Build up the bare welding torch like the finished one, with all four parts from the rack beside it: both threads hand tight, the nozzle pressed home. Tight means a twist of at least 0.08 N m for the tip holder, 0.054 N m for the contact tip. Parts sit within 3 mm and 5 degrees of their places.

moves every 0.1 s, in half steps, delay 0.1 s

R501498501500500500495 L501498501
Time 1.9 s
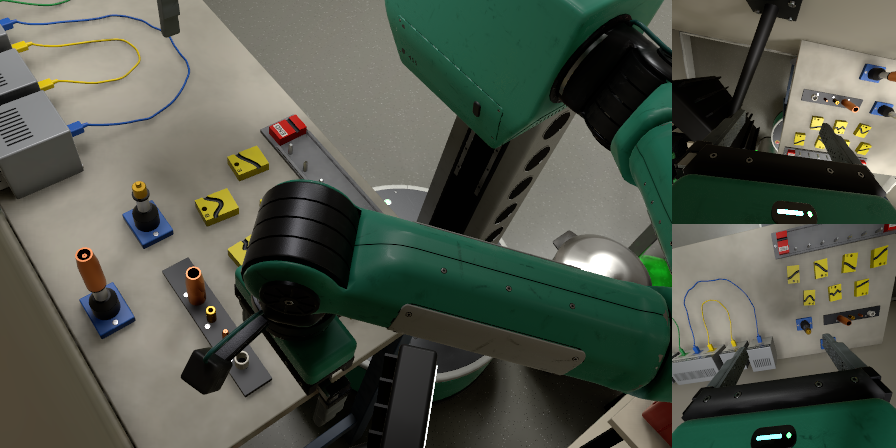C556 R462632412500600500560500420110e453590503 L510647304500600500440500580110e602605293

R507506490500508500500 L507484507
R511520473499520501488 L516464512
R520536448499536501500 L533450517
R530550425500552500488 L552446523
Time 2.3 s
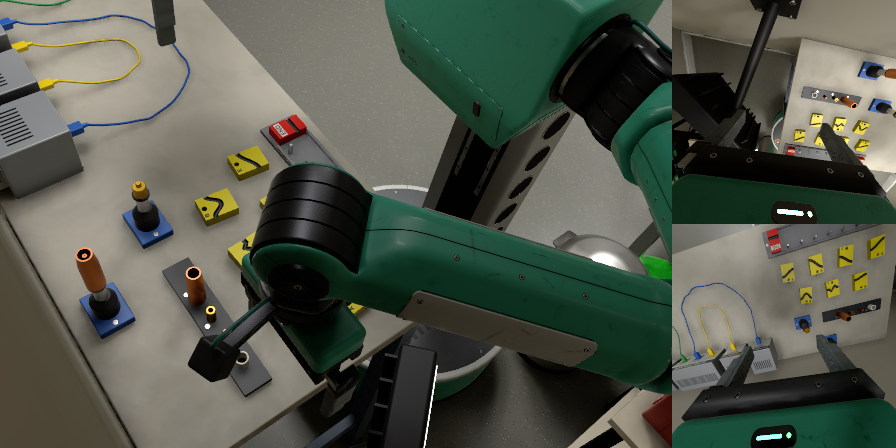C556 R463635407500600500551500414093e453590501 L512642306500600500440500580110e603604294

R535560410500560500500e502490405 L572458522
R536562406499564501489e508490402 L586476521
R534562406497566500500e511498399 L596486522
R534564406497564500488e513504396 L600490523
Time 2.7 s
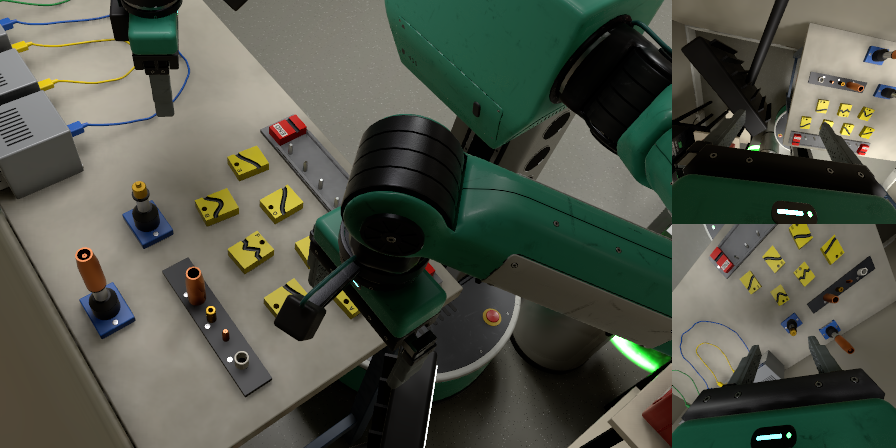C556 R470648388500600501508501400070e453588482 L528635310499600500440500580110e615602293

R534564409497564500500e517508394 L596492522
R535564408497564500488e523514394 L589492521
R534564406499566499500e529518394 L570494518
R532564408499566499491 L547496513
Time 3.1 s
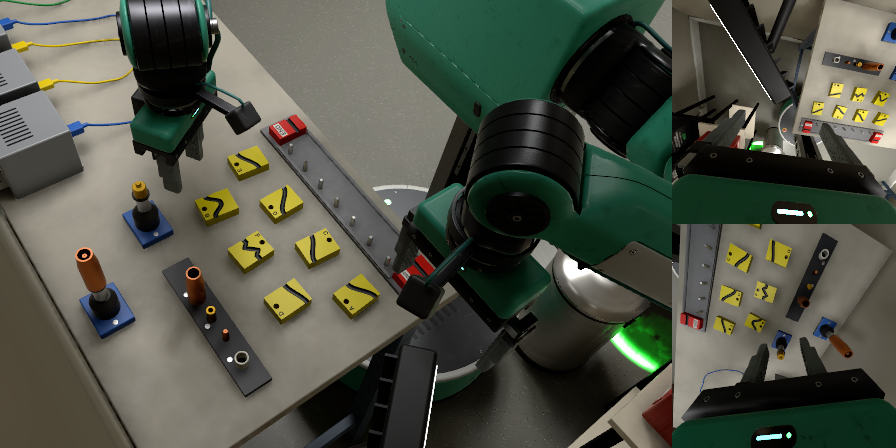C556 R477662368500600501461501408046e457589460 L547634314499600500441500580110e633606293

R530564414499562501500 L525496509
R526568424499554501497 L509498505
R521568441497540500500 L502498504
R514568464497526500500
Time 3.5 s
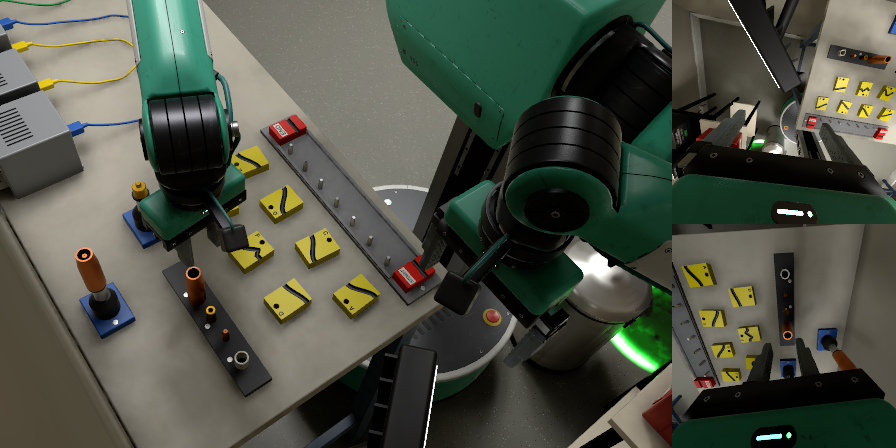C556 R483677349500600501426501433034e464594439 L552634315500600500440500580110e638608294

R506556484497514500500
R503540497
R501522501499502501500
hold
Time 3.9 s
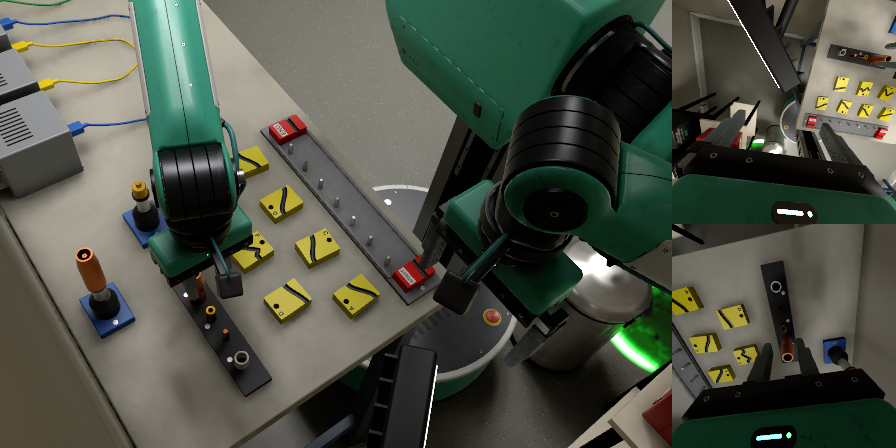C556 R484688346500600500420501440034e466601432 L552634315500600500440500580110e638607294

hold
hold
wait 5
R499498504 L500496506
R500496506 L502496507
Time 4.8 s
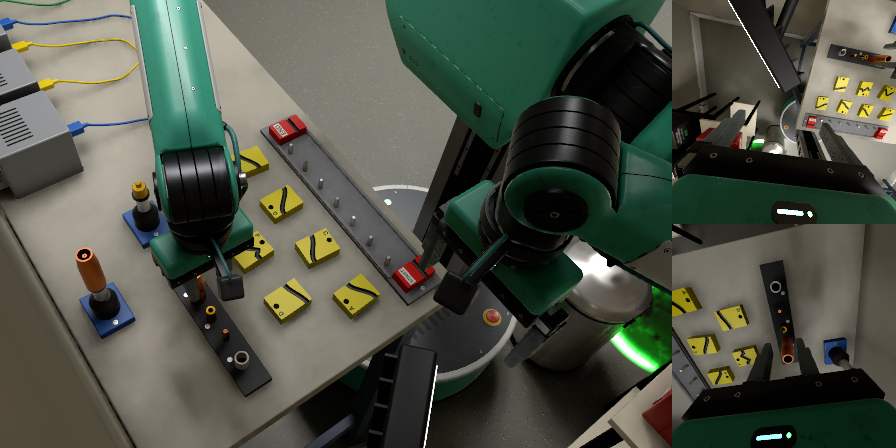C556 R484689346500600500420500440034e466602431 L552634315500600500440500580110e638608294

hold
hold
hold
R500518503e502510491
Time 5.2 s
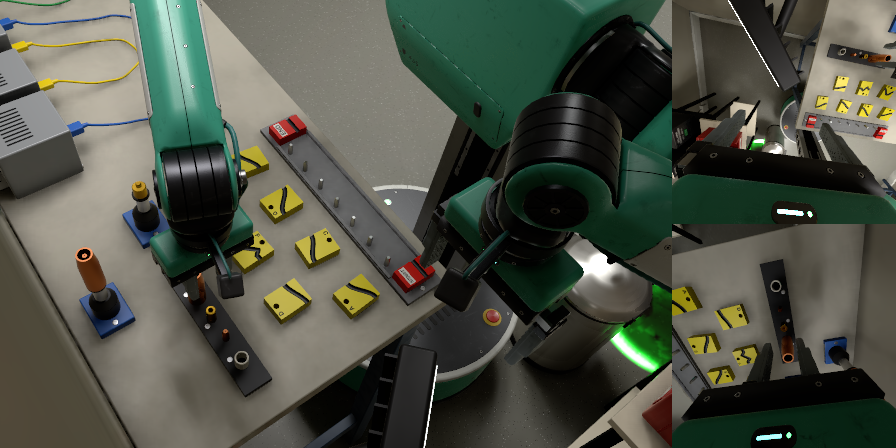C556 R484688346500600500420500440034e466601432 L552633315500600500440500580110e638607294

R502542504e501522487
R502562504e499536483
R501570501e499542483
R501566501e499540486
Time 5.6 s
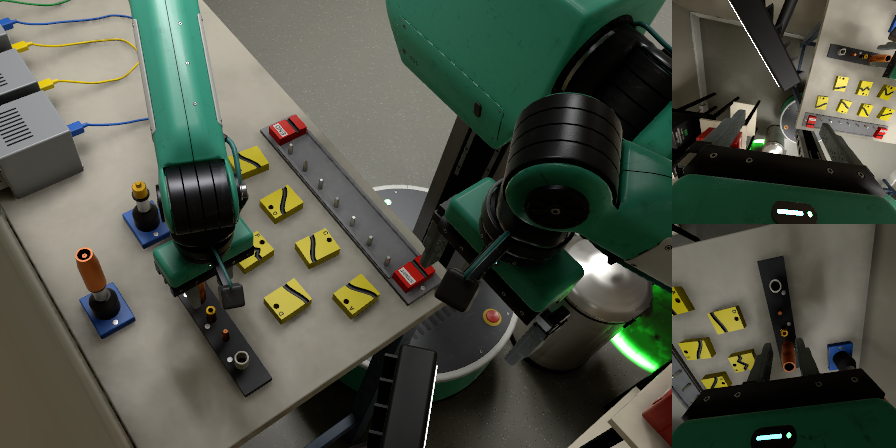C556 R485696346500600500420500440034e466605430 L552633315500600500440500580110e638607294

R501552501e499534489
R502536504e500526492
R502524504e500520494
R500512503e501512496
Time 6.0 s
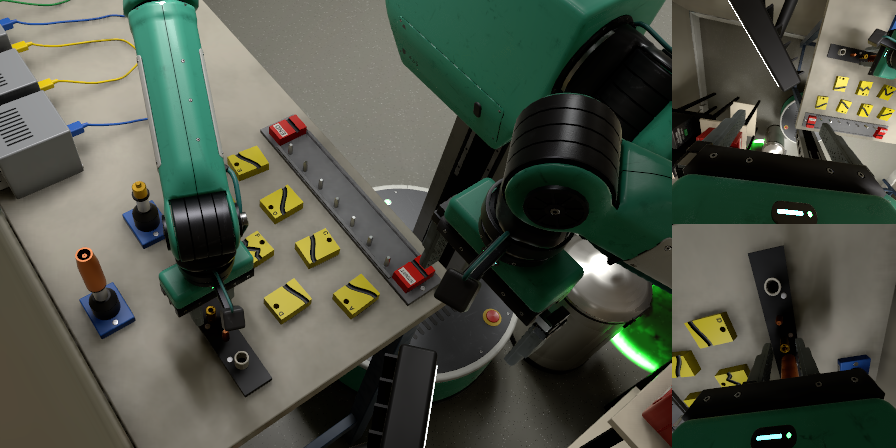C556 R485709346500600500420500441034e466612427 L552633315500600500440500580110e638607294

hold
hold
R500496503499500499466
hold
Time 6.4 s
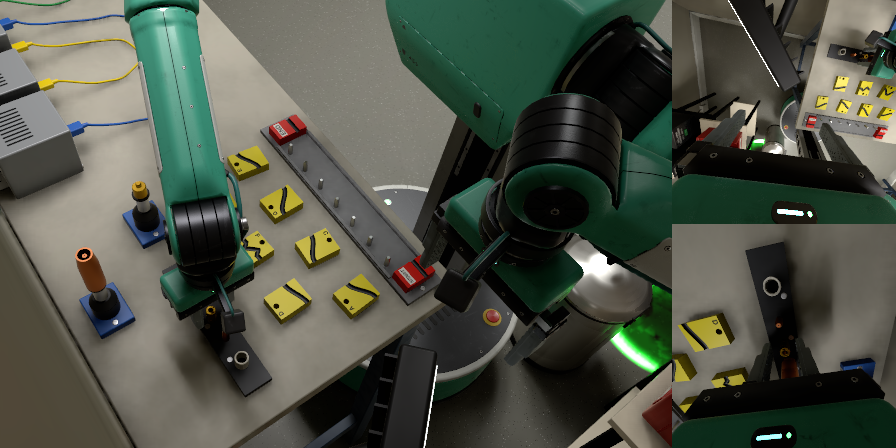C556 R485710346500600500420500441034e466613427 L552633315500600500440500580110e638608294

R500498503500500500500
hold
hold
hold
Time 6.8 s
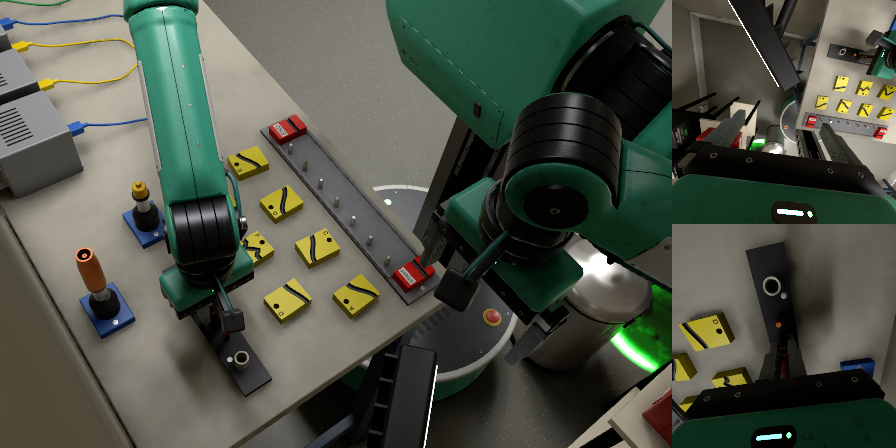C556 R485710346500600500420500441013e465613427 L552633315500600500440500580110e638607294

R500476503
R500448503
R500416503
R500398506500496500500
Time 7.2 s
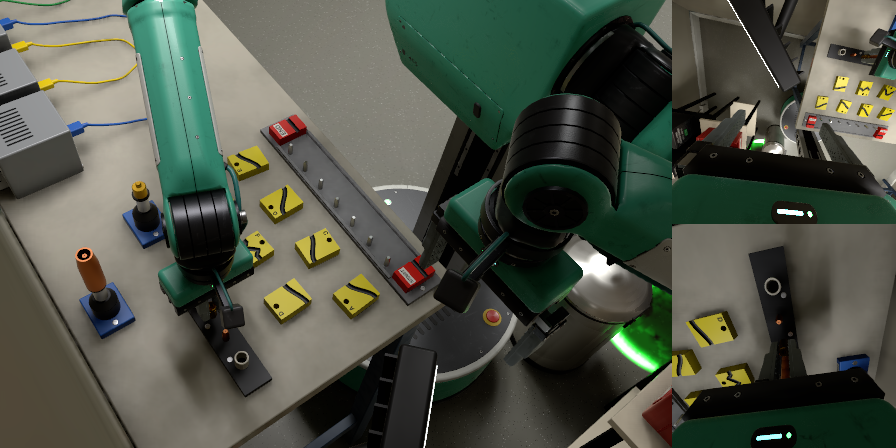C556 R485705346500600500420500440013e465610428 L552633315500600500440500580110e638608294

R494398513500484500500
R486414522500472500500e493460531
R476434532500456500500
R471454541500438500500
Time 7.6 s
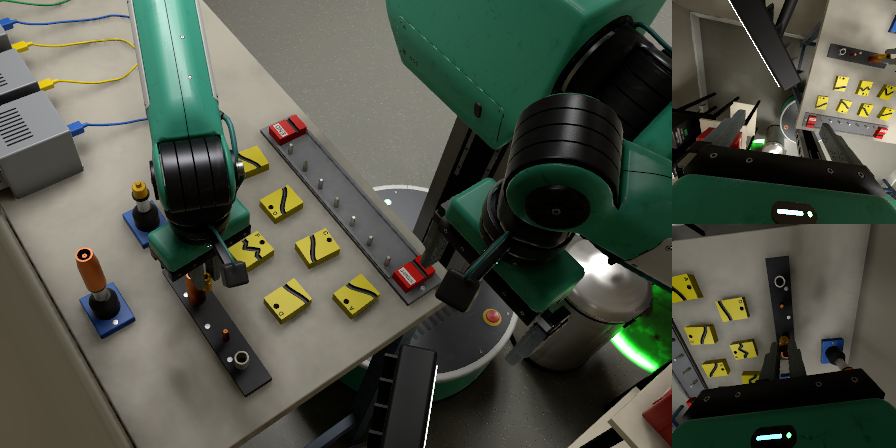C556 R483685348500600500427500432012e464599435 L552633315500600500440500580110e638608294

R463476553503422500500
R458490562501410501500
R454498566500404500500e462518563
R454498566500402500500e465520563
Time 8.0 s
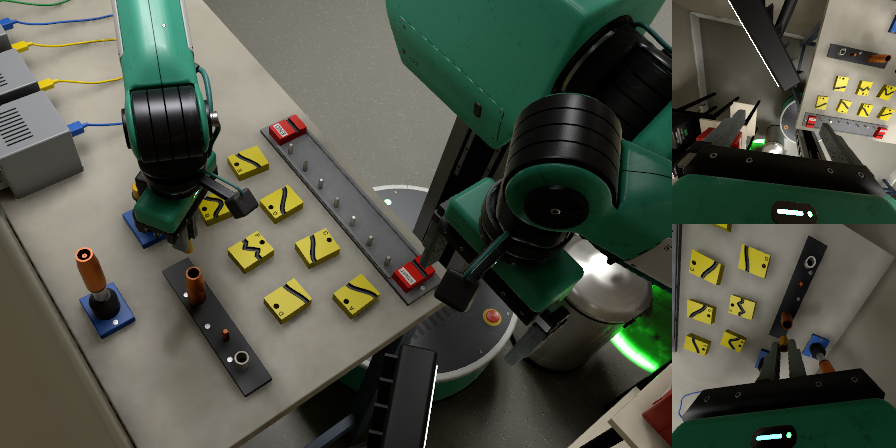C556 R475679358500600500474500403012e457599447 L552633315500600500440500580110e638608294

R452498565501402501500e469520561
R452500565501402501500e471522565
R455500565501402501500e475522564
R455500565501404501500e479522559
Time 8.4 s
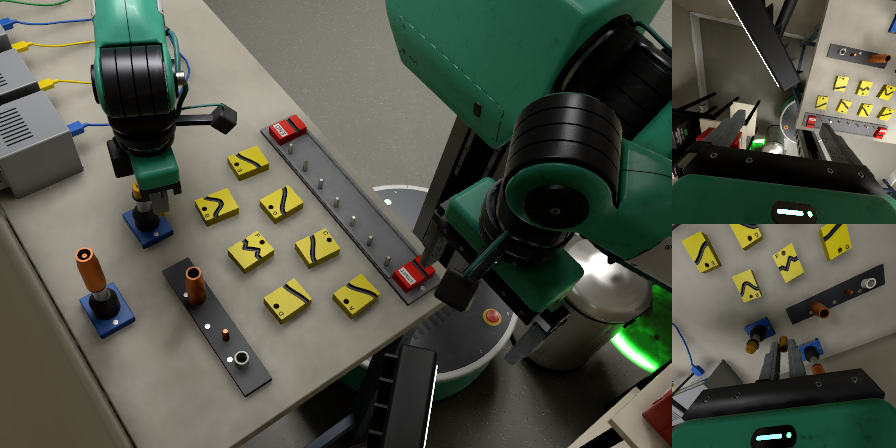C556 R465679372500600500546500411012e450603462 L552633315500600500440500580110e638608294

R460502556501418501500e483520552
R470508543500436500500e488518540
R483516525500462500500
R495518512500484500500
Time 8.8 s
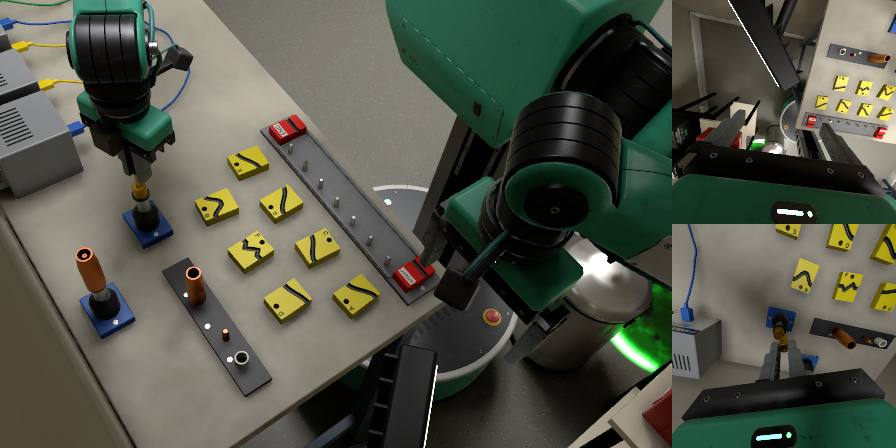C556 R457680383500600499588500453012e446607475 L552633315500600500440500580110e638607294

R500510503
hold
hold
hold
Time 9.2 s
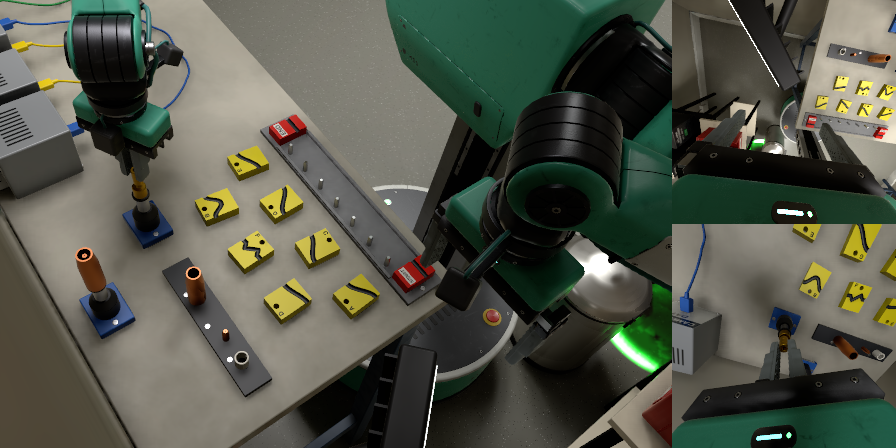C556 R456682385500600499592500460012e446608476 L552633315500600500440500580110e638608294

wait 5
R500500503
R500494503
R500492503
R503492503501500501500
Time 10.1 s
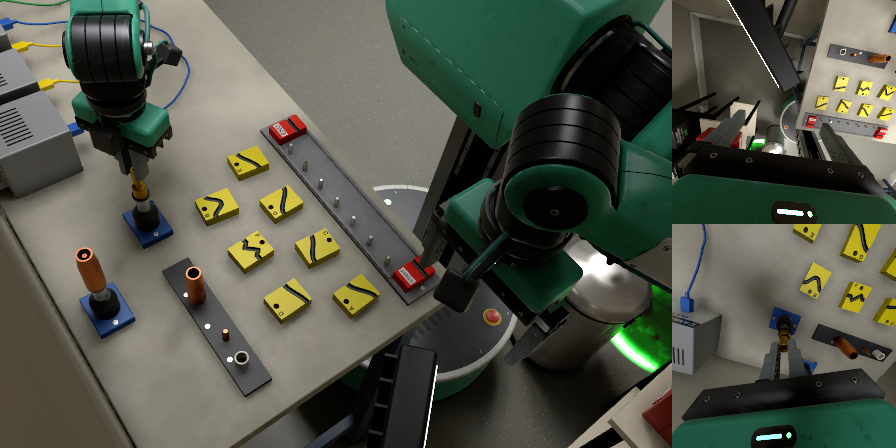C556 R456681385500600500592500460012e446608476 L552633315500600500440500580110e638608294

hold
hold
hold
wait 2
R500498500
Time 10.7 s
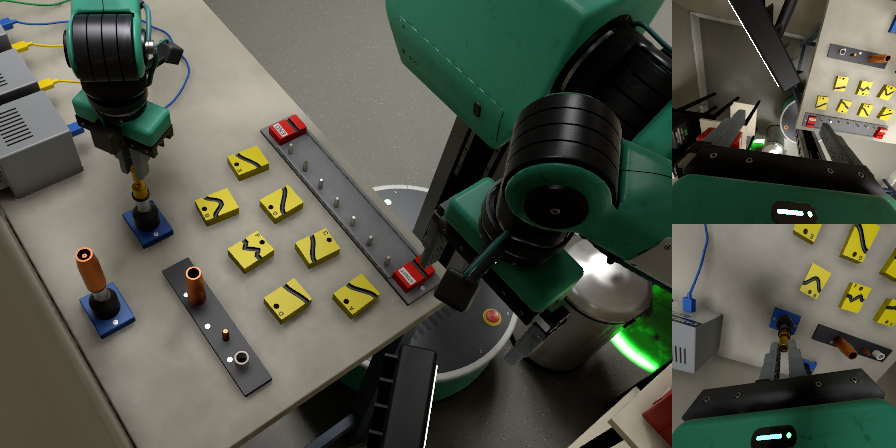C556 R456681385500600500592500460012e446608476 L552633315500600500440500580110e638608294

R500500497499502499500
R501502499499506499500
R501504501500512500500
R500504503500524500500
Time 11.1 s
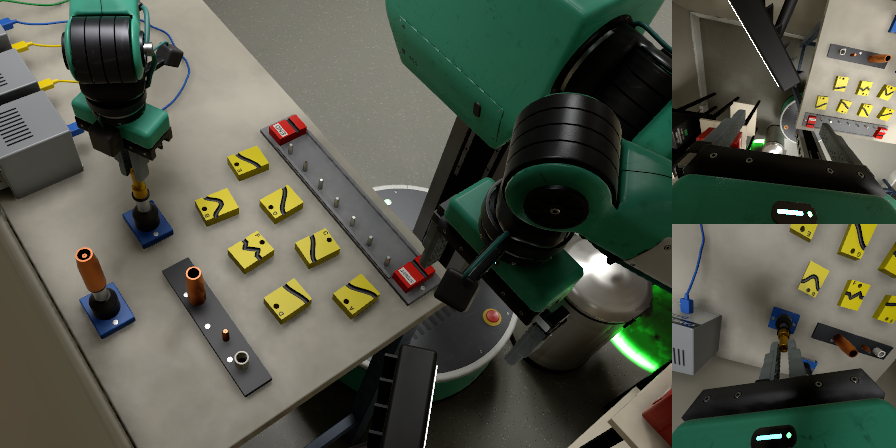C556 R456681384500600500590500457012e446608475 L552633315500600500440500580110e638608294

R500506503500534500500
R500504503500548500500
R500504503500562500500
R500504503500584500500e504488493
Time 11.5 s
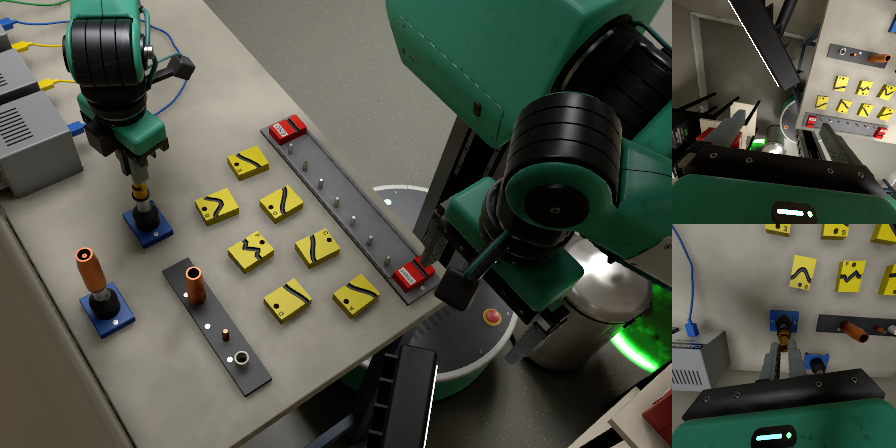C556 R456682384500600500573500432012e446608475 L552633315500600500440500580110e638608294

R500504503500602500500
R500504503500610500500e507482493
R500504503500612500500
R500504503500614500500
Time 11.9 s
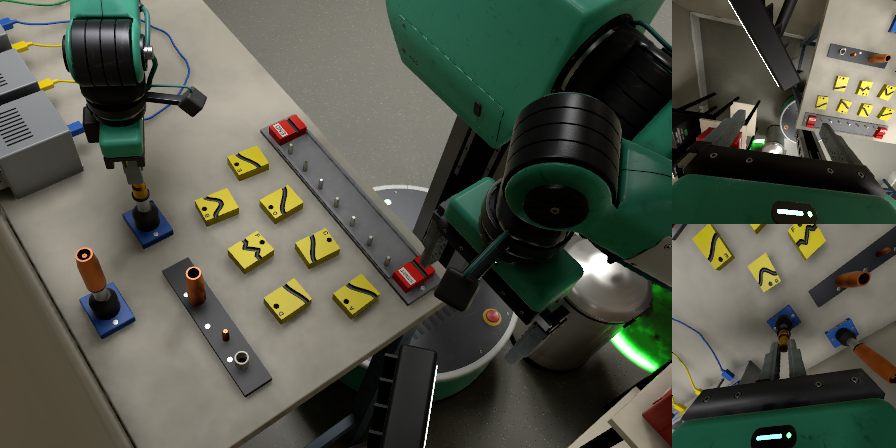C556 R456682384500600500508500400012e447604474 L552633315500600500440500580110e638608294

R500504503499612501500e507482493
R500504503499612501500
R500504503500614500500e508480491
R500504503499612499500
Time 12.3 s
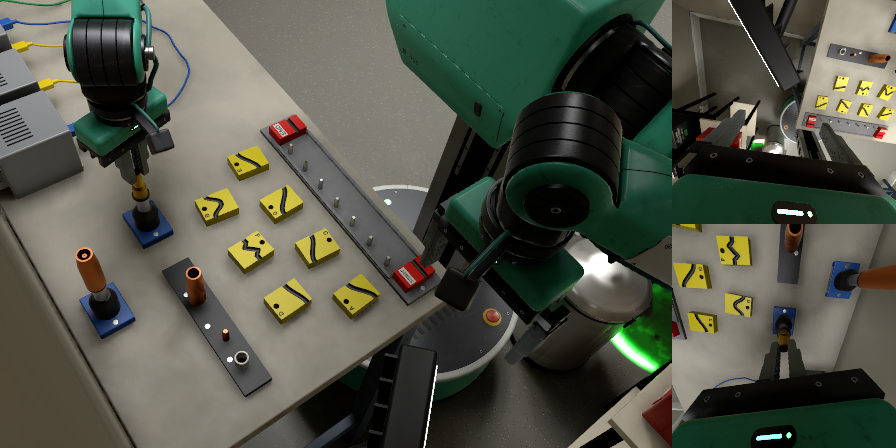C556 R456682384500600500431500428012e449600473 L552633315500600500440500580110e638607294

R500504503497612500500e511478491
R500504503500612500500
R500504503500612500500
R501504501500614500500e513474485
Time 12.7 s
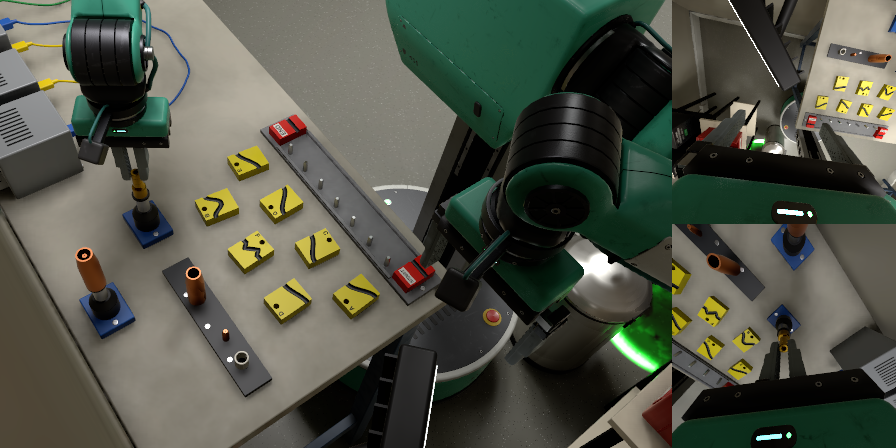C556 R456682384500600500400500503012e451595472 L552633315500600500440500580110e638608294

R501504501500612500500
R501504501500612500500e503498494
R501504501500612500500
R501504501500612500500e497508497
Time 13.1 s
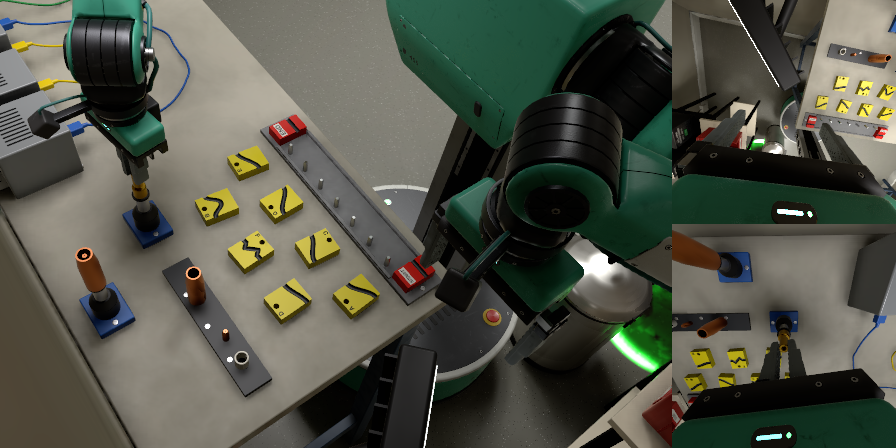C556 R456682384500600500436500576012e453591470 L552633315500600500440500580110e638608294

R501504501500612500500
R501502501499614499500e496510499 L500498503
R501502501499612501500
R501500501500612500500e497506497
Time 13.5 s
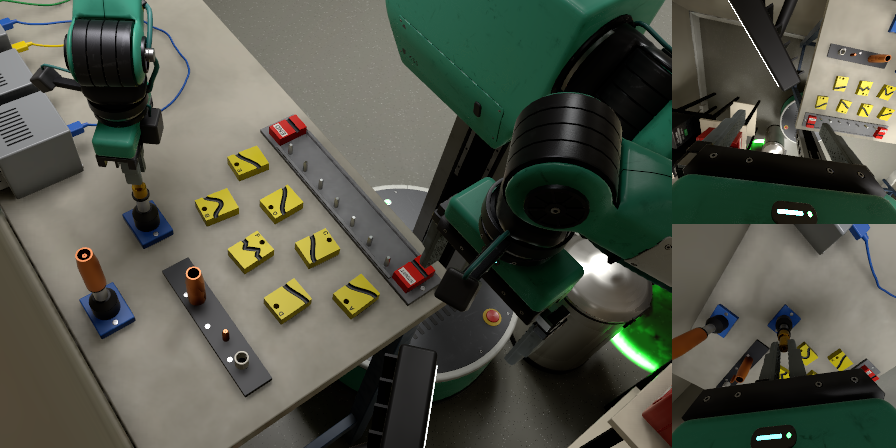C556 R456682384500600500514500599012e453591470 L552633315500600500440500580110e638608294

R501498501499610499500e496508499
R501496501499590499500
R501494501499566499500
R501494501499536501500
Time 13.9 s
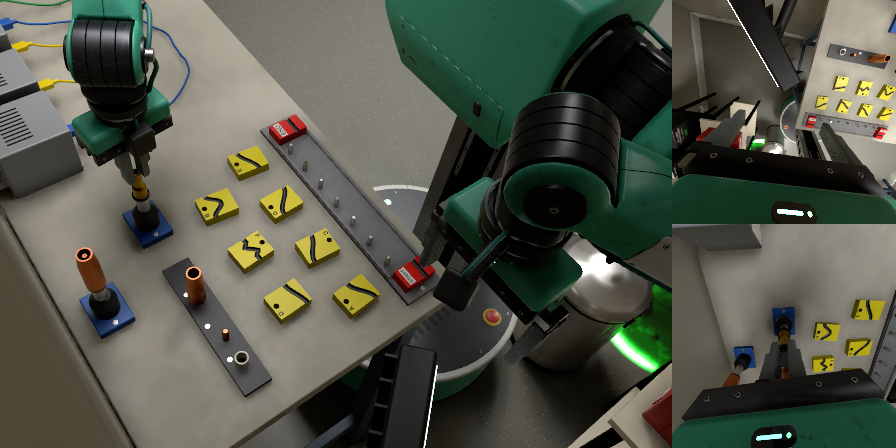C556 R456682384500600500576499565012e453590470 L552633315500600500440500580110e638607294

R501494501499512501500
hold
hold
R501498501500476500511
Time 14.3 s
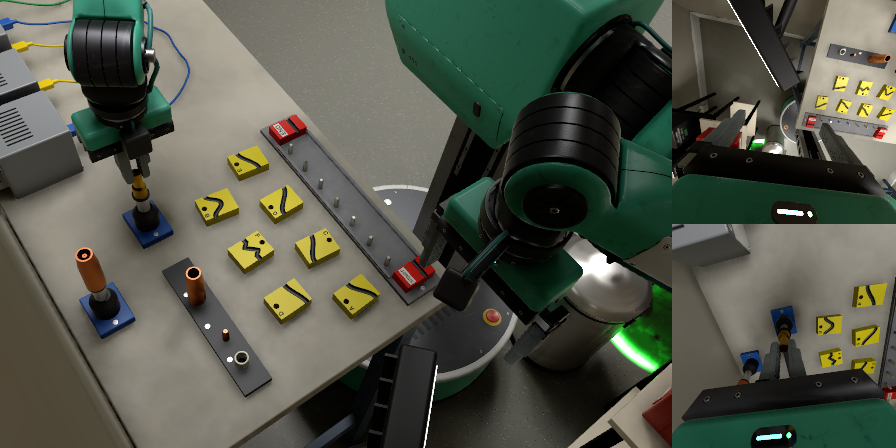C556 R456682384500600500582500557012e454589469 L552633315500600500440500580110e638607294

R500502503500448500500
R500502503500420500500
R502502504500402500500
R502500504500394500500
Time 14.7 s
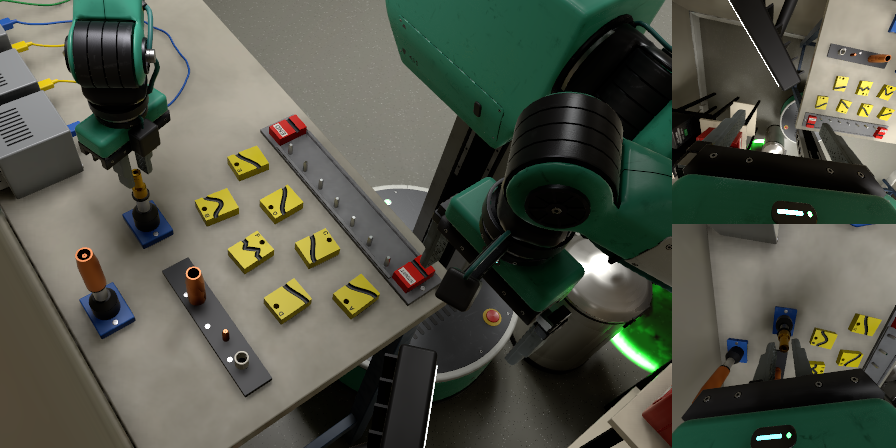C556 R456683384500600500550500587023e452592470 L552633315500600500440500580110e638607294

R500500503500392500500
R500502503500392500500
R500504503500392500500e490524502
R500504503500390500500
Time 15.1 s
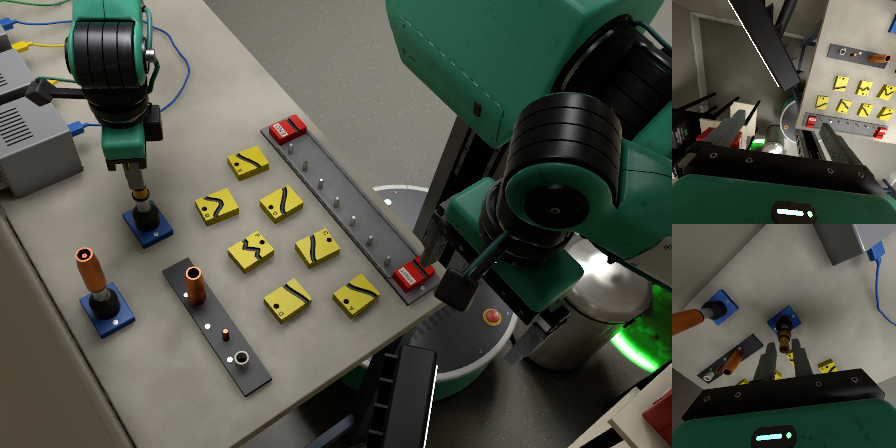C556 R456683384500600500472500596023e449598472 L552633315500600500440500580110e638607294

R500504503500390500500
R502504504500392500500
R500504503500392500500e493522502
R500504503500392500500
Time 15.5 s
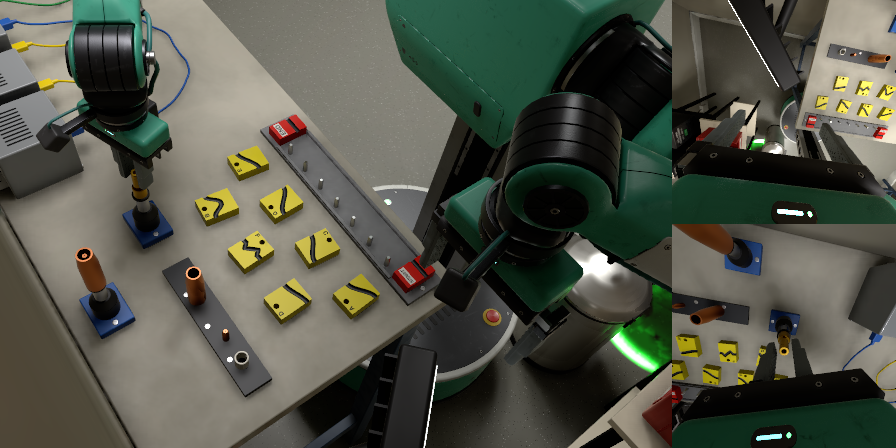C556 R456684384500600500411500545023e447603474 L552633315500600500440500580110e638607294

R500504503500392500500
R500504503500392500500
R500502503500392500500e496516502
R500500503500392500500
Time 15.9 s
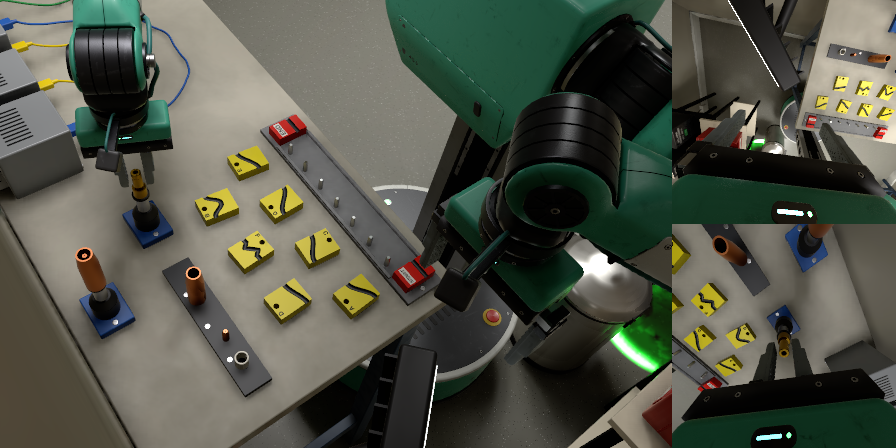C556 R456686384500600500406500466023e446608474 L552633315500600500440500580110e638607294

R501500501500392500500
R501500501500390500500
R500500503500390500500e497512500
R500498503500392500500
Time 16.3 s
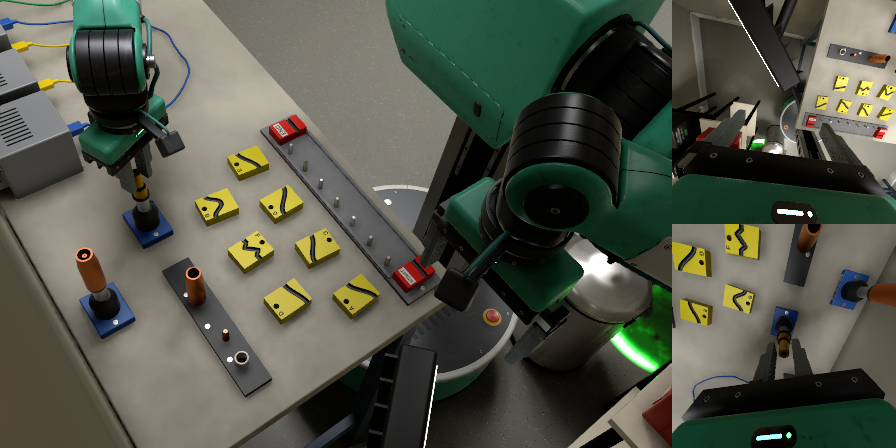C556 R456686384500600500460500408023e445612475 L552633315500600500440500580110e638607294

R501498501500392500500
R501498501500392500500
R500498503500392500500e499510499
R500500503500392500500
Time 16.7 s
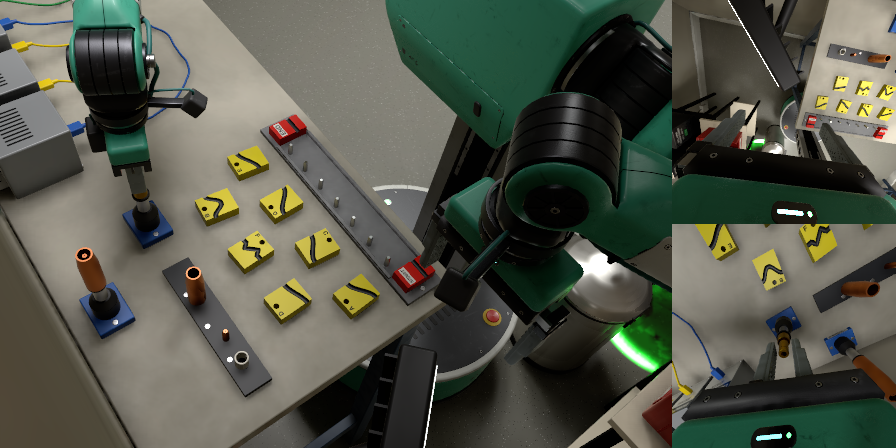C556 R456686384500600500539500408023e445614475 L552633315500600500440500580110e638607294

R501498501500396500500
R501498501500412500500
R500498503500436500477
R500498503500464500500
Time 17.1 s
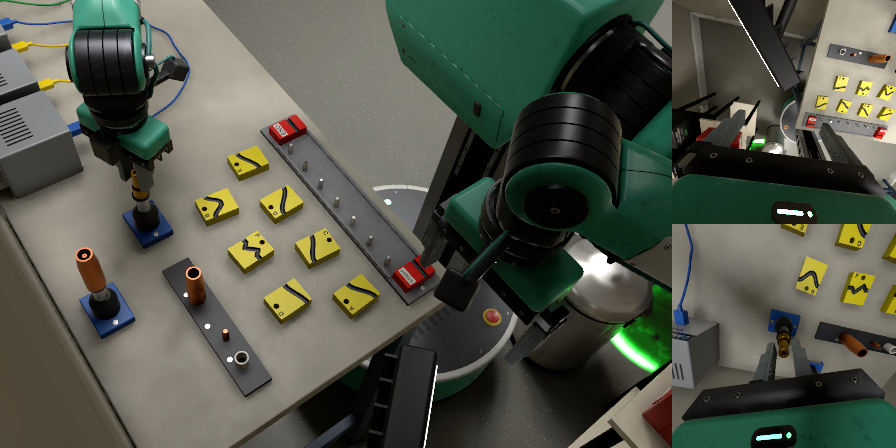C556 R456686384501600500589500455023e444617476 L552633315500600500440500580110e638607294

R500500503500492500500
R500500503499524501500e503490494
R500500503499552501500
R500500503500578500500
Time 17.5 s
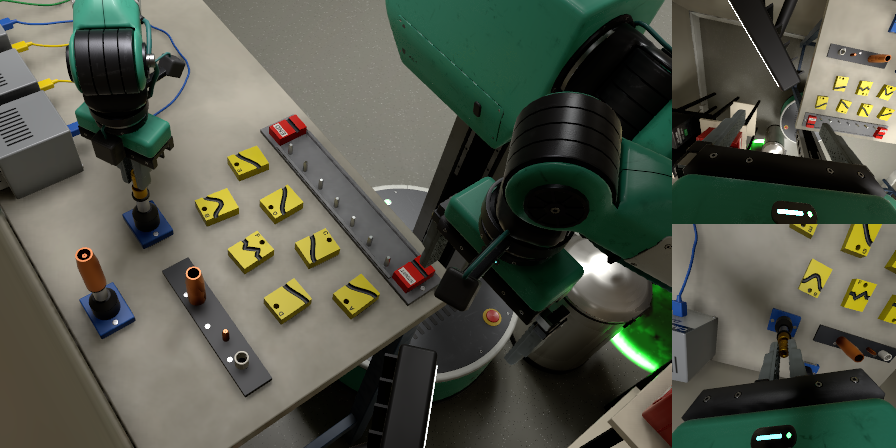C556 R456686384500600500588500453013e444616476 L552633315500600500440500580110e638607294

R500500503500600500500
R500500503500608500500
R500500503500610500500e503490494
R500500503500610500500
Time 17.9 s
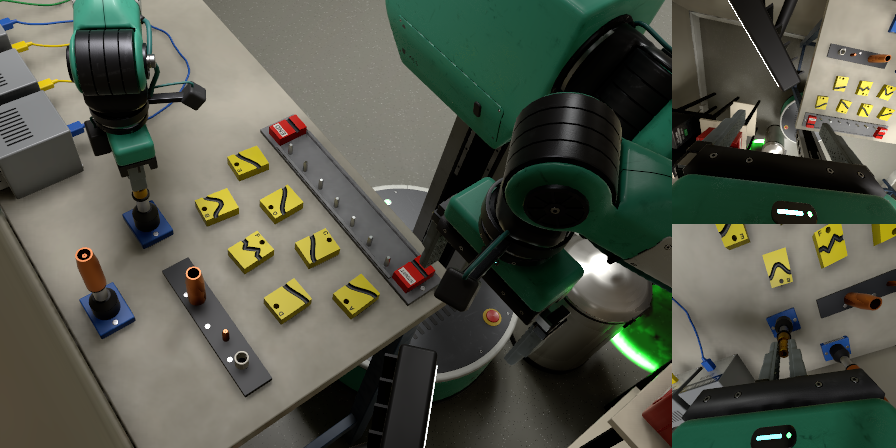C556 R456686384500600500534500406013e444615475 L552633315500600500440500580110e638608294

R500500503500610500500e504484496
R500500503499612499500
R500500503499612499500
R500500503500610500500e503490497
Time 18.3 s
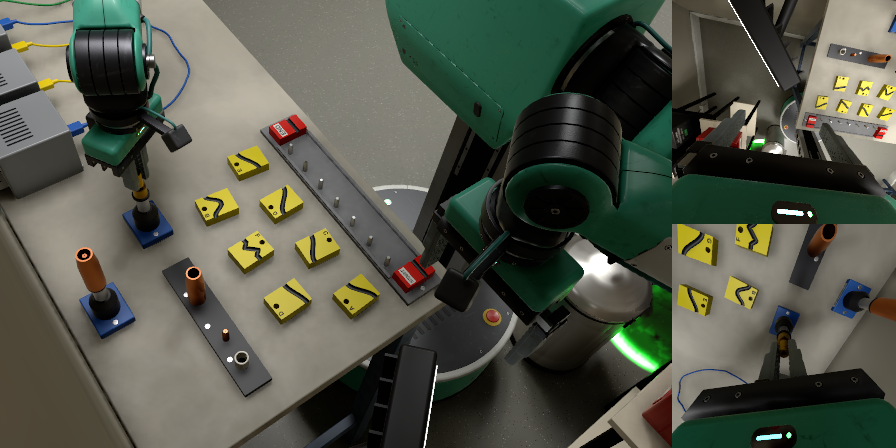C556 R456686384500600500453500412013e445611475 L552633315500600500440500580110e638608294

R500500503500610500500
R500500503500610500500e505482494
R500500503499610501500
R500500503499610501500
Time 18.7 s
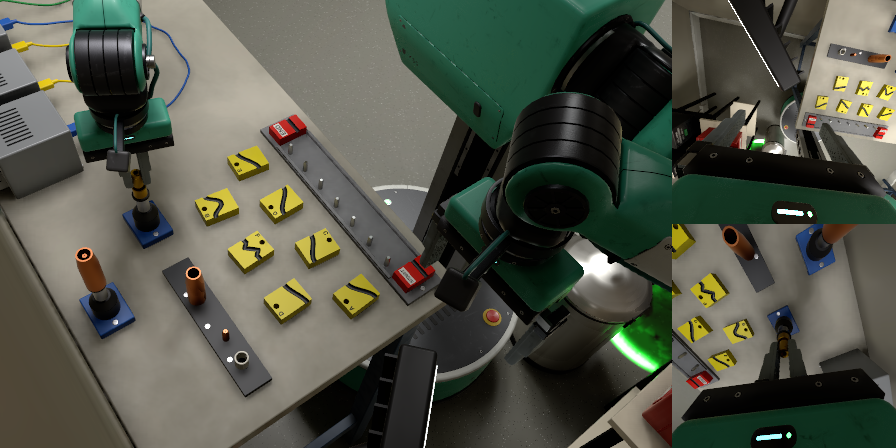C556 R456686384500600500403500475013e446608474 L552633315500600500440500580110e638608294

R500500503500610500500
R500500503500610500500e507482493
R500500503499610501500
R500500503499610501500
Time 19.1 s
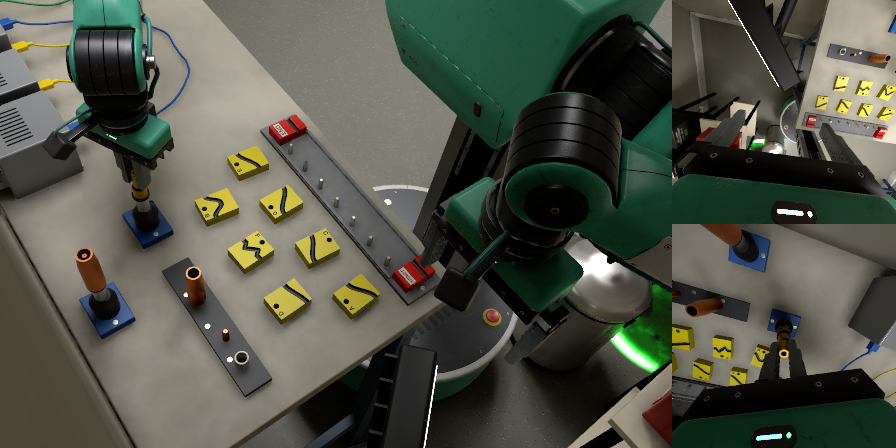C556 R456686384500600501416500554013e447605473 L552633315500600500440500580110e638608294

R501500501499610501500
R501498501500610500500e509476490
R501498501497612500500
R500498503499610501500
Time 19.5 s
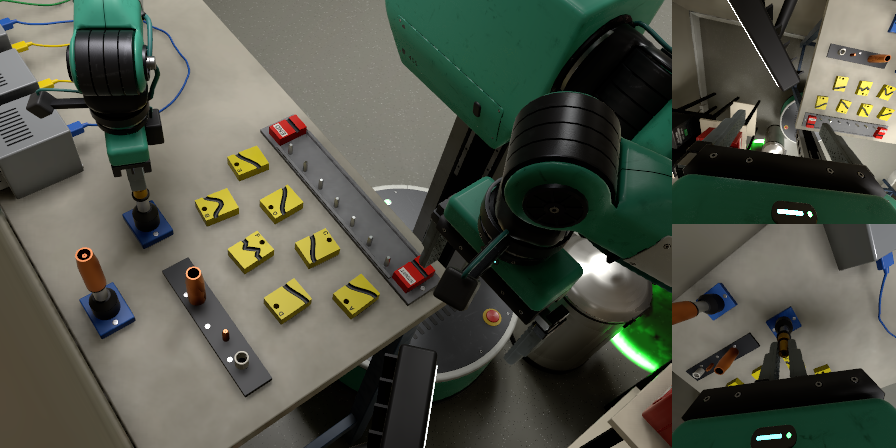C556 R456686384500600500482500598013e449600472 L552633315500600500441500580110e638608294

R500498503500610500500
R500498503500610500500e512476487
R501498501500606500500
R501498501500588500500
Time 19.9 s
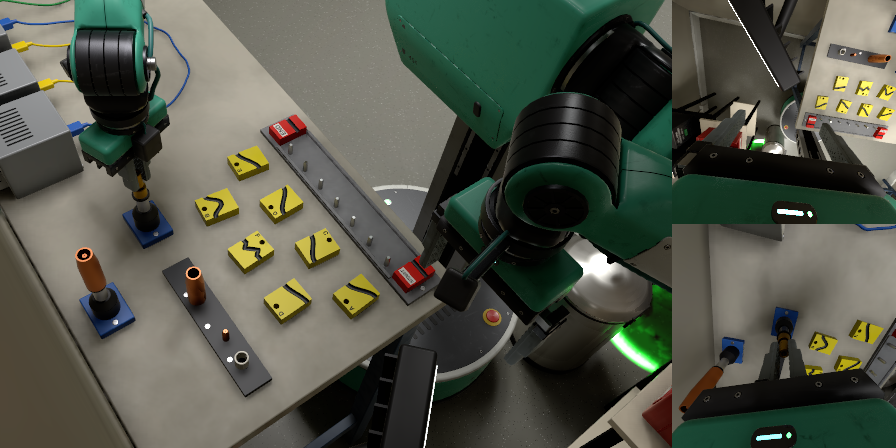C556 R456686384500600500560500580013e451595470 L552633315500600500440500580110e638607294

R500498503499566501500
R500498503499536499500
R500498503500512500500
hold
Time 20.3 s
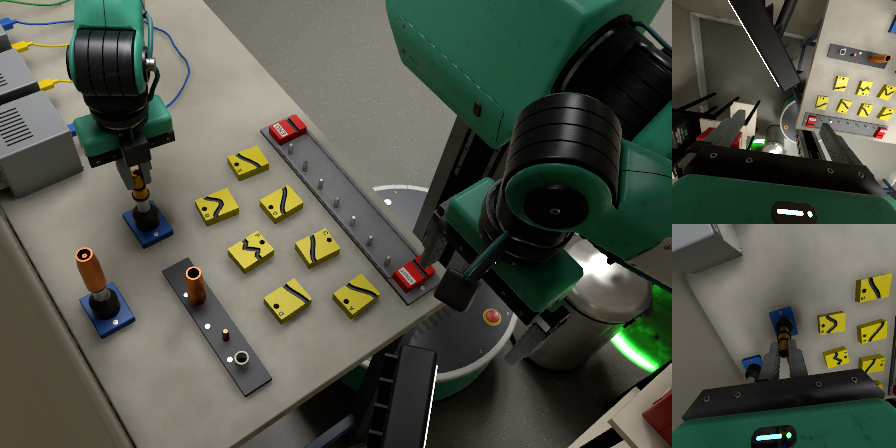C556 R456686384500600500587500550013e453592469 L552633315500600500440500580110e638607294

hold
R501500501500476500510
R501500501500448500500
R500500503500420500500
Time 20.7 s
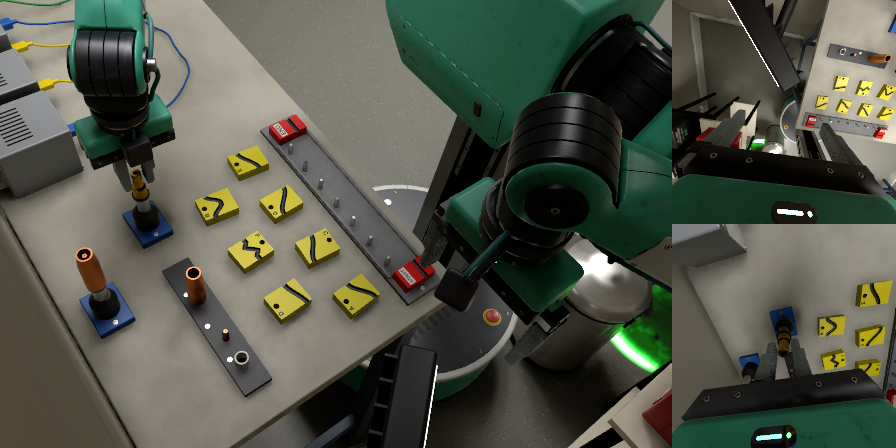C556 R456686384500600501580500560023e453592469 L552633315500600500440500580110e638607294

R499500504500400500500e489524506
R502498504500392500500
R502498504500390500500
R500500503500390500500
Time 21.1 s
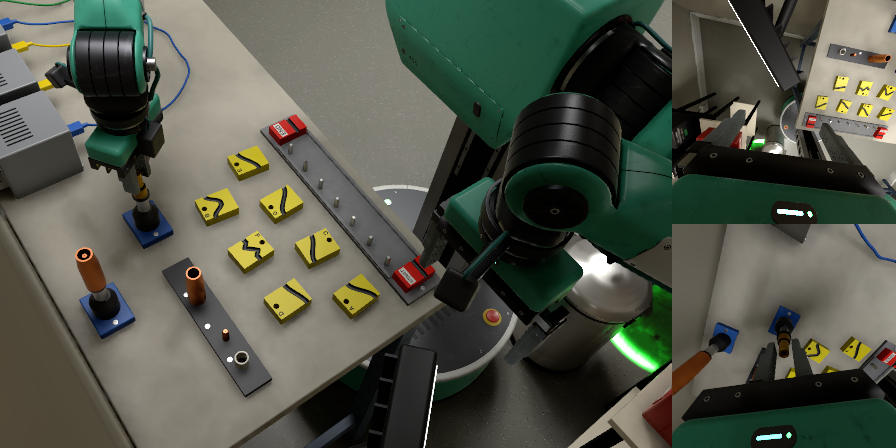C556 R456686384500600501519499598023e450597471 L552633315500600500440500580110e638608294

R500500503500390500500e492522503
R500500503500388500500
R500498503500388500500
R500498503500390500500
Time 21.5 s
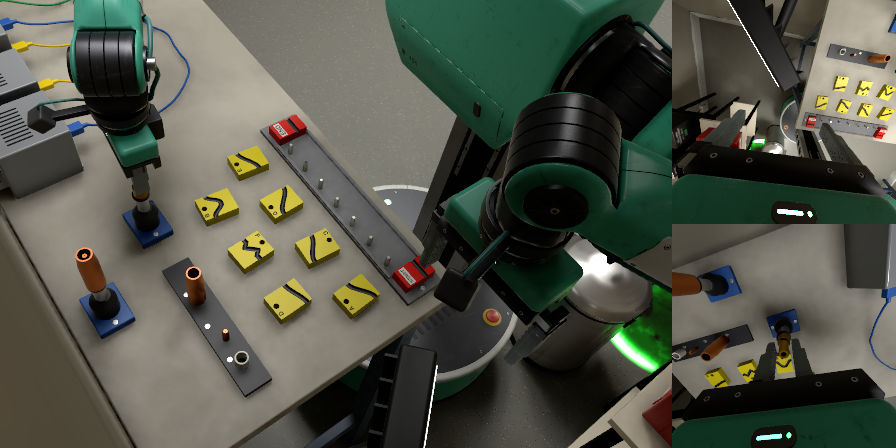C556 R456686384500600501440500580023e448602472 L552633315500600500440500580110e638608294

R500498503500390500500e494516503
R500500503500390500500
R500498503500390500500
R501498501500390500500
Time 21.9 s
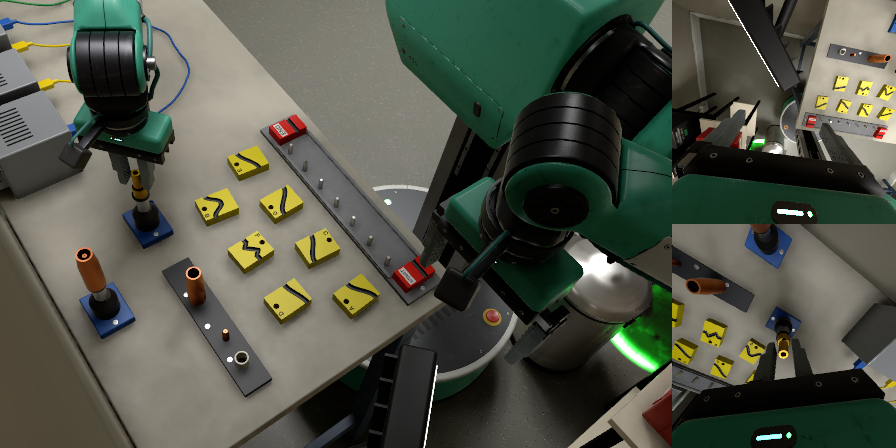C556 R456686384500600501401500510023e447606474 L552633315500600500440500580110e638608294

R500500503500390500500e494518503
R500500503500388500500
R501498501500388500500
R501498501500390500500e497516497
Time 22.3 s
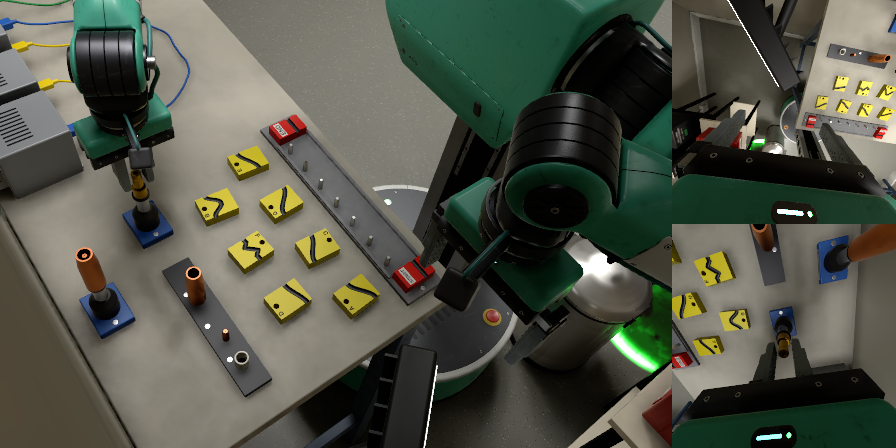C556 R456686384500600500425500434023e446610475 L552633315500600500440500580110e638607294

R500498503500390500500
R500498503500390500500
R501500501500390500500e498512496
R501498501500388500500
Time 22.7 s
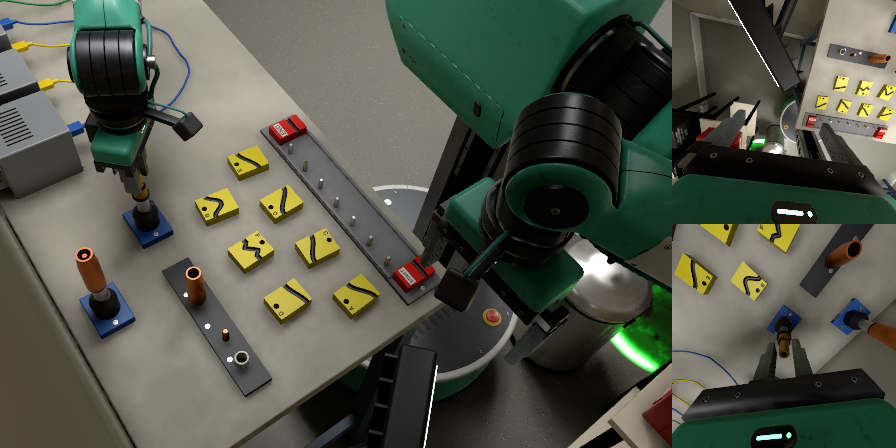C556 R456686384500600500498500400023e445613475 L552633315500600500440500580110e638608294

R501498501500388500500
R500498503501390501500
R500500503501394501500e498510496
R500498503500412500500
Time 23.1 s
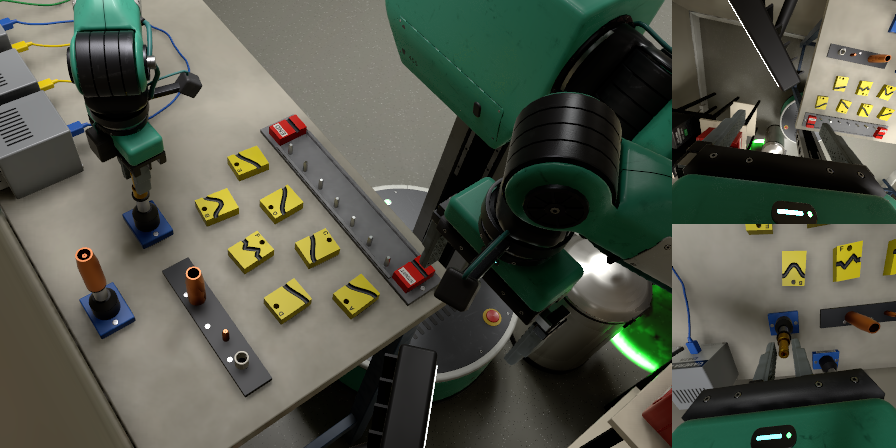C556 R456686384500600500572500431023e444616475 L552633315500600500440500580110e638608294

R501498501500434500477
R500500503500464500500
R500500503500492500500
R500500503500524500500
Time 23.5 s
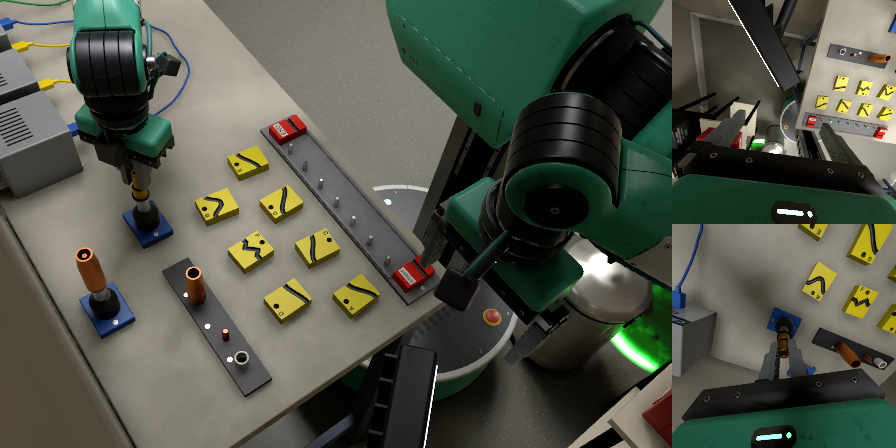C556 R456686384500600500594500465013e444617476 L552633315500600500440500580110e638607294

R500500503500552500500
R500500503500580500500e503490494
R500500503500598500500
R500500503500608500500
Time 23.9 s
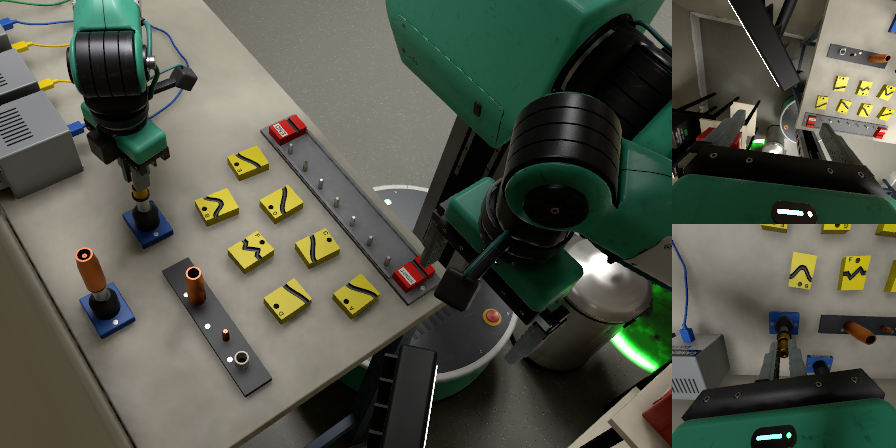C556 R456686384500600500569500428013e444616475 L552633315500600500440500580110e638607294

R500500503500610500500e503488497
R500500503499610499500
R500500503500610500500
R500500503500610500500e503490497
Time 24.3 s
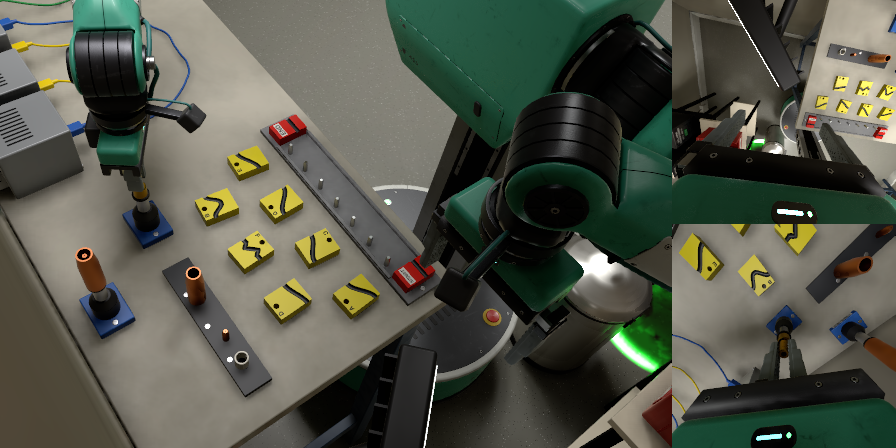C556 R456686384500600500494500400013e445613475 L552633315500600500440500580110e638607294

R500500503497610500500
R500500503499612501500
R500500503499610501500e505484491
R500500503499610501500
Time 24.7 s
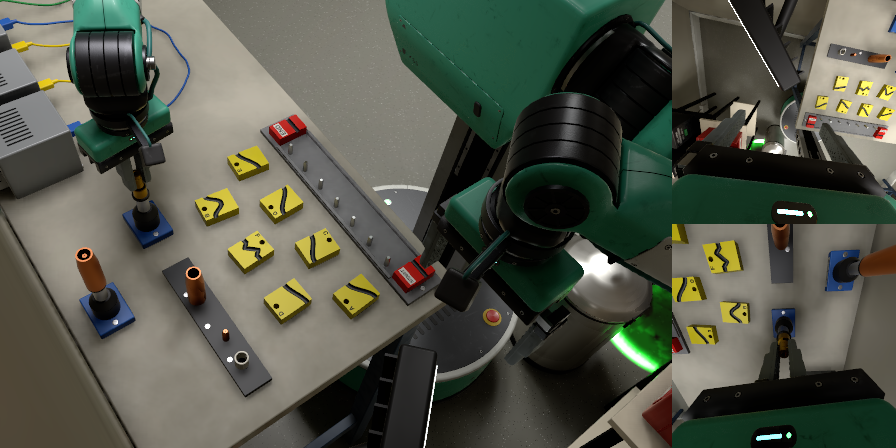C556 R456686384500600500422500437013e445611475 L552633315500600500440500580110e638608294

R500500503500610500500
R500500503500610500500e504486496
R500500503499610501500
R501500501499610501500
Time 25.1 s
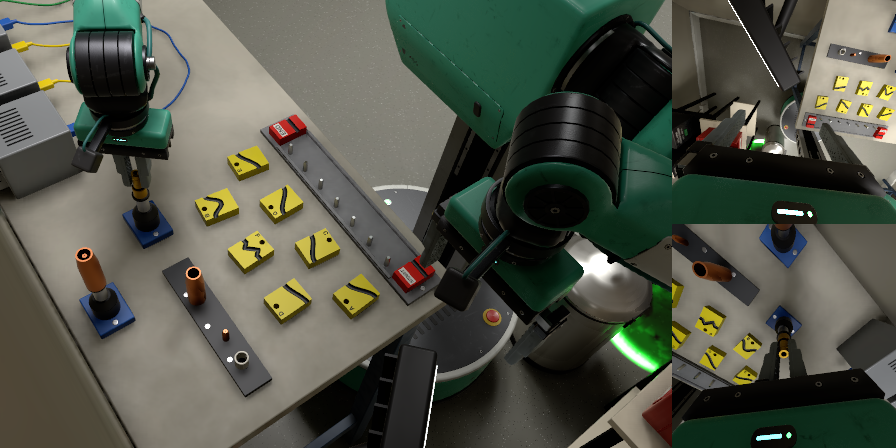C556 R456686384500600500401500514013e446607474 L552633315500600500440500580110e638607294

R501498501499610501500e507482493
R501498501499610501500
R500498503499612501500e508480491
R500498503500612500500
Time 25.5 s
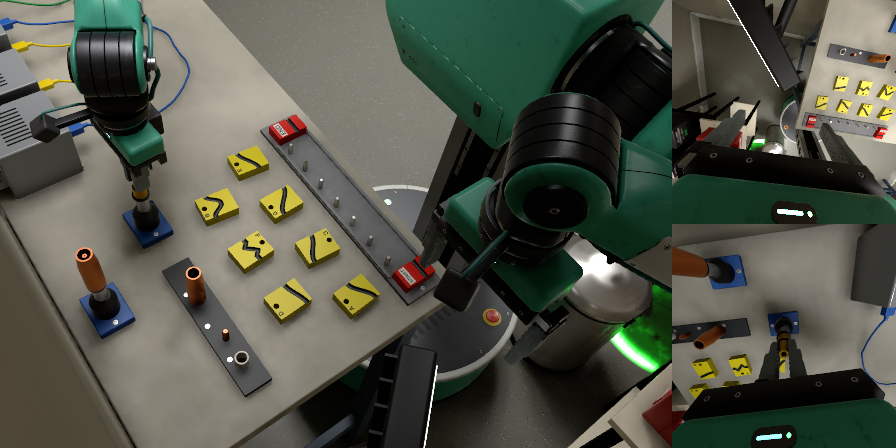C556 R456686384500600500443500582013e448603473 L552633315500600500440500580110e638608294

R500498503500610500500
R501498501499610501500e509478490
R501498501499610501500
R501498501499610501500e512476487
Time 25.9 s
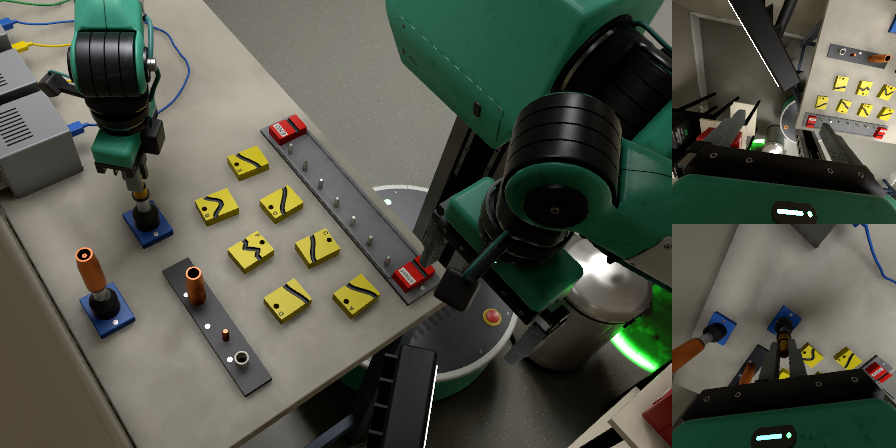C556 R456686384500600500523500597013e449599471 L552633315500600500440500580110e638608294

R500498503499606499500
R500498503499588499500
R500498503500566500500
R500498503500536500500
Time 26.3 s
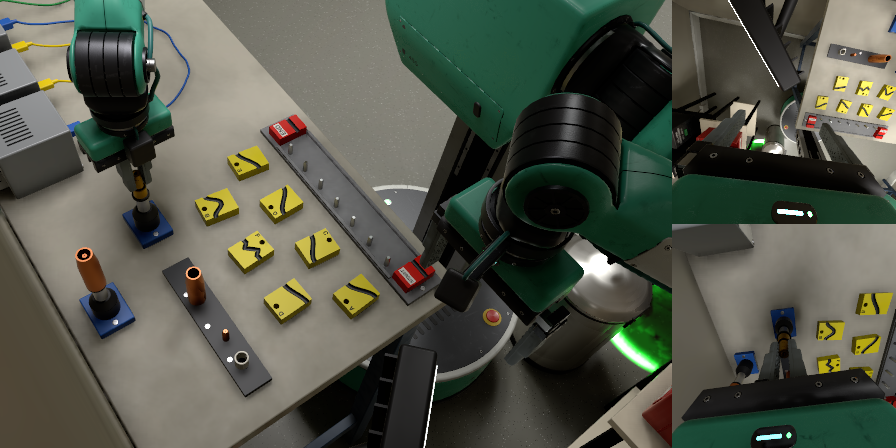C556 R456686384500600500581500559013e452594470 L552633315500600500440500580110e638608294

hold
hold
R500500503500476500510e500502494
R500500503500448500500
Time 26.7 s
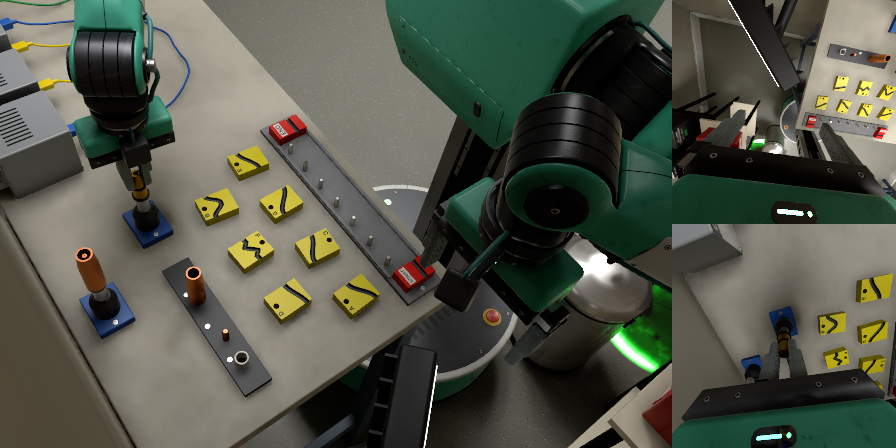C556 R456686384500600500585499552013e452593469 L552633315500600500440500580110e638608294

R500500503499420501500
R500500503499400501500
R500498503500392500500
R502500504501390501500
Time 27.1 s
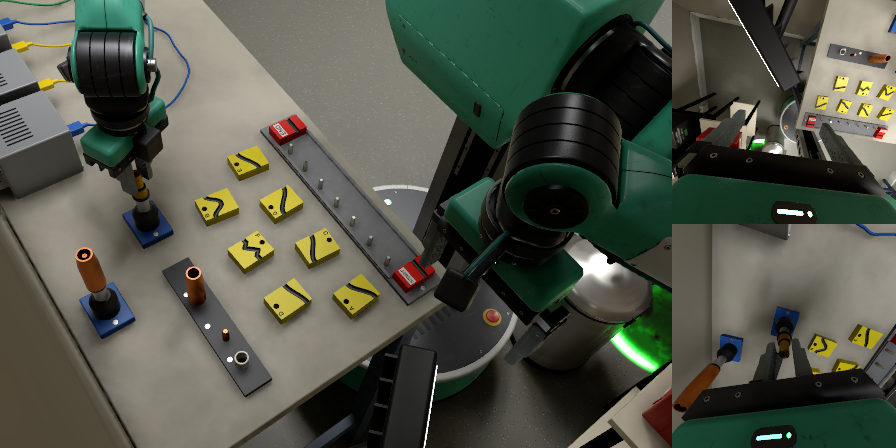C556 R456687384500600500538500593023e450596471 L552633315500600500440500580110e638607294

R502498504500390500500
R500498503500390500500e492522503
R500498503500390500500
R501500501500388500500
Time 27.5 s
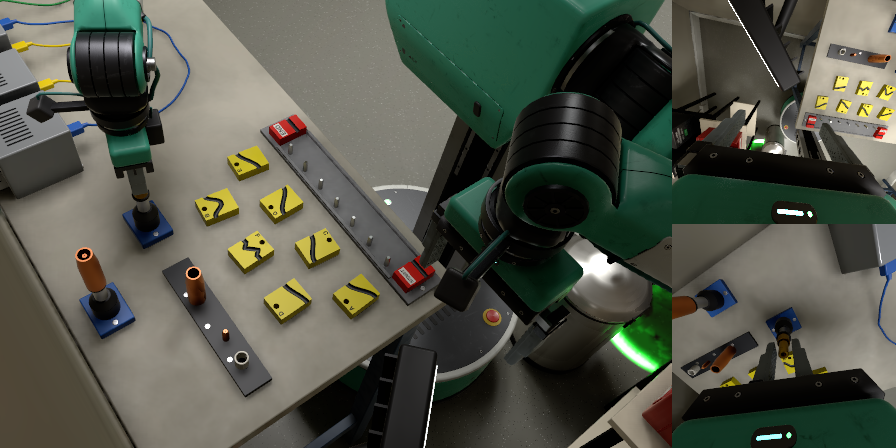C556 R456687384500600500457500591023e448602472 L552633315500600500440500580110e638607294

R500500503500390500500
R500498503500390500500e496516502
R500498503500390500500
R500498503500390500500
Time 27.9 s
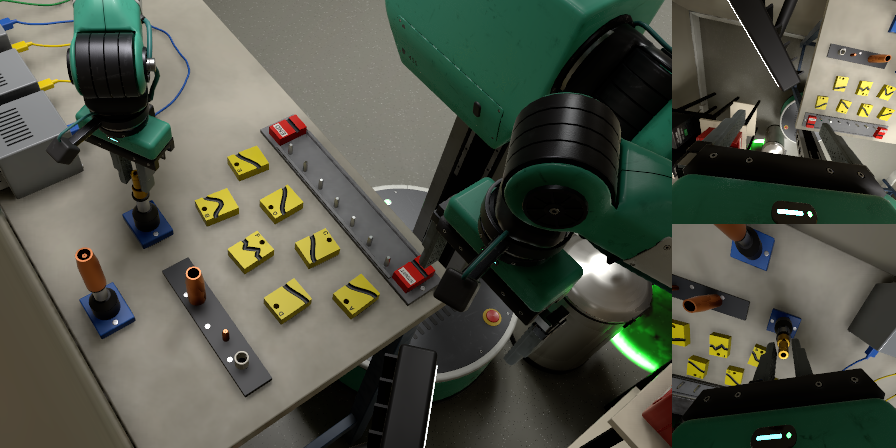C556 R456687384500600500405500530023e447606473 L552633315500600500440500580110e638608294

R500500503500390500500
R500498503500388500500e496516502
R500498503500388500500
R501498501500390500500
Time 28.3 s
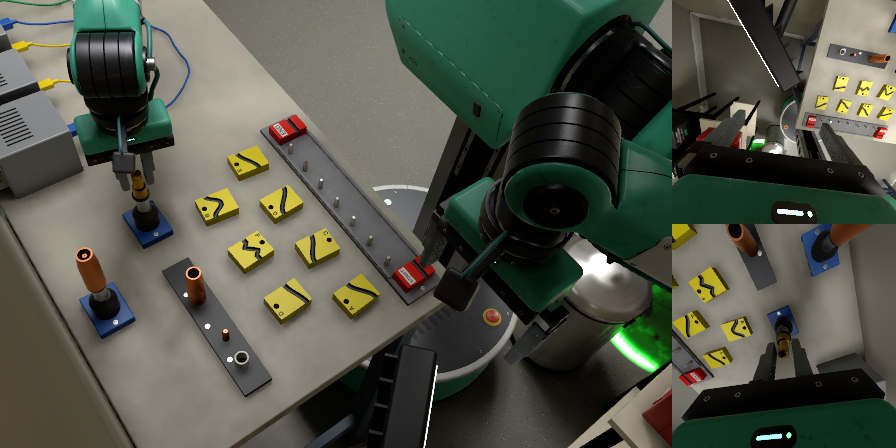C556 R456687384500600500414500450023e446610474 L552633315500600500440500580110e638608294

R501500501500390500500e497514497
R501498501500390500500
R501498501500390500500
R500500503500390500500
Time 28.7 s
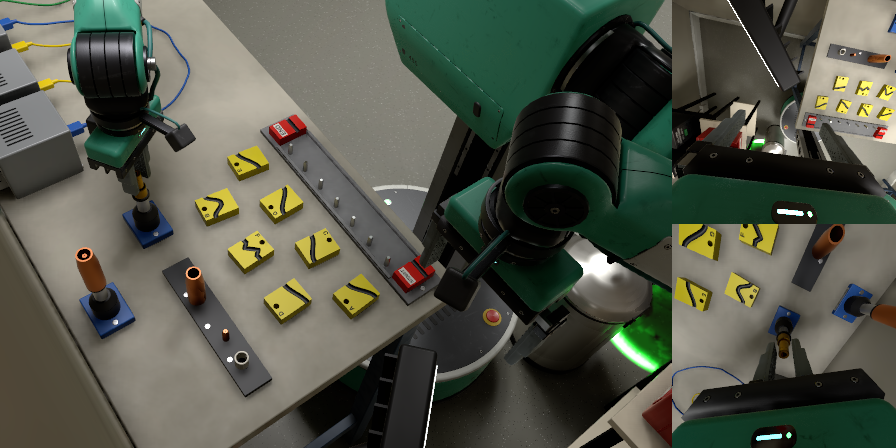C556 R456687384500600500478500402023e445612475 L552633315500600500440500580110e638608294

R499500501500390500500e499508499
R500500503500390500500
R501498501500388500500
R502498504501392501500
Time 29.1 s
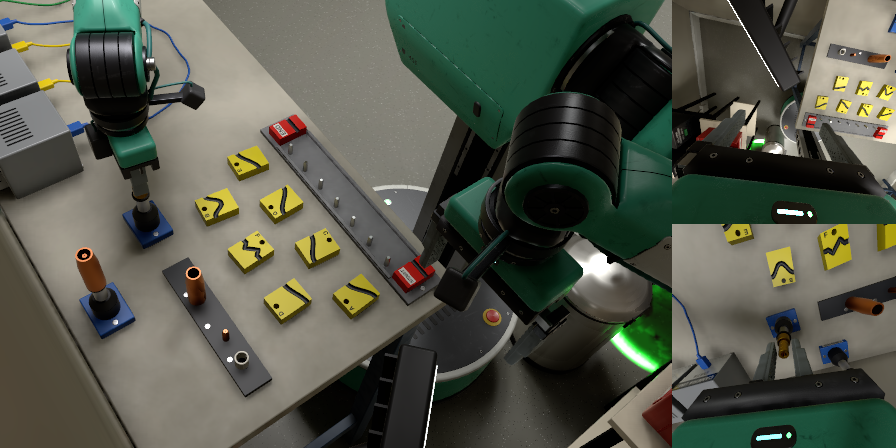C556 R456687384500600500557500418023e444615475 L552633315500600500440500580110e638607294

R500498503500412500500
R501498501500434500477
R501498501500464500500
R501498501500494500500
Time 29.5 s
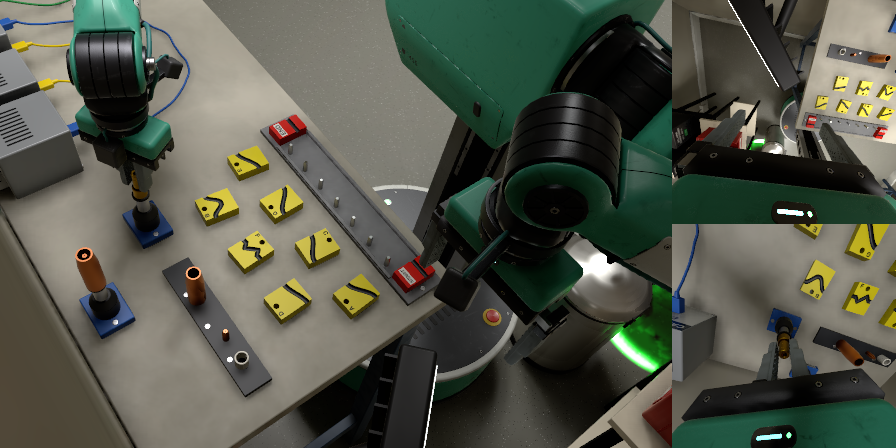C556 R456687384500600500593500464013e444618476 L552633315500600500440500580110e638608294

R500498503500524500500e501492499
R500498503500550500500
R500498503500578500500
R500498503500600500500
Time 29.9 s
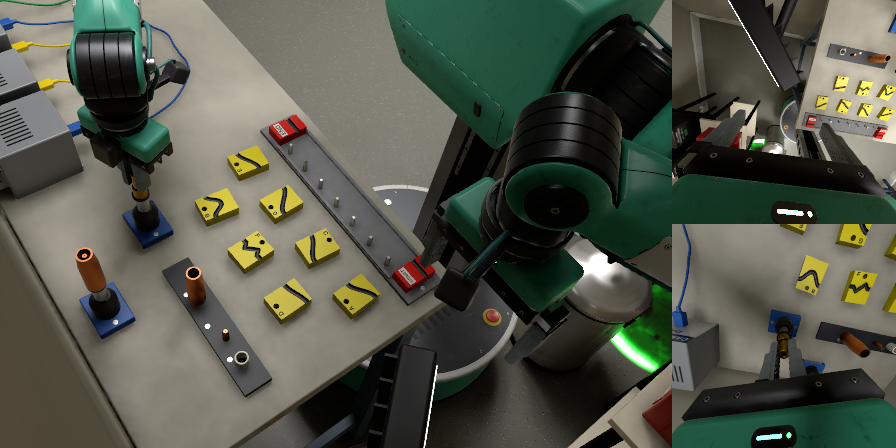C556 R456687384500600500582500443013e444617475 L552633315500600500440500580110e638607294

R500498503500608500500e503490494
R500498503500610500500
R500498503500610500500e503488497
R500498503499612501500
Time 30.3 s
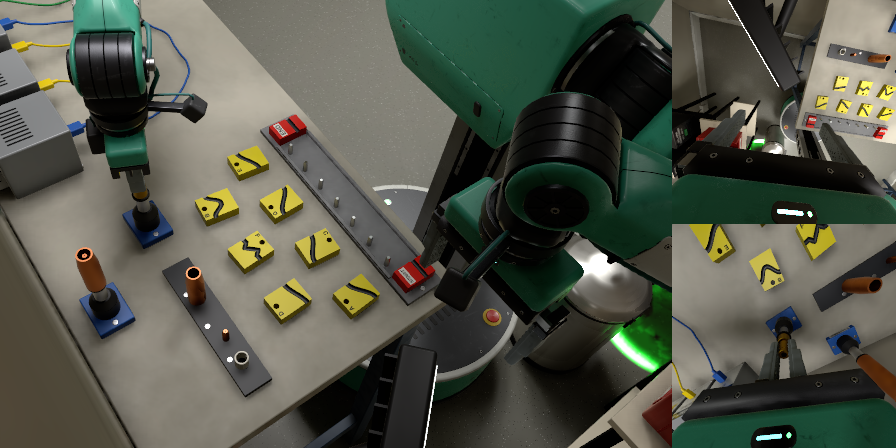C556 R456687384500600500515500401013e445615475 L552633315500600500440500580110e638607294

R500498503499610501500e504484496
R500498503500610500500
R500498503500610500500
R500498503499610501500
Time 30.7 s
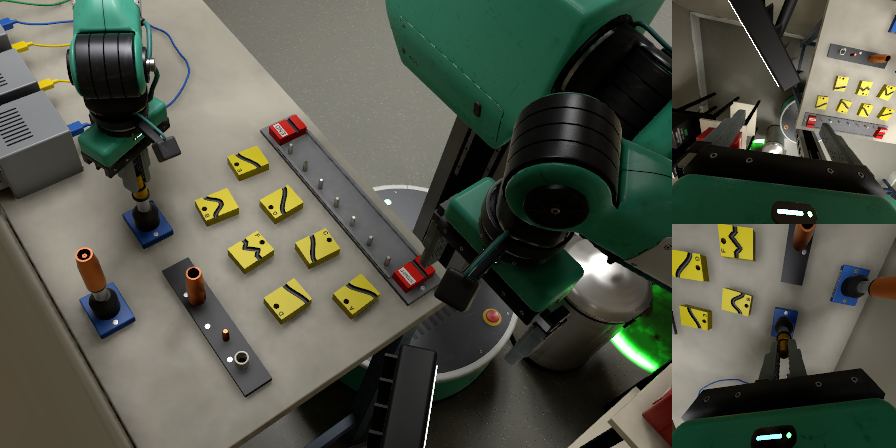C556 R456687384500600501437501422013e445612474 L552633315500600500440500580110e638608294

R500498503499610501500e504484496
R500498503499610501500
R501498501499610501500
R501498501499612501500e505484494
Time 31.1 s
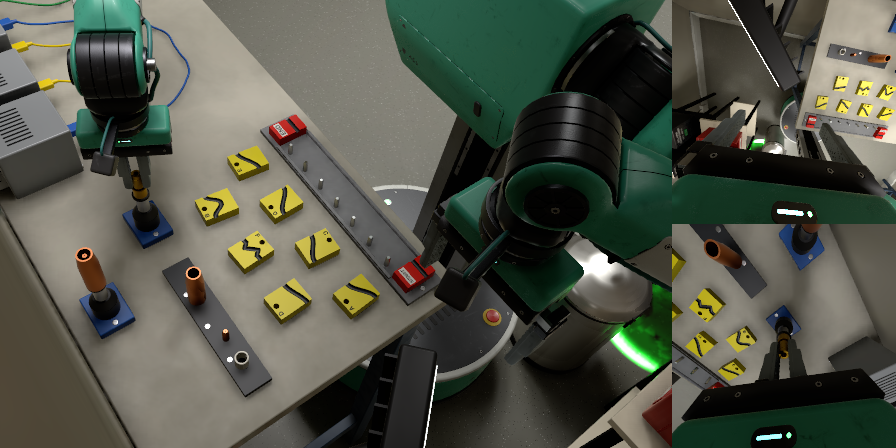C556 R456687384500600501400500493013e446609474 L552633315500600500440500580110e638607294

R501498501499610501500
R501498501499610501500e507482493
R500498503499610501500
R500498503499610501500
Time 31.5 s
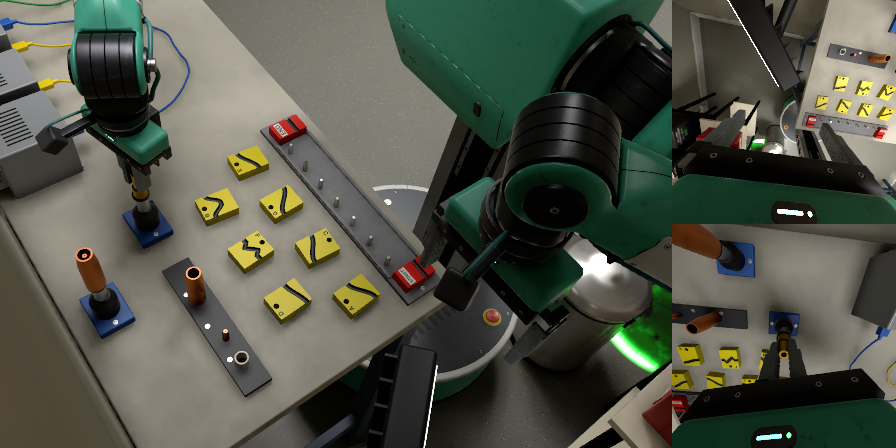C556 R456687384500600500427500569013e447605473 L552633315500600500440500580110e638608294

R500498503500610500500e508480491
R501498501500610500500
R501498501499610501500
R501498501499612501500e509478490
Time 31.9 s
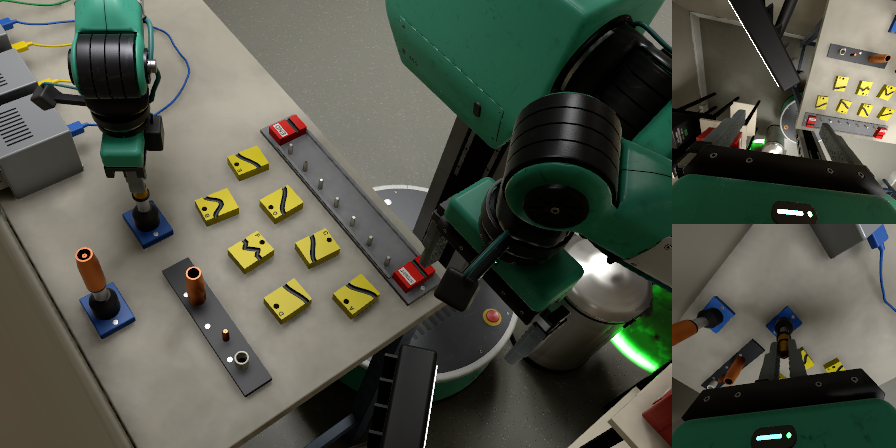C556 R456687384500600501501499600013e449601472 L552633315500600500440500580110e638608294

R500498503500610500500
R500498503499606499500
R500498503499588501500e511480488
R500498503500566500500
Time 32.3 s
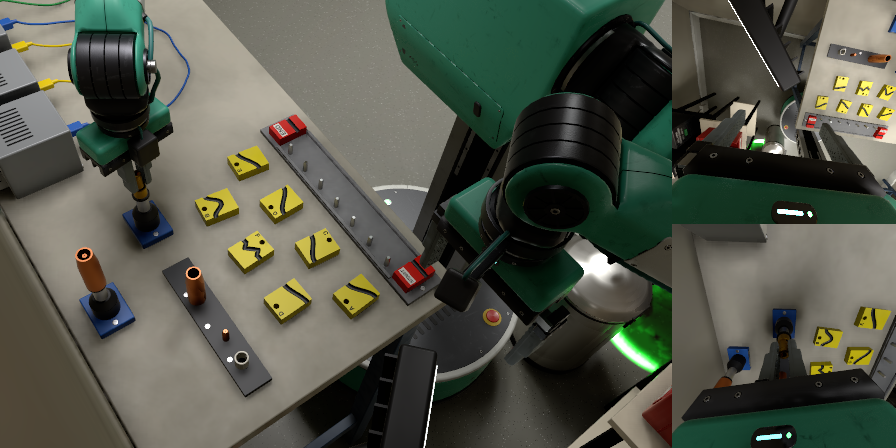C556 R456687384500600500572500569013e451596470 L552633315500600500440500580110e638607294

R500498503500536500500
hold
hold
R500500503500476500510
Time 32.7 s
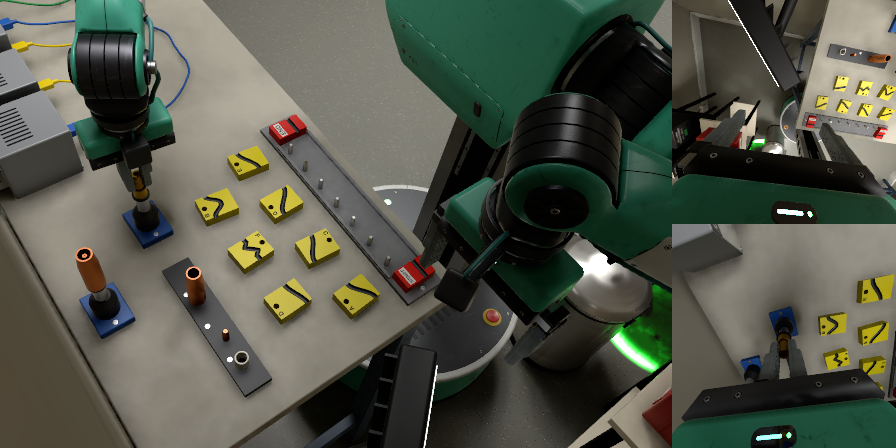C556 R456687384500600500586500551013e452594469 L552633315500600500440500580110e638607294

R500500503500448500500
R500500503500422500500
R501498501500404500500
R500500503500396500500e490522505
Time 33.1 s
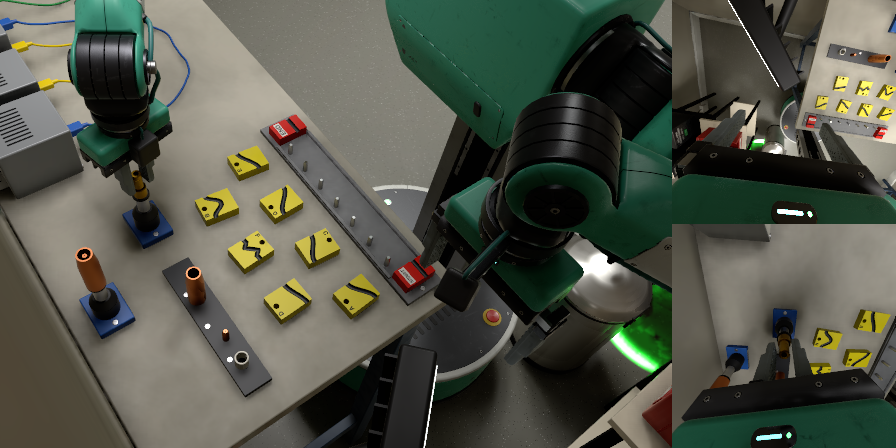C556 R456687384500600501556499583023e451596470 L552633315500600500440500580110e638607294

R500498503500394500500
R502498504500392500500
R500500503500392500500
R500500503500394500500
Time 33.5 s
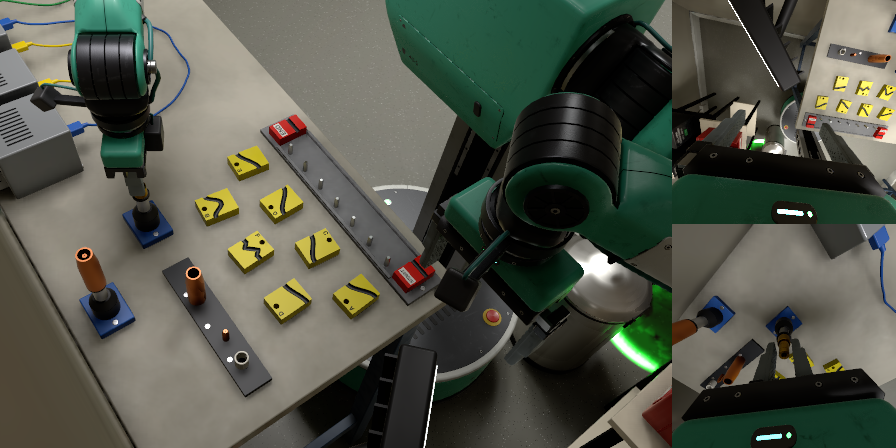C556 R456687384500600501479500598023e449601472 L552633315500600500440500580110e638607294

R500498503500394500500e494518503
R502498504500394500500
R500498503500392500500
R500500503500392500500e494518503
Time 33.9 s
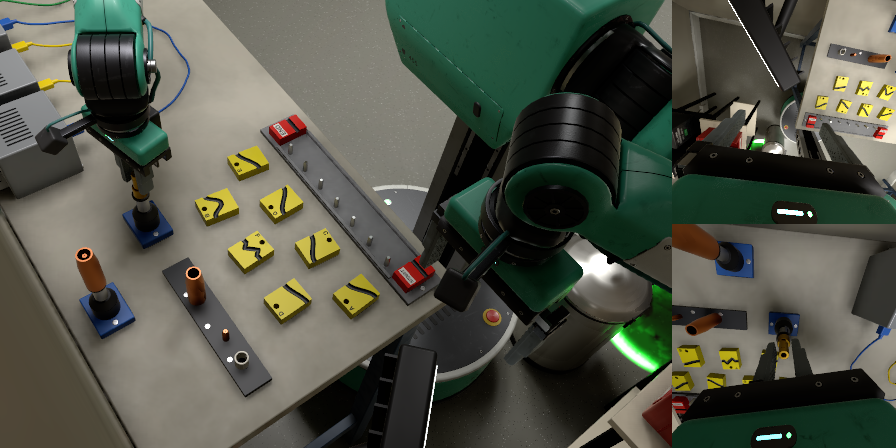C556 R456687384500600501416500554023e447605473 L552633315500600500440500580110e638608294

R500498503500394500500
R500498503500394500500
R500498503500394500500
R500500503500394500500e496516502
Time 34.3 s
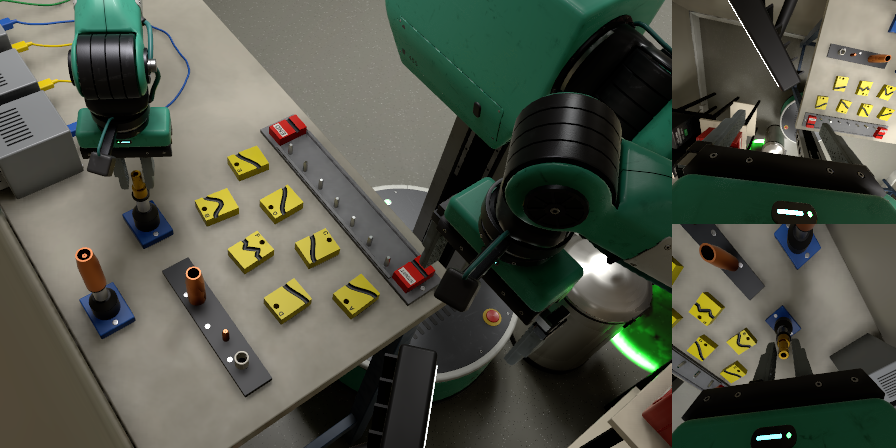C556 R456687384500600500403500477023e446609474 L552633315500600500440500580110e638608294

R501500501500394500500
R500498500500392500500
R501498501500392500500e498510496
R501498501500392500500
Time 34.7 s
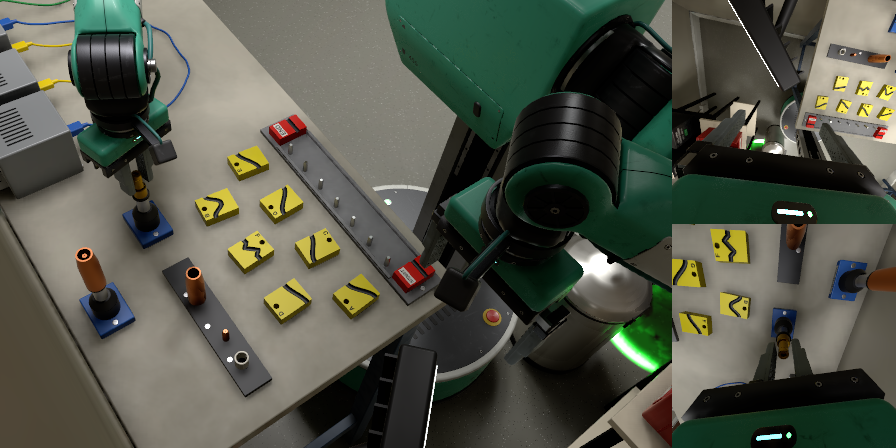C556 R456687384500600500449500414023e445612475 L552633315500600500440500580110e638608294

R501498501500392500500
R500500503500394500500
R500498503500394500500
R500500503501394501500e500506494
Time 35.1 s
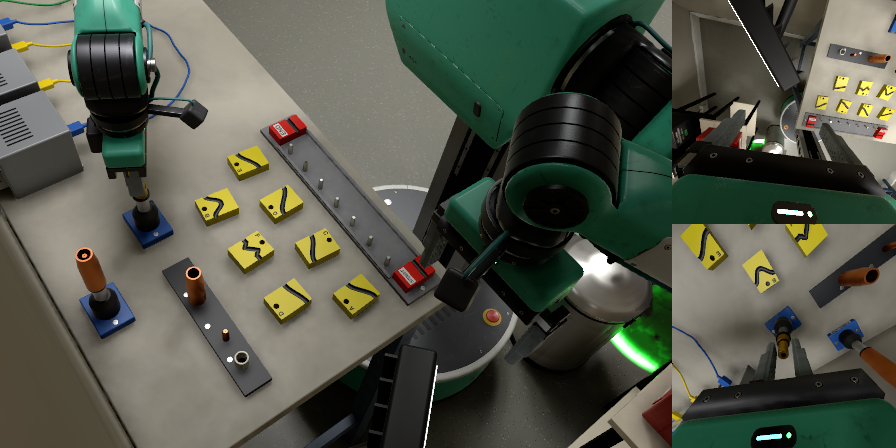C556 R456687384500600500526500403023e444615475 L552633315500600500440500580110e638608294

R501498501501396501500
R501498501500412500500
R500498503500436500477
R500498503500466500500
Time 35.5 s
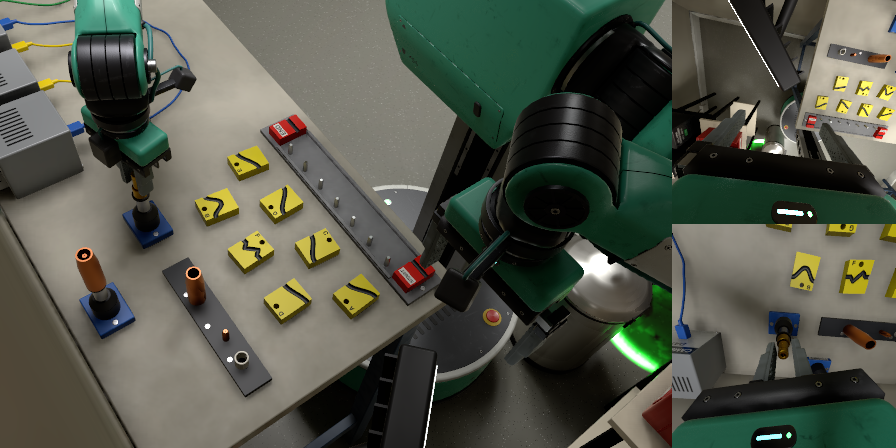C556 R456687384500600500582500443023e444617475 L552633315500600500440500580110e638607294

R500498503500494500500
R500500503500524500500
R500500503500550500500
R500500503500578500500e503490494
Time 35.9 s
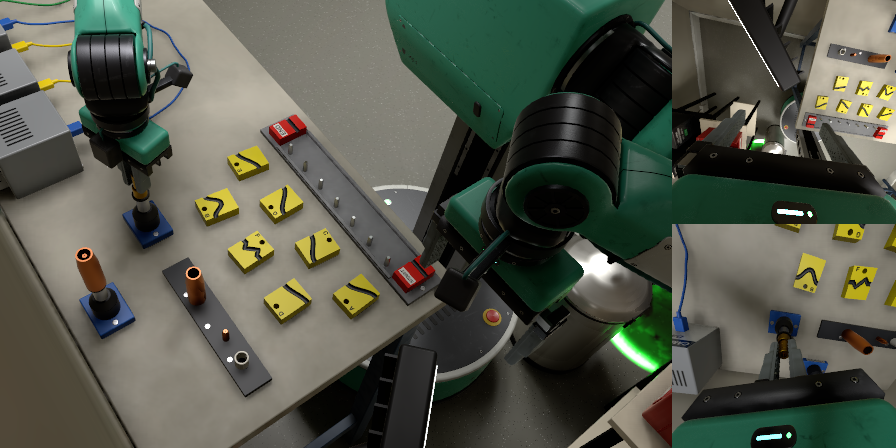C556 R456687384500600500580500440013e444617475 L552633315500600500440500580110e638607294

R500500503500600500500
R500500503499608499500
R500500503499610499500
R500500503500610500500e503488497
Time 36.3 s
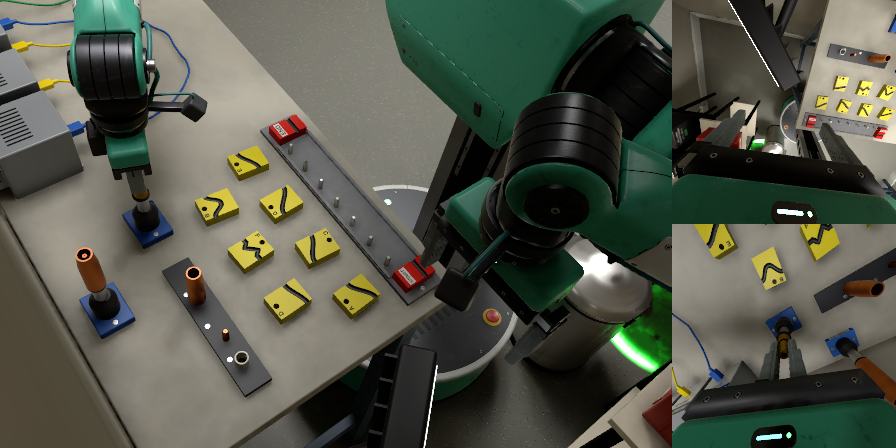C556 R456687384500600500519500402013e444615475 L552633315500600500440500580110e638608294

R500500503500610500500
R501500501500610500500
R501500501499610501500e504484496
R501500501497610500500
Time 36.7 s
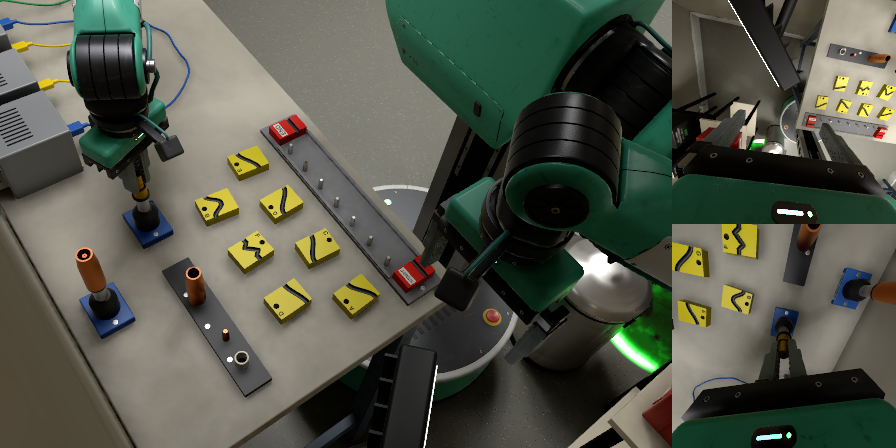C556 R456687384500600501441501419013e445613475 L552633315500600500440500580110e638608294

R501500501500610500500
R501500501499610501500
R501500501499610501500e505482494
R501500501497610500500
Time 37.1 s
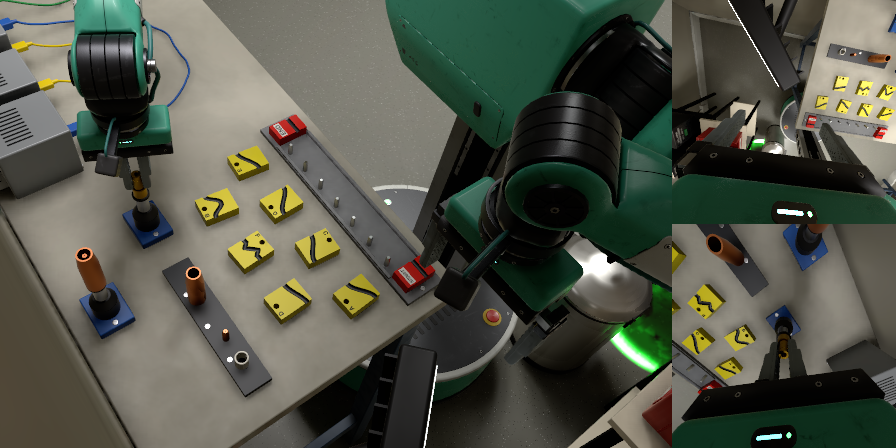C556 R456687384500600501401500488013e446610474 L552633315500600500440500580110e638608294

R500500500499612501500
R500500500500612500500
R500500500499610501500e507482493
R500500500499610501500
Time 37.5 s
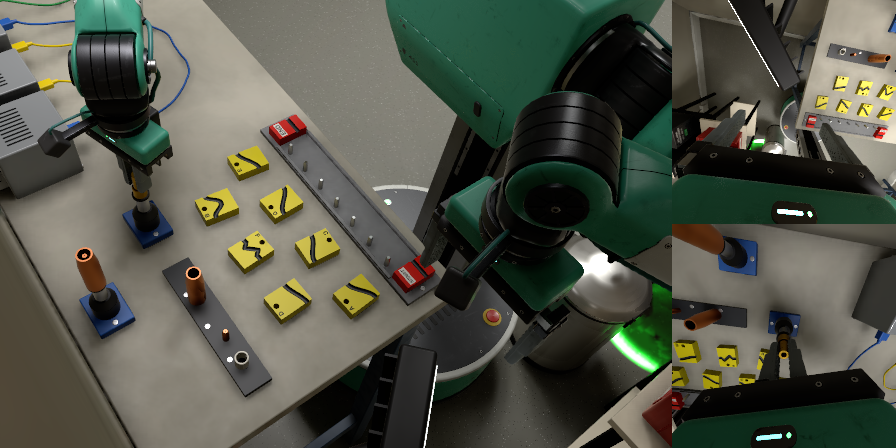C556 R456687384500600500425500566013e447606473 L552633315500600500440500580110e638608294

R500500500500608500500
R499498501500602500500e507482493
R499498501499592501500
R499498501499582501500
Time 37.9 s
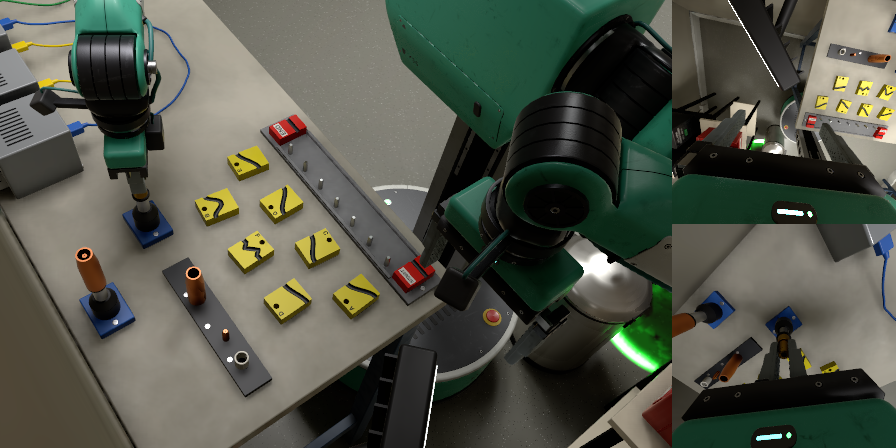C556 R456687384500600501492499600013e448602472 L552633315500600500440500580110e638608294

R499498501499574501500
R501498501499566499500
R501498501499558499500e507486490
R501498501500548500500
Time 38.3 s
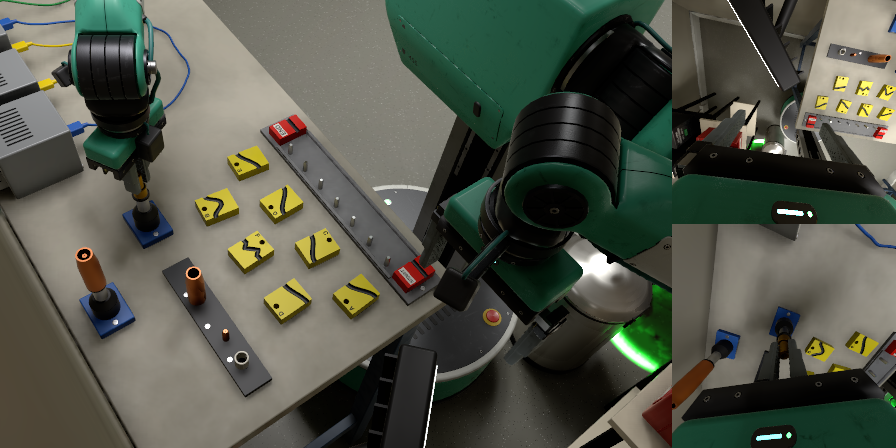C556 R456688384500600500543500590013e449599471 L552633315500600500440500580110e638608294

R501498501500538500500
R501498501500522500500
hold
hold
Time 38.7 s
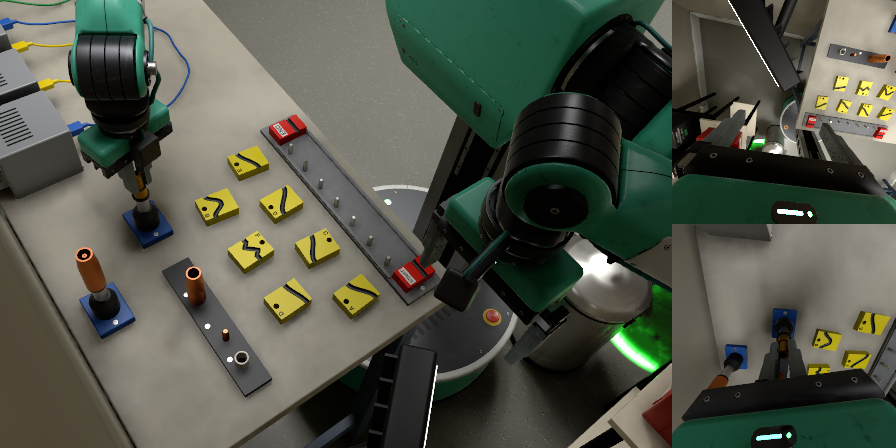C556 R456688384500600501562499578013e451596470 L552633315500600500440500580110e638607294

R500498503499502501517
hold
hold
hold
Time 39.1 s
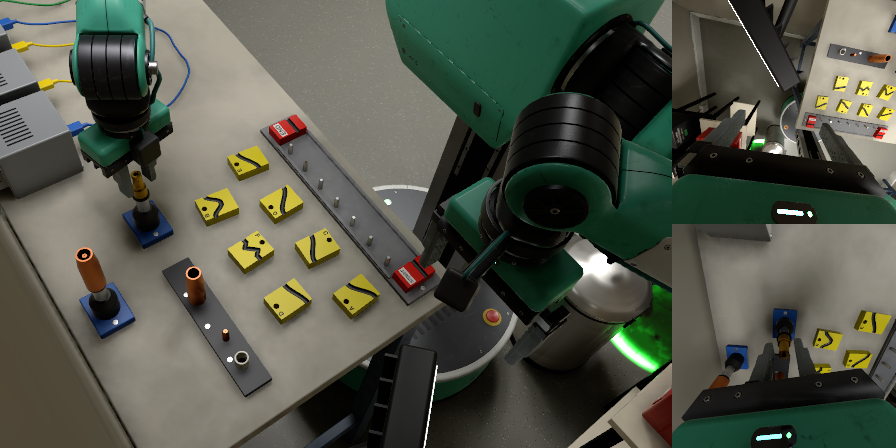C556 R456687384500600500563500578030e451596470 L552633315500600500440500580110e638607294

R500496503
R500474503
R501448501500498500500
R507424495500490500500
R513418485500476500503
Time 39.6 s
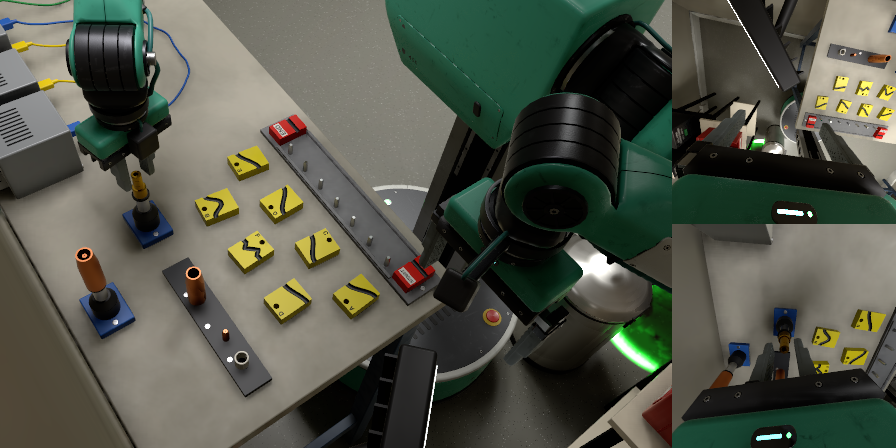C556 R456682384500600500563500578030e451594471 L552633315500600500440500580110e638607294

R528446466500444500500
R541480446501414499500
R551498435501400499500
R551500435500398500500
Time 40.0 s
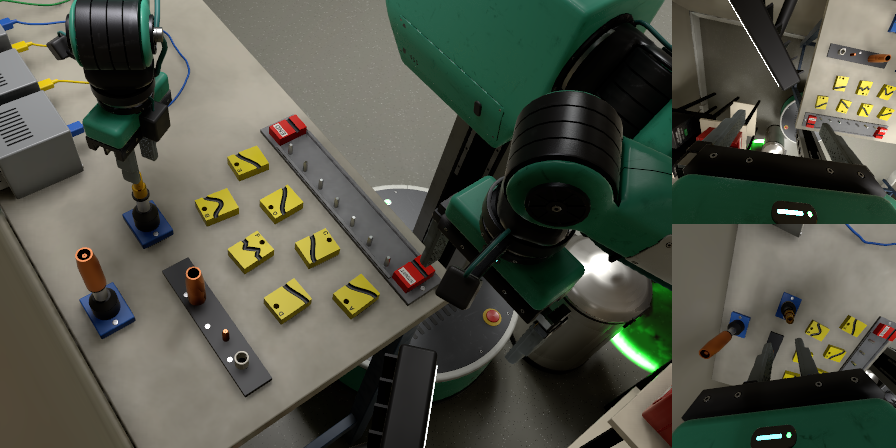C556 R462671377500600500528500596033e453592466 L552633316500600500440500580110e638607294

R552500437499398501500e515522433
R552498437499398501503
R552498437500398500500
R549498437500398500500
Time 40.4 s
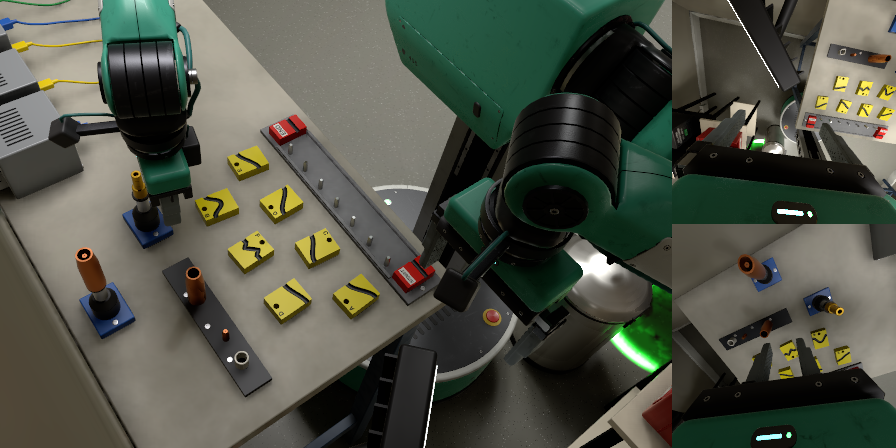C556 R472671362500600500453499588036e456597452 L552633315500600500440500580110e638608294

R549500437499398499500
R551500435499398499500
R551498438500398500500
R551500438499398501504
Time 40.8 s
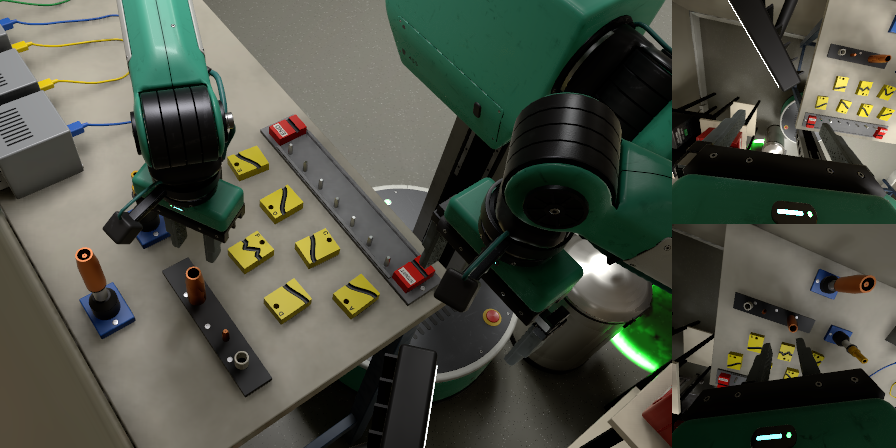C556 R483671347500600501405500531036e461604437 L552633315500600500440500580110e638607294

R547506442497404500500e539522439
R541516448499416499500e538526443
R531532460500434500500
R523550475499454501500
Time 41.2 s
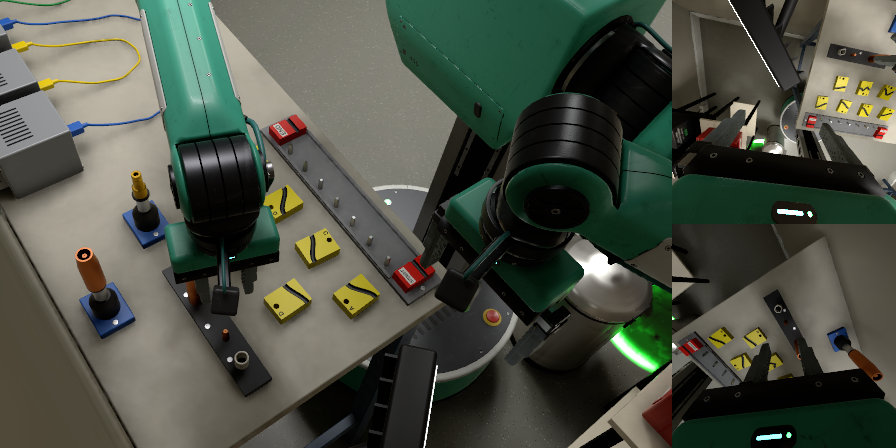C556 R493672334500600500407501462040e469609424 L552633315500600500440500580110e638607294

R512564487499474501500
R505574494497486500500
R503580500499494499500
R503576503
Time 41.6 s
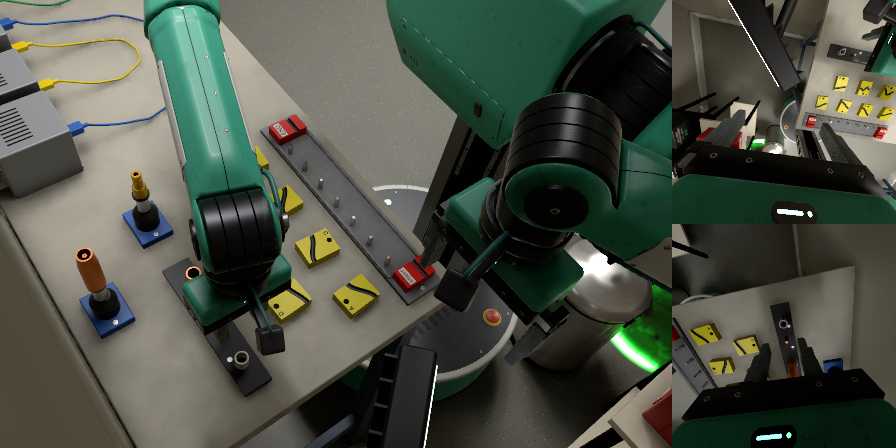C556 R496686330500600500419500441040e472618419 L552633315500600500440500580110e638607294

R502558504
R500536503
R500516503
hold
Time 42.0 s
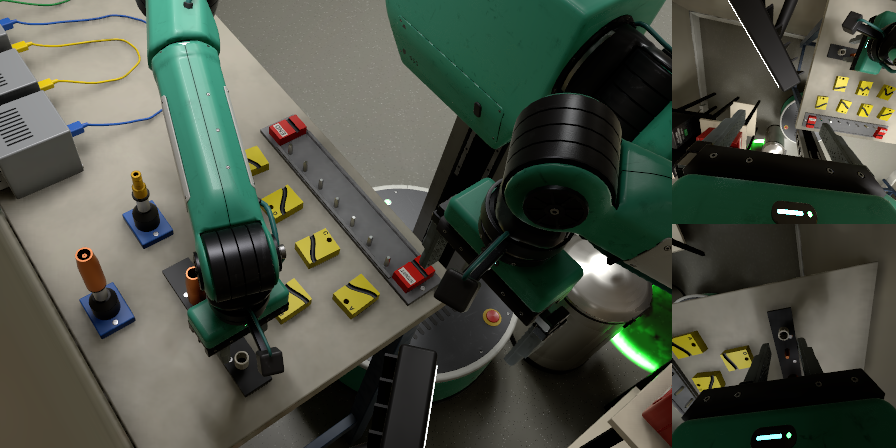C556 R496699330500600500420501441040e472625418 L552633315500600500440500580110e638607294

R500498503
hold
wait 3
R500514503
R502532504
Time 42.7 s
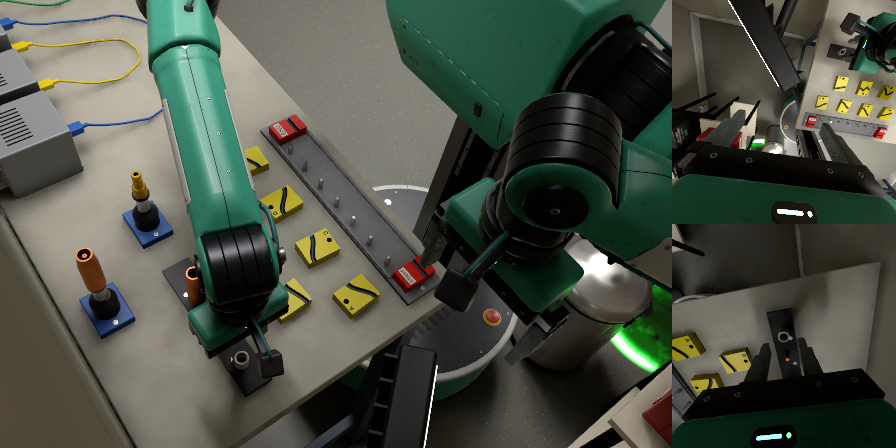C556 R496700330500600500420500441040e472625418 L552633315500600500440500580110e638607294

R502542504
R501540501
R500532503
R500522503
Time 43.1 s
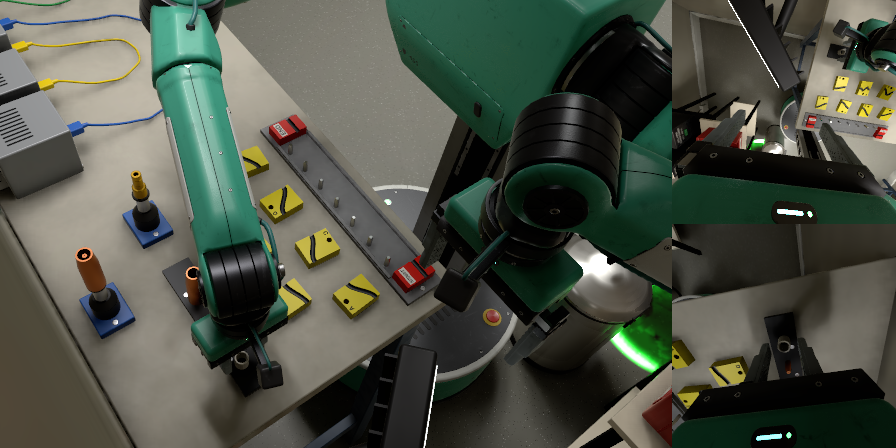C556 R497709330501600500420501441040e472630417 L552633315500600500440500580110e638607294

hold
R500500503
R500498503499500501460
hold
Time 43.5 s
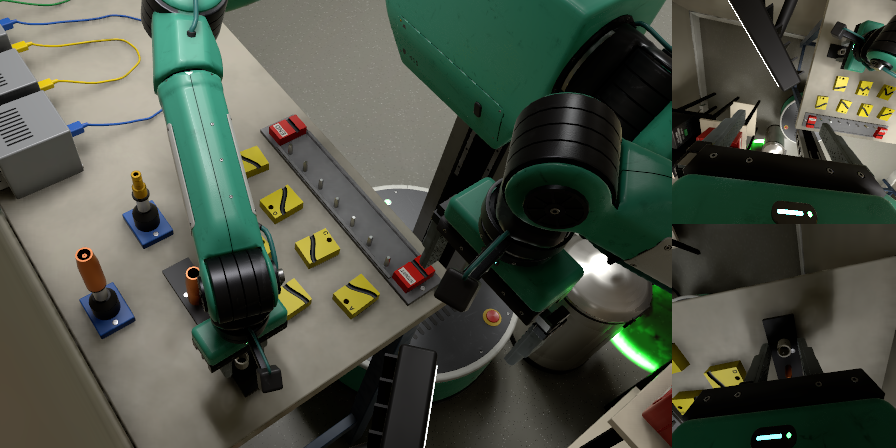C556 R496712330500600500420500441040e472632417 L552633315500600500440500580110e638607294

hold
hold
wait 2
R500474503
R500446503
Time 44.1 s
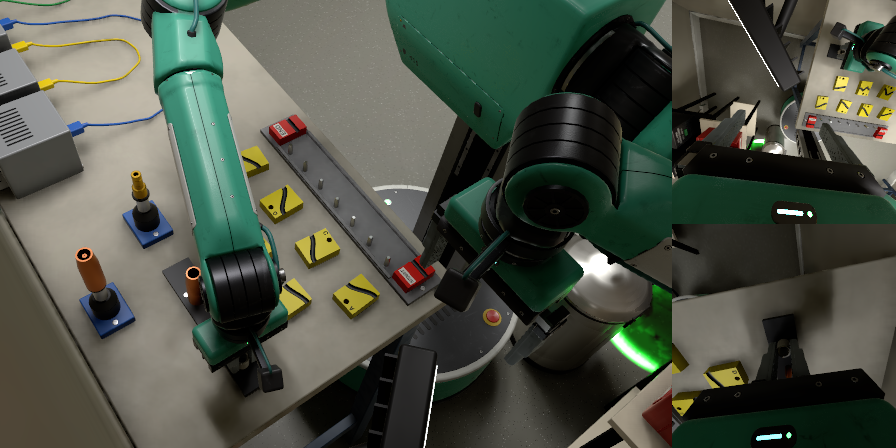C556 R496712330500600500420500441018e472632417 L552633315500600500440500580110e638607294

R500414503
R500396506
R498390509501496499500
R490398518501492499500
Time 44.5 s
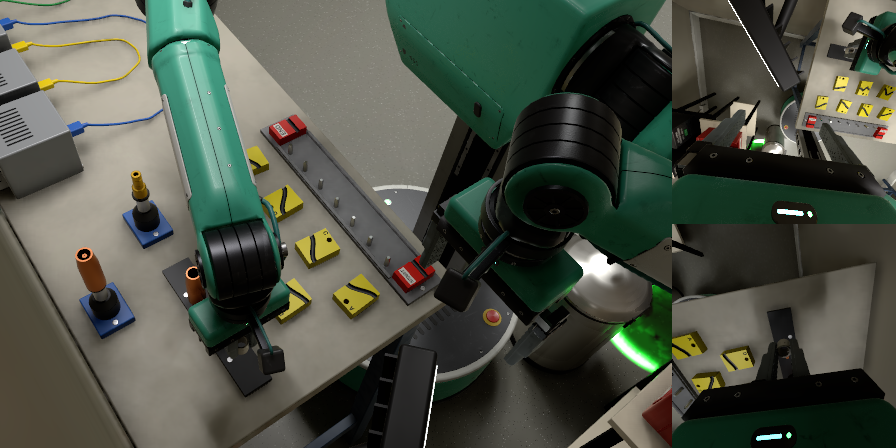C556 R496695330500600499420499441018e471623418 L552633315500600500440500580110e638607294

R478416534500484500500
R466436550500474500500
R450460568500464500500
R440478581501456499500e450486573
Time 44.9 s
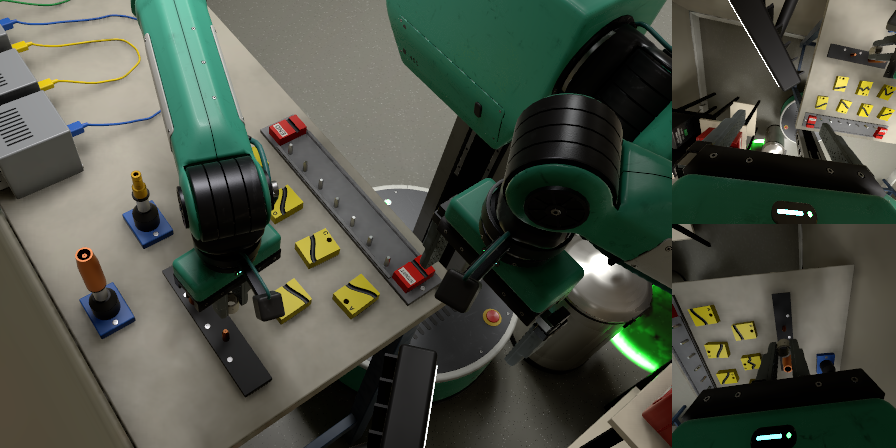C556 R492677336500600500428500431018e466613426 L552633315500600500440500580110e638607294

R432490593503452500500
R431496597501448501500
R430500598500448500500
R428500600501448499500
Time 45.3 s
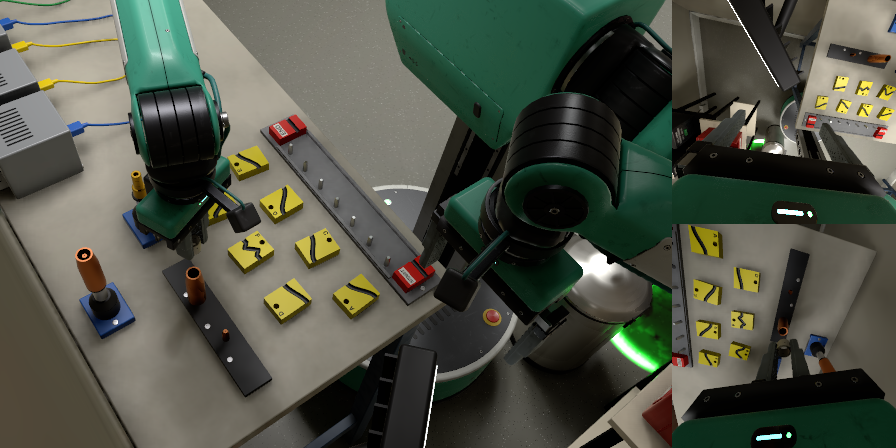C556 R478674355500600500456499410018e455611445 L552633315500600500440500580110e638607294

R427500598503446500500
R430500596501448501500
R442504582501456501500
R455508565500466500500e486510563
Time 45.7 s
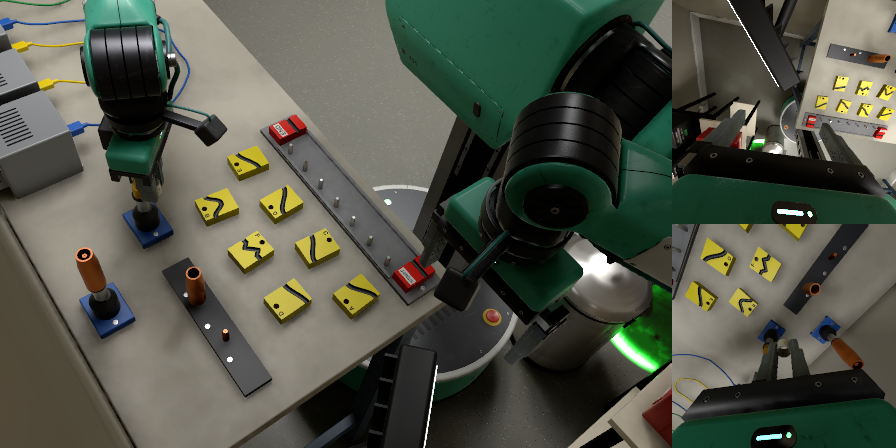C556 R463675375500600500494500400018e446614467 L552633315500600500440500580110e638608294

R474514538500480500500e493506534
R488516516501492501500
R499512504
hold
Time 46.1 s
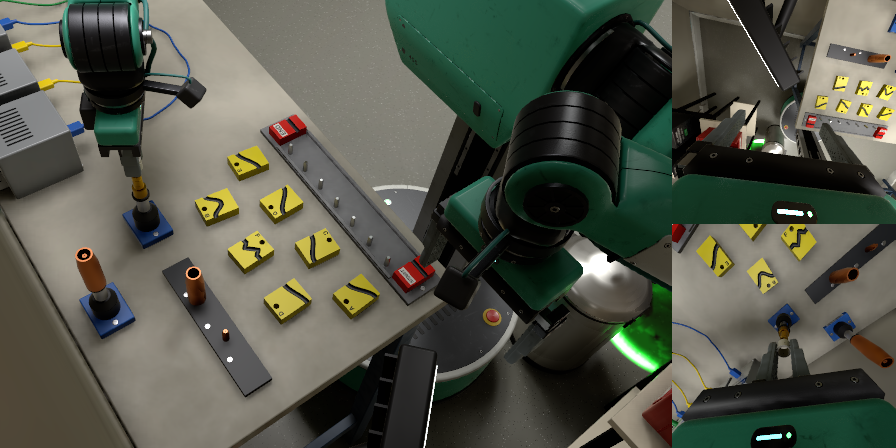C556 R456678384500600500511500401018e444616476 L552633315500600500440500580110e638607294

hold
hold
hold
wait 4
R500500503
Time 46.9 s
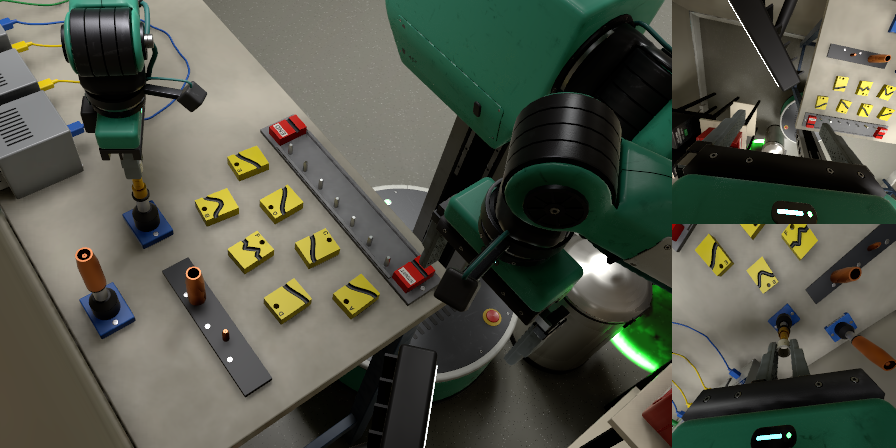C556 R456678384500600500511500401018e444616476 L552633315500600500440500580110e638607294

R500504503
R500506503499510499500
R501506501499528499500
R501506501500552500500
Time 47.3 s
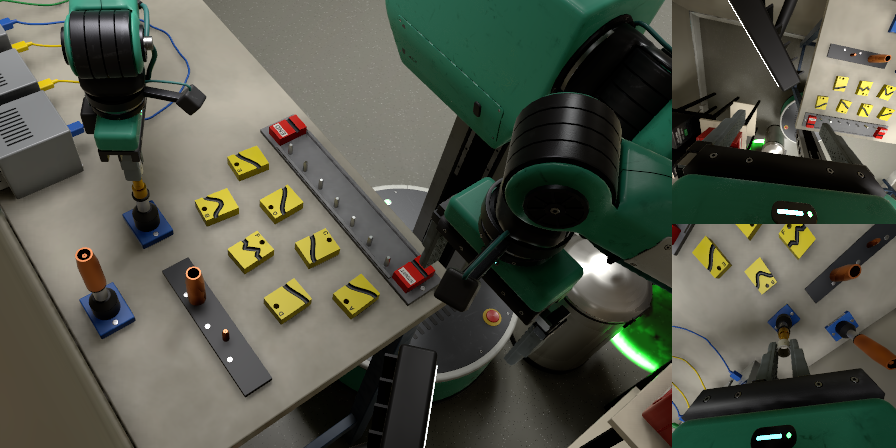C556 R456679384500600500505500400018e444616476 L552633315500600500440500580110e638607294

R500506503500574500500
R500504503500588500500
R502502504500592500500e503488497
R500504503500582500500
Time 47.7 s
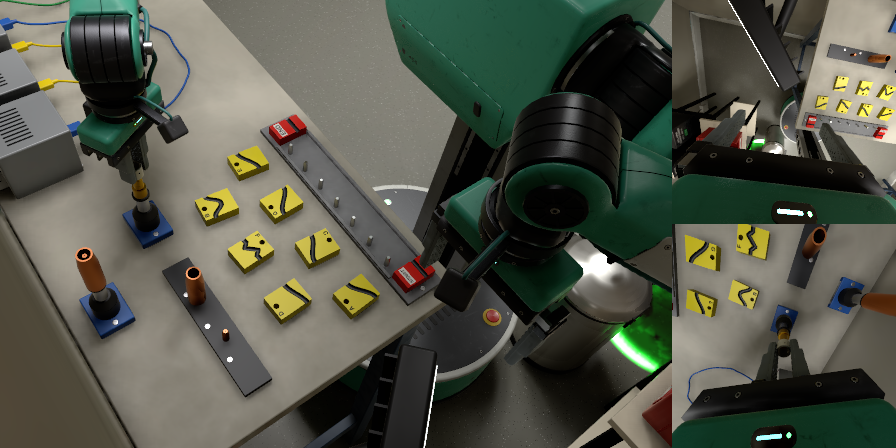C556 R456681384500600500451500413018e444616476 L552633315500600500440500580110e638607294

R501506501499564501500
R503510503499542501500
R501512501499518499500
R501510501
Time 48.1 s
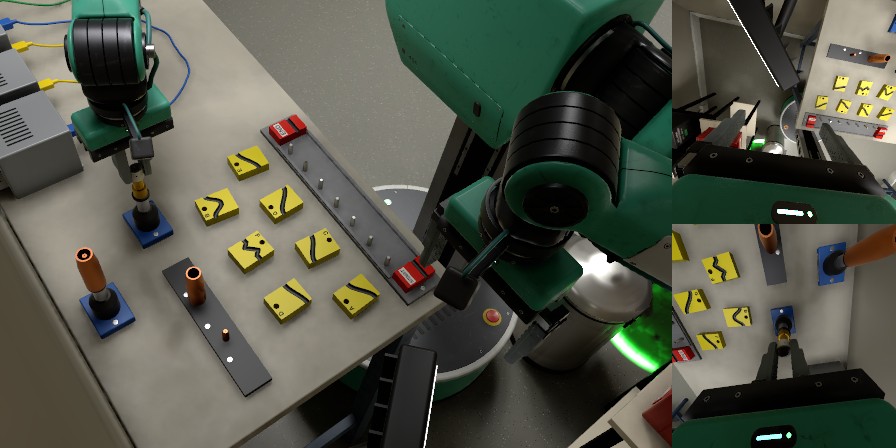C556 R456682384500600500420500440018e444615476 L552633315500600500440500580110e638608294

R501508501
R501506501
R501506501
R501508501
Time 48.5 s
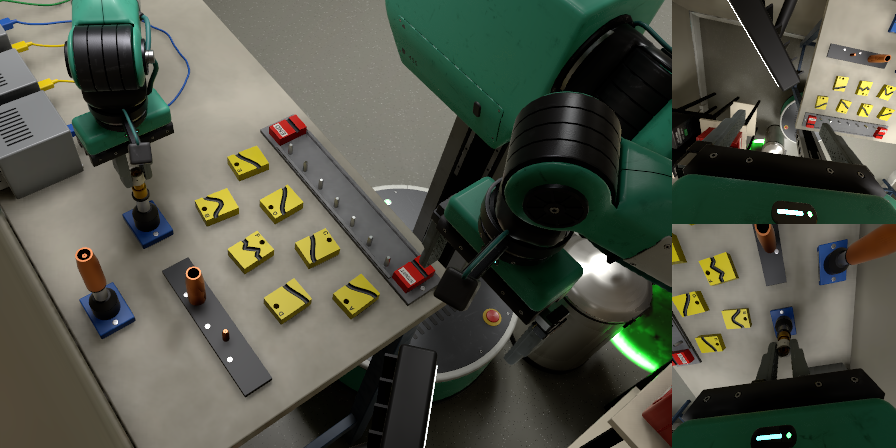C556 R456684384500600500420500440018e444616476 L552633315500600500440500580110e638608294

R501508501
R501508501
R501508501
R501508501
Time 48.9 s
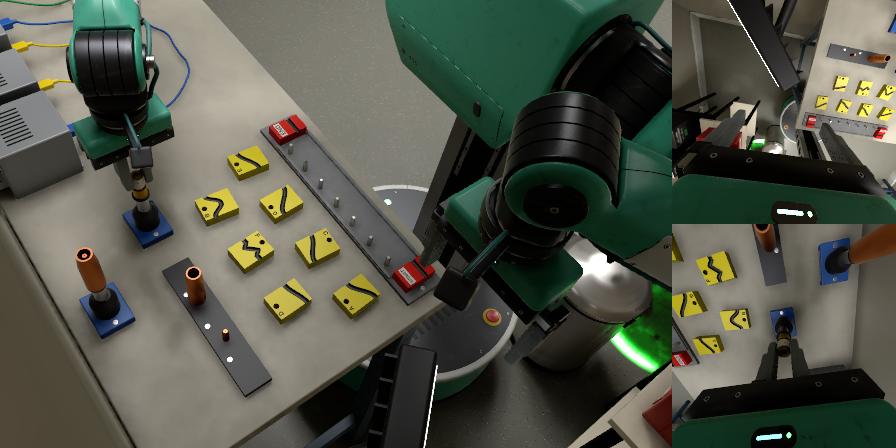C556 R456686384500600500420500440018e444617476 L552633315500600500440500580110e638608294

hold
hold
hold
R501498501500500500520
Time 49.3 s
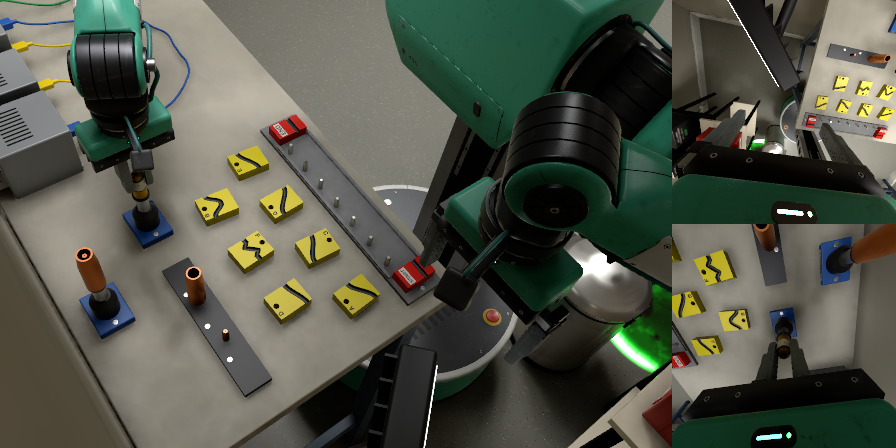C556 R456687384500600500420500440018e444617476 L552633315500600500440500580110e638608294

hold
hold
hold
R500486503
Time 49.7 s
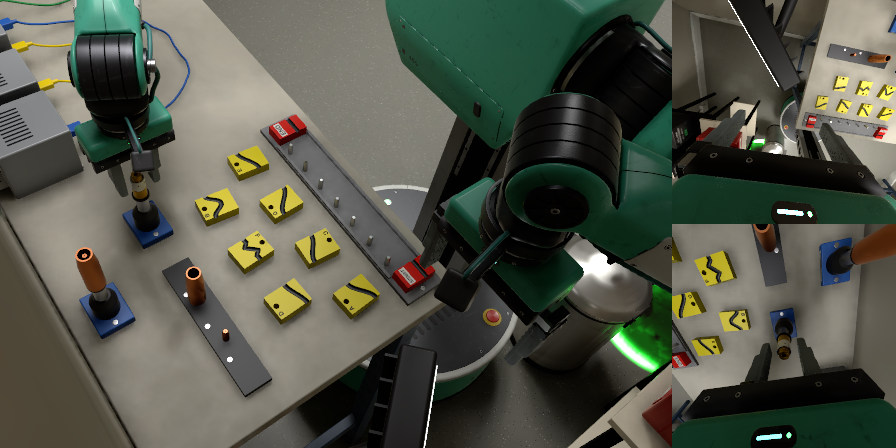C556 R456687384500600500420500440038e444617475 L552633315500600500440500580110e638608294

R500462503
R511446491
R527442470
R544456445500500500497
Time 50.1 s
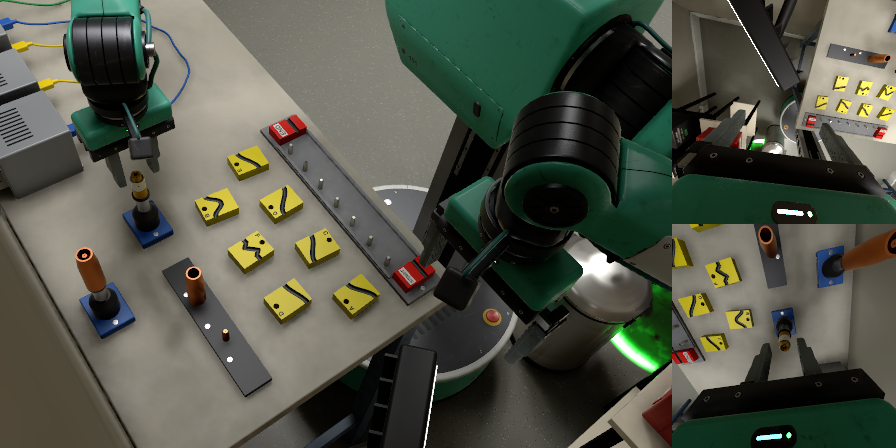C556 R457679382500600500420500440038e445615475 L552633315500600500440500580110e638608294

R561480421e524484411
R572496409
R575498406
R573498407499500501496
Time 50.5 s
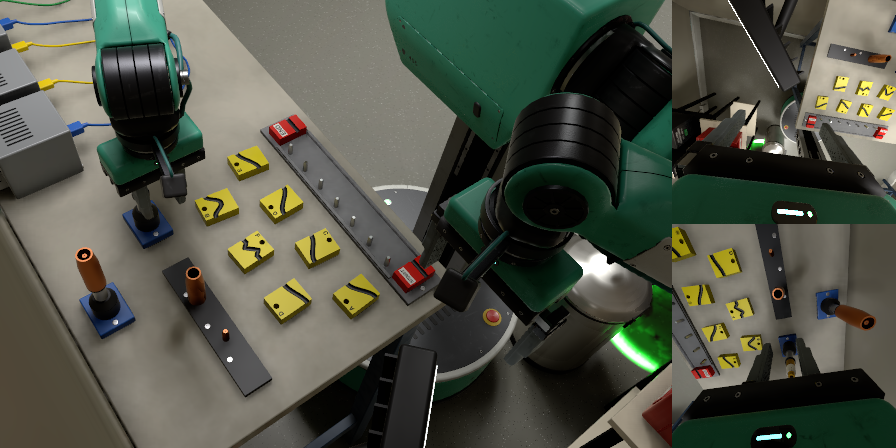C556 R470675365500600501420501440035e449611458 L552633315500600500440500580110e638608294

R573500410
R567508417
R556522432
R539538451
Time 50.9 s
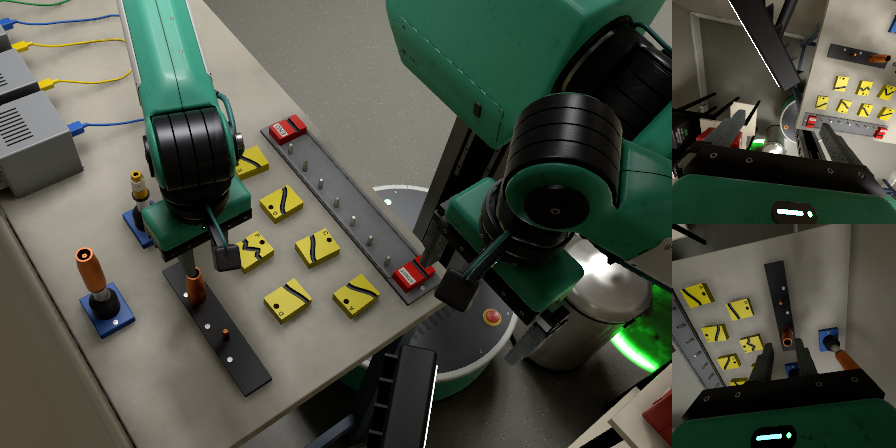C556 R485677345500600501420500440031e459612437 L552633315500600500440500580110e638608294

R525554469
R515566484
R507572493e508536483
R503564500
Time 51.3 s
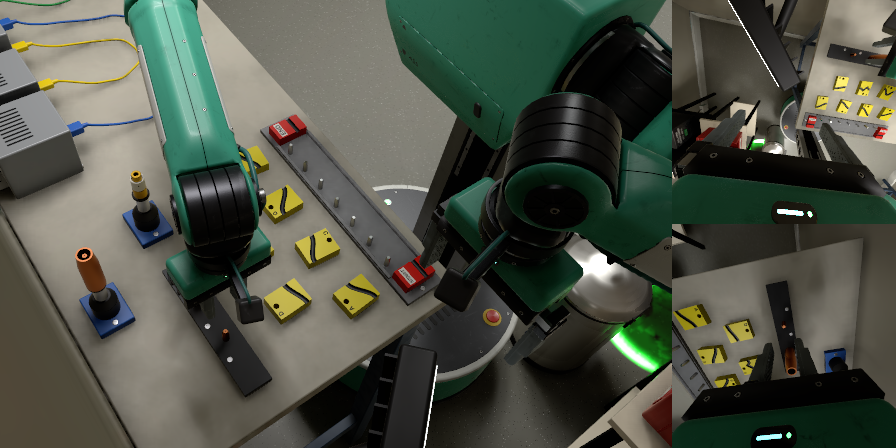C556 R490689339500600501420500440031e464619427 L552633315500600500440500580110e638607294

R500544503
R500524503
R500508503
hold
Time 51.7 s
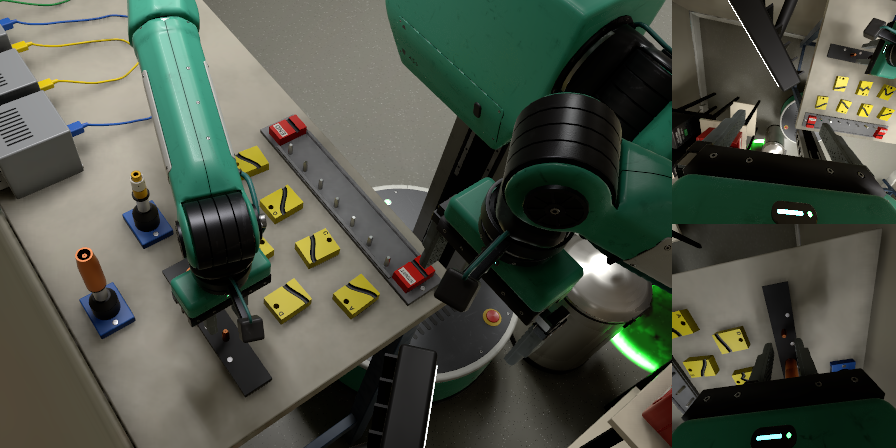C556 R490698338500600500420500440031e464624426 L552633315500600500440500580110e638607294

hold
hold
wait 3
R500518503
R500538503
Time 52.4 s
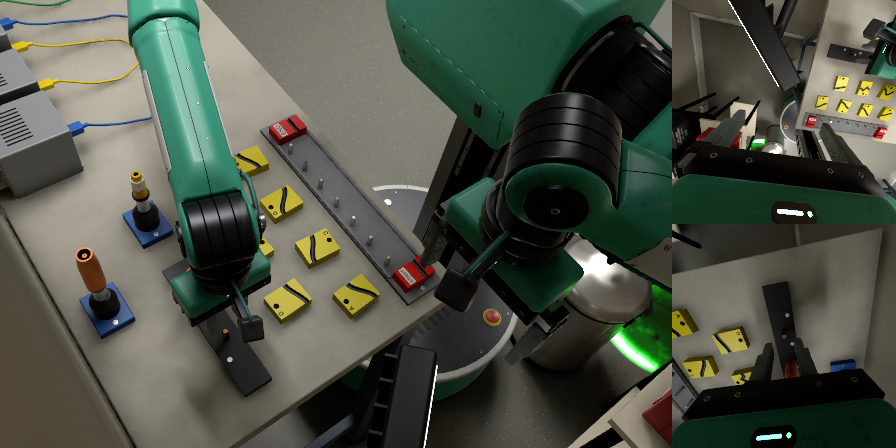C556 R490699338500600500420500440031e464624426 L552633315500600500440500580110e638607294

R500548503
R500544503
R503536503
R501524501
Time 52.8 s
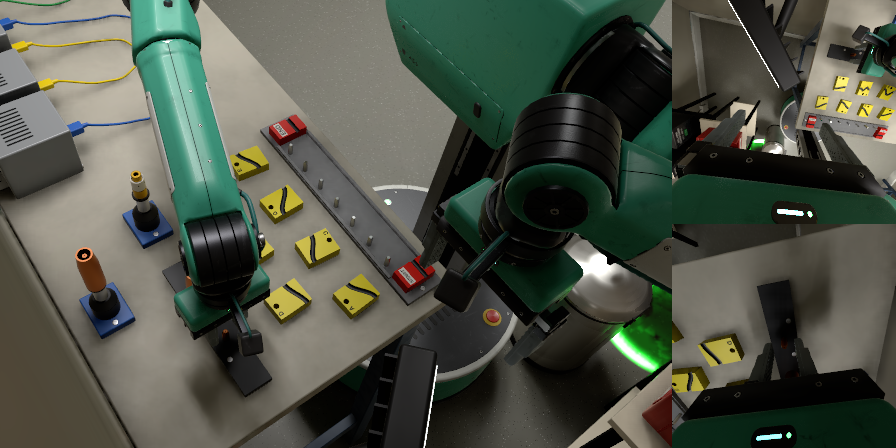C556 R490709338500600500420500440031e465629425 L552633315500600500440500580110e638607294

R500512503
hold
hold
R500498503500500500469
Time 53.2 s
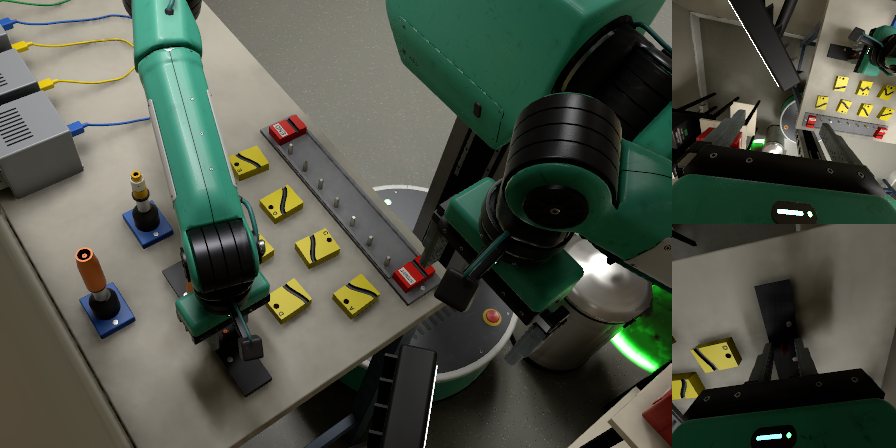C556 R490711338500600500420500440031e465631425 L552633315500600500440500580110e638607294

hold
hold
hold
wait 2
R501482501
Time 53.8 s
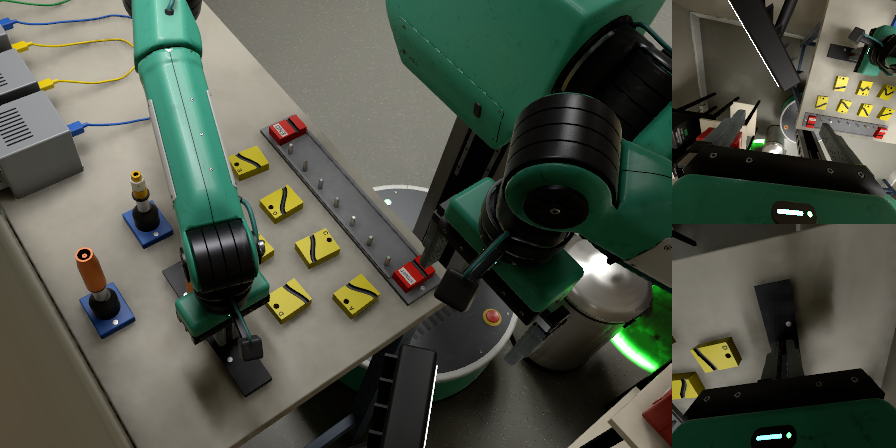C556 R490711338500600500420500440008e465631425 L552633315500600500440500580110e638607294

R501464501499500499500
R500438503
R499416504
R499396504
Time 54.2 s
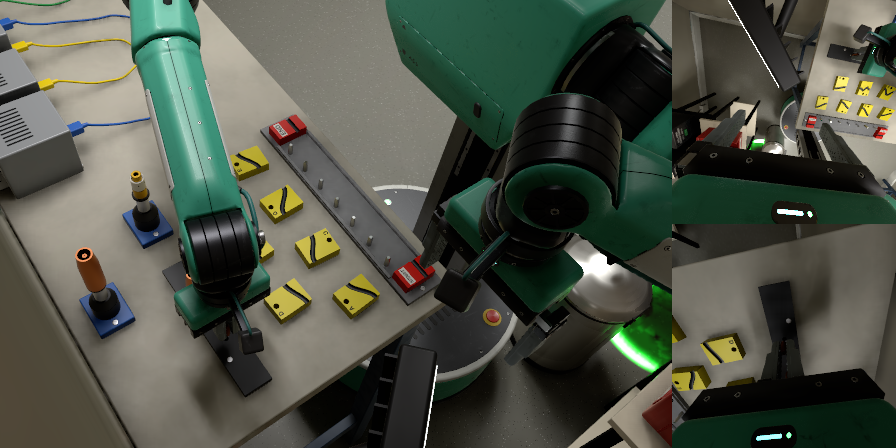C556 R490704338500600500420500440008e464628426 L552633315500600500440500580110e638607294

R499388507500494500500
R491398516500482500500
R481416526501468501500
R471440541503450500500
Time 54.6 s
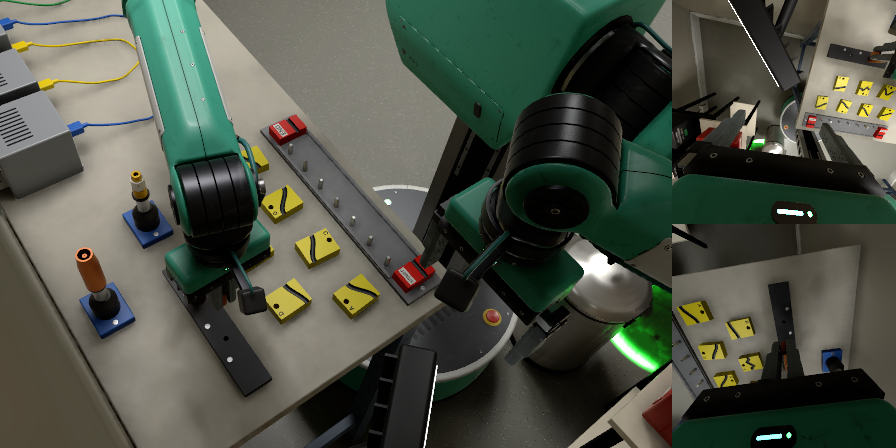C556 R489682340500600499424500435008e463616429 L552633315500600500440500580110e638607294

R463460553501434499500
R454480563500418500500e463494561
R448492572500408500500
R447498573500402500500
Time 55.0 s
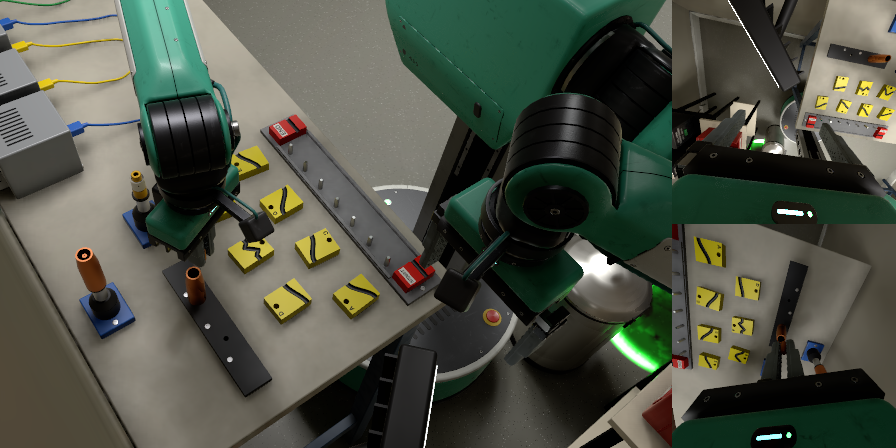C556 R482673350500600500462500408008e457612440 L552633315500600500440500580110e638607294

R446500575500400500500
R446498575501400501500
R447500576501400501500
R447500576501400501500
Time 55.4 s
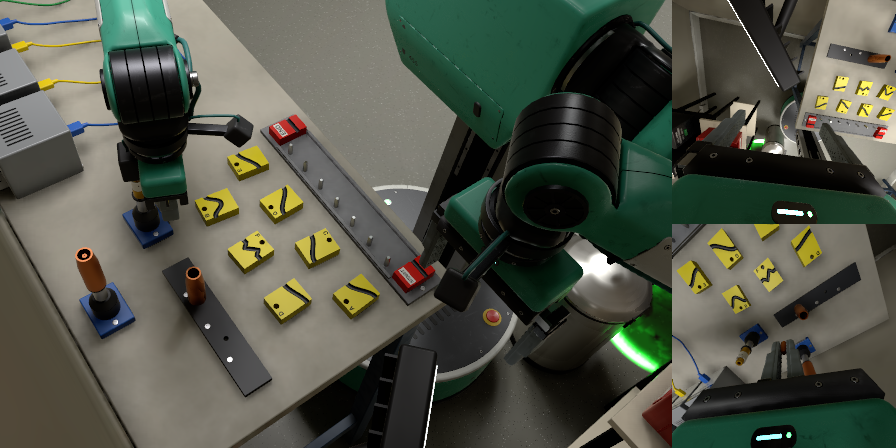C556 R470673366500600499534499406008e449615457 L552633315500600500440500580110e638607294

R447500573500404500500
R454502563500416500500e486508563
R464508551501434501500
R480514531501460501500
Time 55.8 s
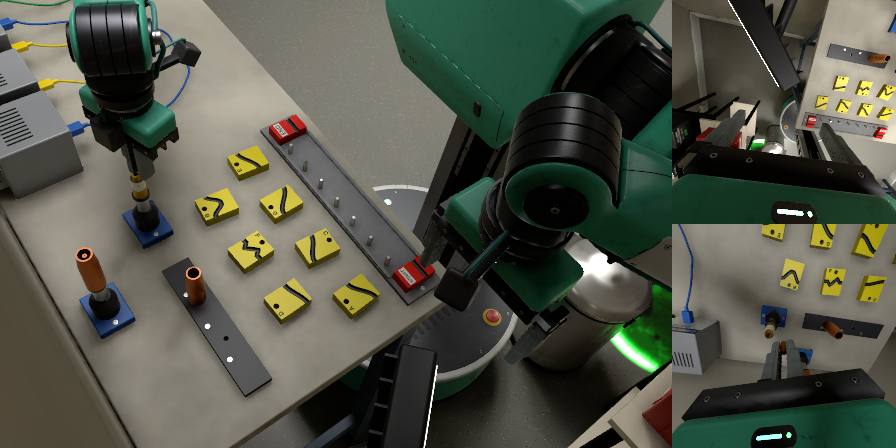C556 R459673380501600499586499450008e444618473 L552633315500600500440500580110e638608294

R492518512500484500500
R499512504500496500500
R500504503
hold
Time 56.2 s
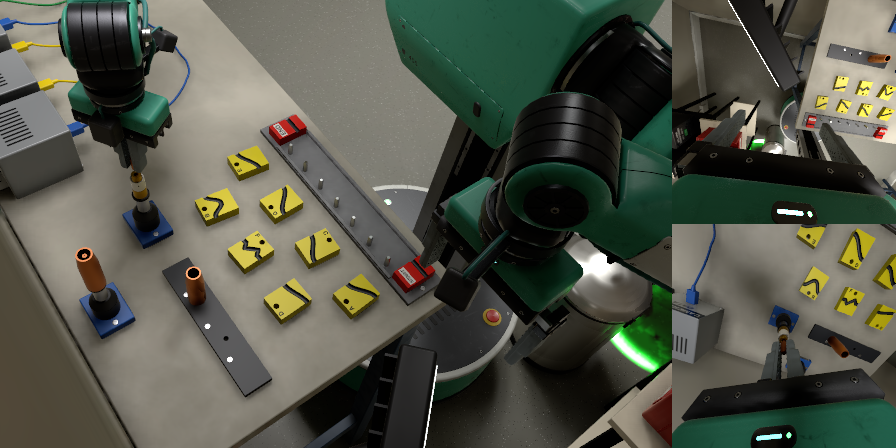C556 R456677384501600500594499467008e443620477 L552633315500600500440500580110e638608294

hold
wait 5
R501500501
R500502500
R500506500500506500500
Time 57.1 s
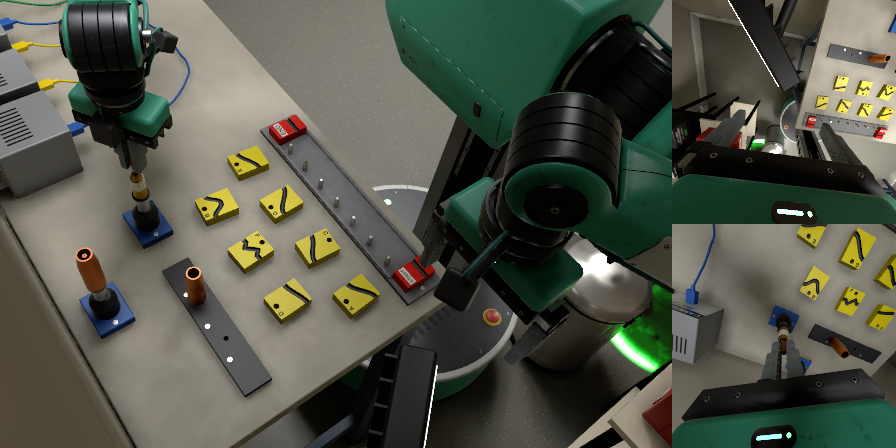C556 R456677384500600500594500466008e443620477 L552633315500600500440500580110e638608294

R501506501500514500500
R500506503500524500500
R500504503500534500500
R500504503500548500500
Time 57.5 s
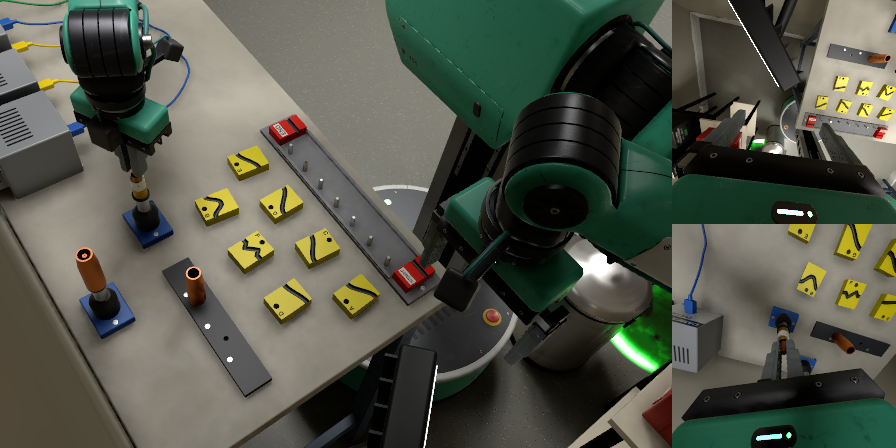C556 R456679384501600500589500454008e443621476 L552633315500600500440500580110e638608294

R503504503500562500500
R503502503500582500500
R503502503500602500500e501490499
R503502503500612500500
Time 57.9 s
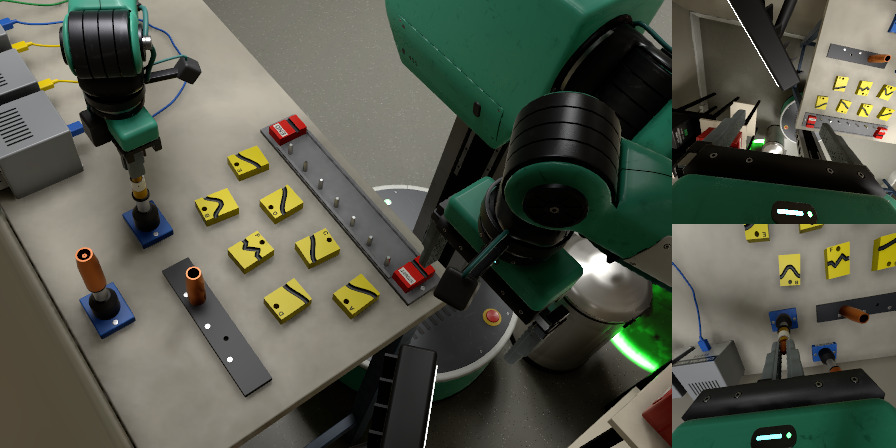C556 R456679384500600500553500415008e443621476 L552633315500600500440500580110e638608294

R503502503500612500500
R503502503499612499500
R503502503499612499500e501492499
R503502503500614500500
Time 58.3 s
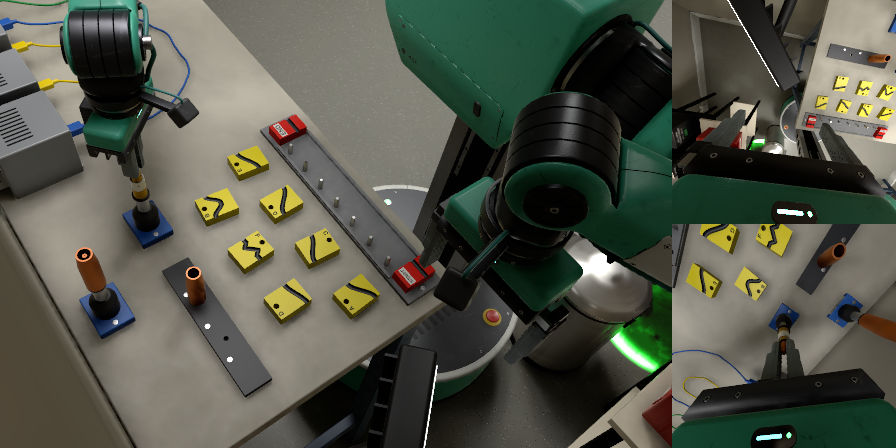C556 R456679384500600500472500404008e444619477 L552633315500600500440500580110e638608294

R503504503500614500500
R503504503499612499500
R503502503499612499500e503490494
R503504503500614500500
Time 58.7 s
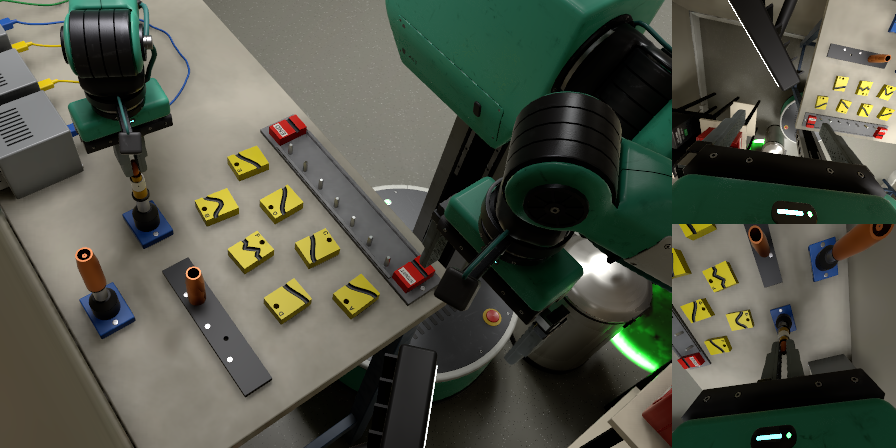C556 R456679384500600500410500457008e444617477 L552633315500600500440500580110e638608294

R503504503500614500500
R503504503499612499500
R503504503499612499500e503488497
R503504503500612500500
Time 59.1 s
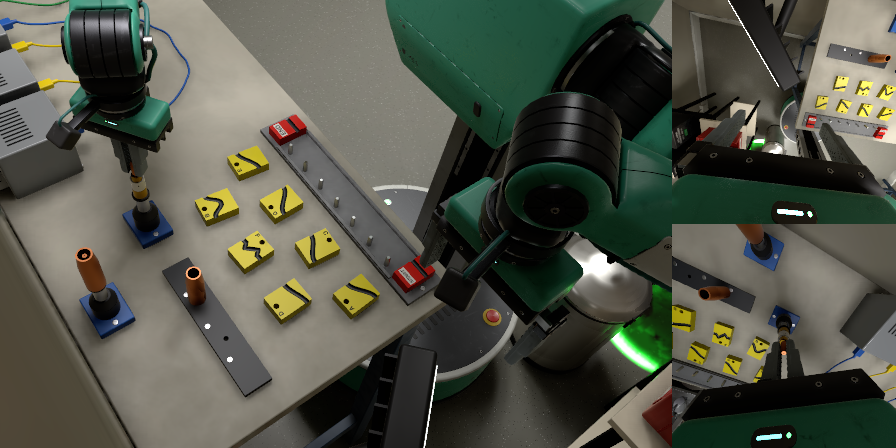C556 R456679384500600500408500539008e444614476 L552633315500600500440500580110e638608294

R503504503500614500500
R501504501499614499500
R501502501500614500500
R501502501500612500500e505482491
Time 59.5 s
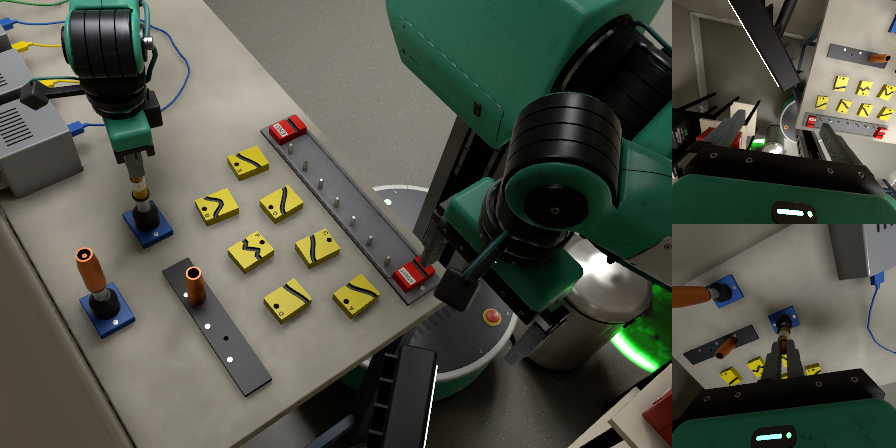C556 R456679384500600500469500595008e445611476 L552633315500600500440500580110e638608294

R501500501500612500500
R501498501500614500500
R501496501499610499500
R501494501499590499500
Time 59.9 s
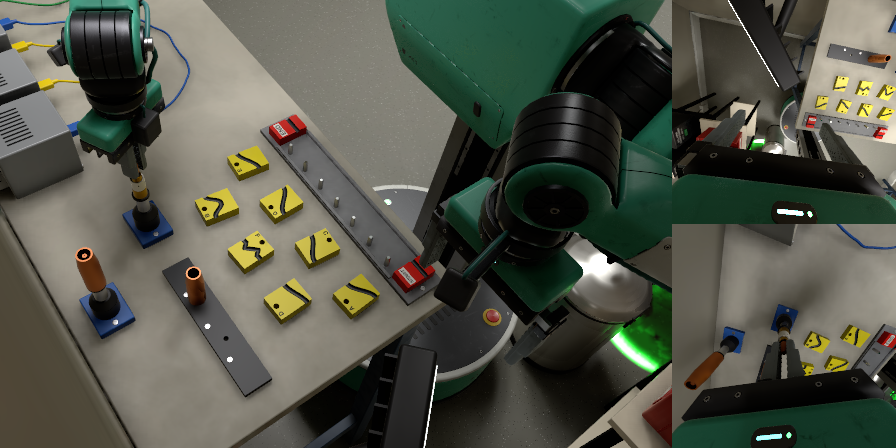C556 R456679384500600500550500586008e446608475 L552633315500600500440500580110e638607294

R501494501500566500500
R503494503500536500500
hold
hold
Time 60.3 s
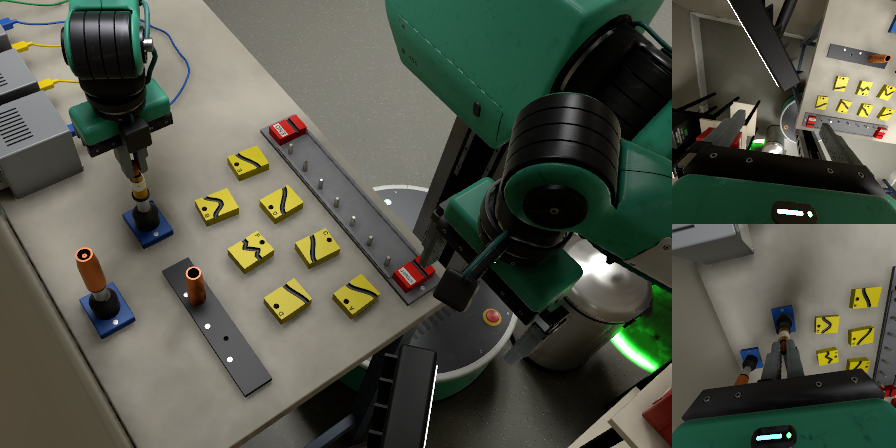C556 R456679384500600500581500559008e447606475 L552633315500600500440500580110e638607294

R503496503500476500510
R502498504500448500500
R502502504500420500500e497512500
R500502503500402500500
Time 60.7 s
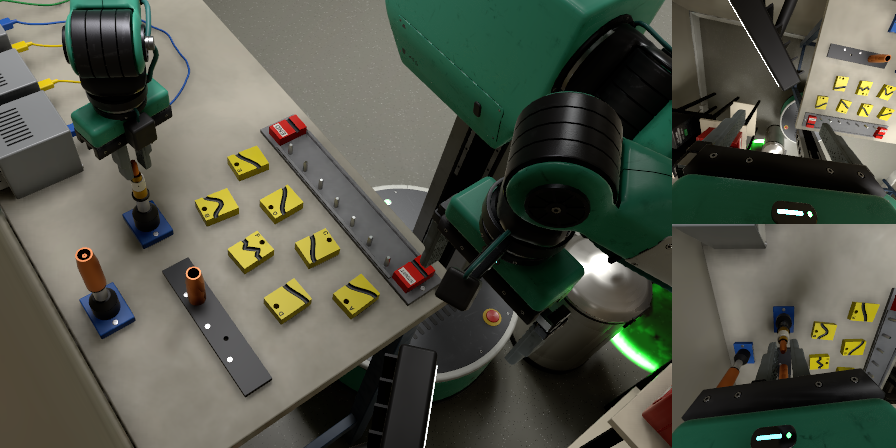C556 R456679384500600500563500578018e446607475 L552633315500600500440500580110e638607294

R499500501500392500500
R499500504500390500500
R500500503500390500500
R500498503500390500500e497514497
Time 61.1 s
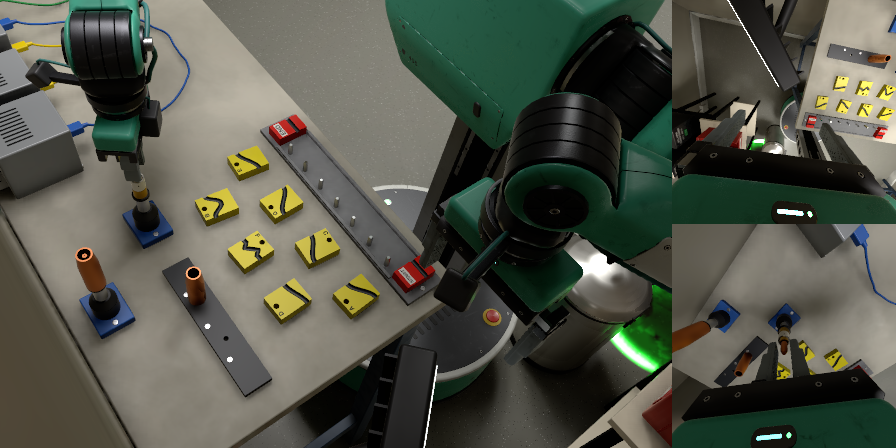C556 R456680384500600500488500599018e445610476 L552633315500600500440500580110e638608294

R500498503499390501500
R500498503499392501500
R500500503500392500500
R500498503500390500500e499508499
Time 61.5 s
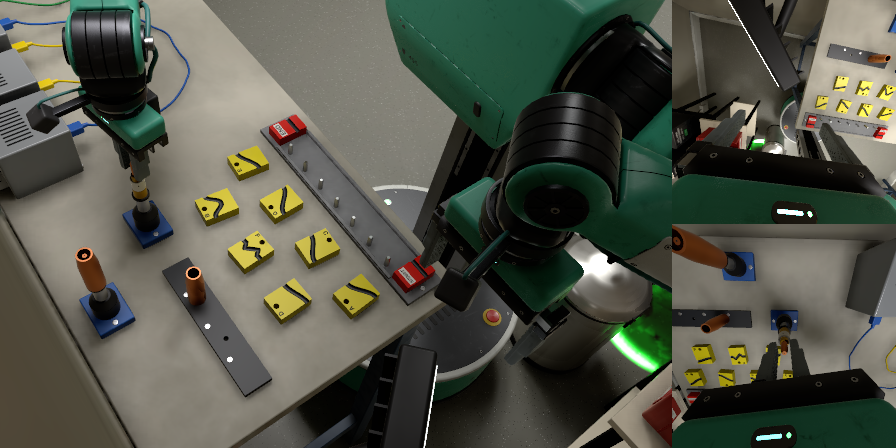C556 R456679384500600500419500559018e445613476 L552633315500600500440500580110e638608294

R500498503500390500500
R501498501500390500500
R501500501500390500500
R500498503500390500500
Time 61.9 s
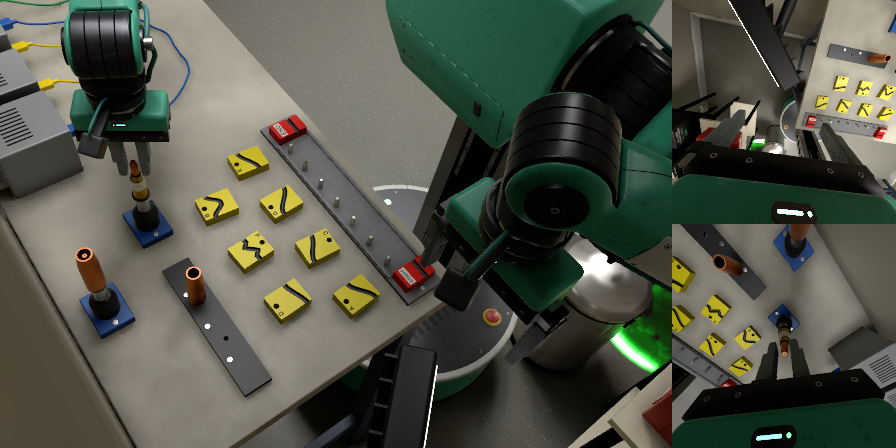C556 R456679384500600500402500480018e444615476 L552633315500600500440500580110e638607294

R500498503500392500500e499510499
R500500503500392500500
R501498501500390500500
R501498501500390500500e500508494
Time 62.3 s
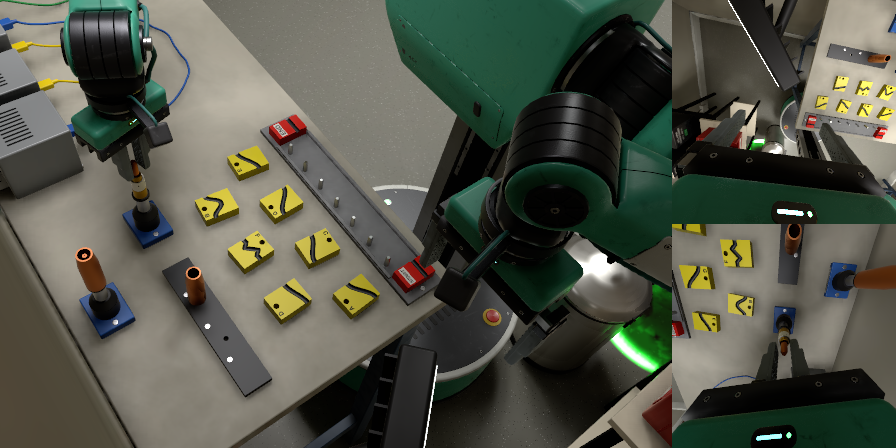C556 R456679384500600500447500415018e444618476 L552633315500600500440500580110e638607294

R500498503500390500500
R500498503500390500500
R501500501500390500500
R501500501500390500500e500504497
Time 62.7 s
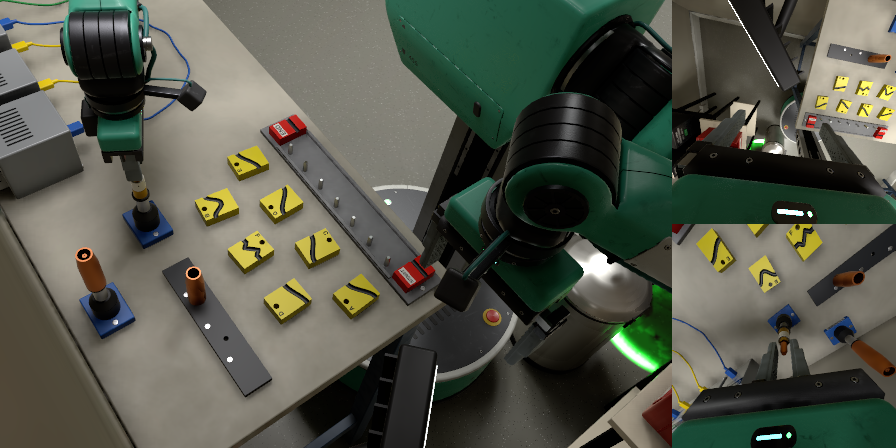C556 R456679384500600500526500404018e444620476 L552633315500600500440500580110e638608294

R502498504499390501500
R502496504499394501500
R501498501500412500500
R501500501500436500482
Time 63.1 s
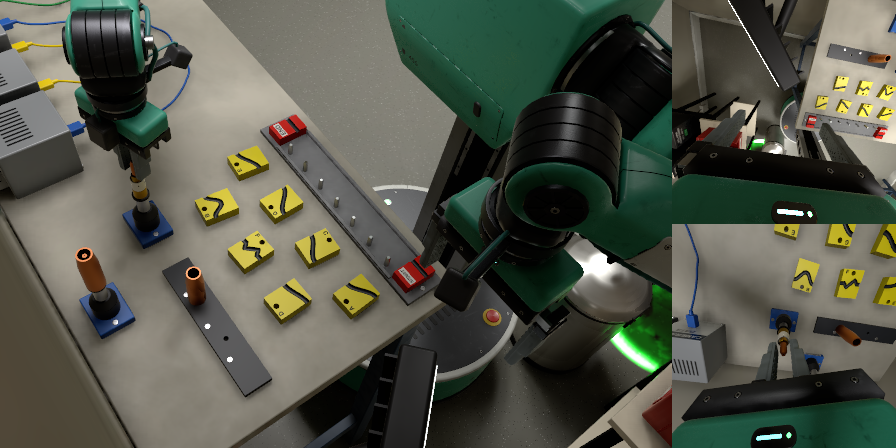C556 R456679384500600500587500451018e443621477 L552633315500600500440500580110e638608294

R501500501500464500500
R503498503500492500500
R503498503500524500500
R503498503500550500500
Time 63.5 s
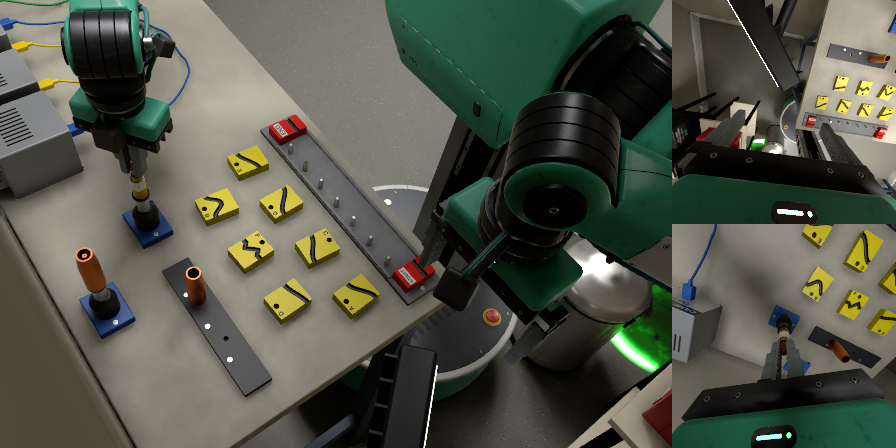C556 R456679384500600500595500469008e443622477 L552633315500600500440500580110e638608294

R503498503500578500500e501492496
R503500503500600500500
R503500503500610500500
R503500503499612499500e501492499
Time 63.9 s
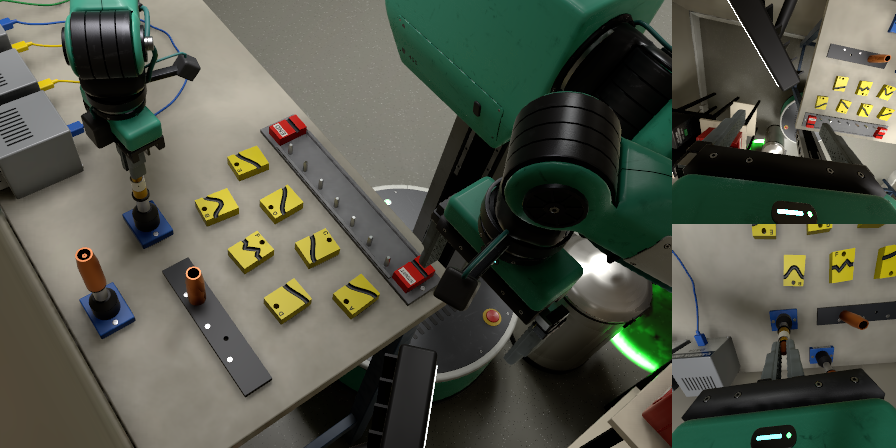C556 R456679384500600500559500419008e443621477 L552633315500600500440500580110e638607294

R503500503499612499500
R503500503499612499500
R503500503499612499500
R503500503499612499500e501492499
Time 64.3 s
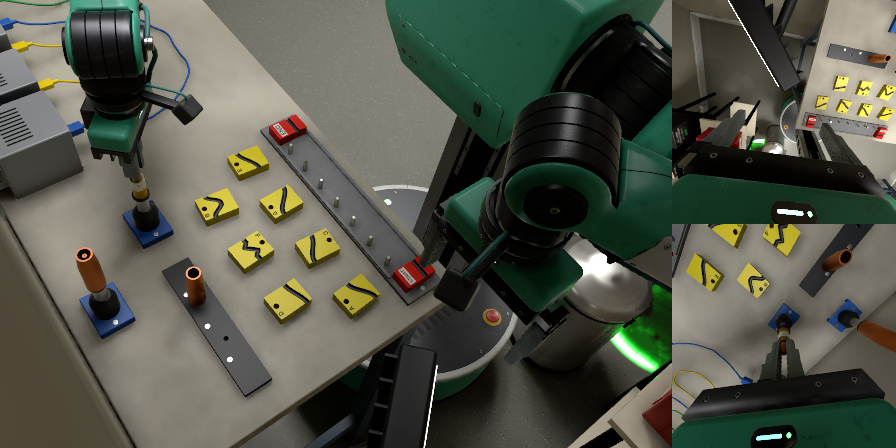C556 R456679384500600500480500402008e444619477 L552633315500600500440500580110e638607294

R503500503499610499500
R503500503499610499500
R503500503499612499500e503490494
R503500503499612499500
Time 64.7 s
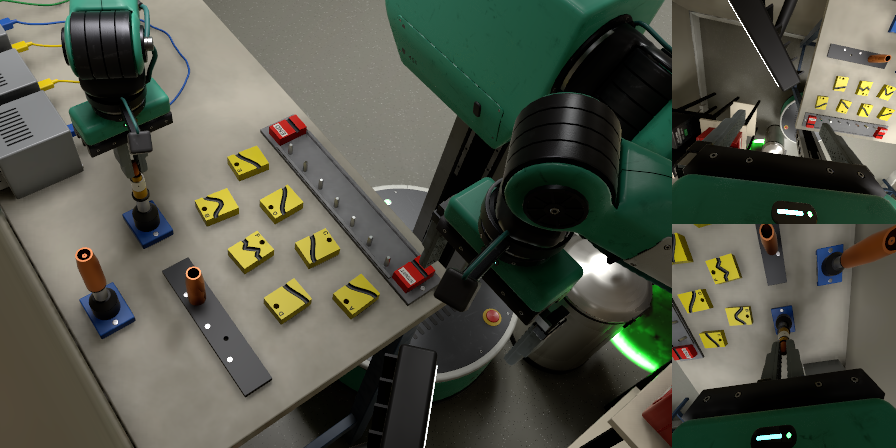C556 R456679384500600500415500448008e444617476 L552633315500600500440500580110e638607294

R503500503499610499500
R503500503499610499500
R503500503500612500500
R503500503500612500500e504484493
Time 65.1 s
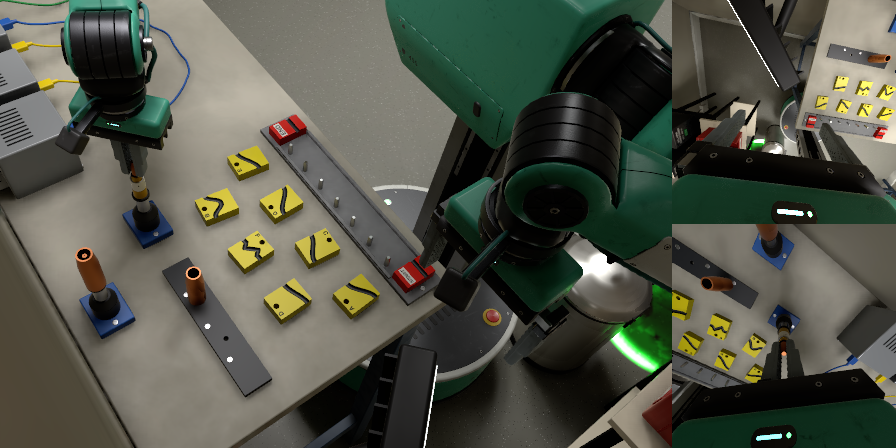C556 R456679384500600500404500527008e444615476 L552633315500600500440500580110e638608294

R503500503499610499500
R501500501499610499500
R501500501500610500500
R501500501500610500500
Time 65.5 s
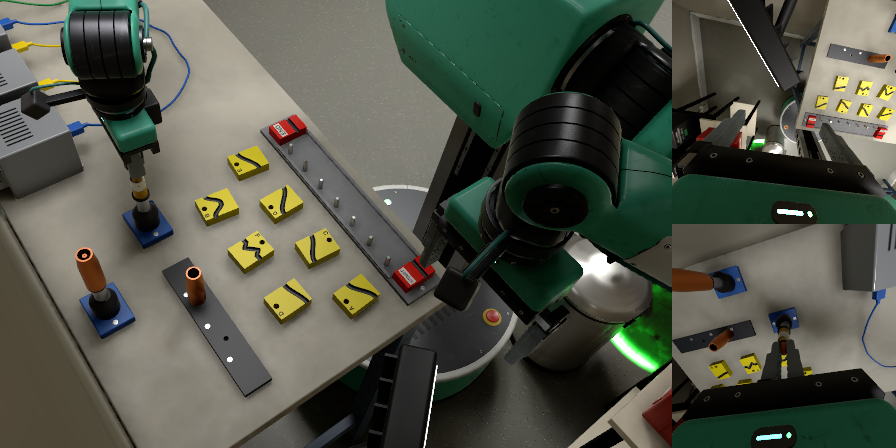C556 R456680384500600500455500589008e445612476 L552633315500600500440500580110e638607294

R501500501500610500500e504484496
R501500501500612500500
R501500501500610500500
R501500501499606499500
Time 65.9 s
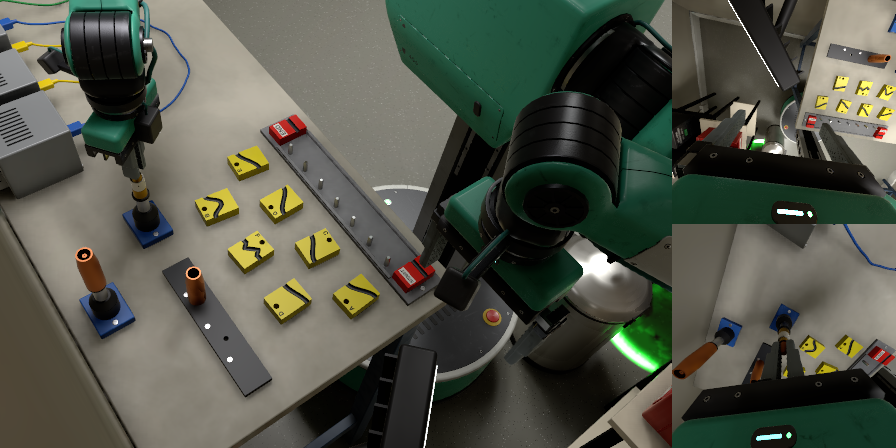C556 R456680384500600500536500593008e446609475 L552633315500600500440500580110e638607294

R501500501499590499500
R501500501500566500500
R501498501500536500500e504490496
hold
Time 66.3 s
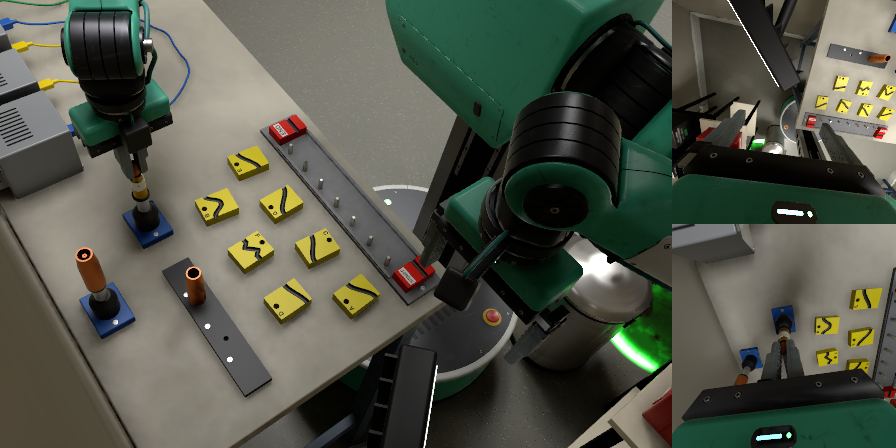C556 R456680384500600500581500558008e446607475 L552633315500600500440500580110e638607294

hold
hold
R503500503499476501510
R503500503499448501500
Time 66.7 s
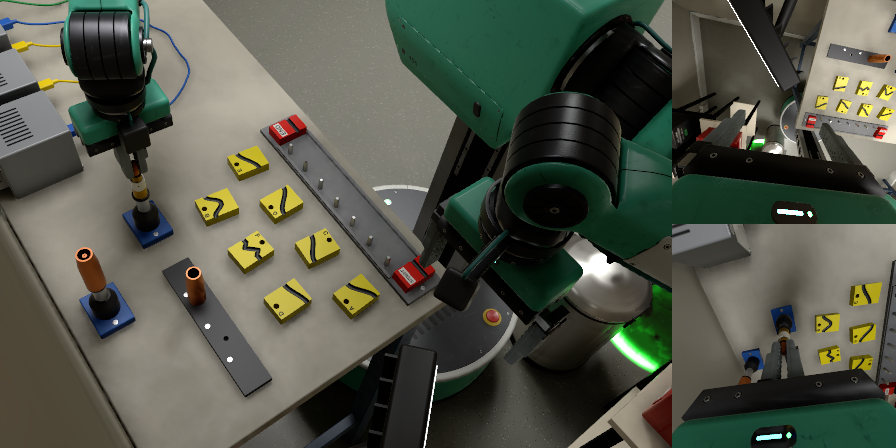C556 R456680384500600500582500558008e447606475 L552633315500600500440500580110e638608294

R501500501500420500500
R500498503500400500500
R500498503500392500500
R500498503500390500500
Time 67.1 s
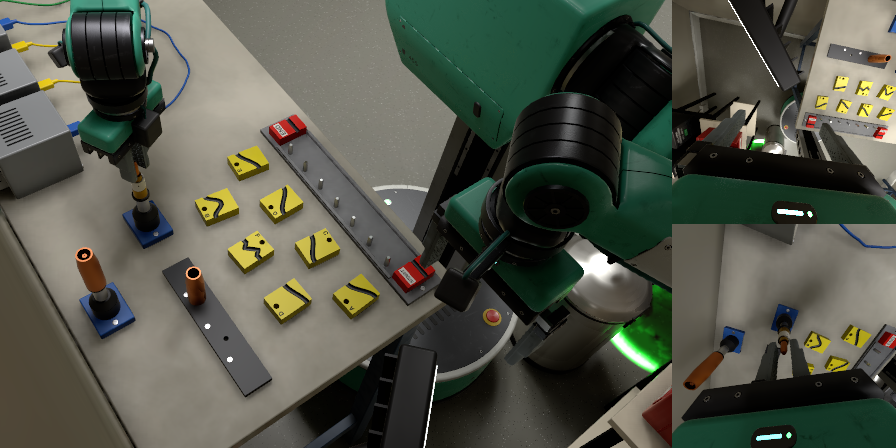C556 R456680384500600500531500595018e446609476 L552633315500600500440500580110e638608294

R500500503500390500500e497512497
R500498503500390500500
R500498503499390501500
R500500503499390501500
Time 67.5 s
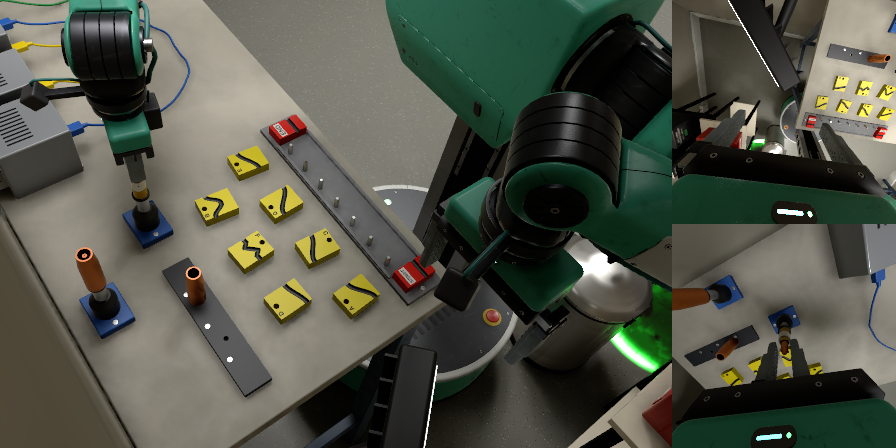C556 R456680384500600500452500588018e445611476 L552633315500600500440500580110e638607294

R500498503500388500500
R500498503501388501500e499510499
R500498503500390500500
R501498501500390500500
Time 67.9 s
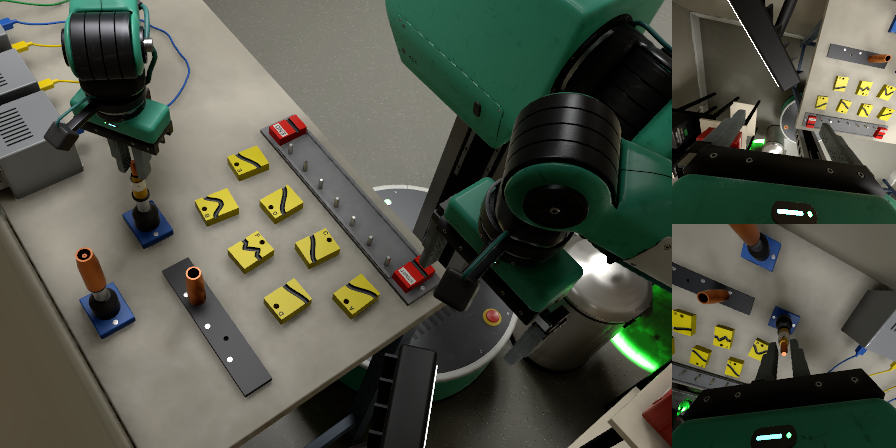C556 R456680384500600500403500523018e444615476 L552633315500600500440500580110e638607294

R500500503500390500500
R500500503500390500500e499510499
R500498503500390500500
R501498501500390500500
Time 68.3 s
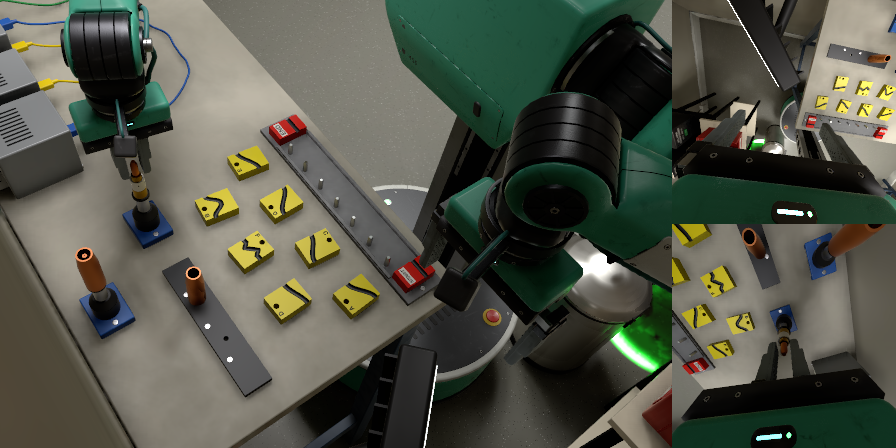C556 R456680384500600500417500445018e444617476 L552633315500600500440500580110e638608294

R501498501500390500500
R500498503500390500500e500506497
R500500503500390500500
R501498501500388500500
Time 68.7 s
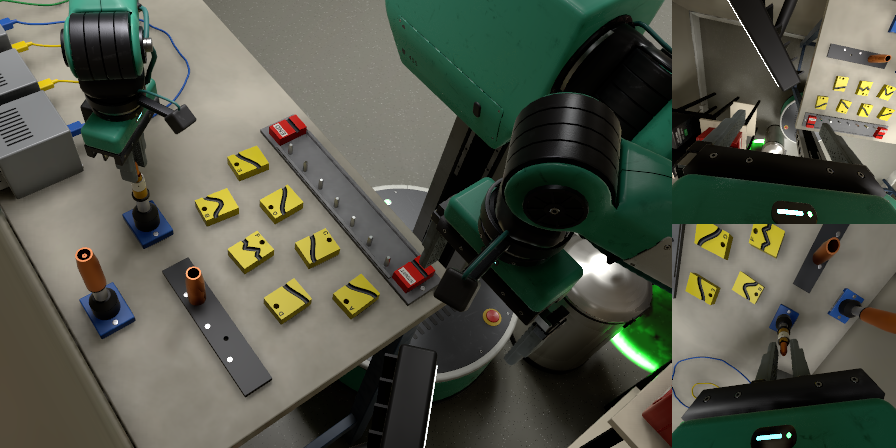C556 R456680384500600500484500401018e444619476 L552633315500600500440500580110e638608294

R501498501500390500500
R503498503500390500500e500506494
R502498504500390500500
R500498503499392501500
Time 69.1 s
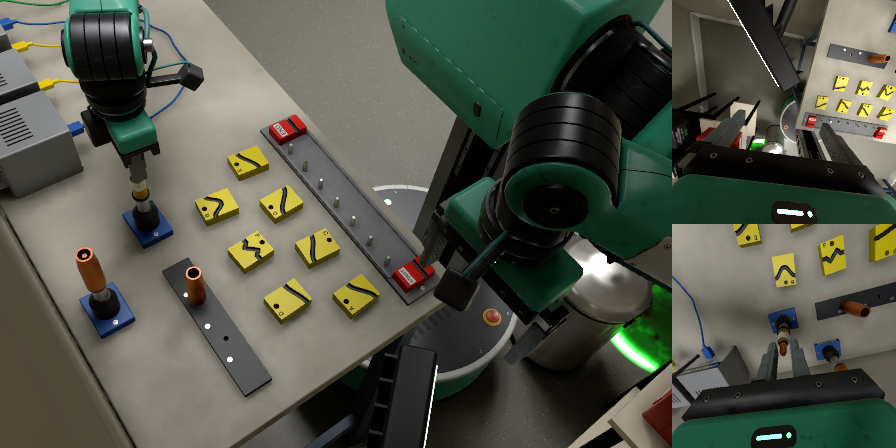C556 R456680384500600500562500422018e443621476 L552633315500600500440500580110e638608294

R500500503499410501500
R500500503500434500481
R501498501500466500500
R501498501500494500500
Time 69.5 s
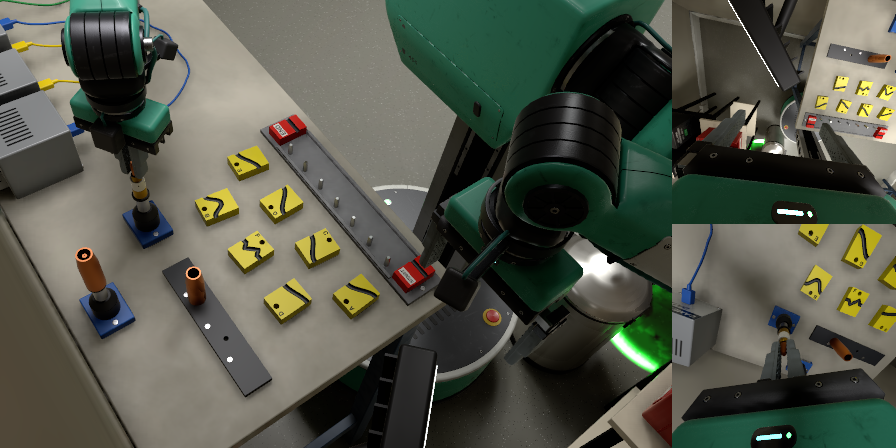C556 R456680384500600500595500470008e443623477 L552633315500600500440500580110e638607294

R501498501500524500500
R501498501500550500500e501494496
R501498501500578500500
R501498501500600500500
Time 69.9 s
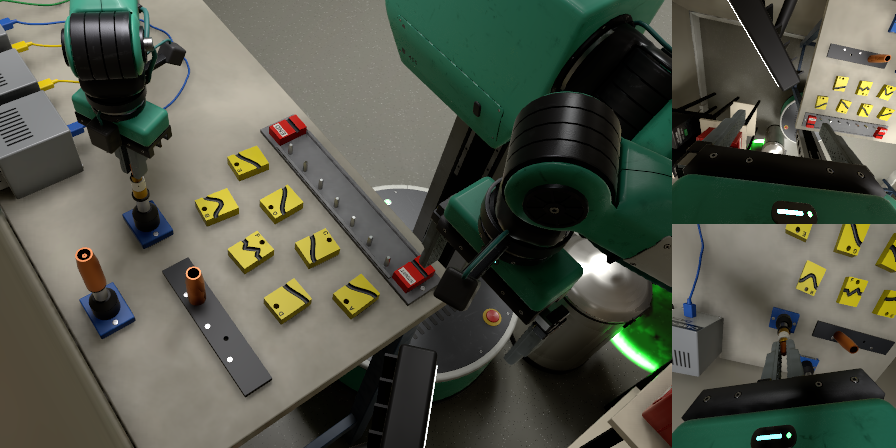C556 R456680384500600500585500448008e443622477 L552633315500600500440500580110e638607294

R501498501500608500500e501494496
R501498501500610500500
R501498501499610499500e501492499
R501498501499610499500
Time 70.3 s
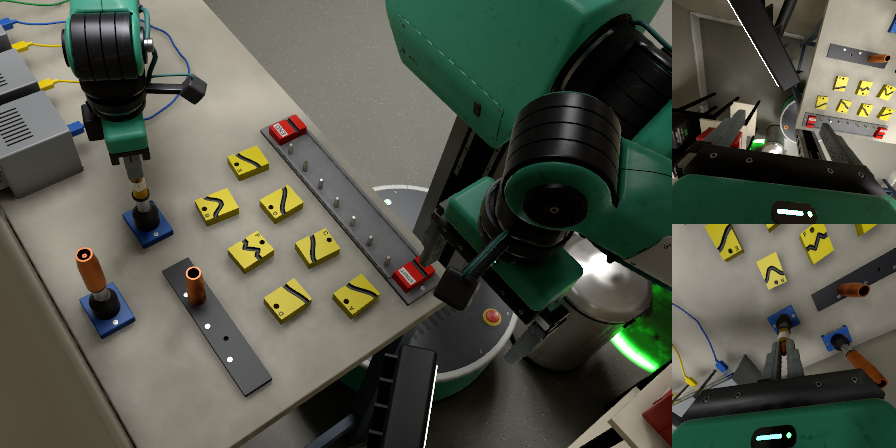C556 R456680384500600500521500402008e443621476 L552633315500600500440500580110e638607294

R501498501500610500500
R501498501499610499500e501492499
R501498501499610499500
R503498503500612500500
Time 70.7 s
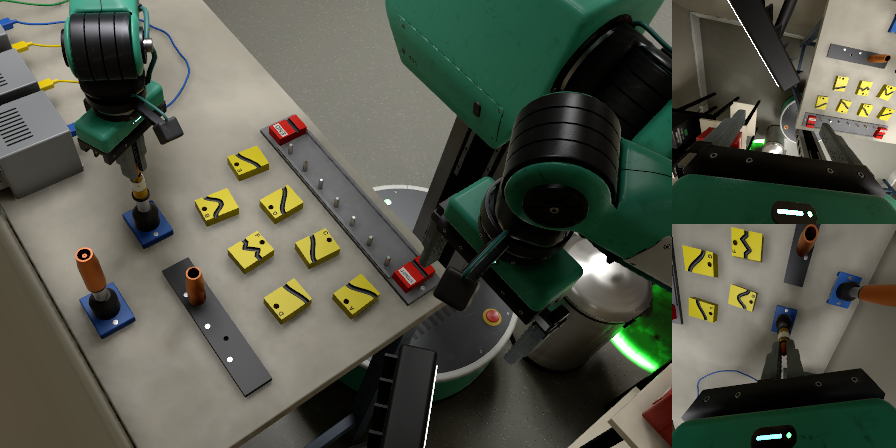C556 R456680384500600500442500418008e444619476 L552633315500600500440500580110e638608294

R503498503500610500500e501490499
R503498503497610500500
R503498503497610500500
R501498501499612499500e503490497
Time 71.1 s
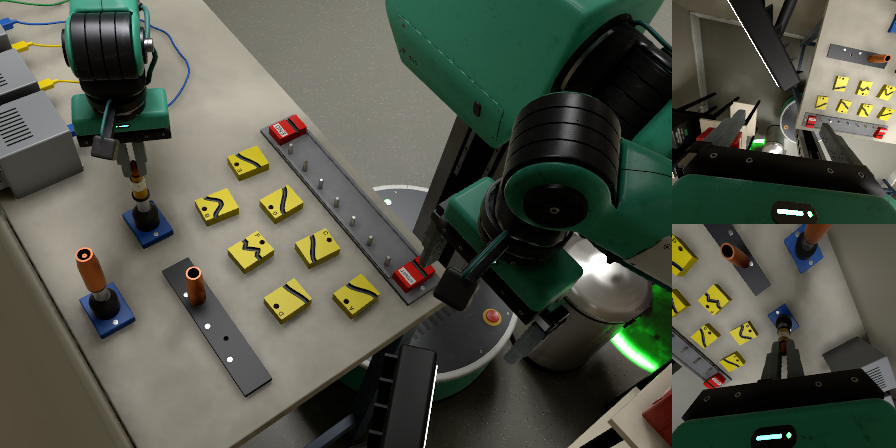C556 R456680384500600500401500487008e444616476 L552633315500600500440500580110e638607294

R503498503500610500500
R503498503500610500500
R503498503499610499500
R503498503499610499500e503488497
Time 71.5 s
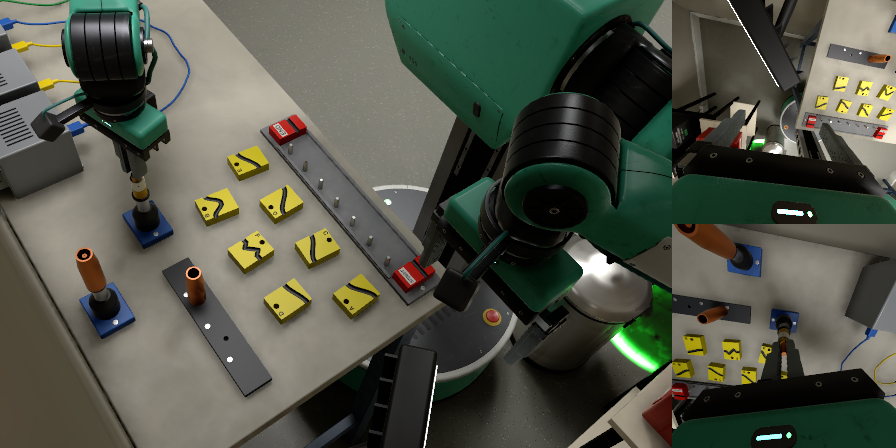C556 R456680384500600500423500564008e445614476 L552633315500600500440500580110e638608294

R503498503500610500500
R503498503500610500500
R501498501499612499500
R501498501499612499500e504486493
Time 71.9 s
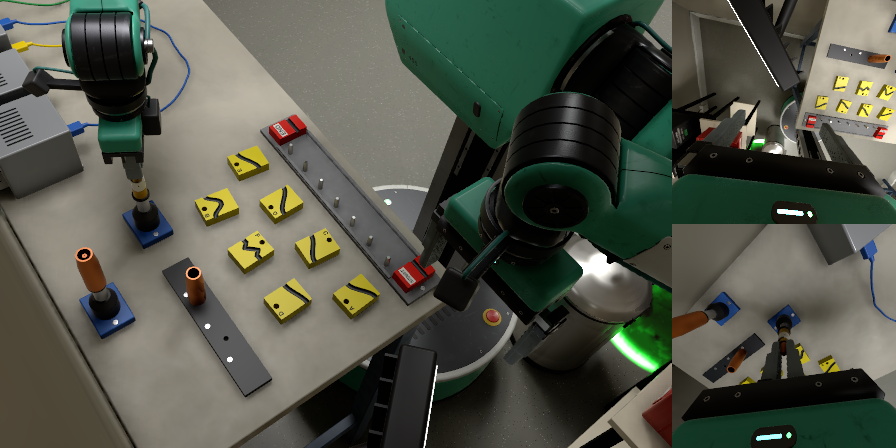C556 R456680384500600500495500600008e445611476 L552633315500600500440500580110e638608294

R501498501500610500500
R501498501500606500500
R501498501499588499500
R501498501499566499500
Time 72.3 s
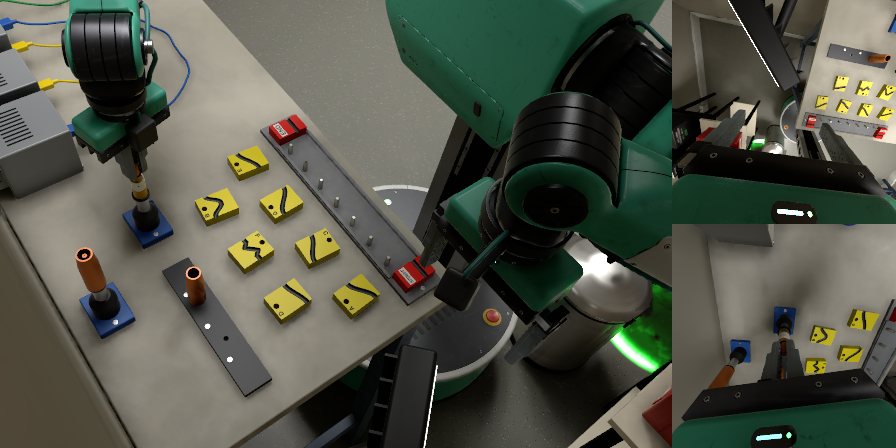C556 R456680384500600501568500573008e446608475 L552633315500600500440500580110e638607294

R501498501500536500500
hold
hold
R501498501497476500510
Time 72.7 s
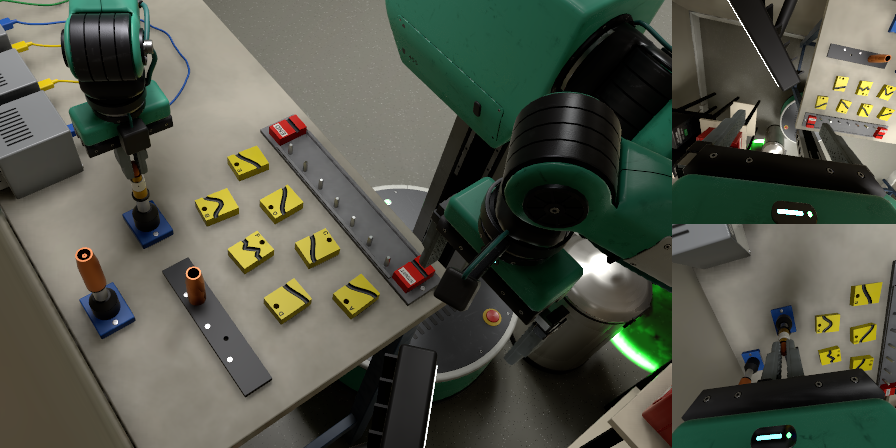C556 R456680384500600501583499556008e446607475 L552633315500600500440500580110e638607294

R501500501499448501500
R503500503500420500500e498510496
R503498503500400500500
R500498503500392500500
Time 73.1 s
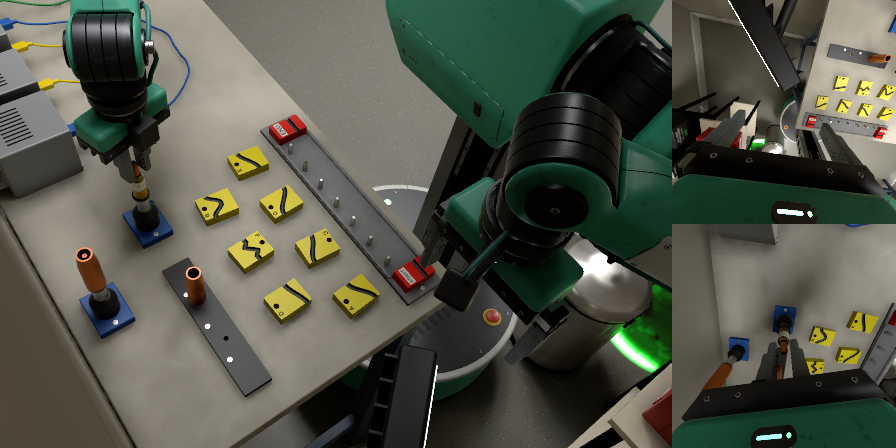C556 R456680384500600500550500586018e446608475 L552633315500600500440500580110e638607294

R499500504500390500500
R499500504500388500500
R500498503499388501500e499508499
R501498501499390501500
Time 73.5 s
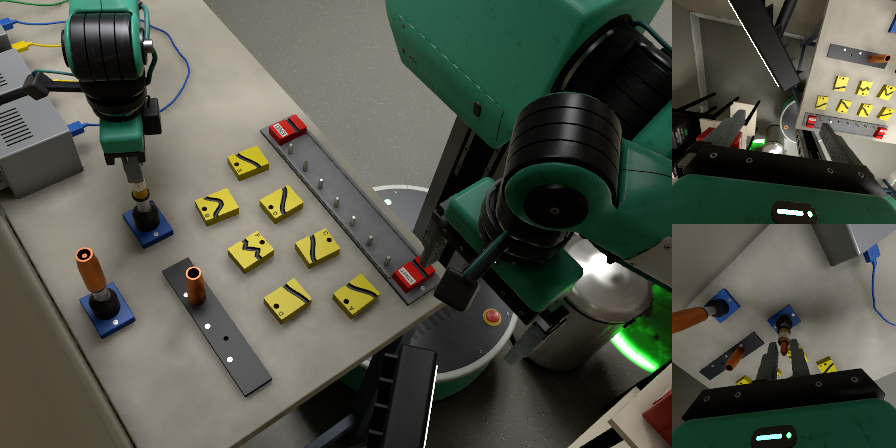C556 R456680384500600500470500595018e445612476 L552633315500600500440500580110e638607294

R501498501500390500500
R500500503500390500500
R499498504500390500500
R500498503501390501500
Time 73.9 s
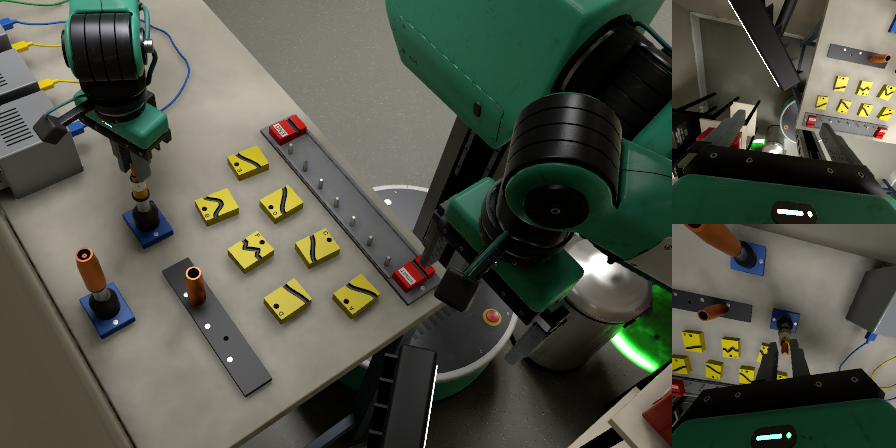C556 R456680384500600500410500543018e444614476 L552633315500600500440500580110e638608294

R501498501499390501500e500506494
R501498501500390500500
R500498503500388500500
R500500503500388500500
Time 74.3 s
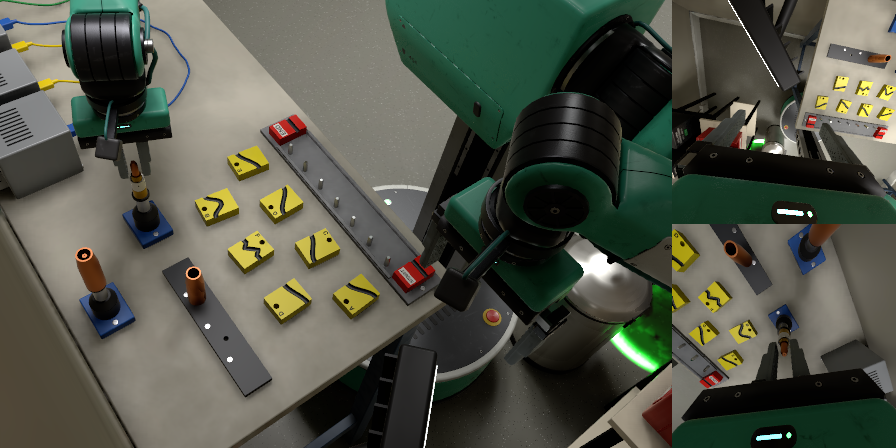C556 R456680384500600500407500463018e444616476 L552633315500600500440500580110e638607294

R500500503500390500500
R500498503500390500500
R501498501500390500500e500504497
R503500503500390500500
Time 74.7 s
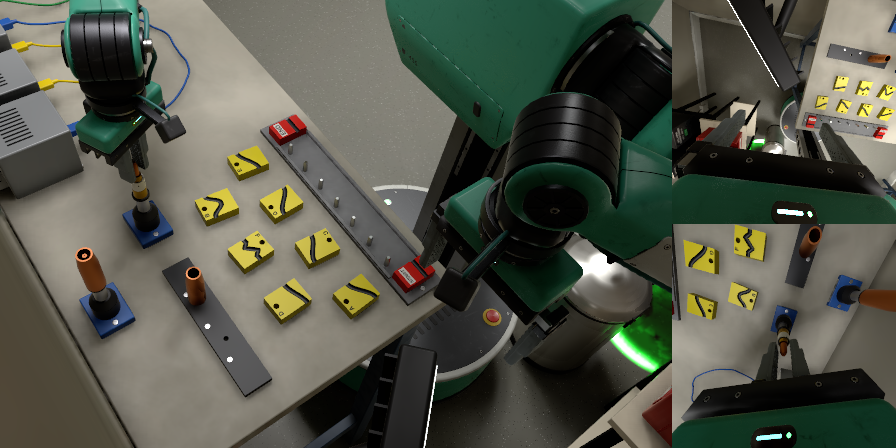C556 R456680384500600500465500406018e444619476 L552633315500600500440500580110e638608294

R501498501500388500500
R500498503500390500500
R500498503500390500500
R501498501499390501500e500504497
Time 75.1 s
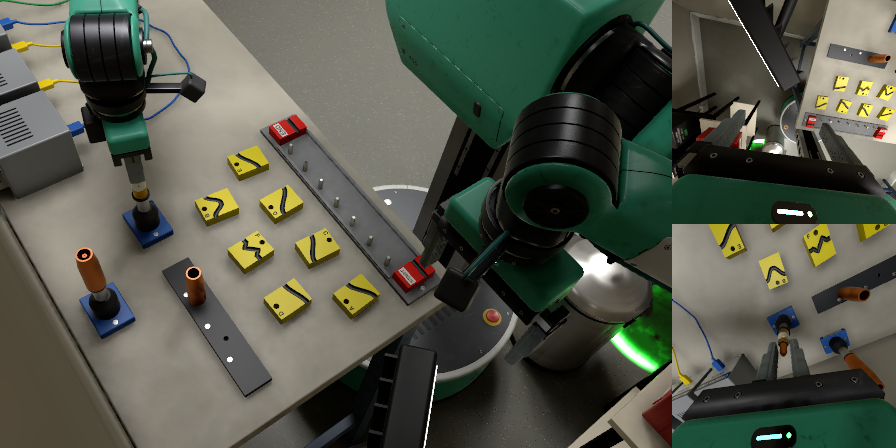C556 R456680384501600500545500411018e443621476 L552633315500600500440500580110e638608294

R501500501499392501500
R500498503501410501500
R502498504501436501482
R501498501500466500500
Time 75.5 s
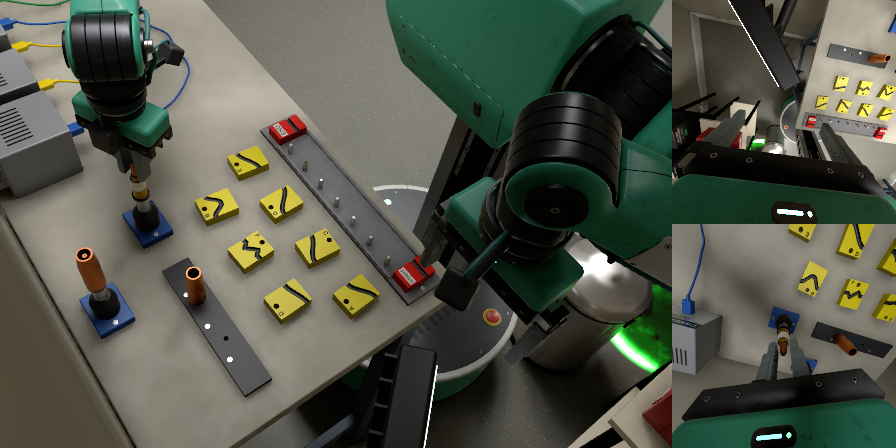C556 R456680384500600500593500462018e443622476 L552633315500600500440500580110e638608294

R500498503500492500500
R503498503500522500500
R503498503500550500500
R503498503499580499500
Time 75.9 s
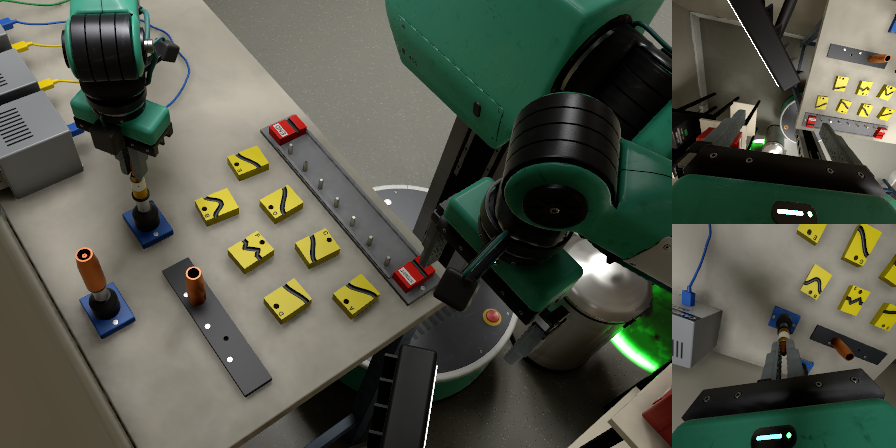C556 R456680384500600500592500460008e443622476 L552633315500600500440500580110e638608294

R503500503499602499500e501494496
R501500501500608500500
R501500501500610500500
R503500503499612499500e501492499
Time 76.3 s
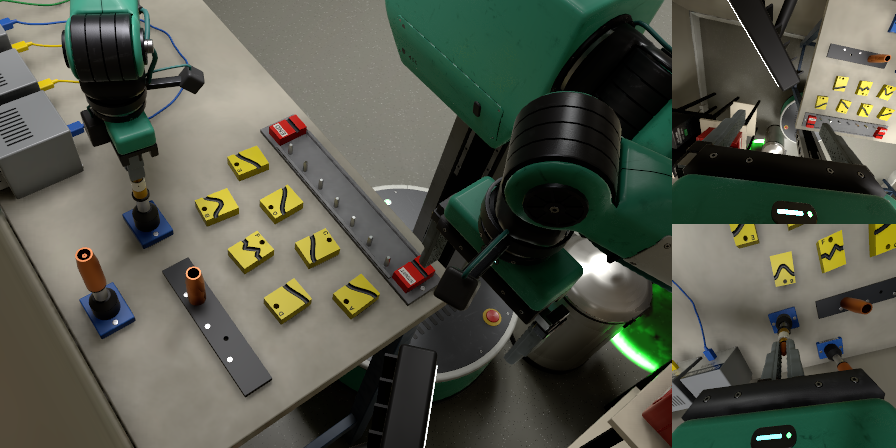C556 R456680384500600500541501409008e443621476 L552633315500600500440500580110e638607294

R503500503499612499500
R503500503499610499500
R501500501499610499500
R501500501499610499500e503488494
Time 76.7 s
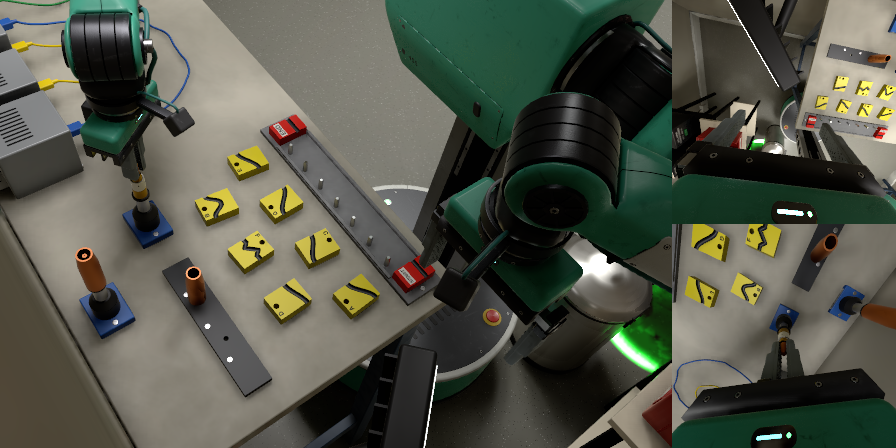C556 R456680384500600500461500408008e444619476 L552633315500600500440500580110e638608294

R501500501500610500500
R503500500500610500500
R501500501497610500500
R501500501497612500500
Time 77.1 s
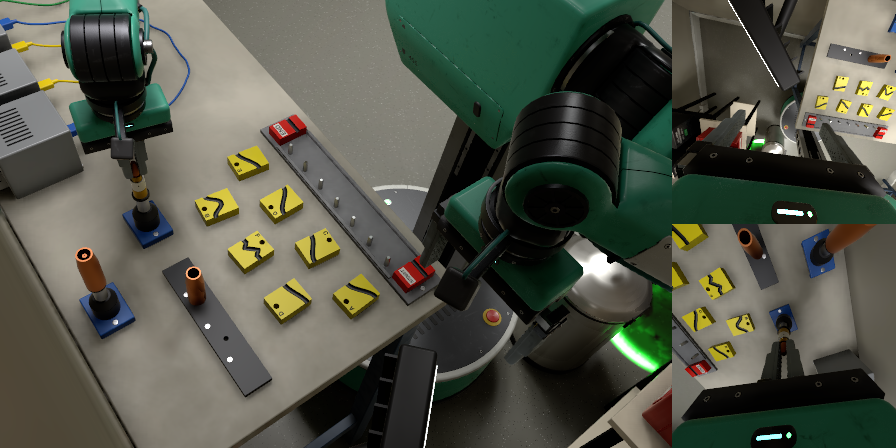C556 R456680384500600501406500466008e444617476 L552633315500600500440500580110e638608294

R501500501500612500500
R501500501500610500500e503488494
R501500501497610500500
R501500501497610500500
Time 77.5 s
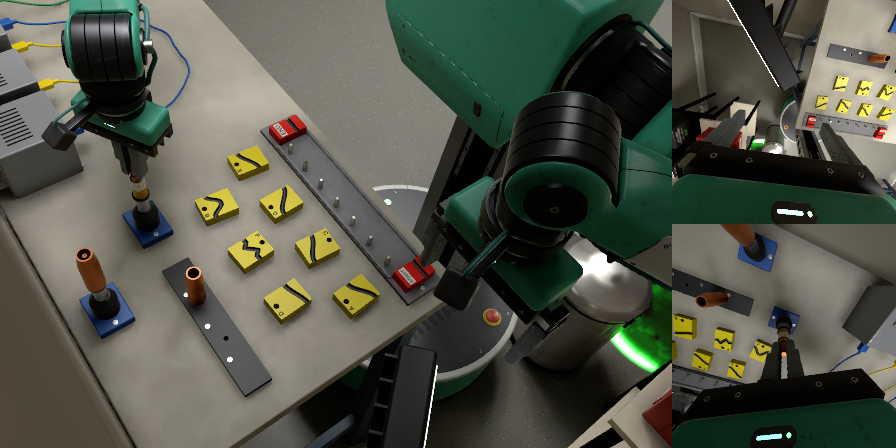C556 R456680384500600500412500547008e444615476 L552633315500600500440500580110e638607294

R501500501500610500500
R501500501500610500500e504486493
R501500501499610499500
R501500501499612499500
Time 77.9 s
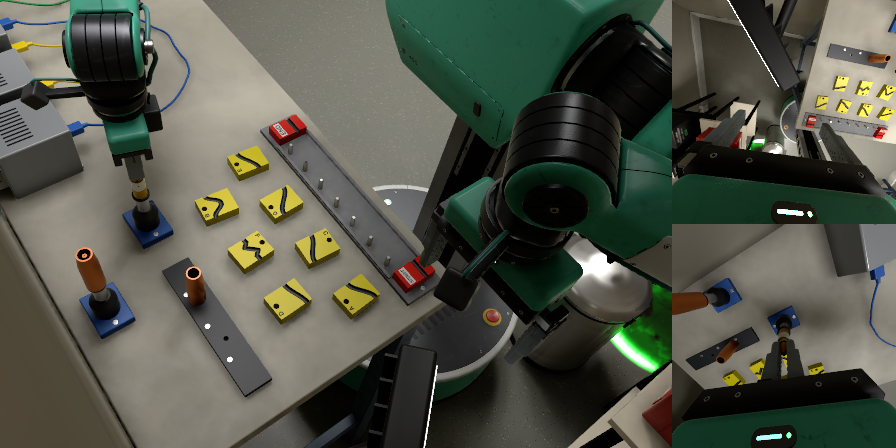C556 R456680384500600500474500597008e445612476 L552633315500600500440500580110e638607294

R501500501500610500500
R501500501500610500500e505484491
R501500501499608499500
R501500501499588499500
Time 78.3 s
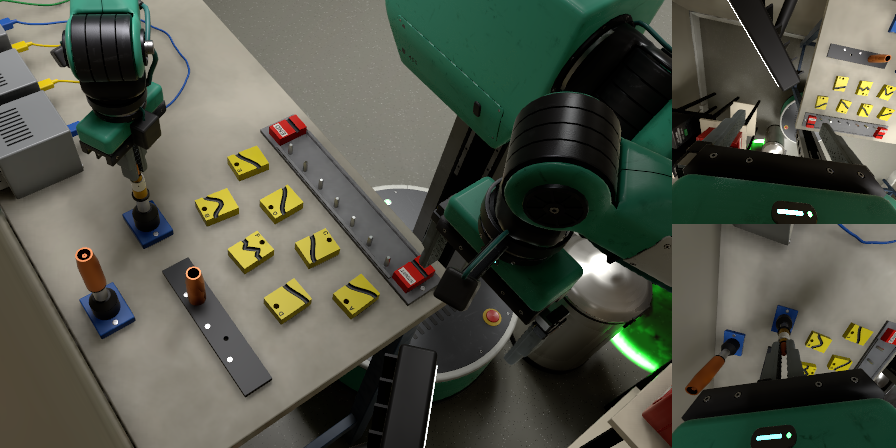C556 R456680384500600500554500584008e446609475 L552633315500600500440500580110e638607294

R501500501500564500500
R501500501500536500500
hold
hold
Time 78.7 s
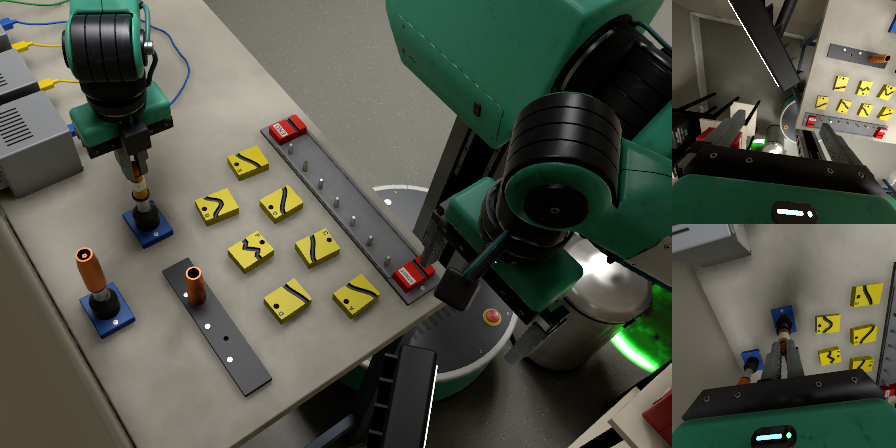C556 R456680384500600500583500556008e446607475 L552633315500600500440500580110e638608294

R501500501500476500510
R501500501500448500500
R501500501500416500500
R500498503500396500500e496514502
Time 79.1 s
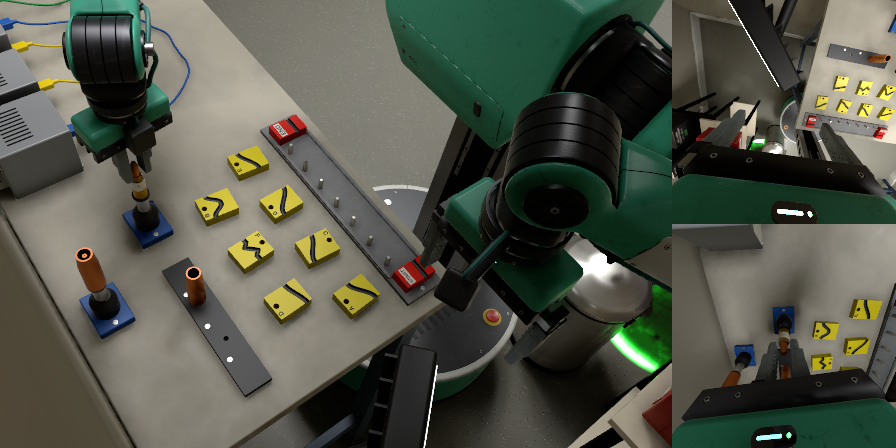C556 R456681384500600501566500575018e446608475 L552633315500600500440500580110e638608294

R502498504499386499500
R502498504499384499500
R500500503499384501500
R499498501499386501500e499510499
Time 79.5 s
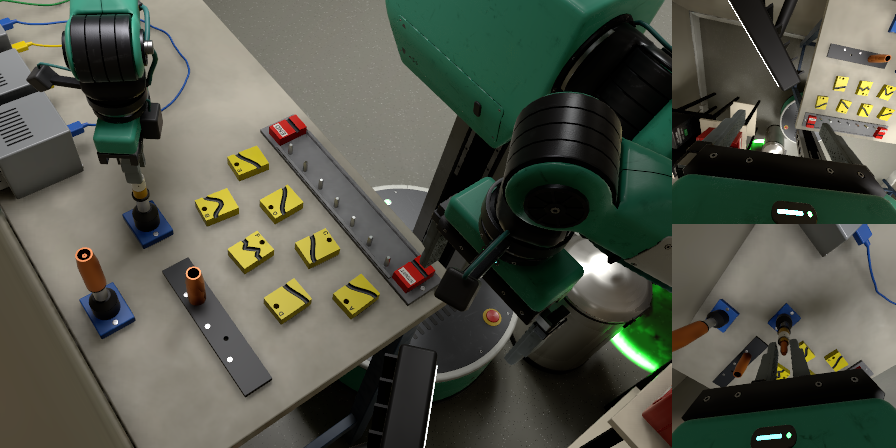C556 R456681384501600500487500599018e445612476 L552633315500600500440500580110e638607294

R500498503500386500500
R500498503500384500500
R500498503500384500500
R500498503499384501500
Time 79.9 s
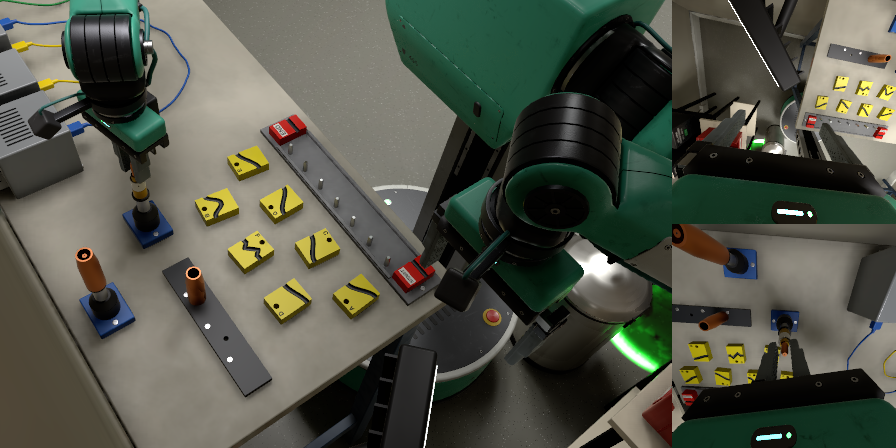C556 R456681384501600500416500554018e444614476 L552633315500600500440500580110e638608294

R501498501499384501500e499508499
R500500503500384500500
R501498501500384500500
R500500503500386500500
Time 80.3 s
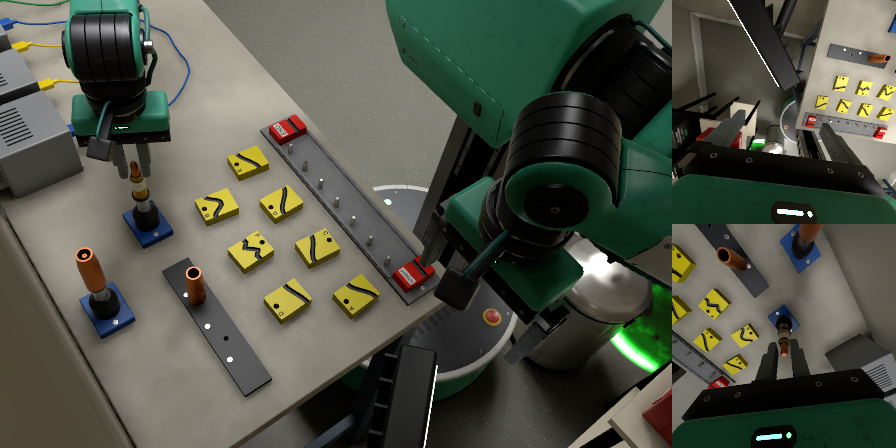C556 R456681384500600500404500471018e444617476 L552633315500600500440500580110e638607294

R500498503500386500500
R500498503500384500500e500506497
R501498501499384501500
R501498501499384501500
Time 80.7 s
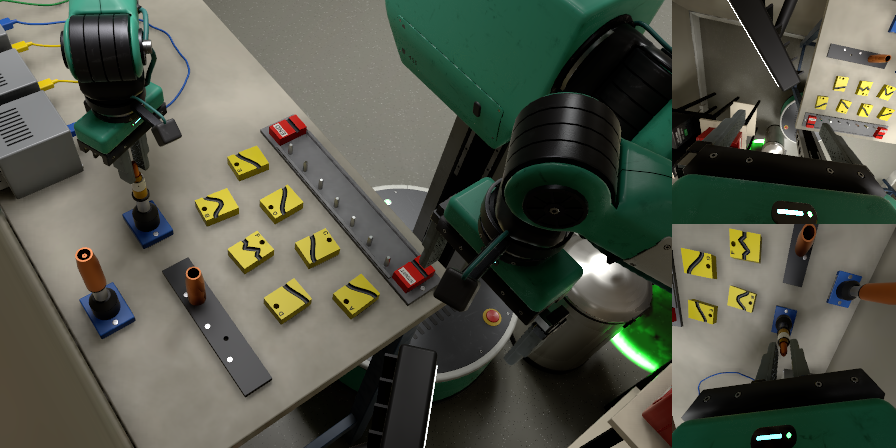C556 R456681384500600500459500409018e444619476 L552633315500600500440500580110e638608294

R501500501501384501500
R500500503501384501500
R501498501500386500500e500504497
R502498504500390500500
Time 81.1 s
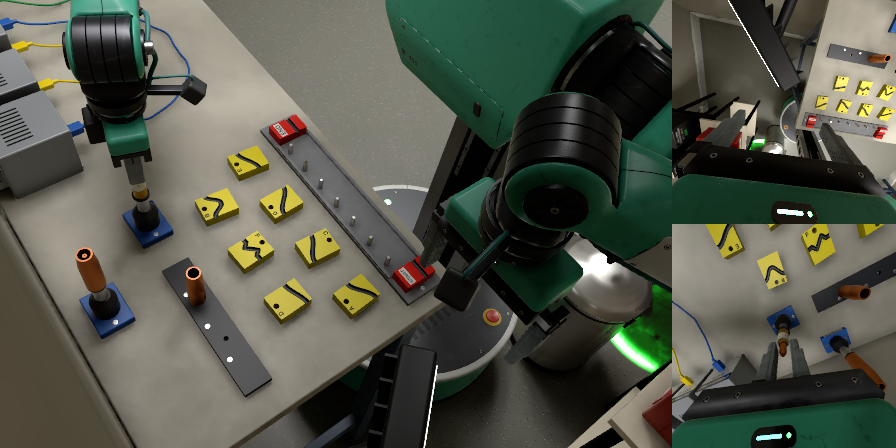C556 R456681384500600500543500410018e443621476 L552633315500600500440500580110e638608294

R503498503500408500500
R501498501500434500481
R500500503500464500500
R501500501500492500500
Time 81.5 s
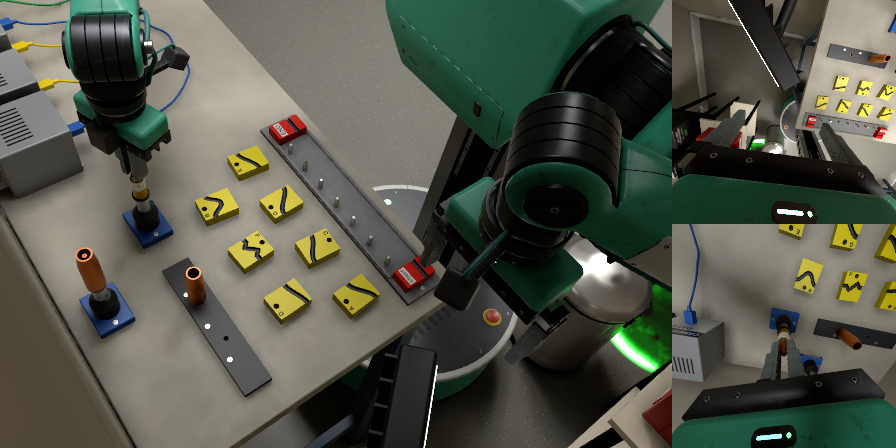C556 R456680384500600500587500450009e443622476 L552633315500600500440500580110e638608294

R501500501500524500500
R501500501500550500500
R501500501500578500500e501492496
R501500501500600500500
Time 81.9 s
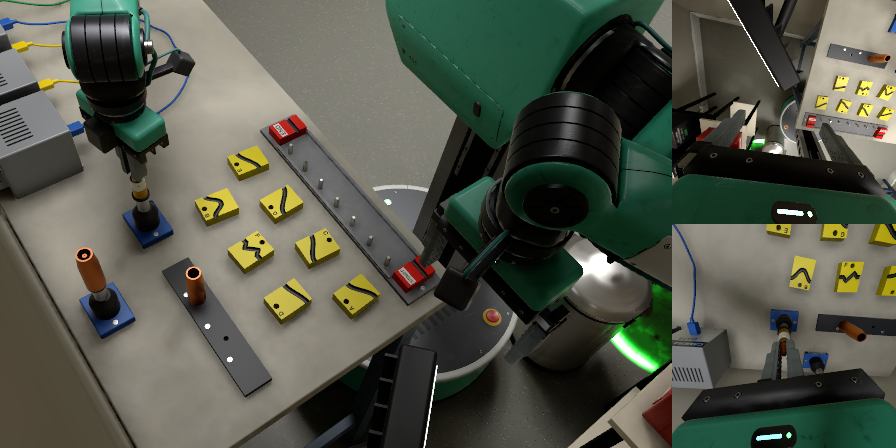C556 R456680384500600500573500432008e443622476 L552633315500600500440500580110e638608294

R501500501499608499500
R501500501499608499500
R501500501500608500500e501492499
R501500501500608500500
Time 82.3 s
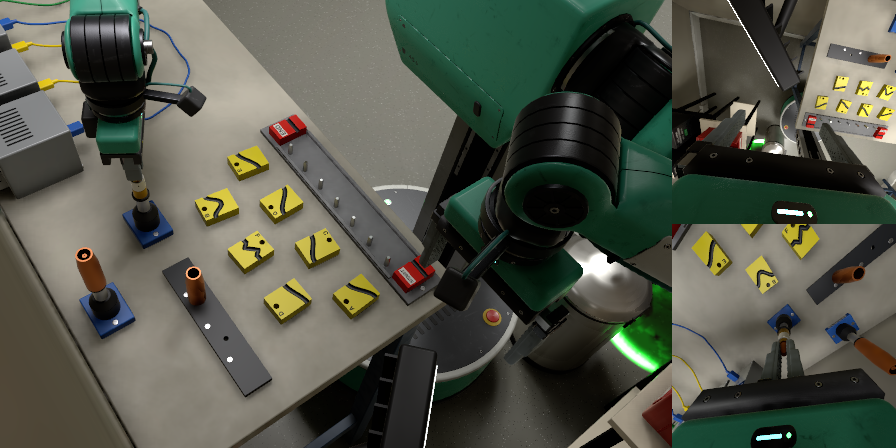C556 R456681384500600500502500400008e443621476 L552633315500600500440500580110e638607294

R501500501499610499500
R501500501497610500500
R501500501499608501500e503488494
R501500501499610499500
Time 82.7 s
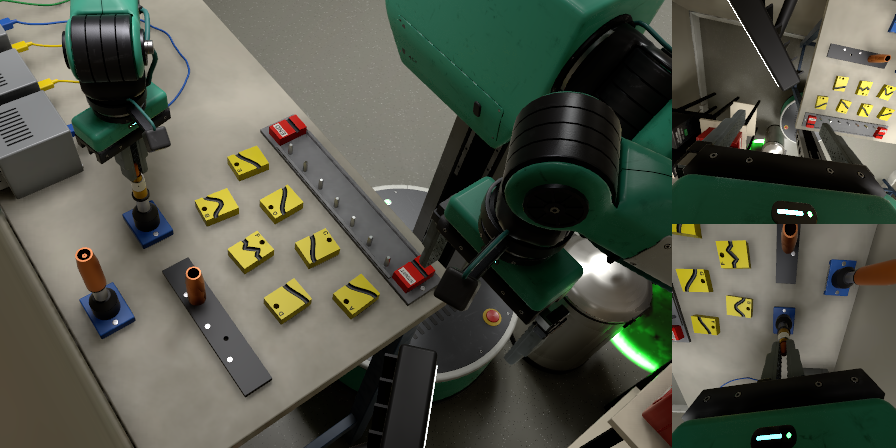C556 R456681384500600500428500430008e444619476 L552633315500600500440500580110e638608294

R501500501499610499500
R501500501500608500500
R501500501499608501500e503488497
R501500501497610500500
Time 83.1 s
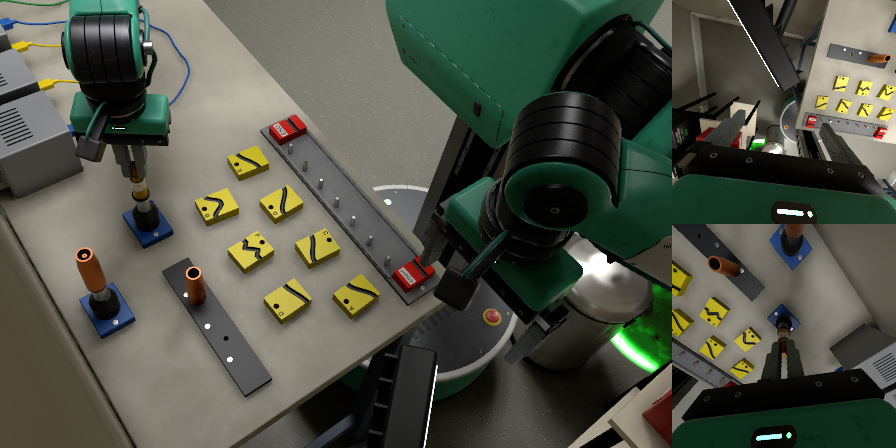C556 R456681384500600501400500504008e444617476 L552633315500600500440500580110e638608294

R501500501499610499500
R503500500500610500500
R503500500499608501500e503486497
R501500501497606500500
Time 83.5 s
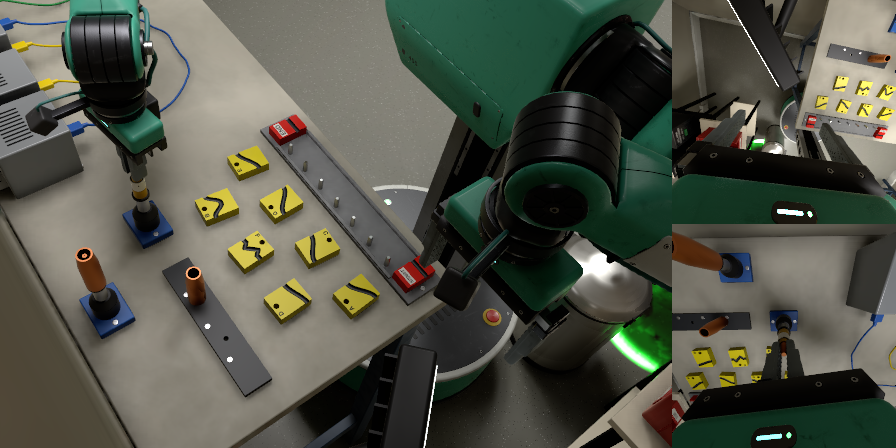C556 R456681384500600501435500576008e445615476 L552633315500600500440500580110e638608294

R501500501499600499500
R501500501500592500500
R503500500500582500500
R503500500500574500500e503490497
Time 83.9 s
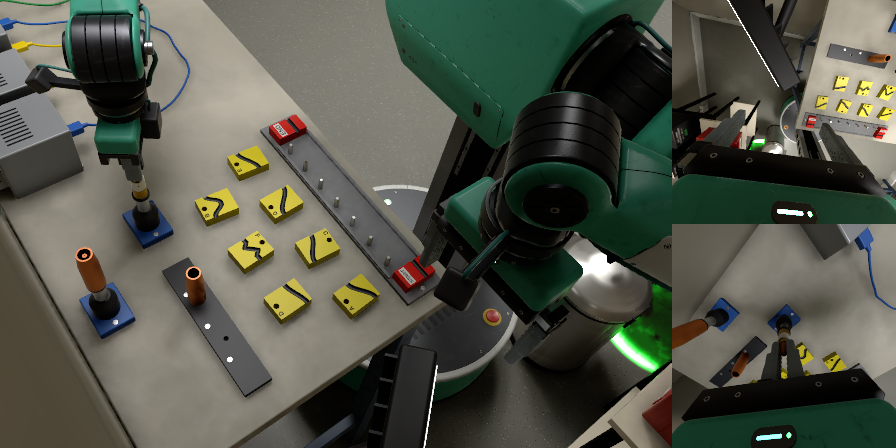C556 R456681384500600500501500600008e445612476 L552633315500600500440500580110e638608294

R501500501500566500500
R500500500499558501500
R500498500497548500500
R501498501499538499500
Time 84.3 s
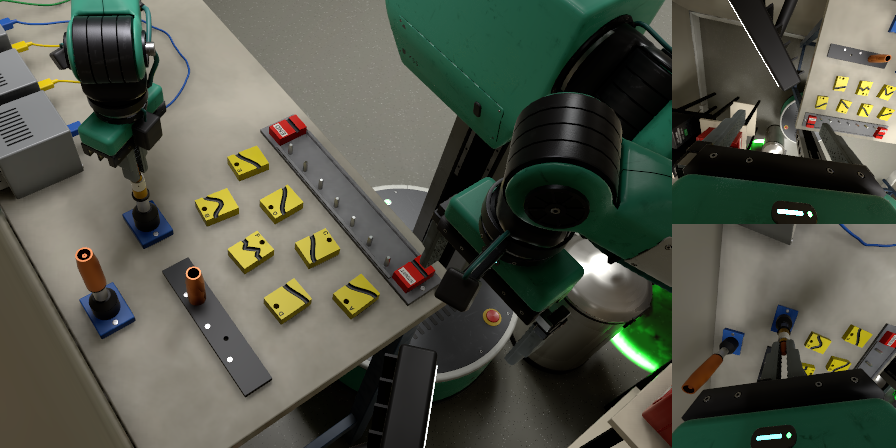C556 R456681384500600500546500589008e446610475 L552633315500600500440500580110e638608294

R500498503499522499500
R500498503500508500500
hold
hold
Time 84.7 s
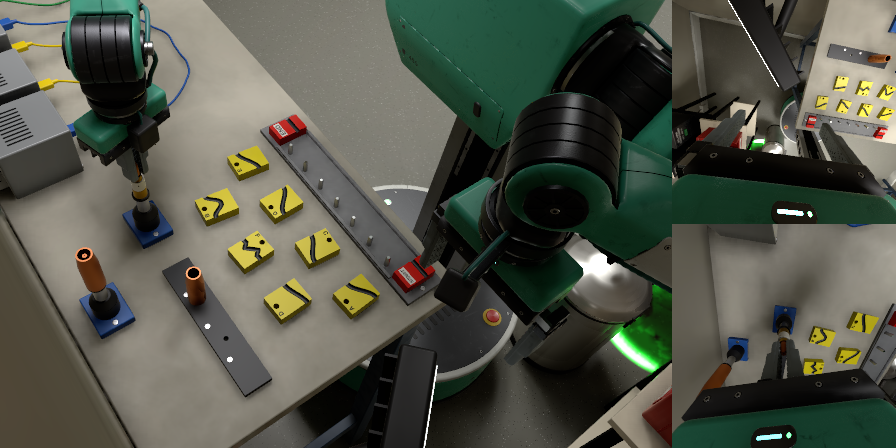C556 R456681384500600500558499581008e446610475 L552633315500600500440500580110e638608294

R500500503499524501500
R500500503499542501500
R500500503500532500500
hold
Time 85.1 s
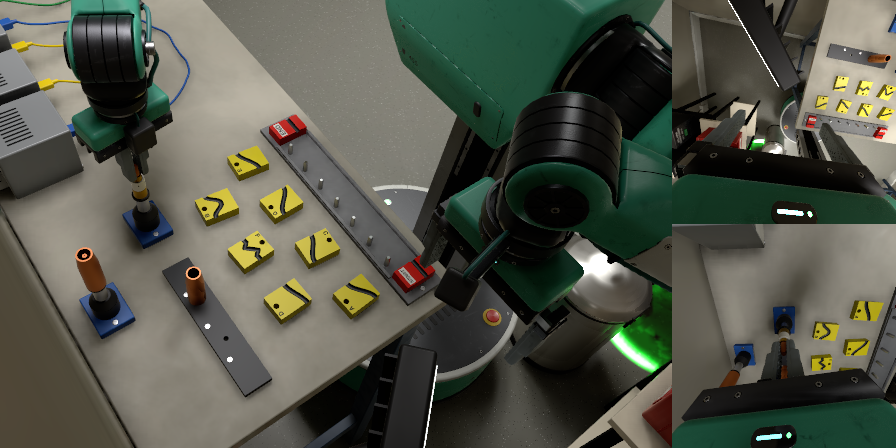C556 R456681384500600500572500569008e446609475 L552633315500600500440500580110e638608294

hold
R501500501500500500526
hold
hold
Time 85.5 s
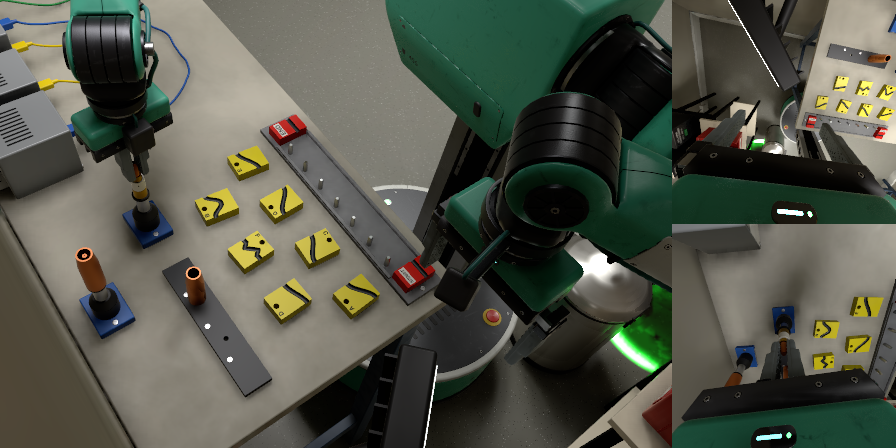C556 R456681384500600500573500568021e446609475 L552633315500600500440500580110e638608294

R500498503
R500494503
R500474503e504482501
R503454500500498500500
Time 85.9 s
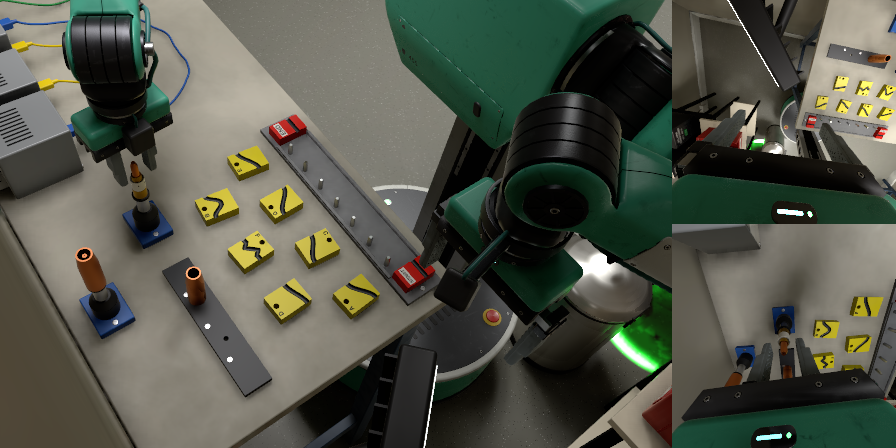C556 R456680384500600500574499568034e446609475 L552633315500600500440500580110e638608294

R517444481499482501500
R533450457500460500506
R552468431500436500500
R565490416500420500503
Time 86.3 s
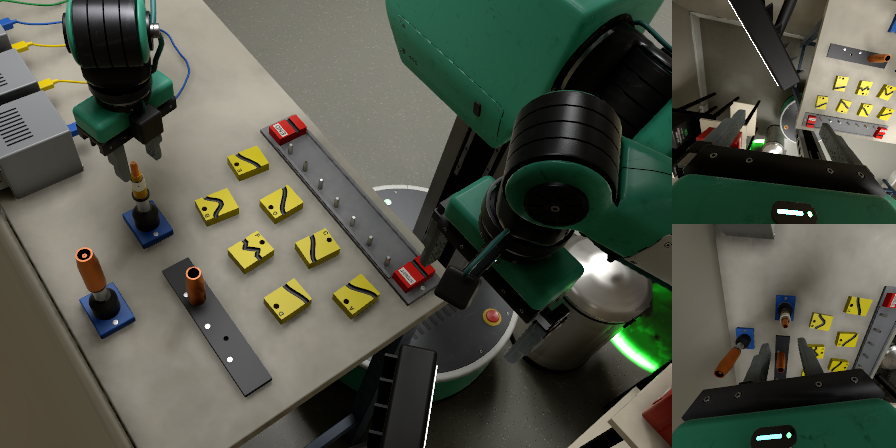C556 R461670377500600500558500581040e448604471 L552633316500600500440500580110e638608294

R568504413500418500500
R561512421500426500500
R549528440499440501500
R536544457497456500500
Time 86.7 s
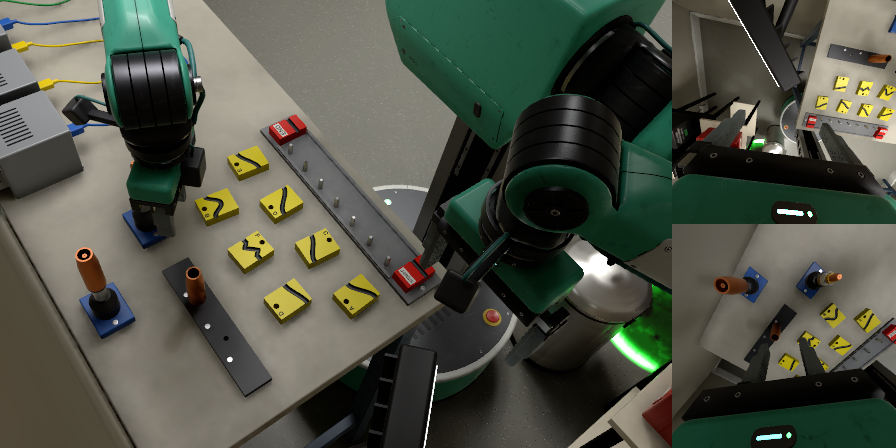C556 R474671359500600501504499600043e453607451 L552633315500600500440500580110e638607294

R520556475497474500500
R511560488499486499503
R506548497
R503530500499498501500
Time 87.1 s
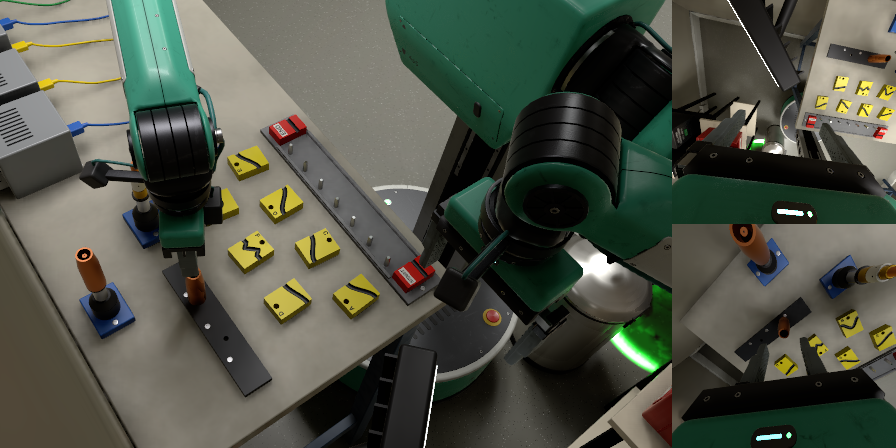C556 R478684354501600500486500599046e455614443 L552633315500600500440500580110e638607294

R500514503
hold
hold
hold
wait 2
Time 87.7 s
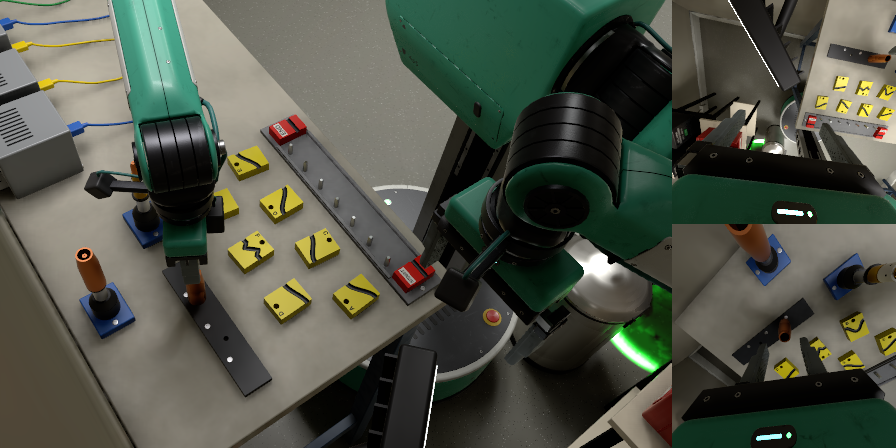C556 R478687353500600500486500599046e455616442 L552633315500600500440500580110e638607294

hold
R502516504
R500538506
R499556504
R500562503
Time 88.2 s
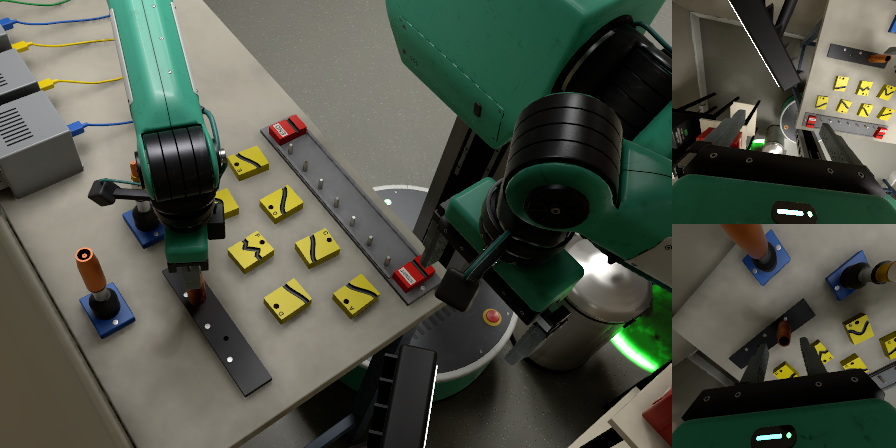C556 R478692354500600500486500599046e455618442 L552633315500600500440500580110e638607294

R502558504
R502546504
R501532501
R500522503e503510494
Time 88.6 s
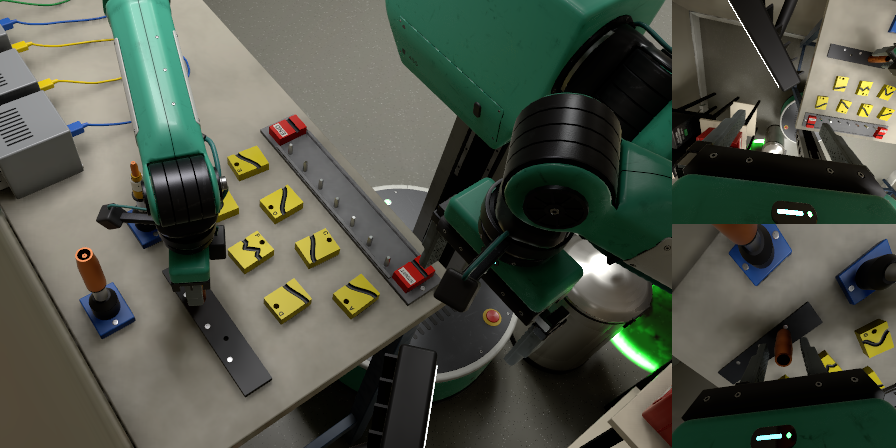C556 R478704354500600500486500599046e454625441 L552633315500600500440500580110e638607294

R500510503e504500493
Re503502494
hold
hold
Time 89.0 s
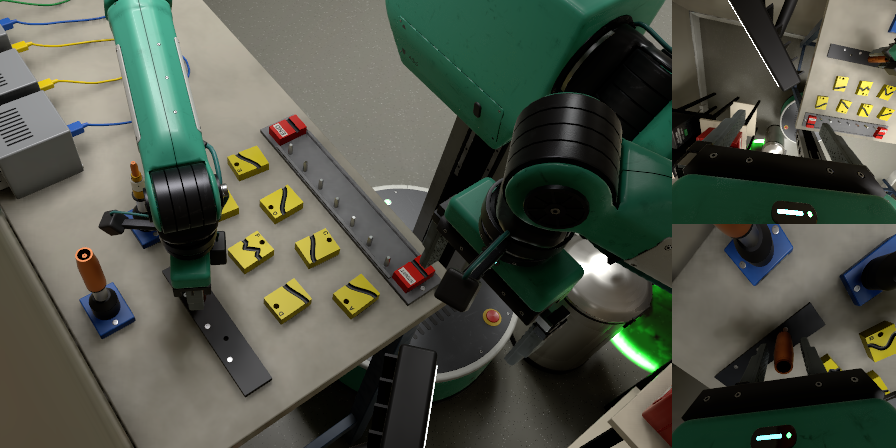C556 R478706354500600500486500599046e455626440 L552633315500600500440500580110e638607294

hold
R500498503500500500460
R500498503500500500460
R500498503500500500460
hold
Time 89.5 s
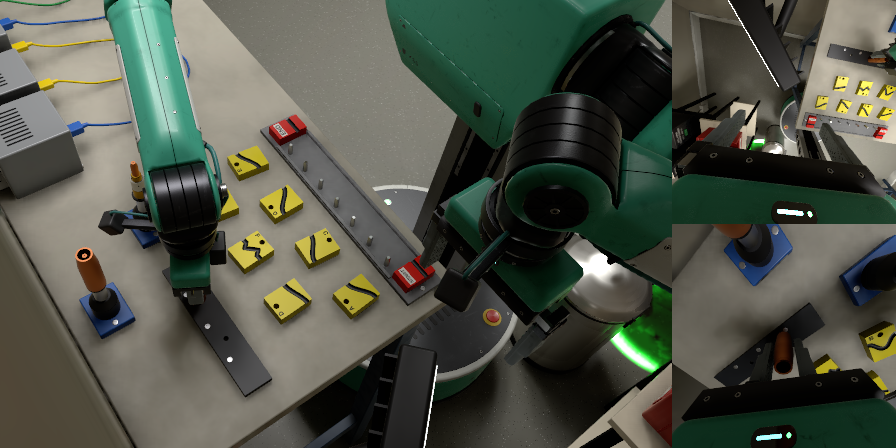C556 R478706354500600500486500599025e455626440 L552633315500600500440500580110e638607294

hold
hold
R500472503
R500442503
R501408501
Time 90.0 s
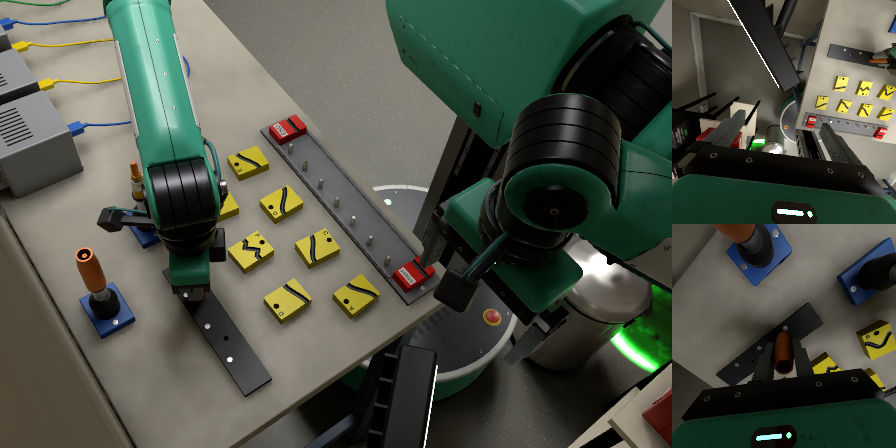C556 R478702354500600500486500599025e454625441 L552633315500600500440500580110e638607294

R502388504
R497378506
R495382512
R483400525
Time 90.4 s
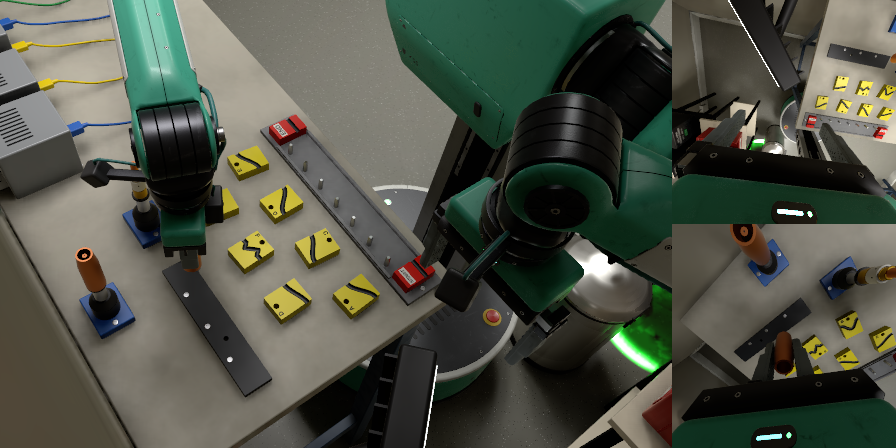C556 R478679354500600500486500599025e455613443 L552633315500600500440500580110e638607294

R471420541
R458444562500498497500
R444466579
R432486593500498500500e472496591
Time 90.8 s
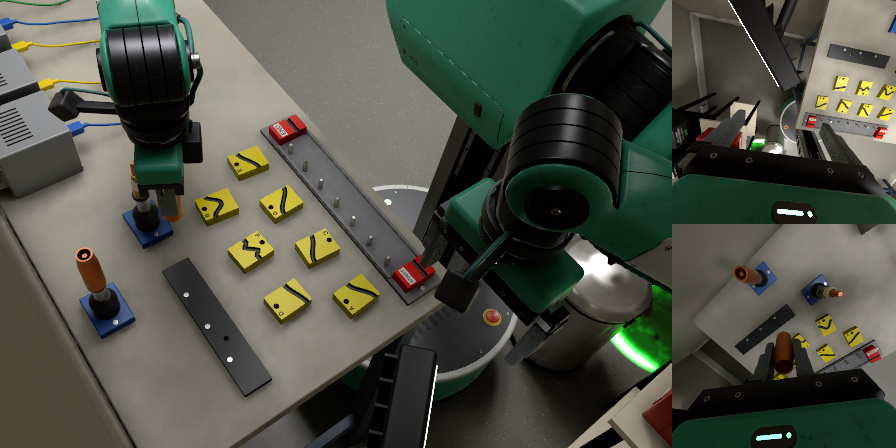C556 R471664364500600500485500599025e452605453 L552633315500600500440500580110e638607294

R430496596e475500593
R443510581e481508577
R460524559e486520552
R482536529e490526523
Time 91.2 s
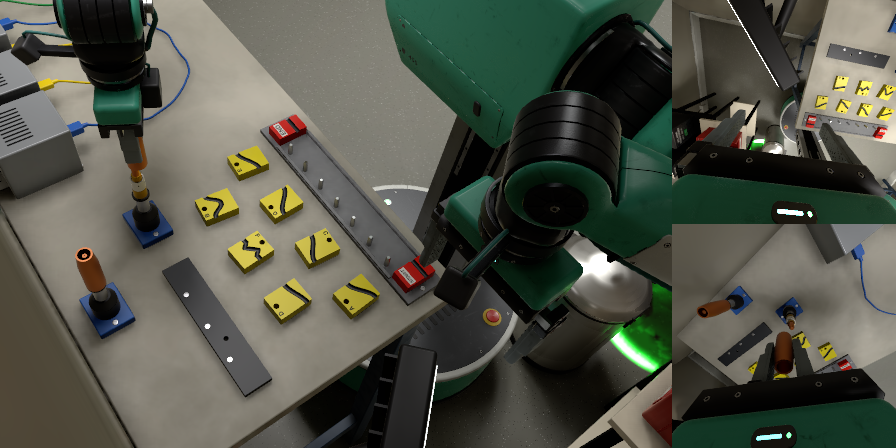C556 R458665382500600499484501599025e447605473 L552633316500600500440500580110e638607294

R495544509e494522500
R500540503
R501530501500498500500
R500514503
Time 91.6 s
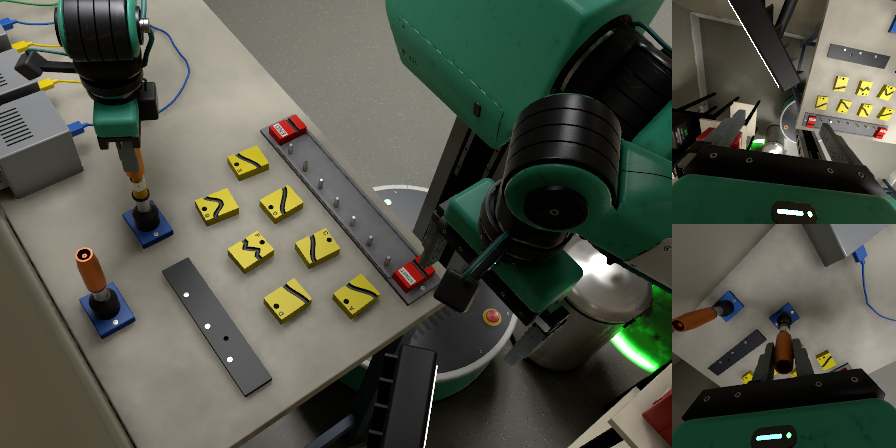C556 R456674384500600500484500599025e445610477 L552633315500600500440500580110e638608294

R500504503
hold
hold
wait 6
R502502504
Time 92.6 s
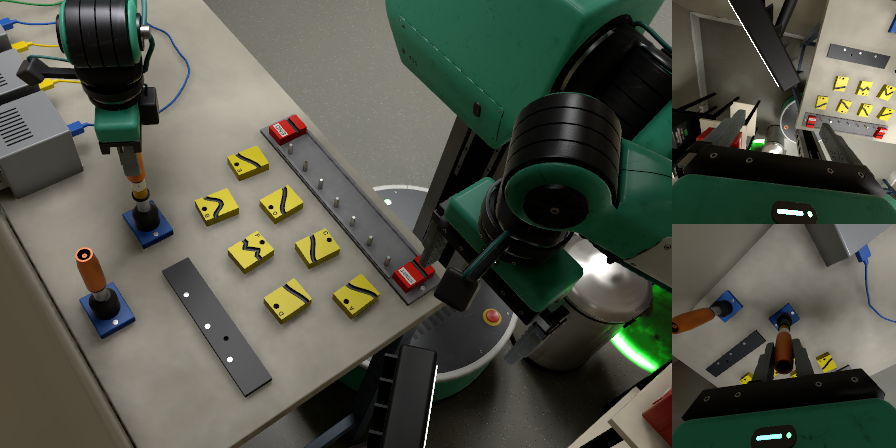C556 R456675384500600500483500599025e445611476 L552633315500600500440500580110e638608294

R502504504500512500500
R500506503500530500500
R500506503500552500500
R500506503500574500500
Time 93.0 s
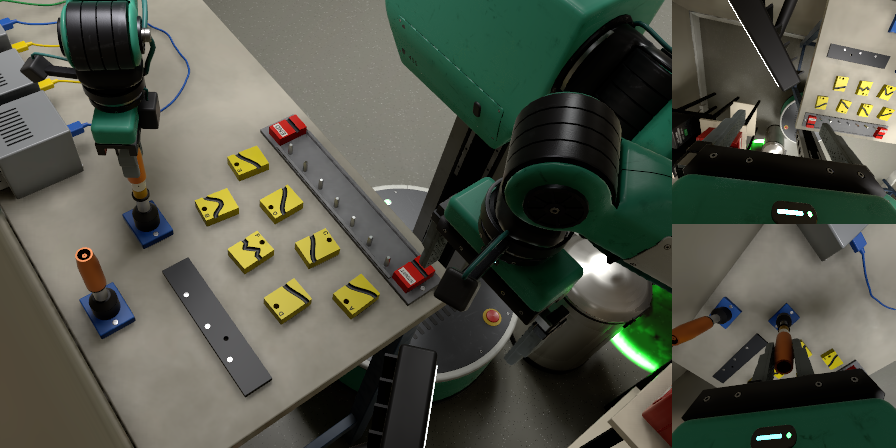C556 R456677384500600500499500600025e445611476 L552633315500600500440500580110e638608294

R501504501499588501500
R503502503500592500500e504486496
R502502504500582500500
R500502503500564500500
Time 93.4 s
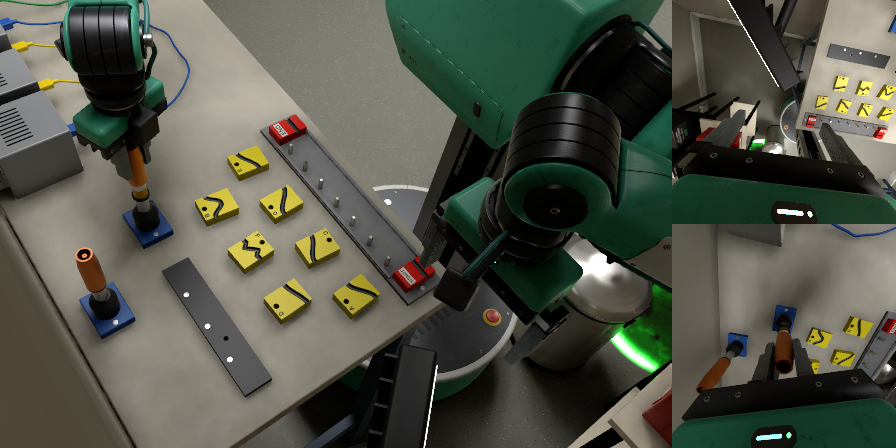C556 R456678384500600500559500581025e445610476 L552633315500600500440500580110e638608294

R500506503500540500500
R500508503500518500500
R501510501
R503508503
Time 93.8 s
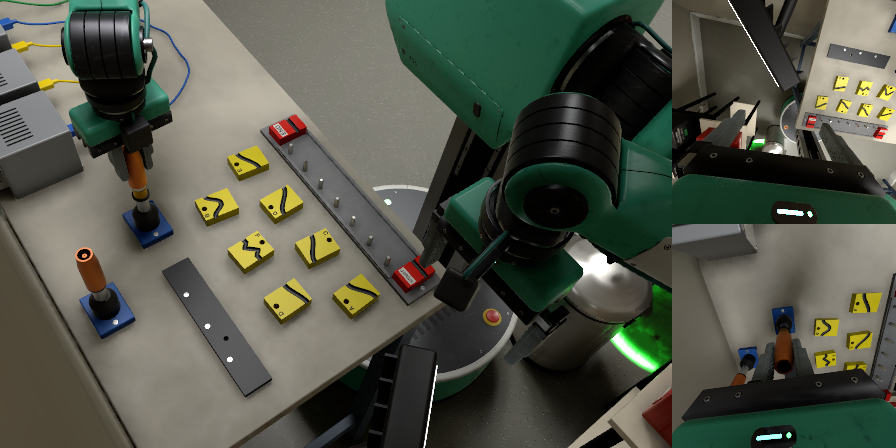C556 R456680384500600500577500563025e446609476 L552633315500600500440500580110e638608294

R503508503
R500508503
R500508503
R500508503
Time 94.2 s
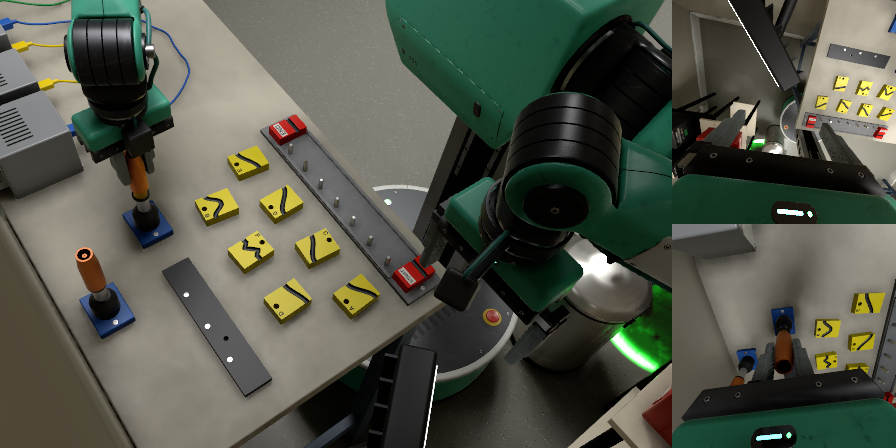C556 R456682384500600500577500564025e445610475 L552633315500600500440500580110e638608294

R500510503
R503510503
R502508504
hold
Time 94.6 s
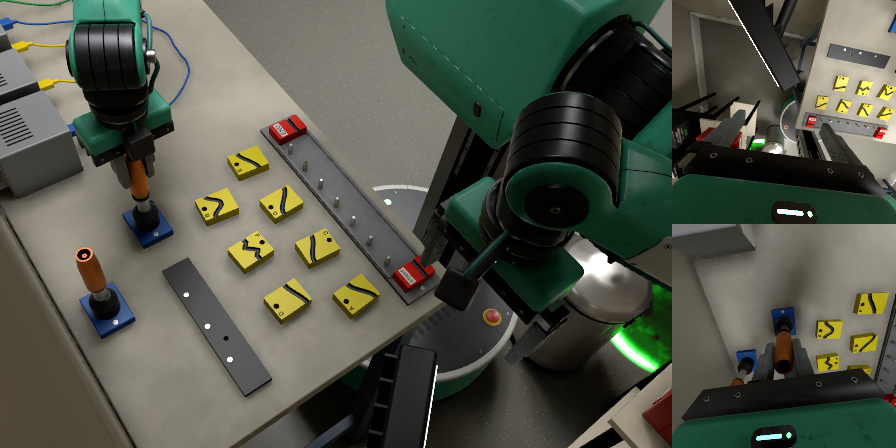C556 R456684384500600500577500564025e445611475 L552633315500600500440500580110e638608294

hold
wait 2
R503504503
R503508503
R502510504
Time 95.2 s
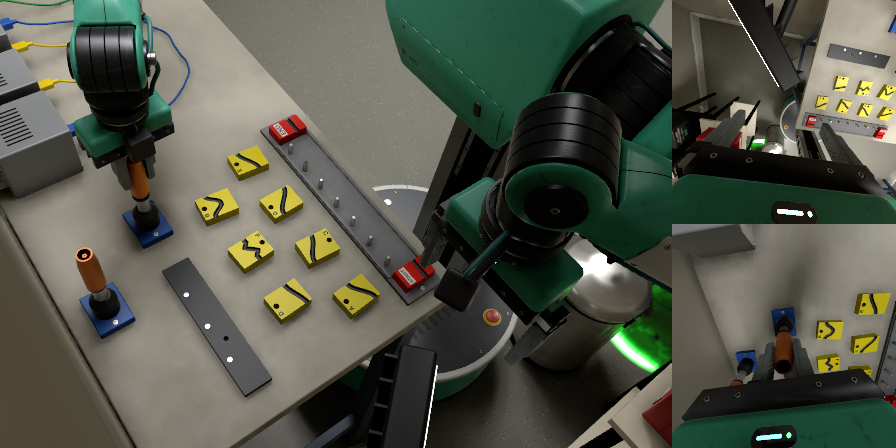C556 R456685384500600500577500564025e445611475 L552633315500600500440500580110e638608294

R502514504
R502516504
R502518504
hold
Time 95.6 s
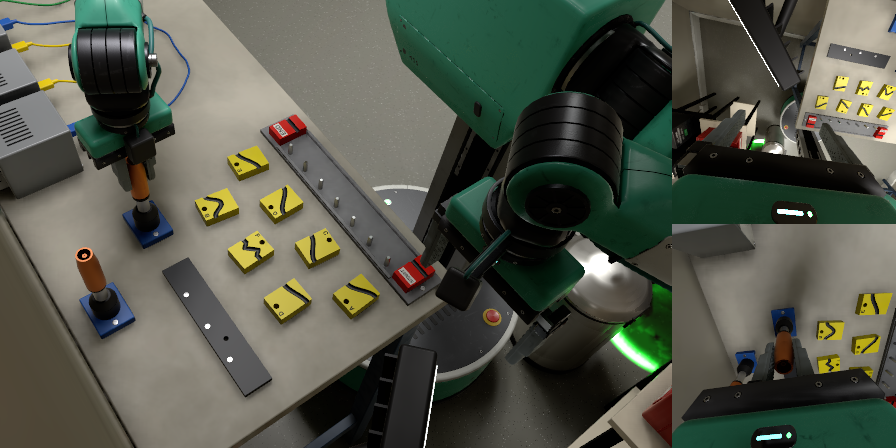C556 R456686384499600500577501564025e445612475 L552633315500600500440500580110e638608294

hold
R502506504
R502502504
R502500504
R502496504
hold
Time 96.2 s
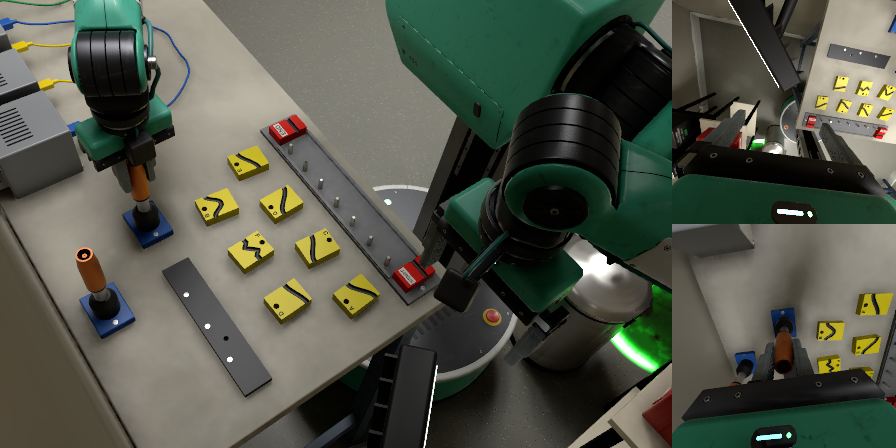C556 R456686384500600500577500564025e445612475 L552633315500600500440500580110e638608294

R502494504
hold
hold
hold
R502498504500500500500
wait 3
R502498504500500500519
hold
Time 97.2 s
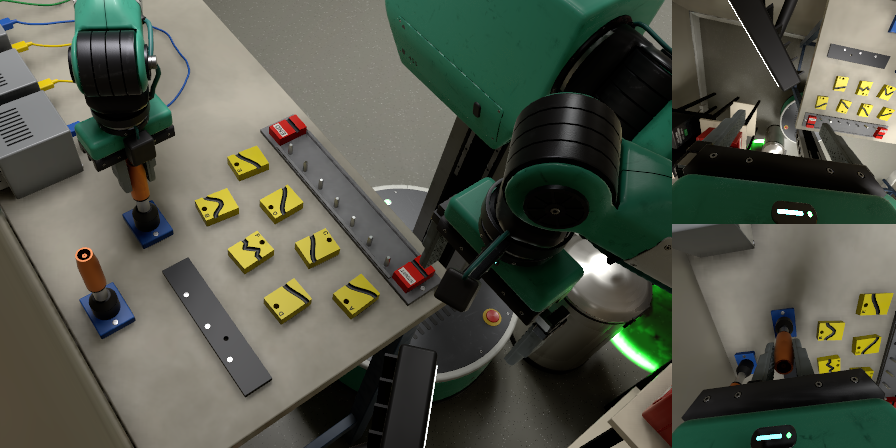C556 R456686384500600500577500564025e445612475 L552633315500600500440500580110e638608294

R500498503
hold
R501490501
R501468501
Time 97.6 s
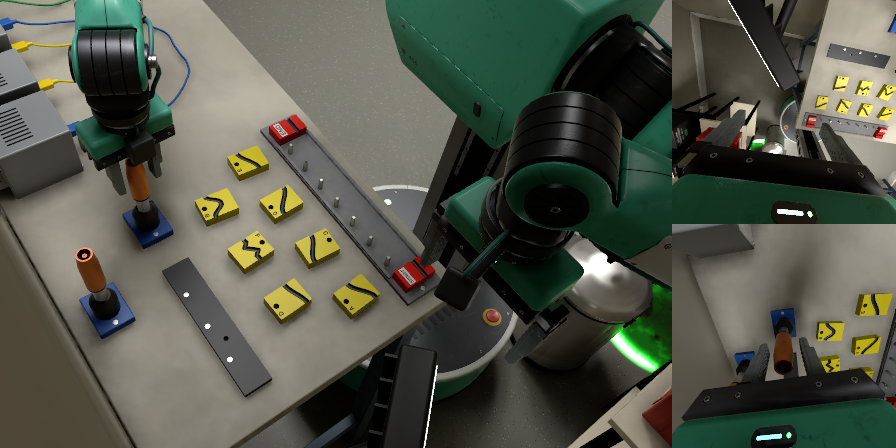C556 R456686384500600500577500564044e445612475 L552633315500600500440500580110e638608294

R501442501
R502416504
R507408507
R518418516
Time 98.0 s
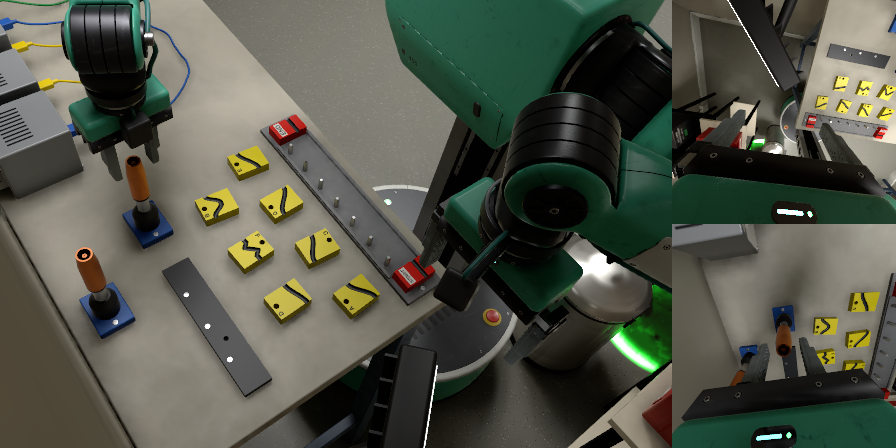C556 R456675384500600500577500564044e446607476 L552633315500600500440500580110e638608294

R524440521500500500516
R521462519
R516480512
R507492507501500499500
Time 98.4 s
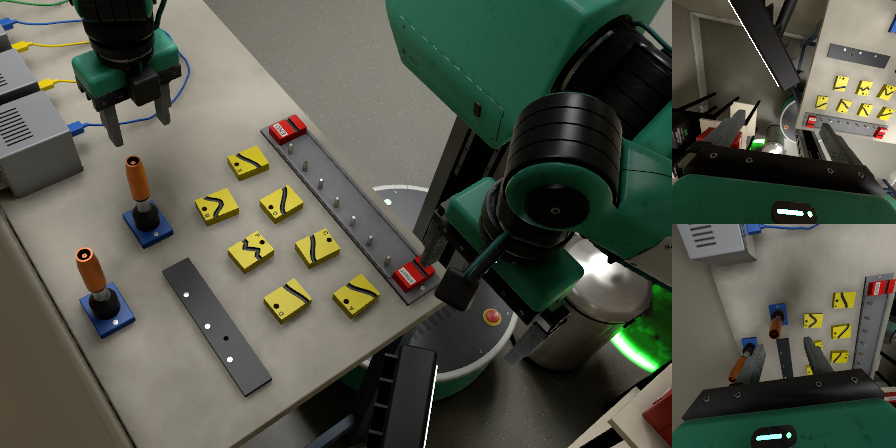C556 R460661387499600500577501564060e448601480 L552633315500600500440500580110e638608294

hold
hold
hold
hold
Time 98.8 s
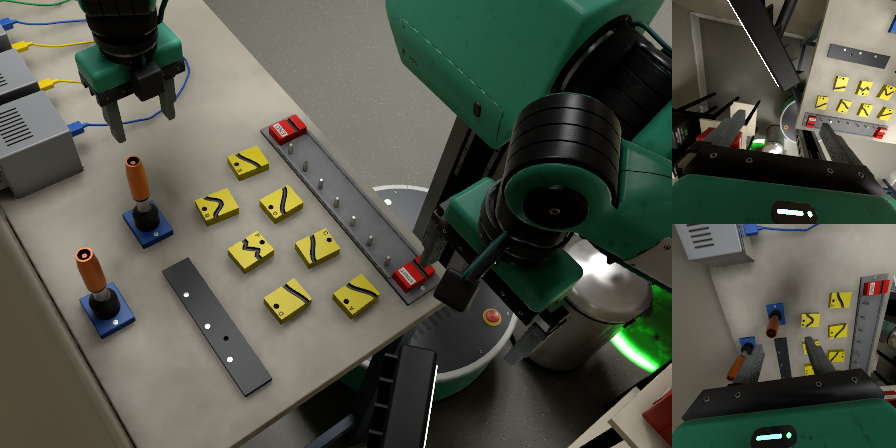C556 R461661388500600500577500564060e448601480 L552633315500600500440500580110e638608294

hold
hold
hold
hold
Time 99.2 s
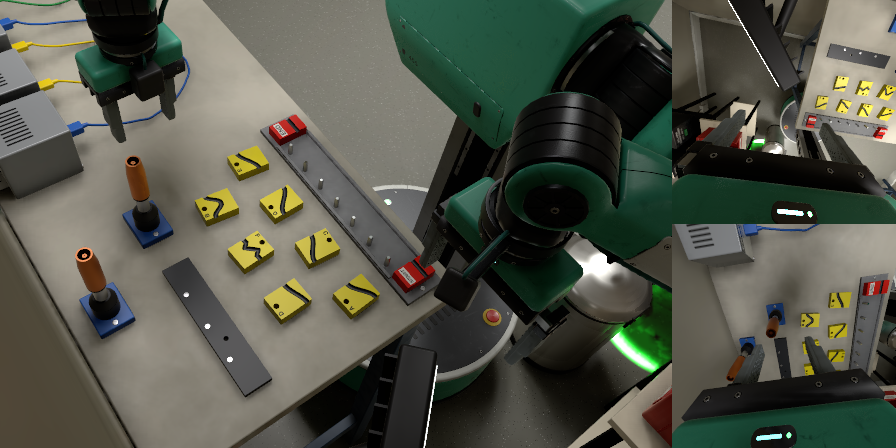C556 R461661388500600500577500564060e448601480 L552633315500600500440500580110e638608294

hold
hold
hold
hold
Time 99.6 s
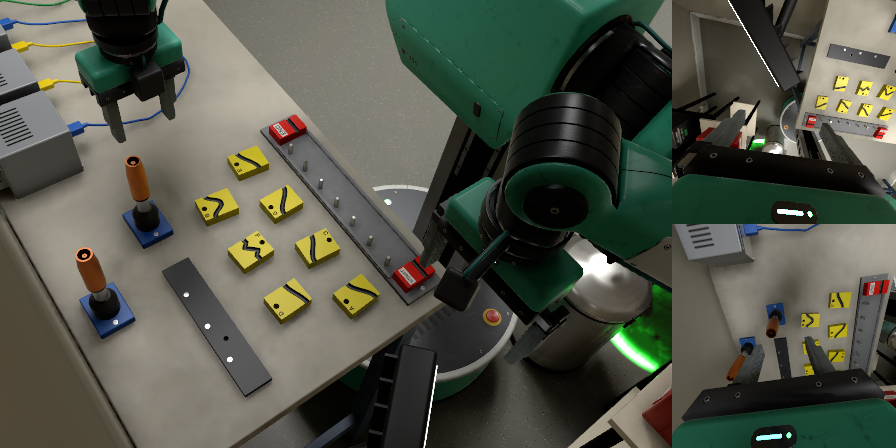C556 R461661388500600500577500564060e448601480 L552633315500600500440500580110e638608294

done
